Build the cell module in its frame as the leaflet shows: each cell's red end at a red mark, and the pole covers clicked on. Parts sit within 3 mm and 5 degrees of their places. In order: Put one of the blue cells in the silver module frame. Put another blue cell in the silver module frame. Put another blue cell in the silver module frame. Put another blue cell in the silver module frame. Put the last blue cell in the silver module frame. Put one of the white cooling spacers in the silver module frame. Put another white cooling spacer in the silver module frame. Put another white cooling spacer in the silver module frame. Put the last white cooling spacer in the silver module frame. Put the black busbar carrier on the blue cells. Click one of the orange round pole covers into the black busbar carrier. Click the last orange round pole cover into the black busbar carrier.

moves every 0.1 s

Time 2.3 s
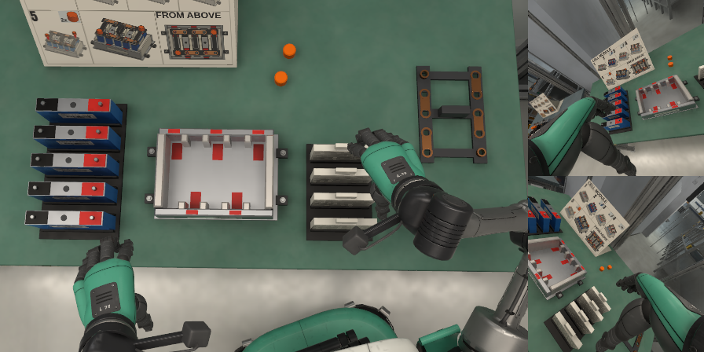C579 R542714293500600500465500594096t515488623i521606624m504606625r487607622l472604602e615721275 L455700251500600500534500406096t515512623i521394624m504394625r487393622l472396602e424714186

hold
B503500497
B509499488
R500500501 L500500501 B518498478
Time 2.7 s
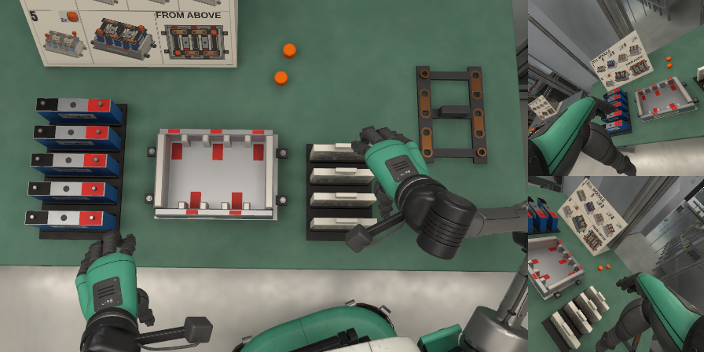C579 R544714294500600500468500595096t515488623i521606624m504606625r487607622l472604602e616721275 L456700254500600501532501405096t515512623i521394624m504394625r487393622l472396602e424714189

B525497469
B529497464
B529497464
B526497468
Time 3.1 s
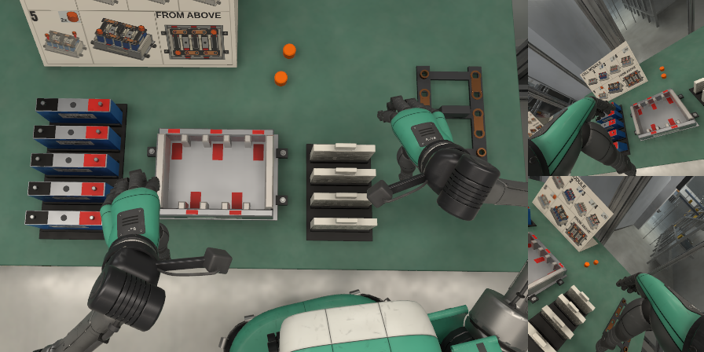C579 R554714307500600499477501597096t515488623i521606624m504606625r487607622l472604602e623721279 L463700276500600500522500403096t515512623i521394624m504394625r487393622l472396602e424714212

B520498475
B511499486
hold
hold
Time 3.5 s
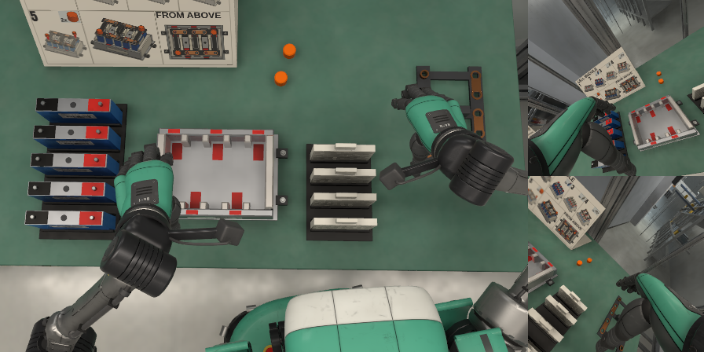C579 R558714310500600499481500598096t515488623i521606624m504606625r487607622l472604602e627721281 L466700282500600500519500402096t515512623i521394624m504394625r487393622l472396602e425714223

hold
hold
hold
hold
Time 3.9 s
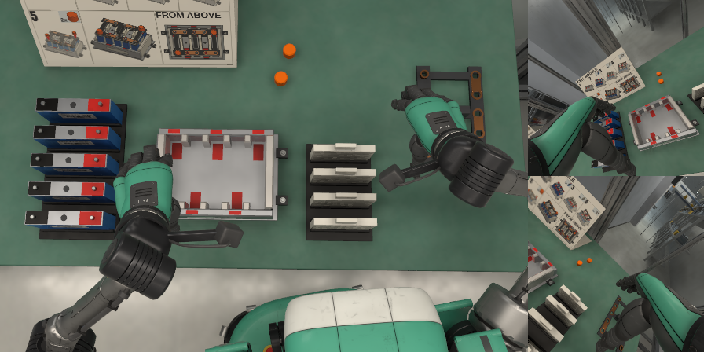C579 R558714310500600499481500598096t515488623i521606624m504606625r487607622l472604602e627721281 L466700282500600500519500402096t515512623i521394624m504394625r487393622l472396602e425714223

hold
hold
hold
Li501500500r500511501l500502501
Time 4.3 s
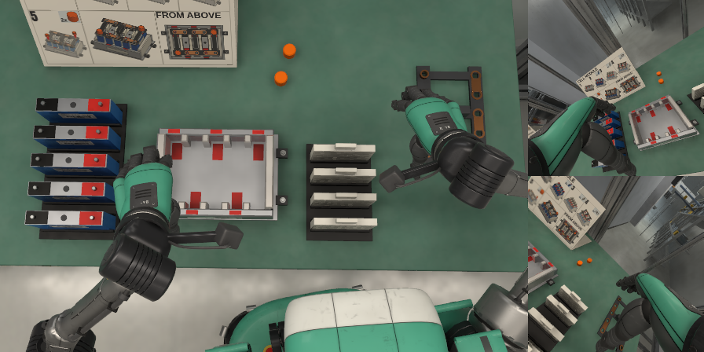C579 R558714310500600500481500598096t515488623i521606624m504606625r487607622l472604602e627720281 L466700282500600500519500402096t515512623i521394624m504394625r487394622l472396602e425714223

Li502500500m501500500r500542494l502524507
Li502500500m502500500r502563467l506554496
Lr503549448l507560468
Ll505537455
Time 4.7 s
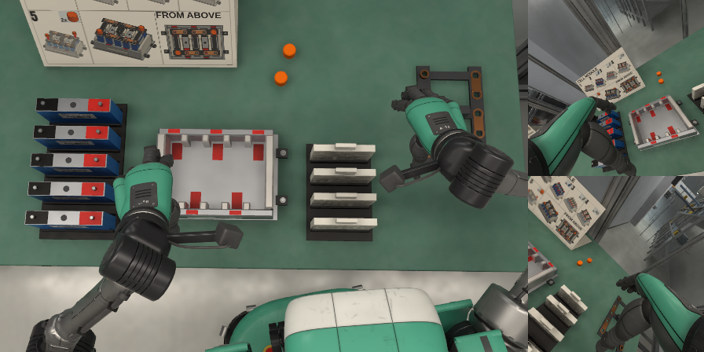C579 R558714310500600500481500598096t515488623i521606624m504606625r487607622l472604602e627720281 L466700282500600500519500402096t515512623i523394624m506394625r490460580l478459585e425714223

Lr501503481l501510466
Ll500500486
Li500502501r500500495l500499494
L498501500t500494501i500509501m500506500
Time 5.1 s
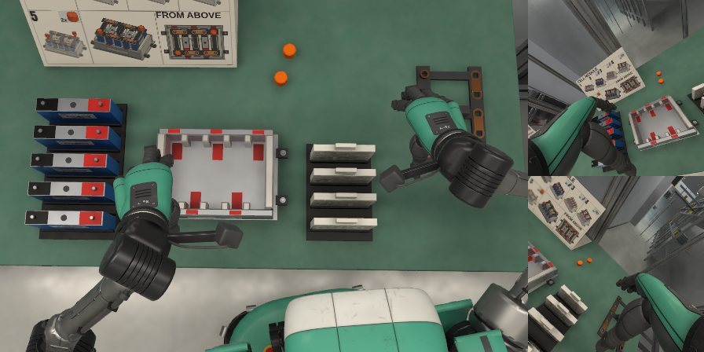C579 R558714310500600500481500598096t515488623i521606624m504606625r487607622l472604602e627721281 L466700282500600500519500402096t515512623i523396625m506394625r490460568l479461561e425714223

L496503500t500489501i500514501m500512500
L491506500500501500500t500488501i501512500m500512500
L486509499t500487500i501510500m500512500
L480513499500502500500t500488500i500511500m500512500
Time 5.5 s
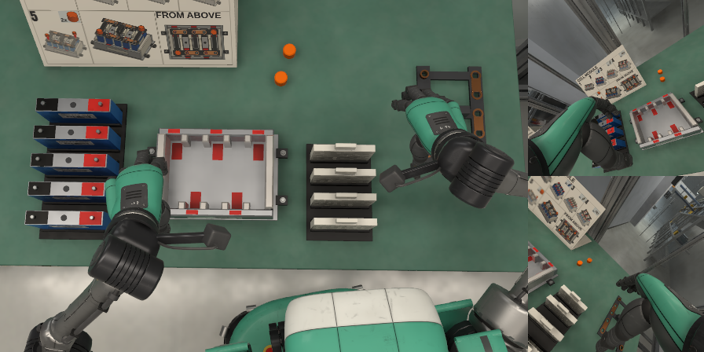C579 R558714310500600500481500598096t515488623i521606624m504606625r487607622l472604602e627721281 L461703282500600500518500402070t515496624i524413626m506410625r490460566l479461560e423716221

L475517499500502500500t500487500i500511500m500512500
L470521500500503500500t500488500i500509500m500512500
L466524500500503500500t500493500i500502500m500503500l500500499
L464525500500503500500t501479497i499510499m500509498r500500498l500500498
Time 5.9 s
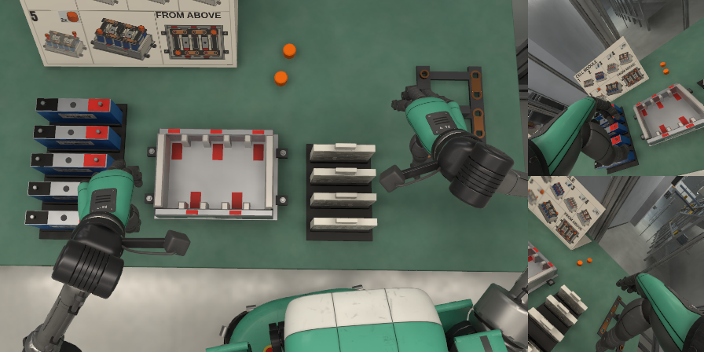C579 R558714310500600500481500598096t515488623i521606624m504606625r487607622l472604602e627721281 L448712281500600500514500401046t515483624i524422626m506421625r490460566l478461559e417726214

L462525500500503500500t500499500i500502500m501502500r500499500l501500500
L462525500500503500500t501491499i500507499m500507499r500499499l501500500
L463525500500503500500t499508501i500497500m500498501r500500501l500500501
L463525500500503500500i500497500
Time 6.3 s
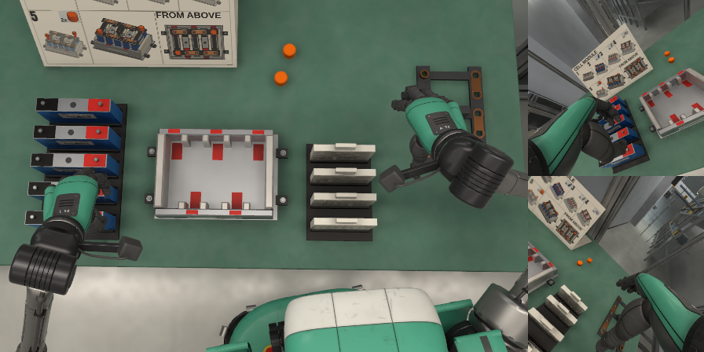C579 R558714310500600500481500598096t515488623i521606624m504606625r487607622l472604602e627721281 L432723281500600500509500400037t515478624i523427625m506425625r490460566l479461559e413735205

L462526500500503500500
L462527500500503500500t500503500m500499500
L463527500500504500500
L466527500
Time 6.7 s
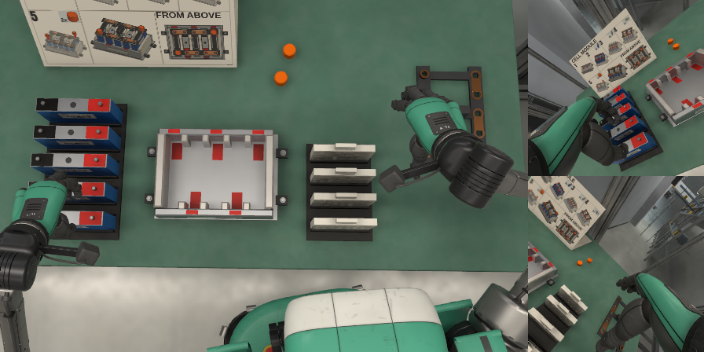C579 R558714310500600500481500598096t515488623i521606624m504606625r487607622l472604602e627721281 L417735281501600500504500400043t515482624i524424625m506424625r490460566l478461559e412742196

L469528500501502501500
L474528499501502501500
L479527499500502500500
L485523500
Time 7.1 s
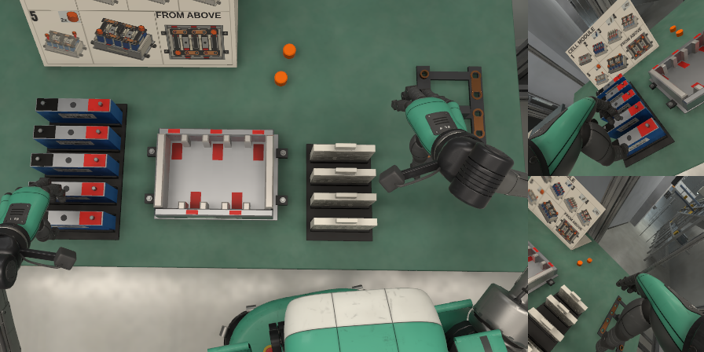C579 R558714310500600500481500598096t515488623i521606624m504606625r487607622l472604602e627721281 L406746280500600500501500400044t515482624i524424625m506424625r490460566l478461559e413746189

L490520500500501500500
L494516499
L498511499
L500506499
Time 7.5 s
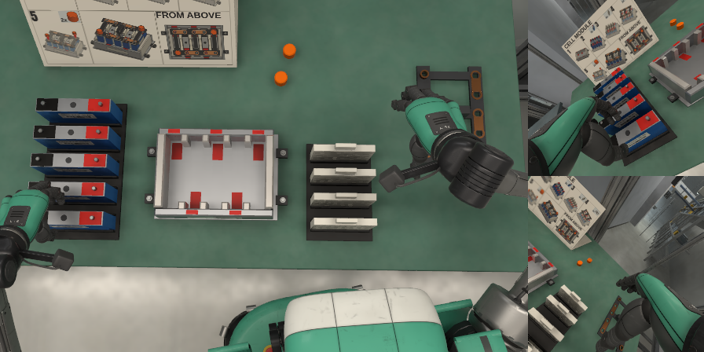C579 R558714310500600500481500598096t515488623i521606624m504606625r487607622l472604602e627721281 L404752280500600500500500400044t515482624i524424625m506424625r490460566l478461559e413747186

hold
hold
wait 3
L500499501
hold
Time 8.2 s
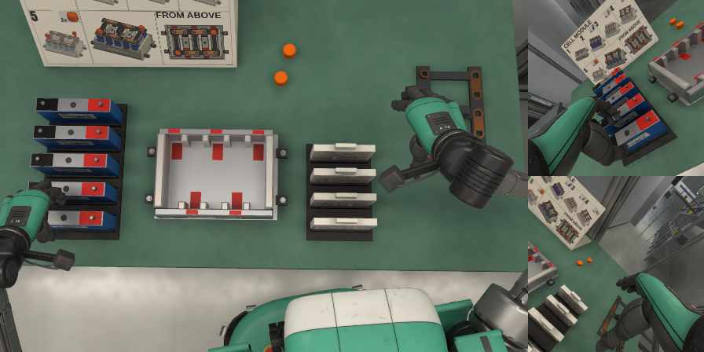C579 R558714310500600500481500598096t515488623i521606624m504606625r487607622l472604602e627720281 L404753280500600500501500400044t515482624i524424625m506424625r490460566l478461559e413747186

hold
Lt500499500
L501501499
L501503499t501488499i500505500m500506499r500500499l500500499
L502506499t500498500i500502500m500502500r499500500l501500500
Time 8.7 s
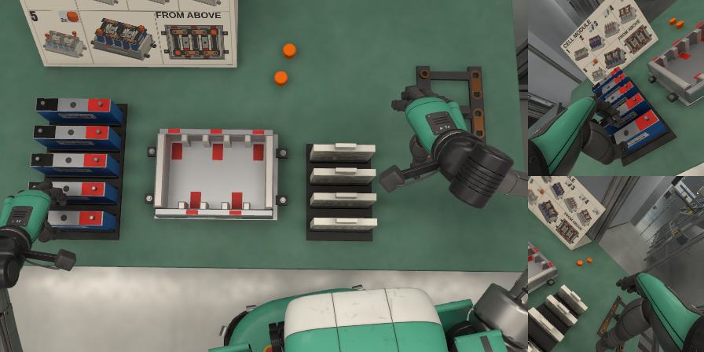C579 R558714310500600500481500598096t515488623i521606624m504606625r487607622l472604602e627720281 L404754280500600500500500400035t515476624i524427625m506427625r490460566l478461559e413748185

L502509499t500493499i500504499m500504499e500505496
L502512499t501480495i499511498m500510498r500499498l500499498e500505495
R500500500 L502513500t500498500i500501500m500501500r501500500l500500501e500505494
L502511500t500508501m500498501r500500501l500500501e501503494
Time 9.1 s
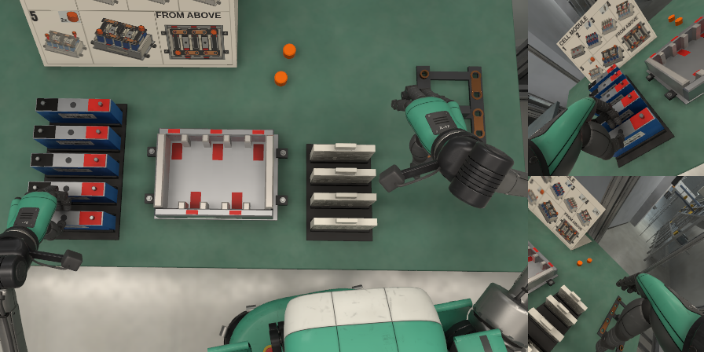C579 R558714310500600500481500598096t515488623i521606624m504606625r487607622l472604602e627721281 L405758280500600501500501400020t515467622i523432624m506431624r490460565l479461559e414749183

L502511499t499514503
L501509500t500510502
L500505500t500503500
hold
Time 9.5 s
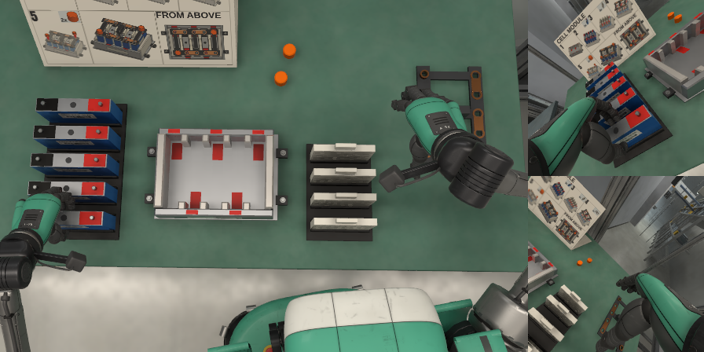C579 R558714310500600500481500598096t515488623i521606624m504606625r487607622l472604602e627721281 L406762280500600500501500400035t515479624i524429625m506430625r490460566l479461560e414750182

L500501500t500499500m500498501
hold
Lm500497501
Lt500497500i500501500m500502500
Lt500494500i500504501m500505500
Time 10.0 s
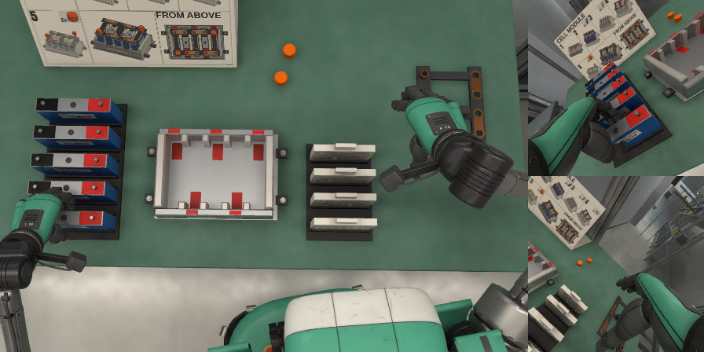C579 R558714310500600500481500598096t515488623i521606624m504606625r487607622l472604602e627721281 L406762280500600500501500400034t515478625i524429625m506429625r490460566l479461560e414750182

hold
Lt500495500i500505500m501500500
Lt500495500i500507500m500499500
Lt500498500i500502500
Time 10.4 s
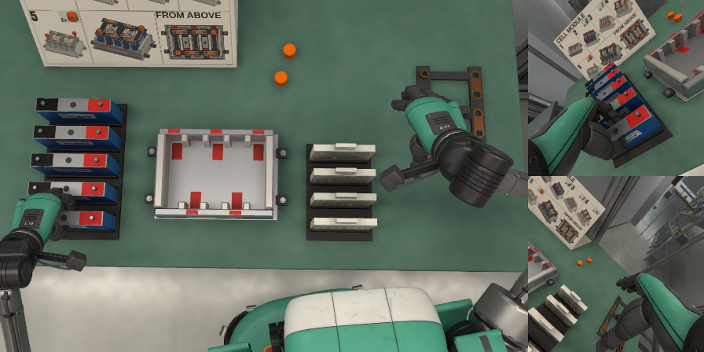C579 R558714310500600500481500598096t515488623i521606624m504606625r487607622l472604602e627721281 L406762280500600500500500400025t515472625i524433626m506432625r490460566l479461560e414750182

Lt501488497i499507498m500507498r500500499l500500499
Lt502476491i498514495m499514495r500500497l501500497
Lt504467485i497519493m499518492
Lm499517493r500500497l501499497
Lt504467485i498519493m500517493r500500497l501500497
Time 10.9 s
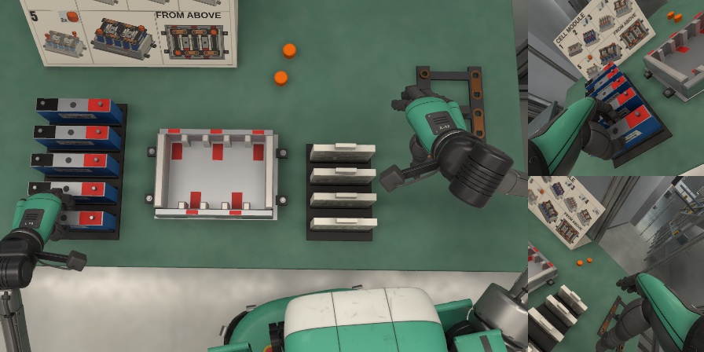C579 R558714310500600500481500598096t515488623i521606624m504606625r487607622l472604602e627721281 L406762280500600500500500400021t515470624i523434626m506434625r490460563l479460557e414750182

Lt504467486l500500498
Lr500500497l500500498
hold
L500498499r500499497l500499498
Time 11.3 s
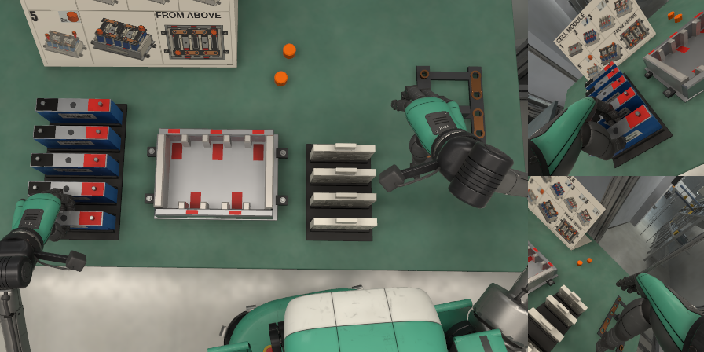C579 R558714310500600500481500598096t515488623i521606624m504606625r487607622l472604602e627721281 L406762280500600500501500400021t516470624i524434625m507434625r490460559l479460554e414750182

L500497500
L500494500
L501491500r500499498l500499498
L501485499
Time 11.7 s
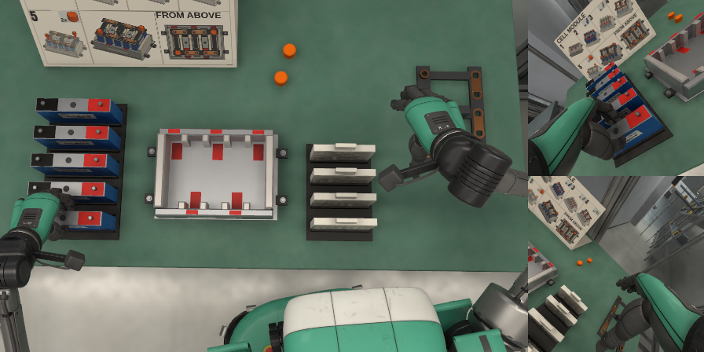C579 R558714310500600500481500598096t515488623i521606624m504606625r487607622l472604602e627721281 L405760280500600500501500400021t516470624i524434625m507434625r490459557l478459552e414750182

L501481499
L501474499r500498499
L503472500
L506472500500499500500
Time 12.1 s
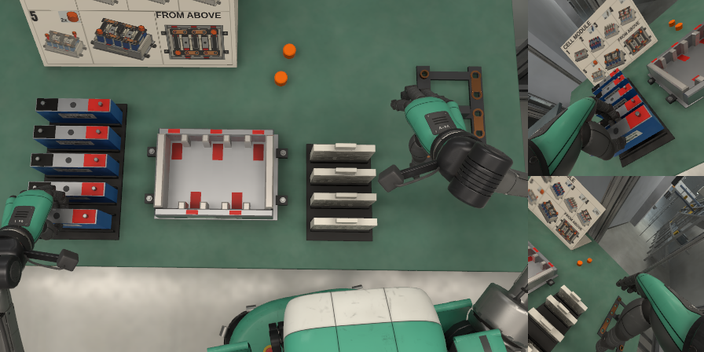C579 R558714310500600500481500598096t515488623i521606624m504606625r487607622l472604602e627721281 L406751280500600500501500400021t516470624i524434625m507434625r490457556l478458551e413748186

L509474499500497500500
L514476499501494500500
L519480499500492501500
L525486500500490501500
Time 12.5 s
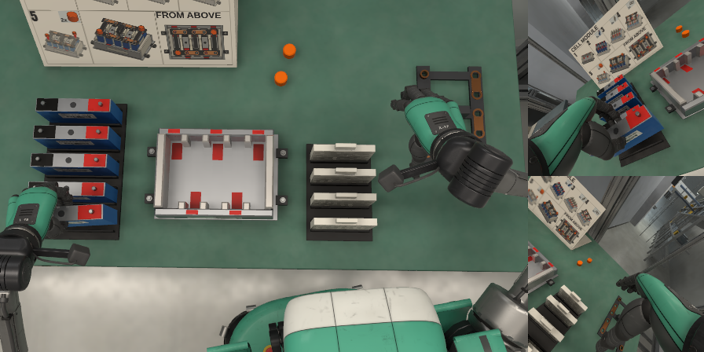C579 R558714310500600500481500598096t515488623i521606624m504606625r487607622l472604602e627721281 L412743280500600500510500400021t516470624i525434625m507434625r490457556l478458551e413746189

L531490500500488500500
L535493499500486500500
L536494499500485500500
L535495500500485500500
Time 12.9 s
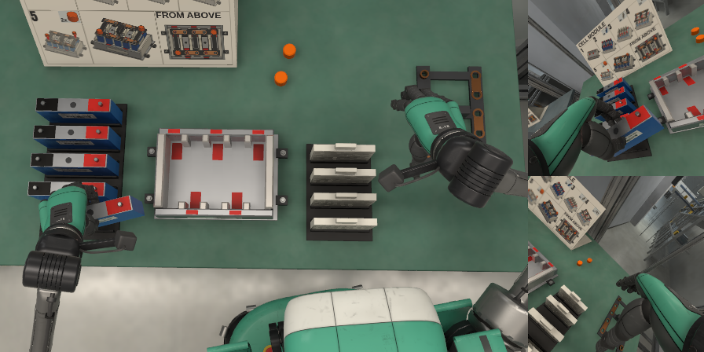C579 R558714310500600500481500598096t515488623i521606624m504606625r487607622l472604602e627721281 L426742281500600501530501405021t516470624i525434625m507434625r490457556l478458551e412744192

L534496502500485500500
L534496504500485500500
L533496506500485499500e503485524
L532497508500485499500
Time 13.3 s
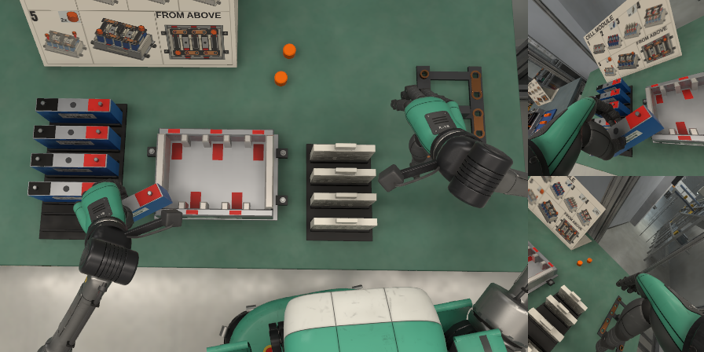C579 R558714310500600500481500598096t515488623i521606624m504606625r487607622l472604602e627721281 L440741283500600501550500413021t516470624i525434625m507434625r490457556l478458551e412740201

L531497509500485500500
L531498510500485500500
L530498510500485500500
L529498510500485500500e513480533
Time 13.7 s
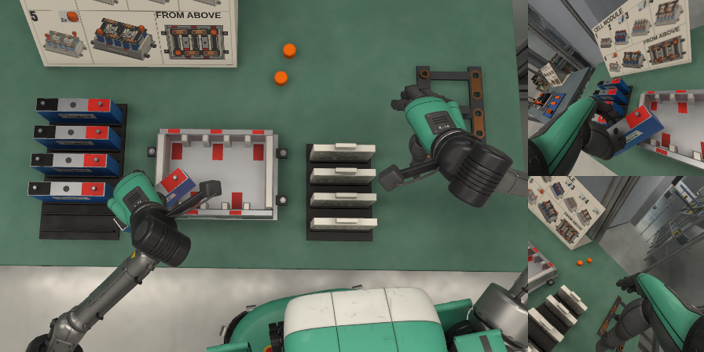C579 R558714310500600500481500598096t515488623i521606624m504606625r487607622l472604602e627721281 L452742288500600501568501426021t516470624i525434625m507434625r490457556l478458551e415733215

L530498511499485500500e516473529
L530497510500485500500e519467523
L529497510500485500500e521465519
L529497510500485500500e524465518
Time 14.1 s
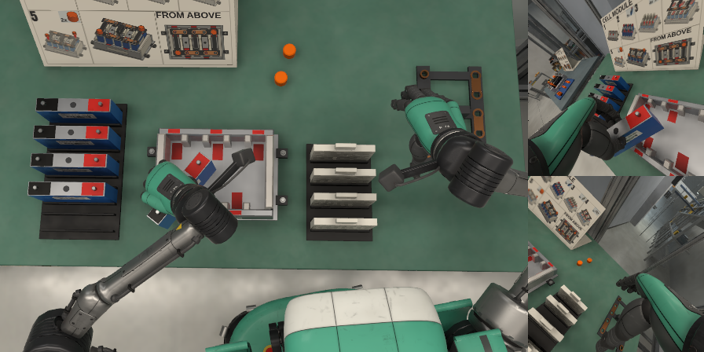C579 R558714310500600500481500598096t515488623i521606624m504606625r487607622l472604602e627721281 L464742293500600500582500443021t516470624i525434625m507434625r490457556l478458551e422721225

L529498510500484500500e527467519
L529499510501484500500e530471520
L529498511501485500500e532473519
L530498510500486500500e534475518
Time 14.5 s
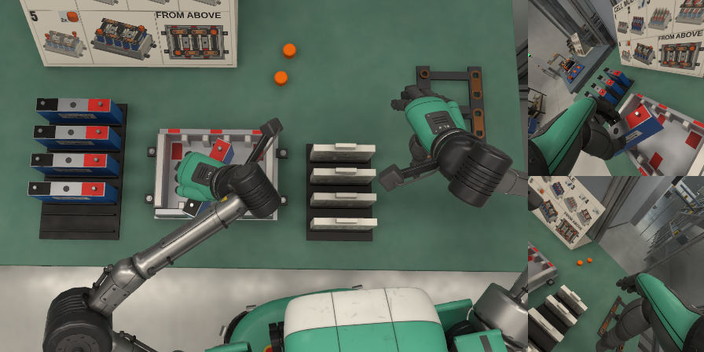C579 R558714310500600499481500598096t515488623i521606624m504606625r487607622l472604602e627721281 L476743298499600500593501463021t516470624i525434625m507434625r490457556l478458551e434709234

L530497510500485500500e536477517
L530497510500485500500e537480516
L528497510501485500500t505467485e537483515
L526498509501486500500e535486512
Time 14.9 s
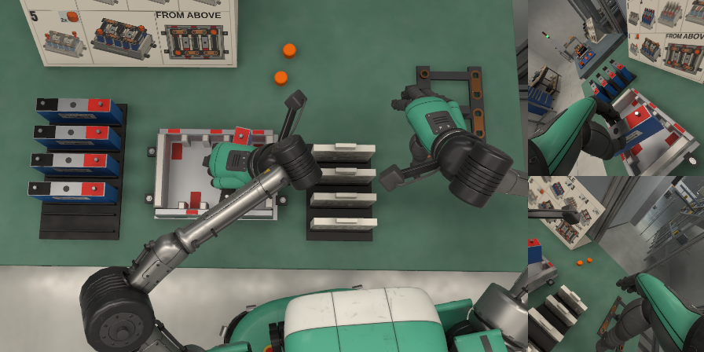C579 R558714310500600500481500598096t515488623i521606624m504606625r487607622l472604602e627720281 L488743303499600500599501484021t516470624i525434625m507434625r490457556l478458551e449700242

L524498508500488500500e533489510
L520497506500490500500e528492508
L516496505500492500500e522494505
L510497503500495499500e515496502
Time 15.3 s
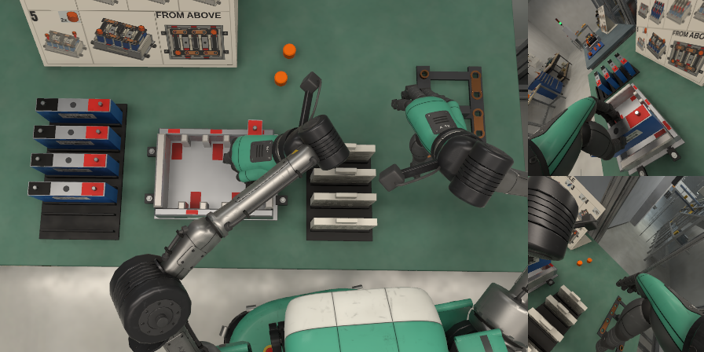C579 R558714310500600500481500598096t515488623i521606624m504606625r487607622l472604602e627720281 L496743307499600500600501498021t517470624i525434625m507434625r490457556l478458551e461697246

L506497501501497499500e510497501
L503497500e504498500
Le502499500
L500497499500500500500
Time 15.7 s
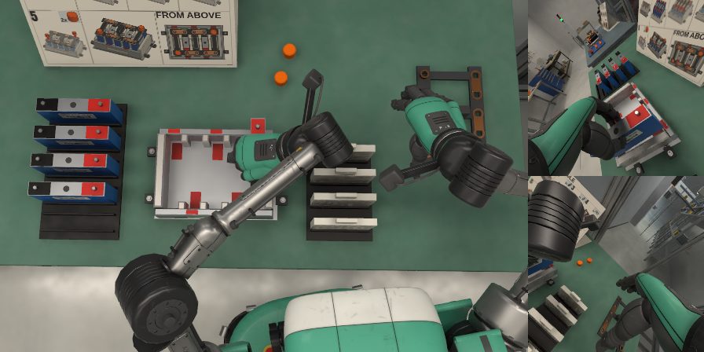C579 R558714310500600500481500598096t515488623i521606624m504606625r487607622l472604602e627721281 L497743307500600500600500500021t517470624i525434625m507434625r490457556l478458551e464696246

hold
hold
L500498499
L500499498500500501500
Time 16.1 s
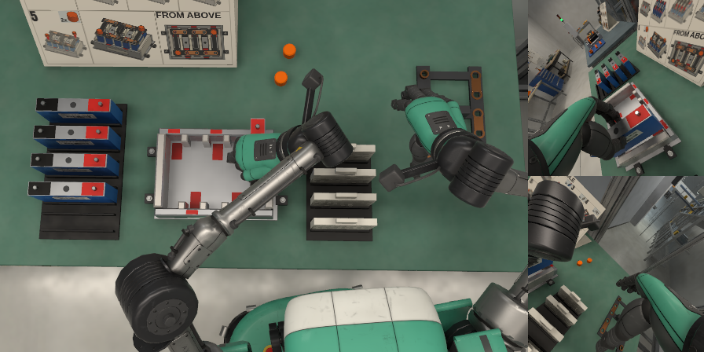C579 R558714310500600500481500598096t515488623i521606624m504606625r487607622l472604602e627721281 L497743307500600500600500500021t517470624i525434625m507434625r490457556l478458551e464696246

L500500498499500501500
L500501498
L500503498499500501500
L499504498499501501500
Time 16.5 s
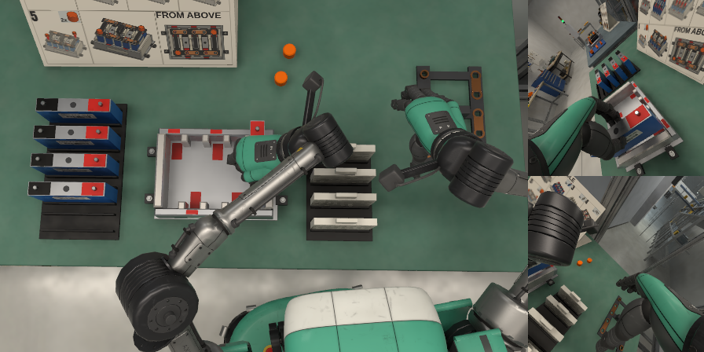C579 R558714310500600500481500598096t515488623i521606624m504606625r487607622l472604602e627721281 L497745306498600499600502500021t517470624i525434625m507434625r490457556l478458551e464697247

L500505499
L500506499
L500506499
L500506499
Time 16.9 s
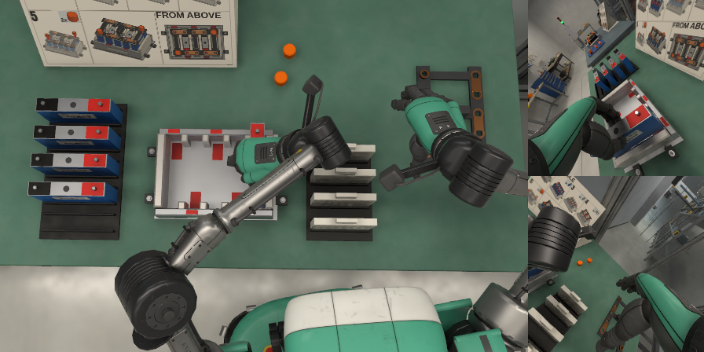C579 R558714310500600499481500598096t515488623i521606624m504606625r487607622l472604602e627721281 L497749306498600498600502499021t517470624i525434625m507434625r490457556l478458551e463698248

L500505499
L500504499
L500502499
L500501499
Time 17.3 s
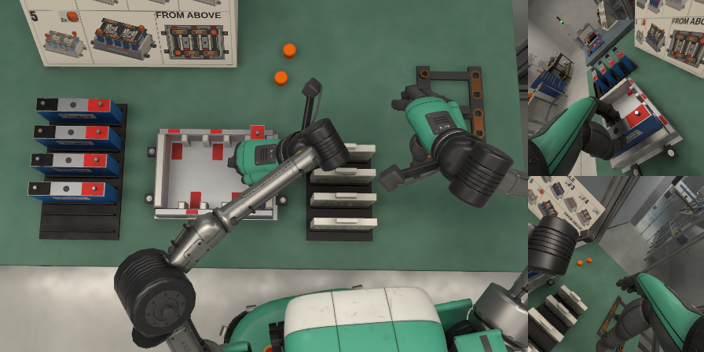C579 R558714310500600500481500598096t515488623i521606624m504606625r487607622l472604602e627721281 L497752306498600498600502499021t517470624i525434625m507434625r490457556l478458551e462699248

hold
hold
Lt503467485
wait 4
L500496498
hold
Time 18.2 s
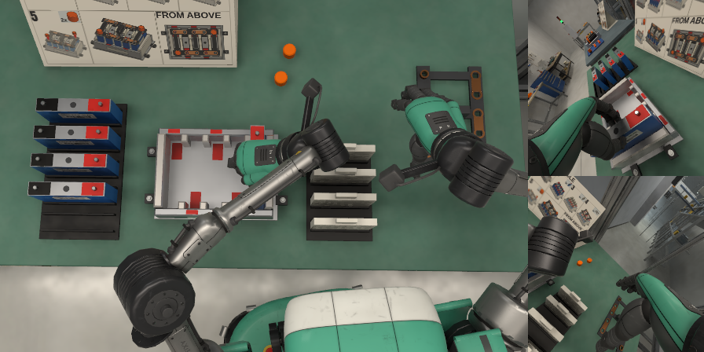C579 R558714310500600499481500598096t515488623i521606624m504606625r487607622l472604602e627721281 L497752306498600498600502499021t517470624i525434625m507434625r490457556l478458551e462699248

hold
hold
L500499499
L500502499
L500505499
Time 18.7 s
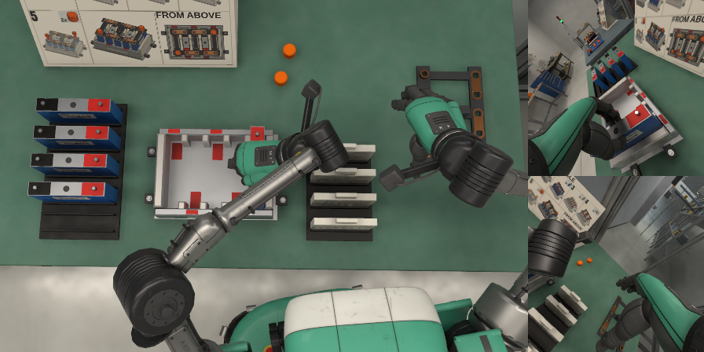C579 R558714310500600500481500598096t515488623i521606624m504606625r487607622l472604602e627721281 L497753306498600498600502499021t517470624i525434625m507434625r490457556l478458551e462699248

L500508499e501500501
L500510499e501501502
L500510499e500502502
L500509499e499503503
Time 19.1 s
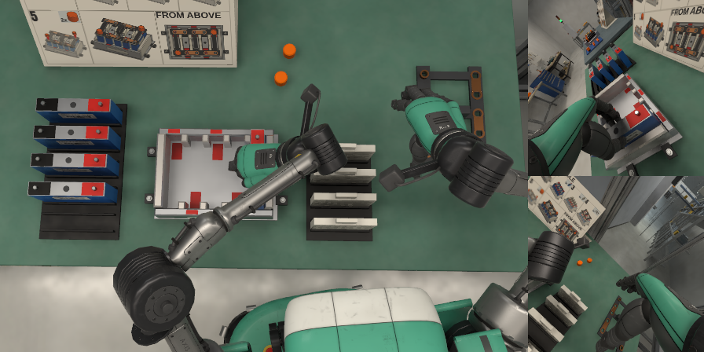C579 R558714310500600499481500598096t515488623i521606624m504606625r487607622l472604602e627721281 L497759306498600498600502499021t517470624i525434625m507434625r490457556l478458551e462700249

L500507499e500502502
L500504499e500501501
L500502499e500501501
L500500499e500500501
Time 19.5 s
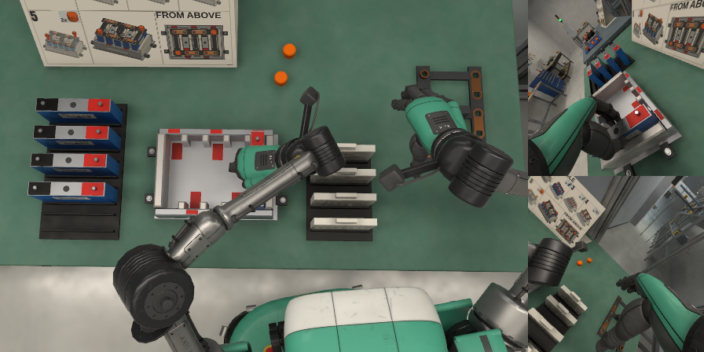C579 R558714310500600500481500598096t515488623i521606624m504606625r487607622l472604602e627721281 L497762306498600498600502499021t517470624i525434625m507434625r490457556l478458551e462701250

L500499499e501500501
Le501500500
hold
hold
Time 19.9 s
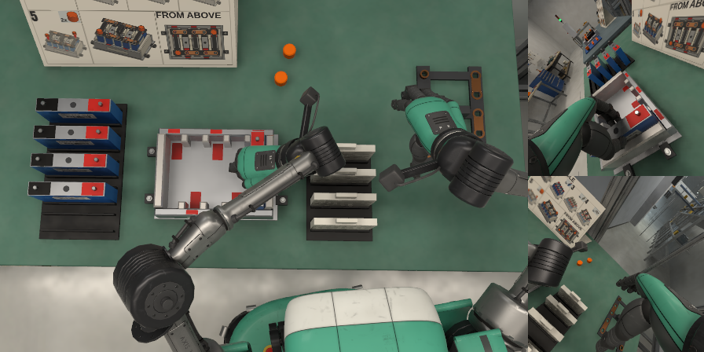C579 R558714310500600499481500598096t515488623i521606624m504606625r487607622l472604602e627721281 L497762306498600498600502499021t517470624i525434625m507434625r490457556l478458551e462701250

hold
L500500499t501474491i498514496m498513495
Lt500491498i499505499m499505499
Lt500501500i500499500m501500500
Lt500501500i500499500m501499500
Lt500501500i500498500m500498500
Lt500501500i500498500m500498500
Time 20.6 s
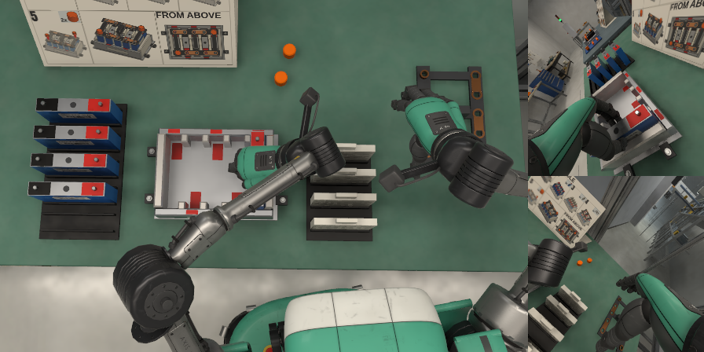C579 R558714310500600500481500598096t515488623i521606624m504606625r487607622l472604602e627721281 L497762306498600498600502499026t517473625i525432626m507432626r490457556l478458551e461701250

Lt500506499i500495499m500495499r500501501l500501501
Lt499507500i499495500m500495500r500501502
Lt499505500i499497500m499497500r500502506l501502505
Lr500501504l501501504
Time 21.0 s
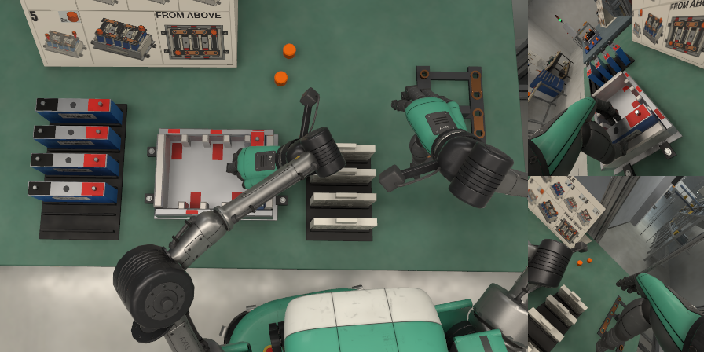C579 R558714310500600500481500598096t515488623i521606624m504606625r487607622l472604602e627721281 L497762306498600498600502499037t516479624i524427626m507427625r490458558l478460553e462701250

Lt499500500l501502504
Lr500502503l500500504
Lr500502503
Lr500501503
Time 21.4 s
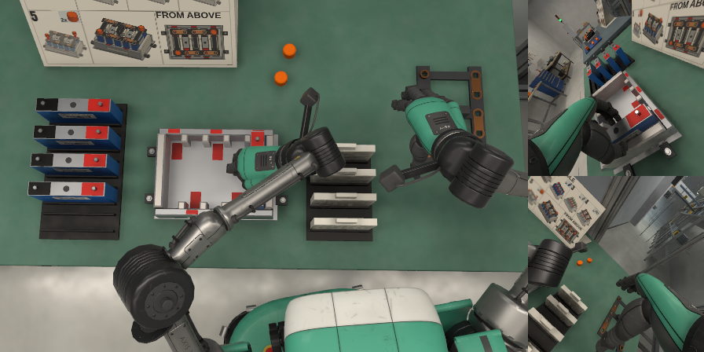C579 R558714310500600500481500598096t515488623i521606624m504606625r487607622l472604602e627721281 L497762306498600498600502499037t515479624i524427626m506427625r490461563l478461558e462701250

hold
Lr500499502l501500501
hold
hold
L500500500
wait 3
L500497500
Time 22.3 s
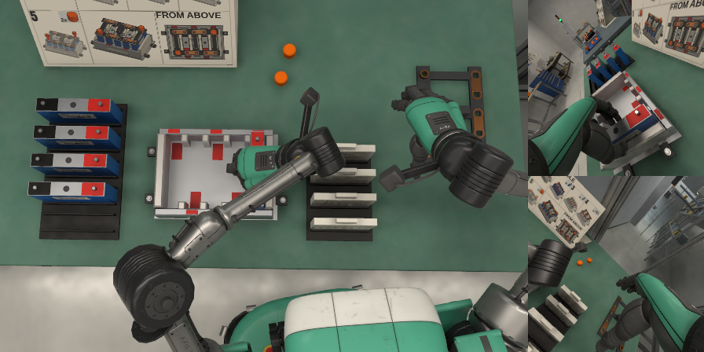C579 R558714310500600500481500598096t515488623i521606624m504606625r487607622l472604602e627721281 L497762306498600498600502499037t515479624i524427626m506427625r491460566l479461560e462701250

L500495500
L500491500
L500486499
L499481499
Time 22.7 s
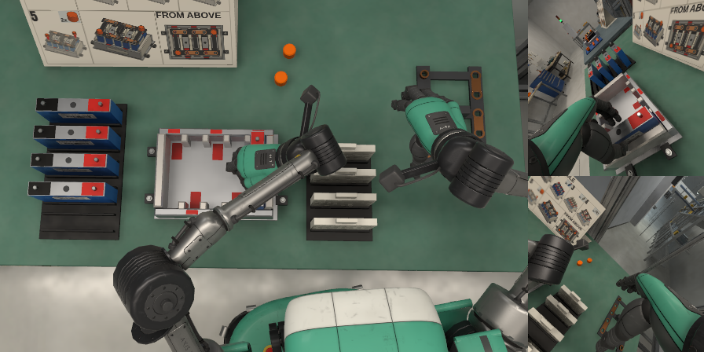C579 R558714310500600500481500598096t515488623i521606624m504606625r487607622l472604602e627721281 L497759306498600498600502499037t515479624i524427626m506427625r491460566l479461560e462700250

L497479499500501500500
L491481499500504500500
L485484498500507500500e487494487
L476490497500512500500e477496483
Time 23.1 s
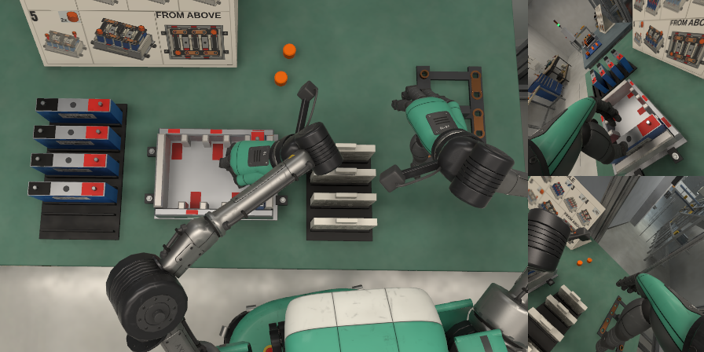C579 R558714310500600500481500598096t515488623i521606624m504606625r487607622l472604602e627721281 L493751306498600498600502494037t515479624i524427626m506427625r491460566l479461560e459698246

L470495496500515500500e469500480
L465498496500517500500e464505478
L464499496500517500500e463508476
L464500496500518500500
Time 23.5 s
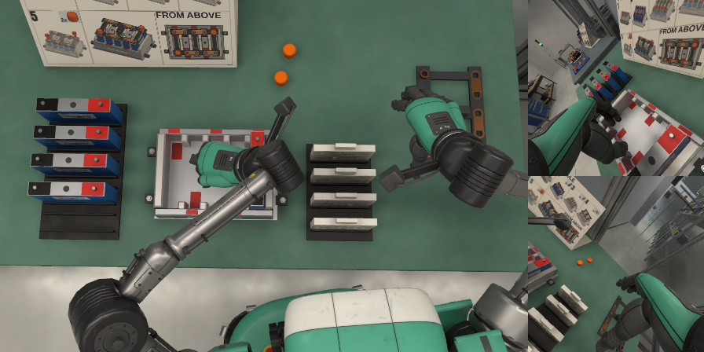C579 R558714310500600500481500598096t515488623i521606624m504606625r487607622l472604602e627721281 L480750304498600499596501471037t515479624i524427626m506427625r491460566l479461560e445700236

L465500496500518500500e461519476
L464500495500518500500e460526477
L464500496500517500500e462532479
L463499496500517500500e465534477
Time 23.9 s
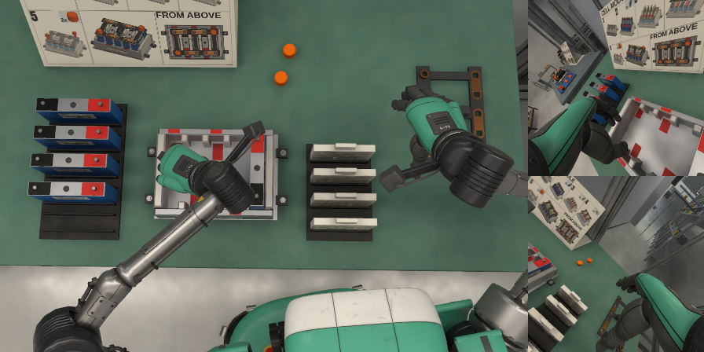C579 R558714310499600500481500598096t515488623i521606624m504606625r487607622l472604602e627720281 L465750302498600499585501447037t515479624i524427626m506427625r491460566l479461560e429710226

L463500496500518500500e469535475
L463499496501518500500e473536474
L463500496500518500500e477537475
L463500496500517500500
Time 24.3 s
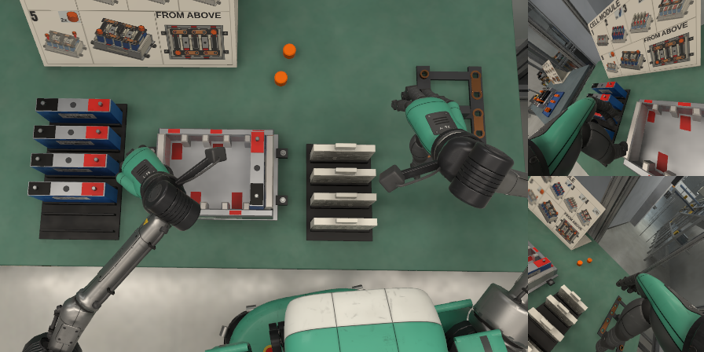C579 R558714310500600500481500598096t515488623i521606624m504606625r487607622l472604602e627721281 L449750300499600500568501426037t515479624i524427626m506427625r491460566l479461560e418725215

L463499496500517499500
L464499496500518499500
L464500496500518500500
L464500496501518500500
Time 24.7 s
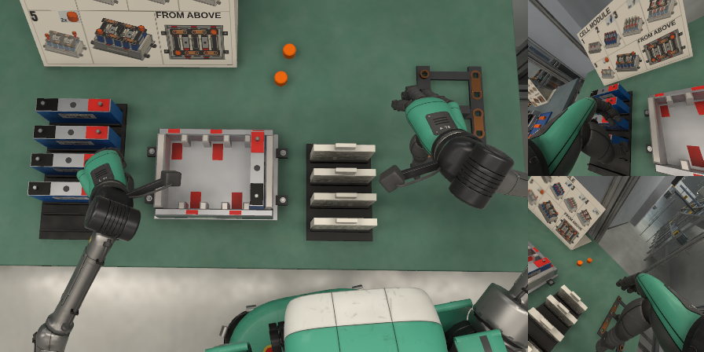C579 R558714310500600500481500598096t515488623i521606624m504606625r487607622l472604602e627721281 L434750298499600500547500412037t515479624i524427626m506427625r491460566l479461560e413735205

L464500496501518500500
L464500496500518500500
L464500496500518500500
L465501496500517500500
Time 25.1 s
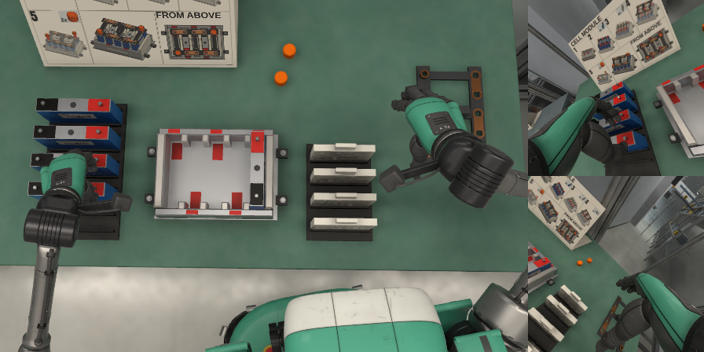C579 R558714310500600500481500598096t515488623i521606624m504606625r487607622l472604602e627721281 L419750296500600500522500403037t515479624i524427626m506427625r491460566l479461560e412741199

L467502496501516500500
L473505497501513500500
L479510498500510500500
L488514499500506500500
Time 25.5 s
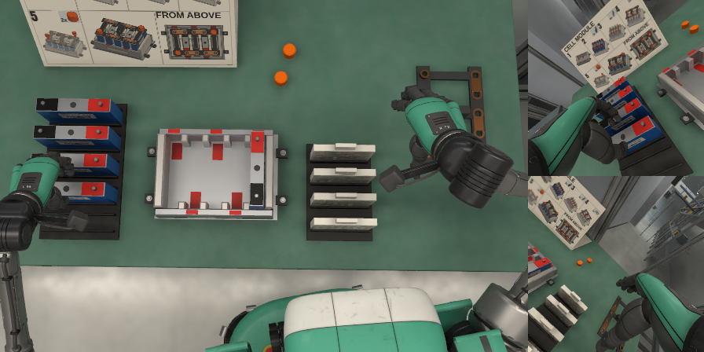C579 R558714310500600500481500598096t515488623i521606624m504606625r487607622l472604602e627721281 L407752294501600501503501400037t515479624i524427626m506427625r491460566l479461560e412743197

L494517499500503500500
L498517500
L500515500
L501512500
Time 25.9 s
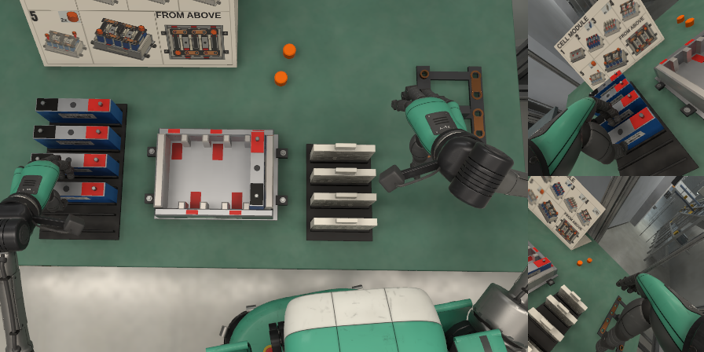C579 R558714310500600500481500598096t515488623i521606624m504606625r487607622l472604602e627721281 L405759294501600501500501400037t515479624i524427626m506427625r491460566l479461560e412745194

L500510500
L500506500
L500505500
hold
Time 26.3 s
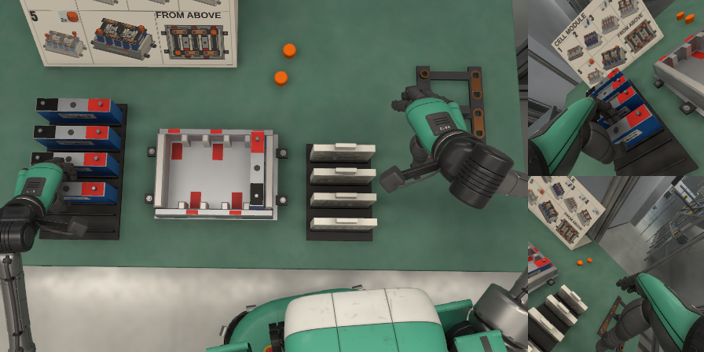C579 R558714310500600500481500598096t515488623i521606624m504606625r487607622l472604602e627721281 L405762294501600501500501400036t515479624i524427626m506429625r491460566l479461560e412746193

L500501500m500498500
hold
Lm500498500
Lt500497500i500504500m500502501
Lt500495500i500506500m500504500
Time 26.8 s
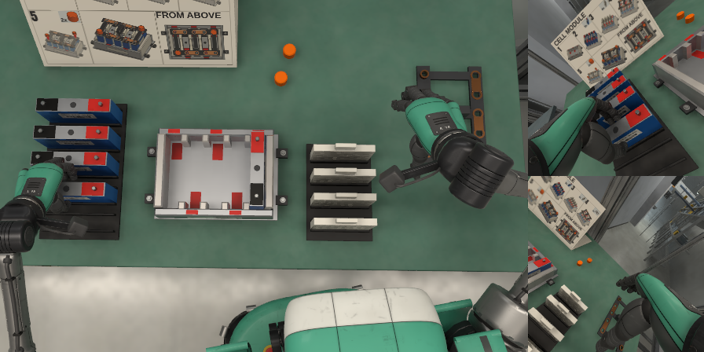C579 R558714310500600500481500598096t515488623i521606624m504606625r487607622l472604602e627721281 L405762294501600501500501400035t515478624i524428626m506429625r491460566l479461560e412747193

Li500506500m500505500
Lt500496500i500506500m500505500
Lt500496500i500501500m500499500
Lt500496500
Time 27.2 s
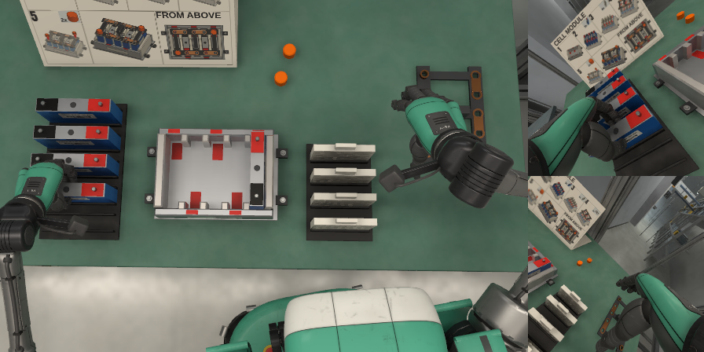C579 R558714310500600500481500598096t515488623i521606624m504606625r487607622l472604602e627721281 L405762294501600501500501400025t515474624i524434626m506433625r491460566l479461560e412747193

Lt500494499i499505499m500504499
Lt501483494i498514496m499512496r499500498l500500498
Lt503471488i497520493m499518493r500500497
Lt504468486i498519493m499517493r500500497l500500497
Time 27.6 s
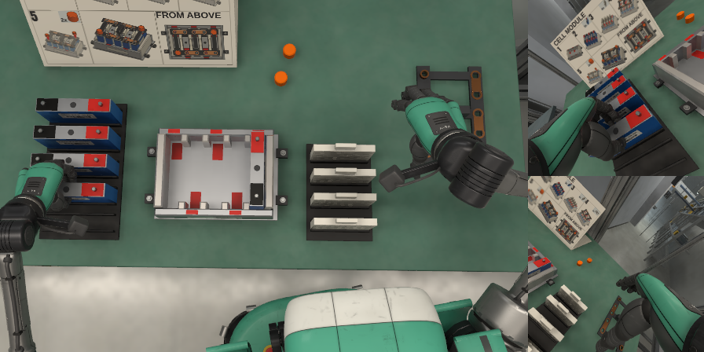C579 R558714310500600500481500598096t515488623i521606624m504606625r487607622l472604602e627721281 L405762294501600501500501400021t515471624i523435625m506435625r490460563l479461558e412747193

Lt504467486i498519493r500500497
Lr500500497l501500498
Lm500517493r500500497l501499498
Lr500500497l501499498
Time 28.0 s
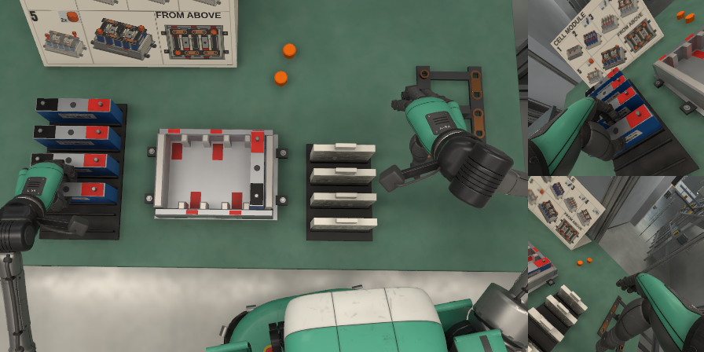C579 R558714310500600500481500598096t515488623i521606624m504606625r487607622l472604602e627721281 L405762294501600501500501400021t515471624i524435625m507435625r490460560l479460555e412747193

Ll500500498
Lr500499498l500500498
L501498499
L501497499r499499498l500499498
L501494500
L501491500
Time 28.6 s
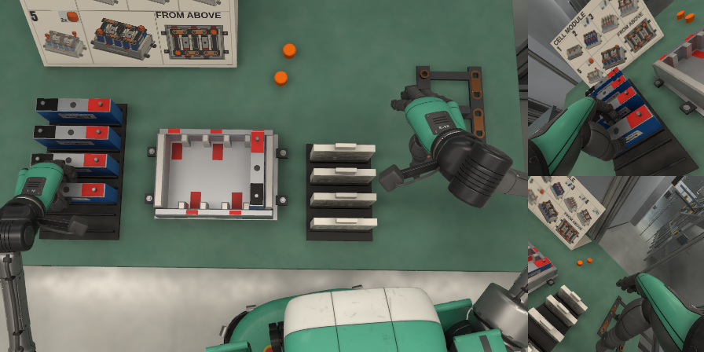C579 R558714310500600500481500598096t515488623i521606624m504606625r487607622l472604602e627721281 L405762294501600500500500400021t516471624i524435625m507435625r490459557l478459552e412746194

L501485499r500498499l500499499
L501480499
L501474499
L501471500
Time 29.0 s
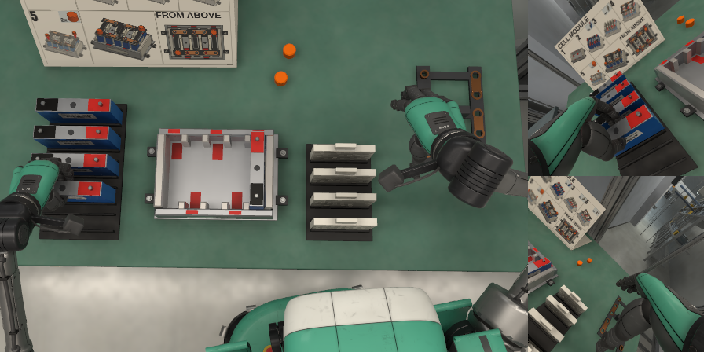C579 R558714310500600500481500598096t515488623i521606624m504606625r487607622l472604602e627721281 L405756294501600500500500400021t516471624i524436625m507435625r490457556l478458551e412745195

L504471500500499501500
L507474499500497501500
L512477498500494500500
L516480498500492500500
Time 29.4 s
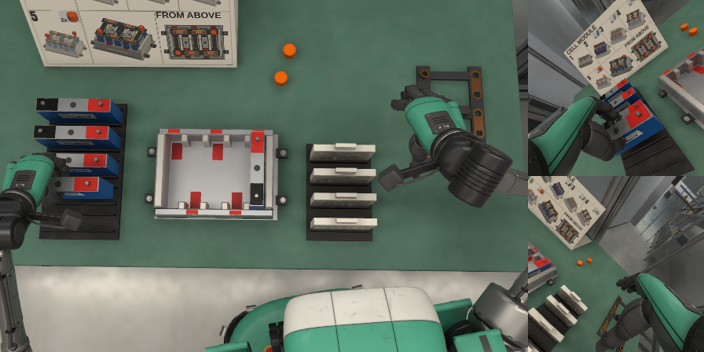C579 R558714310500600500481500598096t515488623i521606624m504606625r487607622l472604602e627721281 L408746294500600500505500400021t516471624i524436625m507435625r490457556l478458551e412741199

L521485498500490500500
L525489498500488500500
L529492498500486500500
L530494498500485500500
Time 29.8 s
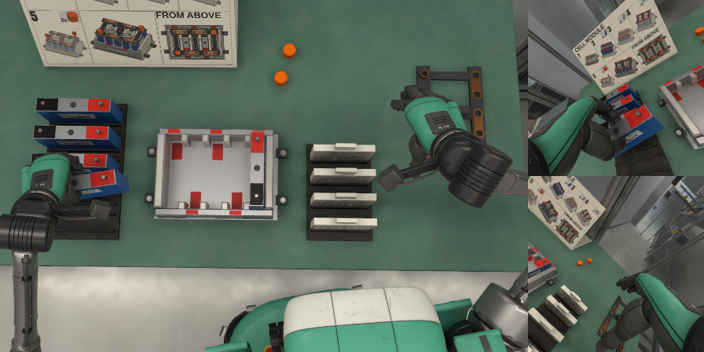C579 R558714310500600500481500598096t515488623i521606624m504606625r487607622l472604602e627721281 L417742294500600501522500402021t516471624i524436625m507435625r490457556l478458551e412740200

L530495497500485500500e502490504
L529495498500485500500
L528495498500485500500
L528497500500485500500
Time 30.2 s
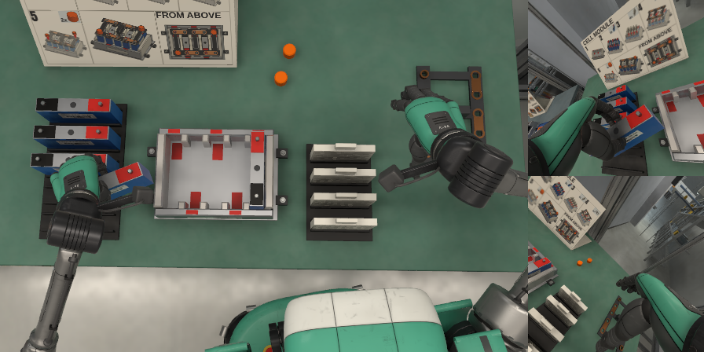C579 R558714310500600500481500598096t515488623i521606624m504606625r487607622l472604602e627720281 L429742294500600501543501410021t516471624i524436625m507435625r490457556l478458551e413736203

L526497502500485500500
L525497503500485500500
L523498503500485500500
L522499504500485500500
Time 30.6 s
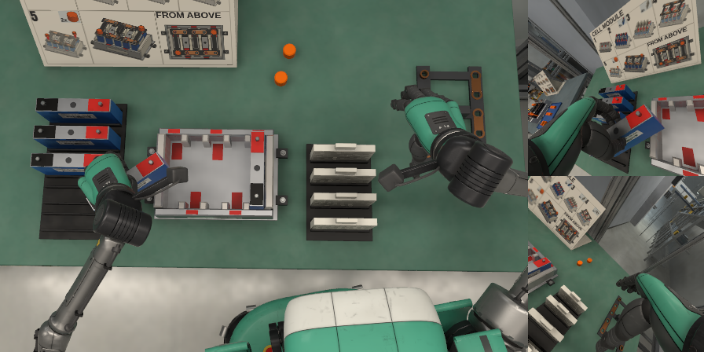C579 R558714310500600500481500598096t515488623i521606624m504606625r487607622l472604602e627721281 L440742295500600501561501421021t516471624i524436625m507435625r490457556l478458551e415730210

L522499505500485500500
L522499505500485500500e511482521
L522499505499485500500e512482521
L521498505500485500500e513483521
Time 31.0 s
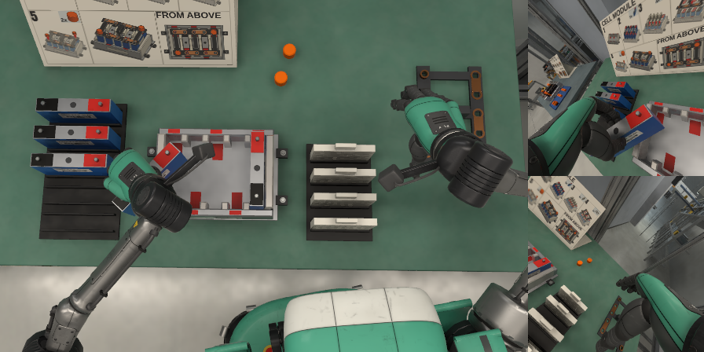C579 R558714310500600500481500598096t515488623i521606624m504606625r487607622l472604602e627721281 L449743298500600500577501436021t516471624i524436625m507435625r490457556l478458551e419724218

L521499505500485500500e514484521
L521499504500485500500
L522499504500485500500
L522499505500485500500e519484520
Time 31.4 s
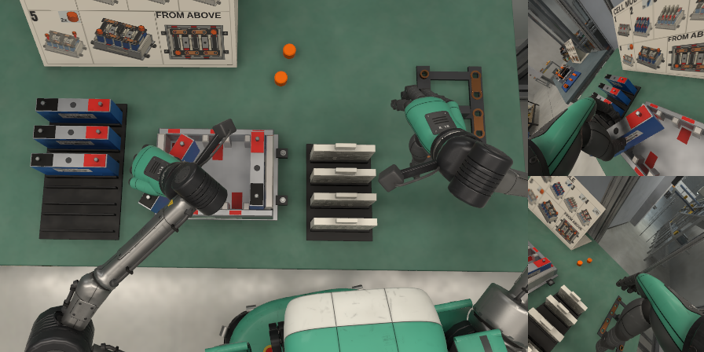C579 R558714310500600500481500598096t515488623i521606624m504606625r487607622l472604602e627720281 L457744300499600500589501455021t516471624i524436625m507435625r490457556l478458551e425718228

L522499505500485500500e522479516
L521498505500485500500e523477513
L521498505500485500500e525477512
L520498504500485500500e526478512
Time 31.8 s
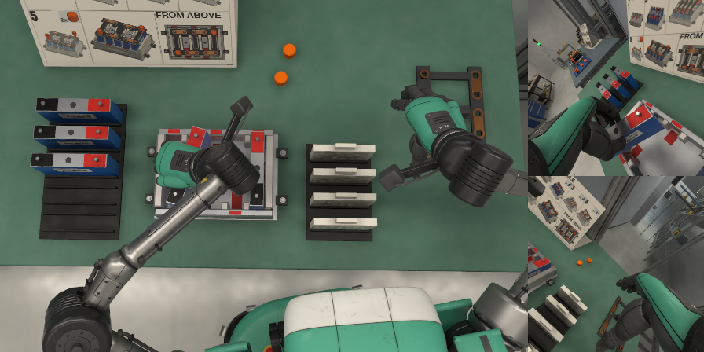C579 R558714310500600500481500598096t515488623i521606624m504606625r487607622l472604602e627720281 L466744303499600500597501476021t516471624i524436625m507435625r490457556l478458551e434709235

L519499504500486500500e525482511
L517498504500488500500t505467486i497518494m498518492e523485509
L514499503500490500500e520489507
L511497502501492500500e516491505
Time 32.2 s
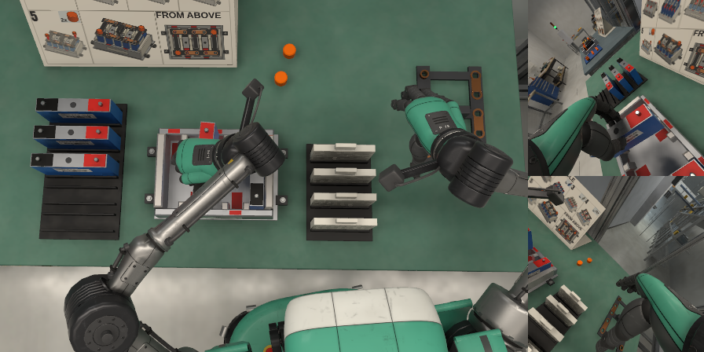C579 R558714310500600499481500598096t515488623i521606624m504606625r487607622l472604602e627721281 L473745305499600500600501494021t517471624i524435626m507436625r490457556l478458551e444703239

L508496501501495500500e511494504
L505496500500497500500e507496502
L503497499e504498501
Le501499500
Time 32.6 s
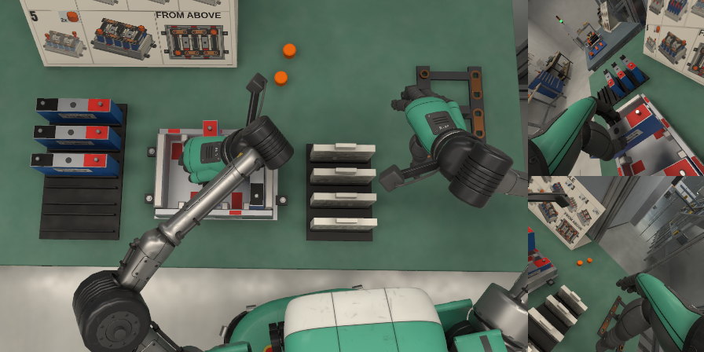C579 R558714310500600500481500598096t515488623i521606624m504606625r487607622l472604602e627721281 L475745306499600500600501499021t517471624i524435626m507436625r490457556l478458551e447701241

hold
L500497499
hold
hold
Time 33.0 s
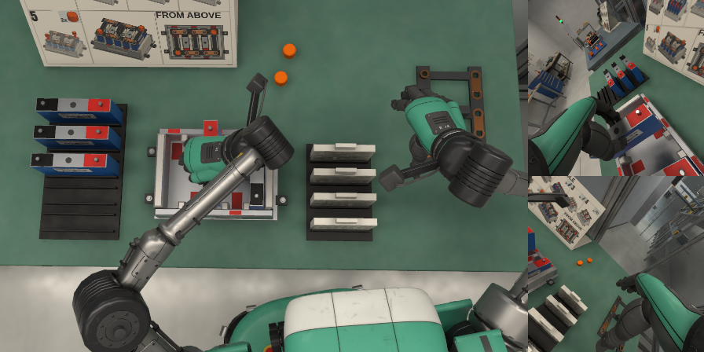C579 R558714310500600500481500598096t515488623i521606624m504606625r487607622l472604602e627721281 L475745306499600500600501499021t517471624i524435626m507436625r490457556l478458551e447701241

L500498500
L500499499
L500501499500501500500t502467486m499516492
L500502499
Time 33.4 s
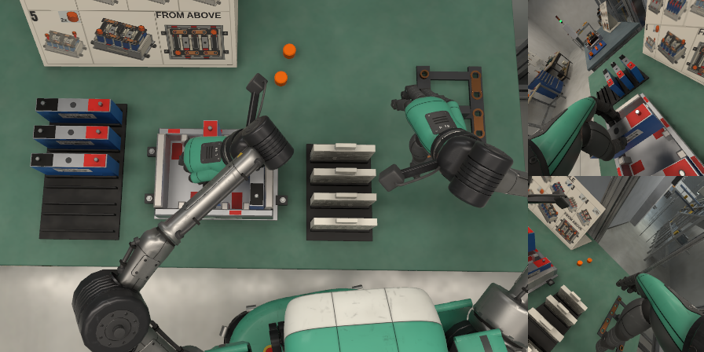C579 R558714310500600500481500598096t515488623i521606624m504606625r487607622l472604602e627721281 L475746306499600500600501499021t517471624i524435626m507436625r490457556l478458551e447701241

L500504498500502500500
L500505498
L500505499
L500505499
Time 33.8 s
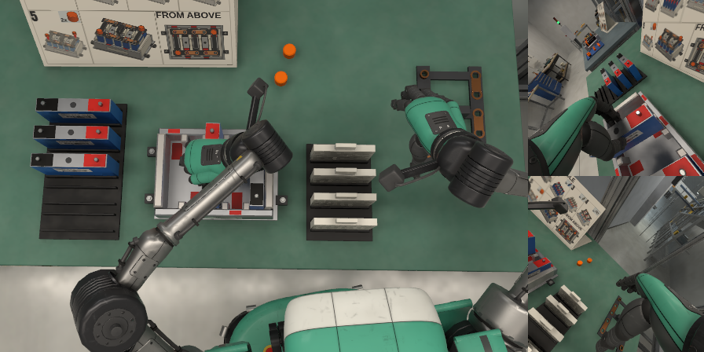C579 R558714310500600500481500598096t515488623i521606624m504606625r487607622l472604602e627721281 L475750306499600500600501497021t516471624i524436626m507436625r490457556l478458551e446702241

L500506499
L500507499
L500509499
L500511499e499502501
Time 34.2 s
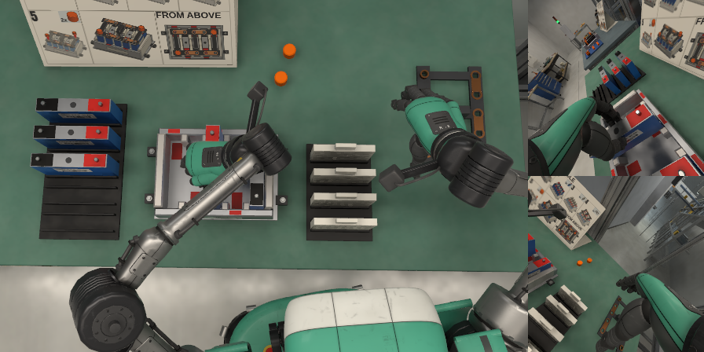C579 R558714310500600500481500598096t515488623i521606624m504606625r487607622l472604602e627721281 L475754306499600500600501497021t516471624i524435626m507436625r490457556l478458551e445704242

L500511499e498502500
L501510499e499502501
L501509499e498502501
L500507499e499502501
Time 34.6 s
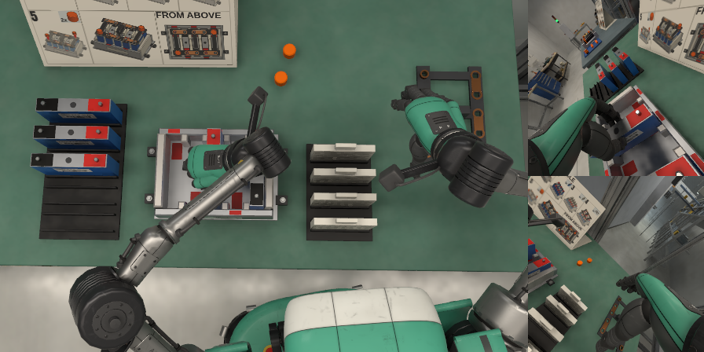C579 R558714310500600500481500598096t515488623i521606624m504606625r487607622l472604602e627721281 L475760306499600500600501497021t516471624i524435626m507436625r490457556l478458551e444705243

L500504499e498502500
L500503499e499501500
hold
L500499499
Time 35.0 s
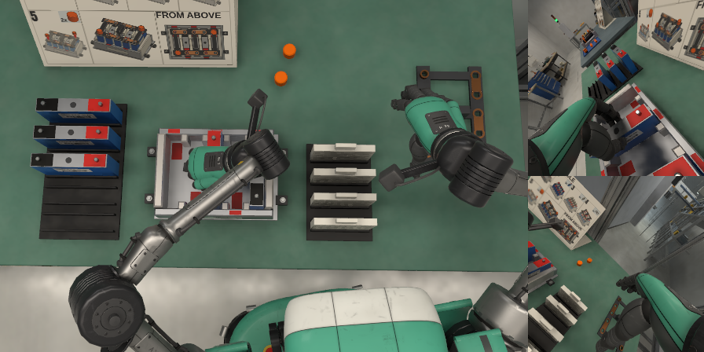C579 R558714310500600500481500598096t515488623i521606624m504606625r487607622l472604602e627720281 L475762306499600500600501497021t516471624i524435626m507436625r490457556l478458551e444706243

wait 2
L500500499t501474491i498514496m498513495
Lt500491498i499505499m499504499
Lt500501500i500499500m501500500
Lt500501500i500499500m501499500
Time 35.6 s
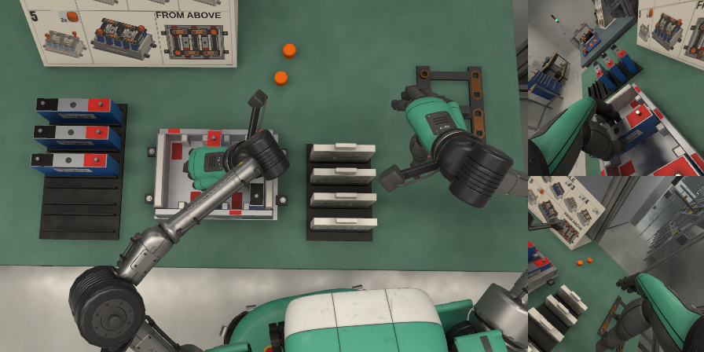C579 R558714310500600500481500598096t515488623i521606624m504606625r487607622l472604602e627721281 L475762306499600500600501497024t517473625i525434626m507434626r490457556l478458551e444706243

Lt500501500i500498500m500498500
Lt500502500i500498500m500498500
Lt500505499i500495499m500495499r500501502l500501501
L500499500t499504500r500503503l500500503
Li499497500m499497500r500502506l500501504
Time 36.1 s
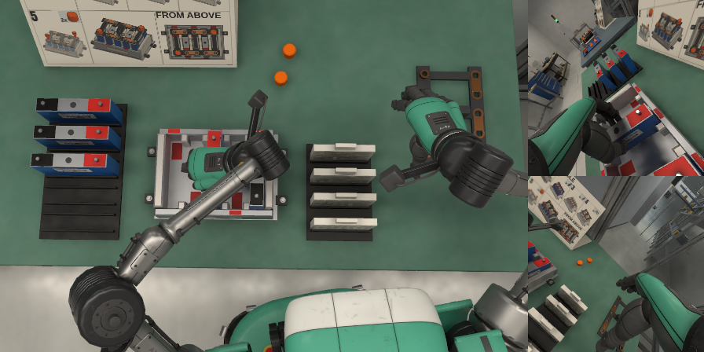C579 R558714310500600500481500598096t515488623i521606624m504606625r487607622l472604602e627721281 L475762306499600500600501497033t516478624i525429625m507430625r490459558l478459552e444706243

Lt499500500r500501504l501503504
Lr500500503l501502505
Lr500500502
Lr500500502
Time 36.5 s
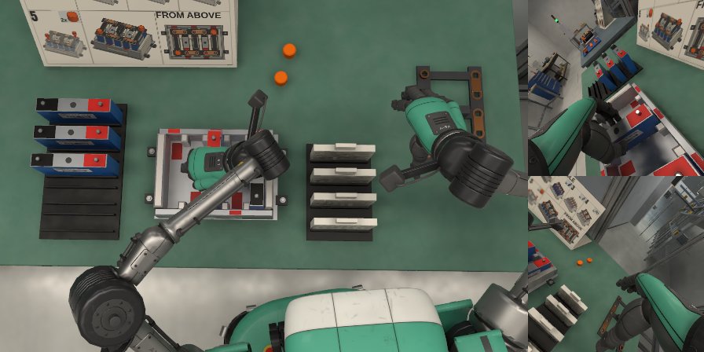C579 R558714310500600500481500598096t515488623i521606624m504606625r487607622l472604602e627721281 L475762306499600500600501497034t515478624i524428626m506429625r490460563l479461558e444706243

Lr500500502l500500502
Lr500500502
Lr500500502
L500498500
L500495500
L500491500
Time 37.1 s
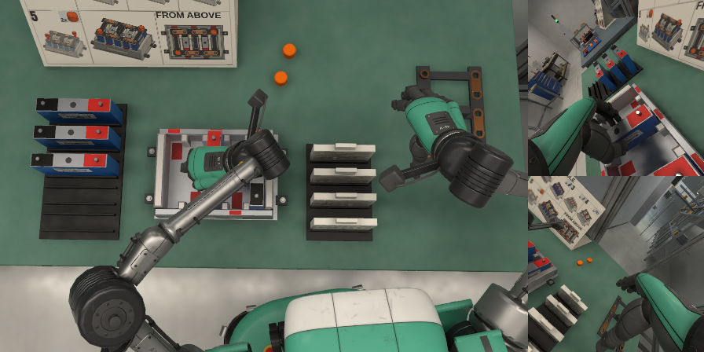C579 R558714310500600500481500598096t515488623i521606624m504606625r487607622l472604602e627721281 L475761306499600500600501497034t515478624i524428626m506429625r490460566l478461560e444706243

L500487500
L500482500500501499500
L499479499
L494480499500504500500
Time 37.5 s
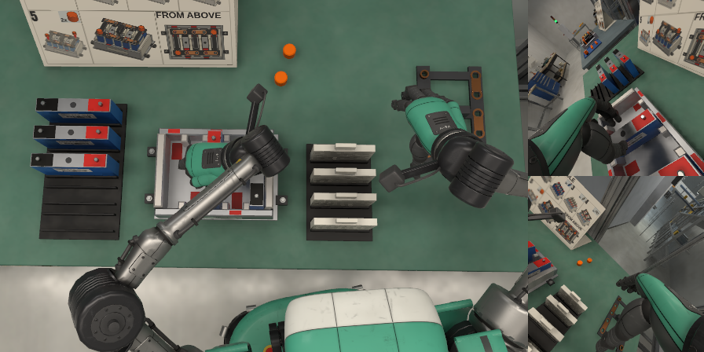C579 R558714310500600500481500598096t515488623i521606624m504606625r487607622l472604602e627721281 L475755306500600500600500496034t515478624i524428626m506429625r490460566l478461560e444704242

L488484500500507500500
L481490501500511500500e486500485
L477494501500515500500
L474497501501517501500
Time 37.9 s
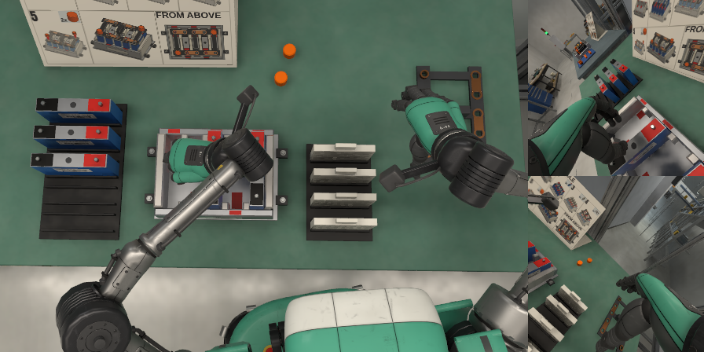C579 R558714310500600500481500598096t515488623i521606624m504606625r487607622l472604602e627721281 L468750306500600500598500481034t515478624i524428626m506429625r490460566l478461560e439704236

L473499501501517500500
L472500501500517500500
L472500501500518500500
L473500501500518500500e475524482
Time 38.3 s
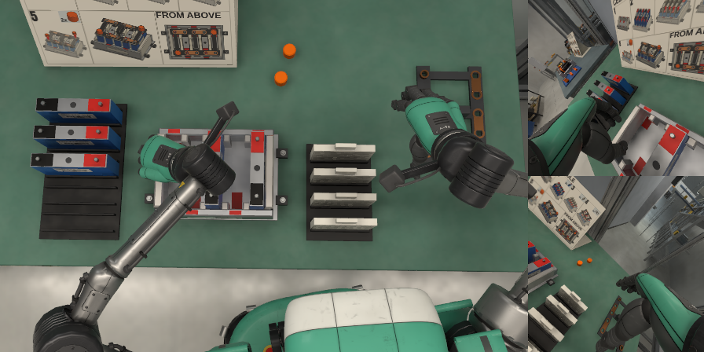C579 R558714310499600500481500598096t515488623i521606624m504606625r487607622l472604602e627721281 L456750306500600500590500457034t515478624i524428626m506429625r490460566l478461560e429710227

L473500501501517500500e476527483
L472501501500517501500e479527483
L472500502500518500500e482524482
L472500502500518500500e484524482
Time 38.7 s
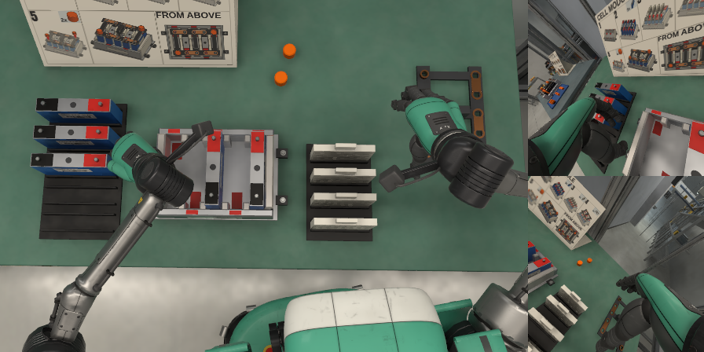C579 R558714310500600500481500598096t515488623i521606624m504606625r487607622l472604602e627721281 L445750307500600500576500435034t515478624i524428626m506429625r490460566l478461560e420721220

L472499501501517500500e486523482
L472500501501517500500
L471499501501518500500
L472499501500518500500
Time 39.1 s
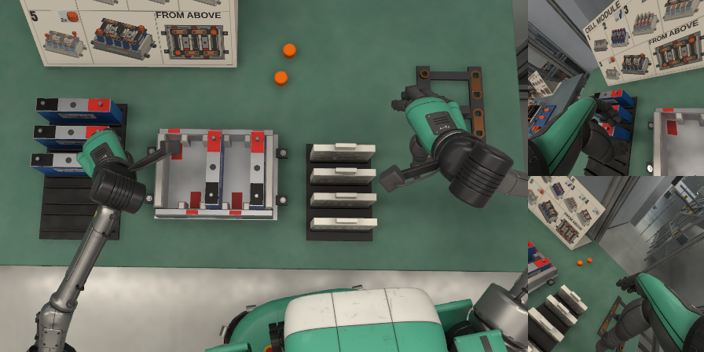C579 R558714310500600500481500598096t515488623i521606624m504606625r487607622l472604602e627721281 L433750307500600500557500418034t515478624i524428626m506429625r490460566l478461560e415730212

L472498501500517500500
L472499502500517500500
L472500502501518500500
L472500501501518500500
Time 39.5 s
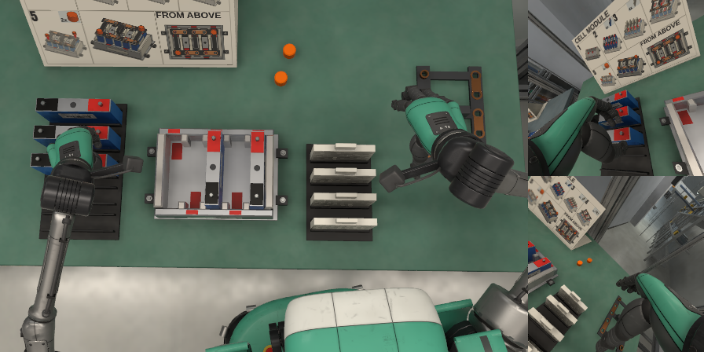C579 R558714310500600500481500598096t515488623i521606624m504606625r487607622l472604602e627721281 L421750308500600500534500406034t515478624i524428626m506429625r490460566l478461560e414734208

L472499501500517500500
L473500501500517501500
L475502501501516501500
L480506501500513500500
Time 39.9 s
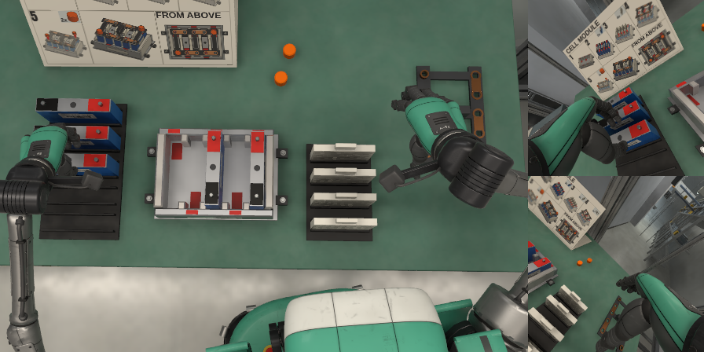C579 R558714310500600500481500598096t515488623i521606624m504606625r487607622l472604602e627721281 L410750308500600501510501400034t515478624i524428626m506429625r490460566l478461560e413736207

L485510501500510500500
L492514501
L496517500500502500500
L499517499
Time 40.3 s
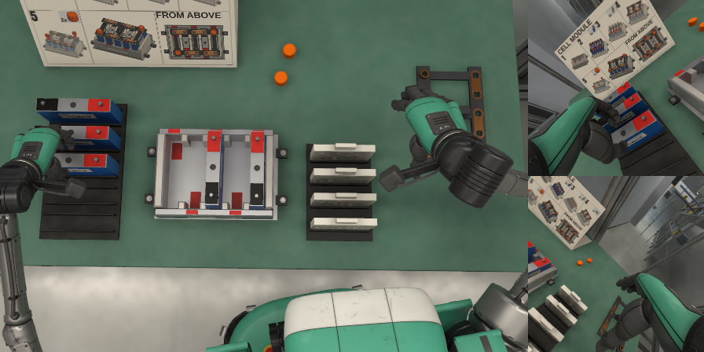C579 R558714310500600500481500598096t515488623i521606624m504606625r487607622l472604602e627721281 L405756308500600500500500400034t515478624i524428626m506429625r490460566l478461560e413738207

L500515499
L500512499
L500509500
L500506500
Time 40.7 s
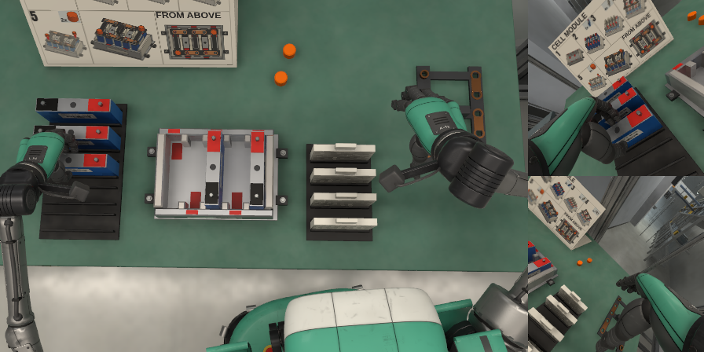C579 R558714310500600500481500598096t515488623i521606624m504606625r487607622l472604602e627721281 L405761308500600500500500400034t515478624i524428626m506429625r490460566l478461560e413740205

L500503500
L500502500
hold
hold
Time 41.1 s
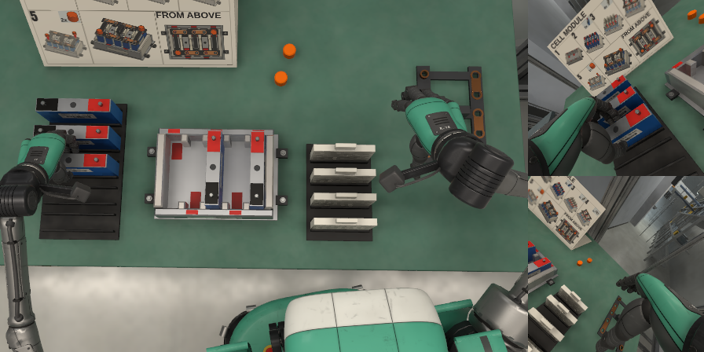C579 R558714310500600500481500598096t515488623i521606624m504606625r487607622l472604602e627721281 L405762308500600500500500400034t515478624i524428626m506430625r490460566l478461560e412740205

Lm500498500
Lt500498500i500504500m500502500
Lt500496500i500506499m500505500
Li500506499m500501500
Lt499496500i500501500m500498500
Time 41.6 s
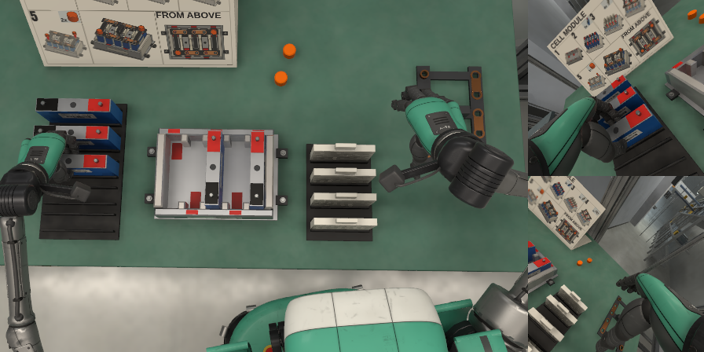C579 R558714310500600500481500598096t515488623i521606624m504606625r487607622l472604602e627721281 L405762308500600500500500400027t516474624i524433625m506432625r490460566l478461560e412740205

Lt499497500i500499500
Lt500497500
Lt500496500m500499500
hold
Lt500501500
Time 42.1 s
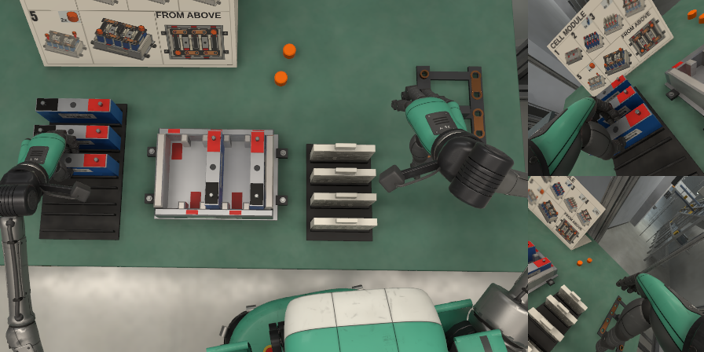C579 R558714310500600500481500598096t515488623i521606624m504606625r487607622l472604602e627721281 L405762308500600500500500400025t515470624i524431625m506430625r490460566l478461560e412740205

Lt501489496i499507498m500506498r500500499l501500498
Lt503476491i498514497m499512496r500500497l501500497
Lt504468486i498518495m499516494
Lr500500497l501500497
Lt504468486m500515494r500500497
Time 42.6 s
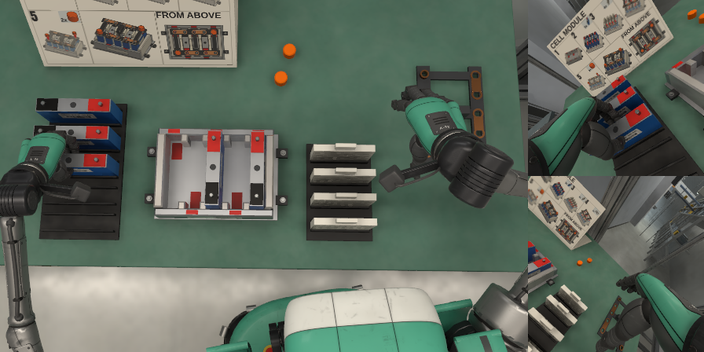C579 R558714310500600500481500598096t515488623i521606624m504606625r487607622l472604602e627721281 L405762308500600500500500400021t515469623i524433625m506432625r490460563l479461557e412740205

Ll500500498
Lr500500497l500500498
hold
Lr500499497l500499498
L501498500
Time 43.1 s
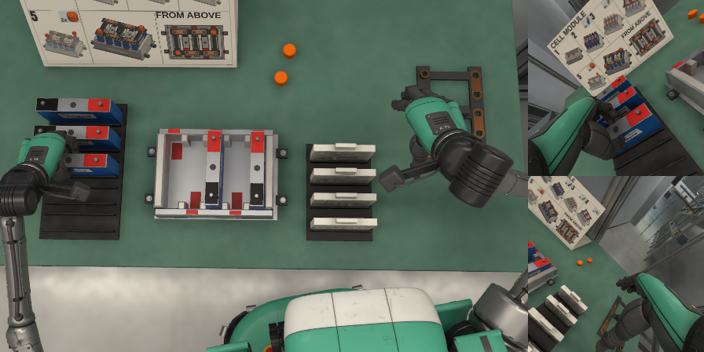C579 R558714310500600500481500598096t515488623i521606624m504606625r487607622l472604602e627721281 L405762308500600500500500400021t515469624i524433625m507432625r490460558l479460553e412740205

L501497500
L501495500r499499499l500499498
L501491500
L501486500e502492503
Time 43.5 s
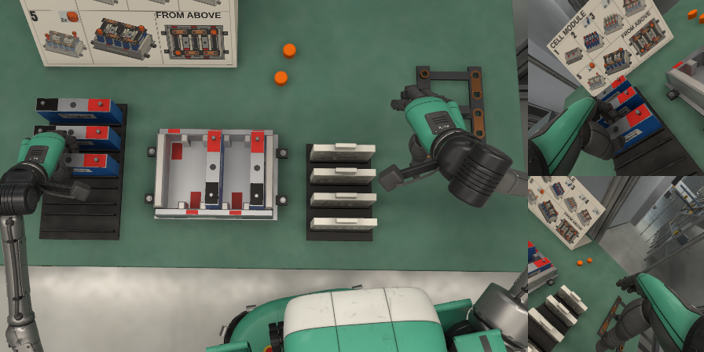C579 R558714310500600500481500598096t515488623i521606624m504606625r487607622l472604602e627721281 L405762308500600500500500400021t515468624i524433625m507432625r490459557l478459551e412740205

L501480499i497517494r500498499l500499500
L501474499
L502472499
L504472499500499500500
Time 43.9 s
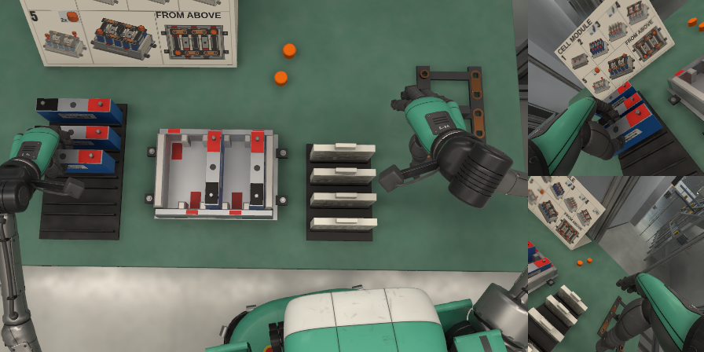C579 R558714310500600500481500598096t515488623i521606624m504606625r487607622l472604602e627720281 L405753308500600500500500400021t515468624i523433625m507432625r490457556l478458551e413737207

L506474499500497500500
L509476498500494500500
L513479498501492501500
L517484497501490501500
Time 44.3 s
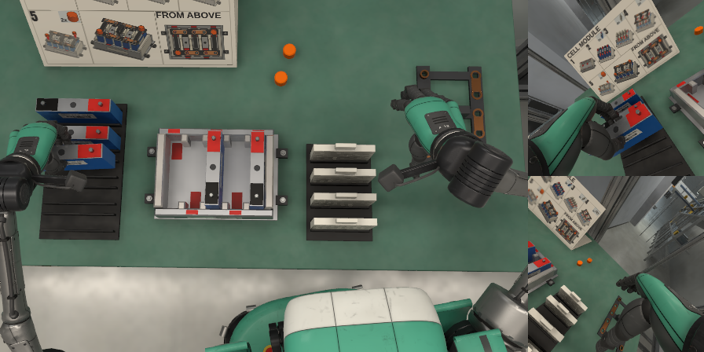C579 R558714310500600500481500598096t515488623i521606624m504606625r487607622l472604602e627721281 L408745308500600500508500400021t515468624i523433625m507432625r490457556l478458551e414734209

L521489496500488500500
L523492496500487500500
L524494496500486500500
L524495496500485500500
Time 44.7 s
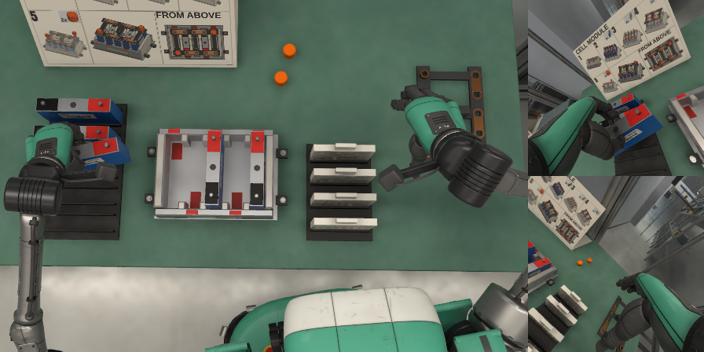C579 R558714310500600499481500598096t515488623i521606624m504606625r487607622l472604602e627721281 L417742307500600501526501404021t515468624i523433625m507432625r490457556l478458551e414733209

L523495496500485500500
L521495497500485500500
L519496497500485500500
L518497498500485500500
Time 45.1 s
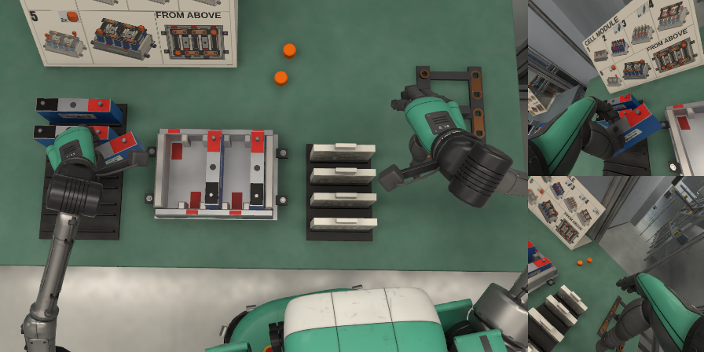C579 R558714310500600500481500598096t515488623i521606624m504606625r487607622l472604602e627721281 L426742306500600501547501412021t515468624i523433625m507432625r490457556l478458551e415731211

L516497498500485500500
L514497499500485500500
L514498499500485500500
L514498499500485500500
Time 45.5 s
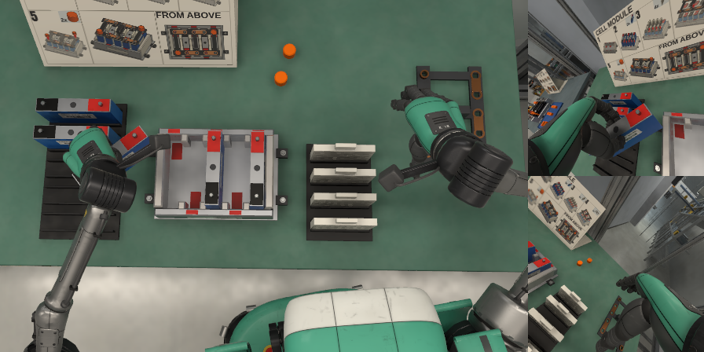C579 R558714310500600500481500598096t515488623i521606624m504606625r487607622l472604602e627721281 L432742306500600501565501424021t515468624i523433625m507432625r490457556l478458551e417727215

L514498498499485500500
L514498498499485500500
L514497499500485500500
L514497499500485500500e509487511
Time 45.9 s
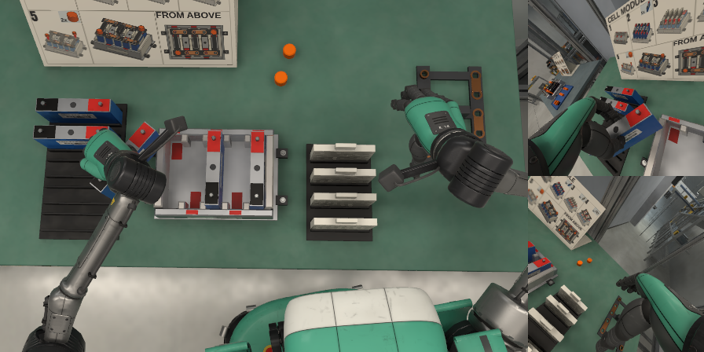C579 R558714310500600500481500598096t515488623i521606624m504606625r487607622l472604602e627721281 L438743306500600500580500440021t515468624i523433625m507432625r490457556l478458551e419724220

L514497499500485500500e510485510
L513498498500485500500e511486511
L513498499500485500500e511488513
L514498499500485500500e511490514
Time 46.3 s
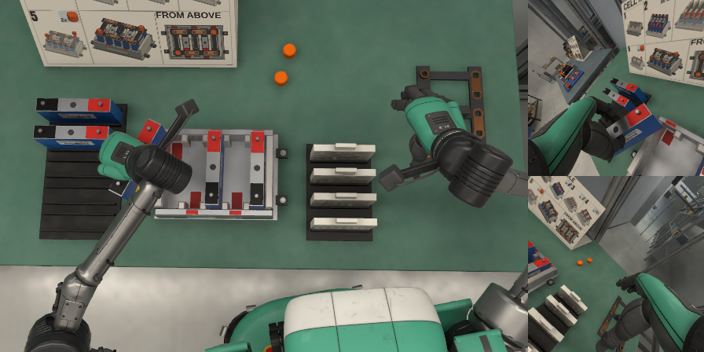C579 R558714310500600499481500598096t515488623i521606624m504606625r487607622l472604602e627721281 L443743306500600501591500460021t515468624i523433625m507432625r490457556l478458551e423718225

L514497499500486500500t503469486e512490514
L514498498499486501500e513489513
L513498498499485500500e515484509
L512497498500486500500e516481506
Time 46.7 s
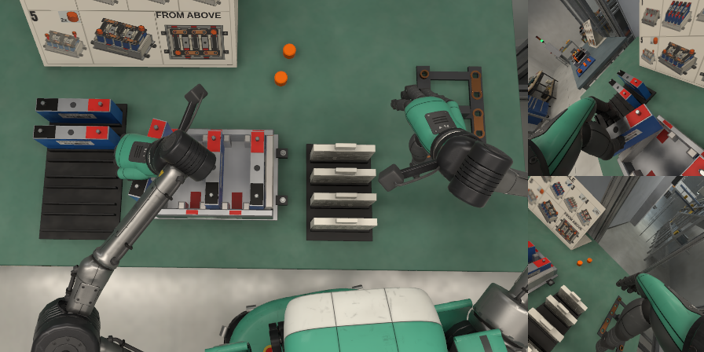C579 R558714310500600500481500598096t515488623i521606624m504606625r487607622l472604602e627720281 L449743306500600500598500480021t515468624i523433625m507432625r490457556l478458551e429713231

L511497498500488500500e515482504
L510497499500490500500e514485504
L508497499500492500500e512488503
L505497499500495500500e508493502
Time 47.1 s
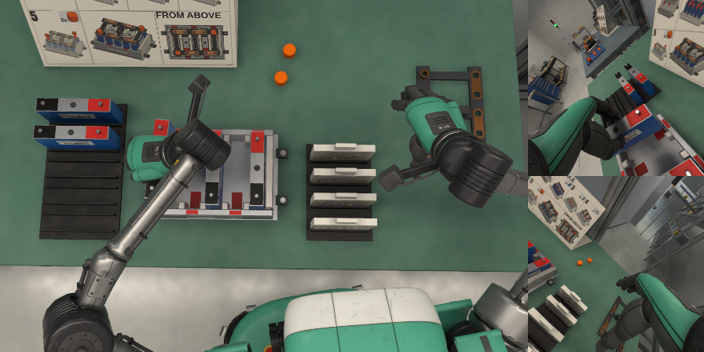C579 R558714310500600499481500598096t515488623i521606624m504606625r487607622l472604602e627721281 L453744306500600500600500495021t515468624i523433625m507432625r490457556l478458551e434707233

L503496499500497500500e505495501
Le503497501
hold
L501497499
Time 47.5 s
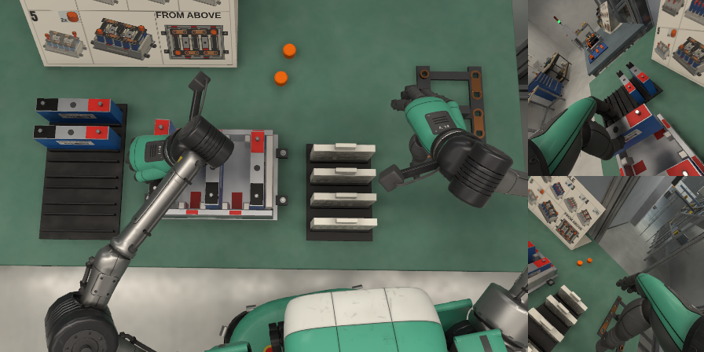C579 R558714310500600500481500598096t515488623i521606624m504606625r487607622l472604602e627721281 L453744306500600500600500498021t515468624i523433625m507432625r490457556l478458551e435706233

hold
hold
hold
hold
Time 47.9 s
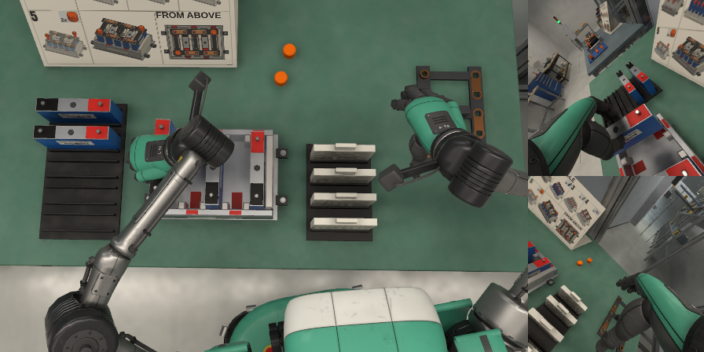C579 R558714310500600499481500598096t515488623i521606624m504606625r487607622l472604602e627721281 L454744306500600500600500498021t515468624i523433625m507432625r490457556l478458551e435706233

L501496498
hold
hold
hold
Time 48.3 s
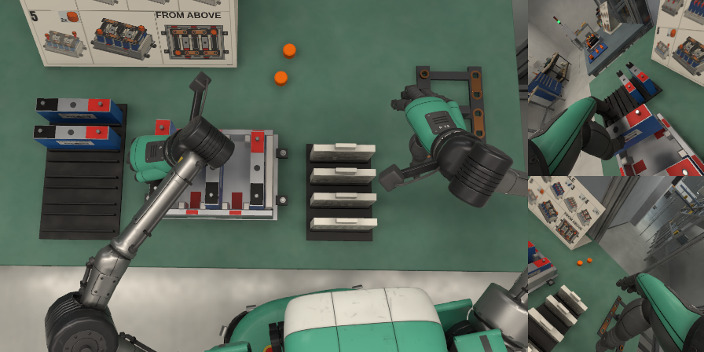C579 R558714310500600500481500598096t515488623i521606624m504606625r487607622l472604602e627721281 L454744306500600500600500498021t515468624i523433625m507432625r490457556l478458551e435706233

L501498499501499500500
hold
L502500499501498501500
L502502499501498501500
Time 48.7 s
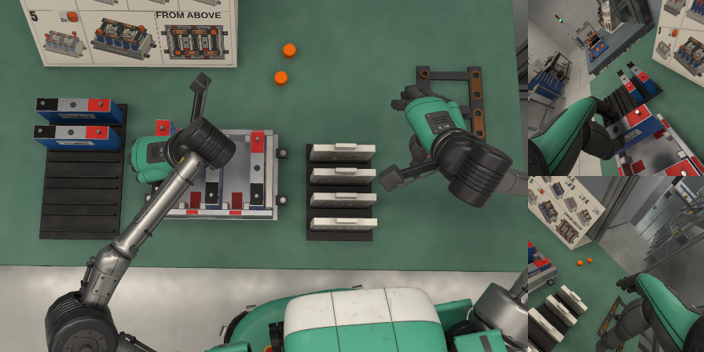C579 R558714310500600500481500598096t515488623i521606624m504606625r487607622l472604602e627721281 L454745306499600501600501500021t515468624i523433625m507432625r490457556l478458551e435706233

L502504500501498501500
L502504500
L502504499500499500500
L501504498
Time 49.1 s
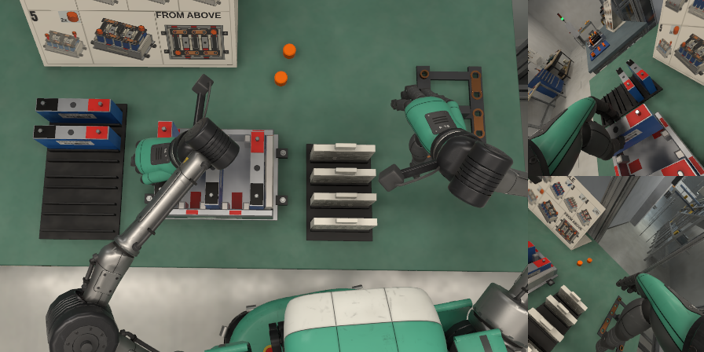C579 R558714310500600499481500598096t515488623i521606624m504606625r487607622l472604602e627721281 L455748306499600501600501502021t515468624i523433625m507432625r490457556l478458551e435707234

L500503498
L500501499
hold
L501497499
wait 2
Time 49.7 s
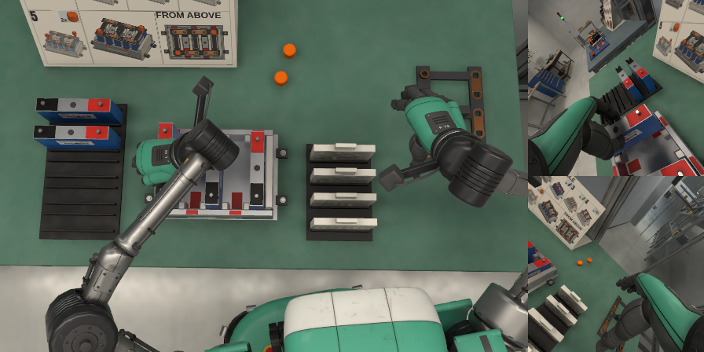C579 R558714310500600500481500598096t515488623i521606624m504606625r487607622l472604602e627721281 L455749306499600501600501502021t515468624i523433625m507432625r490457556l478458551e435708234

L500497499501500500500
L500498500
L500500500
L500503500
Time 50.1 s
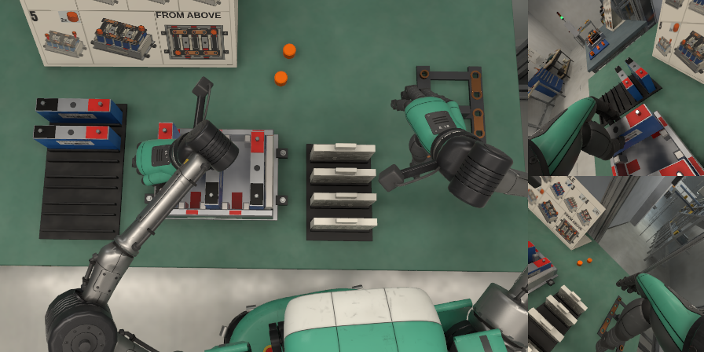C579 R558714310500600500481500598096t515488623i521606624m504606625r487607622l472604602e627721281 L454750306499600502600501502021t515468624i523433625m507432625r490457556l478458551e435708234

L500505499500500501500
L501507499
L501510499e499501500
L500513500t505469487i499517495m499516494e498502500
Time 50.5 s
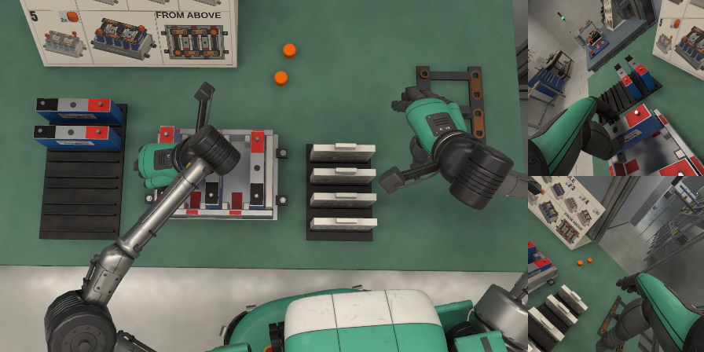C579 R558714310500600500481500598096t515488623i521606624m504606625r487607622l472604602e627721281 L455754306498600502600502502021t514469624i523433625m507432625r490457556l478458551e434709234

L500515502e498504501
L500511501e498504501
L501508499e498503501
L501505498e499501500
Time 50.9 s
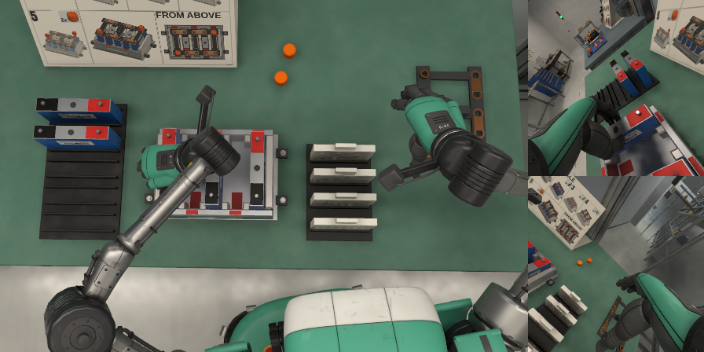C579 R558714310500600500481500598096t515488623i521606624m504606625r487607622l472604602e627721281 L454760306498600502600502502021t515469624i524433625m506432625r490457556l478458551e433711235

L500504499e499501500
L500503500e499501500
Le499500499
L501498499
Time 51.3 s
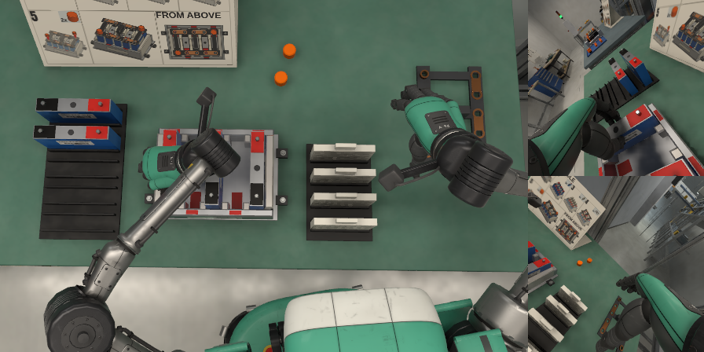C579 R558714310500600499481500598096t515488623i521606624m504606625r487607622l472604602e627720281 L454762306498600502600502502021t515469624i524433625m506432625r490457556l478458551e433711235

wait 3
L500500499t502483495i499508498m499508497
Lt499500500i500501500m500501500
Lt500501500i500499500m500499500
Lt500501500i500498500m500498500
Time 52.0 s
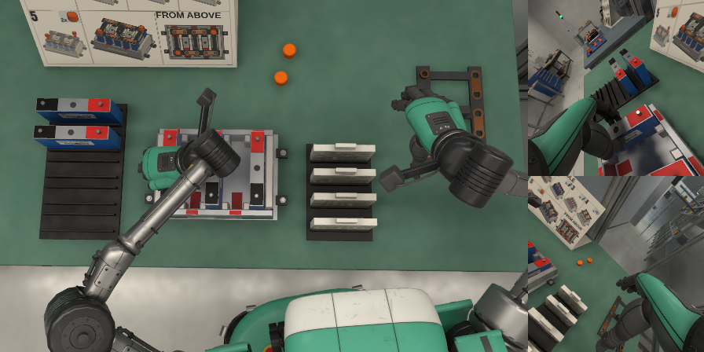C579 R558714310500600500481500598096t515488623i521606624m504606625r487607622l472604602e627720281 L454762306498600502600502502025t514471624i525431626m507431626r490457556l478458551e433712235

Lt500501500i500498500m500498500
Lt500502500i500498500m500498500
Lt500507500i500496500m500496500r500502503l501502502
Li499498500m500497500r500503504l500501503
Li499500500m500500499r500502506l501502505
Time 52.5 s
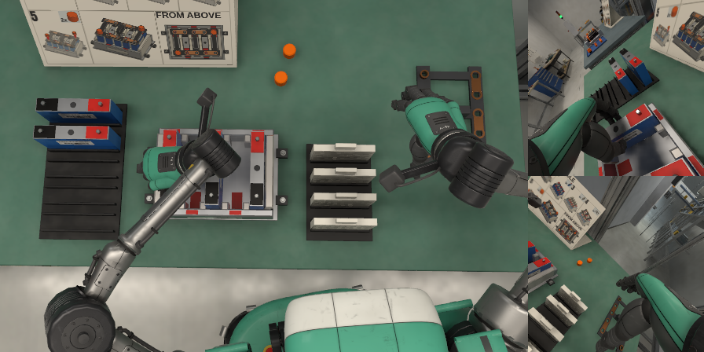C579 R558714310500600500481500598096t515488623i521606624m504606625r487607622l472604602e627721281 L454762306498600502600502502035t514476624i524427626m506427625r490459559l478460553e433712235

Lt501501500m500502500l500500504
Ll500500502
Lr500500502l500500502
Lr500500502
Lr500500502
Lr500500502l500500501
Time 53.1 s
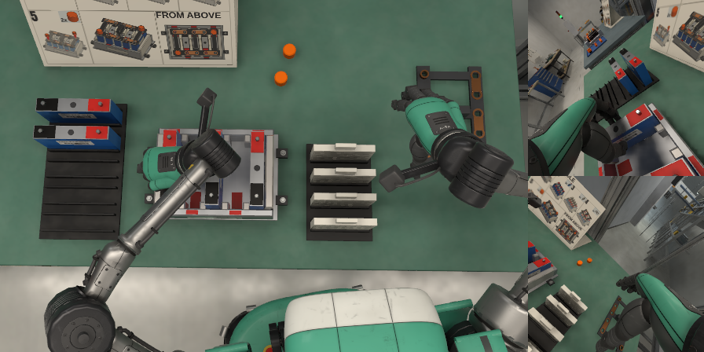C579 R558714310500600500481500598096t515488623i521606624m504606625r487607622l472604602e627721281 L454762306498600502600502502034t515478624i524428626m506428625r490460565l478460558e433712235

hold
hold
Ll501500501
hold
Ll501501501
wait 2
L500498500
L500495500
L500491500
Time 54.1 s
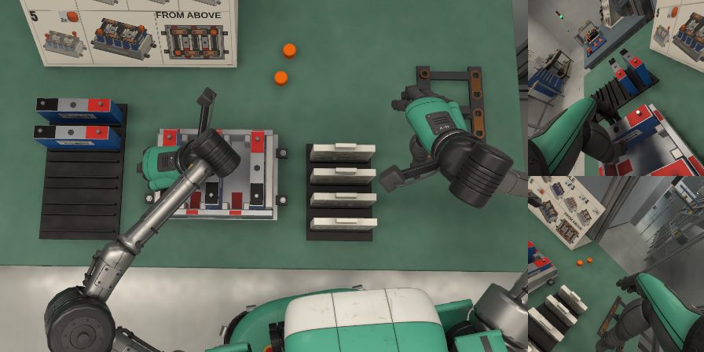C579 R558714310500600500481500598096t515488623i521606624m504606625r487607622l472604602e627721281 L454762306498600502600502502034t515478624i524428626m506428625r490460566l479461560e433711235

L500487500
L500483500
L499480500500502500500
L496481501500505500500
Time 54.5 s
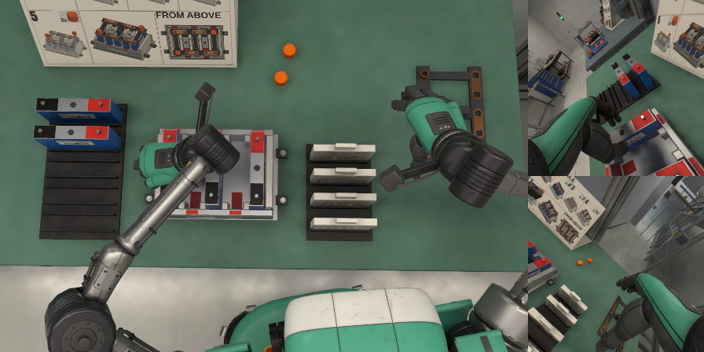C579 R558714310500600500481500598096t515488623i521606624m504606625r487607622l472604602e627721281 L454755306498600502600502501034t515478624i524428626m506428625r490460566l479461560e433710235

L492484503500508500500e497496491
L487490504500512500500e493500489
L484495505500515500500e489504487
L482499506500517500500
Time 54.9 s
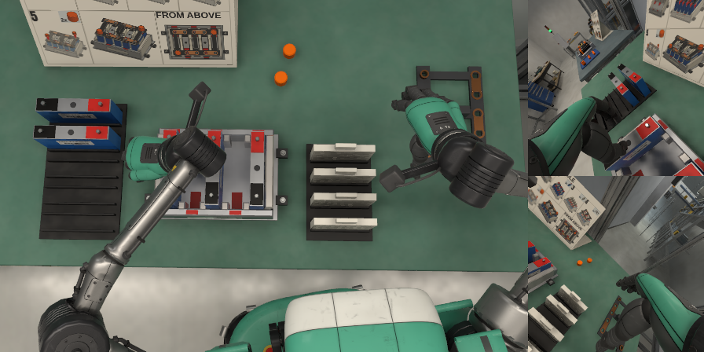C579 R558714310500600500481500598096t515488623i521606624m504606625r487607622l472604602e627721281 L449750308499600502599501485034t515478624i524428626m506428625r490460566l479461560e431710230

L481500507500517500500
L481500506500517500500
L481499506500518500500e484518488
L481499507500518501500e485519490
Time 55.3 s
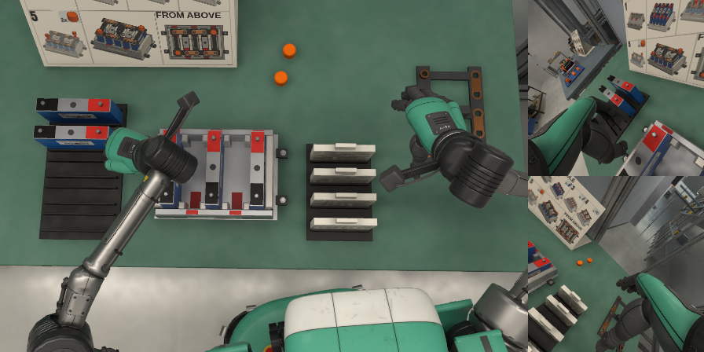C579 R558714310499600500481500598096t515488623i521606624m504606625r487607622l472604602e627721281 L441750310500600502592501460034t515478624i524428626m506428625r490460566l479461560e425715225

L480500507500517501500e486519490
L481499506501517500500e487518489
L481500506501518500500
L481500506500518500500
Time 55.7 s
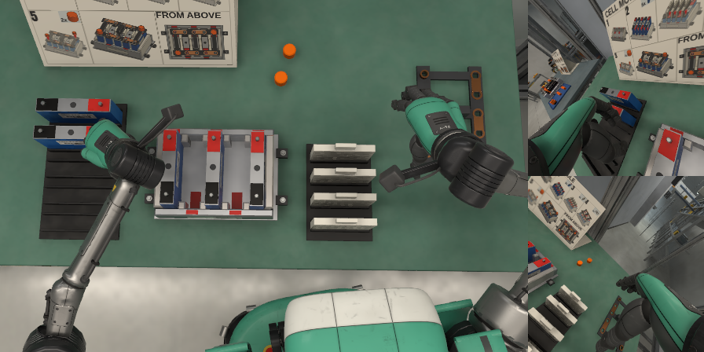C579 R558714310500600500481500598096t515488623i521606624m504606625r487607622l472604602e627721281 L433750313500600502578501438034t515478624i524428626m506428625r490460566l479461560e420723220

L481499506500518500500
L481499507500518500500
L481500507500517500500
L481500506500517500500
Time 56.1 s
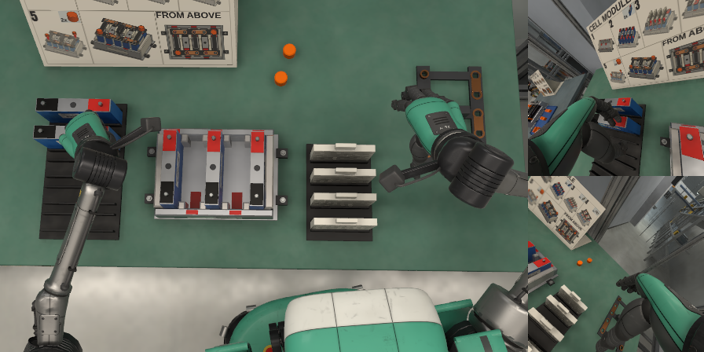C579 R558714310500600500481500598096t515488623i521606624m504606625r487607622l472604602e627721281 L425750316500600501560501420034t515478624i524428626m506428625r490460566l479461560e417727217

L481500506501518500500
L481500506501518500500
L481499507500517500500
L481499507500517500500
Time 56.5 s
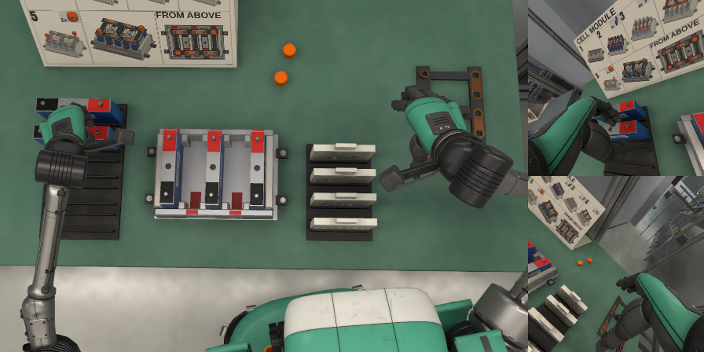C579 R558714310500600500481500598096t515488623i521606624m504606625r487607622l472604602e627721281 L417750318500600501537501407034t515478624i524428626m506428625r490460566l479461560e416730216

L481499507500518500500
L481500506500518501500e501500503
L482501506500517501500e502499506
L485504505500514500500e502500506
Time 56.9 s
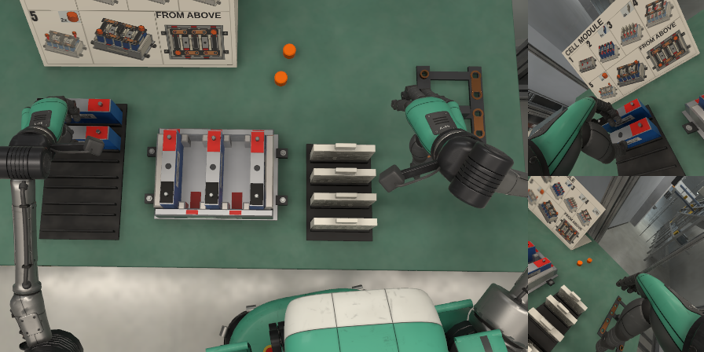C579 R558714310500600500481500598096t515488623i521606624m504606625r487607622l472604602e627720281 L409750321500600500513500401034t515478624i524428626m506428625r490460566l479461560e416730218

L488509504500511500500
L492511503501508500500
L496514501
L499515500500501500500
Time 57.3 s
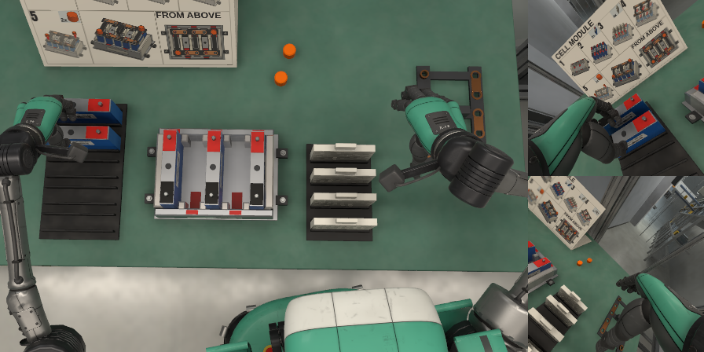C579 R558714310500600500481500598096t515488623i521606624m504606625r487607622l472604602e627721281 L405755322500600501501501400034t515478624i524428626m506428625r490460566l479461560e416732219

L500515500
L501512500
L500509499
L500506499
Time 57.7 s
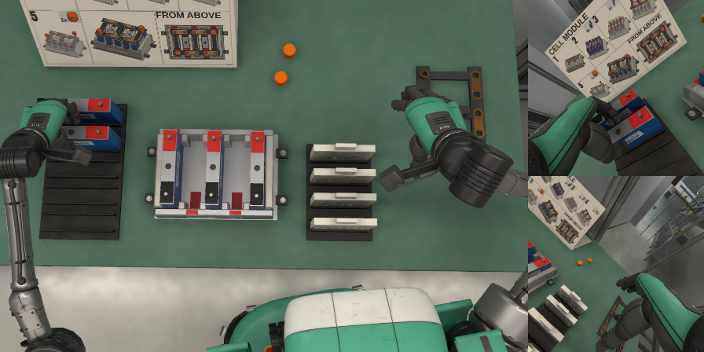C579 R558714310500600500481500598096t515488623i521606624m504606625r487607622l472604602e627721281 L405760322500600500500500400034t515478624i524428626m506429625r490460566l479461560e416734218

hold
L500502500
hold
hold
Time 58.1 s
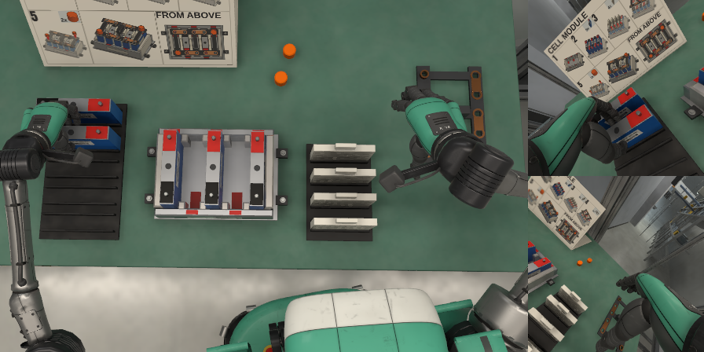C579 R558714310500600500481500598096t515488623i521606624m504606625r487607622l472604602e627721281 L405761322500600501500501400034t515478624i524428626m506430625r490460566l479461560e415734218

Lm500498500
Lt500498500i500504500m500502500
Lt500496500i500506500m500505500
Lt500496500i500506499
L500500500t500496500i500507499m500499500
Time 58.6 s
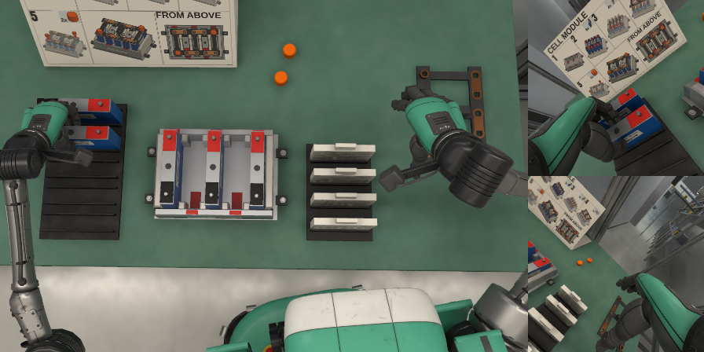C579 R558714310500600500481500598096t515488623i521606624m504606625r487607622l472604602e627721281 L405762322500600501500501400026t515474624i524433626m506433625r490460566l479461560e415734218

Lt500496500i500501500m500498500
Lt500496499i500502499m500503499
Lt501483495i499509497m499510497r500500498l500500498
Lt503472489i498517494m499517493r500500497l500500497
Lt503468487i497518494m499517493r500500497l501500497
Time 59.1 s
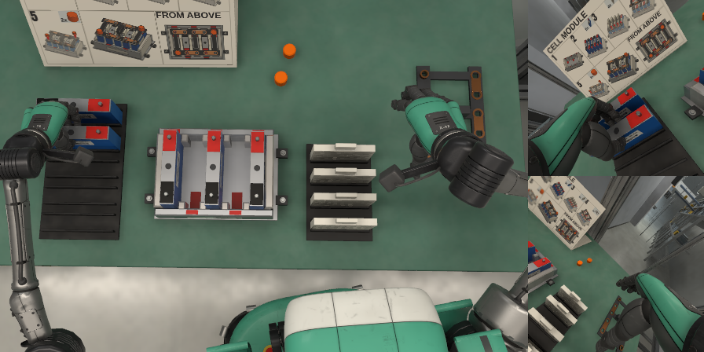C579 R558714310500600500481500598096t515488623i521606624m504606625r487607622l472604602e627721281 L405762322500600500500500400021t515471624i524435625m506434625r490460564l479461557e415734218

Li497518494m499517493r500500497l501499497
Li497518494r500500497
Lr500500497l500500498
Lr500500497l500500498
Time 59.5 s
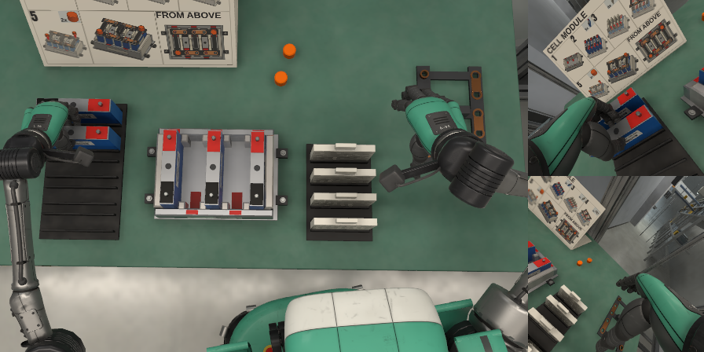C579 R558714310500600500481500598096t515488623i521606624m504606625r487607622l472604602e627721281 L405762322500600500500500400021t515471624i523435625m505435625r490460560l479460555e415734218

hold
L500498499r500499497l500499498
L500497499
L500494500
L500491500r499499499l500499499
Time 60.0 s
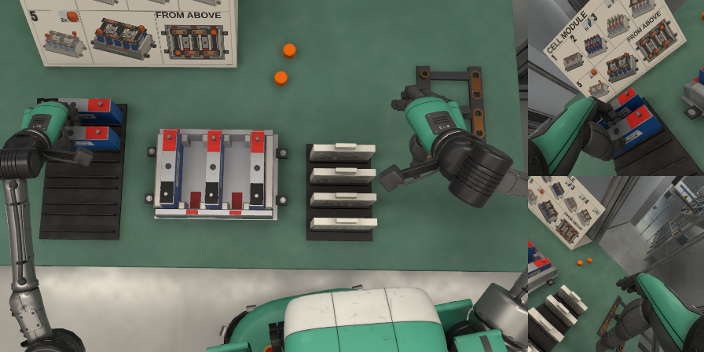C579 R558714310500600500481500598096t515488623i521606624m504606625r487607622l472604602e627721281 L405762322500600500500500400021t515471624i523435625m505435625r490459557l479460552e415734218

L501485500
L502480499
L502476499t504468486r500498499
L501471499
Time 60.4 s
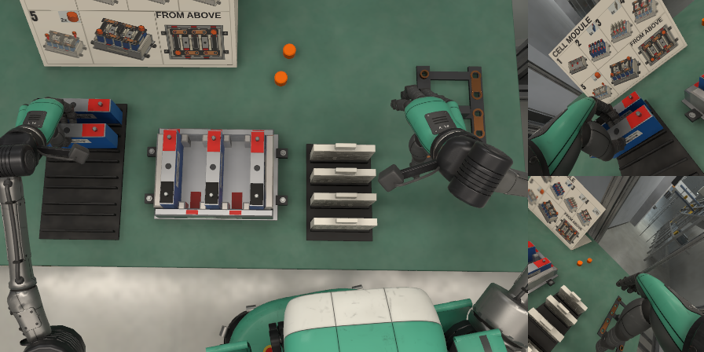C579 R558714310500600500481500598096t515488623i521606624m504606625r487607622l472604602e627720281 L405756322500600500501500400021t515471624i523435625m505435625r490458556l478459551e416732219

L501468499e506486506
L501467499e507485506
L502468499e508485508
L502468499500501500500
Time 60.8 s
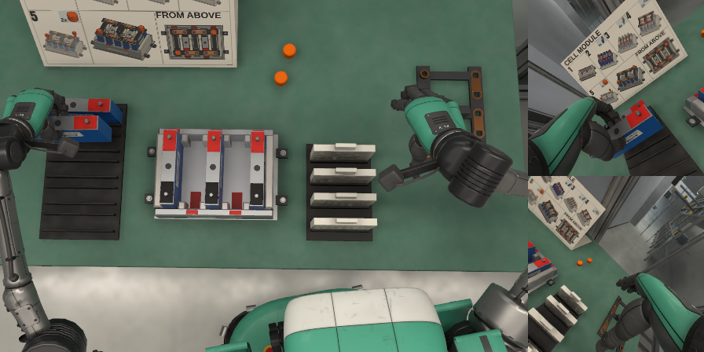C579 R558714310500600500481500598096t515488623i521606624m504606625r487607622l472604602e627721281 L405744322500600501500501400021t515471624i523435625m505435625r490457556l478459551e419727222

L503471499500502500500
L507473498500503500500
L512479496500506501500
L516482495500509501500
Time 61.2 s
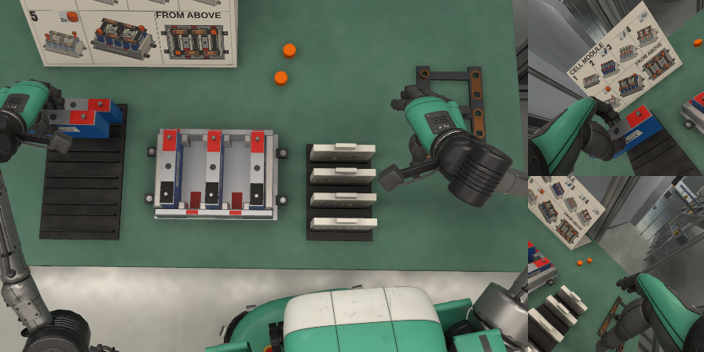C579 R558714310500600500481500598096t515488623i521606624m504606625r487607622l472604602e627721281 L407734322500600500495500400021t515471624i523435625m505435625r490457556l478459551e421723225

L521488494500511500500t502469487
L524493494500513500500
L526496493500514500500
L527496493500515500500
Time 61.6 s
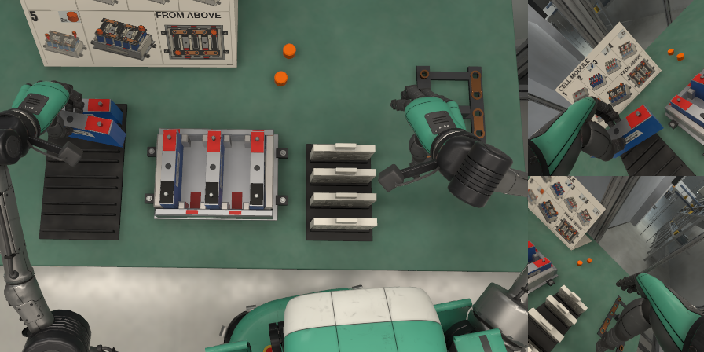C579 R558714310500600499481500598096t515488623i521606624m504606625r487607622l472604602e627721281 L417732320500600500477500403021t515471624i523435625m505435625r490457556l478459551e421723225

L528496492500515499500
L527497492500515499500e500498498
L526497493500515500500
L527496493500515500500
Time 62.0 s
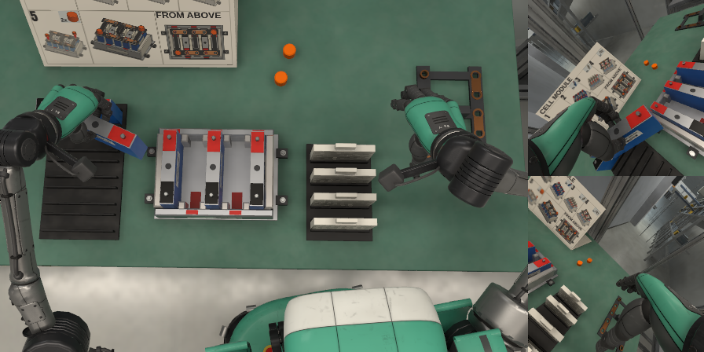C579 R558714310500600500481500598096t515488623i521606624m504606625r487607622l472604602e627721281 L428731318500600500457500410021t515471624i523435625m505435625r490457556l478459551e421723224

L527497493500515500500
L527496493500515500500
L527496493500515499500
L528496493500515499500
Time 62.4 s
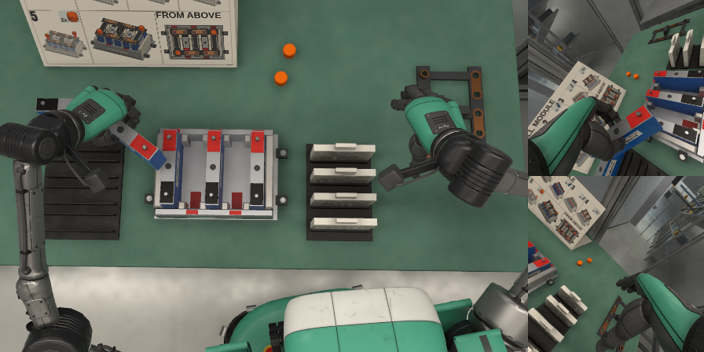C579 R558714310500600499481500598096t515488623i521606624m504606625r487607622l472604602e627721281 L439731316500600500438500422021t515471624i523435625m505435625r490457556l478459551e421724226

L528497493500515500500
L528496493500515500500
L527496493500514500500e504497505
L527497493500514500500e504497504
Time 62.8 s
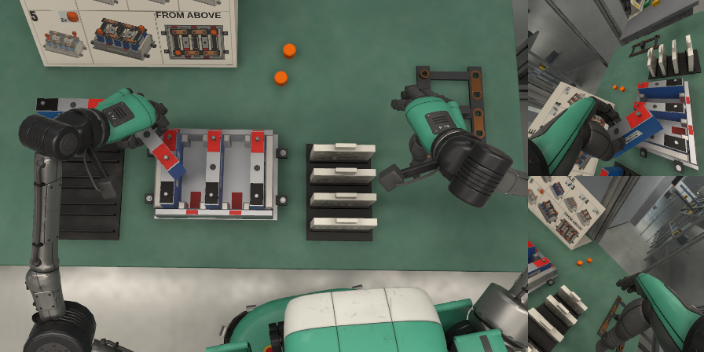C579 R558714310500600499481500598096t515488623i521606624m504606625r487607622l472604602e627721281 L451731314500600500423500437021t515471624i523435625m505435625r490457556l478459551e422724228

L528497492500515500500e505497507
L528497492499515500500e506499509
L527496493500515500500e507497510
L527496494500515499500e507497509
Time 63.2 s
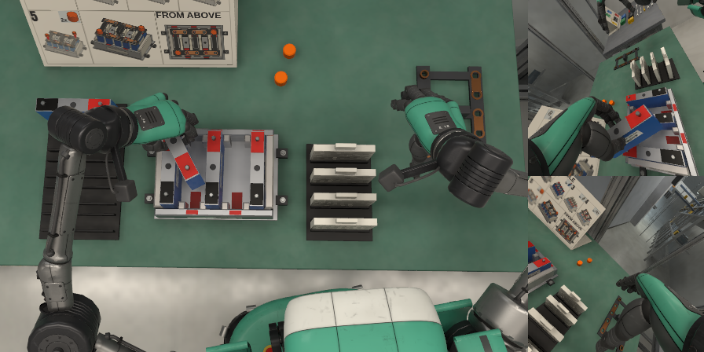C579 R558714310500600499481500598096t515488623i521606624m504606625r487607622l472604602e627721281 L462731311500600500411500455021t515471624i523435625m505435625r490457556l478459551e424723232

L527496493500515499500e507498509
L527496492500515500500e508497510
L527497493500515500500e509497511
L527497493500515500500e509497510
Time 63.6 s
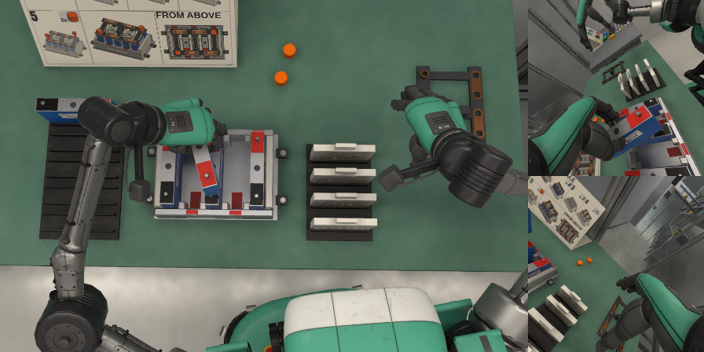C579 R558714310500600500481500598096t515488623i521606624m504606625r487607622l472604602e627721281 L473731309500600500403500476021t515471624i523435625m505435625r490457556l478459551e427722236

L525497493500514500500e509497510
L523498493500513500500e509497510
L520500494499511500500
L516504496499508500500
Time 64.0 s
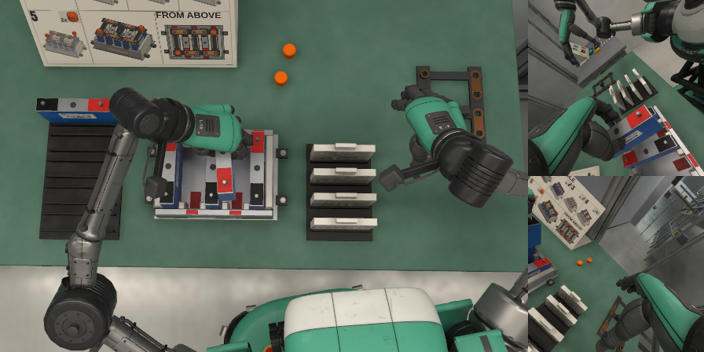C579 R558714310500600500481500598096t515488623i521606624m504606625r487607622l472604602e627721281 L483732307500600500400500494021t515471624i523435625m505435625r490457556l478459551e431721241

L511506497500505500500
L506509497501503500500
L502511498
L501513499
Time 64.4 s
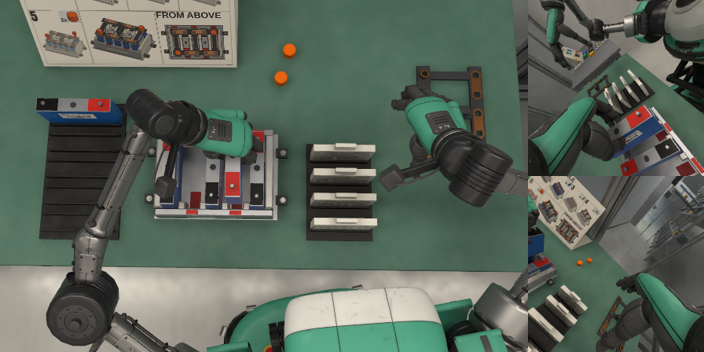C579 R558714310500600499481500598096t515488623i521606624m504606625r487607622l472604602e627721281 L486737306500600500400500500021t515471624i523435625m505435625r490457556l478459551e430723242

L500513500
L500513499
L501510499
L501508499
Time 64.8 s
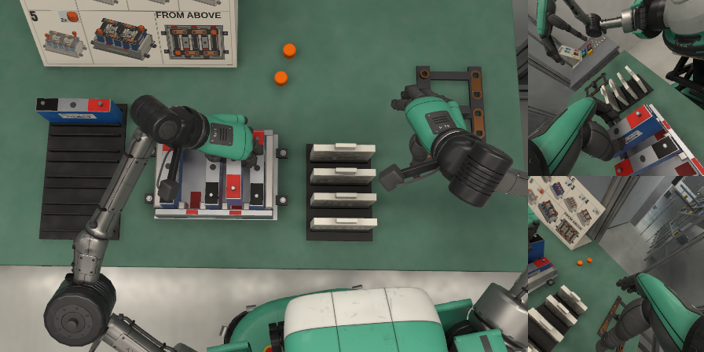C579 R558714310500600499481500598096t515488623i521606624m504606625r487607622l472604602e627721281 L486743307500600500400500499021t515471624i523435625m505435625r490457556l478459551e428726241

L500504499e499500499
L500501499e499498497
hold
L501498499
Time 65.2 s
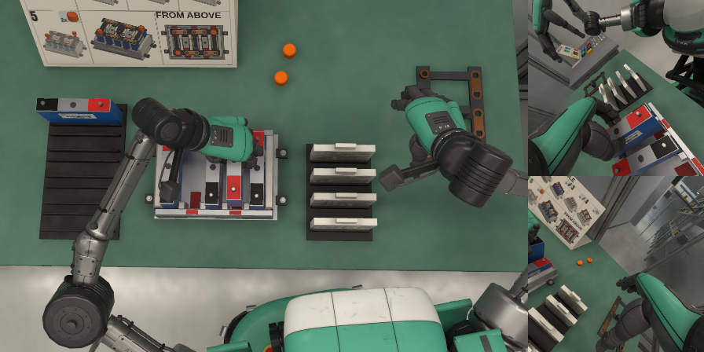C579 R558714310500600499481500598096t515488623i521606624m504606625r487607622l472604602e627721281 L486746307500600500400500499021t515471624i523435625m505435625r490457556l478459551e428726240

hold
hold
hold
hold
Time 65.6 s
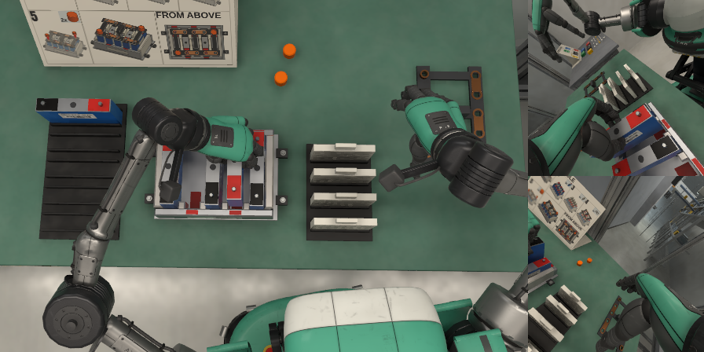C579 R558714310500600500481500598096t515488623i521606624m504606625r487607622l472604602e627721281 L486746307500600500400500499021t515471624i523435625m505435625r490457556l478459551e428726240

L500496498t501469487
hold
hold
L501497499
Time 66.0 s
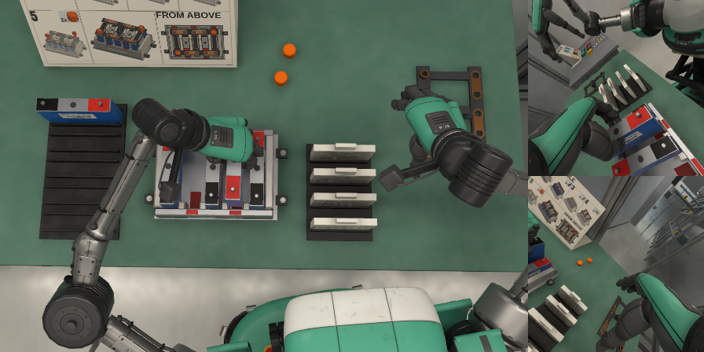C579 R558714310500600500481500598096t515488623i521606624m504606625r487607622l472604602e627721281 L486745306500600500400500499021t513471624i523435625m505435625r490457556l478459551e428726240

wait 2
L500497499
L500498499500500499500
L499500498
L499502498499500499500
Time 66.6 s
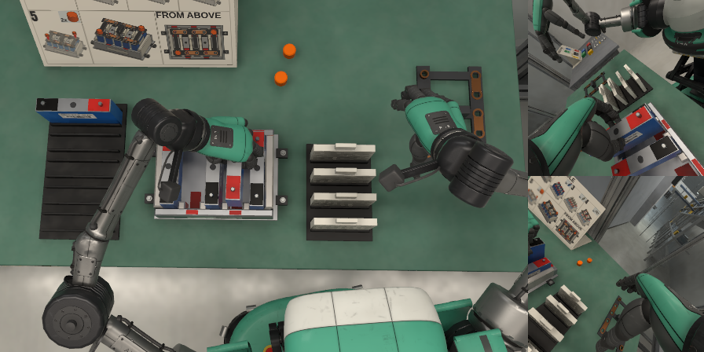C579 R558714310500600500481500598096t515488623i521606624m504606625r487607622l472604602e627721281 L486746306501600500400501499021t513471624i523435625m505435625r490457556l478459551e427727240

L499503499
L500503499
L500504498t504469487i498518493
L500506498
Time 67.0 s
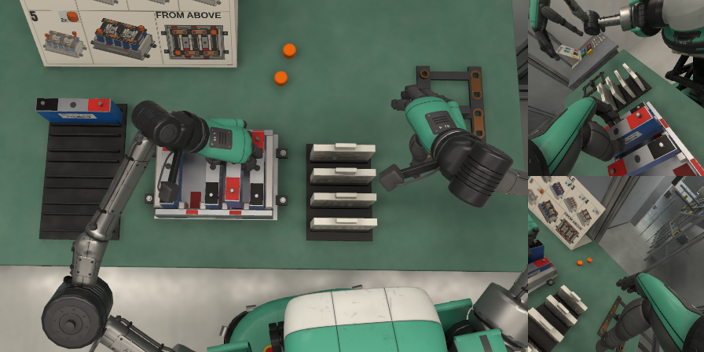C579 R558714310500600499481500598096t515488623i521606624m504606625r487607622l472604602e627721281 L486749306501600499400501499021t513471624i523435625m505435625r490457556l478459551e427728240

L500507499
L501508499
L501511499
L501514497
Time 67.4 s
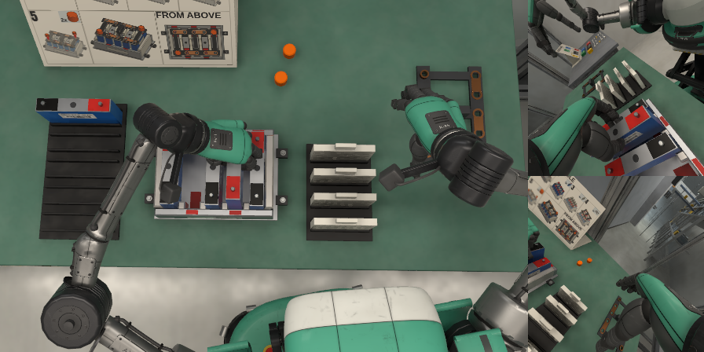C579 R558714310500600499481500598096t515488623i521606624m504606625r487607622l472604602e627721281 L486752307502600500400502499021t512472624i522436625m505435625r490457556l478459551e426730239

L500515496
L500514494t509467487i499517494
L500513494e496502496
L499514495
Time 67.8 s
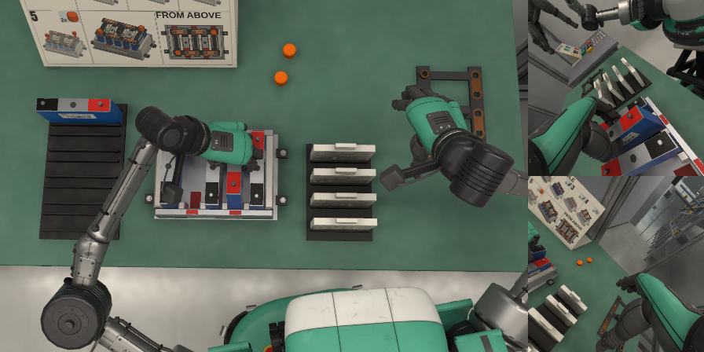C579 R558714310500600500481500598096t515488623i521606624m504606625r487607622l472604602e627721281 L486755307502600501400502498021t509472623i524437624m505436624r490457556l478459551e425731239

L499513496i498515495
L499514496
hold
hold
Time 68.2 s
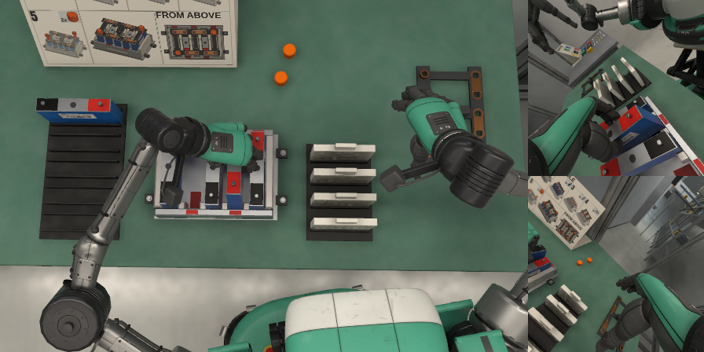C579 R558714310500600500481500598096t515488623i521606624m504606625r487607622l472604602e627721281 L486756307502600501400502498021t509472623i524437624m505436624r490457556l478459551e425731238

hold
L499511496
L499509496
L499507497499500501500
L500504497
L500501497499501500500
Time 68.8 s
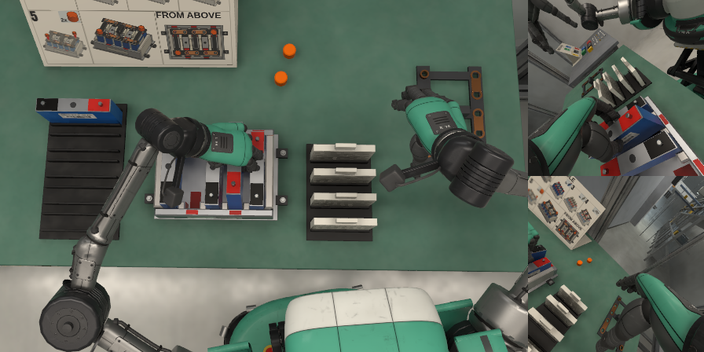C579 R558714310500600499481500598096t515488623i521606624m504606625r487607622l472604602e627721281 L486755307502600501400502498021t509472623i524436625m505436624r490457556l478459551e425731238

L500498497500501500500
L501496497501500500500
L501494495503500500500
L501492494504500500500
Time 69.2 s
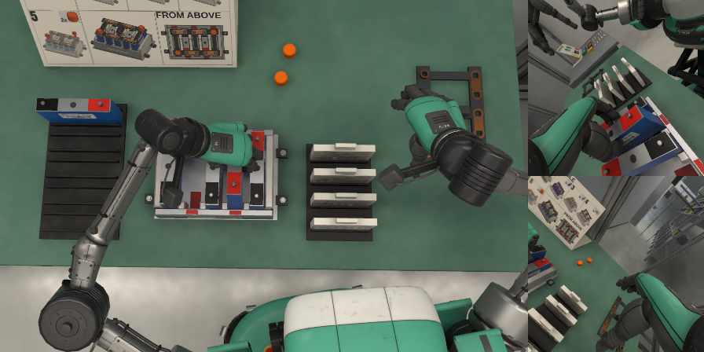C579 R558714310500600499481500598096t515488623i521606624m504606625r487607622l472604602e627721281 L486755307502600503400502498021t510472624i524436625m505436625r490457556l478459551e424731237

L501492494504500500500
L501493495505500500500
L500492495505500500500
L500492496505500500500t507467487i497517494
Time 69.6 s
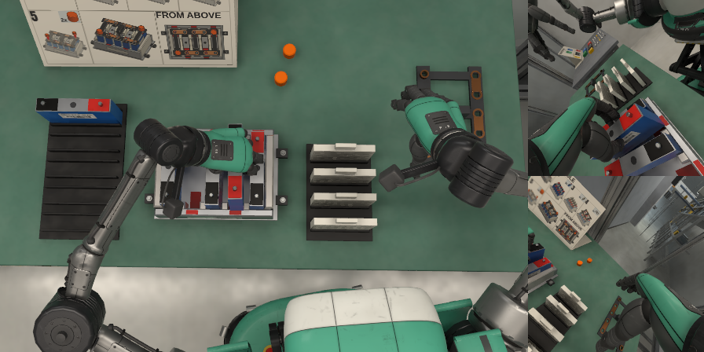C579 R558714310500600500481500598096t515488623i521606624m504606625r487607622l472604602e627721281 L487753305502600510400502498021t511472624i524436625m505436625r490457556l478459551e423731235

L500492496504500499500
L500493497503500500500
L500494497503500500500
hold
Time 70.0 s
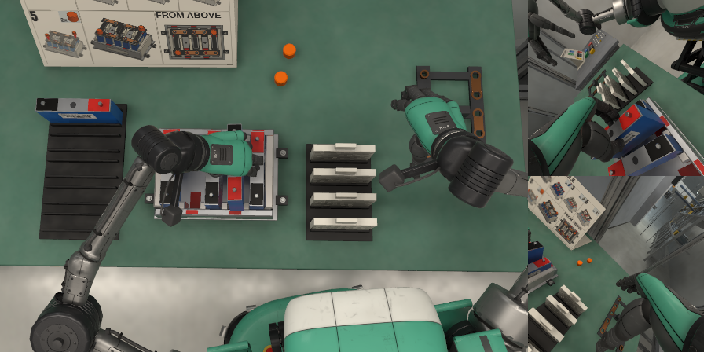C579 R558714310500600500481500598096t515488623i521606624m504606625r487607622l472604602e627721281 L487751304502599515400502499021t511472624i524436625m505436625r490457556l478459551e422731233

hold
Lt505467487
hold
hold
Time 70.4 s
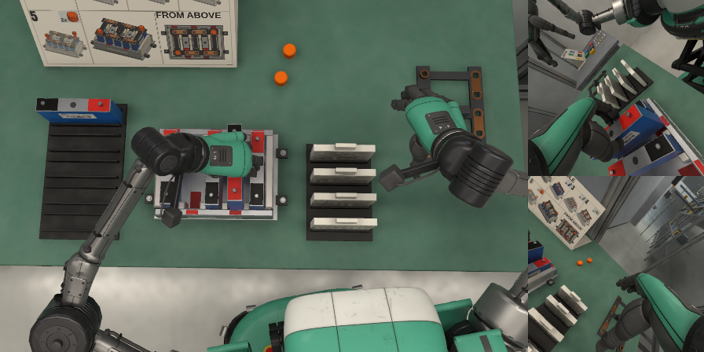C579 R558714310500600500481500598096t515488623i521606624m504606625r487607622l472604602e627721281 L487751304502599515400503499021t510472624i523436625m505436625r490457556l478459551e422731232

hold
L500497499500501500500
L500497500
L500497500501502500500
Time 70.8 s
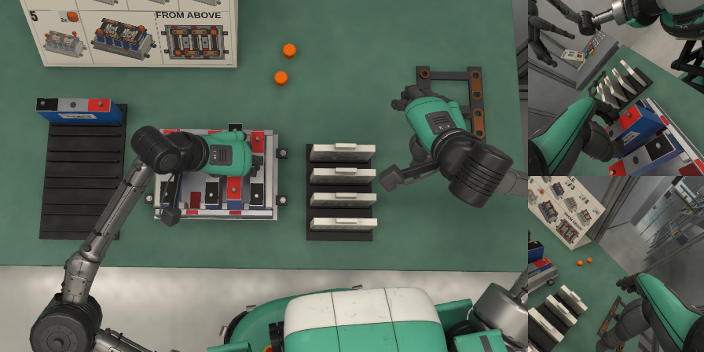C579 R558714310500600500481500598096t515488623i521606624m504606625r487607622l472604602e627721281 L487751305503599515400503500021t510472624i523436625m505436625r490457556l478459551e422731233

L499497500502503500500
hold
L499496499501502500500
hold
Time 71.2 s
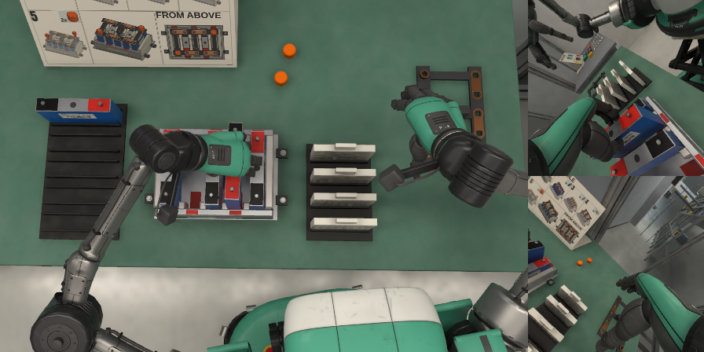C579 R558714310500600500481500598096t515488623i521606624m504606625r487607622l472604602e627721281 L486751305503599517400503503021t510472624i523436625m505436625r490457556l478459551e422731233

hold
hold
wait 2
Lt505468487i498516494
hold
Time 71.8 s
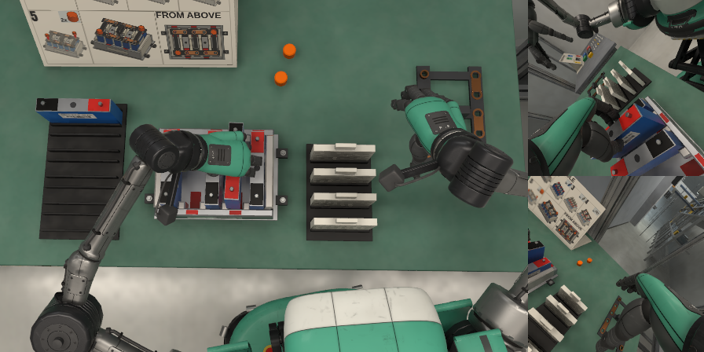C579 R558714310500600500481500598096t515488623i521606624m504606625r487607622l472604602e627721281 L486751305503599517400503503021t510472624i524436625m505436625r490457556l478459551e422731233

hold
L501497499500499500500
L501497499500498499500
hold
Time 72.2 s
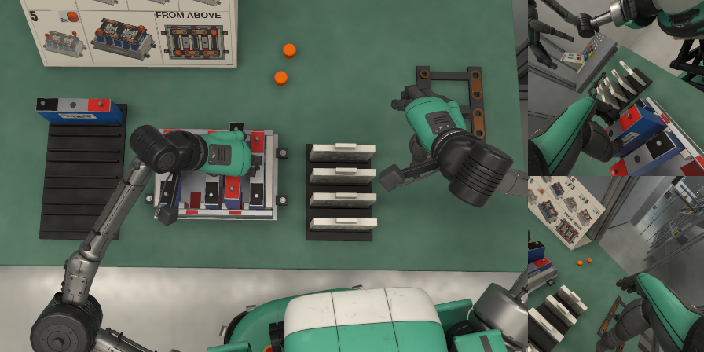C579 R558714310500600500481500598096t515488623i521606624m504606625r487607622l472604602e627721281 L486751305504599516400503502021t509472624i524436625m505435625r490457556l478459551e422731233

L500497498500498499500
L500498498
L500500499
L501500500501500500500
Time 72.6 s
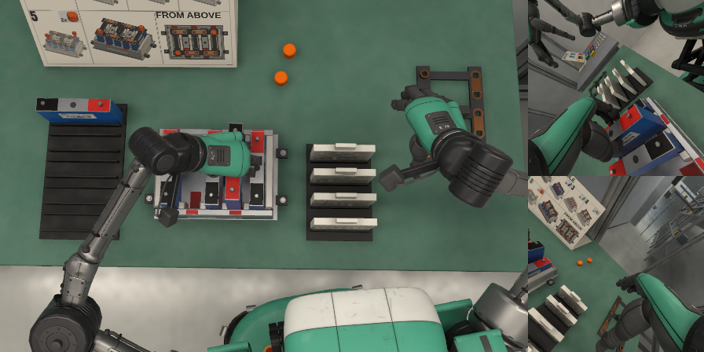C579 R558714310500600500481500598096t515488623i521606624m504606625r487607622l472604602e627721281 L486751305504599516400504500021t509472624i524436625m505435625r490457556l478459551e421732232

L501500501e500499499
Le500498499
L500498500m500517492
hold
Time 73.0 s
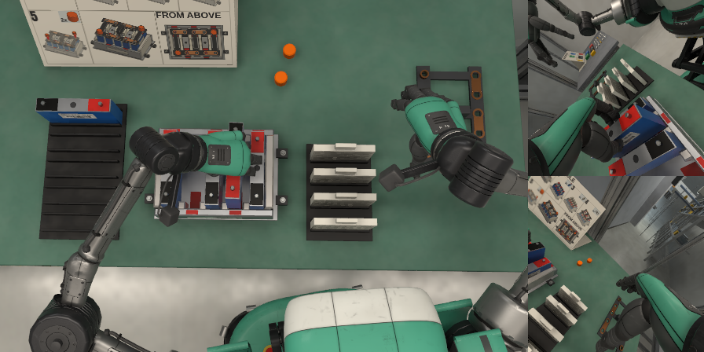C579 R558714310500600500481500598096t515488623i521606624m504606625r487607622l472604602e627720281 L486752305504599517400504500021t509472624i524436625m506436625r490457556l478459551e421731232

hold
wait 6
L501497499
L501497499500499500500
L502497498
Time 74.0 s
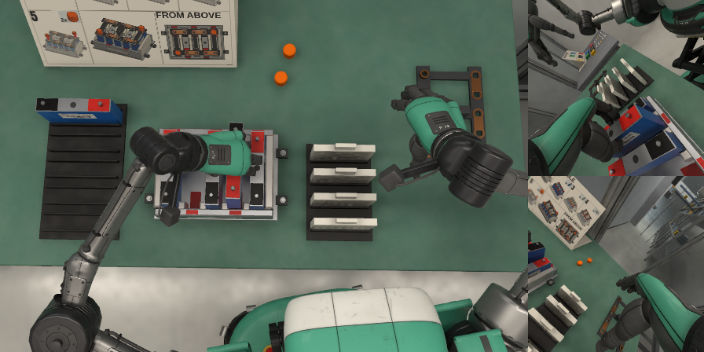C579 R558714310500600500481500598096t515488623i521606624m504606625r487607622l472604602e627721281 L486752305504599516400504499021t509472624i524436625m506436625r490457556l478459551e421731232

L502498498501499500500
L501498498502499500500
L500499497503499500500
L500499496503500499500
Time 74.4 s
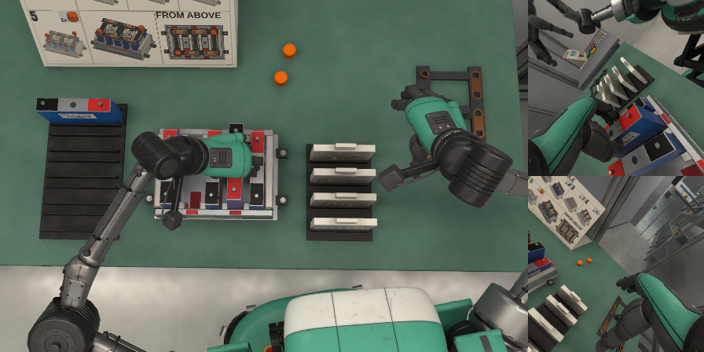C579 R558714310500600499481500598096t515488623i521606624m504606625r487607622l472604602e627721281 L487753305503598519400504498021t509472624i524436625m506436625r490457556l478459551e421732231

L500499497503500499500
L501499497
L501499498
L500498498501500500500
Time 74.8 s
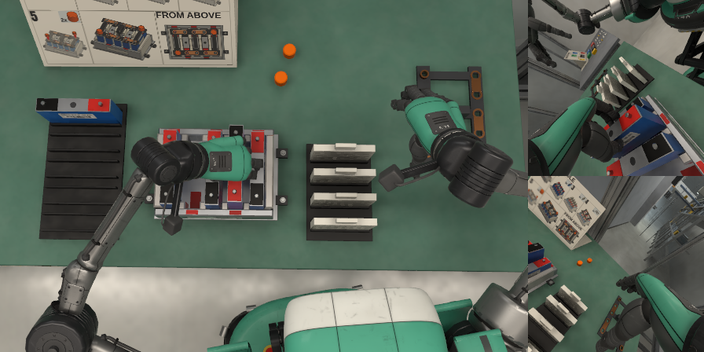C579 R558714310500600500481500598096t515488623i521606624m504606625r487607622l472604602e627721281 L487754304504598521400504498021t509472624i524436625m506436625r490457556l478459551e420733229

hold
hold
L501497499
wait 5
L500498499
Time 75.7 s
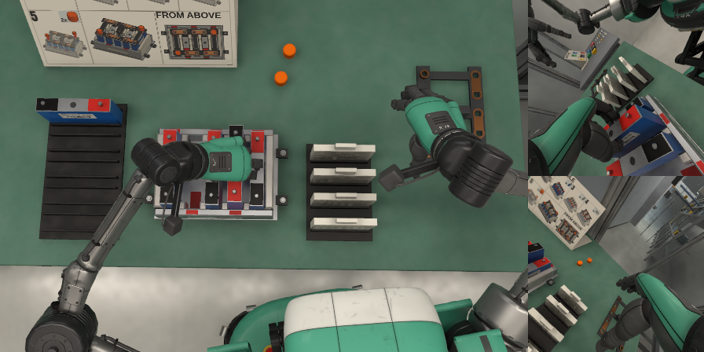C579 R558714310500600500481500598096t515488623i521606624m504606625r487607622l472604602e627721281 L487754304504598522400504498021t509472624i524436625m506436625r490457556l478459551e420733229

L500499499
L499501498501501499500
L499503498502501499500
L499504499
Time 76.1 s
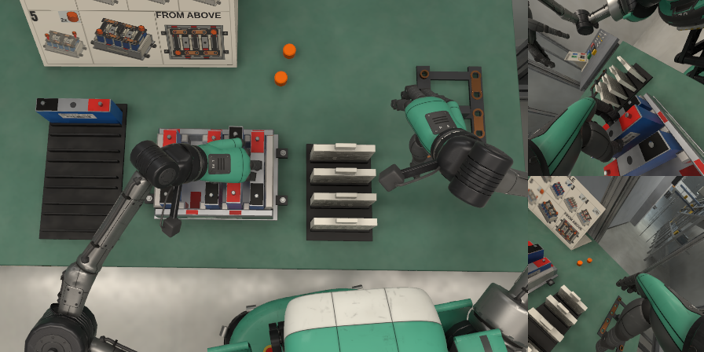C579 R558714310500600500481500598096t515488623i521606624m504606625r487607622l472604602e627721281 L486756304505597523400505499021t509472624i524436625m506436625r490457556l478459551e419734228

L500505499
L500505499500500499500
L500505498
L500503498t507468488i498515495m499518491
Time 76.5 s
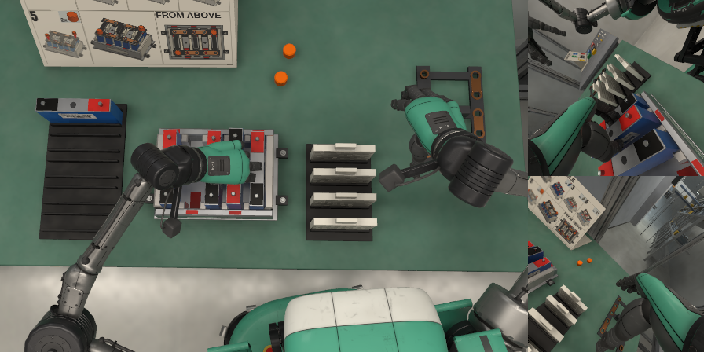C579 R558714310500600499481500598096t515488623i521606624m504606625r487607622l472604602e627721281 L486759304506597523400506499021t509472624i524436625m506436625r490457556l478459551e418736228

L501501499
hold
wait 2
Lt505475491i498511496m501514493l500499499
Lt503483495i498507498m501510495
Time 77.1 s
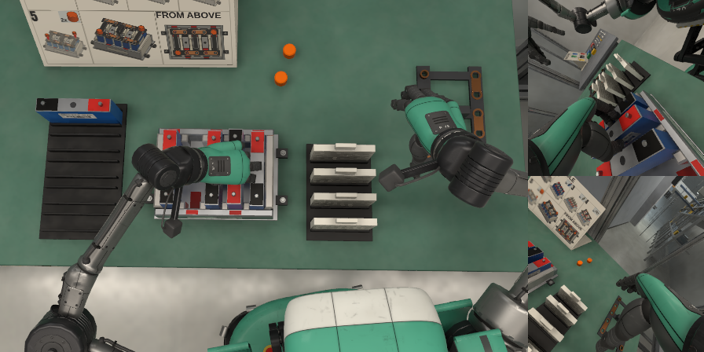C579 R558714310500600500481500598096t515488623i521606624m504606625r487607622l472604602e627721281 L486760304506597523400506499021t510472624i525436625m505436625r490457556l478458551e418736227

Lt502487497i498505499m501508496
Lt502491498i499503499m500506497
Lt502493499i500502500m500504498
Lt502494499i500501500m500503499l501501501
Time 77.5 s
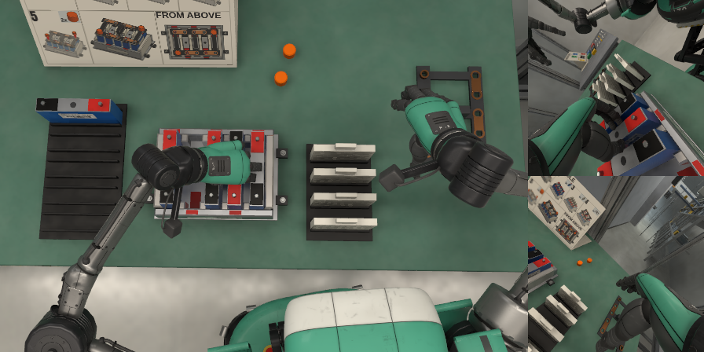C579 R558714310500600500481500598096t515488623i521606624m504606625r487607622l472604602e627720281 L486759304506597523400506499022t511473624i524436625m506437624r490457556l478458551e418736227

Lt502495499m500500501r500501501
Lt502496499m500499501r500501502l501501502
Lt502497499r500501503l501501502
Lm500498501r500501503l500501503
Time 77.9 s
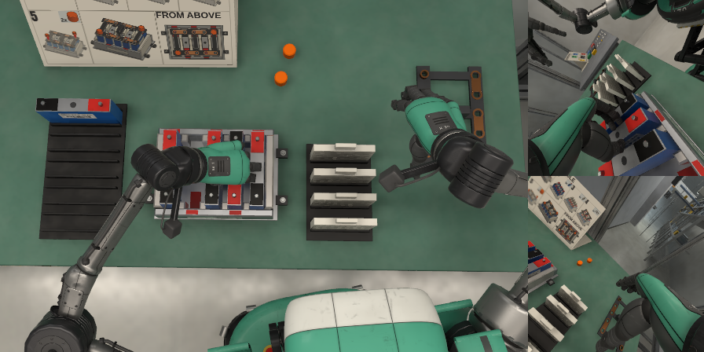C579 R558714310500600500481500598096t515488623i521606624m504606625r487607622l472604602e627721281 L486759304506597523400506499022t512474624i524435626m506438624r490458558l479459553e418736227

L500503500t501498500i500501500l500500502
L500501500t500499500m500499500r500500499l500500499e500496500
L500497499t499500500i500499500m500501500
L500489499t500501500i500498500m500500499l500499499
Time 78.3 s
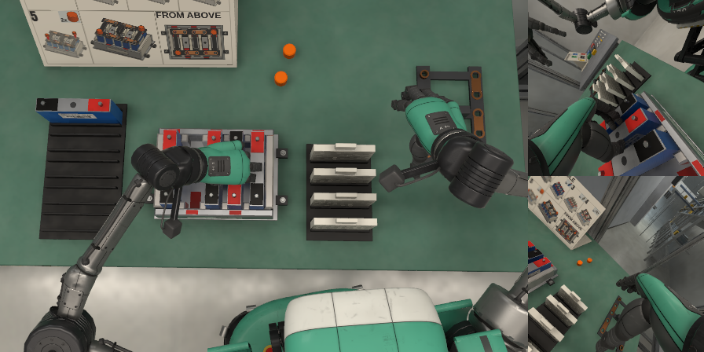C579 R558714310500600500481500598096t515488623i521606624m504606625r487607622l472604602e627721281 L486759304506597523400506499024t512474624i524434626m506437624r490458558l478459553e418735227

L500483500500499500500t500502500i500498500m500499500l500499499
L498481501500498500500t501505500i500494500m500494500r500500501l500500501
L494482502499496500500t502504500i500494500m500492501r500500502l501502504
L487485506499493500500t502503500l500501503
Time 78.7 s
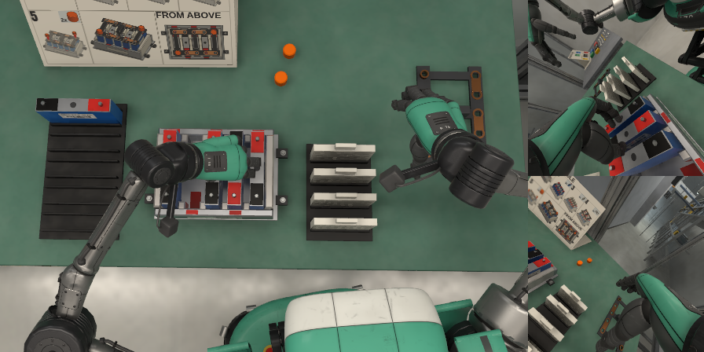C579 R558714310500600500481500598096t515488623i521606624m504606625r487607622l472604602e627721281 L485751305505597523400506495034t513479624i524428626m506430625r490458560l478460555e419733228

L481489509499489499500t502501500r500503504l500500503
L475494511498486499500r500502504l500500503
L471497512497484499500l500500502
L469499513497483499500m500499500r500500502l500500502e497498491
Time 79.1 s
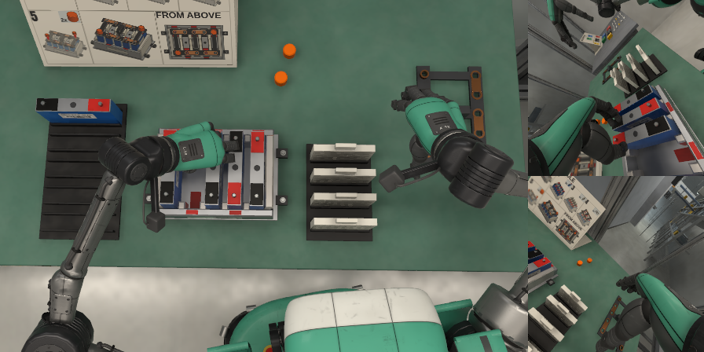C579 R558714310500600500481500598096t515488623i521606624m504606625r487607622l472604602e627721281 L473749309502598520404507474036t514479624i524427626m506428625r490461564l478460558e418733226

L469500513498483499500r500500502l501500501
L469499513498483499500
L470500513498483498500r500499501l501501501
L469499514498483498500r500499501
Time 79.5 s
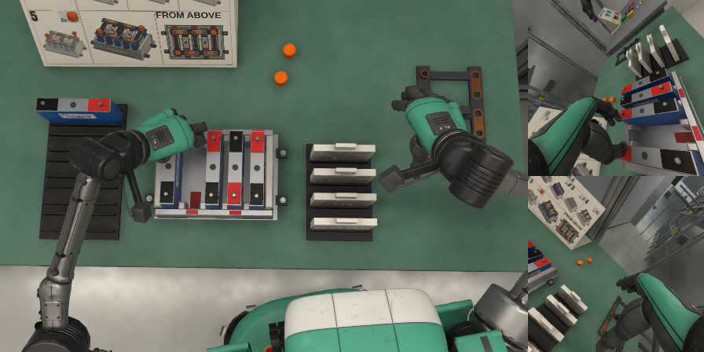C579 R558714310500600500481500598096t515488623i521606624m504606625r487607622l472604602e627720281 L460749314500599517413509451037t515479624i524427626m506427625r490460566l479461559e417733223

L469499513498483499500
L469499513498483499500
L470499513498483499500
L470500513497483499500
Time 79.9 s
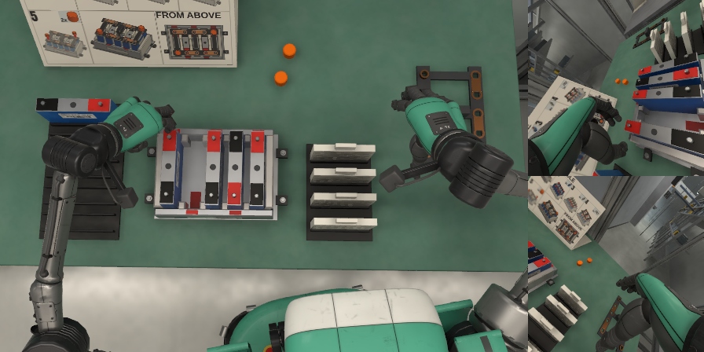C579 R558714310500600500481500598096t515488623i521606624m504606625r487607622l472604602e627720281 L447749319499599513428508431037t515479624i524427626m506427625r490460566l479461560e417733222

L470500513497483499500e502494501
L470499514498483499500
L470498514498483499500
L469500514498483499500
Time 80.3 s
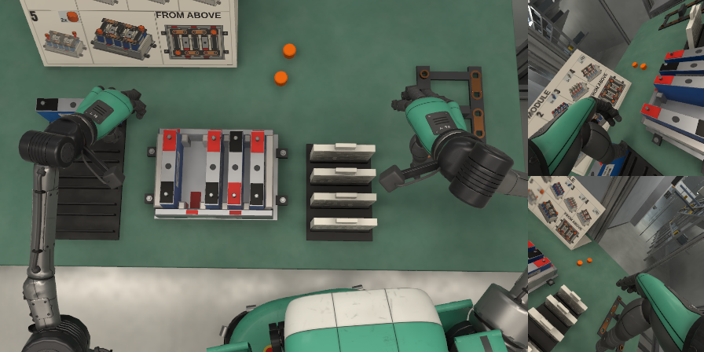C579 R558714310500600500481500598096t515488623i521606624m504606625r487607622l472604602e627721281 L434749325498600509448507415037t515479624i524427626m506427625r490460566l479461560e418732223

L469500514498482499500
L469500513498482499500
L470499513498483499500
L470499513498483499500
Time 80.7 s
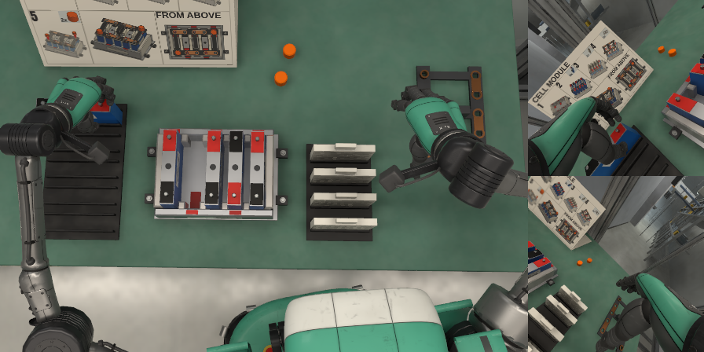C579 R558714310500600500481500598096t515488623i521606624m504606625r487607622l472604602e627721281 L421749330499600505471504404037t515479624i524427626m506427625r490460566l479461560e419730227

L470499513498483500500
L471501513498484500500
L473503512498485499500
L478507510498488499500e508495511
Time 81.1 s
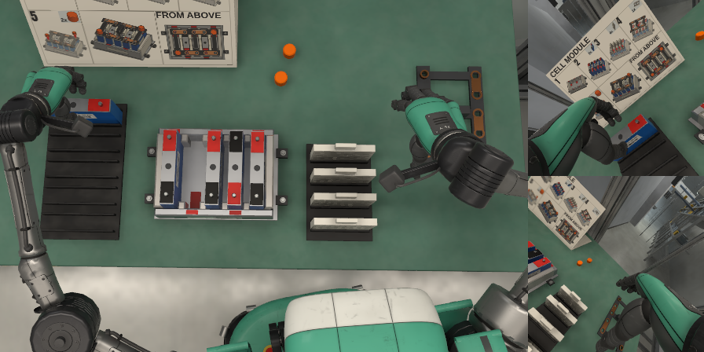C579 R558714310500600500481500598096t515488623i521606624m504606625r487607622l472604602e627721281 L409750335501600501493501400037t515479624i524427626m506427625r490460566l479461560e422729233

L484510507499491500500
L491513504
L496516501500498500500
L499517500
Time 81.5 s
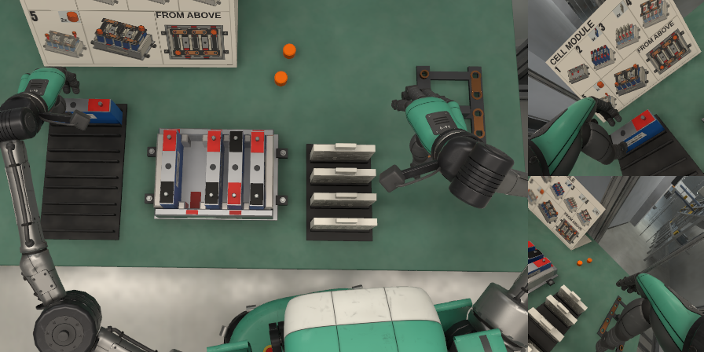C579 R558714310500600500481500598096t515488623i521606624m504606625r487607622l472604602e627721281 L405756336501600500500500400037t515479624i524427626m506427625r490460566l479461560e423730234

L500515499
L501511500
L500508500
L500505500
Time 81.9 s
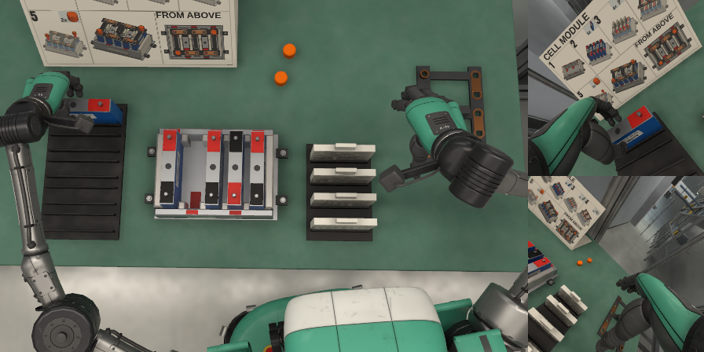C579 R558714310500600500481500598096t515488623i521606624m504606625r487607622l472604602e627721281 L405761336501600500500500400037t515479624i524427626m506427625r490460566l479461560e422732233

L500503499
hold
L500501500
hold
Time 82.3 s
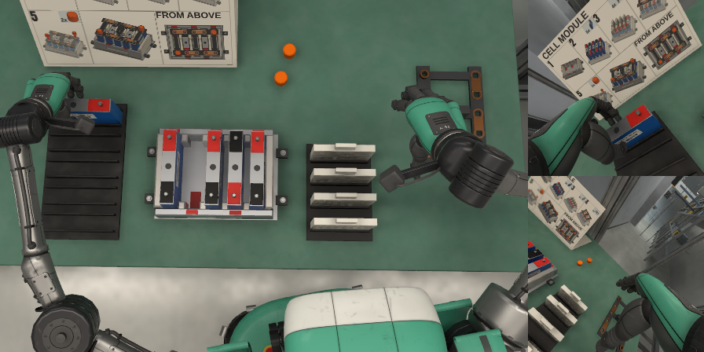C579 R558714310500600500481500598096t515488623i521606624m504606625r487607622l472604602e627721281 L405762336501600501500501400037t515479624i524427626m506427625r490460566l479461560e421732232

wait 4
L500499500
hold
hold
hold
Lt500495500i499507499m500504500
hold
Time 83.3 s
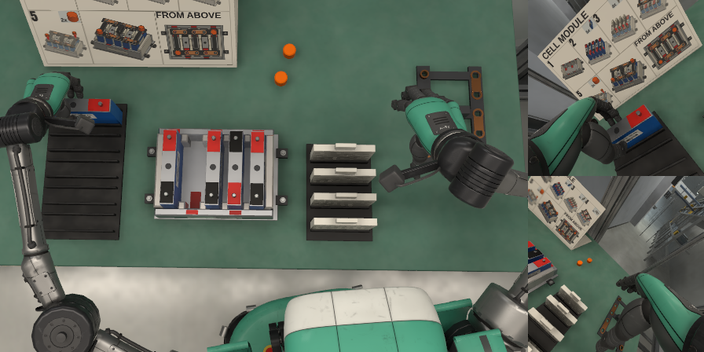C579 R558714310500600500481500598096t515488623i521606624m504606625r487607622l472604602e627721281 L405761336501600501500501400032t515477624i524431625m506429625r490460566l479461560e421732233

Lm500504500
Lt500496500i500499500m500504500
Li500499500m500504500
Lt500496500m500499500
Lt500496500m500499500
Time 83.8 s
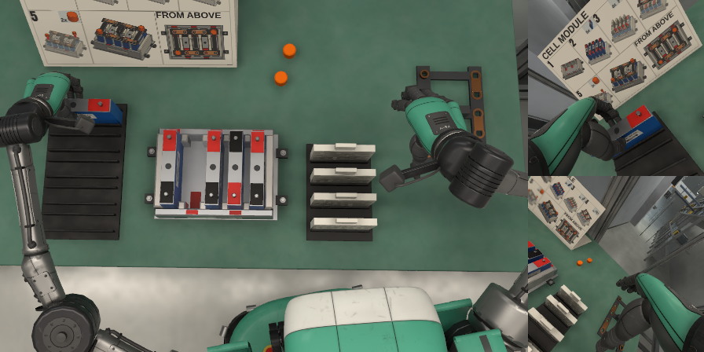C579 R558714310500600500481500598096t515488623i521606624m504606625r487607622l472604602e627721281 L405761336501600501500501400025t515472624i524431625m506431625r490460566l479461560e421732233

Lt501495499i500503500m500504499
Lt502484495i499508498m500510497r500500497l500500498
Lt503474490i498514496m499515494
Lt503472489i498514496m499516494r500500497l501500497
Lt503472489i498515496m499516494r500500497
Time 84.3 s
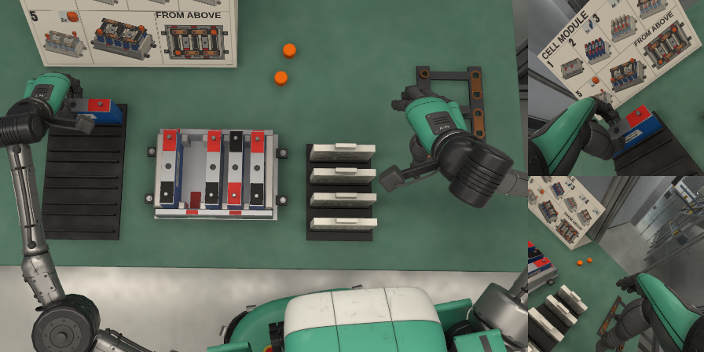C579 R558714310500600500481500598096t515488623i521606624m504606625r487607622l472604602e627721281 L405761336501600501500501400021t515470624i523433625m506434625r490460563l479461557e421732233

Lr500500497l501499497
Lr500500497
Lt503471488r500500497l500500498
L500499500r500500497l500500498
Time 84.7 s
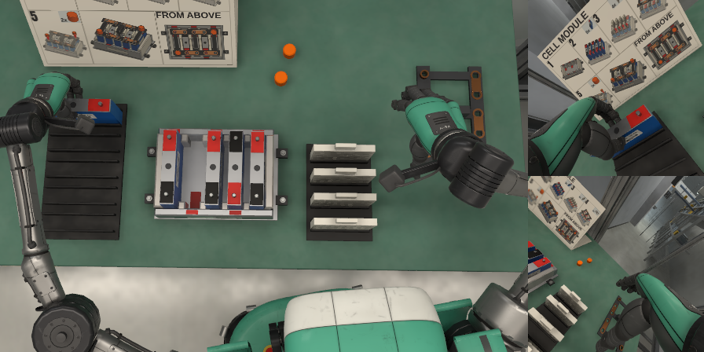C579 R558714310500600500481500598096t515488623i521606624m504606625r487607622l472604602e627721281 L405761336501600501500501400021t515470624i523434625m506434625r491460559l479460554e421732233

L500498500
L500495500r500499498l500499498
L500493500
L501488499
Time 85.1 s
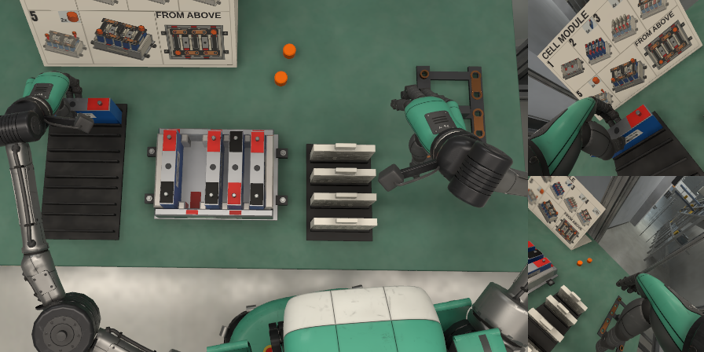C579 R558714310500600499481500598096t515488623i521606624m504606625r487607622l472604602e627721281 L405761336501600500500500400021t515470624i523433625m506434625r491459557l479459552e422732233

L503482497500501500500r499499499l500499499
L504478495500503501500
L505473494501504501500
L506471492501505500500r500498499
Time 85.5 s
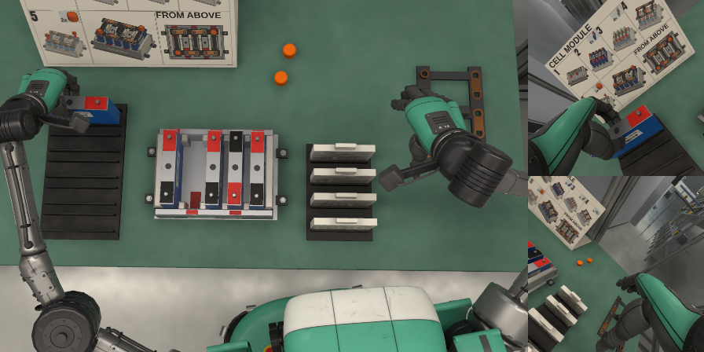C579 R558714310500600500481500598096t515488623i521606624m504606625r487607622l472604602e627721281 L406752335500600501495501400021t515470624i523433625m506434625r490459556l478458551e422730233

L507470489500507500500
L508471488500508500500e503488500
L509469488500508500500e504487500
L510470488500508500500e505488500
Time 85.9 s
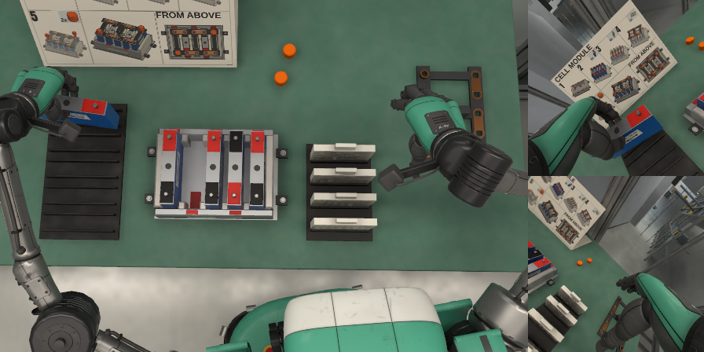C579 R558714310500600500481500598096t515488623i521606624m504606625r487607622l472604602e627720281 L409741330500600501484501401021t515470624i523433625m506434625r490457556l478458551e423726233

L510472488500509500500
L510476489500509500500
L513478490500510500500
L516483489499512500500t502472489m500516493
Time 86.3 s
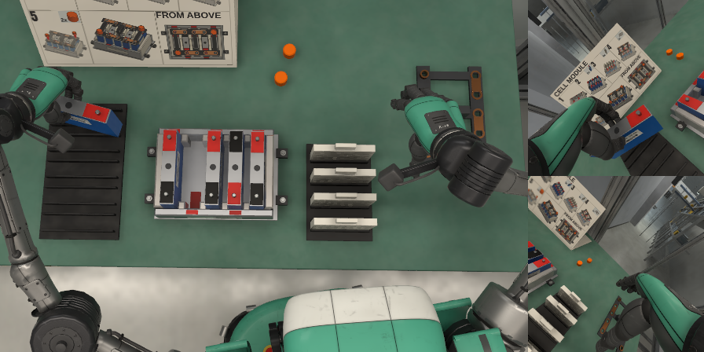C579 R558714310500600500481500598096t515488623i521606624m504606625r487607622l472604602e627721281 L414733327500600501470501404021t515470624i523433625m506434625r490457556l478458551e425723233

L518488489499513499500
L519493490500514499500
L520496491500515499500
L521496490499515500500
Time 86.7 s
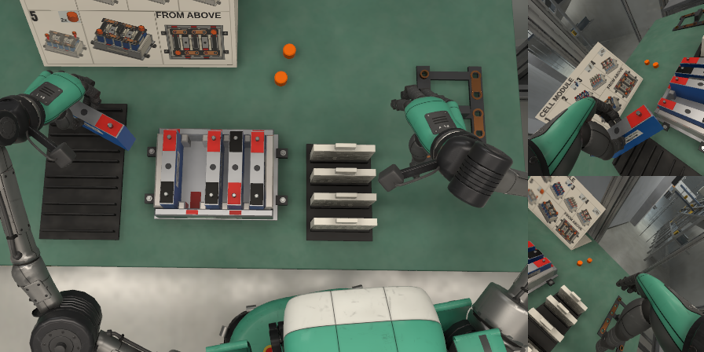C579 R558714310500600499481500598096t515488623i521606624m504606625r487607622l472604602e627721281 L422731323501600500451500413021t515470624i523434625m506434625r490457556l478458551e425723233

L522496490499515500500
L523496490500515499500
L522497490500515499500
L521497490499515499500e502497501
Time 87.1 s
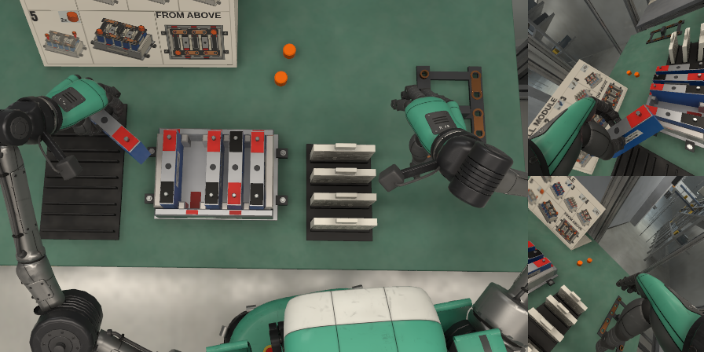C579 R558714310500600500481500598096t515488623i521606624m504606625r487607622l472604602e627721281 L431731319501600499433500426021t515470624i523434625m506434625r490457556l478458551e424724233

L521496490499515500500
L521495491500515500500
L522496491500515499500
L521496491499515499500
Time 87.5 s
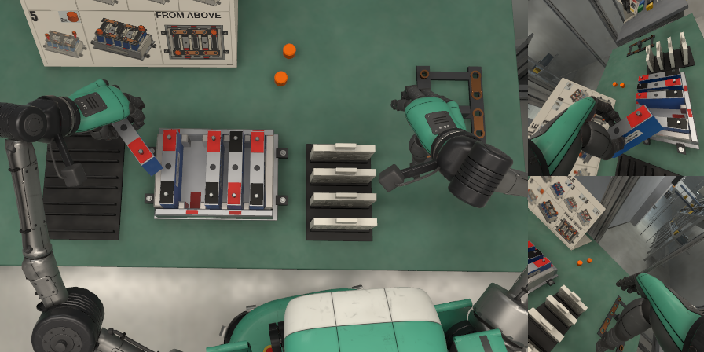C579 R558714310500600499481500598096t515488623i521606624m504606625r487607622l472604602e627721281 L440731316501600498419500442021t515470624i523434625m506434625r490457556l478458551e425723234

L521496491499515499500
L521496491499515500500
L522496490500515500500
L521497490500515499500
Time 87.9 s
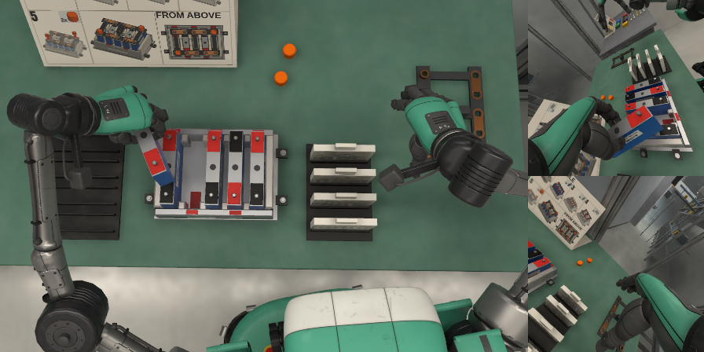C579 R558714310500600500481500598096t515488623i521606624m504606625r487607622l472604602e627721281 L449731313501600497408500461021t515470624i523434625m506434625r490457556l478458551e426724236

L520497490499515499500
L520497490499515500500e506496507
L522496490500515500500e505496505
L521496490500515499500e505498505
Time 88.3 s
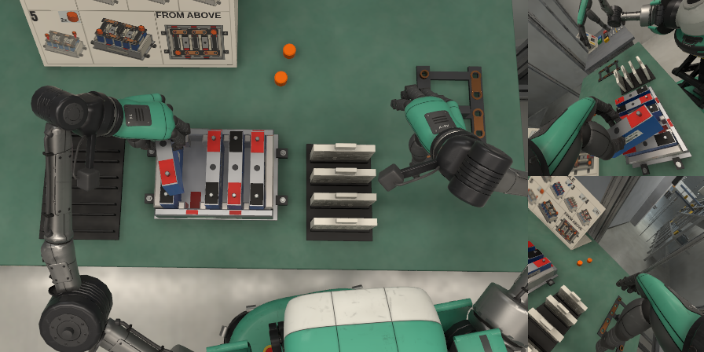C579 R558714310500600499481500598096t515488623i521606624m504606625r487607622l472604602e627721281 L457731310501600497402500482021t515470624i523434625m506434625r490457556l478458551e428723239

L519498491499514499500
L516501492499511500500
L513503494500509500500
L508507495500506500500
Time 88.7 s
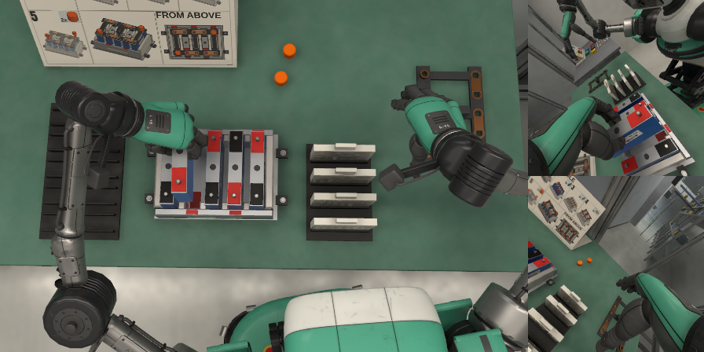C579 R558714310500600499481500598096t515488623i521606624m504606625r487607622l472604602e627721281 L464733307500600496400500498021t514470624i523434625m506434625r490457556l478458551e429724241

L504510496500503499500
L502512497
L501514499
L501515499
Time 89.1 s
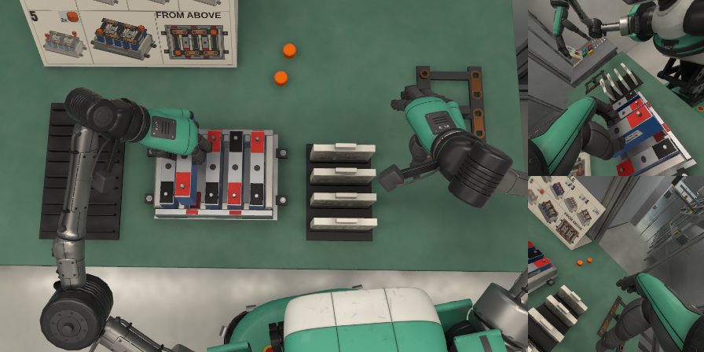C579 R558714310500600500481500598096t515488623i521606624m504606625r487607622l472604602e627721281 L464739307501600496400501499021t514470624i523434625m506434625r490457556l478458551e427727239

L501514499
L500512499e496503495
L500509499500500500500
L501506499
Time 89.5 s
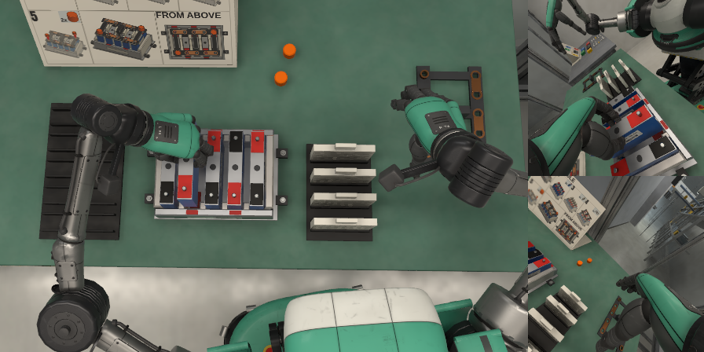C579 R558714310500600500481500598096t515488623i521606624m504606625r487607622l472604602e627720281 L464745306501600496400501500021t514470624i523434625m506434625r490457556l478458551e425729238

L501503499
L500500499
L500498499
hold
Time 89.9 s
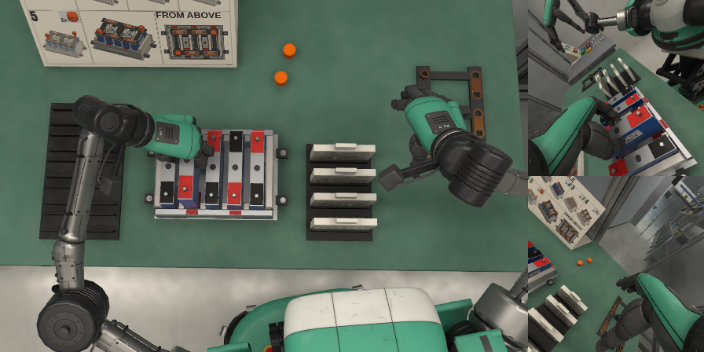C579 R558714310500600499481500598096t515488623i521606624m504606625r487607622l472604602e627720281 L464747307501600496400501500021t514470624i523434625m506434625r490457556l478458551e424730237

hold
hold
hold
L501496498
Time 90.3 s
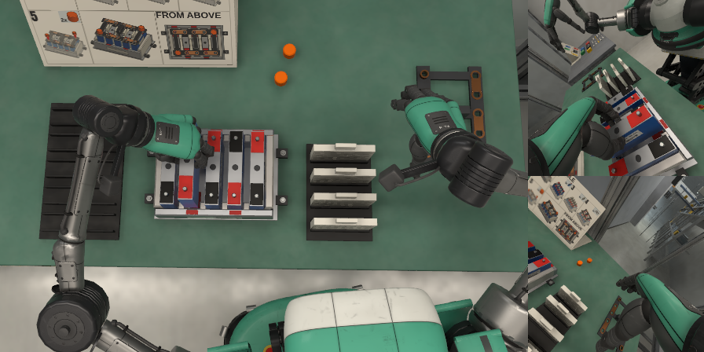C579 R558714310500600499481500598096t515488623i521606624m504606625r487607622l472604602e627720281 L464747307501600496400501500021t514470624i523434625m506434625r490457556l478458551e424730237

hold
hold
hold
L500498500499501500500
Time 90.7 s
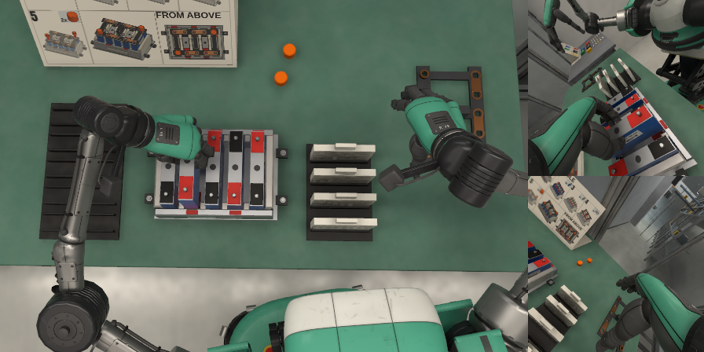C579 R558714310500600500481500598096t515488623i521606624m504606625r487607622l472604602e627720281 L464747306501600496400501500021t514470624i523434625m506434625r490457556l478458551e424730237

L500499500
L501500500498500500500
L501501500
L500501500
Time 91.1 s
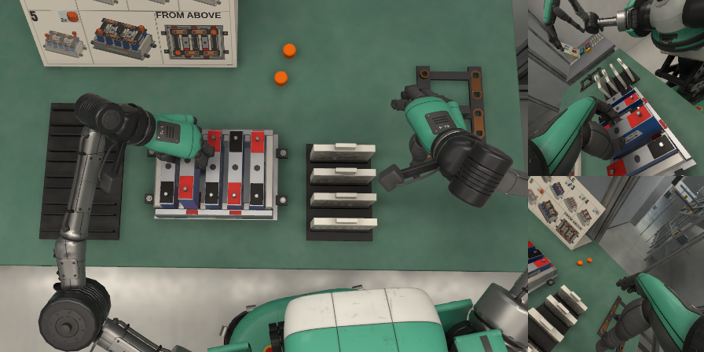C579 R558714310500600500481500598096t515488623i521606624m504606625r487607622l472604602e627720281 L464748307501600493400501500021t514470624i523434625m506434625r490457556l478458551e425731238

L500501500
L500500500
L501500500
L501499500
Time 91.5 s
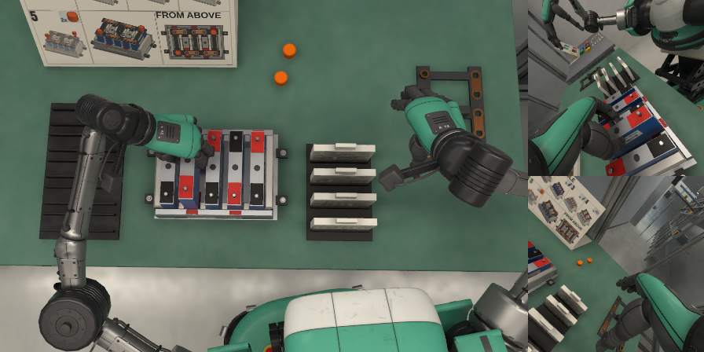C579 R558714310500600500481500598096t515488623i521606624m504606625r487607622l472604602e627720281 L464750307501600493400501500021t514470624i523434625m506434625r490457556l478458551e425731238

L501499499
L500500498501500499500
L500501497502500499500
L500501497503500500500
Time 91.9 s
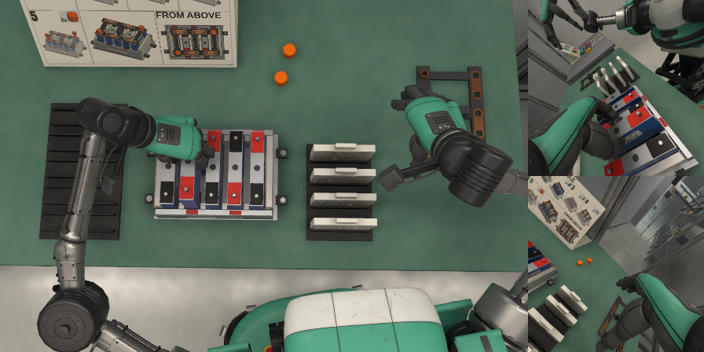C579 R558714310500600499481500598096t515488623i521606624m504606625r487607622l472604602e627720281 L464751307502600495400502500021t514470624i523434625m506434625r490457556l478458551e424732237

L500501497
L501500497502500500500
L500499498
hold
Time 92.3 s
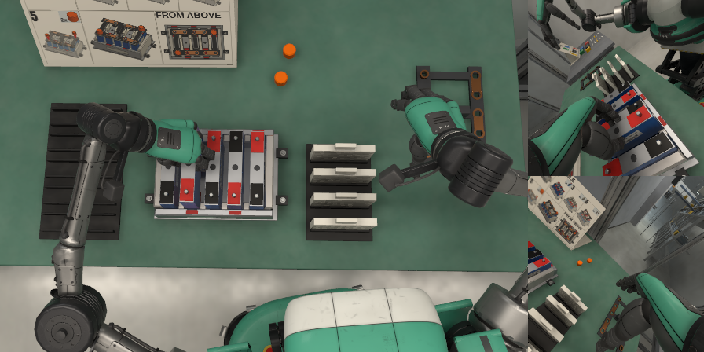C579 R558714310500600499481500598096t515488623i521606624m504606625r487607622l472604602e627720281 L464752306502600497400502500021t514470624i523434625m506434625r490457556l478458551e423733235

hold
L501497499
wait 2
L500498499
L500501499
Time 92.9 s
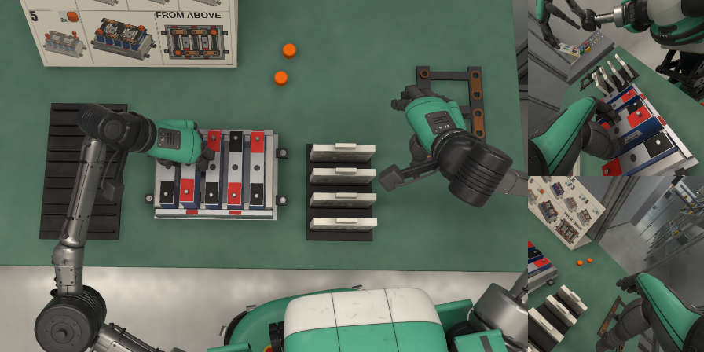C579 R558714310500600500481500598096t515488623i521606624m504606625r487607622l472604602e627720281 L464753306502600497400502500021t514470624i523434625m506434625r490457556l478458551e423733235

L501504499
L501507499
L501508499
L500507499
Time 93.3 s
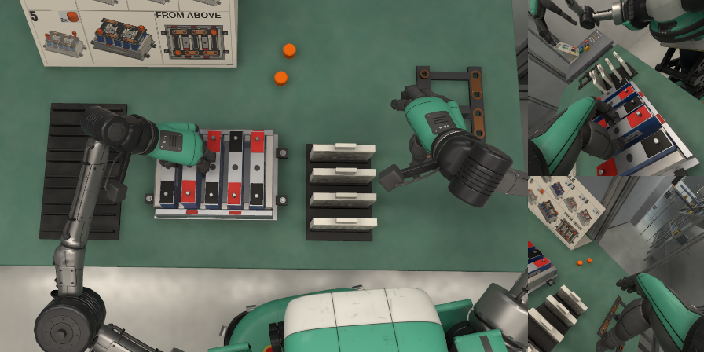C579 R558714310500600499481500598096t515488623i521606624m504606625r487607622l472604602e627720281 L464757306502600497400502500021t514470624i523434625m506434625r490457556l478458551e422735235

L500504499
L500502499
hold
hold
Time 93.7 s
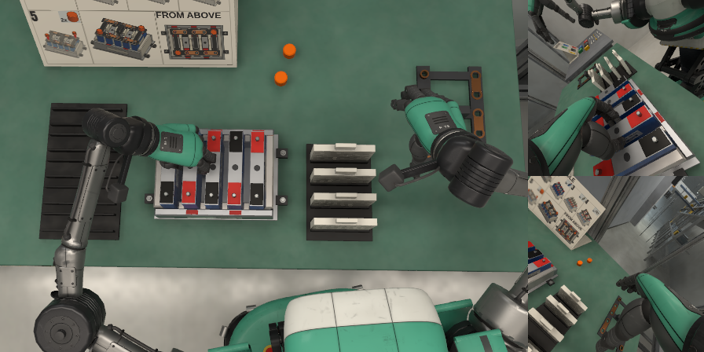C579 R558714310500600500481500598096t515488623i521606624m504606625r487607622l472604602e627720281 L464759306502600497400502500021t514470624i523434625m506434625r490457556l478458551e421736234

hold
Lt502480493i500510497m499513495
Lt501486496i500507498m499510496
Lt501490497i500505498m499508497
Lt500492498i500503499m500506498
Lt500494498i500502499m500505498
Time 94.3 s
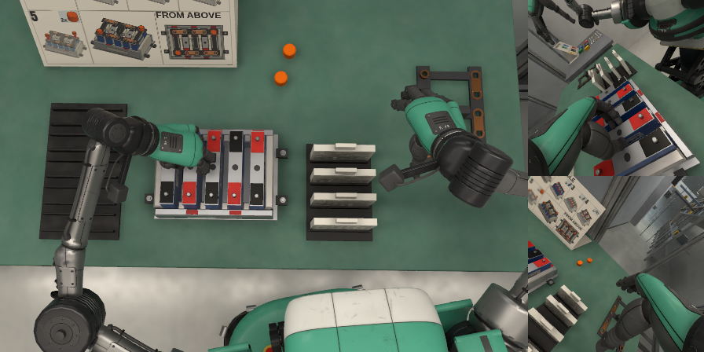C579 R558714310500600500481500598096t515488623i521606624m504606625r487607622l472604602e627720281 L464758306502600498400502500018t514469624i524435625m506436625r490457556l478458551e421736234

Lt501494499i500502500r500500501
Lt501499500m500501500r500501502l500500501
Lt501500500r500501503l500501502
L500503500t501501500
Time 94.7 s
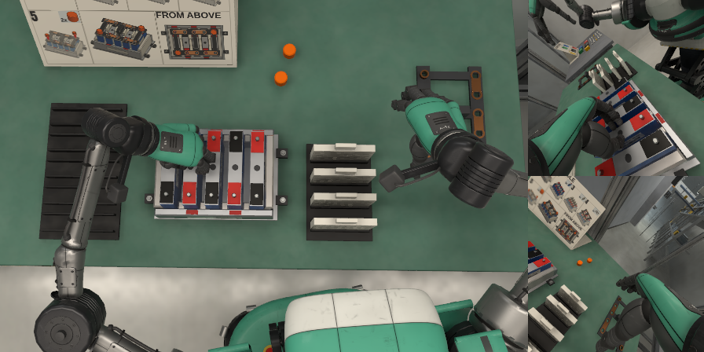C579 R558714310500600500481500598096t515488623i521606624m504606625r487607622l472604602e627720281 L464758306502600498400502500015t515466623i524436625m506437625r490458558l478459553e422736235

L500500500t501502500i499499500m501500500l501501502
L499496500t500504501i500499500m500498501r500500503l501501504
L499487499t500505502r500500504l500501503e502492501
L500479499t500504501r500500504e504488503
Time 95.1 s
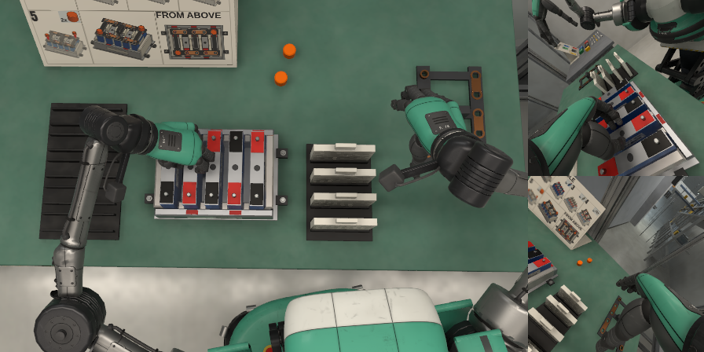C579 R558714310500600499481500598096t515488623i521606624m504606625r487607622l472604602e627721281 L464755306502600497400502500021t515471624i524435625m506435625r490458562l478460556e422735235

L501475499m500499500l500500502
L500477499r500500502
L500482499
L500488500r500501501l500500502
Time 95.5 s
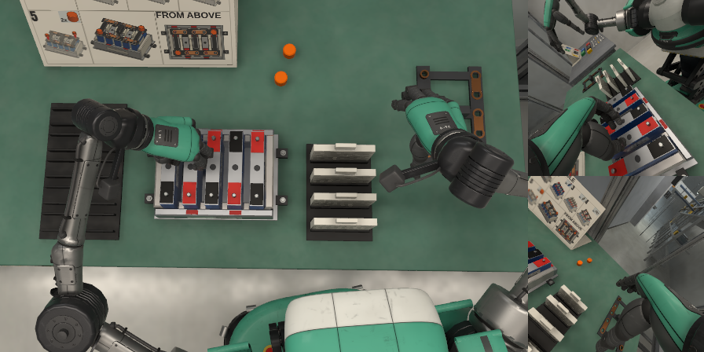C579 R558714310500600500481500598096t515488623i521606624m504606625r487607622l472604602e627721281 L464746306502600497400502500022t515472624i524435625m506435625r490458564l478460558e424731236

L500494500r500501501
hold
Lr500501501l501500501
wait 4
L500500500
hold
hold
hold
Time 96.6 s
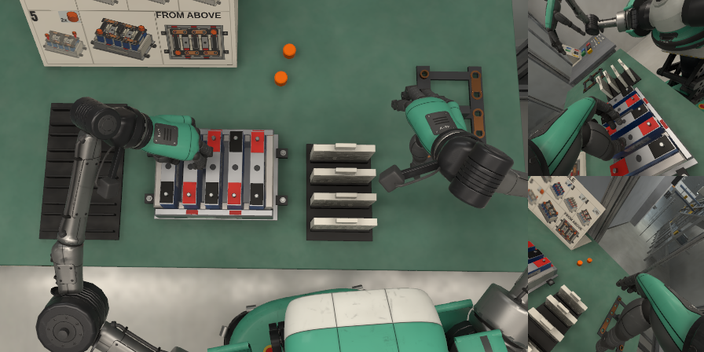C579 R558714310500600500481500598096t515488623i521606624m504606625r487607622l472604602e627721281 L464746306502600497400502500022t515472624i524435625m506435625r490460566l479461560e424731237

B499500496
B496500484
B491500468
B486500453
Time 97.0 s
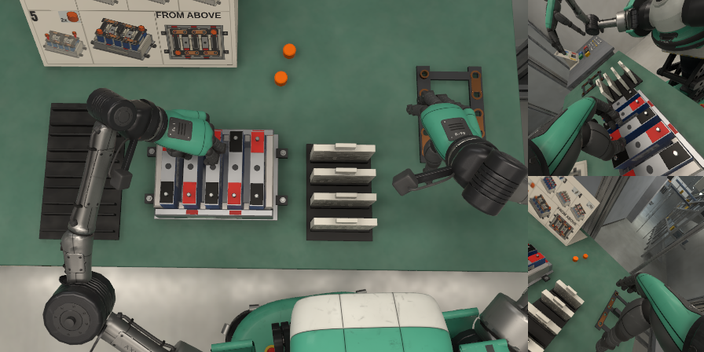C579 R566714307500600499487501599096t515488623i521606624m504606625r487607622l472604602e632720275 L472746309502600497400502506022t515472624i524435625m506435625r490460566l479461560e427731241

L502498498 B483500441
B481500433
B480501430
B481501432
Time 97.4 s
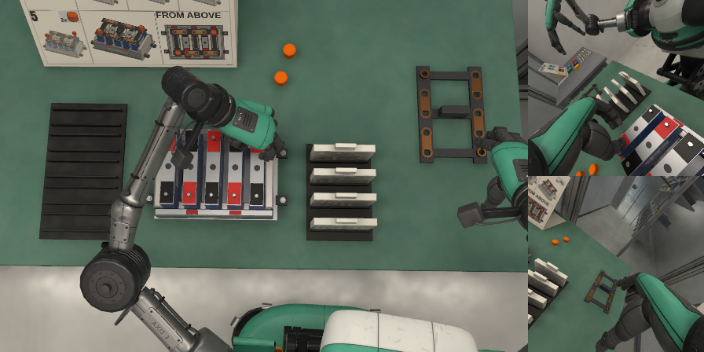C579 R590714292499600500506500600096t515488623i521606624m504606625r487607622l472604602e648720250 L499746312501600497403502525022t515472624i524435625m506435625r490460566l479461560e440731254

B483501439
B486500450
B490500465
L499500501 B496500483
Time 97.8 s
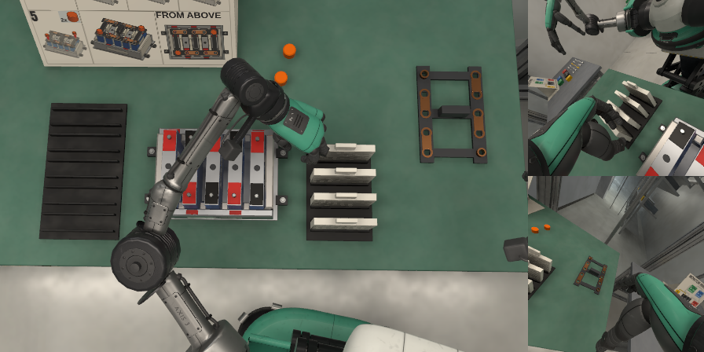C579 R604714280499600500519500598096t515488623i521606624m504606625r487607622l472604602e657721228 L516745312500600497407501538022t515472624i524435625m506435625r490460566l479461560e452730263

hold
hold
hold
hold
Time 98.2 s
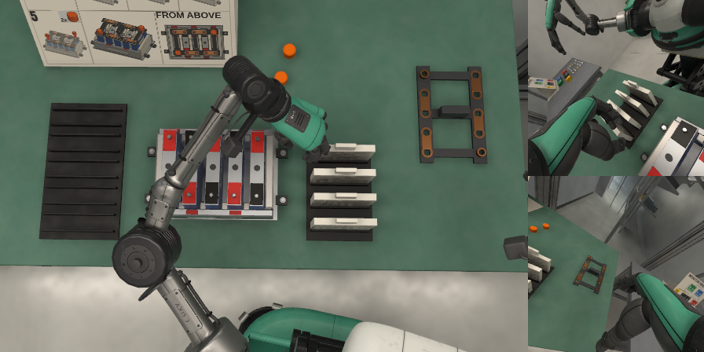C579 R604714280499600500519500598096t515488623i521606624m504606625r487607622l472604602e657721227 L516746312501600497407502538022t515472624i524435625m506435625r490460566l479461560e453731263

L501499497500498500500
R500500500 L502500497500495500500
L503500496500491500500
L505499493500488500500
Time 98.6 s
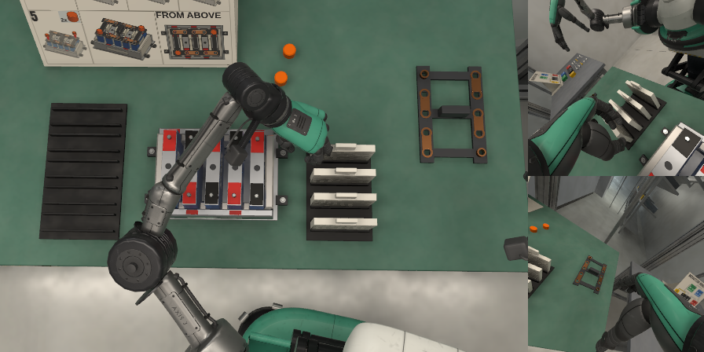C579 R604714280499600500519500598096t515488623i521606624m504606625r487607622l472604602e657721227 L517746311501600497404502529022t515472624i524435625m506435625r490460566l479461560e451731262

L506499490500484500500
L508500489501482500500
L508500489501481500500
L507500488500481500500
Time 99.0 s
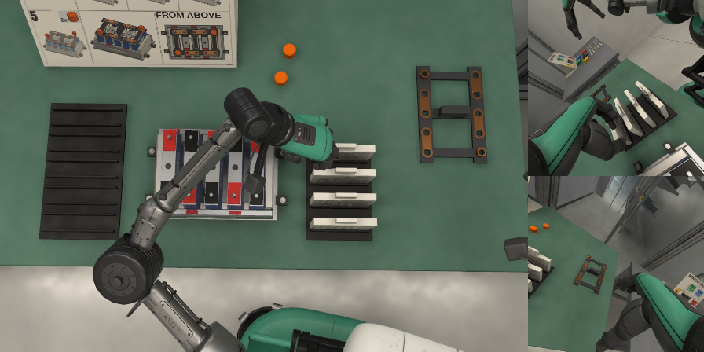C579 R604714280499600500519500598096t515488623i521606624m504606625r487607622l472604602e657721227 L520746307501600498400501503022t515472624i524435625m506435625r490460566l479461560e445732257

L507500488500481500500
L508500489500481500500e489496487
L508499489500481500500e490497488
L507499488500481500500e492498490
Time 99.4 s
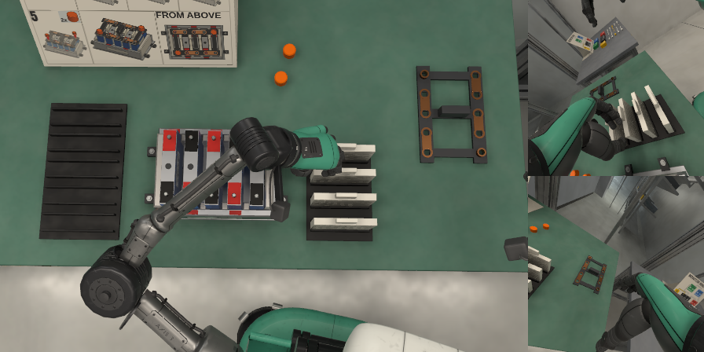C579 R604714280499600500519500598096t515488623i521606624m504606625r487607622l472604602e657721227 L523746302501600498403501476022t515472624i524435625m506435625r490460566l479461560e441731252

L507500489500481500500
L507499489501481500500
L507499489501481500500
L507499489500481500500
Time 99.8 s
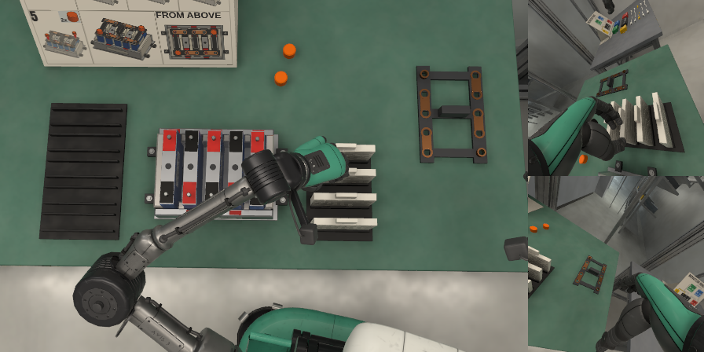C579 R604714280499600500519500598096t515488623i521606624m504606625r487607622l472604602e657721227 L526746298501600499413501450022t515472624i524435625m506435625r490460566l479461560e438731248

L508500489500481500500
L508500489500481501500
L507499489500481501500
L507499489500481500500e503489498
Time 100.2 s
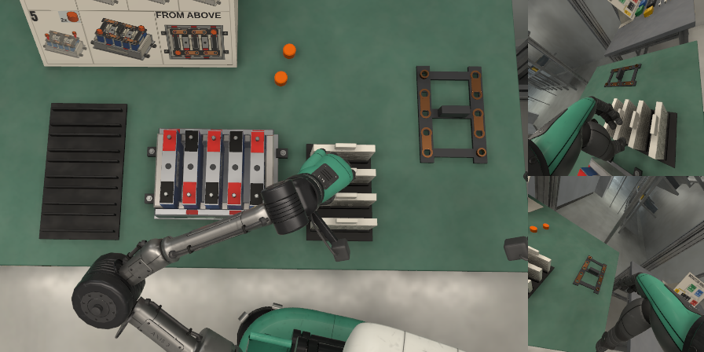C579 R604714280499600500519500598096t515488623i521606624m504606625r487607622l472604602e657721227 L530746293501600499431500428022t515472624i524435625m506435625r490460566l479461560e438728248

L508500489500481500500
L508500489500481500500
L508500489500481500500
L508500489500481501500
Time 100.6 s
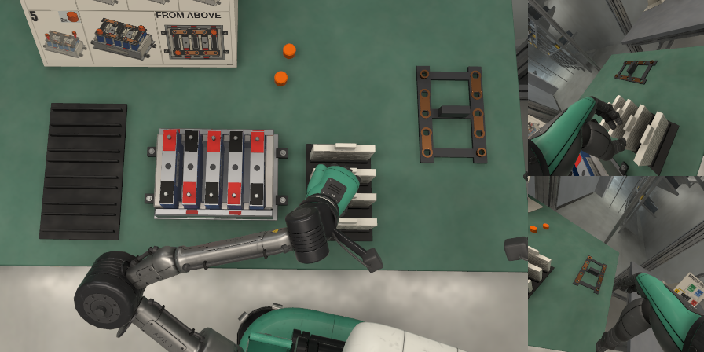C579 R604714280499600500519500598096t515488623i521606624m504606625r487607622l472604602e657721227 L533746289501600500453500412022t515472624i524435625m506435625r490460566l479461560e441723248

L508500488500481501500
L508500488500481501500e515487509
L508500488500481500500e517488510
L508501489500482500500
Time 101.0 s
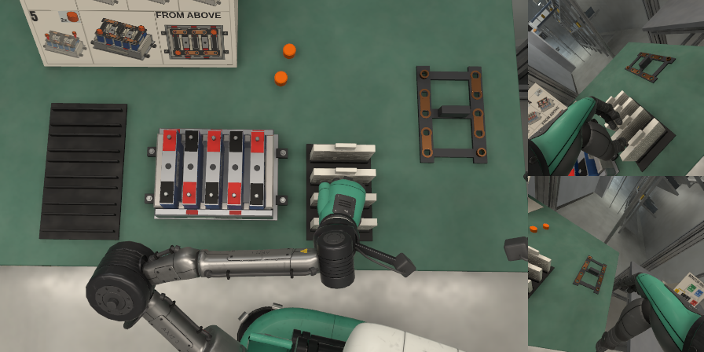C579 R604714280499600500519500598096t515488623i521606624m504606625r487607622l472604602e657721227 L537746284501600500479500402022t515472624i524435625m506435625r490460566l479461560e447718252

L507502490500483501500
L506504491500485501500
L505507494500489500500
L503509496500493500500
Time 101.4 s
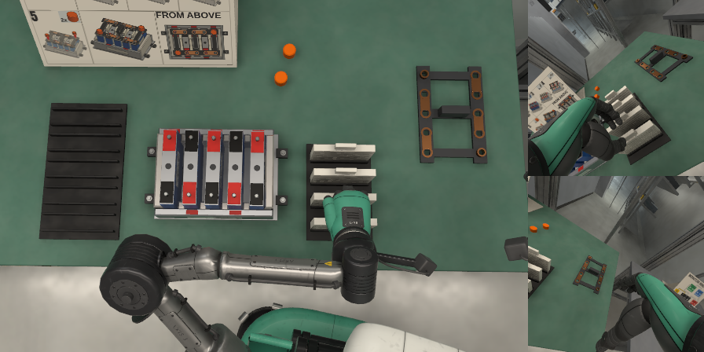C579 R604714280499600500519500598096t515488623i521606624m504606625r487607622l472604602e657721227 L539748281500600500498500400022t515472624i524435625m506435625r490460566l479461560e453713254

L501508498
L500507499
L500504499500500500500
hold
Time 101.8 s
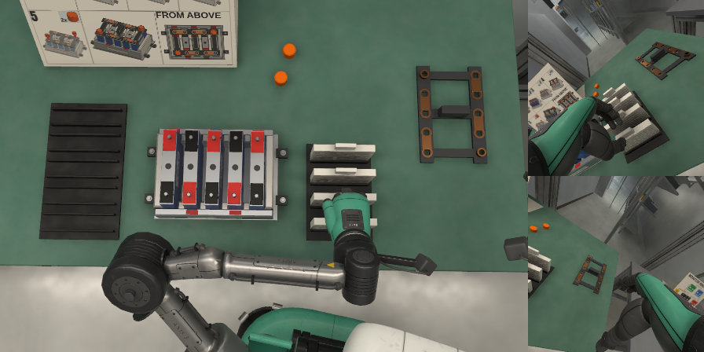C579 R604714280499600500519500598096t515488623i521606624m504606625r487607622l472604602e657721227 L539751281500600500500500400022t515472624i524435625m506435625r490460566l479461560e454713255

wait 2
L500501500t500499500
L500504500t500493499i499502500m500503499r500500499l500500499
L499507500t500498500i500501500m500502500r500500501
L499509500t500496499i500502500m500502499r499500500
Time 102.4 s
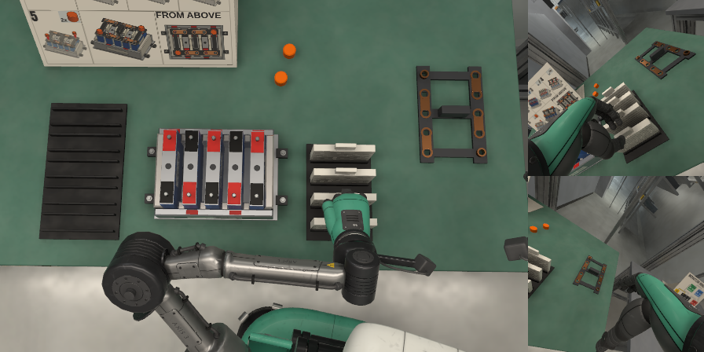C579 R604714280499600500519500598096t515488623i521606624m504606625r487607622l472604602e657721227 L539752281500600500500500400016t515468624i523436625m506437625r490460565l479461559e454714255

L500510500t501490497i499505499m500505498r500499498l500500498
L500510499t500499500i499500500m500501500r500499500l500501500
L500508499t500496499i500502499m500502500r500500499l500500499
L500505500t499507502i501498501m500497502r500501501l500500501
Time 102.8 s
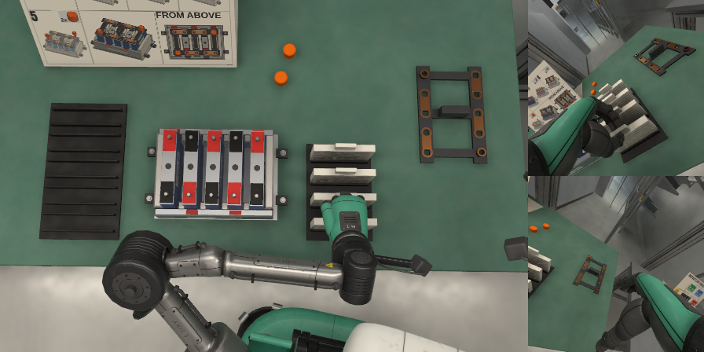C579 R604714280499600500519500598096t515488623i521606624m504606625r487607622l472604602e657721227 L539757281500600500500500400010t515464623i523438625m506439624r490459565l479461558e454715256

L500503500
Lr500500501e500497498
hold
hold
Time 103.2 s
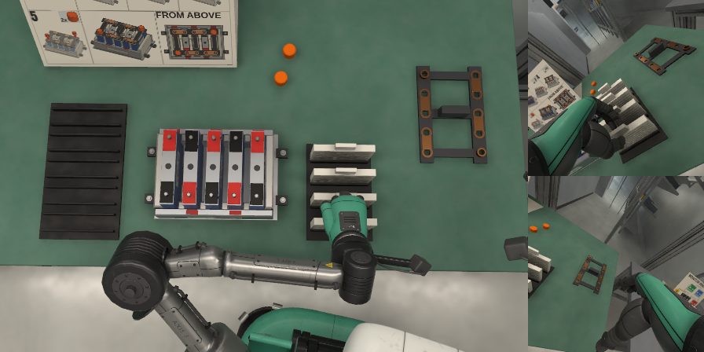C579 R604714280499600500519500598096t515488623i521606624m504606625r487607622l472604602e657720227 L539757281500600500500500400017t515469624i524437626m506437626r490460566l478461559e453714256

Lt500497500i500503500m500503500
Lt500495500i500506500m500506500
Lt500495500
Lt500495500i500506500m500506500
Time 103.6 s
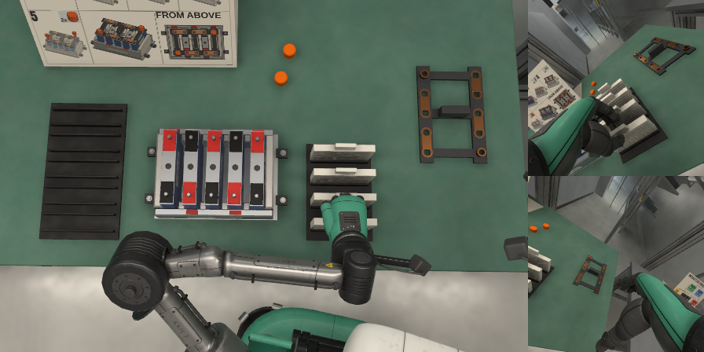C579 R604714280499600500519500598096t515488623i521606624m504606625r487607622l472604602e657721227 L539757281500600500500500400008t515465624i524442626m506442626r490460566l478461559e453714256

Lt500496500i500506500m500506500
Lt500501500i500506500m500501500
Lt501493498i499503499m500503498
Lt502485495i498504497m500505497r500500497l501500498
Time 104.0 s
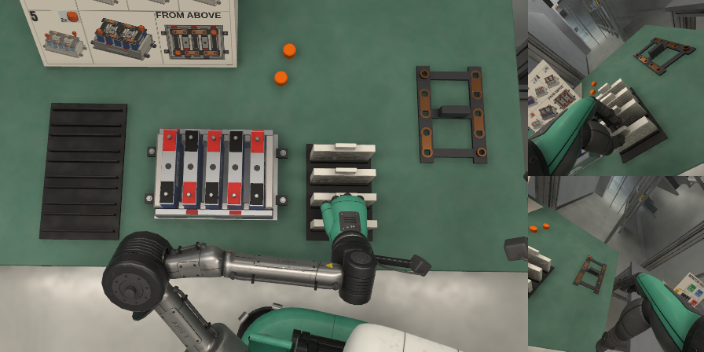C579 R604714280499600500519500598096t515488623i521606624m504606625r487607622l472604602e657720227 L539757281500600500500500400005t515466625i524446626m506445626r490460566l478461559e453714256

Lt502480493i498506497m500507496
Lt502482493i498508496m499508496r500500497l501500497
Li498509497m499509496r500500497
Lt502483494r500500497l501500498
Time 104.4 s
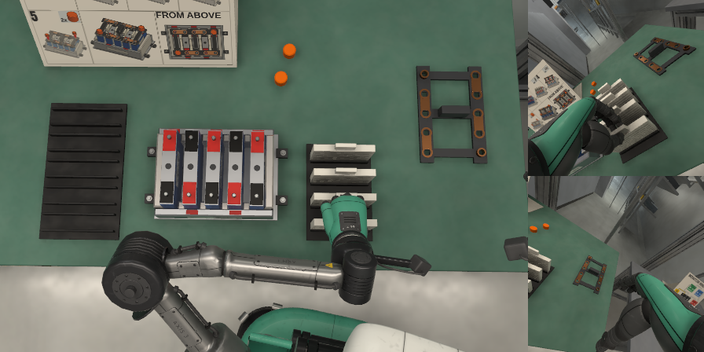C579 R604714280499600500519500598096t515488623i521606624m504606625r487607622l472604602e657720227 L539757281500600500500500400003t515463624i524445626m506445625r490460562l479461556e453714256

Lr500500497l500500498
hold
L500498500r500499497l500500498
L500496500
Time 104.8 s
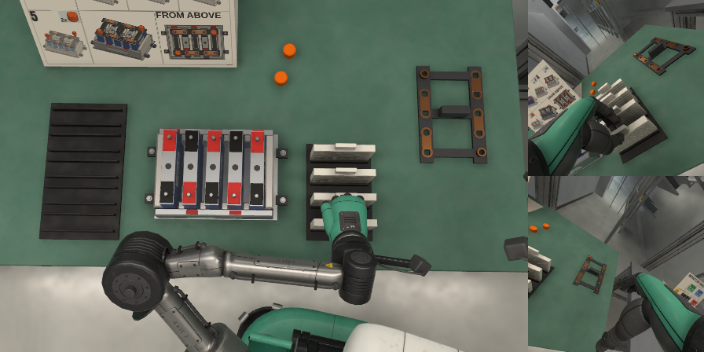C579 R604714280499600500519500598096t515488623i521606624m504606625r487607622l472604602e657720227 L539757281500600500500500400003t515463624i523445626m506445626r490460559l479461554e453714256

L500492500l500499498
L500489499r499499498
L500484499
L500478500
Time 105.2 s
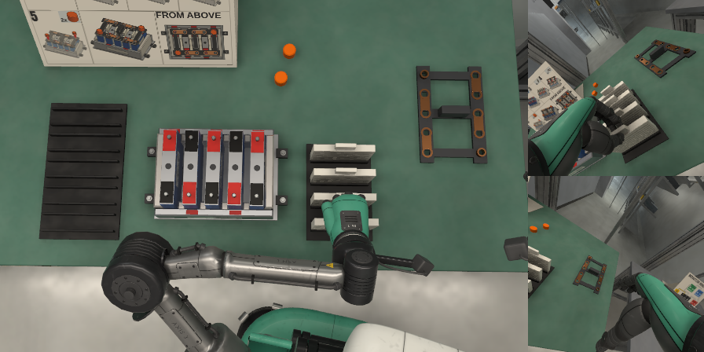C579 R604714280499600500519500598096t515488623i521606624m504606625r487607622l472604602e657720227 L539753281500600500500500400003t515463624i523445626m506445626r490459557l478460552e454713255

L501472500r500498499l500499499
L500469500
L497467500500501500500e500491493
L493468500500503500500e496493491
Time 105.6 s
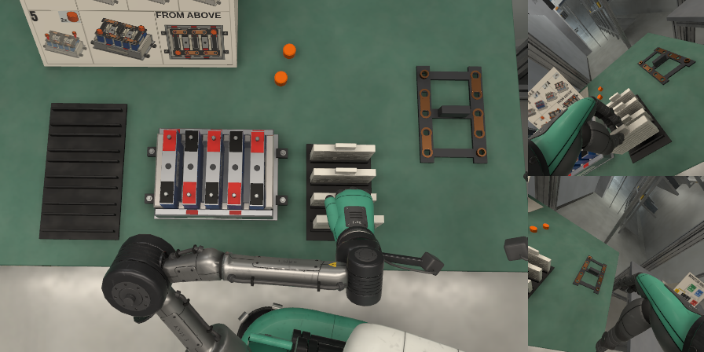C579 R604714280499600500519500598096t515488623i521606624m504606625r487607622l472604602e657721227 L539741281500600500500500400003t515463624i523445626m506445626r490457556l478459551e455710253

L487471500500506500500
L481475501500509500500
L476481503500512500500
L473486504500515500500
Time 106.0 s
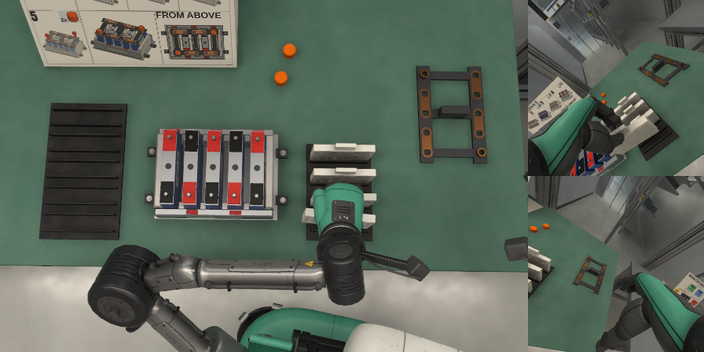C579 R604714280499600500519500598096t515488623i521606624m504606625r487607622l472604602e657720227 L532730281500600500487500401003t515463624i523445626m506445626r490457556l478459551e449712249

L472491506500516501500
L471495508501516501500
L472497509501516501500e479526492
L472498510501516500500
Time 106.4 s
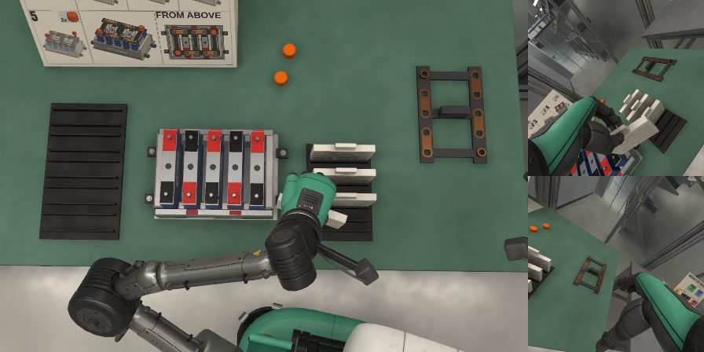C579 R604714280499600500519500598096t515488623i521606624m504606625r487607622l472604602e657721227 L520728284499600501464501407003t515463624i523445626m506445626r490457556l478459551e439722245

L472499511500516501500
L472500510501517501500
L472500509501517501500
L472499510501516500500
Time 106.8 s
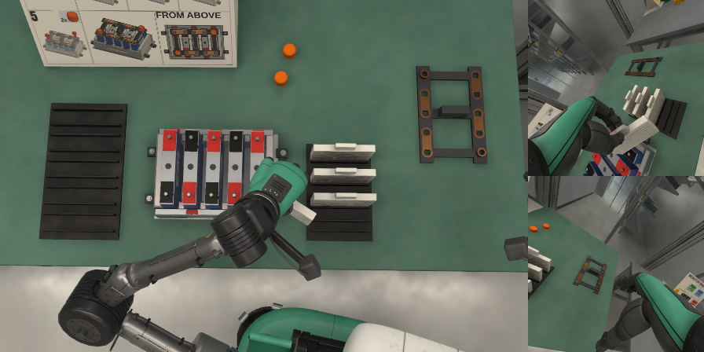C579 R604714280499600500519500598096t515488623i521606624m504606625r487607622l472604602e657721227 L508728288499600503443501418003t515463624i523445626m506445626r490457556l478459551e433731240

L472499510500516500500
L472500510501517501500
L472500510501517501500
L472500511501516501500
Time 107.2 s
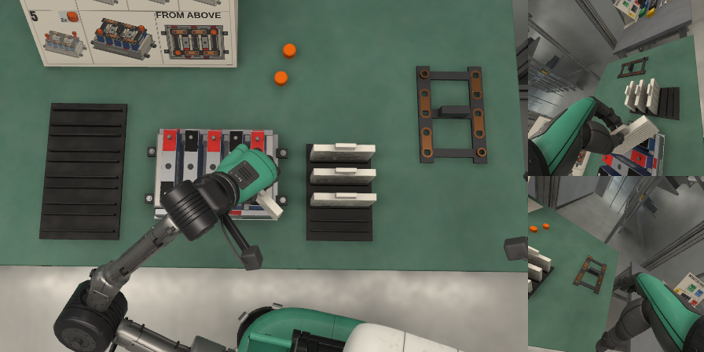C579 R604714280499600500519500598096t515488623i521606624m504606625r487607622l472604602e657721227 L496728292499600504425502434003t515463624i523445626m506445626r490457556l478459551e430736236

L472500511501516501500
L472500510501517501500
L472499510500517501500
L472499510500516501500
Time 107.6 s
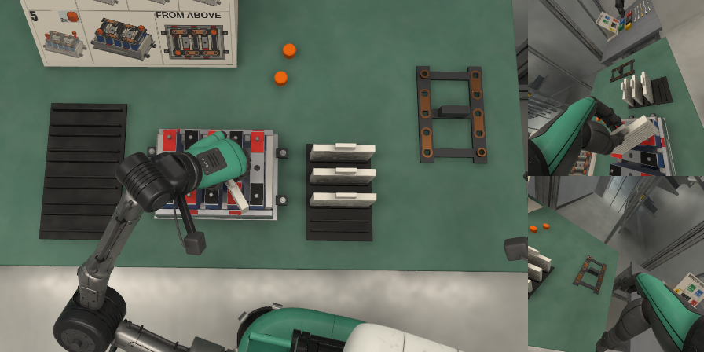C579 R604714280499600500519500598096t515488623i521606624m504606625r487607622l472604602e657721227 L484728296499600505411501454003t515463624i523445626m506445626r490457556l478459551e429737236

L472500510501516501500e502497502
L472499510501516501500e503495504
L472499510501517501500e504495505
L472500510501517501500t501483494
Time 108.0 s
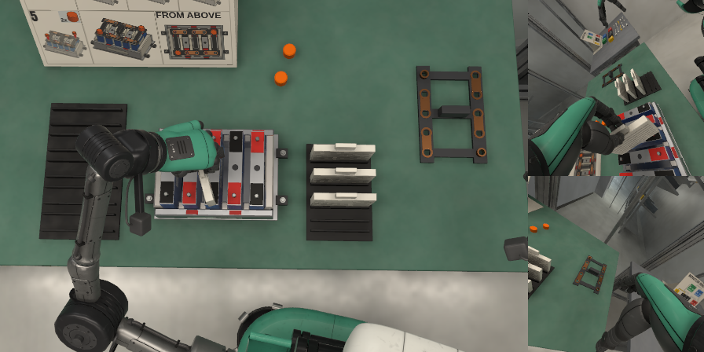C579 R604714280499600500519500598096t515488623i521606624m504606625r487607622l472604602e657721227 L472728300500600506403501476003t515463624i523445626m506445626r490457556l478459551e430736237

L473500510501515501500
L476501508500514501500
L481503506500511501500
L487505505501508501500
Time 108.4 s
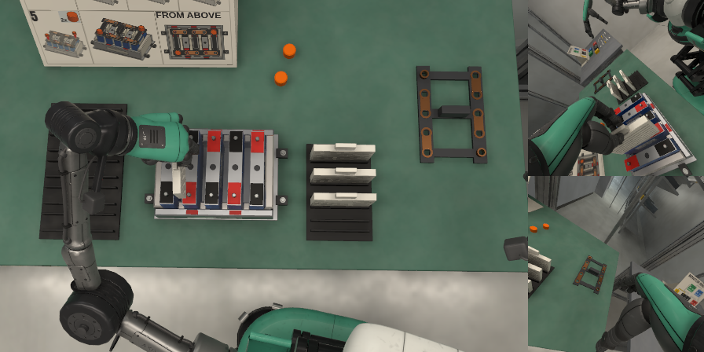C579 R604714280499600500519500598096t515488623i521606624m504606625r487607622l472604602e657720227 L461728304501600507400501496003t514463624i523445626m506445626r490457556l478459551e433734241

L493507503
L497507501
L499505500
L500503499
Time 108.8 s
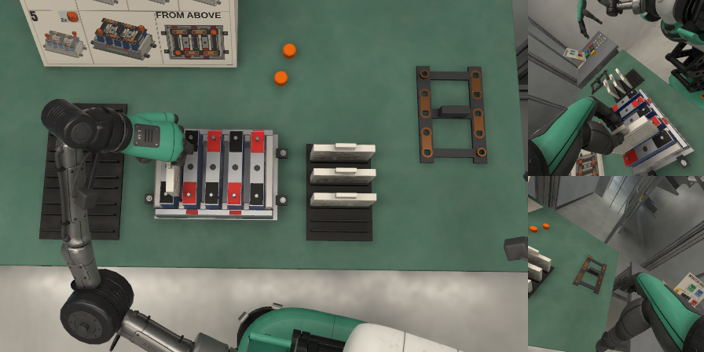C579 R604714280499600500519500598096t515488623i521606624m504606625r487607622l472604602e657720227 L459731305500600507400500500003t514463624i523445626m506445626r490457556l478459551e432735241

L500501499500501500500
hold
L500500500500500500500
hold
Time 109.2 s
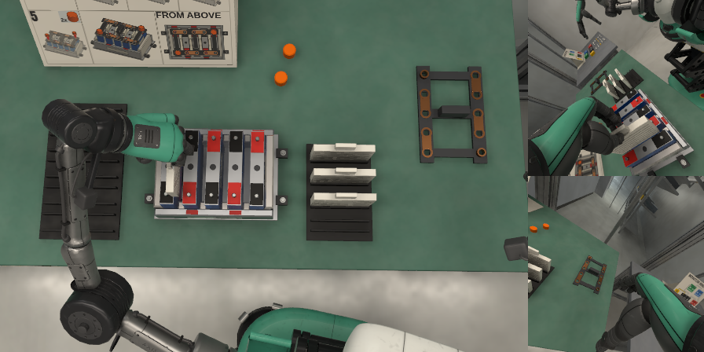C579 R604714280499600500519500598096t515488623i521606624m504606625r487607622l472604602e657720227 L459732305500600507400500500003t514463624i523445626m506445626r490457556l478459551e432735241

hold
hold
L500499500500500499500
L500500500500500498500
L500501500500500498500
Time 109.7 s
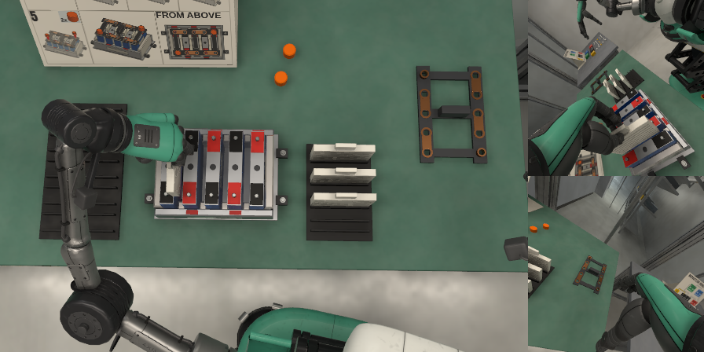C579 R604714280499600500519500598096t515488623i521606624m504606625r487607622l472604602e657720227 L459732305501600507400501500003t514463624i523445626m506445626r490457556l478459551e432735241

L499503499500500498500
L499504499500500498500
L500504500
L500504500
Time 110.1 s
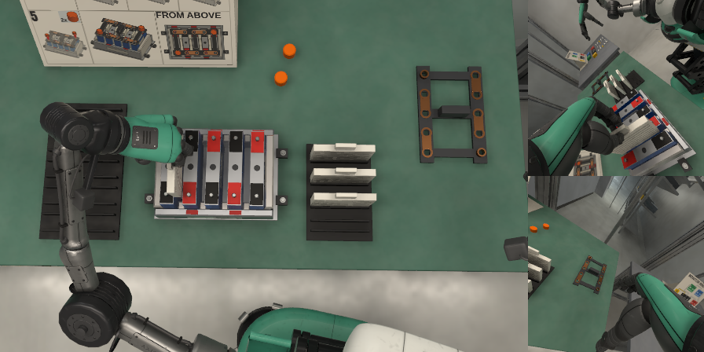C579 R604714280499600500519500598096t515488623i521606624m504606625r487607622l472604602e657720227 L459734305504600507400504500003t514463624i523445626m506445626r490457556l478459551e431737240

L500504500
L500504500
L500505501
L500504501
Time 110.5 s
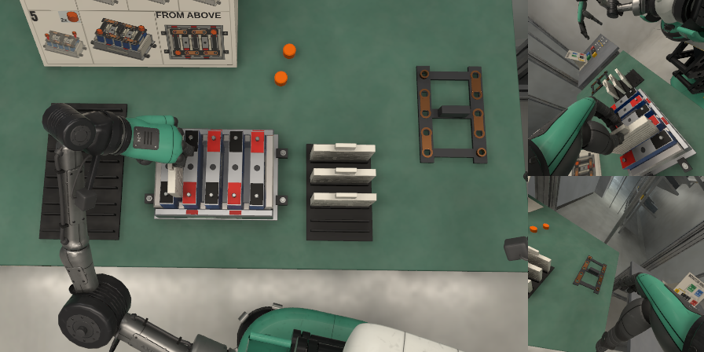C579 R604714280499600500519500598096t515488623i521606624m504606625r487607622l472604602e657720227 L459736305504600507400504500003t514463624i523445626m506445626r490457556l478459551e431737239

L500503500
hold
hold
hold
L500502500
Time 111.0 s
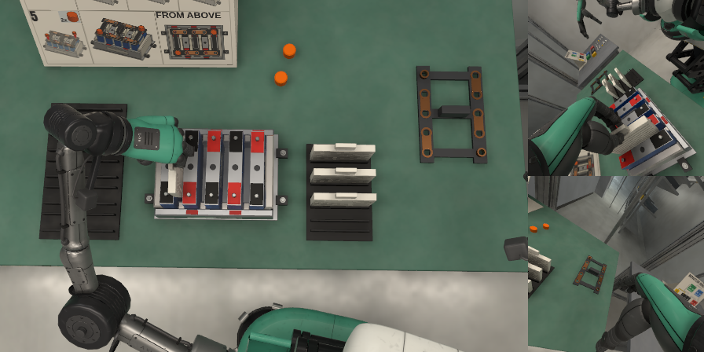C579 R604714280499600500519500598096t515488623i521606624m504606625r487607622l472604602e657720227 L459737305504600507400504500003t514463624i523445626m506445626r490457556l478459551e430738239

L500505500499500500500
L500508500
L500511500
L500513500
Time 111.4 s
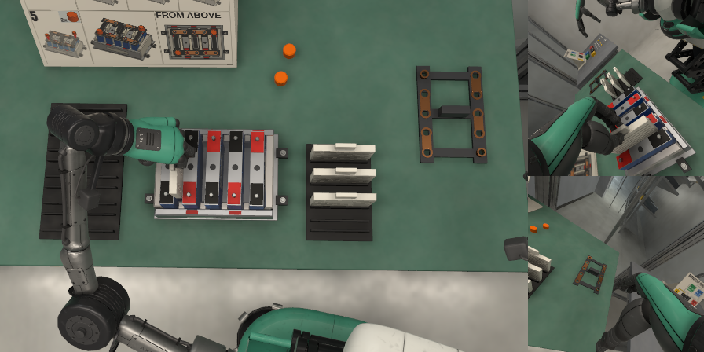C579 R604714280499600500519500598096t515488623i521606624m504606625r487607622l472604602e657720227 L459740305504600506400504500003t514463624i523445626m506445626r490457556l478459551e430739238

L500512500
L500510500
L500508500
L500506500
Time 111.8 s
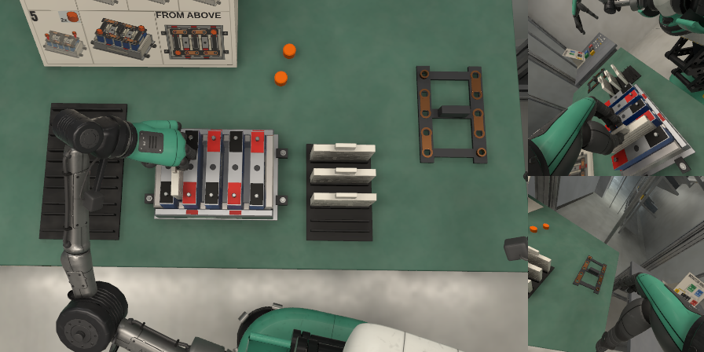C579 R604714280499600500519500598096t515488623i521606624m504606625r487607622l472604602e657720227 L459745305504600506400504500003t514463624i523445626m506445626r490457556l478459551e429741236

L500505499
L500503498499500500500
L500502499
L500503501498500500500
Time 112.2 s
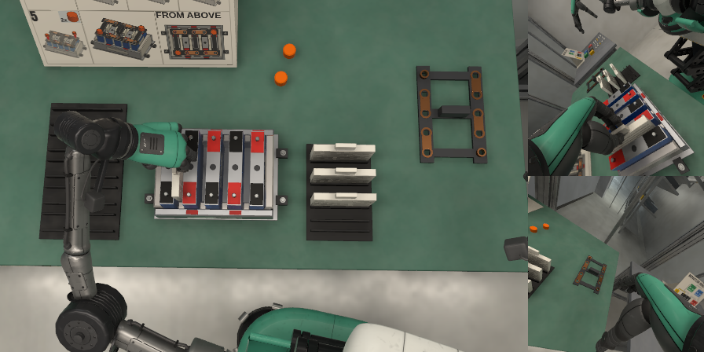C579 R604714280499600500519500598096t515488623i521606624m504606625r487607622l472604602e657720227 L459747305504600506400504500003t514463624i523445626m506445626r490457556l478459551e428741236

L500504502497500500500
L500505502497500500500
L500506502498500500500
L500505502
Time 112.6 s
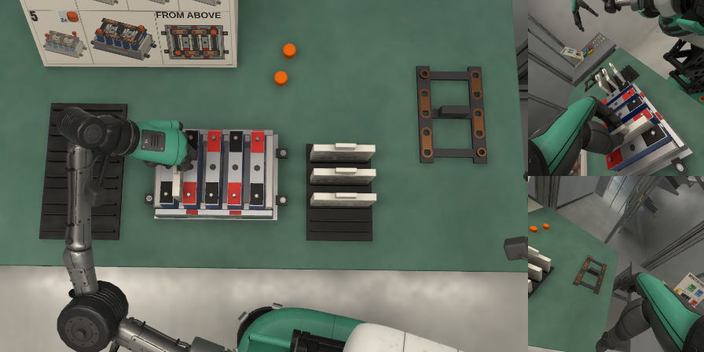C579 R604714280499600500519500598096t515488623i521606624m504606625r487607622l472604602e657720227 L459749306504600502400504500003t514463624i523445626m506445626r490457556l478459551e429741237

L500503501499500500500
hold
hold
hold
L501501500
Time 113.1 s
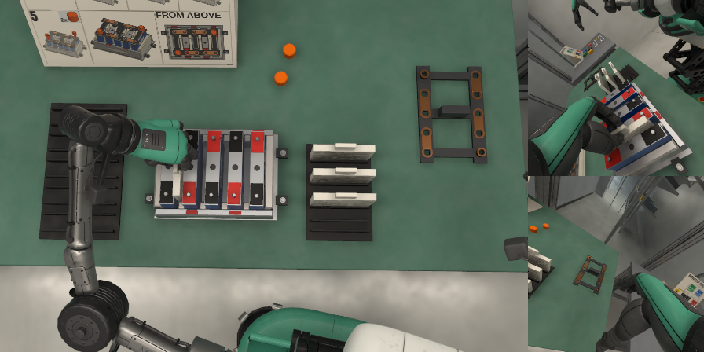C579 R604714280499600500519500598096t515488623i521606624m504606625r487607622l472604602e657720227 L459750306504600501400504500003t514463624i523445626m506445626r490457556l478459551e429742237

L501504500
L500508500
L499510500
L500511500
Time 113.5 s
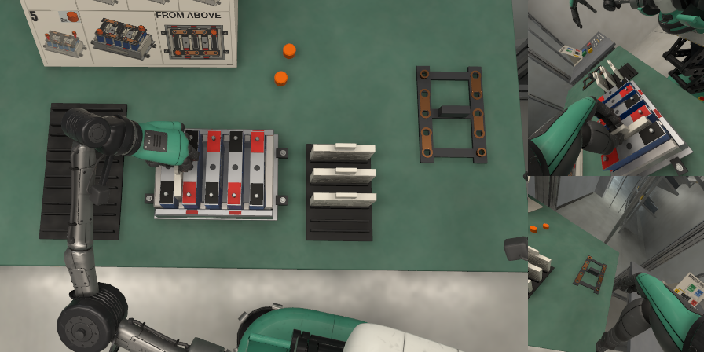C579 R604714280499600500519500598096t515488623i521606624m504606625r487607622l472604602e657720227 L459754306504600501400504500003t514463624i523445626m506445626r490457556l478459551e429742236

L500510499
L500508499
L500506500
L500504500
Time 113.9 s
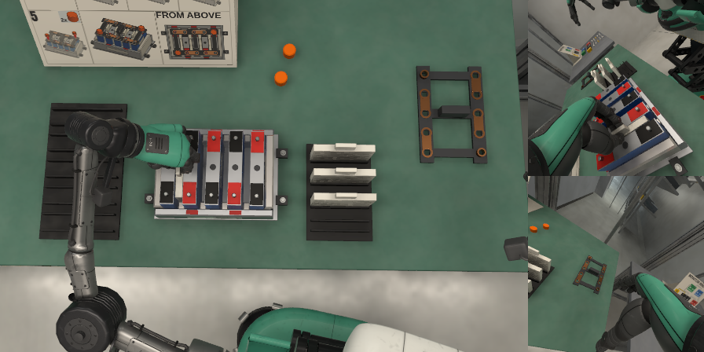C579 R604714280499600500519500598096t515488623i521606624m504606625r487607622l472604602e657720227 L459757306504600501400504500003t514463624i523445626m506445626r490457556l478459551e428743235

hold
hold
L500501500t501492497i499504498m500505498
Lt501500500i500500501m500501500
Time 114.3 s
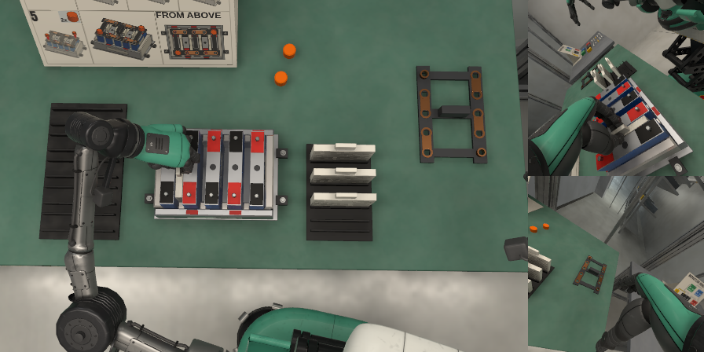C579 R604714280499600500519500598096t515488623i521606624m504606625r487607622l472604602e657720227 L459757306504600501400504500004t514463624i523444626m506444626r490457556l478459551e428744235

Lt500501500i500499500m500499500
Lt500502500i500499500m500498500
Lt500502500i500498499m500498499
Lt500503500i500497499m500498499
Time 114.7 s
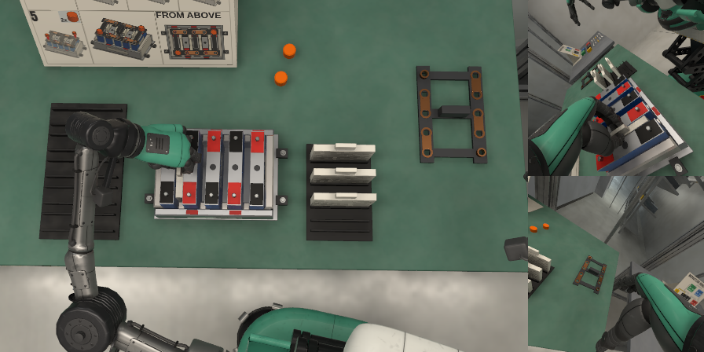C579 R604714280499600500519500598096t515488623i521606624m504606625r487607622l472604602e657720227 L459757306504600501400504500007t515464624i524442626m506442626r490457556l478459551e428744235

Lt500508500i500493499m500494499r500502504l500500502
Lt500509501i500494500m500495500r500501504l500501503
Lt501509501i500497500r500502507l501502506
hold
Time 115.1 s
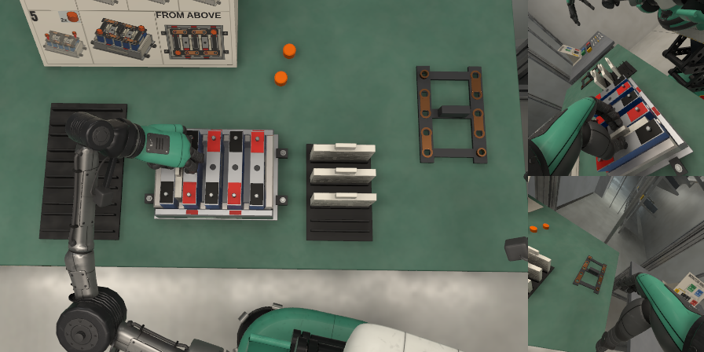C579 R604714280499600500519500598096t515488623i521606624m504606625r487607622l472604602e657720227 L459757306504600501400504500018t515470624i524436625m506437625r490459562l478460556e428744235

Lt501506501r500500503l500500503
Lr500500502l500500502
Lr500500502
hold
Lr500500502l501500501
L499500500t500503501
L499498500
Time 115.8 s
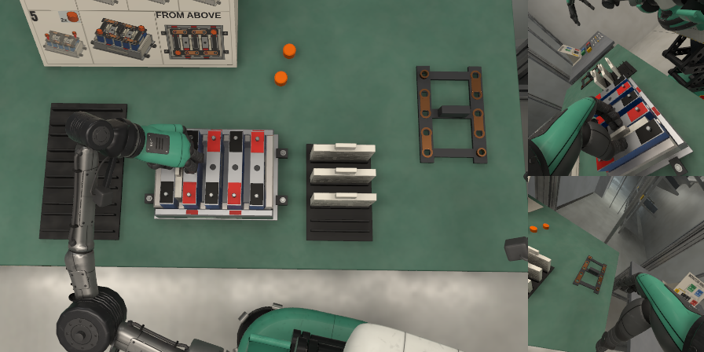C579 R604714280499600500519500598096t515488623i521606624m504606625r487607622l472604602e657720227 L459757306504600501400504500021t515473625i524437625m506437625r490459566l479461559e428744235

L499493500
L500487500t500499500
L502483499t500496499
L504481499500498500500t500495499
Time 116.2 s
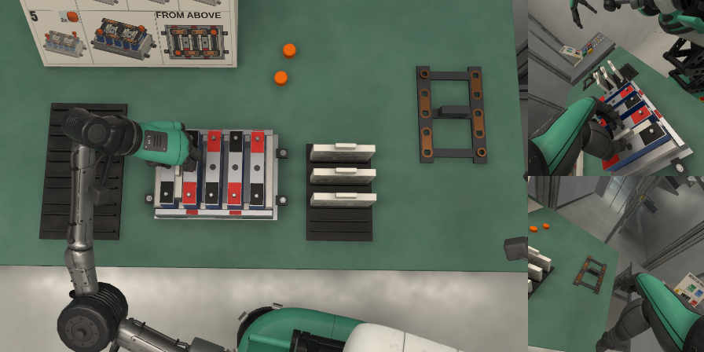C579 R604714280499600500519500598096t515488623i521606624m504606625r487607622l472604602e657720227 L460752306504600501400504500020t515472625i524437625m506437625r490459566l479461559e429742236

L509484498500495500500
L518490496500490500500
L525495494500486500500
L528498493499484500500
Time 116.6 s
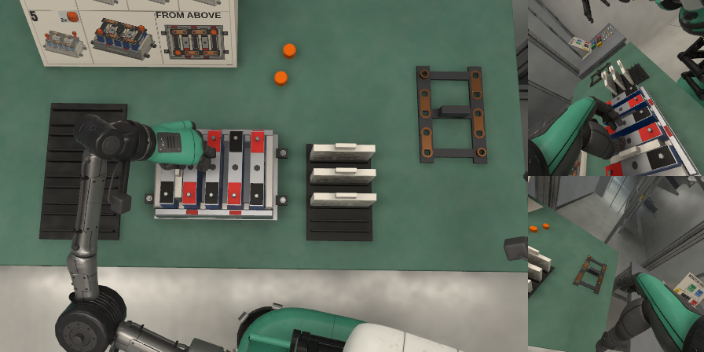C579 R604714280499600500519500598096t515488623i521606624m504606625r487607622l472604602e657720227 L468748305503600501401504484018t515470624i524437625m506437625r490459566l479461559e428742235

L530499493499483500500
L531500494500482500500
L532500493500482500500
L532500493500482500500
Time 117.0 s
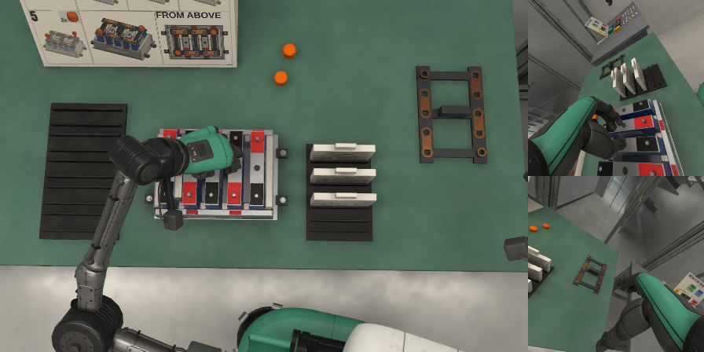C579 R604714280499600500519500598096t515488623i521606624m504606625r487607622l472604602e657720227 L481748302502600501409503459018t515470624i524437625m506437625r490459566l479461559e426743231

L531499493500482500500
L531499493500482499500
L531499493500482499500
L531500494500482500500
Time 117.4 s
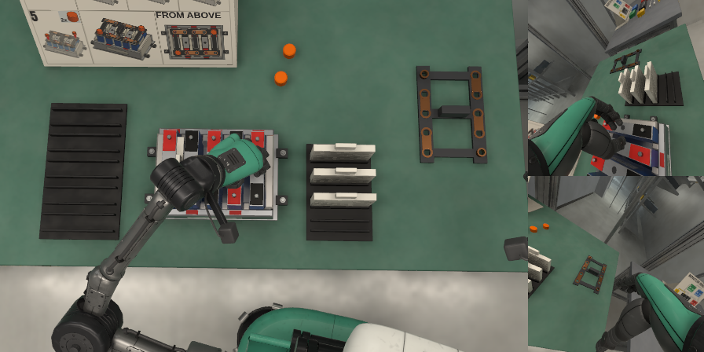C579 R604714280500600500519500598096t515488623i521606624m504606625r487607622l472604602e657720227 L494748300502600502423503437018t515470624i524437625m506437625r490459566l479461559e426743231

Re499500500 L532500494500482500500e504491509
L532499494500483500500e507489510
L531499494500483500500
L531500494499482500500
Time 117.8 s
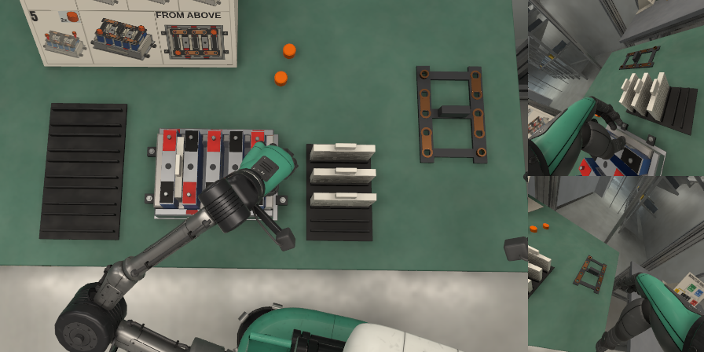C579 R604714280499600500519500598096t515488623i521606624m504606625r487607622l472604602e657721227 L507748298501600502441502419018t515470624i524437625m506437625r490459566l479461559e429739236

L532499494499482500500
L532499493500482500500
L531500493500482500500
L531500493500482500500
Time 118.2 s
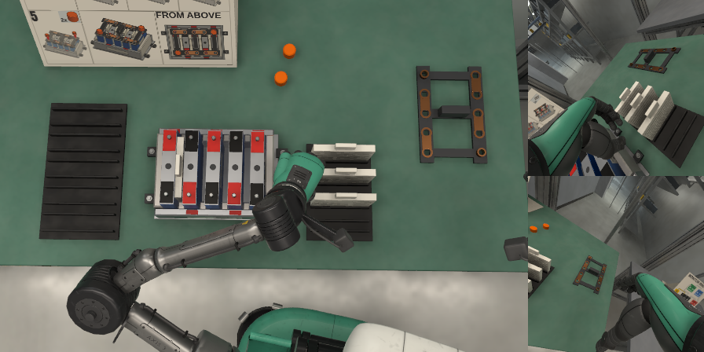C579 R604714280500600500519500598096t515488623i521606624m504606625r487607622l472604602e657721227 L520748296501600501464501407018t515470624i524437625m506437625r490459566l479461559e435733245

L531500494500482500500e526476522
L532499494499482500500
L531500494499483500500
L529502494500484500500
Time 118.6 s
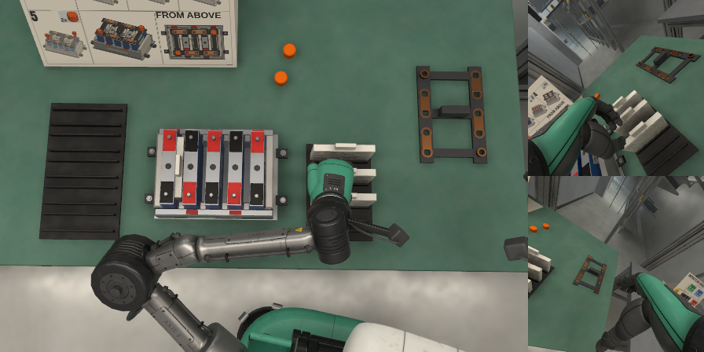C579 R604714280500600500519500598096t515488623i521606624m504606625r487607622l472604602e657721227 L534748294500600500488500401018t515470624i524437625m506437625r490459566l479461559e447723255

L523506495500487501500
L515509497500491500500
L508512498500495500500
L503513499
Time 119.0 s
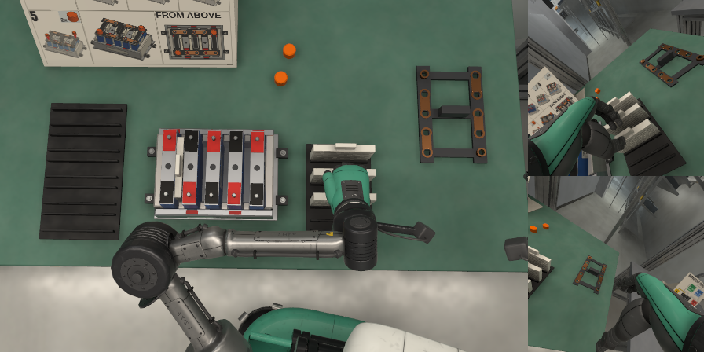C579 R604714280499600500519500598096t515488623i521606624m504606625r487607622l472604602e657721227 L539752293500600501500501400018t515470624i524437625m506437625r490459566l479461559e455720260

L500513500
L500511500
L500509499
L500506499
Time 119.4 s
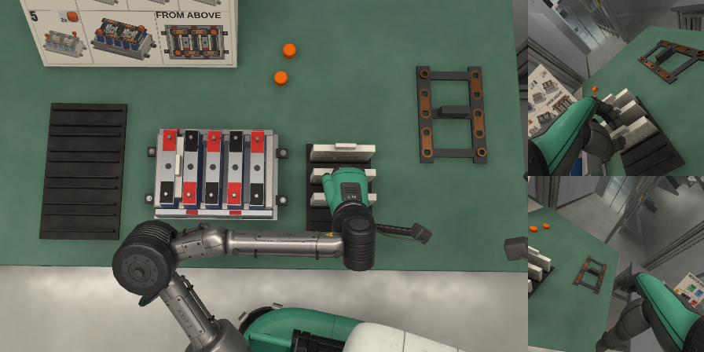C579 R604714280499600500519500598096t515488623i521606624m504606625r487607622l472604602e657721227 L539757293500600500500500400018t515470624i524437625m506437625r490459566l479461559e455721261

L499504500
hold
hold
L500499499
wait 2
Lt500498500i500502500m500503500
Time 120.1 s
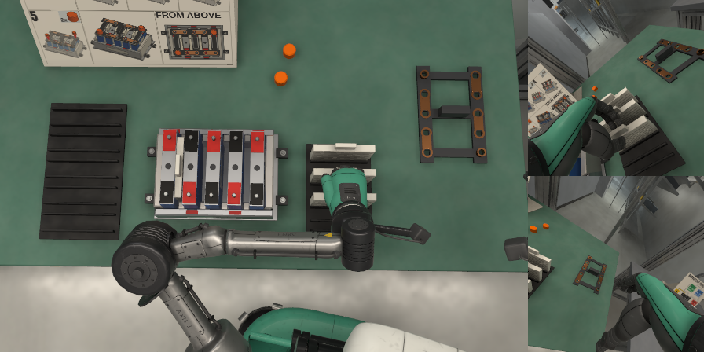C579 R604714280499600500519500598096t515488623i521606624m504606625r487607622l472604602e657721227 L539757293500600501500501400018t515469624i524437625m506437625r490459566l479461559e455722261

Lt500496500i500505500m500505500
Lm500505500
Lt500496500i500505500m500505500
Lt500496500i500505500m500505500
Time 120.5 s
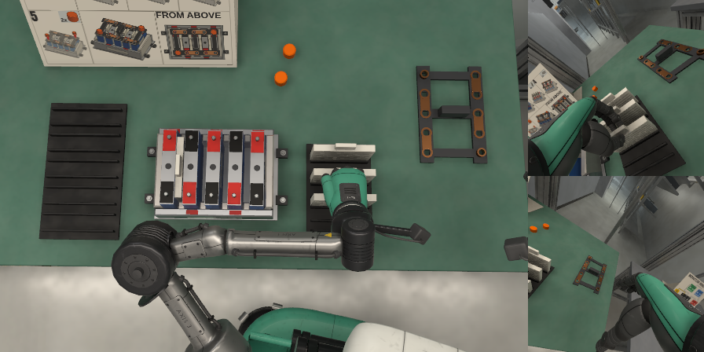C579 R604714280499600500519500598096t515488623i521606624m504606625r487607622l472604602e657721227 L539757293500600501500501400007t515465624i524442625m506443626r490459566l479461559e455722261

Lt500496500i500505500m500505500
Lt500501500i500506500m500501500
Lt500496498i500502499m500503498r500500499
Lt501488496i499504498m499505497r500500497l500500498
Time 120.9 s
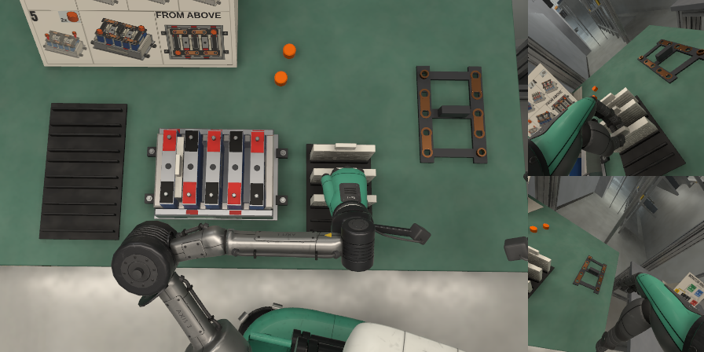C579 R604714280499600500519500598096t515488623i521606624m504606625r487607622l472604602e657721227 L539757293500600501500501400005t515466624i524446626m507445625r490459566l479461559e455722261

Lt502481494i498505497m499507496
Lt502482494i498507497m499508496r500500497l500500497
Lr500500497
Li498508497r500500497l501499498
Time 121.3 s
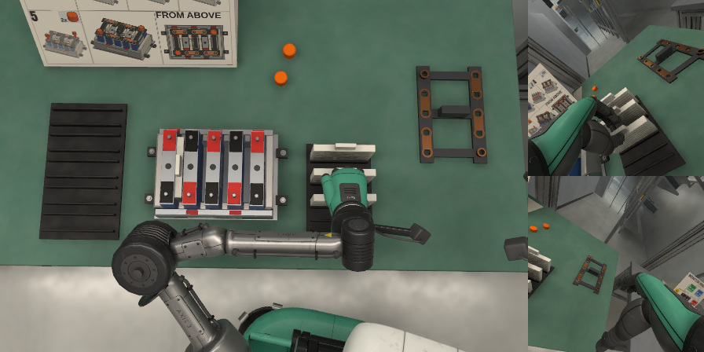C579 R604714280499600500519500598096t515488623i521606624m504606625r487607622l472604602e657721227 L539757293500600501500501400003t515463624i524445625m506445625r490459562l479460556e455722261

Lr500500497l501499498
Lr500500497l500499498
hold
L500498500t501484494r500499497l500500498
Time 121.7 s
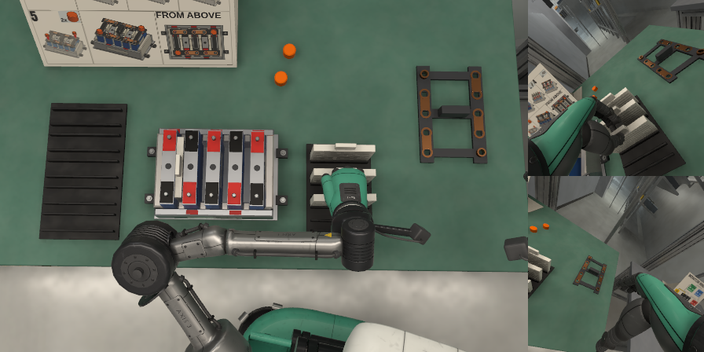C579 R604714280499600500519500598096t515488623i521606624m504606625r487607622l472604602e657721227 L539757293500600501500501400003t515463624i523445625m506445625r490459559l479459554e455722261

L500496500
L500493500l500499498
L500489499
L500484499r499499499e501492497
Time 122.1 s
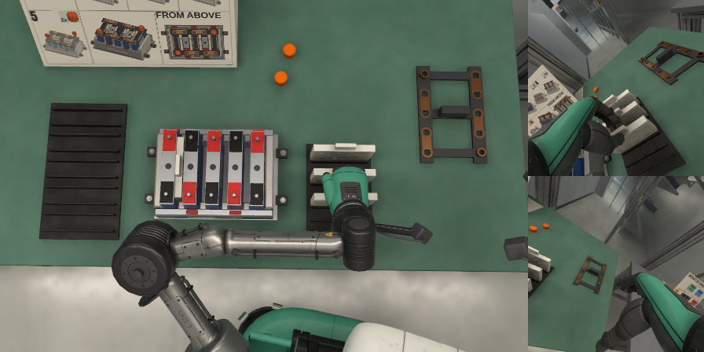C579 R604714280499600500519500598096t515488623i521606624m504606625r487607622l472604602e657721227 L539754293500600501500501400003t515463624i523445625m506445625r490458557l478458551e455721261

L500479500e501490496
L500474500
L500470500
L498468500500501500500
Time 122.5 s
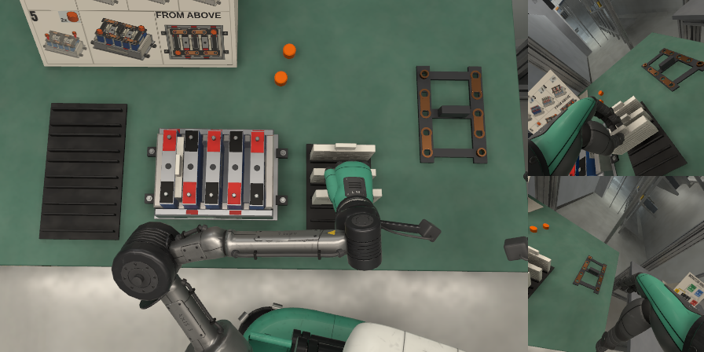C579 R604714280499600500519500598096t515488623i521606624m504606625r487607622l472604602e657721227 L539743293500600501500501400003t515463624i523445625m506445625r490458556l478458551e457717260

L495468499500502500500
L489470499500505500500
L484473500500508500500
L479478501500511500500e482504489
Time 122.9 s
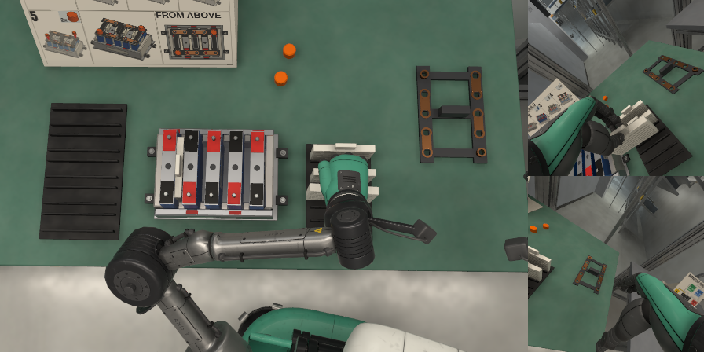C579 R604714280499600500519500598096t515488623i521606624m504606625r487607622l472604602e657721227 L534731293500600500491500400003t515463624i523445625m506445625r490458556l478458551e455715257

L476483501500513500500e479507487
L475488502500514500500
L475492504501515500500
L476496505501516500500
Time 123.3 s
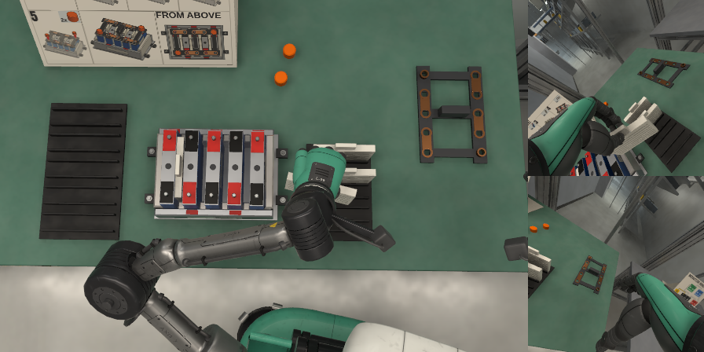C579 R604714280499600500519500598096t515488623i521606624m504606625r487607622l472604602e657721227 L524727294500600501470501405003t515463624i523445625m506445625r490458556l478458551e446720252

L476498505501516501500
L477499505501516501500
L477499505501516501500
L477500505500516500500
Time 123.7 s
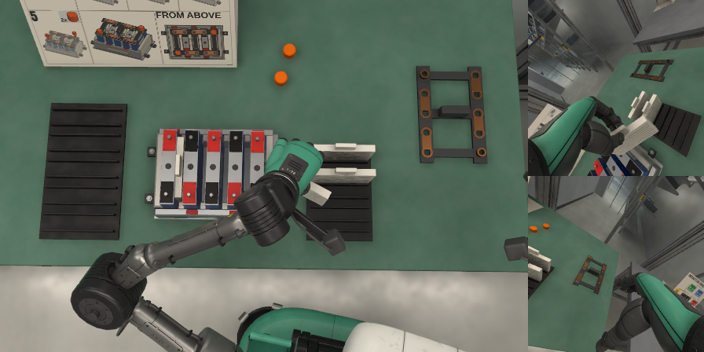C579 R604714280499600500519500598096t515488623i521606624m504606625r487607622l472604602e657721227 L514726296499600503449502414003t515463624i523445625m506445625r490458556l478458551e439727248

L476500505500516500500
L477500505501516500500
L477499505501516501500
L476499505501516501500
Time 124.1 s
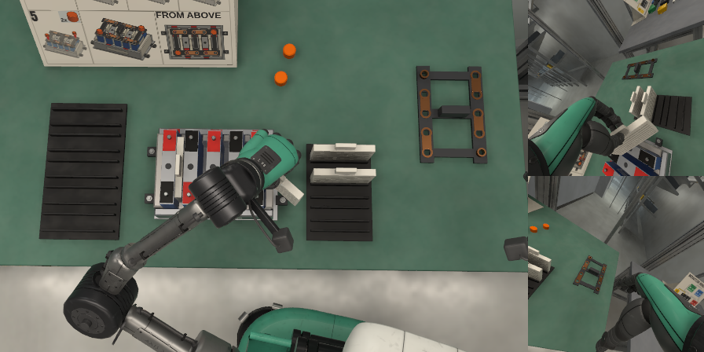C579 R604714280499600500519500598096t515488623i521606624m504606625r487607622l472604602e657721227 L504727298499600504430502429003t515463624i523445625m506445625r490458556l478458551e435732244

L476499505501516500500
L476499505501516500500e494504492
L476499505501516501500
L477499505501516501500
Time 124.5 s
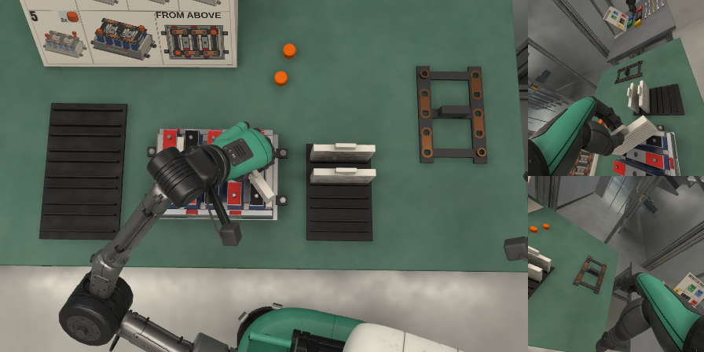C579 R604714280499600500519500598096t515488623i521606624m504606625r487607622l472604602e657721227 L494726300500600505415503447003t515463624i523445625m506445625r490458556l478458551e432734241

L477500505500516501500
L477499505500516501500
L477499505501516501500
L477499505501517500500
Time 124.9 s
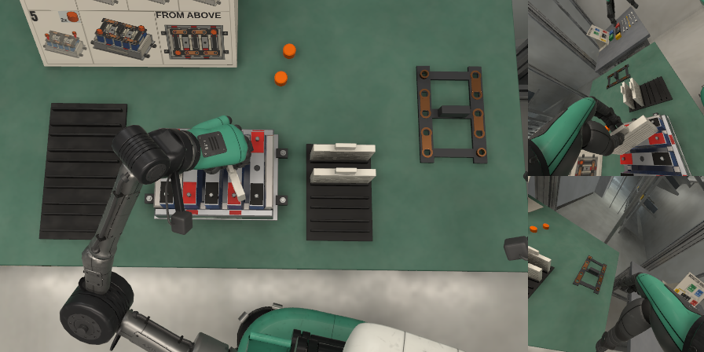C579 R604714280499600500519500598096t515488623i521606624m504606625r487607622l472604602e657721227 L484726302500600506405502468003t515463624i523445625m506445625r490458556l478458551e432735241

L477500505501517500500
L477500505501516501500
L478500505501515501500
L481501504500513501500
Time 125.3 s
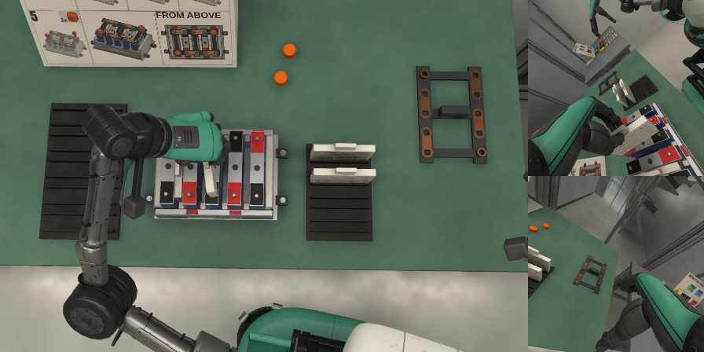C579 R604714280499600500519500598096t515488623i521606624m504606625r487607622l472604602e657721227 L475726304502600507400503491003t515463624i523445625m506445625r490458556l478458551e433735243

L484503503500511501500
L489506502500508501500
L494508501
L498508500500501501500
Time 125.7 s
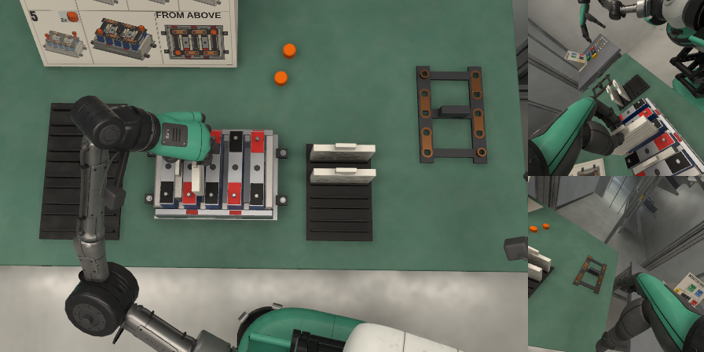C579 R604714280499600500519500598096t515488623i521606624m504606625r487607622l472604602e657721227 L471729304502600507400502500003t515463624i523445625m506445625r490458556l478458551e434735244

L500507500
L500505499
L500503499
L500501500
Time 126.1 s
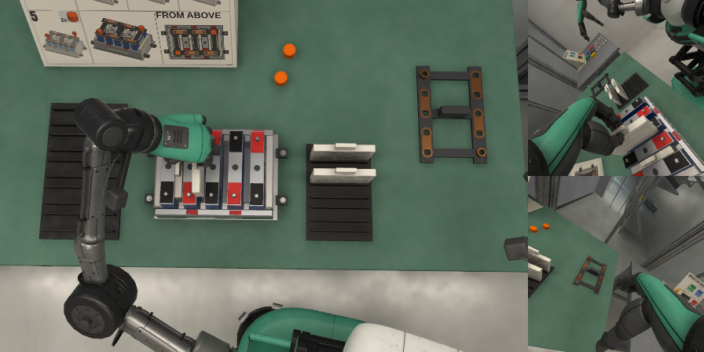C579 R604714280499600500519500598096t515488623i521606624m504606625r487607622l472604602e657721227 L471732304501600507400501500003t515463624i523445625m506445625r490458556l478458551e433737243

L500500500
Lt500485494i499509496r500499499
hold
hold
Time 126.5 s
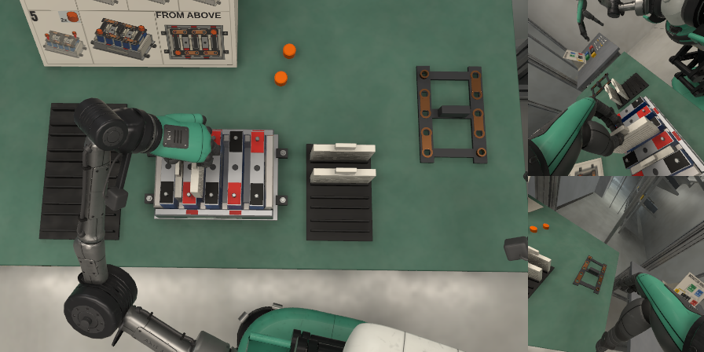C579 R604714280499600500519500598096t515488623i521606624m504606625r487607622l472604602e657721227 L471732304501600507400501500003t514463624i524446625m506445625r490457556l478458551e433737243

L500500500500501499500
L500501500
L499502500501502499500
L499502499501502499500
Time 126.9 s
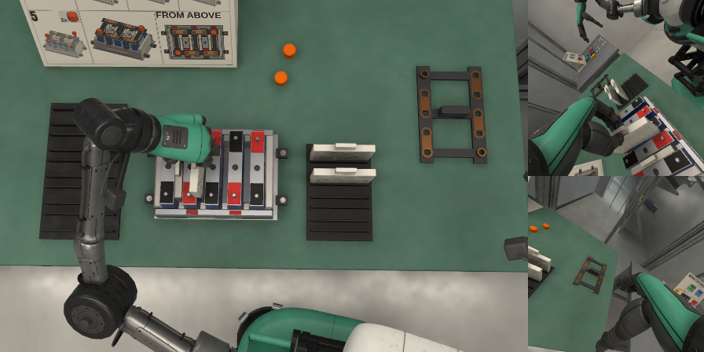C579 R604714280499600500519500598096t515488623i521606624m504606625r487607622l472604602e657721227 L470732305503600508400502503003t514464624i524446625m506445625r490457556l478458551e433737243

L499502499
L499503500500501499500
L500504500
L500504500
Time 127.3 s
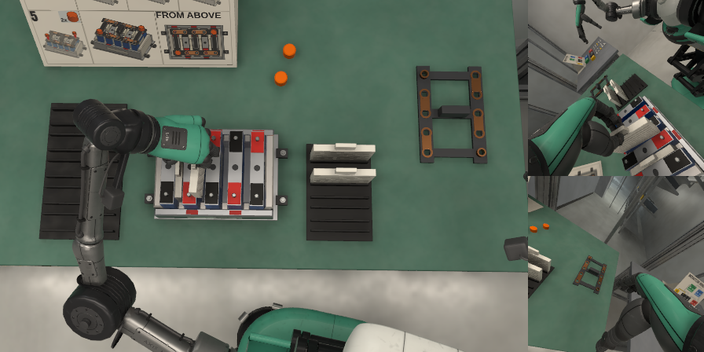C579 R604714280499600500519500598096t515488623i521606624m504606625r487607622l472604602e657721227 L470734305504600508400504504003t514464624i524446625m506445625r490457556l478458551e432738242

L500504500
L500504500
L500504500t502484494i498507497
L500505500499500500500
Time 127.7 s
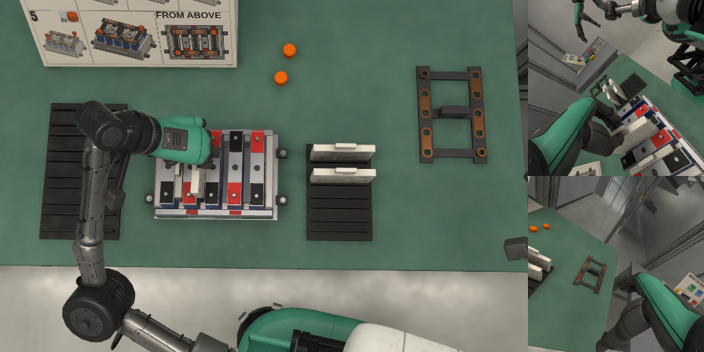C579 R604714280499600500519500598096t515488623i521606624m504606625r487607622l472604602e657721227 L470736305504600508400503504003t515463624i524445625m506445625r490457556l478458551e432739242

L500504500
L500502500
hold
L500500500
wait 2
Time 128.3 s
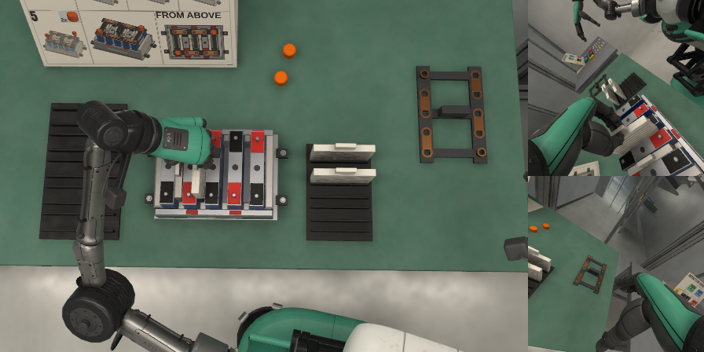C579 R604714280499600500519500598096t515488623i521606624m504606625r487607622l472604602e657721227 L470737305504600507400504504003t515463624i524445625m506445625r490457556l478458551e432739241

L500501500
L500503500500499500500
L500506500501498500500
L500508500501498500500
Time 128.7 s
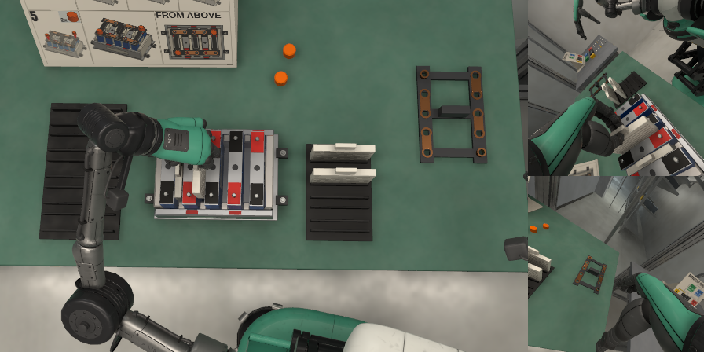C579 R604714280499600500519500598096t515488623i521606624m504606625r487607622l472604602e657721227 L470739305504600508400503502003t515463624i524445625m506445625r490457556l478458551e431740241

L500511500
L500512500
L500512499
L500510499501500500500
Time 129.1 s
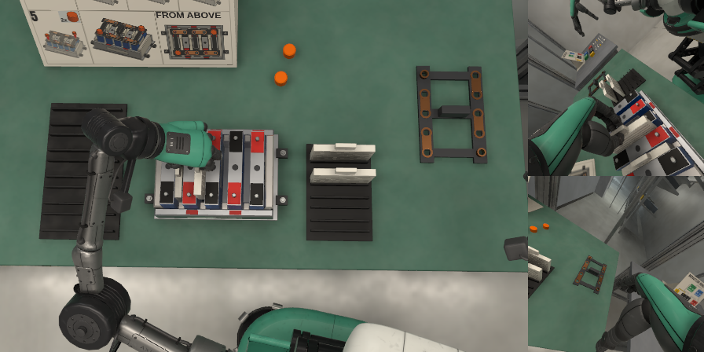C579 R604714280499600500519500598096t515488623i521606624m504606625r487607622l472604602e657721227 L470744305504600508400503501003t515463624i524445625m506445625r490457556l478458551e430741238

L500507499
L499505499
L500504499
L500503499499500500500
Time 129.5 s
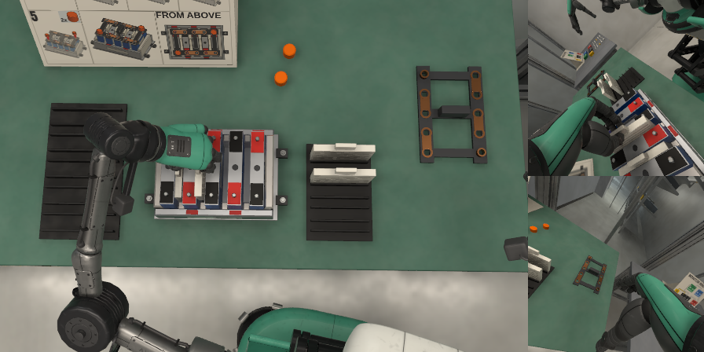C579 R604714280499600500519500598096t515488623i521606624m504606625r487607622l472604602e657721227 L470747305503600509400503501003t515463624i524445625m506445625r490457556l478458551e429742236

L500503500498500500500
L500504501497500500500
L501505502
L501505503498500500500
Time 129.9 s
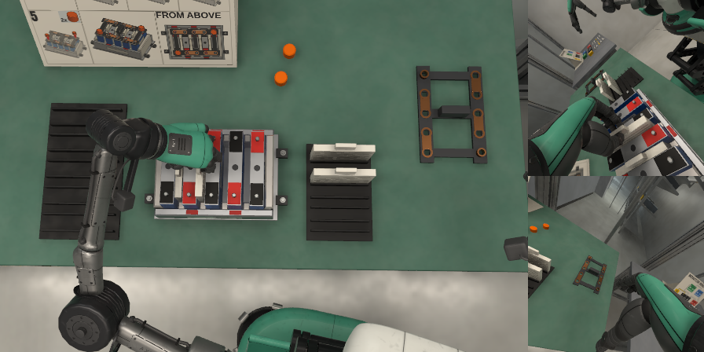C579 R604714280499600500519500598096t515488623i521606624m504606625r487607622l472604602e657721227 L470749305504600505400503501003t515463624i524445625m506445625r490457556l478458551e429743237

L500504502498500500500
L500503502
L500502501
hold
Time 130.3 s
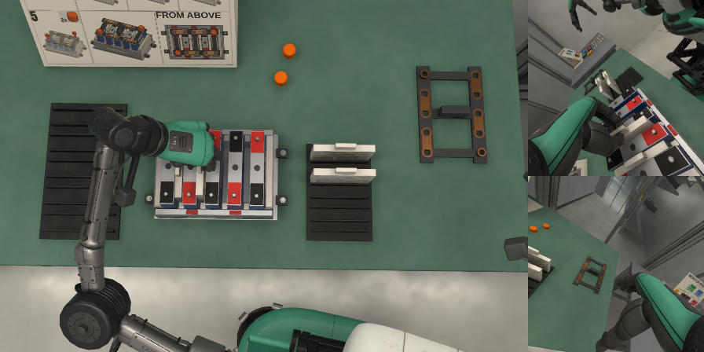C579 R604714280499600500519500598096t515488623i521606624m504606625r487607622l472604602e657721227 L470750306504600504400504501003t515463624i524445625m506445625r490457556l478458551e429743238

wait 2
L500501499
L500504500
L499508500
L499510500
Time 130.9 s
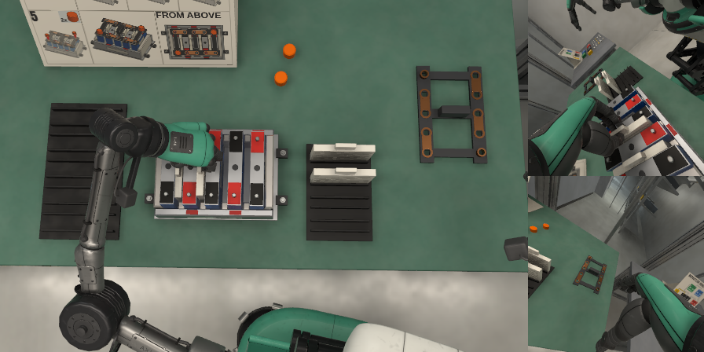C579 R604714280499600500519500598096t515488623i521606624m504606625r487607622l472604602e657721227 L470752306504600504400504501003t515463624i524445625m506445625r490457556l478458551e429743237

L500511499
L501511499
L500508499
L500505500
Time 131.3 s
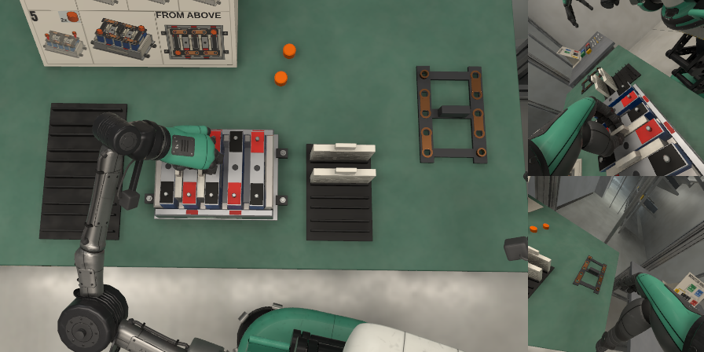C579 R604714280499600500519500598096t515488623i521606624m504606625r487607622l472604602e657721227 L470756306504600504400503501003t515463624i524445625m506445625r490457556l478458551e428744235

L500504500
hold
hold
L500502500t501488497i499507498m500506497
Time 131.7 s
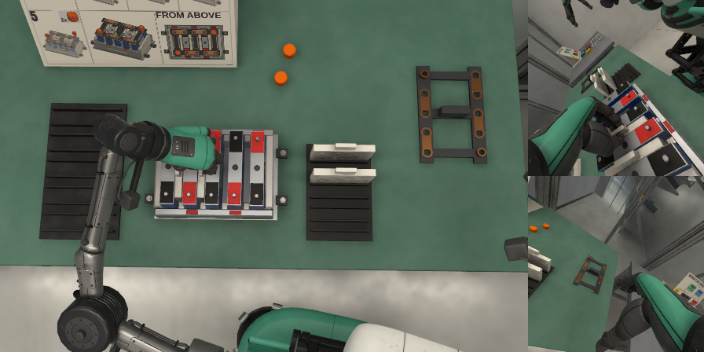C579 R604714280499600500519500598096t515488623i521606624m504606625r487607622l472604602e657721227 L470757306504600504400504501003t515463624i524445625m506445625r490457556l478458551e428745235

Lt500496499i500502499m500502499
Lt500501500i500499500m500499500
L500502500499500500500t500501500
Lt500502500i499498500m500499500
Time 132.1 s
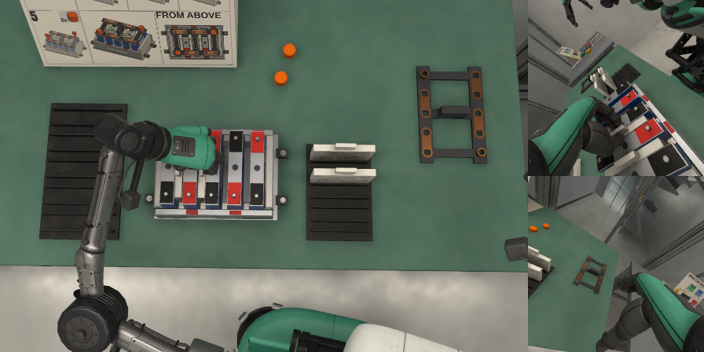C579 R604714280499600500519500598096t515488623i521606624m504606625r487607622l472604602e657721227 L470757306504600503400503501006t515464624i524443625m506443626r490457556l478458551e428745235

Lt500503500i500498500m500498500
Lt500506500i500495499m500494499r500501501l500501501
Lt500508501i500494500r500501502l500500503
Lt501509501i500494500m500496500r500502506l500501504
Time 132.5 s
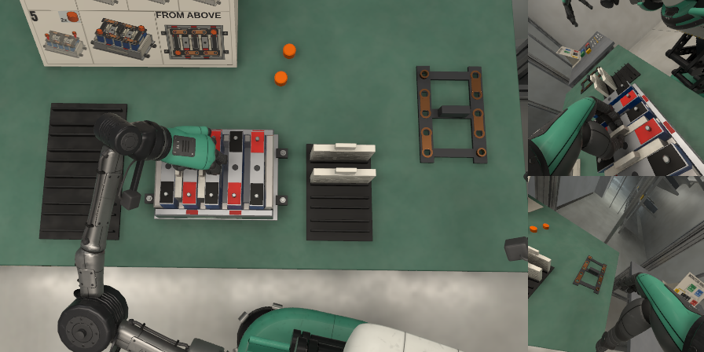C579 R604714280499600500519500598096t515488623i521606624m504606625r487607622l472604602e657721227 L470757306504600503400504501014t515467623i524438625m506438625r490458557l478459553e428745235

Lt501509502i500498501r500501504l501503504
Lt501508502l501502504
Lt501507502r500502503l501501504
Lt501507502r500502503
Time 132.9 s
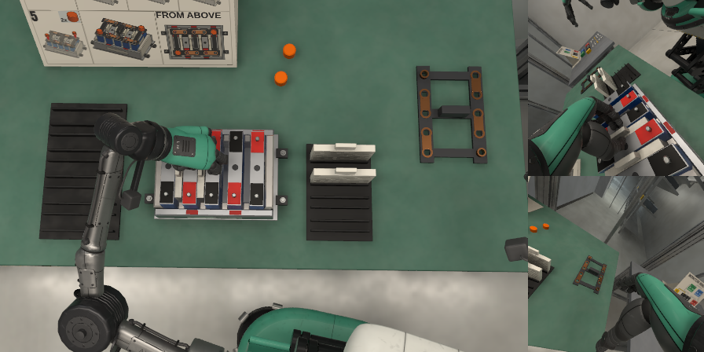C579 R604714280499600500519500598096t515488623i521606624m504606625r487607622l472604602e657721227 L471757306504600503400504501019t515471624i524437626m506437625r490461563l479461558e428745235

Lr500501503
hold
Lr500499501
L498500500t500506501r500499501
L499497500r500499501
L499492500
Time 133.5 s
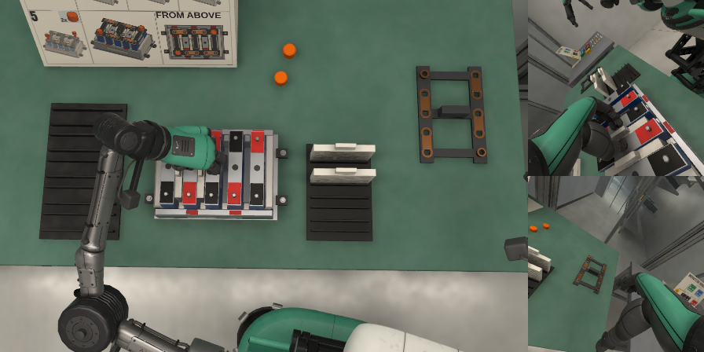C579 R604714280499600500519500598096t515488623i521606624m504606625r487607622l472604602e657721227 L470757306503600503400503501024t515476625i524437626m506437625r490460565l479461559e428744236

L500486500t500497500r500500501
L502482500500499500500t500494499e502494504
L504481500500498500500t500494499e503493505
L509485499500495500500e501495502
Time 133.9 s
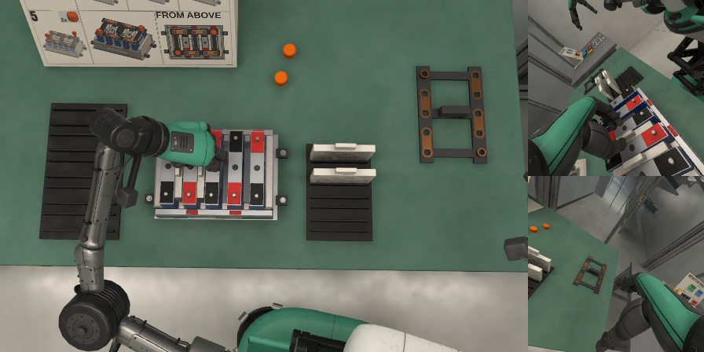C579 R604714280499600500519500598096t515488623i521606624m504606625r487607622l472604602e657720227 L471750306504600503400504500020t515472625i524437626m506437625r490460566l479461559e429742238

L514491498500490500500e499499499
L520495499500486500500t500499500e498501496
L524498499500484500500e497501496
L526499499500483500500e498501496
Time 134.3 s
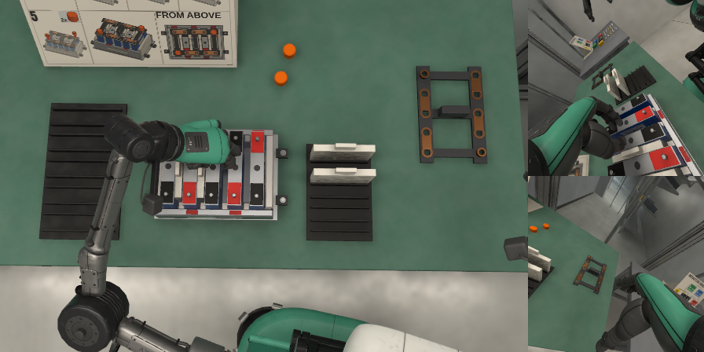C579 R604714280499600500519500598096t515488623i521606624m504606625r487607622l472604602e657721227 L479748306503600503402503482018t515470625i524437626m506437625r490460566l479461559e429742237

L526500498499483499500e498500497
L525500498499483499500e499500498
L525500499500483500500e499499499
L526500499500483500500e502498500
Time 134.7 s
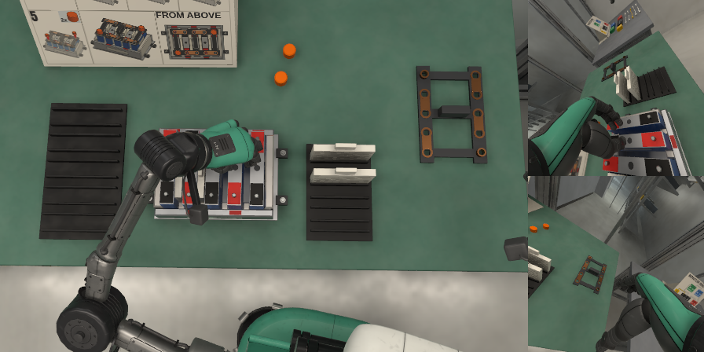C579 R604714280499600500519500598096t515488623i521606624m504606625r487607622l472604602e657720227 L489748306502600503409503458018t515470625i524437626m506437625r490460566l479461559e428742236

L526499498500483500500e503497502
L526500498500483500500e504497504
L526500498500483499500e505496506
L526500499500483499500
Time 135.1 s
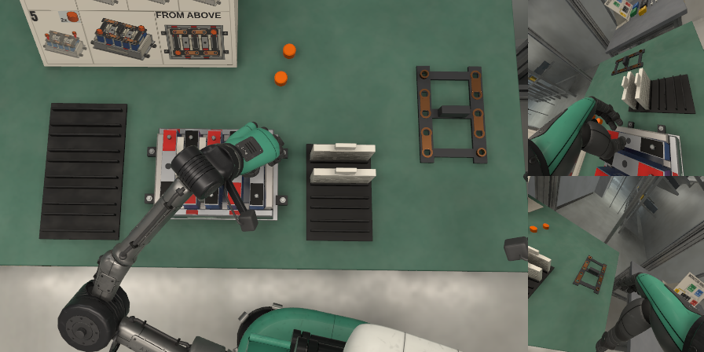C579 R604714280499600500519500598096t515488623i521606624m504606625r487607622l472604602e657721227 L500748306501600503422503437018t515470625i524437626m506437625r490460566l479461559e430741238

L526500498500483500500
L526500498499483500500
L526500499499483500500
L526500499500483500500
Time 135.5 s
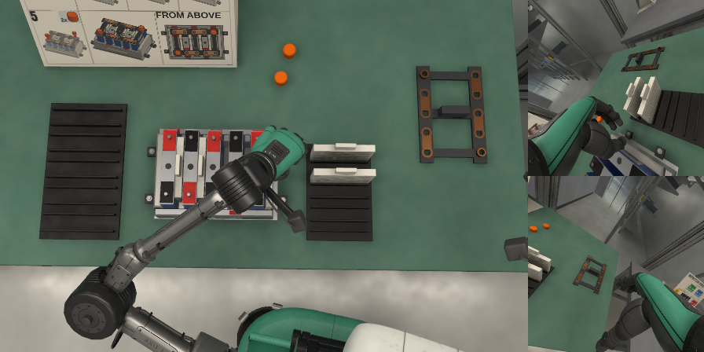C579 R604714280499600500519500598096t515488623i521606624m504606625r487607622l472604602e657721227 L511748305501600502440502420018t515470625i524437626m506437625r490460566l479461559e433738244

L526500499500483500500
L526500498500483500500
L526499498500483500500e518484517
L527499498500483500500
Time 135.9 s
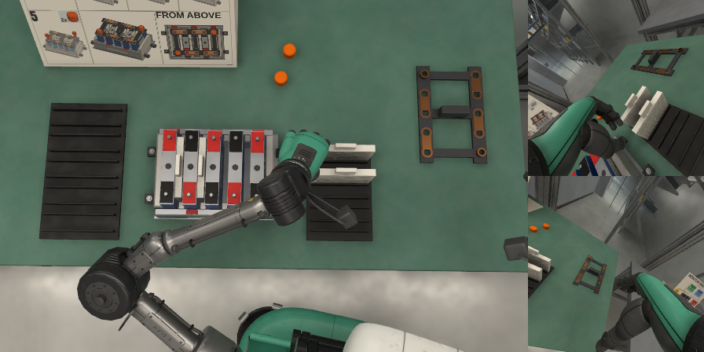C579 R604714280500600500519500598096t515488623i521606624m504606625r487607622l472604602e657721227 L522748305500600502462502408018t515470625i524437626m506437625r490460566l479461559e440733252

L527499498499483500500
L526500498499483500500
L525499499500483500500
L523501499500485500500
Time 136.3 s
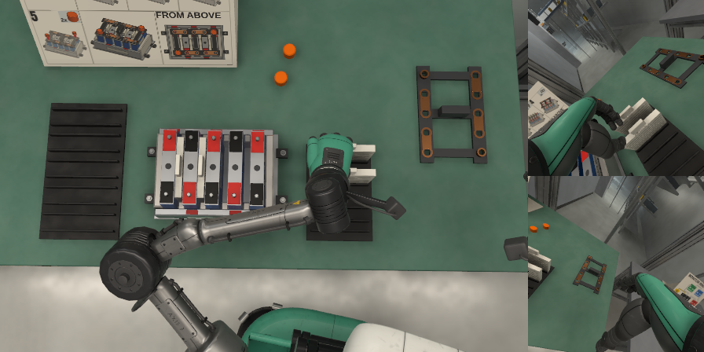C579 R604714280500600500519500598096t515488623i521606624m504606625r487607622l472604602e657721227 L533748305500600501486501401018t515470625i524437626m506437625r490460566l479461559e451726260

L520504499499487500500
L513508499500491500500
L507512499500495500500
L503513500e501501501
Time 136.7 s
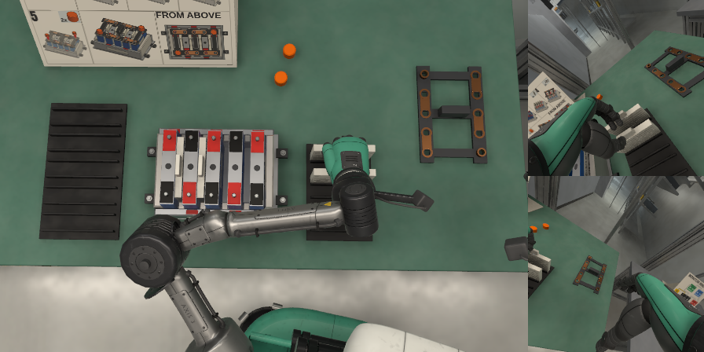C579 R604714280499600500519500598096t515488623i521606624m504606625r487607622l472604602e657721227 L539751305500600500500500400018t515470625i524437626m506437625r490460566l479461559e458724264

L501513500
L500511499
L500510499
L500507500
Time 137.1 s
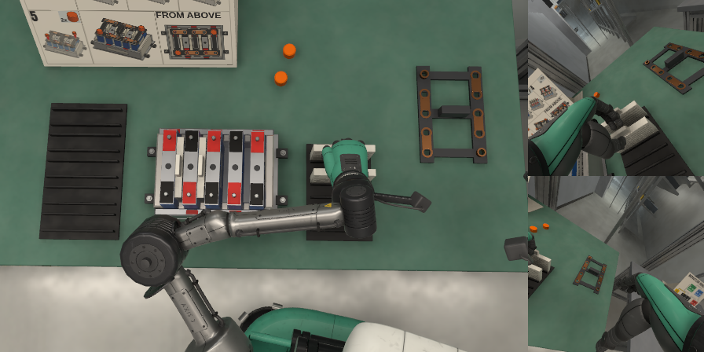C579 R604714280499600500519500598096t515488623i521606624m504606625r487607622l472604602e657721227 L539756305500600500500500400018t515470625i524437626m506437625r490460566l479461559e457725264

L500504500
L500502500
hold
hold
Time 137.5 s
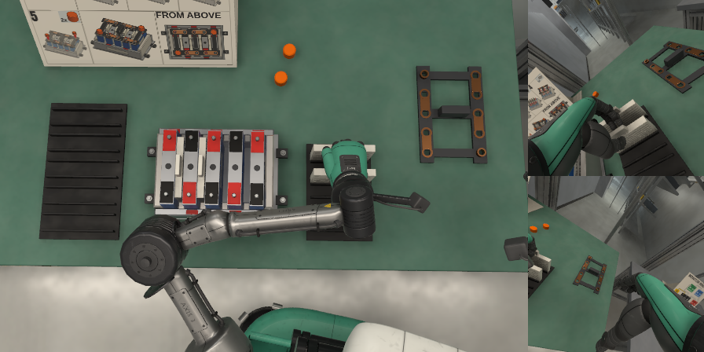C579 R604714280499600500519500598096t515488623i521606624m504606625r487607622l472604602e657721227 L540757305500600500500500400018t515470625i524437626m506437625r490460566l479461559e457726264

hold
Lt500494500i500506500m500505500
hold
Lt500494500i500506500m500505500
Lt500495500i500506500m500505500
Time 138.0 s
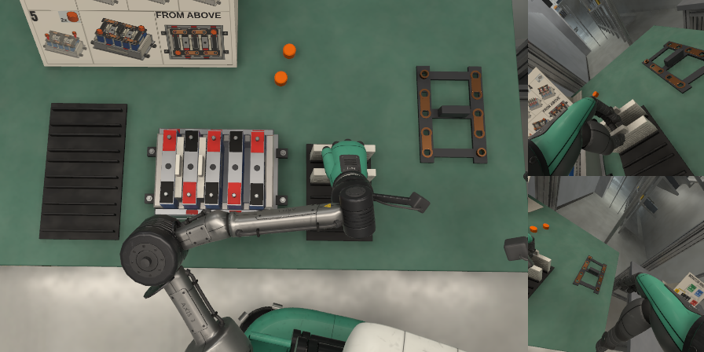C579 R604714280499600500519500598096t515488623i521606624m504606625r487607622l472604602e657721227 L539757305500600500500500400007t515464625i524443626m506442625r490460566l479461559e457726264

Lt500495500i500506500m500505500
Lt500498499i500503499m500501499
Lt500491497i499505498m500503498r500500499
Lt501484494i498507497m499505497r500500497l500500498
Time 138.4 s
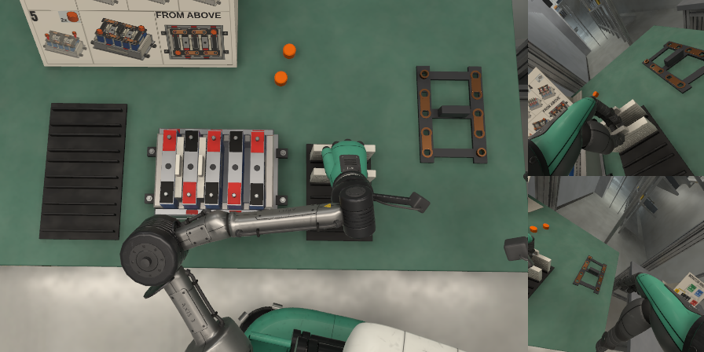C579 R604714280499600500519500598096t515488623i521606624m504606625r487607622l472604602e657721227 L539757305500600500500500400004t515464625i524445626m506444625r490460566l479461559e457726264

Lt502480492i498509496m499508496l501500497
Lr500500497
Lt502482493i497510496r500500497l501499497
Lr500500497
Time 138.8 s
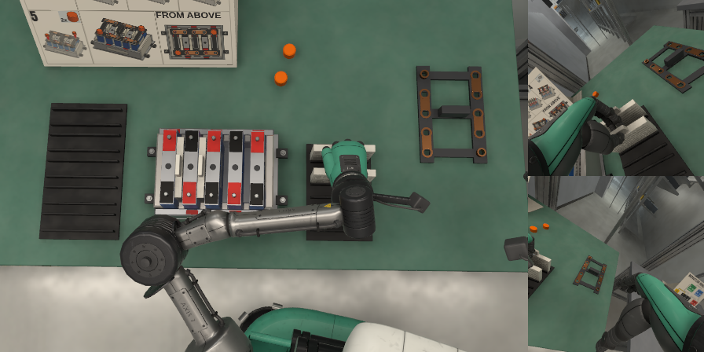C579 R604714280499600500519500598096t515488623i521606624m504606625r487607622l472604602e657721227 L539757305500600500500500400003t515462624i524445626m506444625r490460561l479460555e457726264

Lr500500497l500500498
Lr500499497l500500498
hold
L499498500
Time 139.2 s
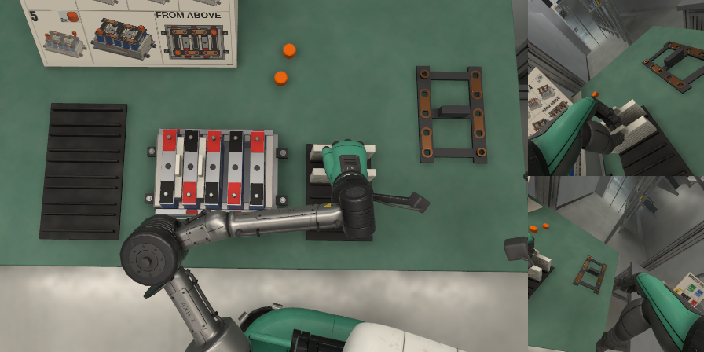C579 R604714280499600500519500598096t515488623i521606624m504606625r487607622l472604602e657721227 L539757305500600500500500400003t515462624i523444626m506444625r490460558l479460553e457726264

L499497500r500499498l500499498
L500495500
L500492499
L500487499r499499499l500499499
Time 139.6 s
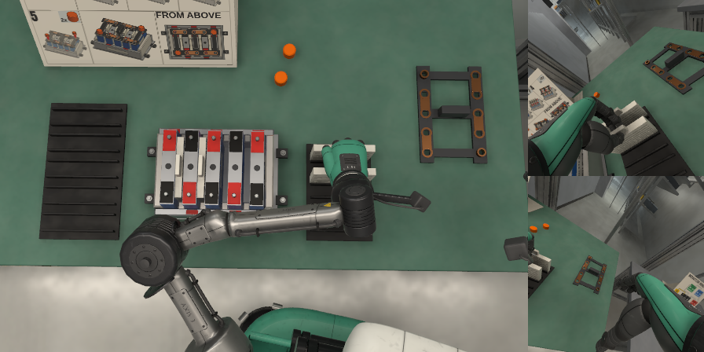C579 R604714280499600500519500598096t515488623i521606624m504606625r487607622l472604602e657721227 L539755305500600500500500400003t515462624i523444626m506444625r490459557l478459551e457725264

L500482499
L500477500
L500472500
L499469500e504486496
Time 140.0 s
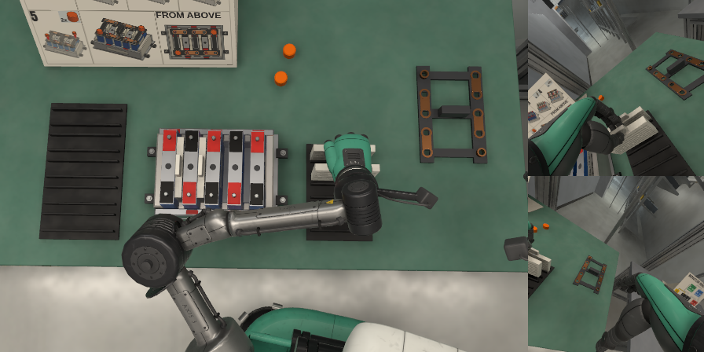C579 R604714280499600500519500598096t515488623i521606624m504606625r487607622l472604602e657721227 L539745305500600500500500400003t515462624i523444626m506444625r490458556l478458551e459722264

L498468500500501500500
L494469500500504500500
L488471500500506500500
L482475500500509500500
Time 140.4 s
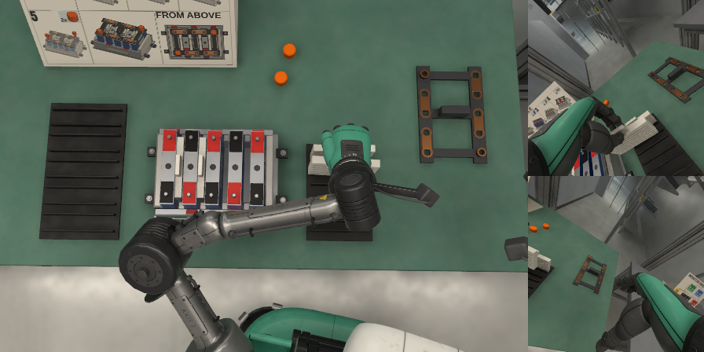C579 R604714280499600500519500598096t515488623i521606624m504606625r487607622l472604602e657721227 L536732305500600500494500400003t515462624i523444626m506444625r490458556l478458551e459718262

L478479500500512500500
L477485500501514500500
L477490500501514500500
L479494500501515500500
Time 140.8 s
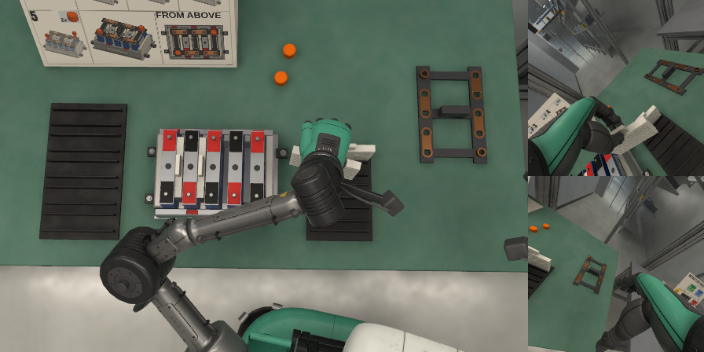C579 R604714280499600500519500598096t515488623i521606624m504606625r487607622l472604602e657721227 L526727305500600501474501403003t515462624i523444626m506444625r490458556l478458551e451721258

L480497500501516500500
L480499500501516500500e482511489
L480499500500516500500e482511488
L480499500501516500500e485510489
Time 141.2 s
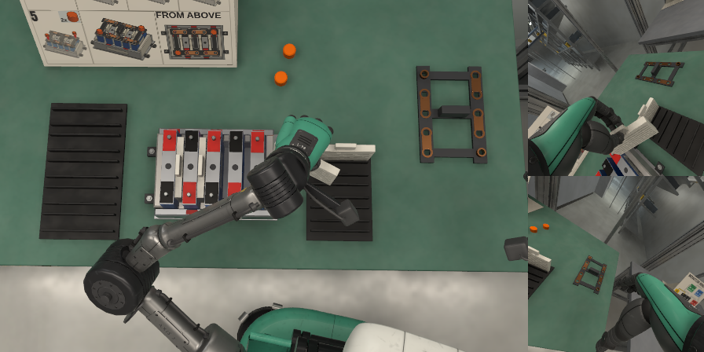C579 R604714280499600500519500598096t515488623i521606624m504606625r487607622l472604602e657721227 L518726305500600502452502412003t515462624i523444626m506444625r490458556l478458551e444726253

L480499500501516500500e486511490
L480499500501515500500
L480499500501516500500
L480500500501516501500
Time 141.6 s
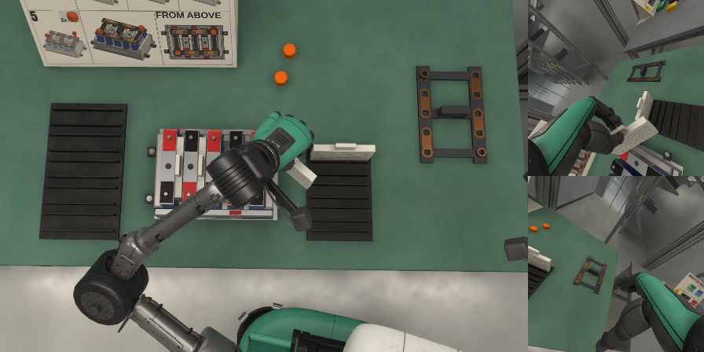C579 R604714280499600500519500598096t515488623i521606624m504606625r487607622l472604602e657721227 L510726305501600504433504426003t515462624i523444626m506444625r490458556l478458551e439730249

L480499500501516501500
L480499500501516500500
L480500500500516500500
L480500500500516500500
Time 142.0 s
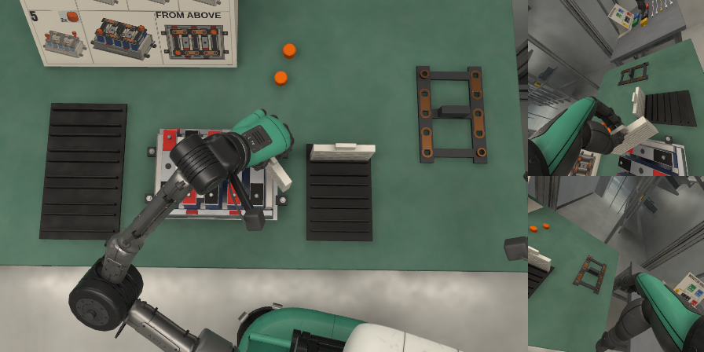C579 R604714280499600500519500598096t515488623i521606624m504606625r487607622l472604602e657721227 L501726305501600505418504444003t515462624i523444626m506444625r490458556l478458551e436734247

L481500500501516500500
L481499500501516500500
L481499500501516501500
L481499500501516501500
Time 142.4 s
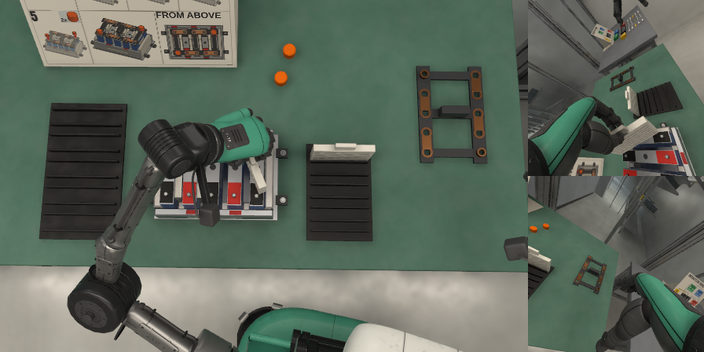C579 R604714280499600500519500598096t515488623i521606624m504606625r487607622l472604602e657721227 L493726305502600506407504464003t515462624i523444626m506444625r490458556l478458551e435735246

L481500500501516500500
L480499500501515500500
L480500500501515501500
L482501500501514501500e502497502
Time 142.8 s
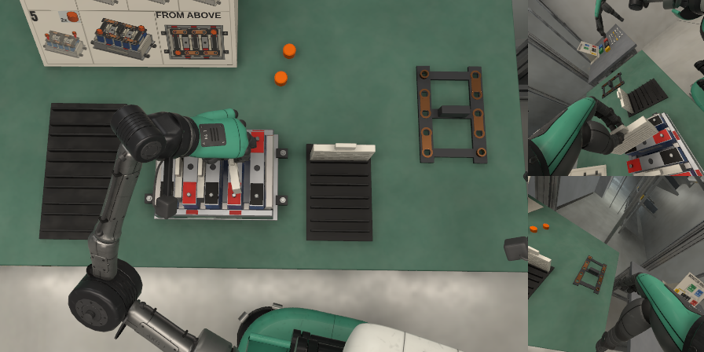C579 R604714280499600500519500598096t515488623i521606624m504606625r487607622l472604602e657721227 L485727305503600508401504486003t515462624i523444626m506444625r490458556l478458551e435736246

L486502500500512500500e501498500
L489504500500509500500
L493507500500506501500
L497508500500503501500
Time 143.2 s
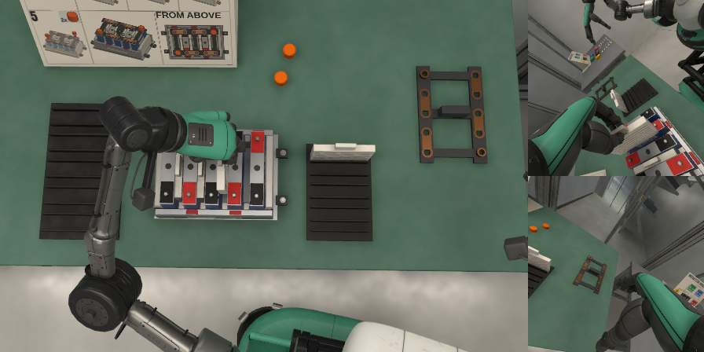C579 R604714280499600500519500598096t515488623i521606624m504606625r487607622l472604602e657721227 L481729305504600507400504498003t515462624i523444626m506444625r490458556l478458551e435736246

L499508499t501483494i498511496r500499500
L500506499
L500504500
L500503500
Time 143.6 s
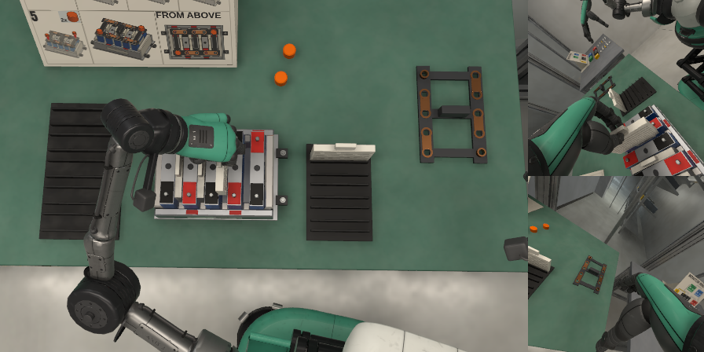C579 R604714280499600500519500598096t515488623i521606624m504606625r487607622l472604602e657721227 L481732305504600507400504498003t514462624i523445626m506444625r490457556l478458551e434737245

hold
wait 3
L500500499
L499502499
L499502499
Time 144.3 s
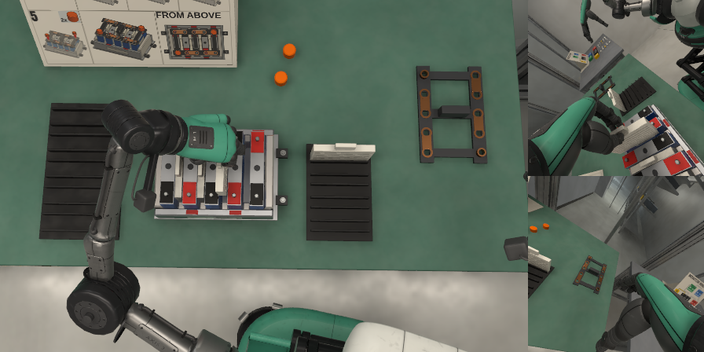C579 R604714280499600500519500598096t515488623i521606624m504606625r487607622l472604602e657721227 L481732305504600507400504498003t514462624i523445626m506444625r490457556l478458551e434738245

L499503499500499499500
L499503499
L500503499
L500503499
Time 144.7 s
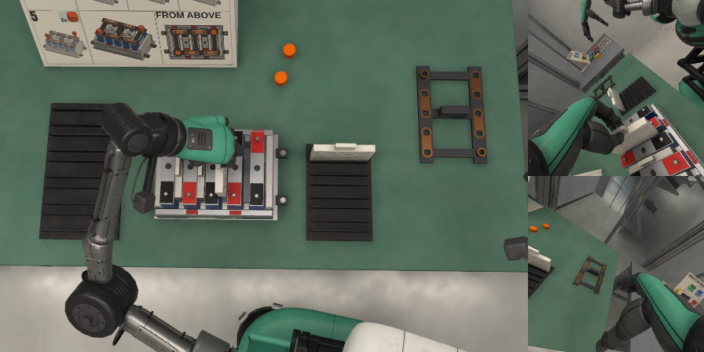C579 R604714280499600500519500598096t515488623i521606624m504606625r487607622l472604602e657721227 L481734304505600507400505497003t514462624i523445626m506444625r490457556l478458551e433739243

L500504500
L500505500
L500505501499500500500
L500505501
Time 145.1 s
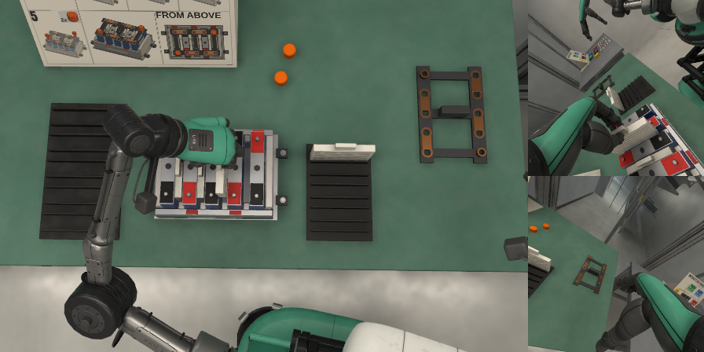C579 R604714280499600500519500598096t515488623i521606624m504606625r487607622l472604602e657721227 L481736304505600507400505497003t514462624i523445626m506444625r490457556l478458551e432739243

L500504501t503482494m500508497
L500503500
hold
hold
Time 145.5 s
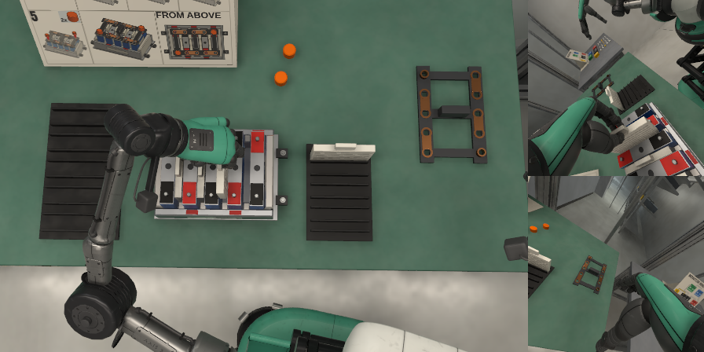C579 R604714280499600500519500598096t515488623i521606624m504606625r487607622l472604602e657721227 L481737305505600506400505497003t515462625i523445626m506444626r490457556l478458551e432740243

hold
L500501499
L500503499
L500506500
L500508500
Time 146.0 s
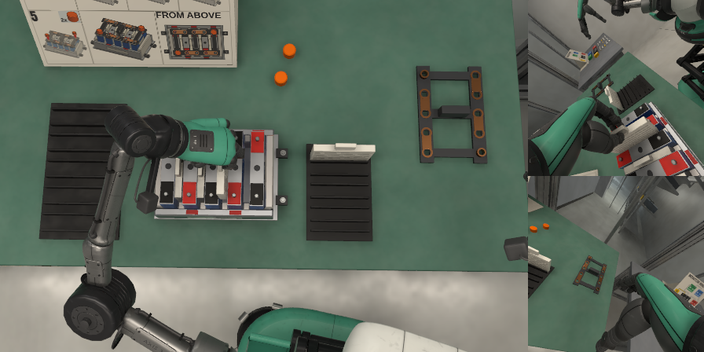C579 R604714280499600500519500598096t515488623i521606624m504606625r487607622l472604602e657721227 L481739305505600506400505497003t515462625i523445626m506444626r490457556l478458551e432740242

L500511500
L500512499
L500511499
L500509499
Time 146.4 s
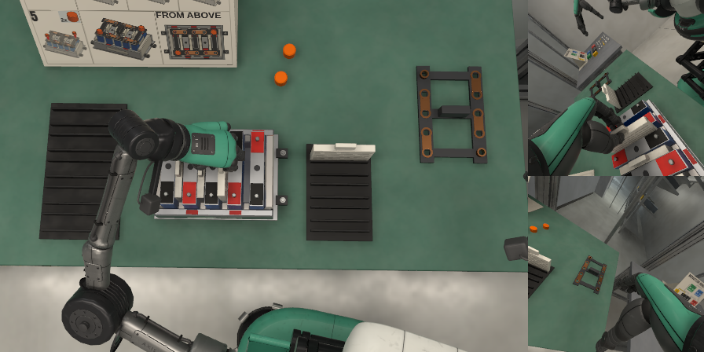C579 R604714280499600500519500598096t515488623i521606624m504606625r487607622l472604602e657721227 L481744305504600506400505497003t515462625i523445626m506444626r490457556l478458551e430742240

L500507500
L500505499
L500504499
L500503499499500500500
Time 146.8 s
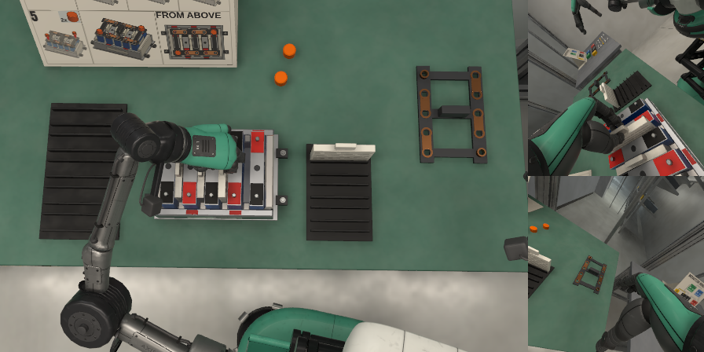C579 R604714280499600500519500598096t515488623i521606624m504606625r487607622l472604602e657721227 L481746304505600506400505497003t515462625i523445626m507444626r490457556l478458551e430743239

L500503500498500500500
L500504501498500500500
L500505502498500500500
L500505503498500500500
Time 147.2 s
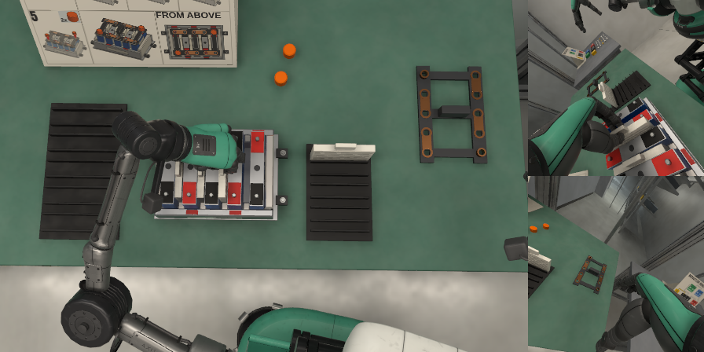C579 R604714280499600500519500598096t515488623i521606624m504606625r487607622l472604602e657721227 L481748305505600504400505497003t515462625i523445626m506444626r490457556l478458551e430743239

L500504502498500500500
L500503501
L500502500499500501500
hold
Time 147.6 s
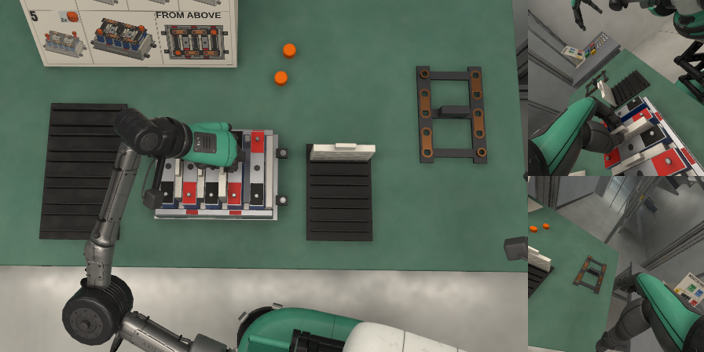C579 R604714280499600500519500598096t515488623i521606624m504606625r487607622l472604602e657721227 L481750305504600501400504497003t515462625i523445626m506444626r490457556l478458551e430743240

hold
hold
L500502500
L500506500
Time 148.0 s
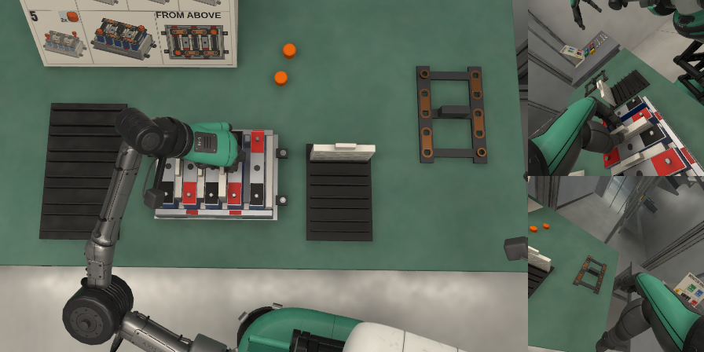C579 R604714280499600500519500598096t515488623i521606624m504606625r487607622l472604602e657721227 L481751306504600501400504497003t515462625i523445626m506444626r490457556l478458551e430743240

L500510499
L500512500
L500511500
L500510500m499509495
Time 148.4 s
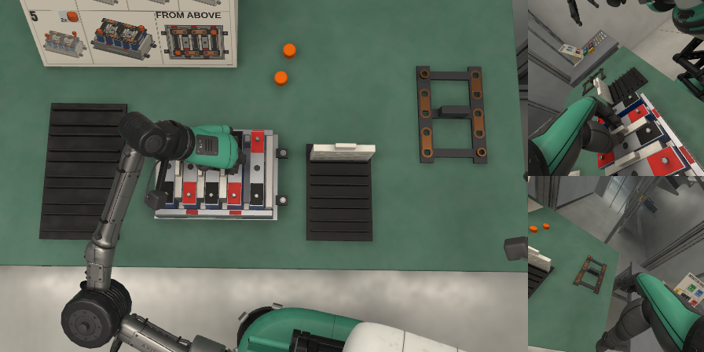C579 R604714280499600500519500598096t515488623i521606624m504606625r487607622l472604602e657721227 L481756306504600501400504497003t515462625i523445626m506444626r490457556l478458551e429744238

L500506500
L500503499
L500501499
hold
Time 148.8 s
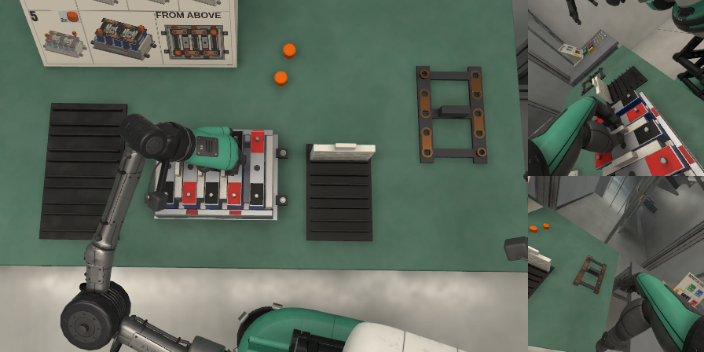C579 R604714280499600500519500598096t515488623i521606624m504606625r487607622l472604602e657721227 L481757305504600501400504497003t515462625i523445626m506444625r490457556l478458551e429745237

hold
Lt502491497i499505498m500504498
Lt499500500i500501500m500501500
Lt500501500i500499500m500499500
Lt500502500i500499500m500499500
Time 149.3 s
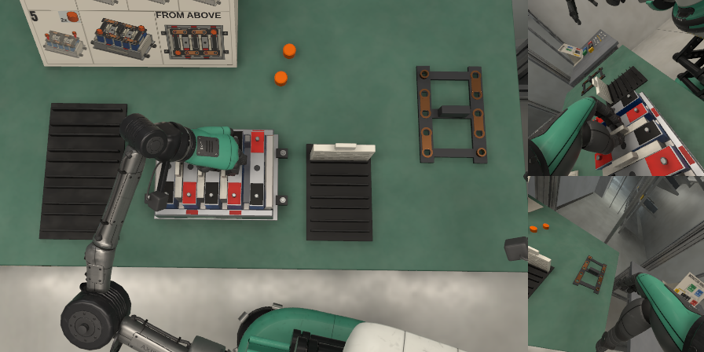C579 R604714280499600500519500598096t515488623i521606624m504606625r487607622l472604602e657721227 L481757305504600501400504497006t515464625i524443626m506442626r490457556l478458551e429745238

Lt500502500i500498500m500498500
Lt500503500i499498500m500498500
Lt500507500i500494499m500494499r500501502l500501503
Lt500508500i500495499m500496499r500502506
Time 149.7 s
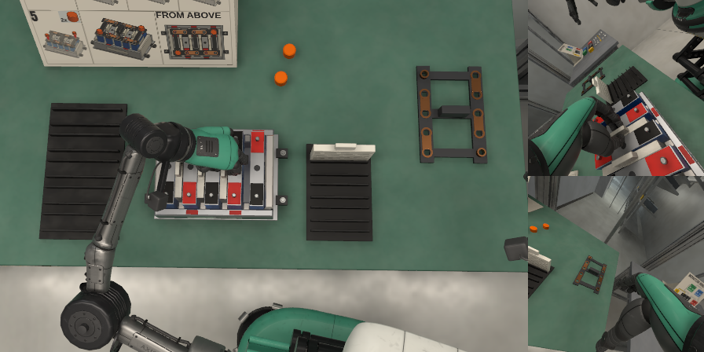C579 R604714280499600500519500598096t515488623i521606624m504606625r487607622l472604602e657721227 L481757305504600501400504497013t515467624i523439626m506438625r490458557l478459552e429745237

Lt501507500m500498500r500500505l501502506
Li500499500r500501503l500501504
Lr500500502l500500503
Lr500500502l500500502
Lr500500502
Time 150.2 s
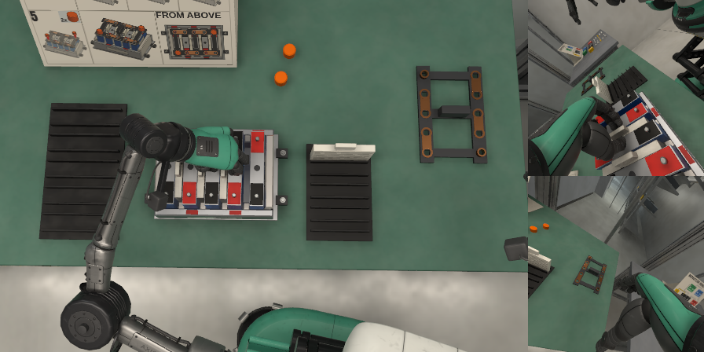C579 R604714280499600500519500598096t515488623i521606624m504606625r487607622l472604602e657721227 L481757305504600501400504497019t515471624i523437625m506437625r490459563l478460558e429745237

Lr500500502l501500501
Lt500500501r500500502l501500501
L500499500r500500502
L500497500r500501501
L500493500r500501501
L500487500t500499500
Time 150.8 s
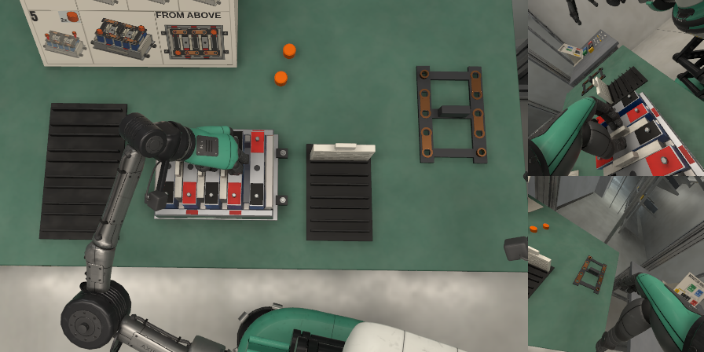C579 R604714280499600500519500598096t515488623i521606624m504606625r487607622l472604602e657721227 L481756306504600501400504497019t515471625i523437625m506437625r490460566l479461559e429745238

L501483500500499499500t500498500
L503482500500498500500
L507485500500495500500
L513489502500490500500
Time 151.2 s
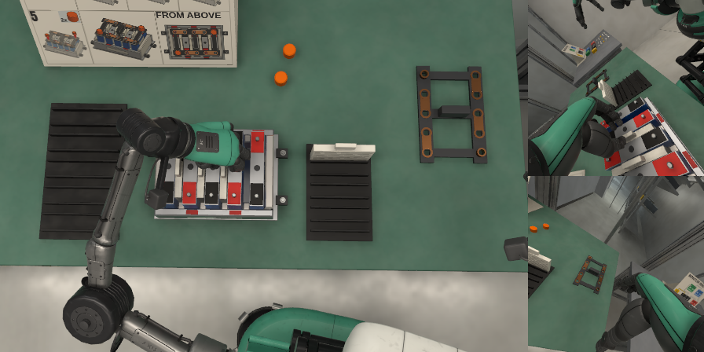C579 R604714280499600500519500598096t515488623i521606624m504606625r487607622l472604602e657721227 L482749306504600501400504494017t515469625i523437625m506437625r490460566l479461559e430743240

L518494503500486500500e499495500
L522498503500484500500
L523499503500483500500
L524501504500483500500
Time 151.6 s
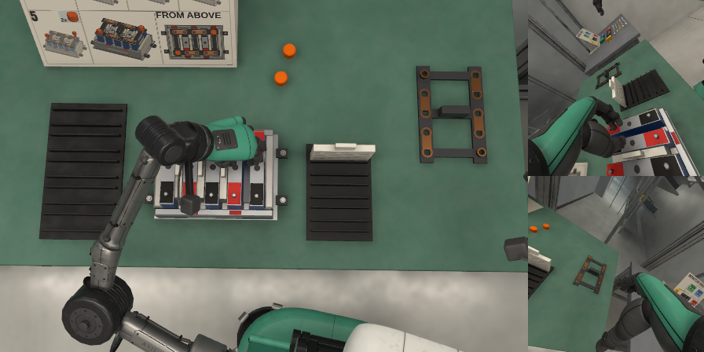C579 R604714280499600500519500598096t515488623i521606624m504606625r487607622l472604602e657721227 L490748307503600501404504472017t515469625i523437625m506437625r490460566l479461559e431742240

L524500504500482500500
L524500504500482500500
L523499503500483500500
L523499503500483500500
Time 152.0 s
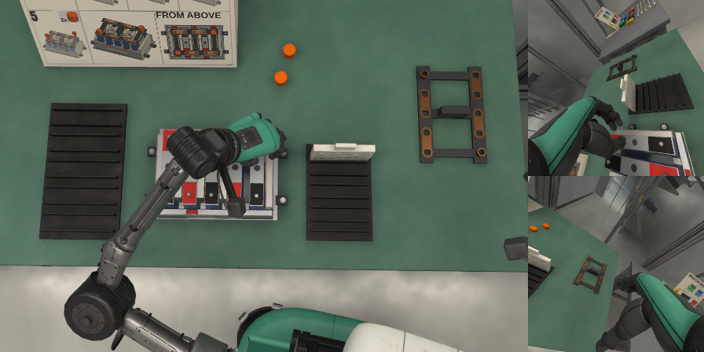C579 R604714280499600500519500598096t515488623i521606624m504606625r487607622l472604602e657721227 L500748310503600502414503448017t515469625i523437625m506437625r490460566l479461559e432741242

L523499503500482500500
L524499504500482500500
L524499504500483500500e508492512
L523500503500483500500e510490512
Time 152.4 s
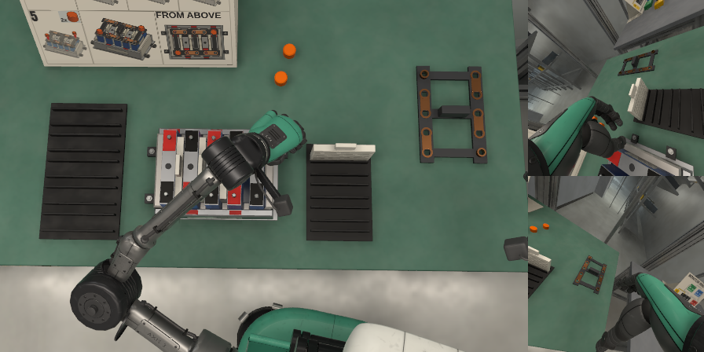C579 R604714280500600500519500598096t515488623i521606624m504606625r487607622l472604602e657721227 L510748312502600502430503428017t515469625i523437625m506437625r490460566l479461559e435739247

L523500503500482500500
L523500504500482500500
L524500504499482500500
L524500504499483500500
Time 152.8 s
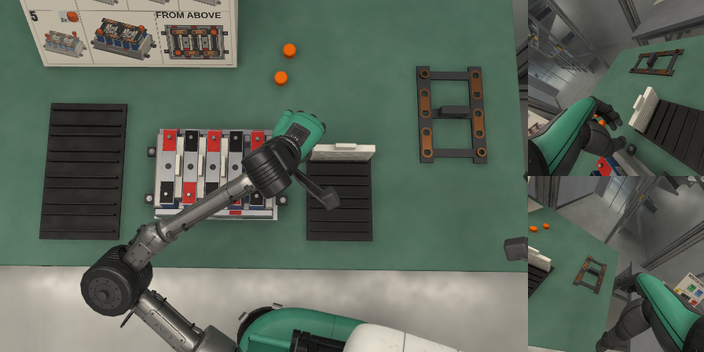C579 R604714280500600500519500598096t515488623i521606624m504606625r487607622l472604602e657721227 L520748314502600501451502413017t515469625i523437625m506437625r490460566l479461559e440735253

L524500503500483500500
L524499503500482501500
L524499503500482501500e524486516
L524500503500482500500e525484514
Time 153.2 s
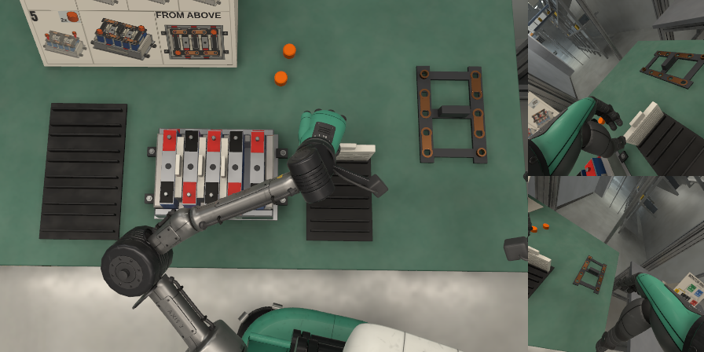C579 R604714280500600500519500598096t515488623i521606624m504606625r487607622l472604602e657721227 L530748315500600501475501403017t515469625i523437625m506437625r490460566l479461559e450731261

L522501503500483500500e524488513
L520502503500485500500e524490512
L516505503500488500500e520494510
L510509502500492501500
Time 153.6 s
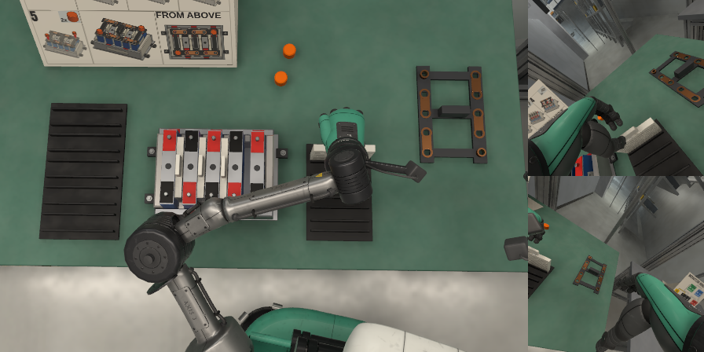C579 R604714280499600500519500598096t515488623i521606624m504606625r487607622l472604602e657721227 L538749317501600501497501400017t515469625i523437625m506437625r490460566l479461559e459726266

L505513500500496500500
L501514499
L500512500500500500500
L500511500
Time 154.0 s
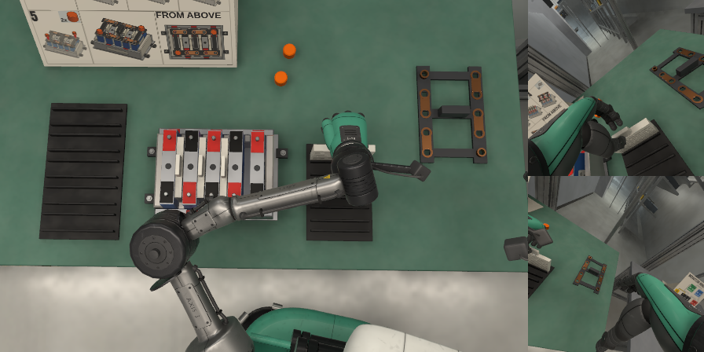C579 R604714280499600500519500598096t515488623i521606624m504606625r487607622l472604602e657720227 L539754317500600501500501400017t515469625i523437625m506437625r490460566l479461559e460728267

L500508499
L500506499
L500503500
hold
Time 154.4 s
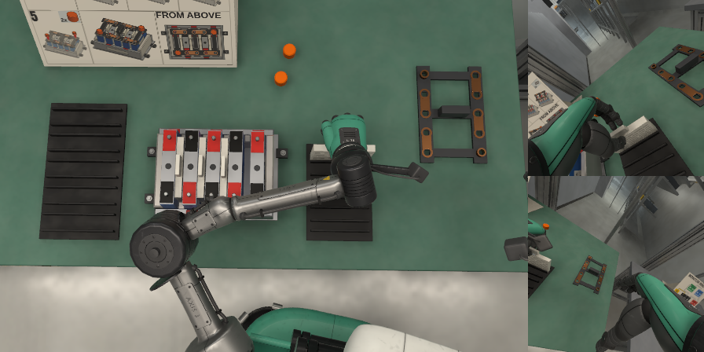C579 R604714280499600500519500598096t515488623i521606624m504606625r487607622l472604602e657720227 L539757317500600500500500400017t515469625i523437625m506437625r490460566l479461559e460729267

L500500500
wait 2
Lt500493500i500505500m500505500
hold
Lt500493500i500505500m500506500
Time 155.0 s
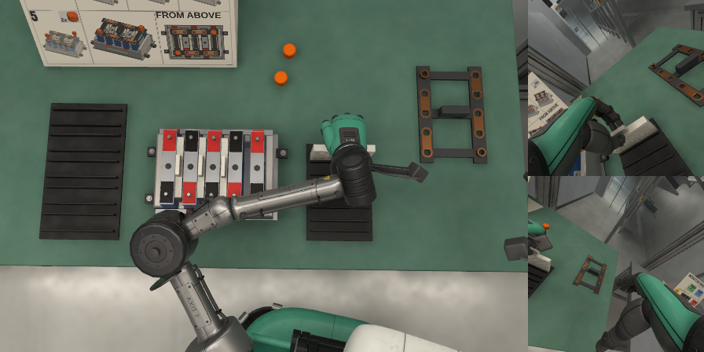C579 R604714280499600500519500598096t515488623i521606624m504606625r487607622l472604602e657720227 L539757317500600500500500400009t515464625i523440626m506441626r490460566l479461559e460729267

Lt500494500i500505500m500506500
Lt500499499i500505500m500501499
Lt500494499i500501500m500502499
Lt501487496i499503498m500505497r500500499
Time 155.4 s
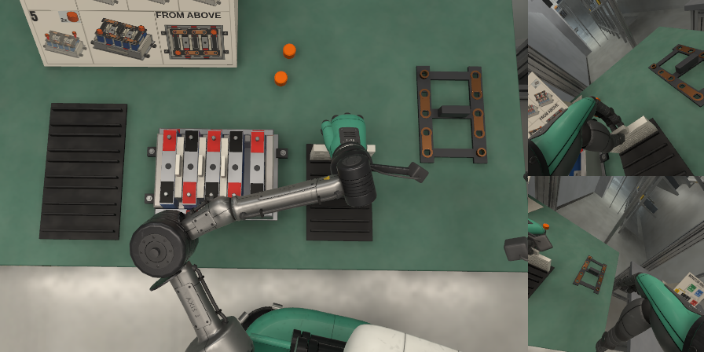C579 R604714280499600500519500598096t515488623i521606624m504606625r487607622l472604602e657720227 L539757317500600501500501400005t515464625i524444626m506443626r490460566l479461559e460729267

Lt501481494i499506497m499508497r500500497l500500497
Lt502479492i498509496m499510495
Lr500500497
Lr500500497l501499498
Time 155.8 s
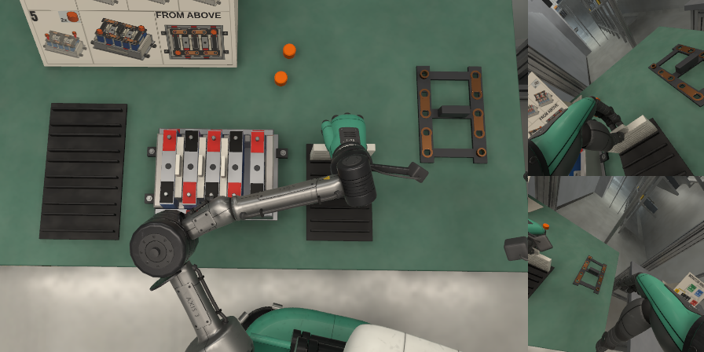C579 R604714280499600500519500598096t515488623i521606624m504606625r487607622l472604602e657720227 L539757317500600500500500400003t515461625i523443625m506443626r490460563l478460556e460729267

Ll501499498
Lr500500497l501499498
hold
Lr500499497l500500498
hold
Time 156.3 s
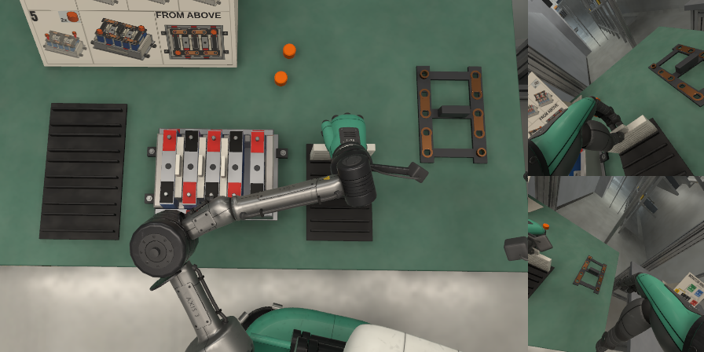C579 R604714280499600500519500598096t515488623i521606624m504606625r487607622l472604602e657720227 L539757317500600500500500400003t515461625i523443625m506443626r490460559l479459553e460729267

L500497500r500499498l500500498
L499494500
L500491499
L500487499r499499499l500499499
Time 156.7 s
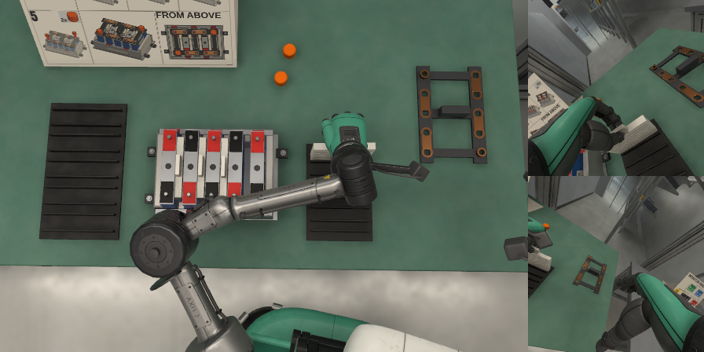C579 R604714280499600500519500598096t515488623i521606624m504606625r487607622l472604602e657720227 L539755317500600500500500400003t515461625i523443625m506443626r490459557l479459551e460729267

L500482499
L500476500
L500471500r500498499e506487498
L499468499e506485497
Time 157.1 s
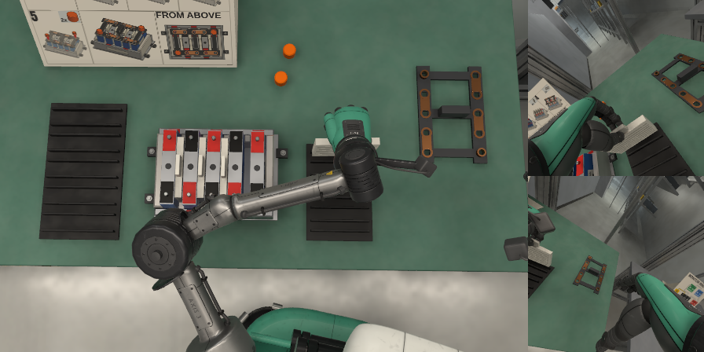C579 R604714280499600500519500598096t515488623i521606624m504606625r487607622l472604602e657721227 L539745317500600500500500400003t515461625i523443625m506443625r490457556l478458551e462725267

L497468499500501500500e504486496
L493468500500504500500e499490495
L487472499500507500500
L481475500500509500500
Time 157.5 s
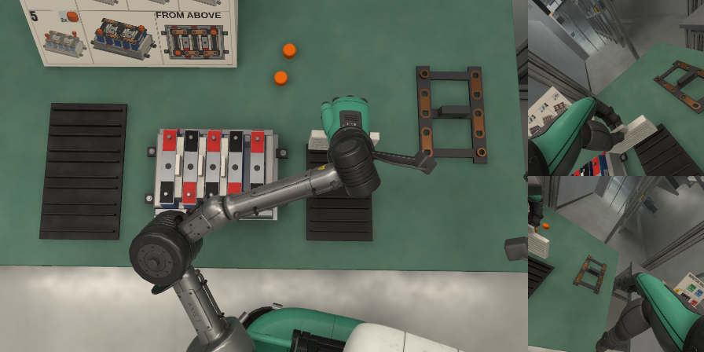C579 R604714280499600500519500598096t515488623i521606624m504606625r487607622l472604602e657721227 L536732317500600500493500400003t515461625i523443625m506443625r490457556l478458551e462721265

L478479500500512500500
L478485499501514500500
L479491497501515500500
L481495496501515500500
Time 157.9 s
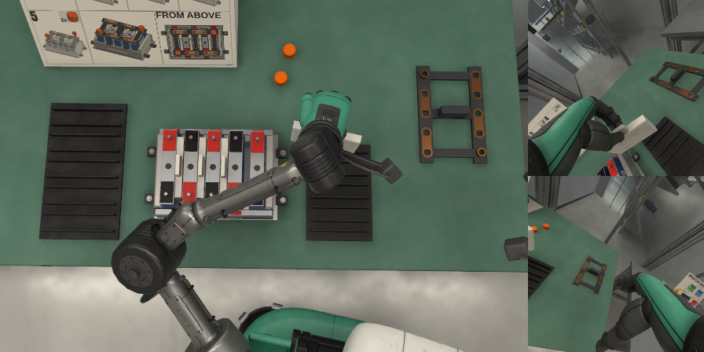C579 R604714280499600500519500598096t515488623i521606624m504606625r487607622l472604602e657721227 L527727316500600501473501404003t515461625i523443625m506443625r490457556l478458551e455723262

L484498496501516500500
L485499496501516500500
L485500496500516501500
L485499495500516500500
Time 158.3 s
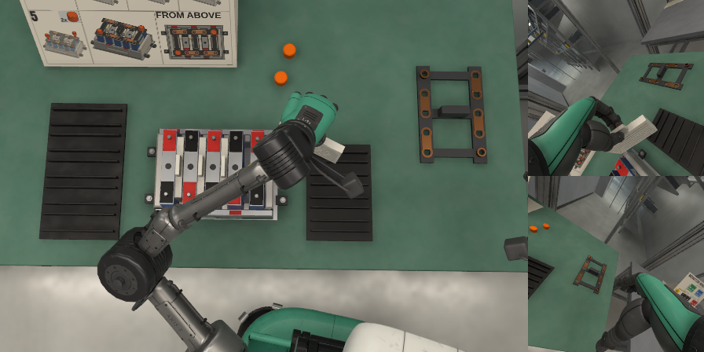C579 R604714280499600500519500598096t515488623i521606624m504606625r487607622l472604602e657721227 L520727314500600502451502413003t515461625i523443625m506443625r490457556l478458551e449727259

L485500495501516500500e486506490
L484500495501516500500
L484499495501516500500
L484499495501516500500
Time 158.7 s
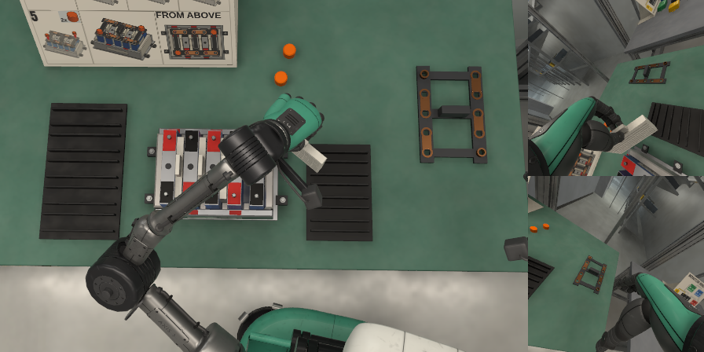C579 R604714280499600500519500598096t515488623i521606624m504606625r487607622l472604602e657721227 L514727312501600504432503426003t515461625i523443625m506443625r490457556l478458551e443730255

L485500495501516500500
L485500495500516500500
L484500495500516500500
L485499495501516500500
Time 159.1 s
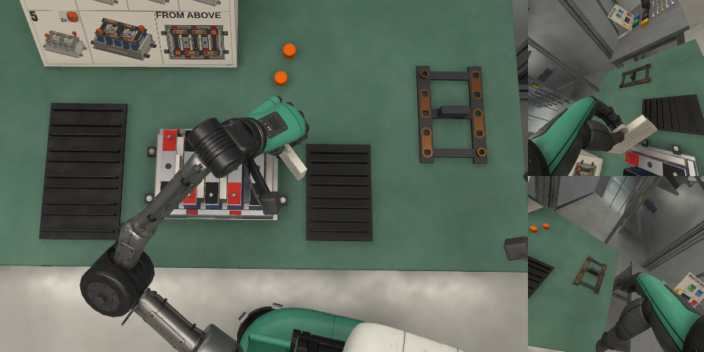C579 R604714280499600500519500598096t515488623i521606624m504606625r487607622l472604602e657721227 L507727310502600505417504444003t515461625i523443625m506443625r490457556l478458551e440733252

L485499495501516501500
L485499495501516501500
L485500496501516500500
L484500496500516500500
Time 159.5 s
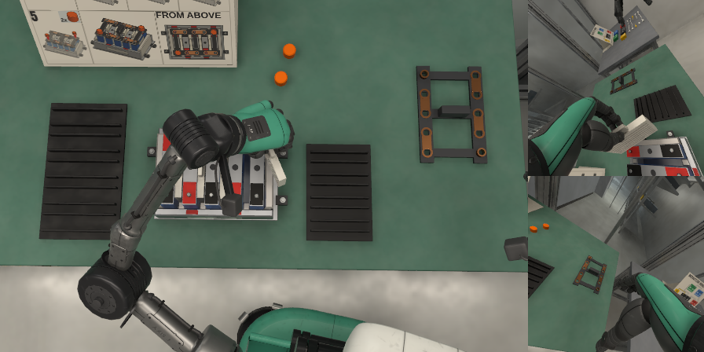C579 R604714280499600500519500598096t515488623i521606624m504606625r487607622l472604602e657721227 L501727308502600506406505465003t515461625i523443625m506443625r490457556l478458551e439735251

L484499496500516500500
L485500495501516501500
L485500495501516501500
L486500496501515500500e500498498
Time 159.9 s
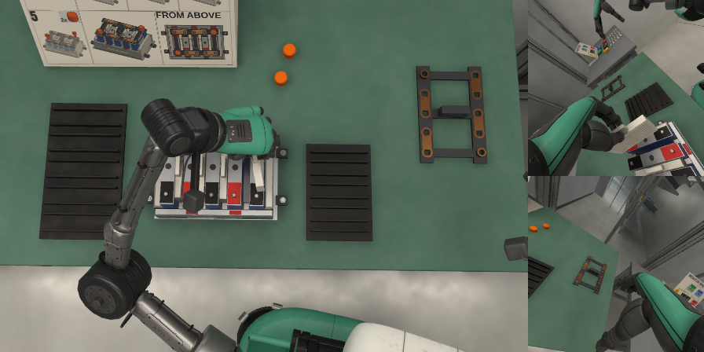C579 R604714280499600500519500598096t515488623i521606624m504606625r487607622l472604602e657721227 L495727306503600507401504488003t515461625i523443625m506443625r490457556l478458551e439736251

L488502497500513500500
L491504497500509501500
L495507498500506501500
L498508498
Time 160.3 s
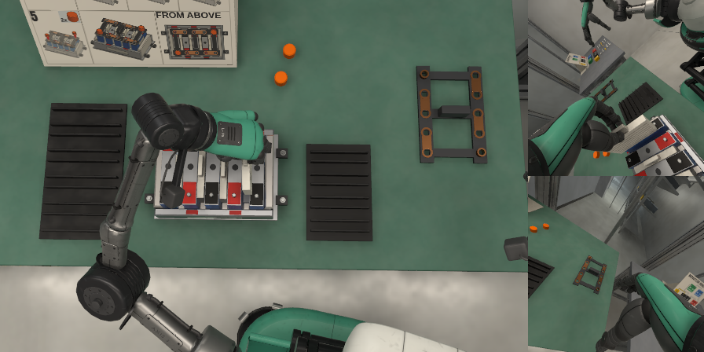C579 R604714280499600500519500598096t515488623i521606624m504606625r487607622l472604602e657721227 L492729305504600507400504501003t515461625i523443625m506443625r490457556l478458551e438736250

L499508499500501500500
L499506500
L500505500
hold
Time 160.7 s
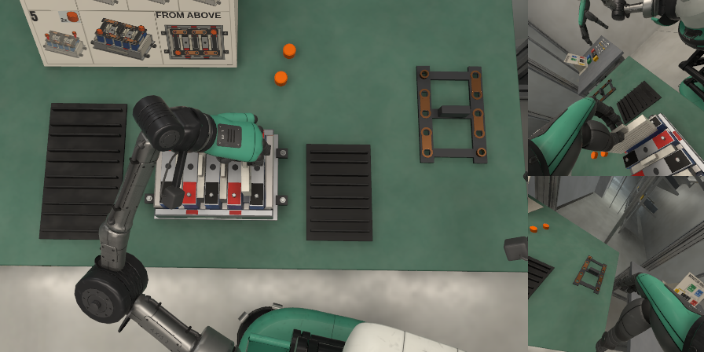C579 R604714280499600500519500598096t515488623i521606624m504606625r487607622l472604602e657721227 L491732305504600507400504501003t515461625i523443625m506443625r490457556l478458551e437738249

hold
L500499500
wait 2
L500500499
hold
L499501498501501501500
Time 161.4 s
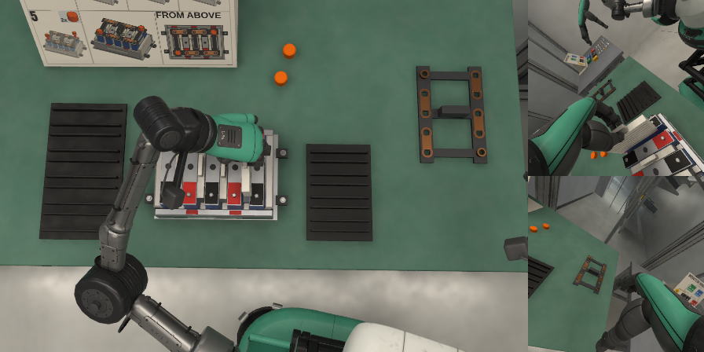C579 R604714280499600500519500598096t515488623i521606624m504606625r487607622l472604602e657721227 L491732305504600507400504501003t515461625i523443625m506443625r490457556l478458551e437738249

hold
L499500498501501501500
L499500499
L499500499500500501500
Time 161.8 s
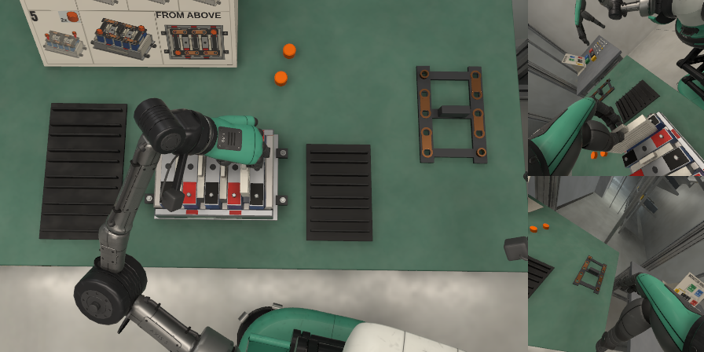C579 R604714280499600500519500598096t515488623i521606624m504606625r487607622l472604602e657721227 L491733305502600508400502502003t515461625i523443625m506443625r490457556l478458551e436738249

hold
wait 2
L500500500
L500501500
L500502499
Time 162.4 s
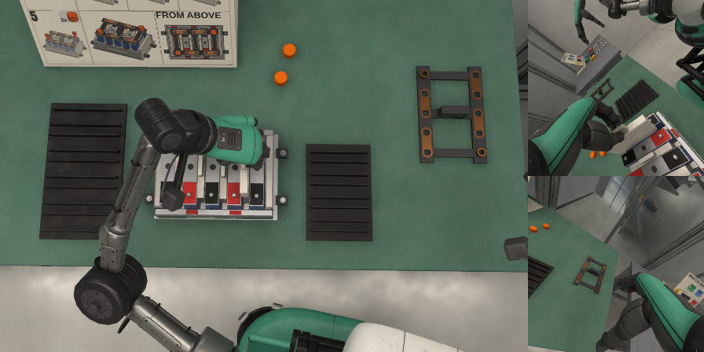C579 R604714280499600500519500598096t515488623i521606624m504606625r487607622l472604602e657721227 L491733305502600508400502502003t515461625i523443625m506443625r490457556l478458551e436738249

L500502499t501481492m499509496
L500502499
L500503500
L500503500
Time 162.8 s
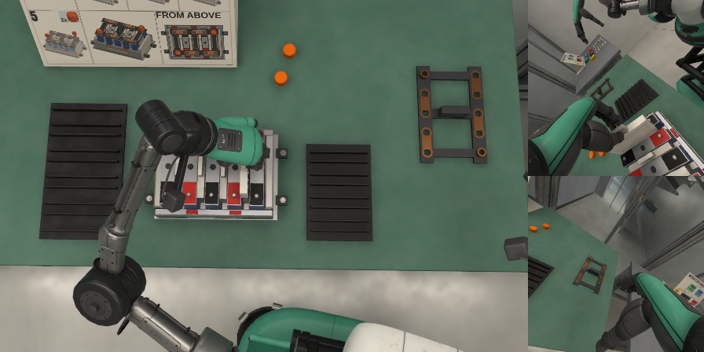C579 R604714280499600500519500598096t515488623i521606624m504606625r487607622l472604602e657721227 L491735304502600508400502502003t515461625i523443625m506443626r490457556l478458551e436738248

L500503500
L500503500
L499504500
L500504500
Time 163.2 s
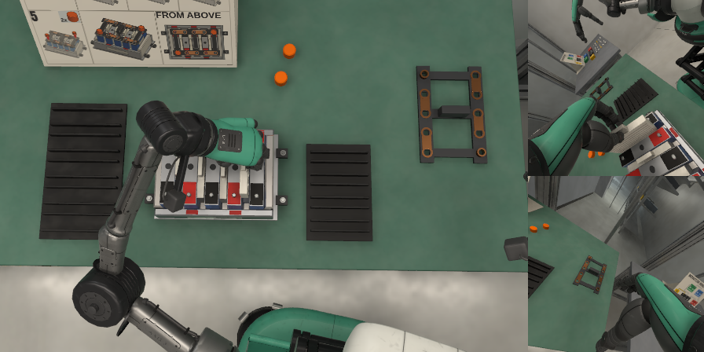C579 R604714280499600500519500598096t515488623i521606624m504606625r487607622l472604602e657721227 L491736305502600508400502502003t515461625i523443625m506443626r490457556l478458551e435739248

L500503500499500500500
hold
L500500500
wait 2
L500501500
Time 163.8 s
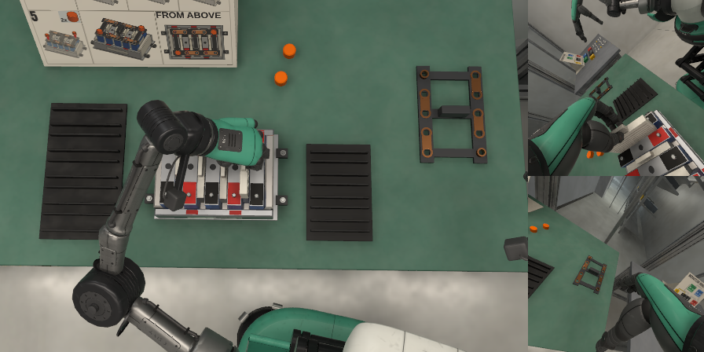C579 R604714280499600500519500598096t515488623i521606624m504606625r487607622l472604602e657721227 L491737305502600507400502502003t515461625i523443625m506443626r490457556l478458551e435739248

L500503500
L500506500499499500500
L501509500
L500512500
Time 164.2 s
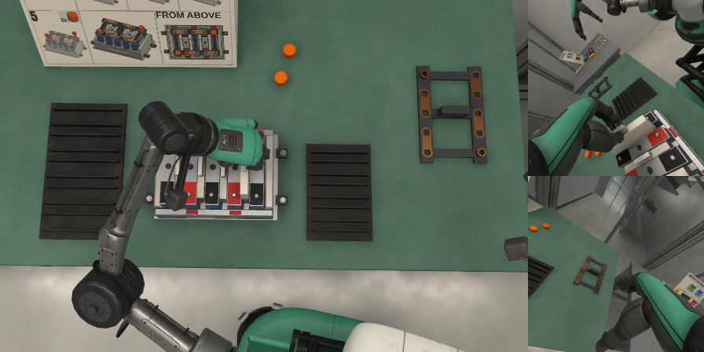C579 R604714280499600500519500598096t515488623i521606624m504606625r487607622l472604602e657721227 L491740305502600506400502501003t515461625i523443625m506443626r490457556l478458551e435740247

L500512500
L500511500
L500510500
L500508499
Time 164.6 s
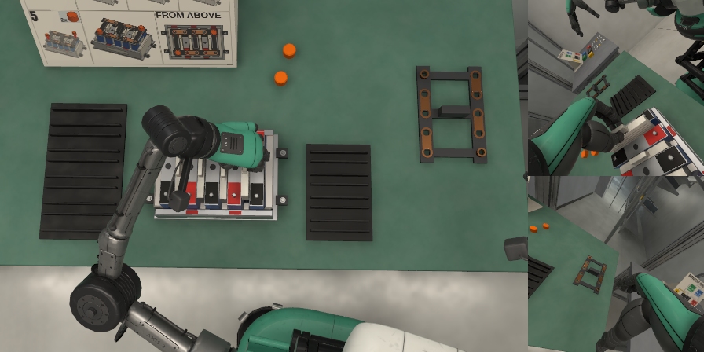C579 R604714280499600500519500598096t515488623i521606624m504606625r487607622l472604602e657721227 L491745305502600506400502501003t515461625i523443625m506443626r490457556l478458551e433742245

L500506499
L500504498
L500502498
L500503500499500499500
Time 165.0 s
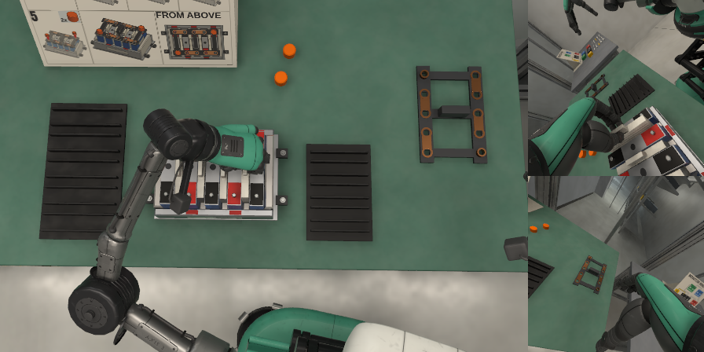C579 R604714280499600500519500598096t515488623i521606624m504606625r487607622l472604602e657721227 L491747304502600506400502501003t515461625i523443625m506443626r490457556l478458551e433743244

L500504502498500499500
L499505503497500500500
L500506502497500501500
L500505502
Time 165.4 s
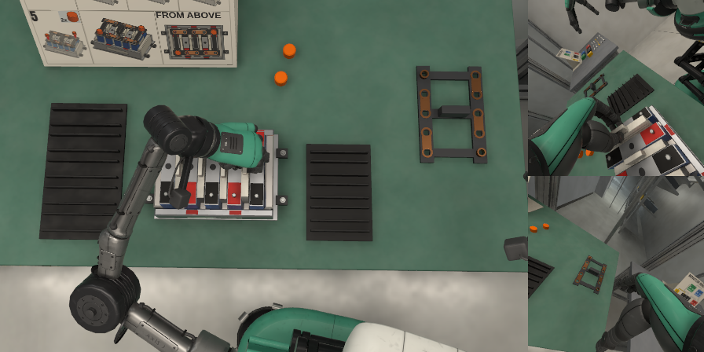C579 R604714280499600500519500598096t515488623i521606624m504606625r487607622l472604602e657721227 L491749305502600502400502501003t515461625i523443625m506443626r490457556l478458551e433743245

L500504501499500500500
hold
L500500500
hold
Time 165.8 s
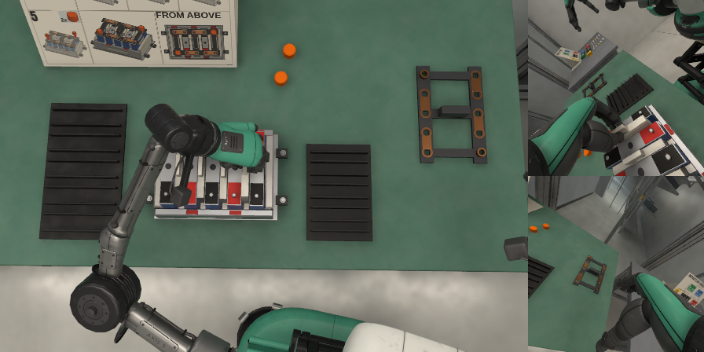C579 R604714280499600500519500598096t515488623i521606624m504606625r487607622l472604602e657721227 L491750306502600501400502501003t515461625i523443625m506443626r490457556l478458551e433744245

hold
L500502500
L500506500
L500510499
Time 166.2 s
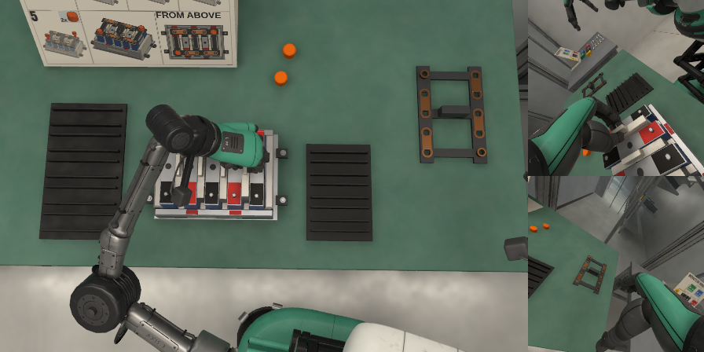C579 R604714280499600500519500598096t515488623i521606624m504606625r487607622l472604602e657721227 L491752306502600501400502501003t515461625i523443625m506443626r490457556l478458551e433744245

L500513499
L500512500
L500509500
L500505500
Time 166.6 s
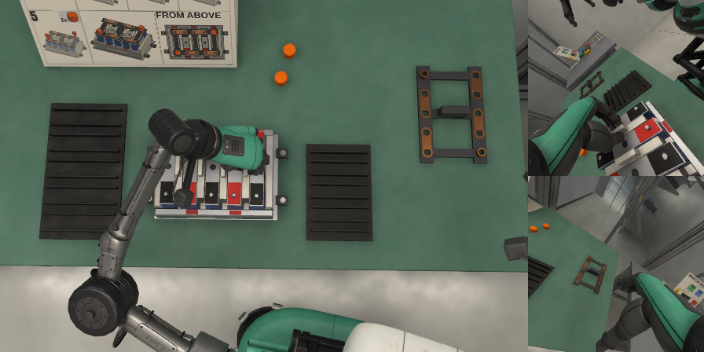C579 R604714280499600500519500598096t515488623i521606624m504606625r487607622l472604602e657721227 L491757306502600501400502501003t515461625i523443625m506443626r490457556l478458551e432745243

L500503500
hold
hold
Lt501490497i499505498m500505498
Lt501500500i500501500m500501500
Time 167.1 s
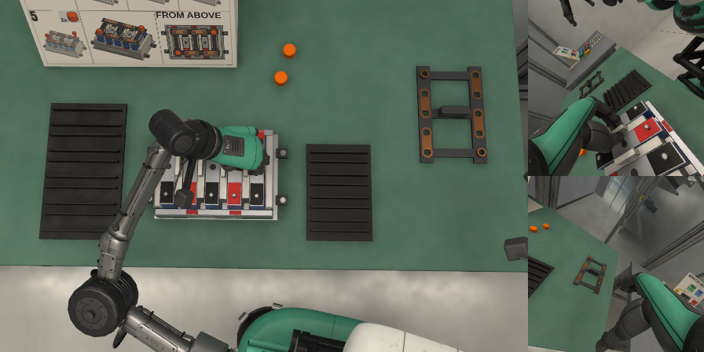C579 R604714280499600500519500598096t515488623i521606624m504606625r487607622l472604602e657721227 L491757306502600501400502501003t515461625i523443625m506443626r490457556l478458551e432745243

Lt500501500i500499500m500499500
Lt500502500i500498500m500498500
Lt500502500i500498500
Lt500503500i500497500m500498500
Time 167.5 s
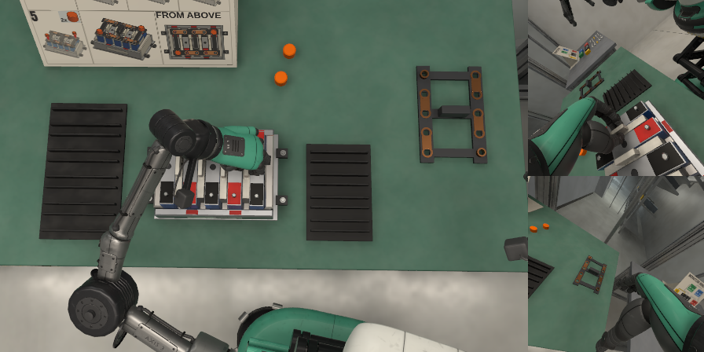C579 R604714280499600500519500598096t515488623i521606624m504606625r487607622l472604602e657721227 L491757306502600501400502501007t515462625i523440626m506440626r490457556l478458551e432745243

Lt500509500i500495500m500495500r500502503l500501503
Lt500509500i500496500r500501503
Lt500509500i500499500m500498499r500502506l501502506
Lr500501504l500501504
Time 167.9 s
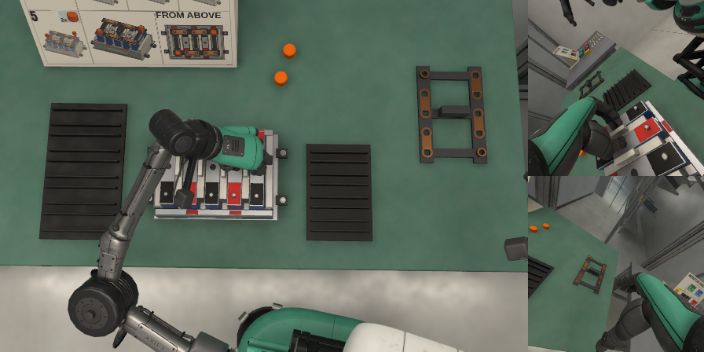C579 R604714280499600500519500598096t515488623i521606624m504606625r487607622l472604602e657721227 L491757306502600501400502501019t515471624i523436626m506437625r490459561l478460556e432745243

Lt500504500l500500503
Lr500500502l500500502
Lt500501500r500500502
Lr500500502
Lt500499500r500500502l501500501
L500499500t501506500i500494500m500494500
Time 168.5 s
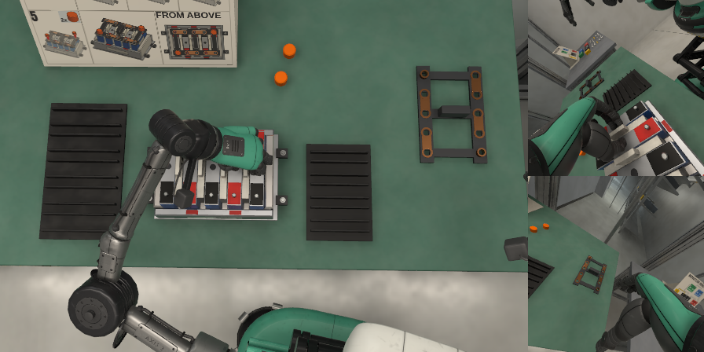C579 R604714280499600500519500598096t515488623i521606624m504606625r487607622l472604602e657721227 L491757306502600501400502501020t515472624i523437626m506437625r490459565l479460559e432745243

L500497500t501507500
L500492499t500506500r500501501
L500487499t499500500l500501501
L502484500500499500500t500498500
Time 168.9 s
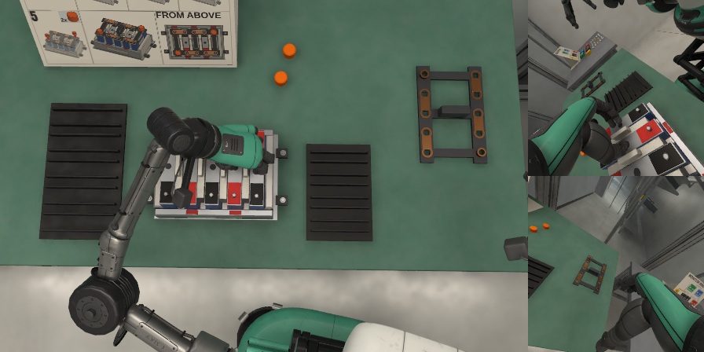C579 R604714280499600500519500598096t515488623i521606624m504606625r487607622l472604602e657721227 L491753306502600501400502501032t515478624i523431626m506431625r490460566l479461560e432745244

L506484501500498500500
L514487504500494500500e505493507
L524491507499490501500
L533495509499487501500
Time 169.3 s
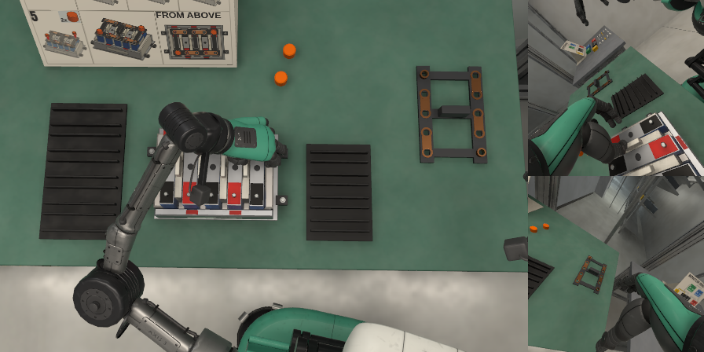C579 R604714280500600500519500598096t515488623i521606624m504606625r487607622l472604602e657721227 L498749308501600501400501490030t515476624i523431626m506431625r490460566l479461560e435742247

L539499511500484501500
L541501512500483500500
L542502512500483500500
L542504513500483500500
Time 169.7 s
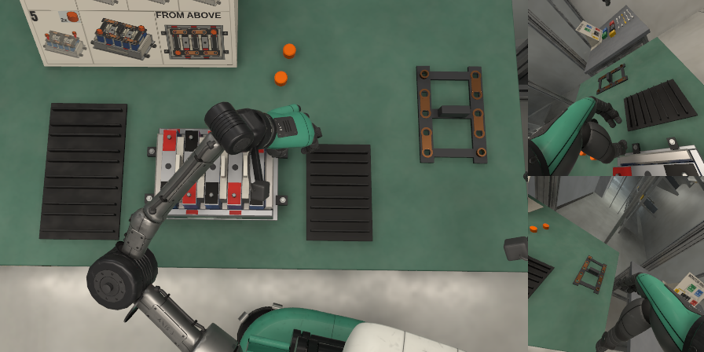C579 R604714280500600500519500598096t515488623i521606624m504606625r487607622l472604602e657721227 L515749314500600500406500467030t515476624i523431626m506431625r490460566l479461560e440741254

L542506513500482500500e517491515
L542507512500482500500
L542506511501483500500
L542509512501483500500
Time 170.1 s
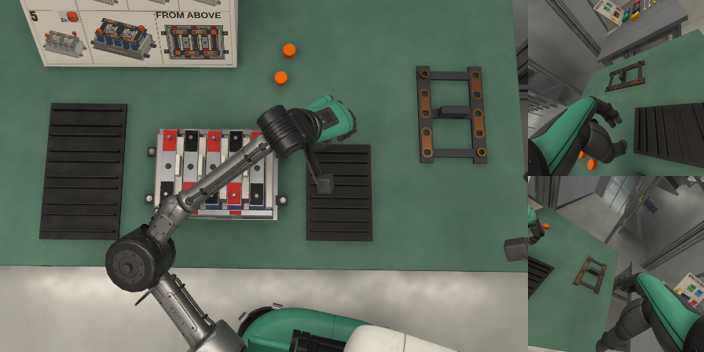C579 R604714280500600500519500598096t515488623i521606624m504606625r487607622l472604602e657720227 L532752319500600499417499445030t515476624i523431626m506431625r490460566l479461560e449737262

L542509513501482499500
L542509513501482499500
L542508512501483500500e532489516
L542508512501483500500
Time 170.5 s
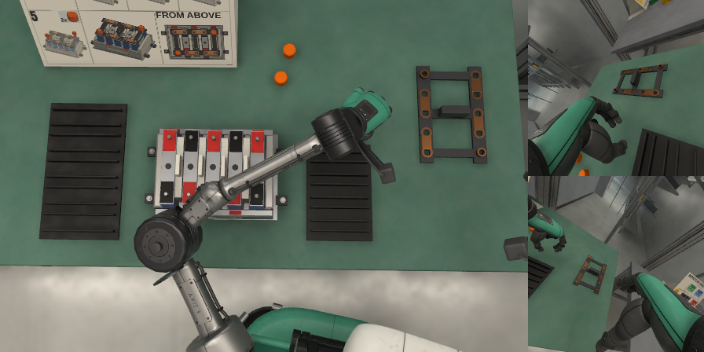C579 R604714280500600500519500598096t515488623i521606624m504606625r487607622l472604602e657721227 L550756325500600500433500426030t515476624i523431626m506431625r490460566l479461560e461734269

L542509513501482500500
L542508513501482500500
L541508512501482500500
L541508512501482500500
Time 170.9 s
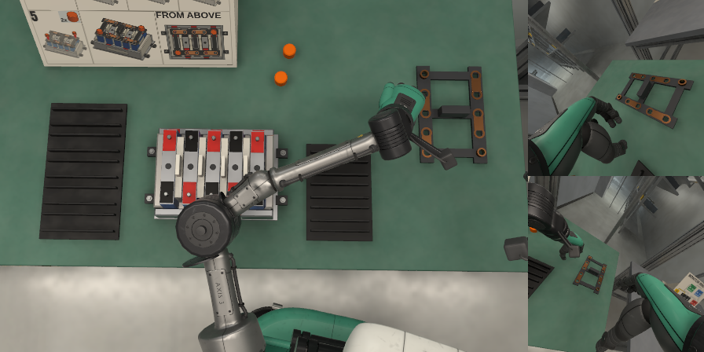C579 R604714280500600500519500598096t515488623i521606624m504606625r487607622l472604602e657721227 L567759331500600500454500411030t515476624i523431626m506431625r490460566l479461560e478731275

L542508512501483500500
L542508512501483500500e552493501
L542508513501482500500e557494497
L542508513501482500500e560498492
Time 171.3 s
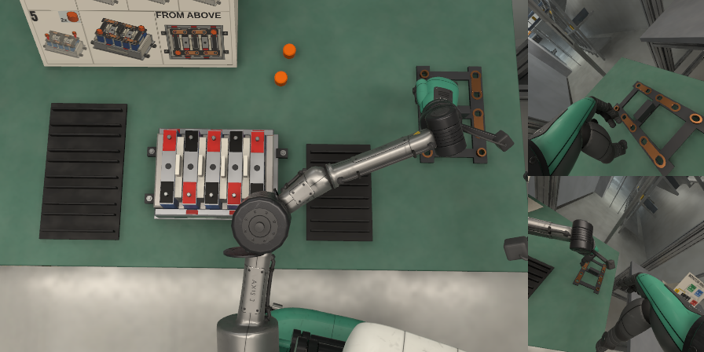C579 R604714280500600500519500598096t515488623i521606624m504606625r487607622l472604602e657721227 L585763337500600500478500402030t515476624i523431626m506431625r490460566l479461560e500729277

L542509513500483500500
L537509511501485500500
L529512509501487500500
L518513506501491500500
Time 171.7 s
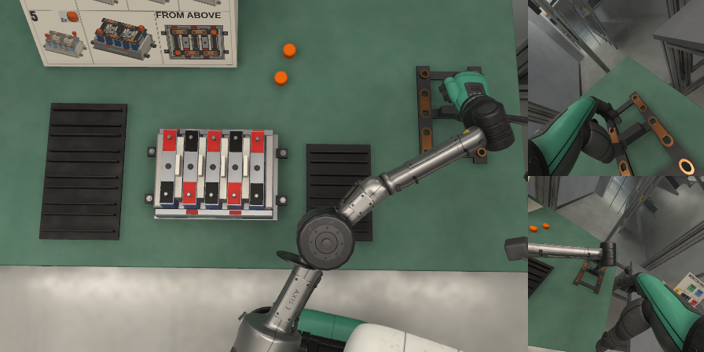C579 R604714280499600500519500598096t515488623i521606624m504606625r487607622l472604602e657721227 L599767342500600500498500400030t515476624i523431626m506431625r490460566l479461560e526731271

L508515503
L501516502
L499515501
L500513500
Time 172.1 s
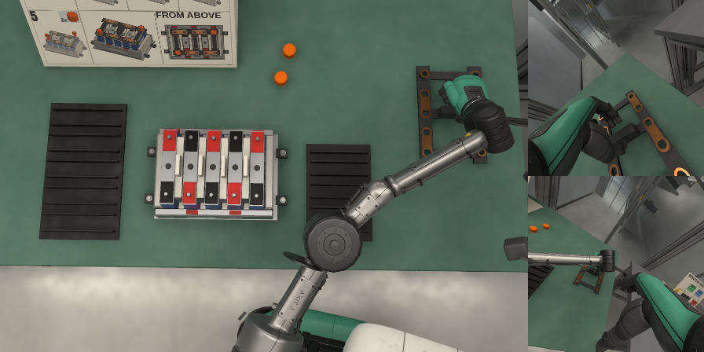C579 R604714280499600500519500598096t515488623i521606624m504606625r487607622l472604602e657721227 L600773343500600500500500400030t515476624i523431626m506431625r490460566l479461560e529735270

L500512500
L500509499
L500506500
L500503500
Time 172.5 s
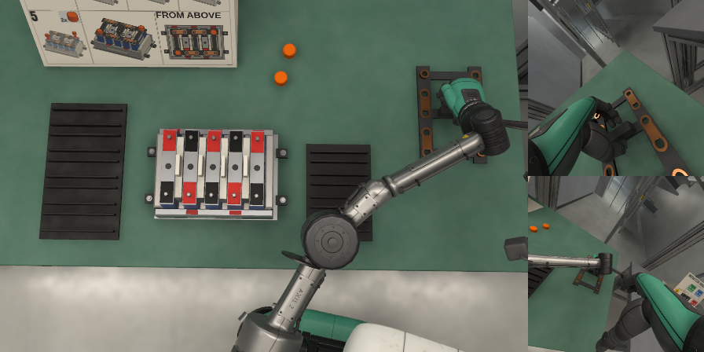C579 R604714280499600500519500598096t515488623i521606624m504606625r487607622l472604602e657721227 L600777343500600500500500400030t515476624i523431626m506431625r490460566l479461560e528736271

hold
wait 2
Lt500496500i500505500m500505500
hold
Lt500496500i500506500m500505500
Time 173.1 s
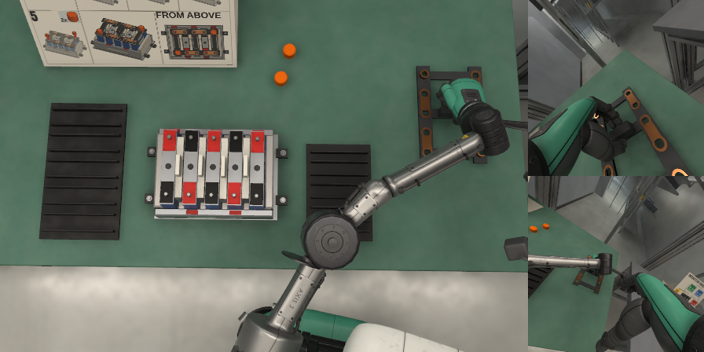C579 R604714280499600500519500598096t515488623i521606624m504606625r487607622l472604602e657721227 L600777343500600500500500400024t515473624i523435626m506435625r490460566l479461560e528737271

Lt500497500i500506500m500505500
Lt500497500i500506500m500505500
Lt500497500i500506500m500505500
Lt499499500i500501499m500505500
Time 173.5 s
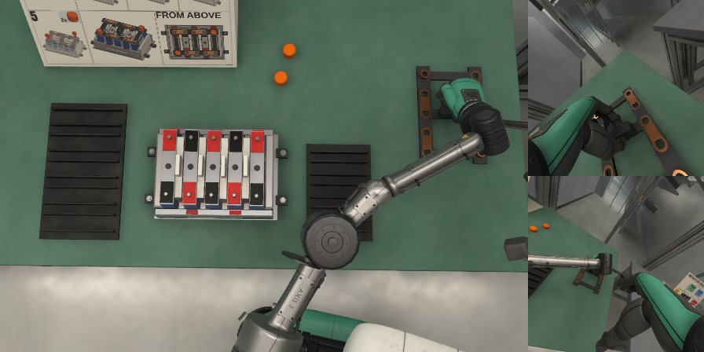C579 R604714280499600500519500598096t515488623i521606624m504606625r487607622l472604602e657721227 L600777343500600500500500400016t516471624i524440626m506440625r490460566l479461560e528737271

Lt500497499i500503499m500502499
Lt501487496i499507497m500504497r500499498l500499498
Lt502479493i498511496m499508495r500500497l501500497
Lt502478493i498512496m499509496r500500497l501499497
Lt502478493r500500497l501499497
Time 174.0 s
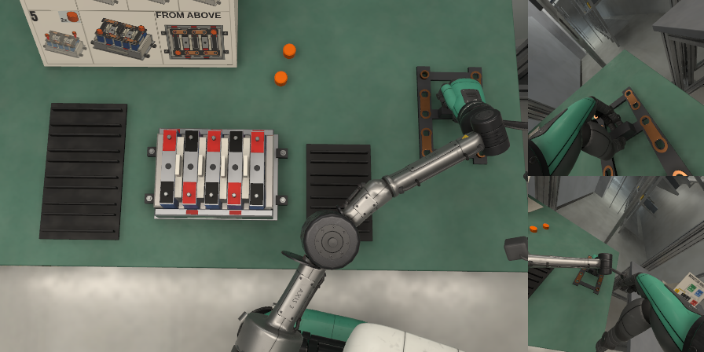C579 R604714280499600500519500598096t515488623i521606624m504606625r487607622l472604602e657721227 L600777343500600500500500400013t515469624i524442625m506441625r490460563l479461557e528737271

Lm500509496r500500497
Lr500500497l500500498
Lr500500497l500500498
hold
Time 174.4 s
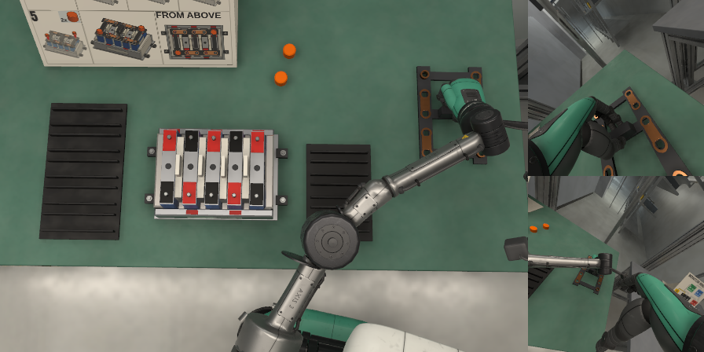C579 R604714280499600500519500598096t515488623i521606624m504606625r487607622l472604602e657721227 L600777343500600500500500400013t515469624i524442626m506441625r490460560l479460554e528737271

L499497499r500499497l500499498
L499495499
L500491500
L499488499r500499499l500499499
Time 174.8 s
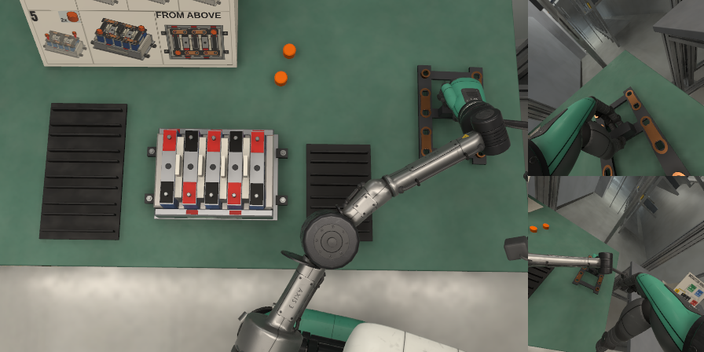C579 R604714280499600500519500598096t515488623i521606624m504606625r487607622l472604602e657721227 L600775343500600500500500400013t515469624i524442626m506441625r490459557l479459552e528736271

L496485497
L492482495
L489480493r499499499l500500499e483487505
L485479491e478485506
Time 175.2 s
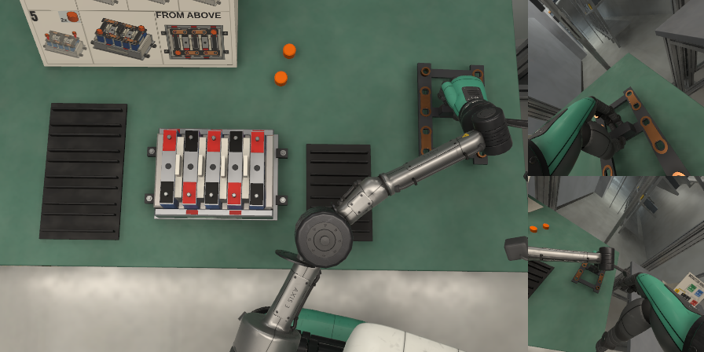C579 R604714280499600500519500598096t515488623i521606624m504606625r487607622l472604602e657721227 L597769341500600501500501400013t515469624i524442626m506441625r490458556l478458551e524732272

L481479490500502500500e472486508
L477480489500505500500e465488509
L473482489499507500500e460490508
L470484489499510500500
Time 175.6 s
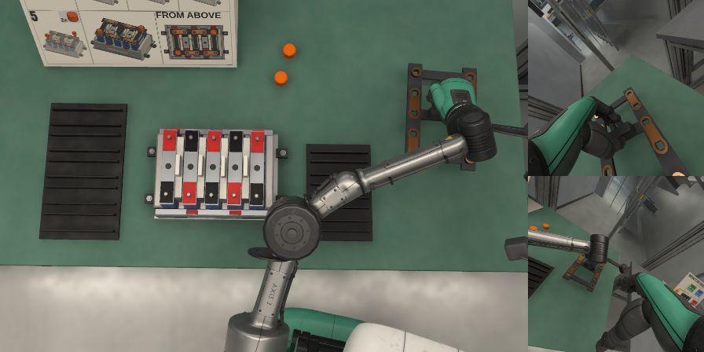C579 R604714280499600500519500598096t515488623i521606624m504606625r487607622l472604602e657721227 L588761336500600501494501400013t515469624i524442626m506441625r490458556l478458551e510727275

L467487488499513500500
L466487488500514500500
L465487489500514500500
L465487489499514500500t503478492r500499500
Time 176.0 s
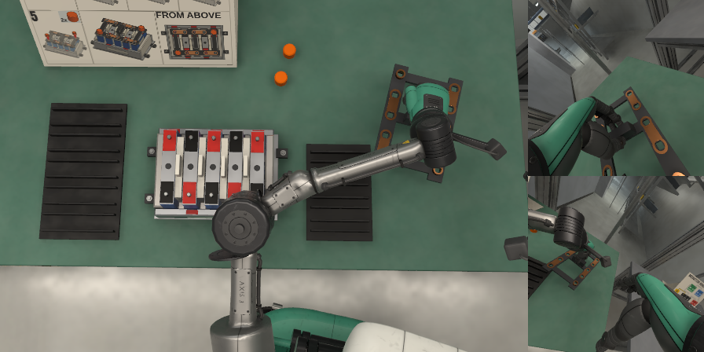C579 R604714280499600500519500598096t515488623i521606624m504606625r487607622l472604602e657721227 L574756331500600501475502403013t515469624i524442626m506441625r490458556l478458551e490726276

L466487489499514500500
L466487489499514500500e460501493
L466488489499514501500
L466487489499514500500
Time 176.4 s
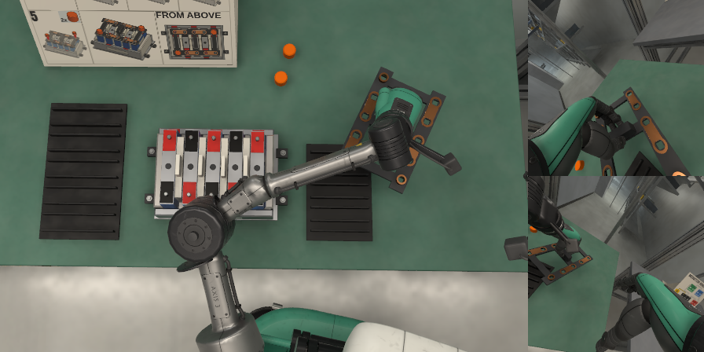C579 R604714280499600500519500598096t515488623i521606624m504606625r487607622l472604602e657721227 L560751326500600501457501410013t515469624i524442626m506441625r490457556l478458551e473727273

L466487489499514500500
L465487490500514500500
L465488490500514500500
L465491490499514500500
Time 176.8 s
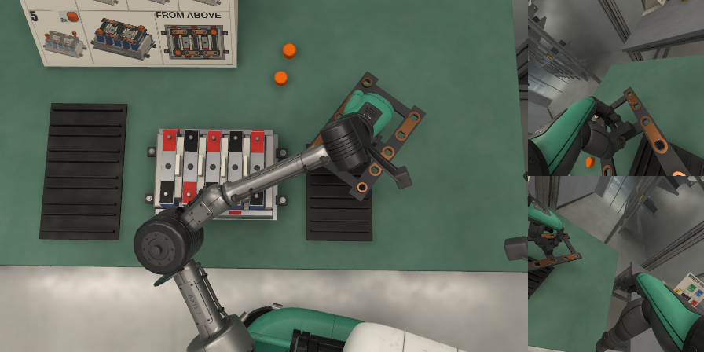C579 R604714280499600500519500598096t515488623i521606624m504606625r487607622l472604602e657721227 L546746321501600501439501420013t515469624i524442626m506441625r490457556l478458551e460731268

L465493491499514501500e474505486
L465495493500513501500
L465496494500513500500
L465499494499513500500
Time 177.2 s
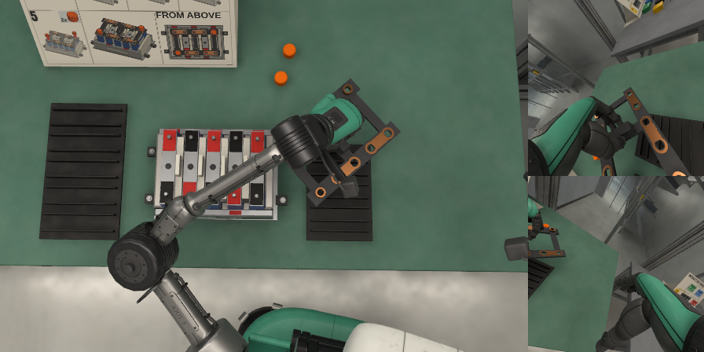C579 R604714280499600500519500598096t515488623i521606624m504606625r487607622l472604602e657721227 L531744317500600501425501434013t515469624i524442626m506441625r490457556l478458551e449734262

L465499494499513500500
L465499494499513500500
L465499495500513500500
L465499495500513500500
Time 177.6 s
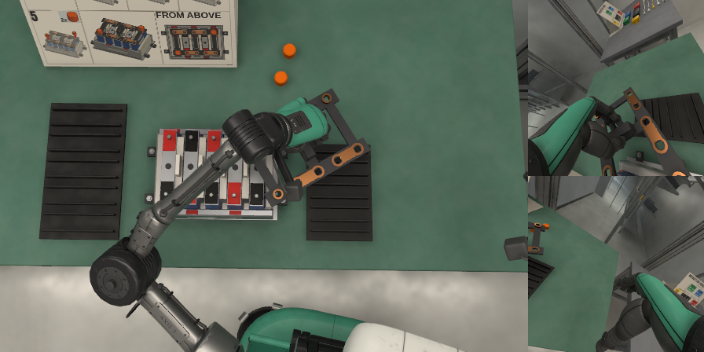C579 R604714280499600500519500598096t515488623i521606624m504606625r487607622l472604602e657721227 L517744315501600500414501449013t515469624i524442626m506441625r490457556l478458551e442738255

L465499494500513500500t504478492i497513495
L465500494499513501500
L465499495499513501500e489501487
L466499495499513500500
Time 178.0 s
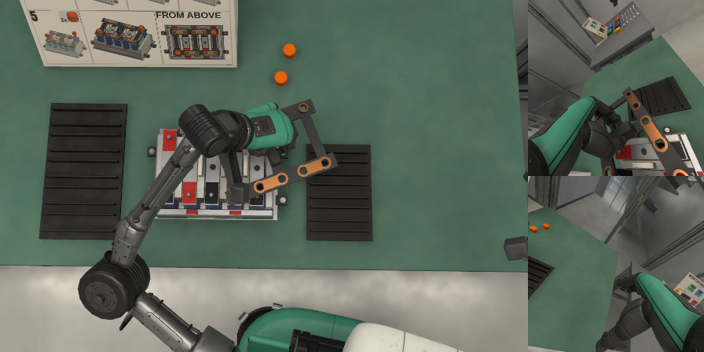C579 R604714280499600500519500598096t515488623i521606624m504606625r487607622l472604602e657721227 L502744312500600500406500467013t516469624i524442626m506441625r490457556l478458551e437740250

L466499494500513500500
L465500493500513501500
L465499493500513501500
L467500494499512500500
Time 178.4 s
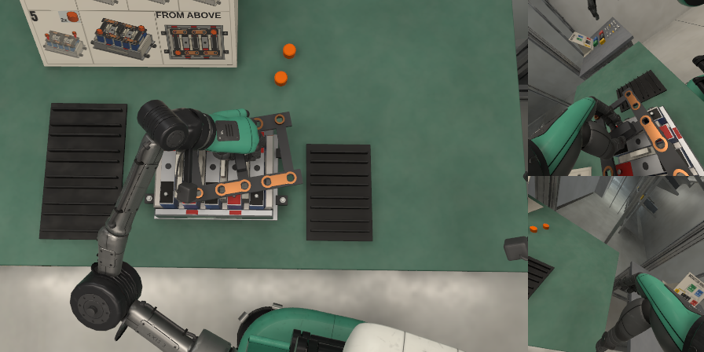C579 R604714280499600500519500598096t515488623i521606624m504606625r487607622l472604602e657721227 L487744309500600500401500485013t516469624i524442626m506441625r490457556l478458551e434741246

L470501495499511500500
L476502496500509500500
L484504497500506501500
L491505498500504501500
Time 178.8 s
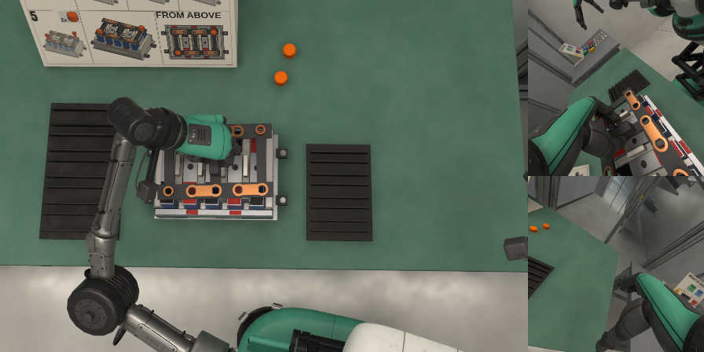C579 R604714280499600500519500598096t515488623i521606624m504606625r487607622l472604602e657721227 L477746307501600500400501498013t516469624i524442626m506441625r490457556l478458551e432742244

L496506499
L499505499
L500503499
L500501499
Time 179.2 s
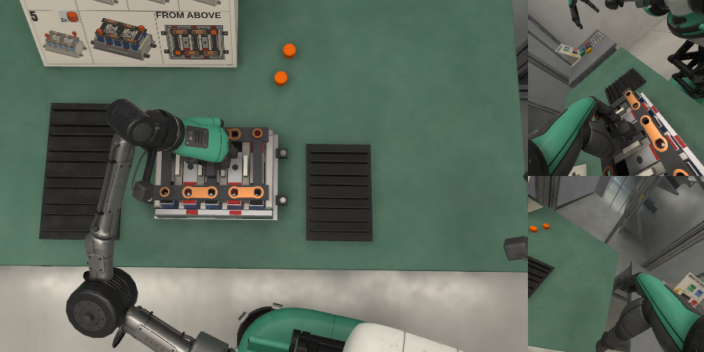C579 R604714280499600500519500598096t515488623i521606624m504606625r487607622l472604602e657721227 L476748307500600500400500500013t516469624i524442626m506441625r490457556l478458551e432743243

L500500500
hold
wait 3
L500499499
L500500499499500499500
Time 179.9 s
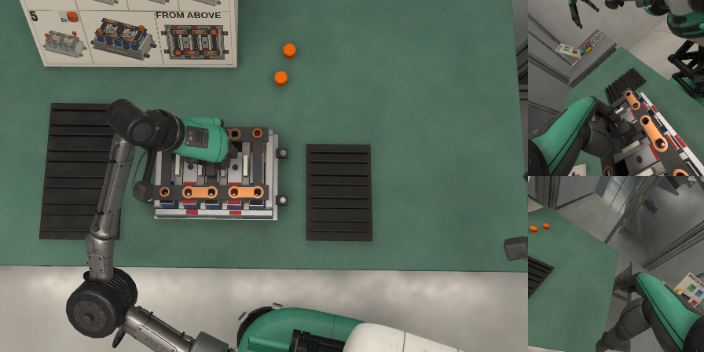C579 R604714280499600500519500598096t515488623i521606624m504606625r487607622l472604602e657721227 L476748307500600500400500500013t516469624i524442626m506441625r490457556l478458551e432743243

L500501499499501499500
L499502499499501499500
L500502499499501499500
L500501499500501499500
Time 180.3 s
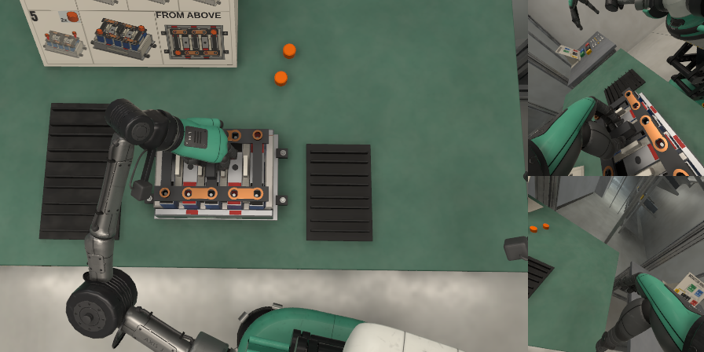C579 R604714280499600500519500598096t515488623i521606624m504606625r487607622l472604602e657721227 L476749306502600498400502501013t516469624i524442626m506441625r490457556l478458551e432743243

L500500499t502478492
hold
hold
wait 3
L500500499
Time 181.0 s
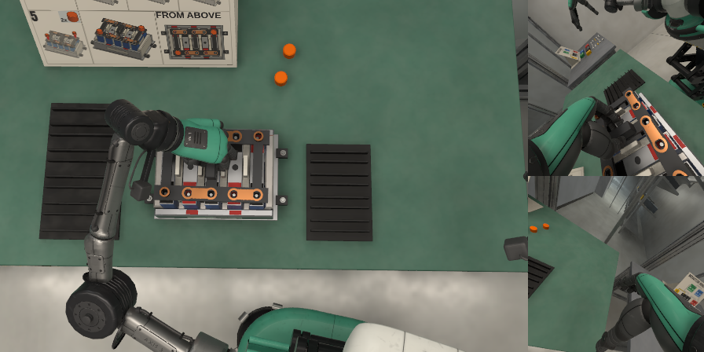C579 R604714280499600500519500598096t515488623i521606624m504606625r487607622l472604602e657721227 L476750306502600499400502502013t516469624i524442626m506441625r490457556l478458551e432743242

L500501499
L500502499
L500502500
L500502500
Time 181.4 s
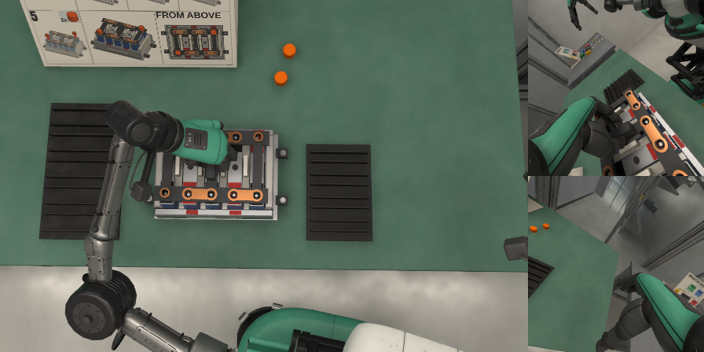C579 R604714280499600500519500598096t515488623i521606624m504606625r487607622l472604602e657721227 L476751306502600499400502502013t516469624i524442626m506441625r490457556l478458551e431744242

L500503499
L500503499
L500503500
L500502500
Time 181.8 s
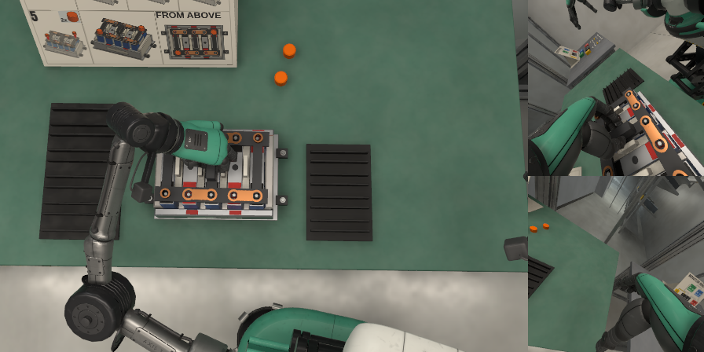C579 R604714280499600500519500598096t515488623i521606624m504606625r487607622l472604602e657721227 L476752306502600499400502502013t516469624i524442626m506441625r490457556l478458551e431744241

hold
L500502500
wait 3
L500502500t501489497i499506498m500504499
Lt499500500i500501500m500501500
Lt500501500i500499500m500499500
Lt500501500i500498500m500498500
L500502500t500501500i500498500m500497500
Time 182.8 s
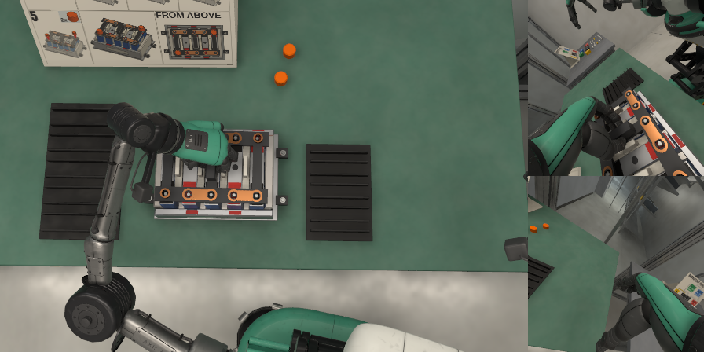C579 R604714280499600500519500598096t515488623i521606624m504606625r487607622l472604602e657721227 L476752306502600499400502502017t515471624i524440626m507439625r490457556l478458551e431744241

Lt500502500i500497500m500497500
Lt500505500i500491500m500494500r500502503l500501503
Lt500506500i500491499r500501503
Lt500506500i500492499r500502507l501502506
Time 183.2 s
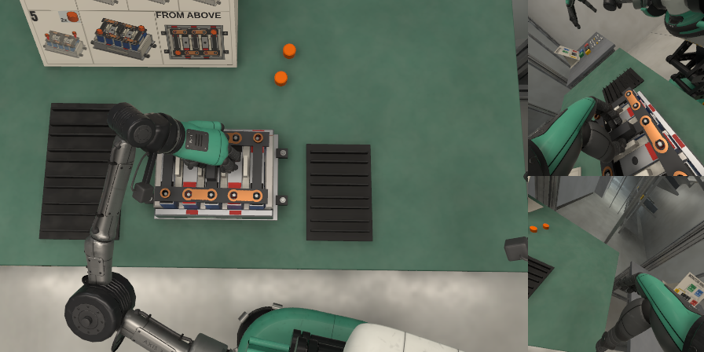C579 R604714280499600500519500598096t515488623i521606624m504606625r487607622l472604602e657721227 L476753306502600499400502502026t515474624i524432625m507434625r490458559l478459553e431744241

Lt500506501i500498500l501501504
Li500501500r500500504l500500503
Li500503500r500500502l500500502
Li500502500r500500502l501501502
Ll501501502
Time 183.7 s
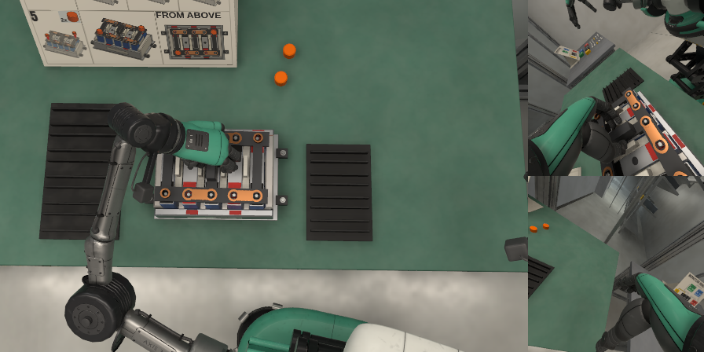C579 R604714280499600500519500598096t515488623i521606624m504606625r487607622l472604602e657721227 L476752306502600499400502502029t515477624i524432625m507433625r490459565l479461559e431744241

hold
L499501500t499511500i500493500m500492500r500501501
L499499500t499514500i500492500m500491500
L499494500t500514500i500493500
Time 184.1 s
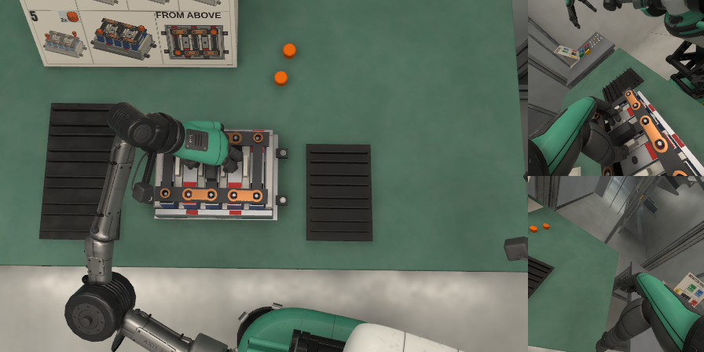C579 R604714280499600500519500598096t515488623i521606624m504606625r487607622l472604602e657721227 L476752306502600499400502502047t514487624i524426625m507426625r490460566l479461559e431744241

L500488500t500502500
L502485502500499500500t500494500
L504486506500497501500t500493500
L508489513500493501500
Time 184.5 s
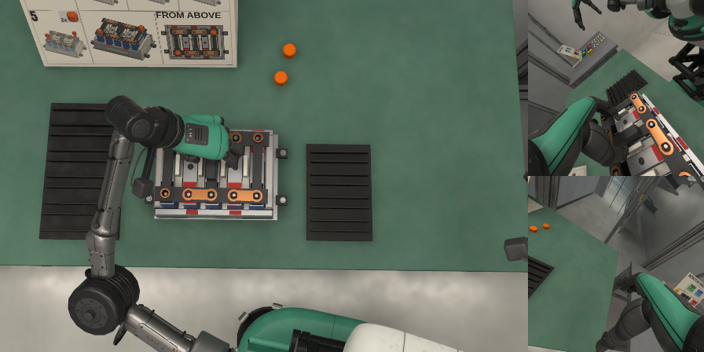C579 R604714280499600500519500598096t515488623i521606624m504606625r487607622l472604602e657721227 L477747308502600499400502499045t515484624i524424625m507424625r490460566l479461559e433743244

L513494521500489500500
L518498527500486500500t500499500e510495513
L520501531500484500500e511492514
L521502532501483501500
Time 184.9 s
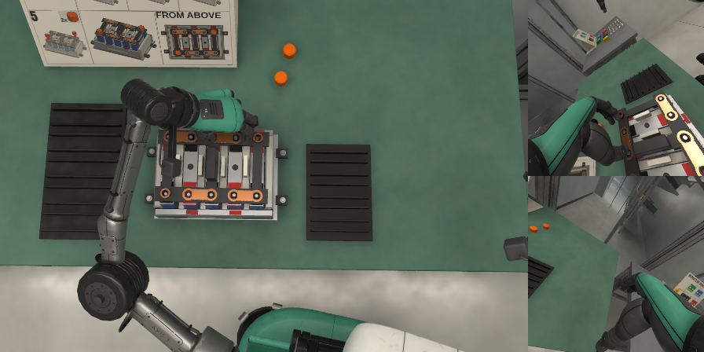C579 R604714280499600500519500598096t515488623i521606624m504606625r487607622l472604602e657721227 L484746320502600498402501478044t515483624i524424625m507424625r490460566l479461559e437740250

L522503533501482501500
L522503533501482501500
L521504533501482500500
L521506532502483500500
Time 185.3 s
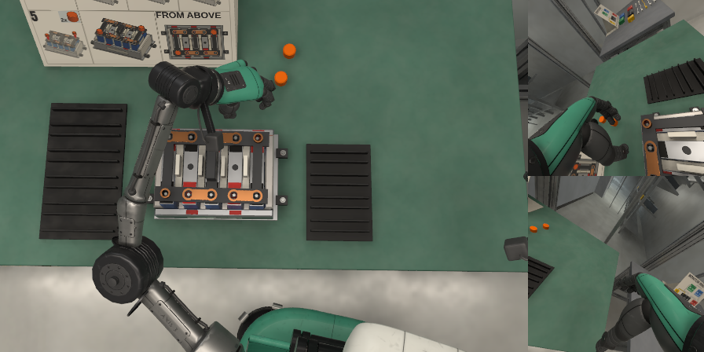C579 R604714280499600500519500598096t515488623i521606624m504606625r487607622l472604602e657721227 L492748334501600499411501454044t515483624i524424625m507424625r490460566l479461559e443739257

L520509530502486501500
L519513527501490501500
L517517525501494500500
L515521524501497500500
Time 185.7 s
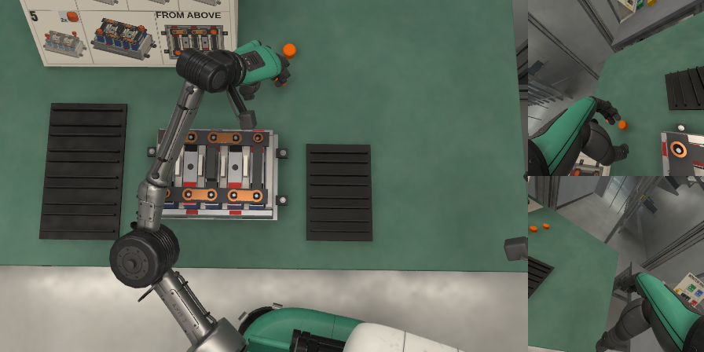C579 R604714280499600500519500598096t515488623i521606624m504606625r487607622l472604602e657721227 L500754346501600500418500443044t515483624i524424625m507424625r490460566l479461559e450739263

L513523523
L514524521e516503512
L514524521e516503510
L513522519
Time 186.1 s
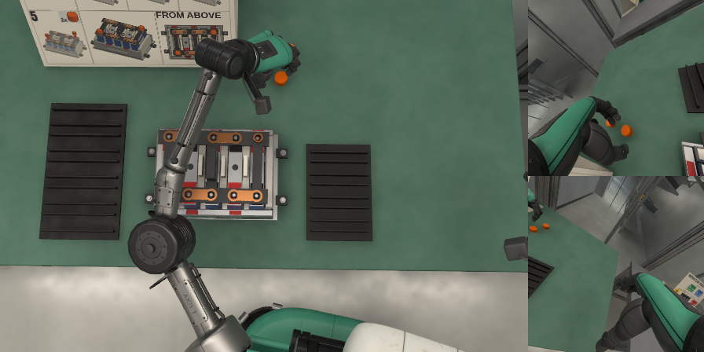C579 R604714280500600500519500598096t515488623i521606624m504606625r487607622l472604602e657721227 L505764355500600500418500443044t515483624i524424625m507424625r490460566l479461559e457741268

L511522517
L509521513
L505520509
L502518505
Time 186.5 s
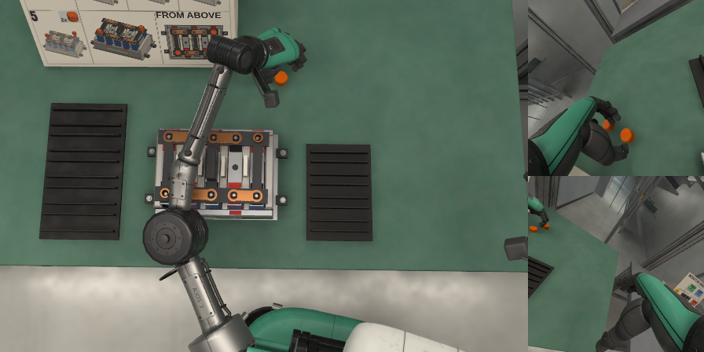C579 R604714280499600500519500598096t515488623i521606624m504606625r487607622l472604602e657721227 L508773360500600500418500443044t515483624i524424625m507424625r490460566l479461559e462744272

L501516501
L500514500
L499512500
L500511500
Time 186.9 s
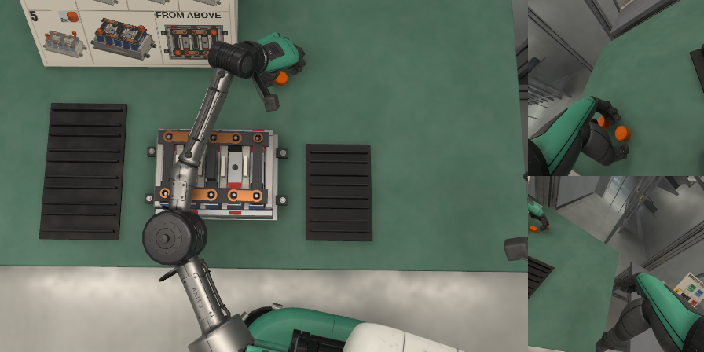C579 R604714280499600500519500598096t515488623i521606624m504606625r487607622l472604602e657721227 L508778360500600500418500443044t515483624i524424625m507424625r490460566l479461559e461746271

L500510499
L499507499
L499504500
L500502500
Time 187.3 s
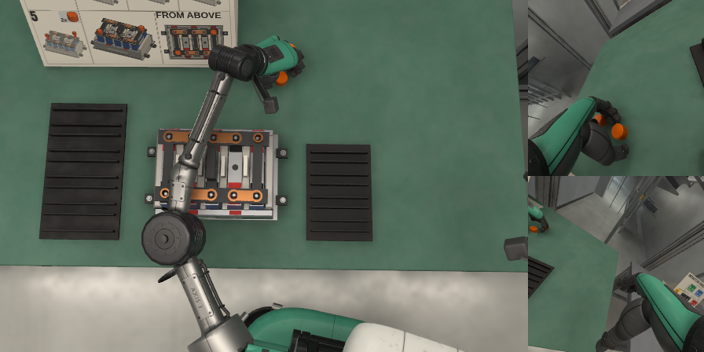C579 R604714280499600500519500598096t515488623i521606624m504606625r487607622l472604602e657721227 L508781360500600500418500443044t515483624i524424625m507424625r490460566l479461559e460748271

hold
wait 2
Lt500495500i500505500m500505500
hold
Li500505500m500505500
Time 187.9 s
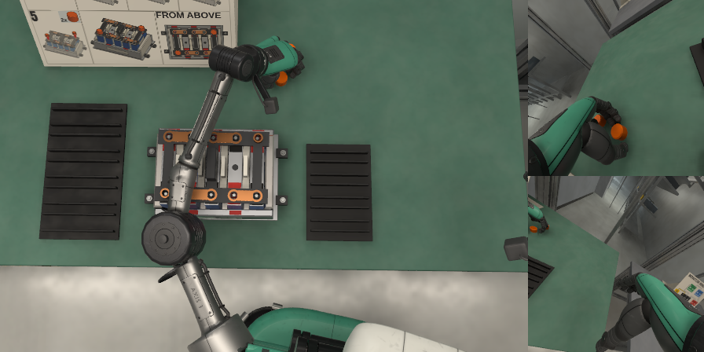C579 R604714280499600500519500598096t515488623i521606624m504606625r487607622l472604602e657721227 L508781360500600500418501443037t515480624i524428625m507428625r490460566l479461559e460748271

Lt500496500i500505500m500505500
Lt500496500i500504500m500505500
Lt500496500i500505500m500505500
Lt500496500i500505500m500505500
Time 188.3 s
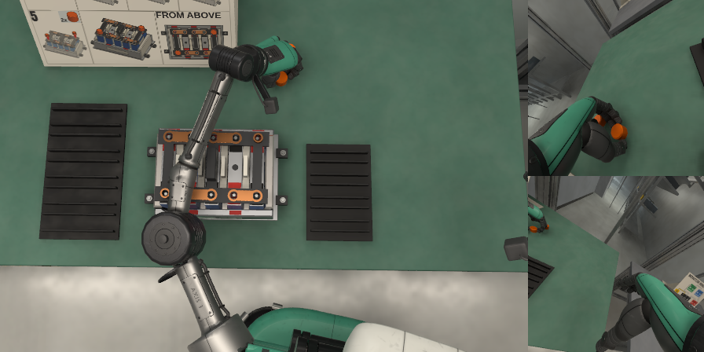C579 R604714280499600500519500598096t515488623i521606624m504606625r487607622l472604602e657721227 L508781360500600500418501443027t515475624i524433625m507434625r490460566l479461559e460748271

Lt500496500i500505500m500505500
Lt500498500i500505500m500505500
Lt500493498i499503499m500503498
Lt502480494i499508497m499508496r500500498l500499498
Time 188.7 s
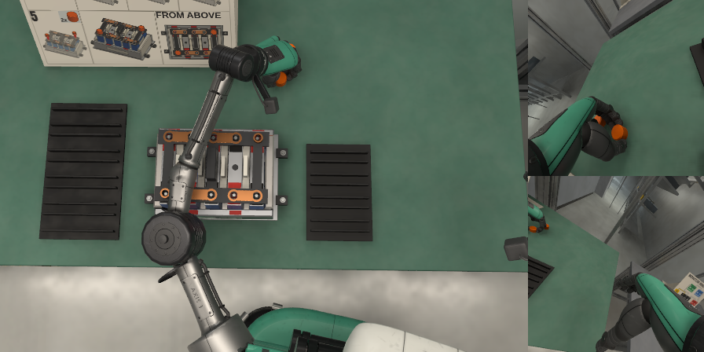C579 R604714280499600500519500598096t515488623i521606624m504606625r487607622l472604602e657721227 L508781360500600500418501443022t515474625i524437626m507438626r490460566l479461559e461748271

Lt503467487i498513494m499513493r500500497l501500497
Lt504466486i498516494m499515493r500500497l501500497
Li497517494m499516493r500500497l501499497
Lr500500497l501500498
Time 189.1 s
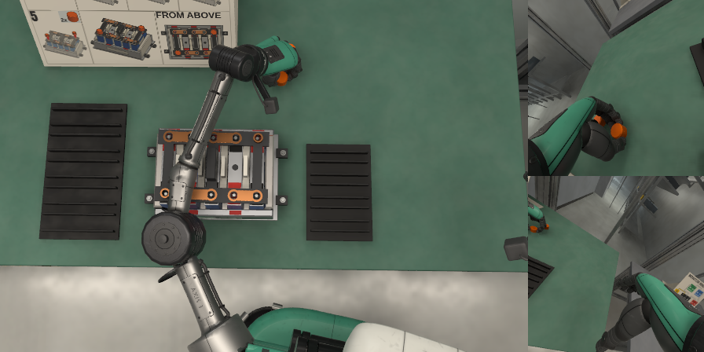C579 R604714280499600500519500598096t515488623i521606624m504606625r487607622l472604602e657721227 L508781360500600500418501443018t515470624i524437625m506438625r490460563l479461556e461748271

Lr500500497l500500498
Lt503468487r500500497l500500498
L500499500
L500497500r500499497l500499498
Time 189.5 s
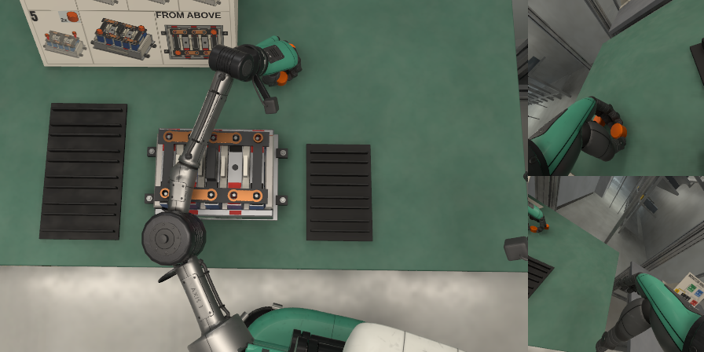C579 R604714280499600500519500598096t515488623i521606624m504606625r487607622l472604602e657721227 L508781360500600500418500443018t515470624i524437625m505438625r490460559l479460553e461748271

L500494500
L500491499
L500487498m500516492r500499499l500499499
L500482496
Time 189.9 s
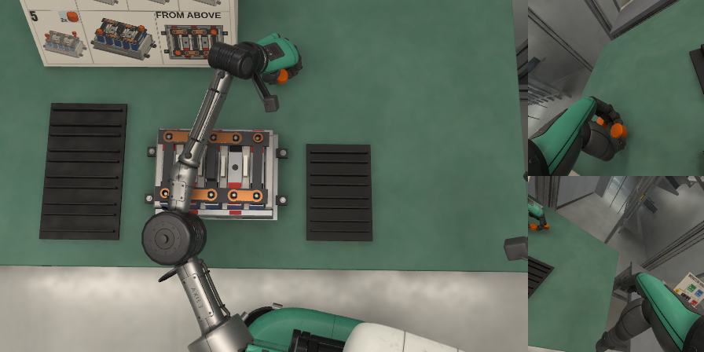C579 R604714280499600500519500598096t515488623i521606624m504606625r487607622l472604602e657721227 L508777360500600500418501443018t515470624i524437625m505438625r490459557l478459551e461747271

L500476493e497488498
L499471491r499499499e496486497
L499468489e496486497
L499468488
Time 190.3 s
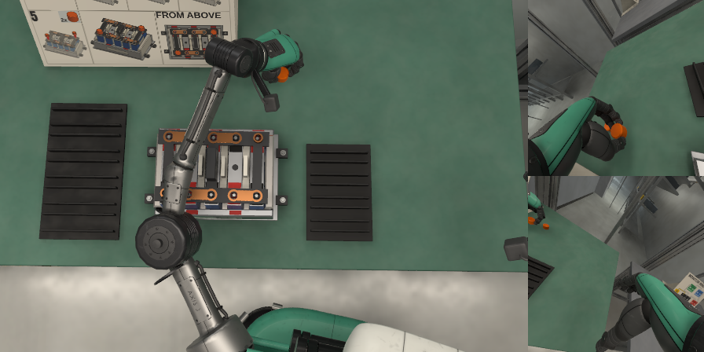C579 R604714280499600500519500598096t515488623i521606624m504606625r487607622l472604602e657721227 L508765356500600501418501443018t515470624i524437625m505438625r490458556l478459551e459742270

L498470485
L496473482
L493477478
L490482475
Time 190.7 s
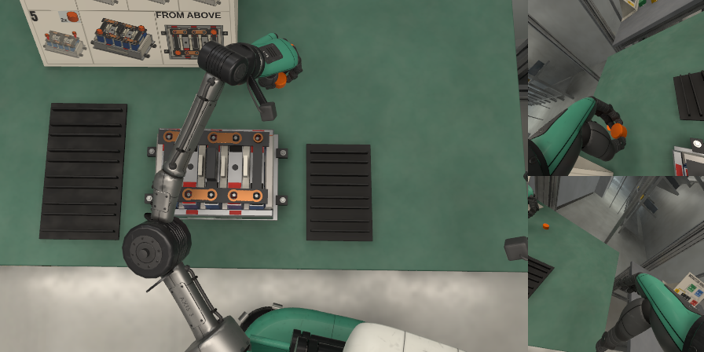C579 R604714280499600500519500598096t515488623i521606624m504606625r487607622l472604602e657721227 L506755348500600501418501443018t515470624i524437625m505438625r490458556l478459551e455739267

L489485472
L488487470
L488487470
L489489470499500500500t502469487i497518493r500499499e480498482
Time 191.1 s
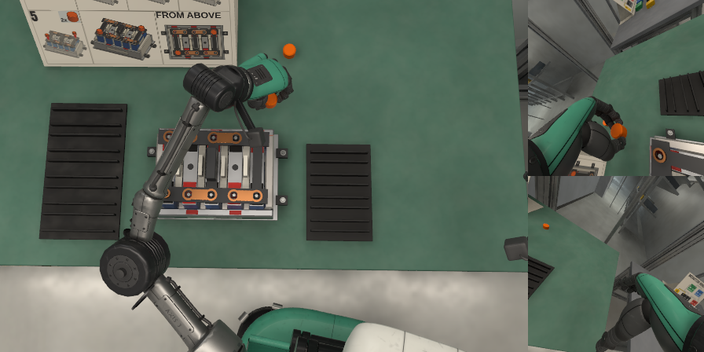C579 R604714280499600500519500598096t515488623i521606624m504606625r487607622l472604602e657721227 L502749336500600501418501443018t515470624i524437625m505438625r490458556l478459551e446739260

L490491472
L490494474
L491497477
L492500479
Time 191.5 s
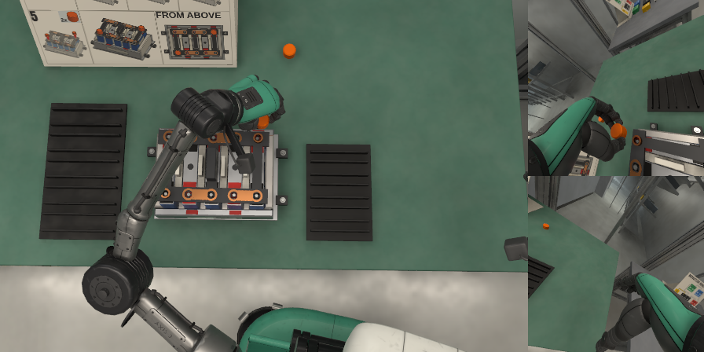C579 R604714280499600500519500598096t515488623i521606624m504606625r487607622l472604602e657721227 L498747325500600501418501442018t514470624i524437625m505438625r490457556l478459551e439740252

L494502482
L496504487
L498506492
L499507496
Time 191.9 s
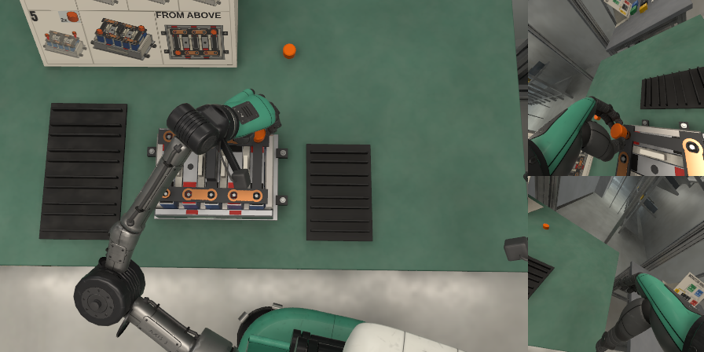C579 R604714280499600500519500598096t515488623i521606624m504606625r487607622l472604602e657721227 L497749320500600500418501443018t514470624i524437625m505438625r490457556l478459551e435741248

L499506499
L500504500
L500502500
hold
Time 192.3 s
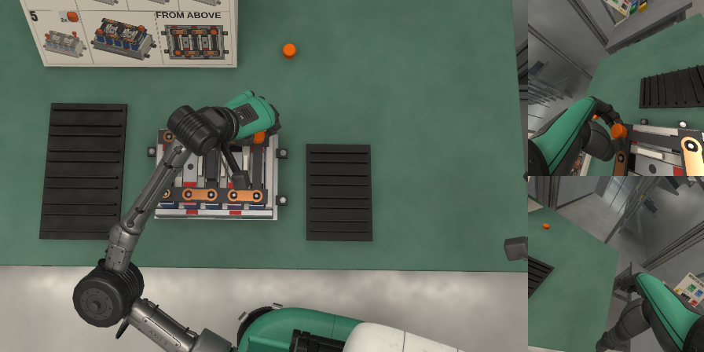C579 R604714280499600500519500598096t515488623i521606624m504606625r487607622l472604602e657721227 L497751320500600500418500443018t514470624i524437625m505438625r490457556l478459551e435742247

L500500500
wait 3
L501501500
L501503500
L500504499
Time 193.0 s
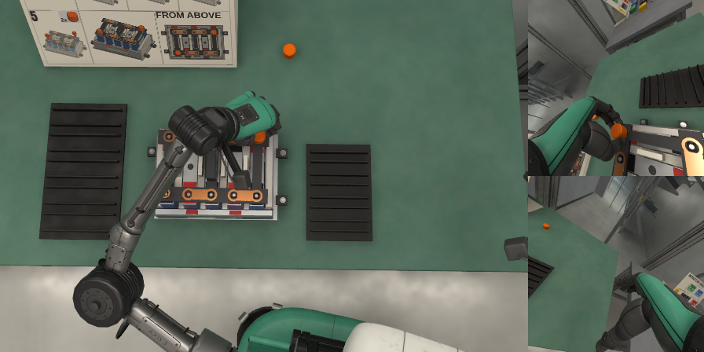C579 R604714280499600500519500598096t515488623i521606624m504606625r487607622l472604602e657721227 L497752320500600500418500443018t514470624i524437625m505438625r490457556l478459551e435742247

L500503499
L500503499
L500503500
L500503500
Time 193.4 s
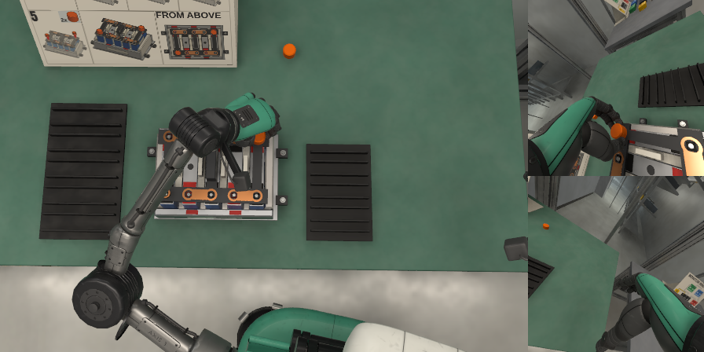C579 R604714280499600500519500598096t515488623i521606624m504606625r487607622l472604602e657721227 L497753320500600500418500443018t514470624i524437625m505438625r490457556l478459551e434742247

L500503500
L500503499
L500503499
hold
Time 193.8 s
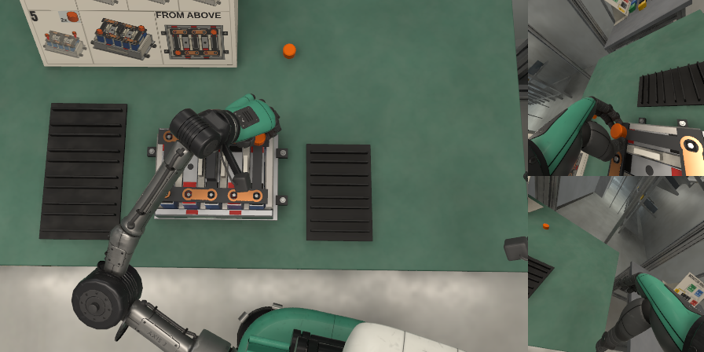C579 R604714280499600500519500598096t515488623i521606624m504606625r487607622l472604602e657721227 L497755320500600500418500443018t514470624i524437625m505438625r490457556l478459551e434743246

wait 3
L500501500
hold
L500501500
L500502500
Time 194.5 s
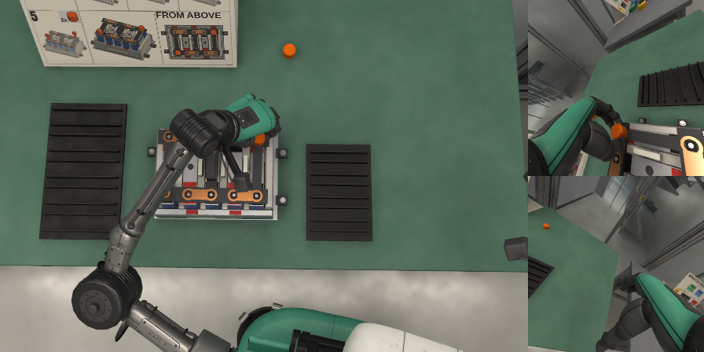C579 R604714280499600500519500598096t515488623i521606624m504606625r487607622l472604602e657721227 L497755320500600500418501443018t514471624i524437625m505438625r490457556l478459551e434743246

L500503500
hold
L500504500
L500505500
hold
hold
L500506500
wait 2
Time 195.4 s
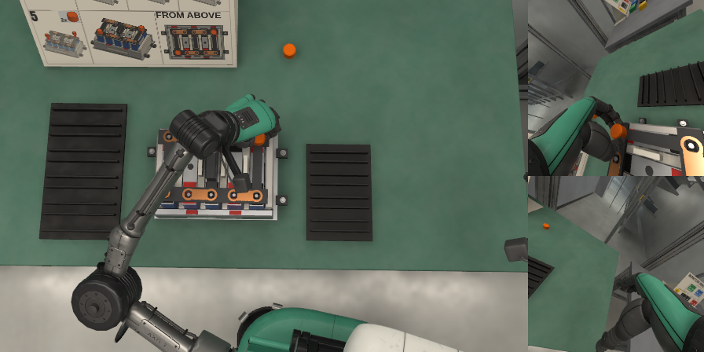C579 R604714280499600500519500598096t515488623i521606624m504606625r487607622l472604602e657721227 L497755320501600501418501442018t514471624i524437625m505438625r490457556l478459551e434743246

hold
hold
hold
L500507500
L500508500
L500509500
L500510500
L500511500
Lt505468486i498516494
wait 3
L500508500
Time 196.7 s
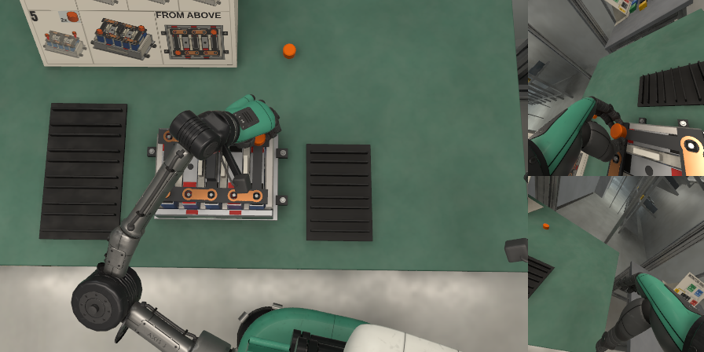C579 R604714280499600500519500598096t515488623i521606624m504606625r487607622l472604602e657721227 L497755320501600501418501442018t514470623i524438625m505438625r490457556l478459551e434743246

L500506500
L500503500
L500501500
L500500500
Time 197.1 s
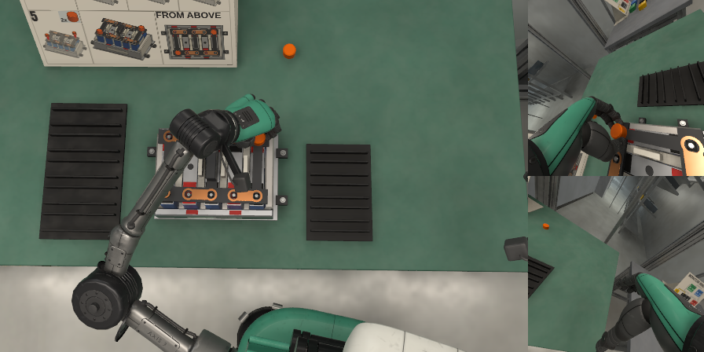C579 R604714280499600500519500598096t515488623i521606624m504606625r487607622l472604602e657721227 L497755320501600500418501443018t515471623i525438625m505438625r490457556l478459551e434743246

L500499500
L500498500
L500497499
hold
hold
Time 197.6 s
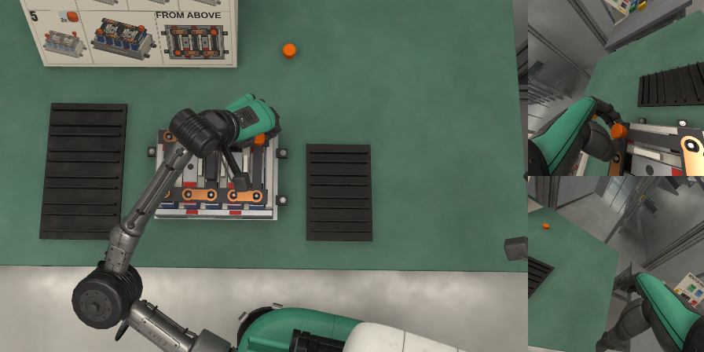C579 R604714280499600500519500598096t515488623i521606624m504606625r487607622l472604602e657721227 L497755320501600500418501443018t515471624i525438625m505438625r490457556l478459551e434743246

L500499500
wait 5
L500500500
L500501500
hold
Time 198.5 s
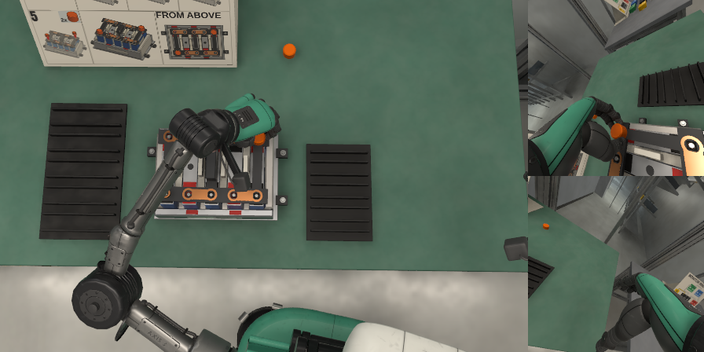C579 R604714280499600500519500598096t515488623i521606624m504606625r487607622l472604602e657721227 L497755320501600500418501443018t515471624i525438625m505438625r490457556l478459551e434743246

L500501499
hold
hold
L500500500
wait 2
Lt501483495i498508498m500508497
Lt499500500i500501500m500501500
Lt500501500i500499500m500499500
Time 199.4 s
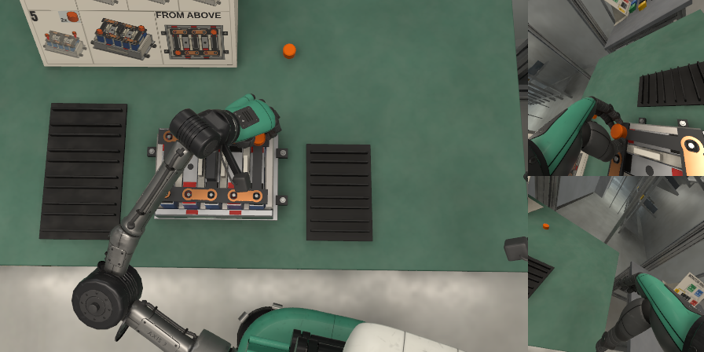C579 R604714280499600500519500598096t515488623i521606624m504606625r487607622l472604602e657721227 L497755320501600500418501443021t514473624i525437625m505437625r490457556l478459551e434743246

Lt500501500i500499500m500498500
Lt500501500i500498500m500498500
Lt500502500i500497500m500497500
Lt500504500i500494500m500495500r500500503l500500502
Lt500503500i499493500r500501503l500501503
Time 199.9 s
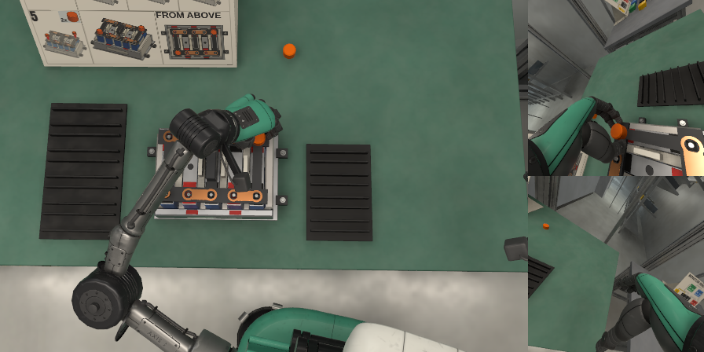C579 R604714280499600500519500598096t515488623i521606624m504606625r487607622l472604602e657721227 L497755320500600500418500443029t514476624i525432625m505432625r490458557l478459552e434743246

Li499494500m501497500r500502507l501502506
Li499497500r500501504
Lt501500500i500501500l500500503
Lr500500502l500500502
hold
Lt501500501r500500502
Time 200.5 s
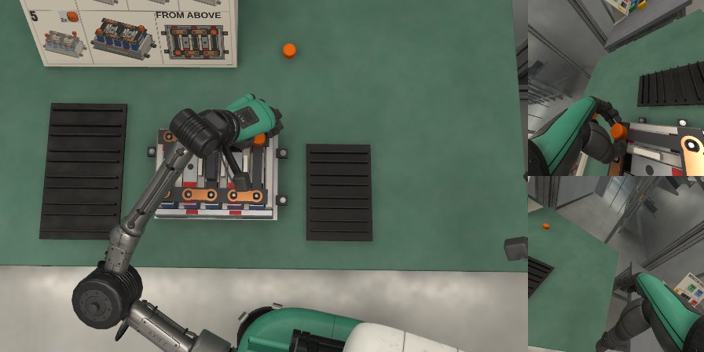C579 R604714280499600500519500598096t515488623i521606624m504606625r487607622l472604602e657721227 L497755320500600500418500443032t515476624i524430625m506430625r490459564l478461559e434743246

Lr500500502l501500501
L500499499t501507501i500494500m500494500
L500498500t501508500
L500494500t500508500m500495500
L500489500t500502499
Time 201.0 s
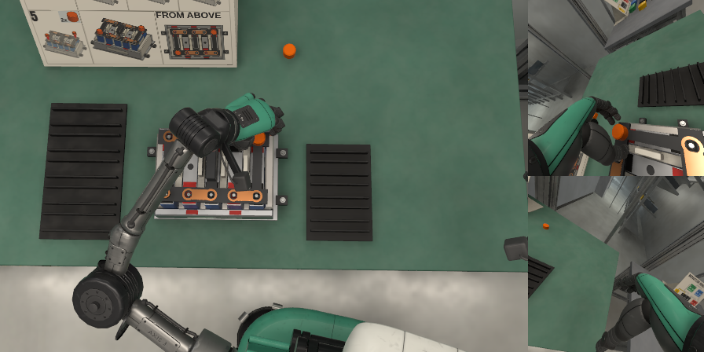C579 R604714280499600500519500598096t515488623i521606624m504606625r487607622l472604602e657721227 L497754320500600500418500443045t515484625i524424625m506424625r490459565l479461559e434743246

L501485500
L501483501500499500500t500498500e503492503
L502483505500497500500
L504486511500494500500
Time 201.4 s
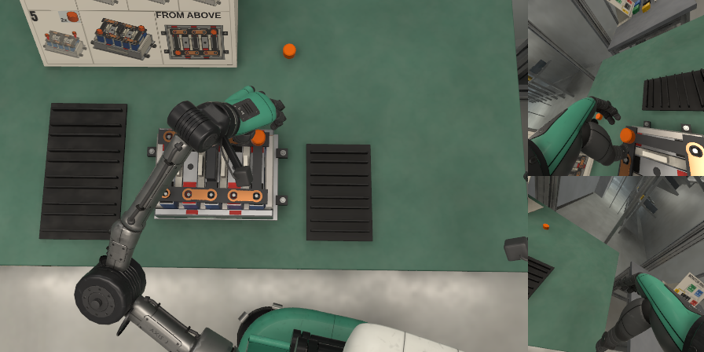C579 R604714280499600500519500598096t515488623i521606624m504606625r487607622l472604602e657721227 L497747322501600500420500440044t516483624i524424625m506424625r490459565l479461559e436740248

L506492519500491500500
L508497527500487500500
L510501531500485500500
L511502533501484500500
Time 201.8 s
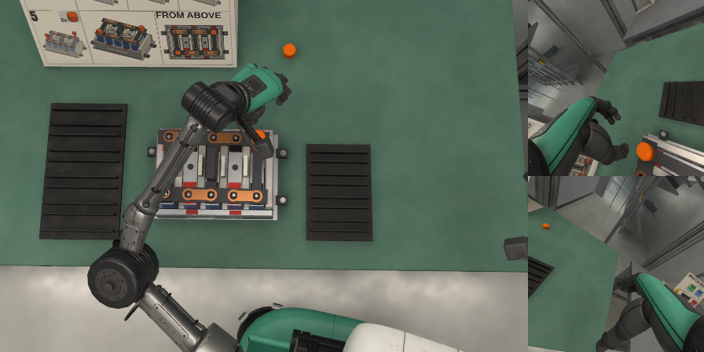C579 R604714280500600500519500598096t515488623i521606624m504606625r487607622l472604602e657721227 L500746333501600499432500426044t516482625i524424625m506424625r490459565l479461559e441738255

L511502534501483500500
L511502534501483500500
L511503534501483501500e522491516
L511503534501484501500
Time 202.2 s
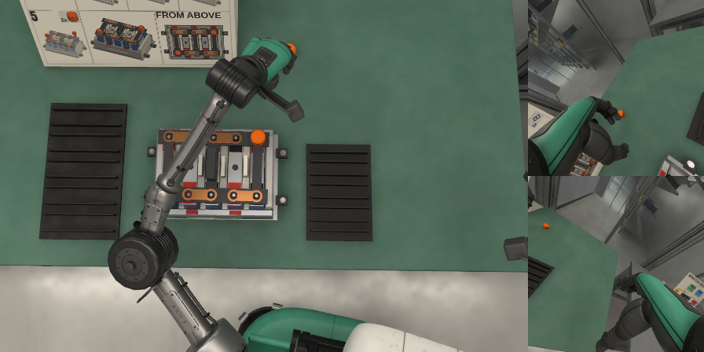C579 R604714280500600500519500598096t515488623i521606624m504606625r487607622l472604602e657721227 L505747348500600500452500412044t516482625i524424625m506424625r490459565l479461559e450735263

L510504533501486500500
L510507532501489500500
L509512530501492500500
L509515528
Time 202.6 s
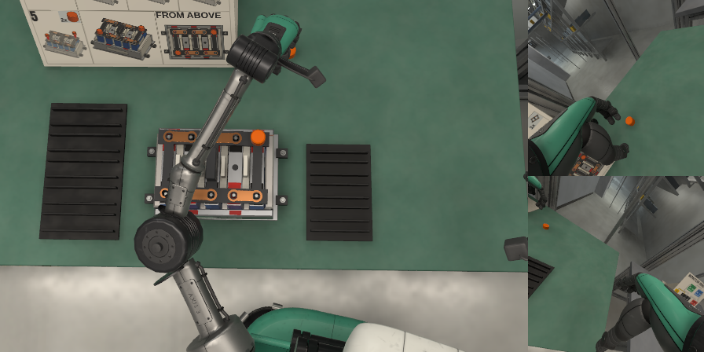C579 R604714280500600500519500598096t515488623i521606624m504606625r487607622l472604602e657721227 L508751361501600500465500406044t516482625i524424625m506424625r490459565l479461559e461734269

L509518527501498500500
L508519526
L507518525
L507516522
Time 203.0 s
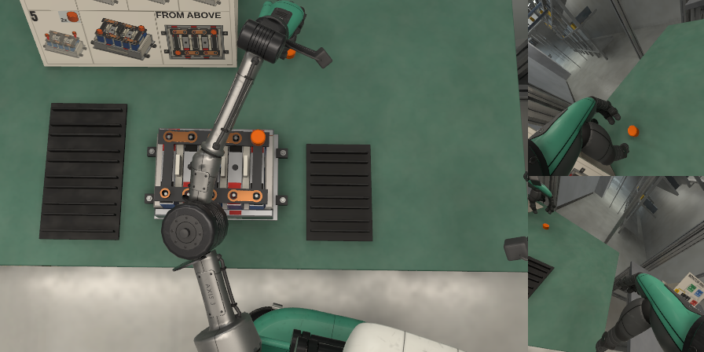C579 R604714280500600500519500598096t515488623i521606624m504606625r487607622l472604602e657721227 L511758372501600500466500406044t516482625i524424625m506424625r490459565l479461559e471735274

L506512518
L504508512
L502505506
L500502502
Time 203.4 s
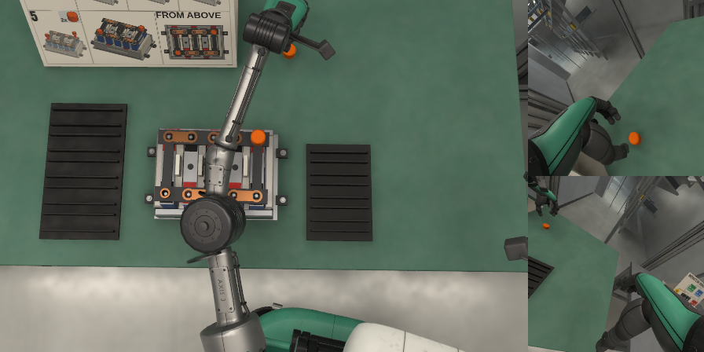C579 R604714280499600500519500598096t515488623i521606624m504606625r487607622l472604602e657721227 L513762376501600500466500406044t516482625i524424625m506424625r490459565l479461559e479736277

hold
hold
hold
L500499500e500494500
Le499490498
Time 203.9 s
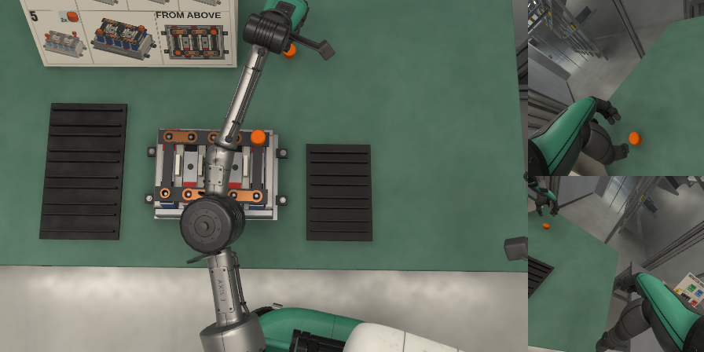C579 R604714280499600500519500598096t515488623i521606624m504606625r487607622l472604602e657721227 L513762376500600500466501406044t516482625i524424625m506424625r490459565l479461559e479735277

L500499500e499489497
Le500490498
Le500489497
Le501489498
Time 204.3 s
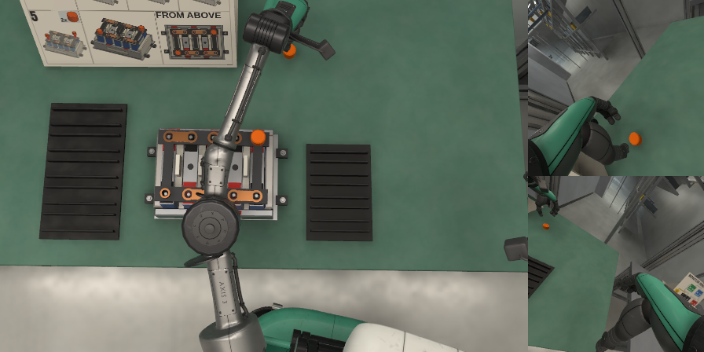C579 R604714280499600500519500598096t515488623i521606624m504606625r487607622l472604602e657721227 L513762376500600500466501406044t516482625i524424625m506424625r490459565l479461559e479731276

Le501489497
Le502488497
hold
hold
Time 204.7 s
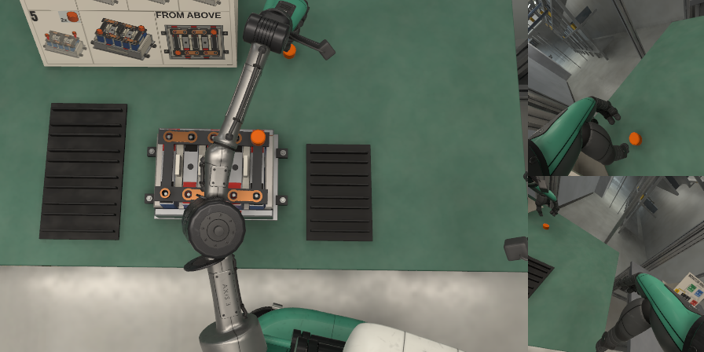C579 R604714280499600500519500598096t515488623i521606624m504606625r487607622l472604602e657721227 L513761376500600501466501406044t516482625i524424625m506424625r490459565l479461559e479727274

hold
hold
L499501500
L500503499
L500506499
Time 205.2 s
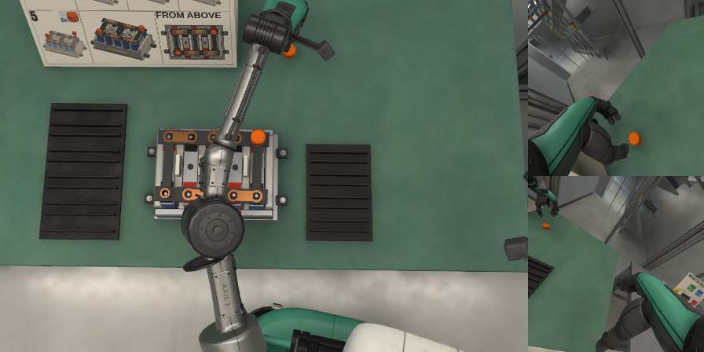C579 R604714280499600500519500598096t515488623i521606624m504606625r487607622l472604602e657721227 L513762376501600501466501406044t516482625i524424625m506424625r490459565l479461559e479727274

L500509500
L500513500e497501500
L500515500
L500515500
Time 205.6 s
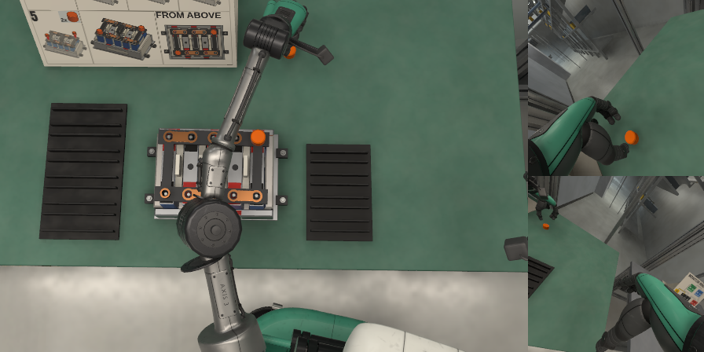C579 R604714280499600500519500598096t515488623i521606624m504606625r487607622l472604602e657721227 L513768376500600500466501406044t516482625i524424625m506424625r490459565l479461559e478728274

L500516500
L500514500
L500510499
L499507499
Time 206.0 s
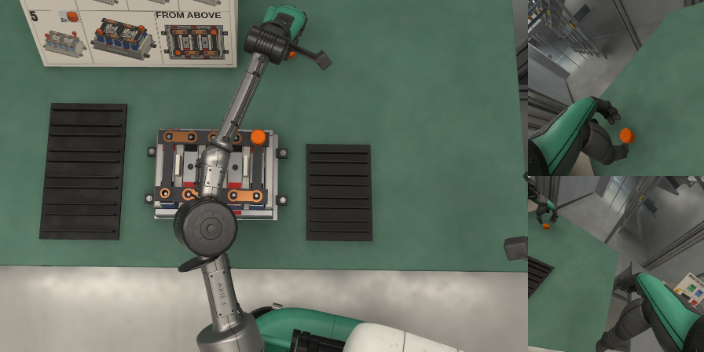C579 R604714280499600500519500598096t515488623i521606624m504606625r487607622l472604602e657721227 L513774376500600501466501406044t516482625i524424625m506424625r490459565l479461559e476730275

L499504499
L500502500
L500500500
hold
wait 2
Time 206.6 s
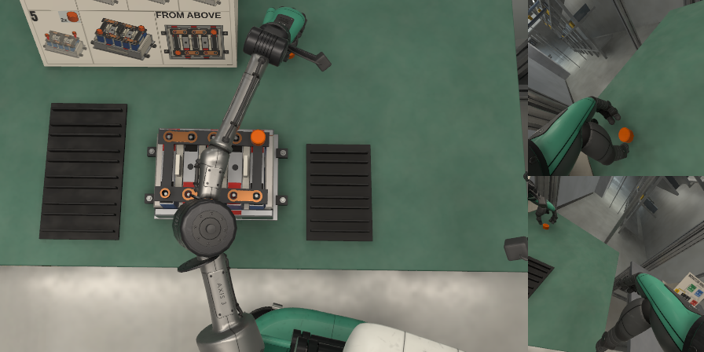C579 R604714280499600500519500598096t515488623i521606624m504606625r487607622l472604602e657721227 L512774376500600500466501406044t516482625i524424625m506424625r490459565l479461559e475730275

L500500499
L500501499
L500503500
L500505500
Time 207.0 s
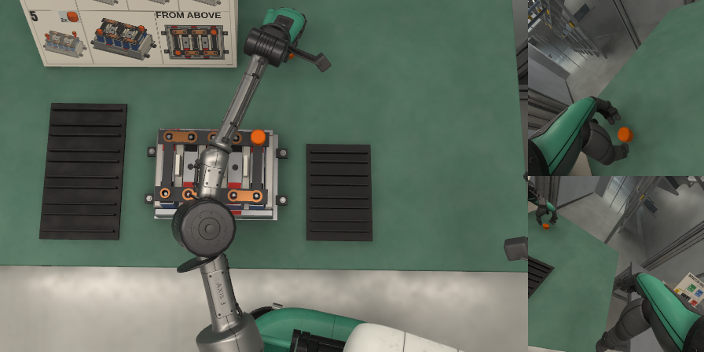C579 R604714280499600500519500598096t515488623i521606624m504606625r487607622l472604602e657721227 L512775376501600500466501406044t516482625i524424625m506424625r490459565l479461559e475731274

L500506500
L500507499
L500508499
L500508499
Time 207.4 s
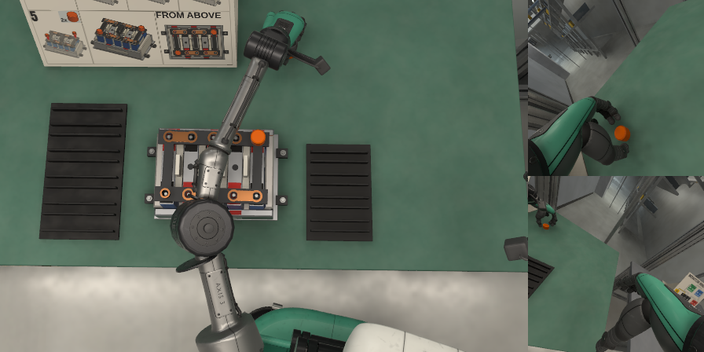C579 R604714280499600500519500598096t515488623i521606624m504606625r487607622l472604602e657721227 L512779376500600501466501406044t516482625i524424625m506424625r490459565l479461559e474732275

L500507499
L501505499
L501503499
L500502500
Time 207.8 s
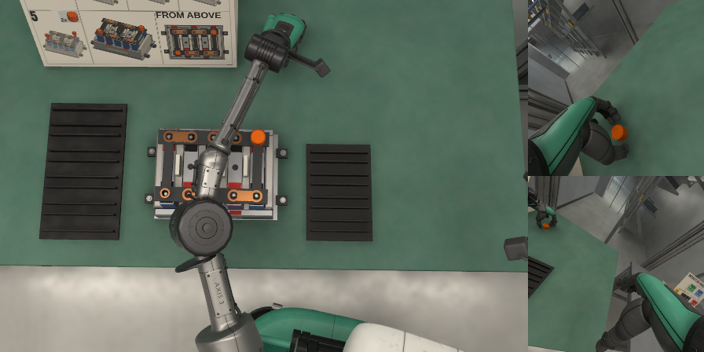C579 R604714280499600500519500598096t515488623i521606624m504606625r487607622l472604602e657721227 L513781376501600501466501406044t516482625i524424625m506424625r490459565l479461559e474732275

hold
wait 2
Lt499495500i500504500m500505500
hold
Lt500495500i500504500m500505500
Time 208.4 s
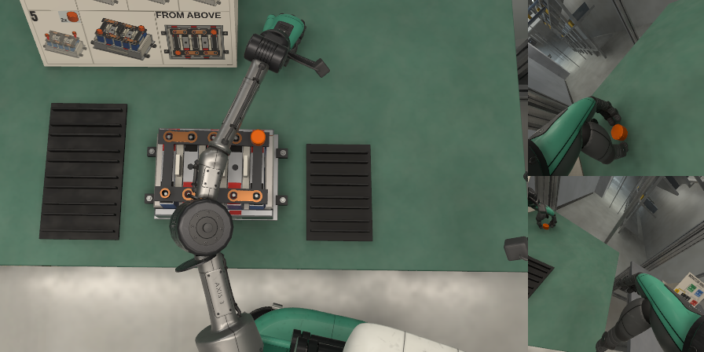C579 R604714280499600500519500598096t515488623i521606624m504606625r487607622l472604602e657721227 L512781376501600501466501406037t515479625i524427625m506427625r490459565l479461559e474733275

Lt500495500i500504500m500505500
Lt500496500i500504500m500505500
Lt500496500i500504500m500505500
Lt500495500i500504500m500505500
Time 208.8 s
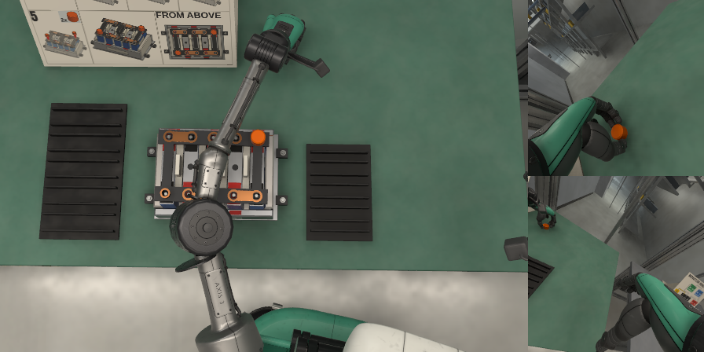C579 R604714280499600500519500598096t515488623i521606624m504606625r487607622l472604602e657721227 L512781376500600501466501406027t515474625i524431625m506433625r490459565l479461559e474733275

Lt500495500i500504500m500505500
Lt500500499i500504501m500500499
L500500499t500500499i500504500m500500499
Li500503500
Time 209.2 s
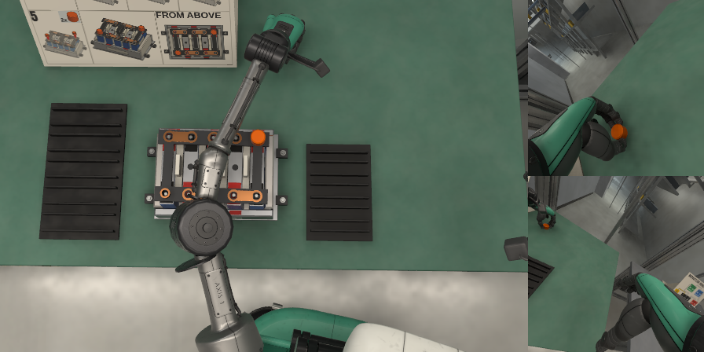C579 R604714280499600500519500598096t515488623i521606624m504606625r487607622l472604602e657721227 L513781376501600501466501406024t515474624i524435626m506435625r490459565l479461559e474733275

Lt501485496i499505498m500507498r500500499l500500499
Lt502474492i498509496m499512496r500500497l500500497
Lt502477493i498509497m499510497
Lt502476492i498511496m499512495r500500497l501500497
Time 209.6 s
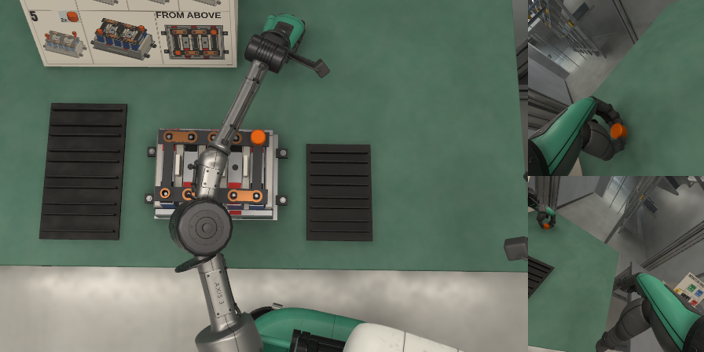C579 R604714280499600500519500598096t515488623i521606624m504606625r487607622l472604602e657721227 L513781376501600501466501406019t515470624i524436625m506436625r490459563l479461557e474733275

Li498512496r500500497
Lt502476492i498513496m500513495l501499498
Lt502475491m500513495r500499497l500500498
Ll500500498
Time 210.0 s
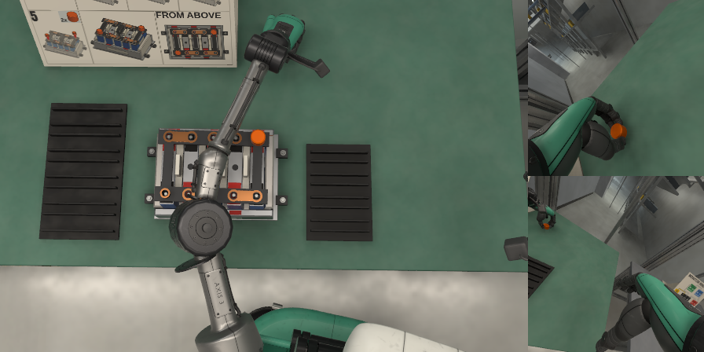C579 R604714280499600500519500598096t515488623i521606624m504606625r487607622l472604602e657721227 L513781376501600501466501406019t515470624i524436625m505436625r490459559l479460554e474733275

Lt502474490i498513496m500513494r500499497l500500498
Lt502473490m500514494l500499498
Lt502472489i498514495r500499498
Ll500499499
L500498500t503471488i498515495m500515493r500499499l500499499
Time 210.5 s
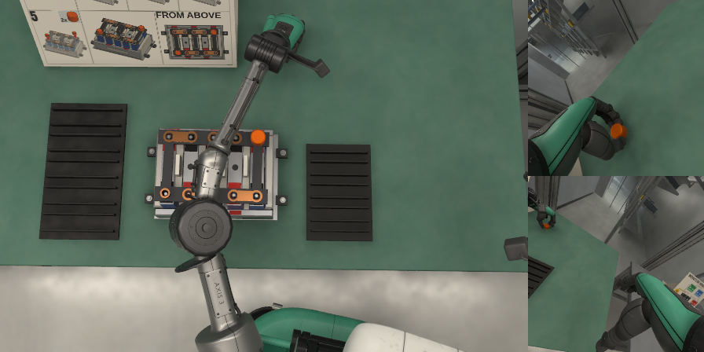C579 R604714280499600500519500598096t515488623i521606624m504606625r487607622l472604602e657721227 L513781376501600501466501406018t515470624i524436625m506436625r490458557l478459552e474733275

L500497500t503470488
L500494500m500516493
L500491499t503469487
L500486498i497515494m499516492
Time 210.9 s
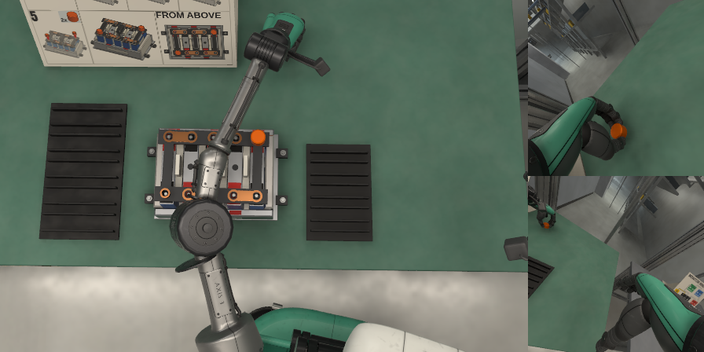C579 R604714280499600500519500598096t515488623i521606624m504606625r487607622l472604602e657721227 L512779376501600500466501406018t515470624i524437625m506436625r490457556l478458551e474732274

L498482496t504468486i497516494m499517492e499488497
L496477494e496487495
L495472492e494487495
L494469490
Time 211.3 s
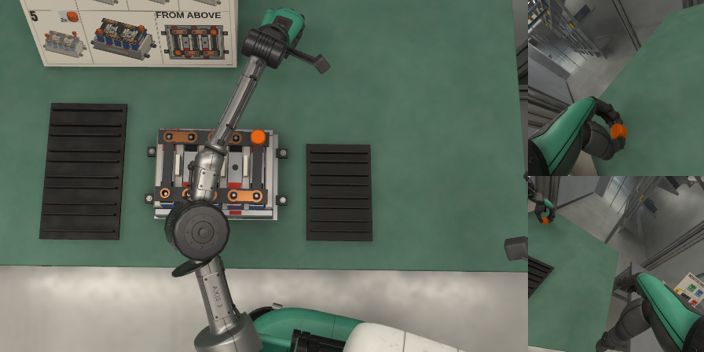C579 R604714280499600500519500598096t515488623i521606624m504606625r487607622l472604602e657721227 L511770374501600501466501406018t515470624i524437625m506436625r490457556l478458551e472727273

L494468488
L492469485
L488471482
L484473478
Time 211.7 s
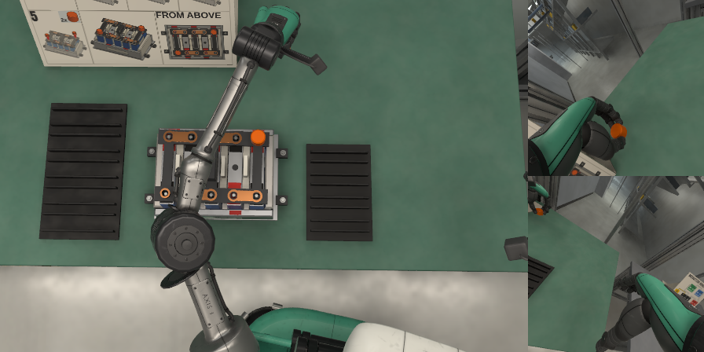C579 R604714280499600500519500598096t515488623i521606624m504606625r487607622l472604602e657721227 L508757368501600501466501406018t515470624i524437625m506436625r490457556l478458551e466722268

L481475474e474488481
L478477471e471490478
L477479469e471492477
L476481468e470500478
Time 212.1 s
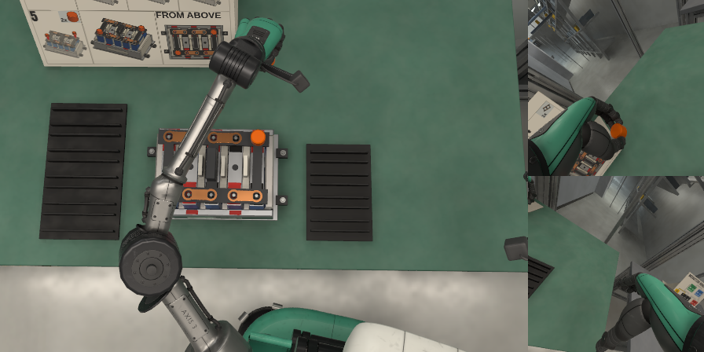C579 R604714280499600500519500598096t515488623i521606624m504606625r487607622l472604602e657721227 L500748356500600501466501406018t515470624i524437625m506436625r490457556l478458551e455718259

L476483468e471507480
L475487468e472513482
L474491467e472518482
L473495466e473522482
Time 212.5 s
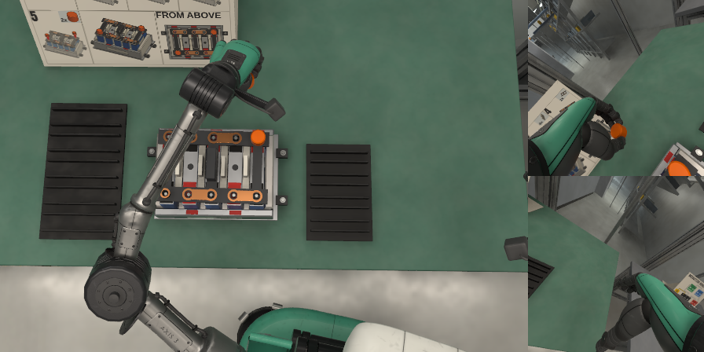C579 R604714280499600500519500598096t515488623i521606624m504606625r487607622l472604602e657721227 L490742342501600501466501406018t515470624i524437625m506436625r490457556l478458551e442723250

L472498466
L473500466
L474500466
L473500465
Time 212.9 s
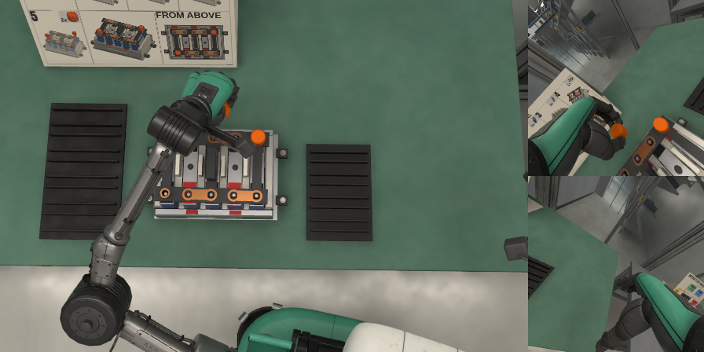C579 R604714280499600500519500598096t515488623i521606624m504606625r487607622l472604602e657721227 L479742327501600501466502406018t515470624i524437625m506436625r490457556l478458551e432732240

L472499465
L472500465
L472500465
L473500465
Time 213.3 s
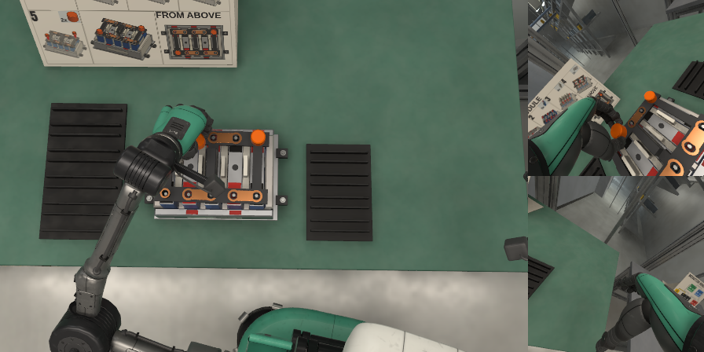C579 R604714280499600500519500598096t515488623i521606624m504606625r487607622l472604602e657721227 L468742312501600501466502406018t515470624i524437625m506436625r490457556l478458551e426742229

L473499465
L475501468
L478505472e494515478
L483509477e495514479
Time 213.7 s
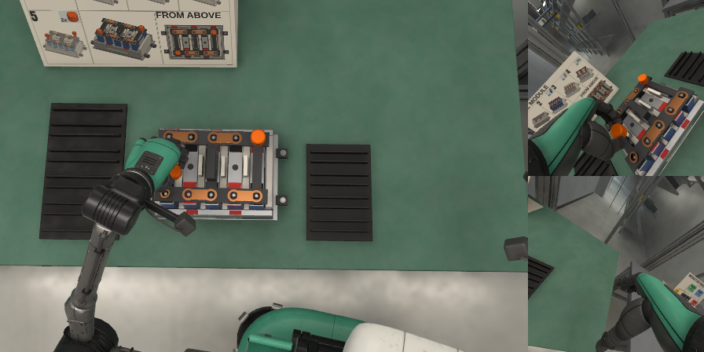C579 R604714280499600500519500598096t515488623i521606624m504606625r487607622l472604602e657721227 L458743299501600501466501406018t515470624i524437625m506436625r490457556l478458551e423750219

L487512482e496511481
L490515488t503468486m499518491e499513486
L494512493
L497510495
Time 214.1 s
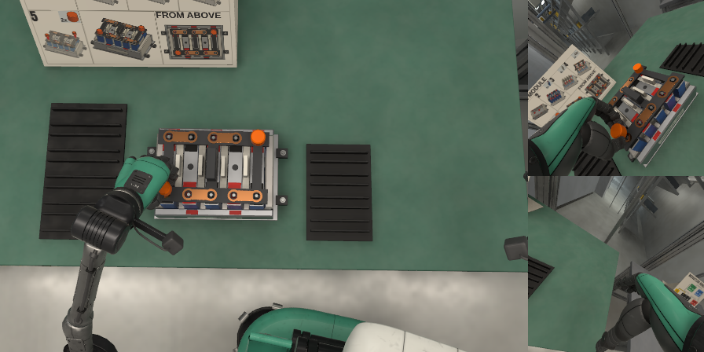C579 R604714281499600500519500598096t515488623i521606624m504606625r487607622l472604602e657721227 L454748293501600501466501406018t515469624i524437625m504437625r490457556l478458551e422756213

L499509497
L500506499
L500504500
hold
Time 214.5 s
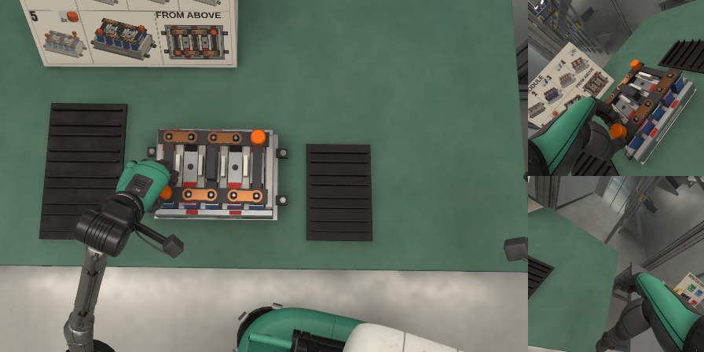C579 R604714280499600500519500598096t515488623i521606624m504606625r487607622l472604602e657721227 L454751292500600501466501406018t515469624i524437625m504437624r490457556l478458551e423757210

L500501500
hold
hold
Lt502469487
hold
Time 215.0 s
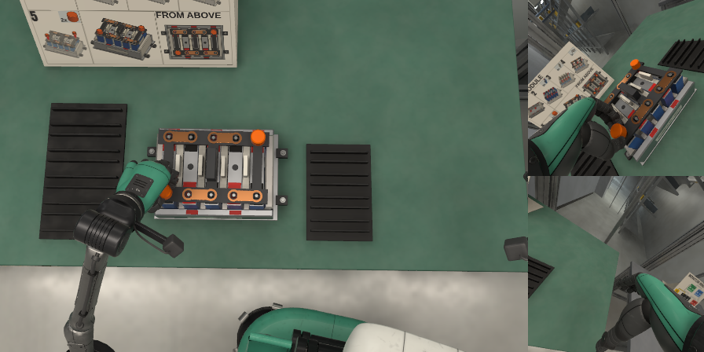C579 R604714280499600500519500598096t515488623i521606624m504606625r487607622l472604602e657721227 L454751292500600501466501406018t515469624i524437625m504437624r490457556l478458551e423757210

hold
L499501500
L499502500
L499503500
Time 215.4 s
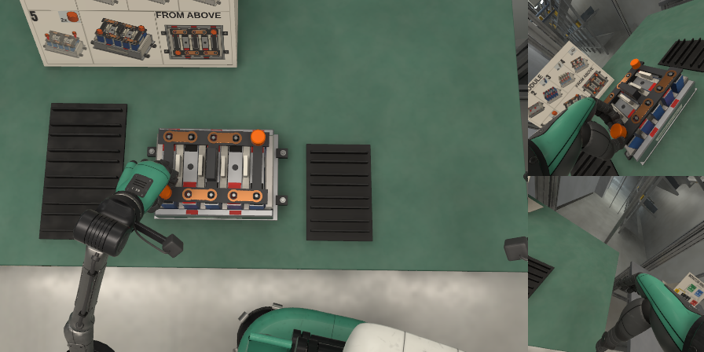C579 R604714280499600500519500598096t515488623i521606624m504606625r487607622l472604602e657721227 L454752292501600501466501406018t514469624i524437625m504437624r490457556l478458551e423757210

L500503500
L500503500
L500503500
L500504500
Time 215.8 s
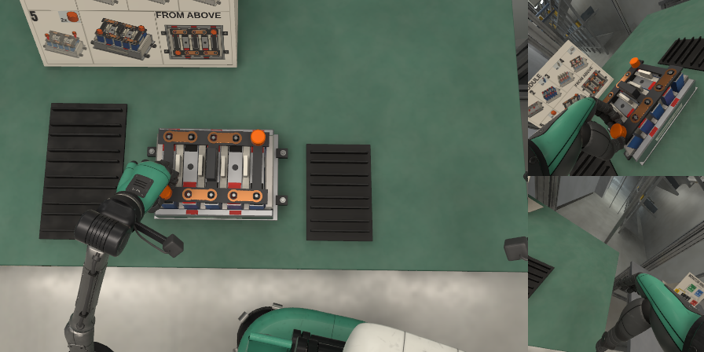C579 R604714280499600500519500598096t515488623i521606624m504606625r487607622l472604602e657721227 L454753292501600501466501406018t514469624i524437625m504437624r490457556l478458551e423758209

L500504500
L500504500
L500505500
hold
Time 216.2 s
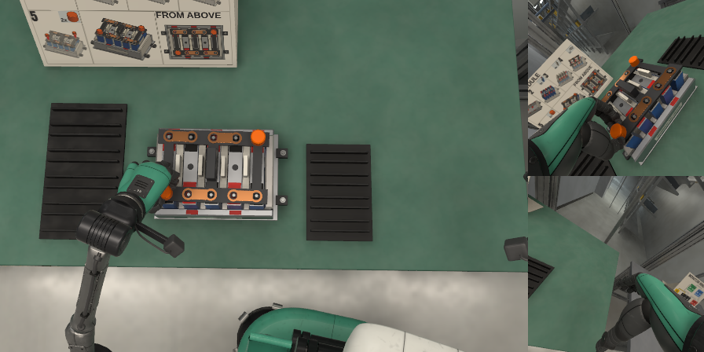C579 R604714280499600500519500598096t515488623i521606624m504606625r487607622l472604602e657721227 L454755292500600500466501406018t514469624i524437625m504437624r490457556l478458551e423758208

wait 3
L500500500
hold
L499501500
hold
L500502500
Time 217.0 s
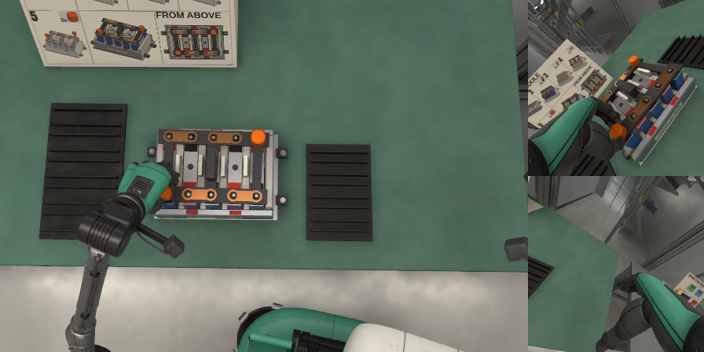C579 R604714280499600500519500598096t515488623i521606624m504606625r487607622l472604602e657721227 L453755292501600501466501406018t514469624i524437625m504437624r490457556l478458551e423759208

L500503500
L500504500
L500505500
L500506500
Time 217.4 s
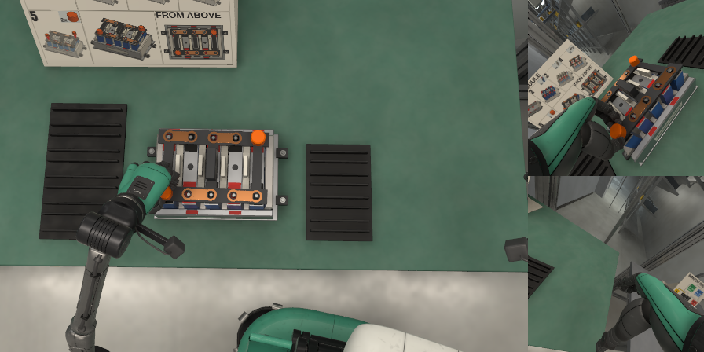C579 R604714280499600500519500598096t515488623i521606624m504606625r487607622l472604602e657721227 L454755292501600501466502406017t514470624i524437625m504437624r490457556l478458551e423759208

L500507500
L500508500
L499509500
L499510500
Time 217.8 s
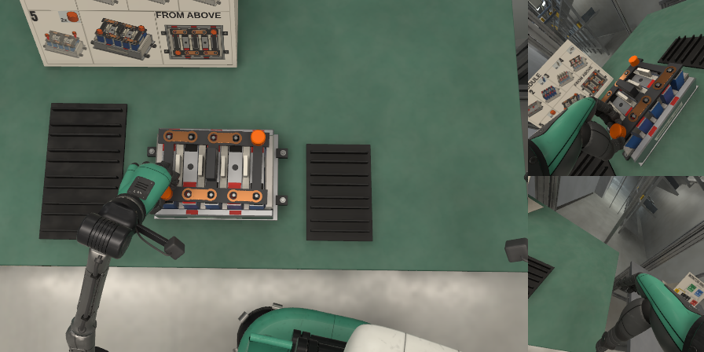C579 R604714280499600500519500598096t515488623i521606624m504606625r487607622l472604602e657721227 L454755292500600502466502406017t514470624i524437625m504437624r490457556l478458551e423759207

Lt505467486m501515494
hold
L499511501
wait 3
L499509500
L499507500
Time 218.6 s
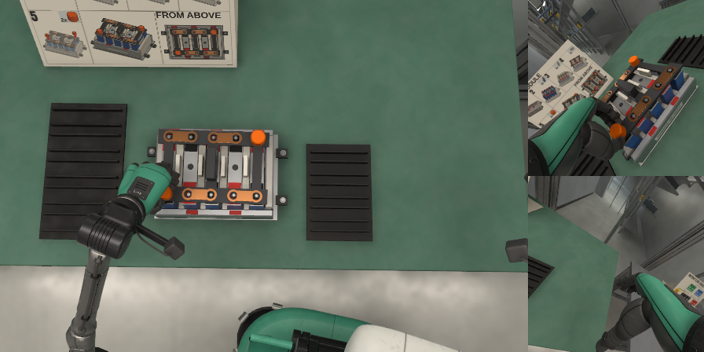C579 R604714280499600500519500598096t515488623i521606624m504606625r487607622l472604602e657721227 L454755292501600502466502406017t514469624i524437625m504437624r490457556l478458551e423759207

L499505500
L499503500
L500502500
L500501500
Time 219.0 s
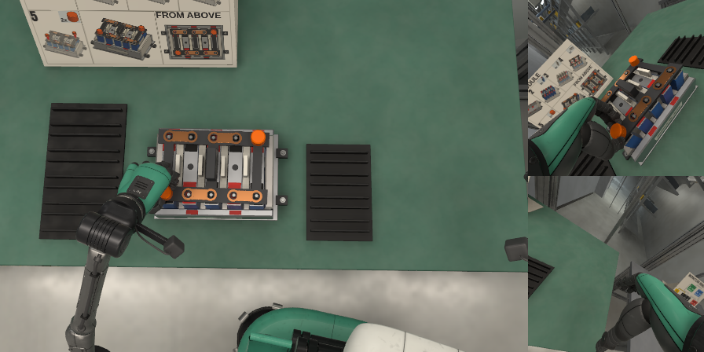C579 R604714280499600500519500598096t515488623i521606624m504606625r487607622l472604602e657721227 L453755292501600501466501406018t514469624i524437625m504437624r490457556l478458551e423759208

L500500500
L500499500
hold
L500498500
hold
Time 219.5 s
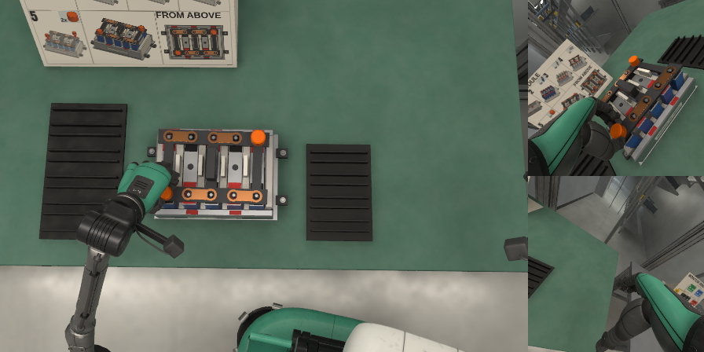C579 R604714280499600500519500598096t515488623i521606624m504606625r487607622l472604602e657721227 L453755292501600501466501406018t514469624i524437625m504437625r490457556l478458551e423758208

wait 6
L500500500
L500501500
hold
L500501500
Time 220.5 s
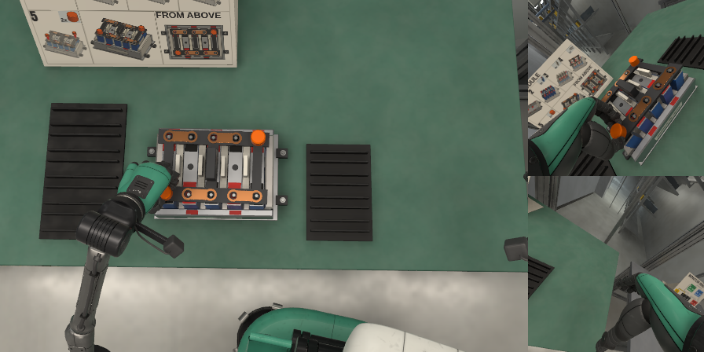C579 R604714280499600500519500598096t515488623i521606624m504606625r487607622l472604602e657721227 L453755292501600501466501406018t514469624i524437625m504437625r490457556l478458551e423758208

L500501500
L500501500
L500501500
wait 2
Lt502483495i499508498m501508497
Lt500501500i500501500m500501500
Li500499500m500499500
Lt500501500i500498500m499498500
Lt500501500i500498500m500498500
L500501499t500502500i500497500m500497500
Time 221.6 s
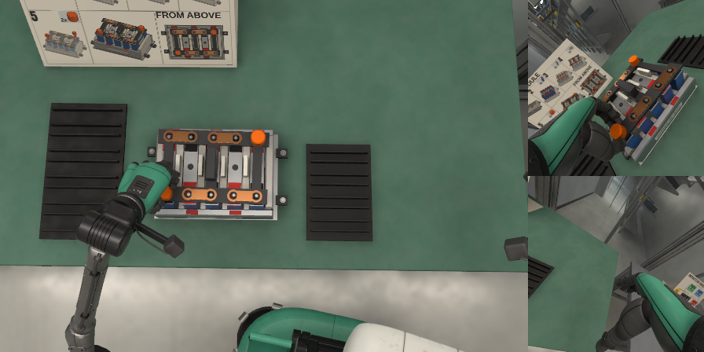C579 R604714280499600500519500598096t515488623i521606624m504606625r487607622l472604602e657721227 L453755292501600501466501406023t514472624i524435625m504434625r490457556l478458551e423758208

Lt500505500i500494500m501495500r500500503l500501503
Lt501504500i499493500r500501504
Li499493501r500502507l501502506
Li500497501m501498501
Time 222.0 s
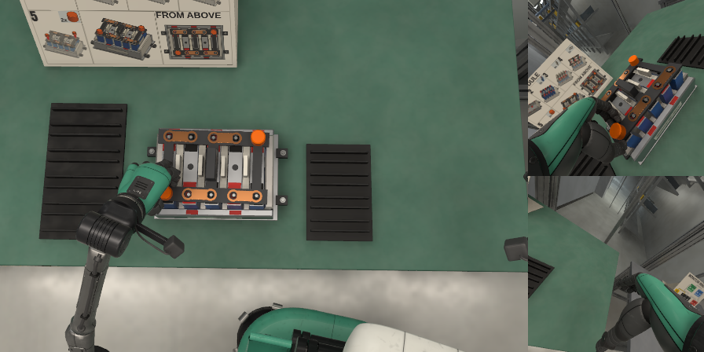C579 R604714280499600500519500598096t515488623i521606624m504606625r487607622l472604602e657721227 L453755292501600501466501406033t515477624i523428625m505431624r490459561l478460555e423759208

Li500502500m502497501r499499503l500500503
Lr500500502l500500502
Lm502497501r500500502
Lm501497501
Lr500501501l501500501
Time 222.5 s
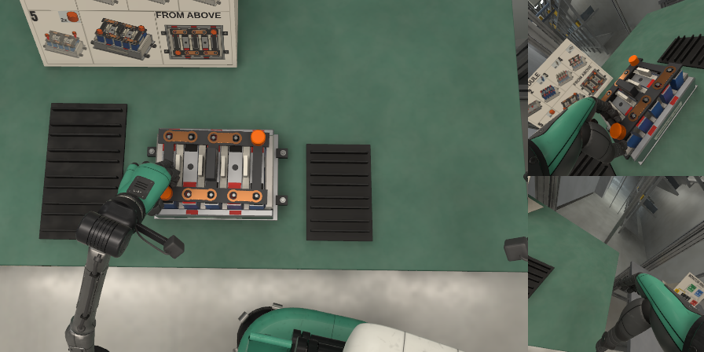C579 R604714280499600500519500598096t515488623i521606624m504606625r487607622l472604602e657721227 L453755292500600501466501406032t515477624i523430625m507429625r490459565l479461559e423758208

L500500500r500501501
L500498500l500500501
L500495500m500497501
L500491500m499500501
L500488500m499503500
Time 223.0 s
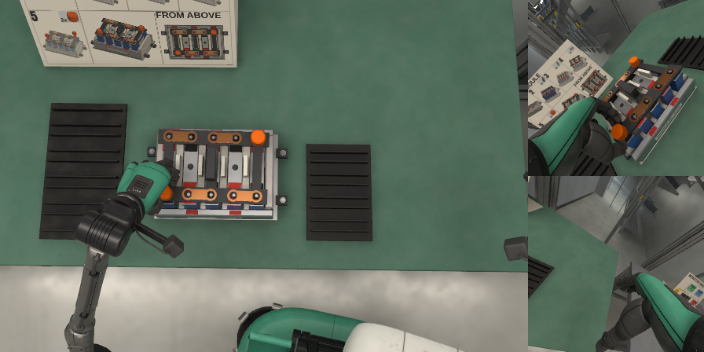C579 R604714280499600500519500598096t515488623i521606624m504606625r487607622l472604602e657721227 L453753292501600501466501406034t515477624i523430625m507427626r490460566l478461560e422758209

L500486500
L500483500
L500479500t500499500
L497477500
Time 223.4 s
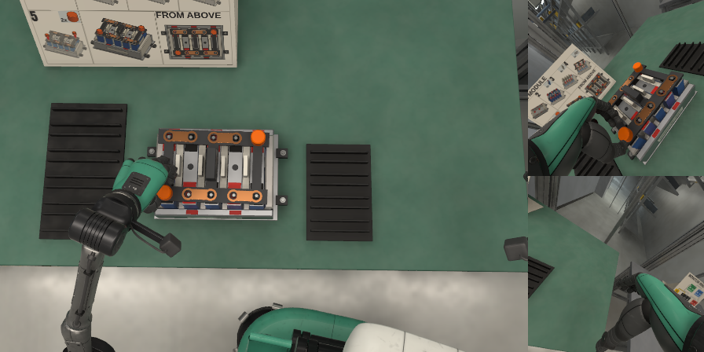C579 R604714280499600500519500598096t515488623i521606624m504606625r487607622l472604602e657721227 L453746292501600500466501406032t515477624i523430625m506430626r490460566l478461560e422754212

L492476501
L486478503
L480480504
L476482505
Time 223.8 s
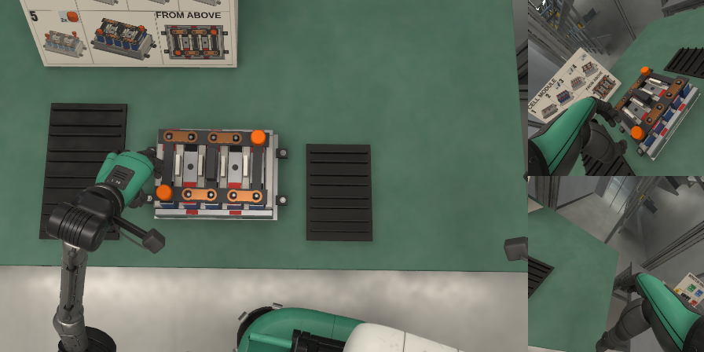C579 R604714280499600500519500598096t515488623i521606624m504606625r487607622l472604602e657721227 L448737293501600500466501406031t515476624i523430625m506430626r490460566l478461560e423750217

L474482506
L474483506
L475484505
L479487504
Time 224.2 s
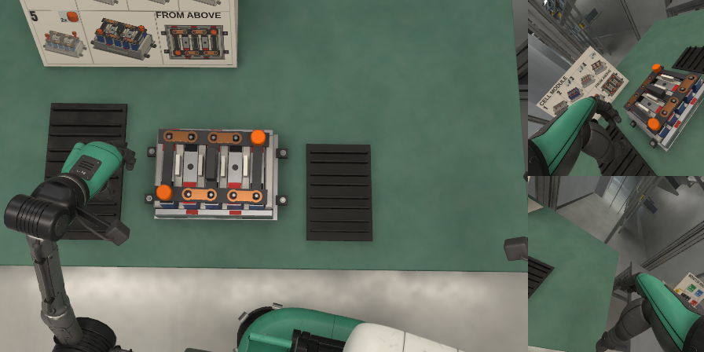C579 R604714280499600500519500598096t515488623i521606624m504606625r487607622l472604602e657721227 L437730295501600500466501406031t515476624i523430625m506430626r490460566l478461560e424746221

L486491503
L492495502
hold
hold
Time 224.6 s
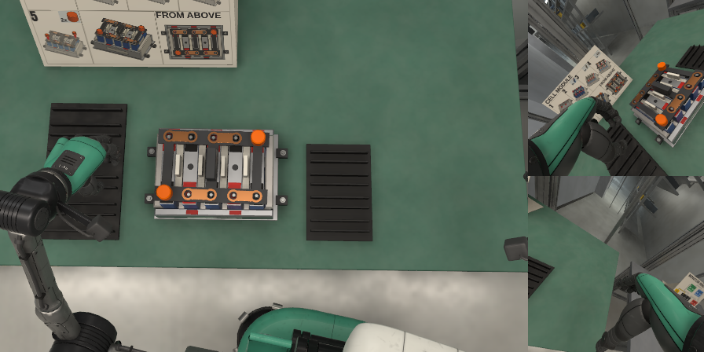C579 R604714280499600500519500598096t515488623i521606624m504606625r487607622l472604602e657721227 L433728296501600500466501406031t515476624i523430625m506430626r490460566l478461560e424744223

hold
L502504499
L505509498
L510516497
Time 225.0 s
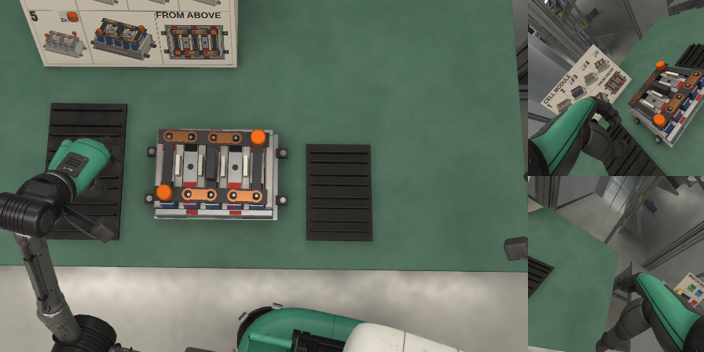C579 R604714280499600500519500598096t515488623i521606624m504606625r487607622l472604602e657721227 L434730296500600501466501406031t515476624i523430625m506430626r490460566l478461560e424746222

L514521497
L516525497
L516526496
L515526496
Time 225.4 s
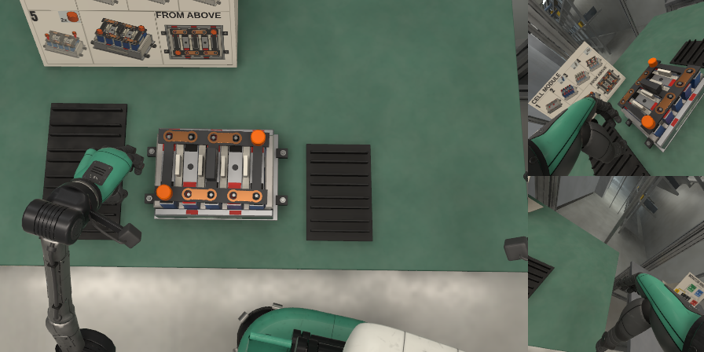C579 R604714280499600500519500598096t515488623i521606624m504606625r487607622l472604602e657721227 L441741295500600501466501406031t515476624i523430625m506430626r490460566l478461560e423751216

L513525497
L509523497e500512488
L506519497e500511490
L503516497e500508490
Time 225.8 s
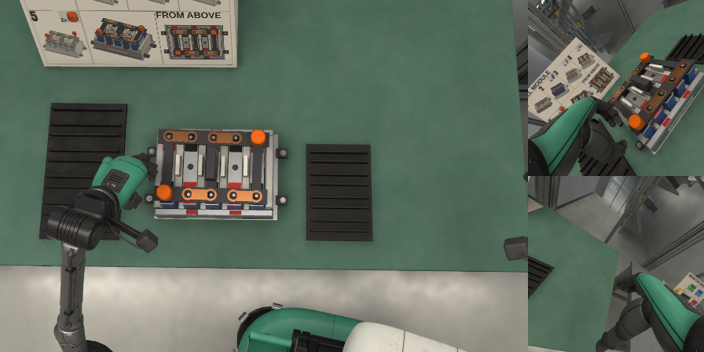C579 R604714280499600500519500598096t515488623i521606624m504606625r487607622l472604602e657721228 L445750294500600501466501406031t515476624i523430625m506430626r490460566l478461560e422756210

L502513498e500506491
L501511498
L501509499
L501506499
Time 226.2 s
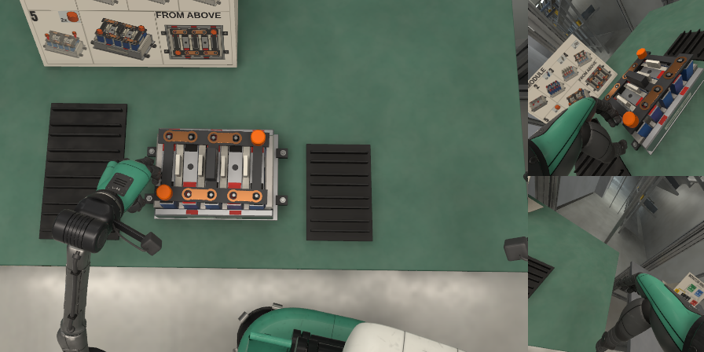C579 R604714280499600500519500598096t515488623i521606624m504606625r487607622l472604602e657721227 L445755293500600500466501406031t515476624i523430625m506430626r490460566l478461560e422757207

L501503499
hold
L500500500
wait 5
L501499499
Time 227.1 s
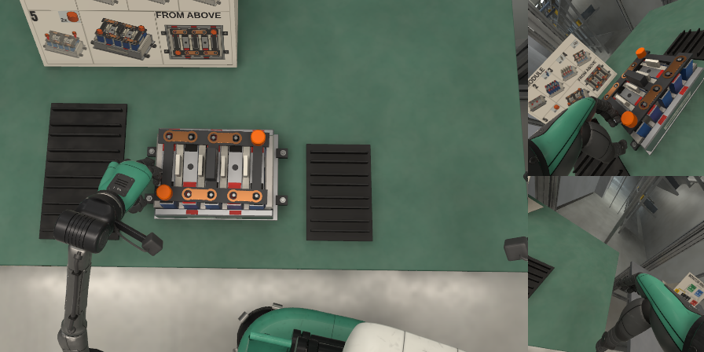C579 R604714280499600500519500598096t515488623i521606624m504606625r487607622l472604602e657721227 L445755293501600501466501406031t515476624i523430625m506430626r490460566l478461560e422758206

hold
L501500499
L501500498
hold
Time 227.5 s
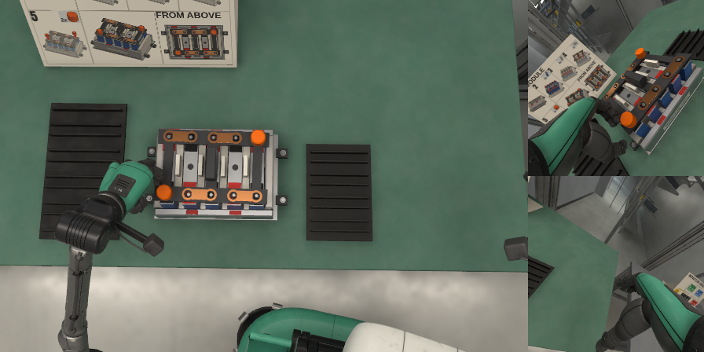C579 R604714280499600500519500598096t515488623i521606624m504606625r487607622l472604602e657721227 L446755293500600501466501406031t515476624i523430625m506430626r490460566l478461560e422758206

L501499498
hold
L501500498
L501500498
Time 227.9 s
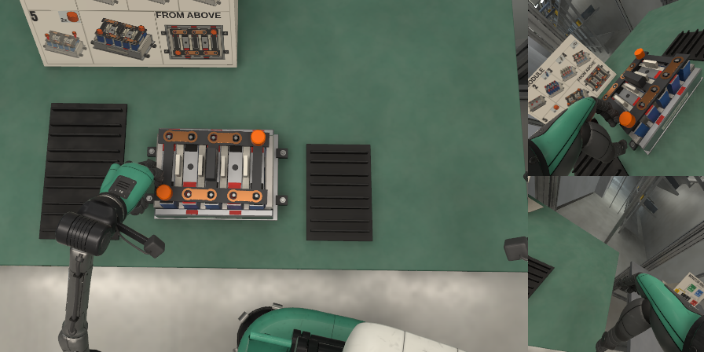C579 R604714280499600500519500598096t515488623i521606624m504606625r487607622l472604602e657721227 L446755292500600501466501406031t515476624i523430625m506430626r490460566l478461560e422758206

hold
L501499499
hold
L501499499
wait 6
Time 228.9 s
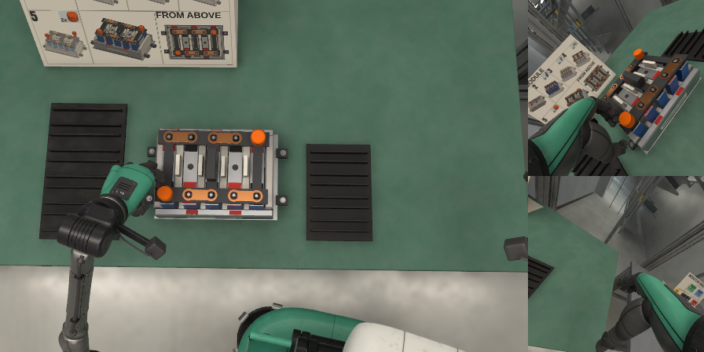C579 R604714280499600500519500598096t515488623i521606624m504606625r487607622l472604602e657721227 L446755292501600501466501406031t515476624i523430625m506430626r490460566l478461560e423758206

L499499501t500506500i500494500m500494499
L498497503t500512500i500489500m500489499
L496495504t500516500i500485500m500484500
L495492505t500518500i500483500m500483500
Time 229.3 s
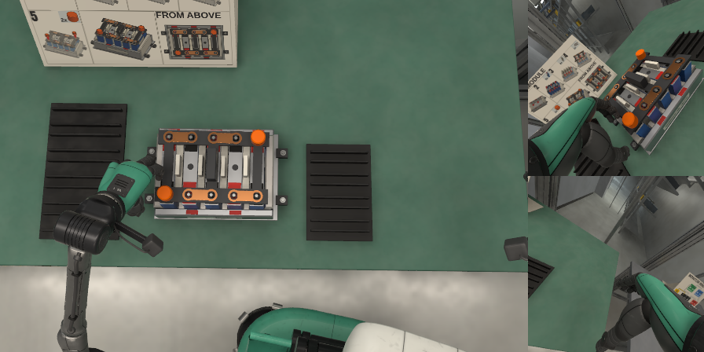C579 R604714280499600500519500598096t515488623i521606624m504606625r487607622l472604602e657721227 L445754293501600501466501406059t515490624i523416625m506416625r490460566l478461560e422757207

L495487505t500518500i500483500m500483500
L495482505t500518499i500484500m500483500
L493480505t500514498m500486500
L490479505i500493499
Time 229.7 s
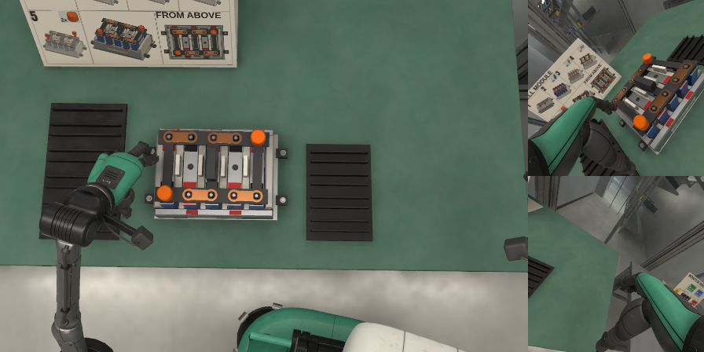C579 R604714280499600500519500598096t515488623i521606624m504606625r487607622l472604602e657721227 L443746295501600500466501406096t515511623i524397625m507395625r490460566l478461560e422754211

L486479504
L483479503t500501500
L481480503
L481480504
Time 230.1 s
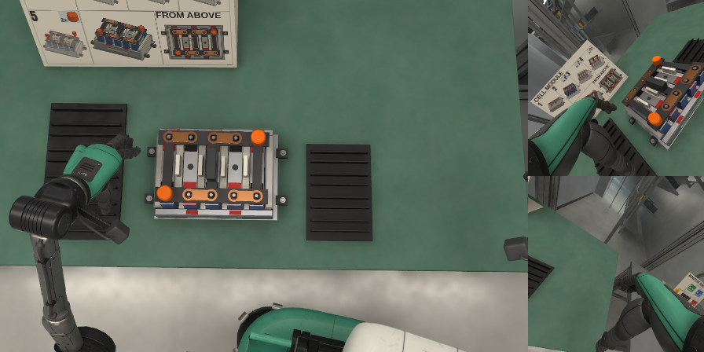C579 R604714280499600500519500598096t515488623i521606624m504606625r487607622l472604602e657721227 L435738296501600500466501406096t515513623i524396625m507394625r490460566l478461560e423750217

L481480504
L481480504
L481480504
L481480504
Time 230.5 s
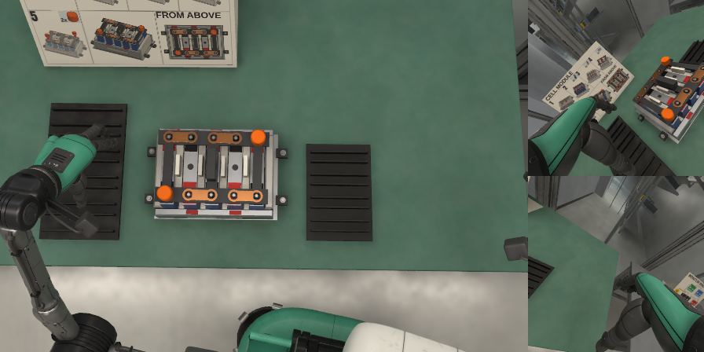C579 R604714280499600500519500598096t515488623i521606624m504606625r487607622l472604602e657721227 L427729298501600500466501406096t515512623i524396625m507394625r490460566l478461560e424745223

L484483503
L488487501
L494493500
hold
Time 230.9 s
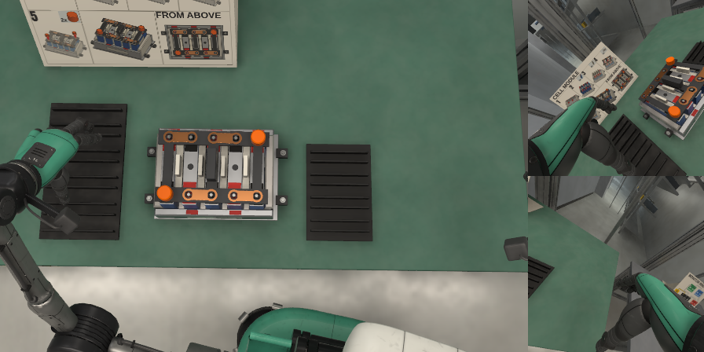C579 R604714280499600500519500598096t515488623i521606624m504606625r487607622l472604602e657721227 L423725298501600500466501406096t515512623i524396625m507394625r490460566l478461560e425741227

hold
L500500500
hold
hold
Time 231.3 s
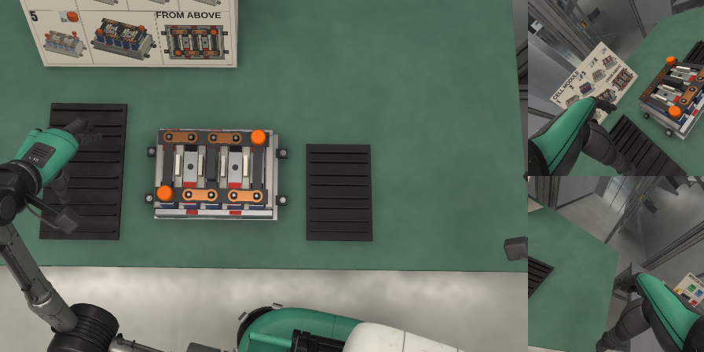C579 R604714280499600500519500598096t515488623i521606624m504606625r487607622l472604602e657721227 L423725298501600501466501406096t515512623i524396625m507394625r490460566l478461560e425741227

hold
hold
hold
hold
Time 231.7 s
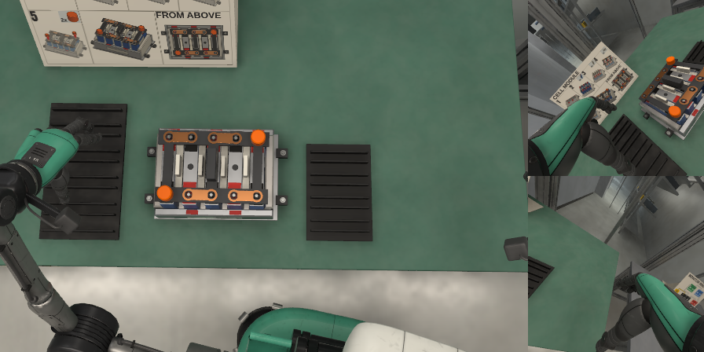C579 R604714280499600500519500598096t515488623i521606624m504606625r487607622l472604602e657721227 L423725298501600501466501406096t515512623i524396625m507394625r490460566l478461560e425741227

done
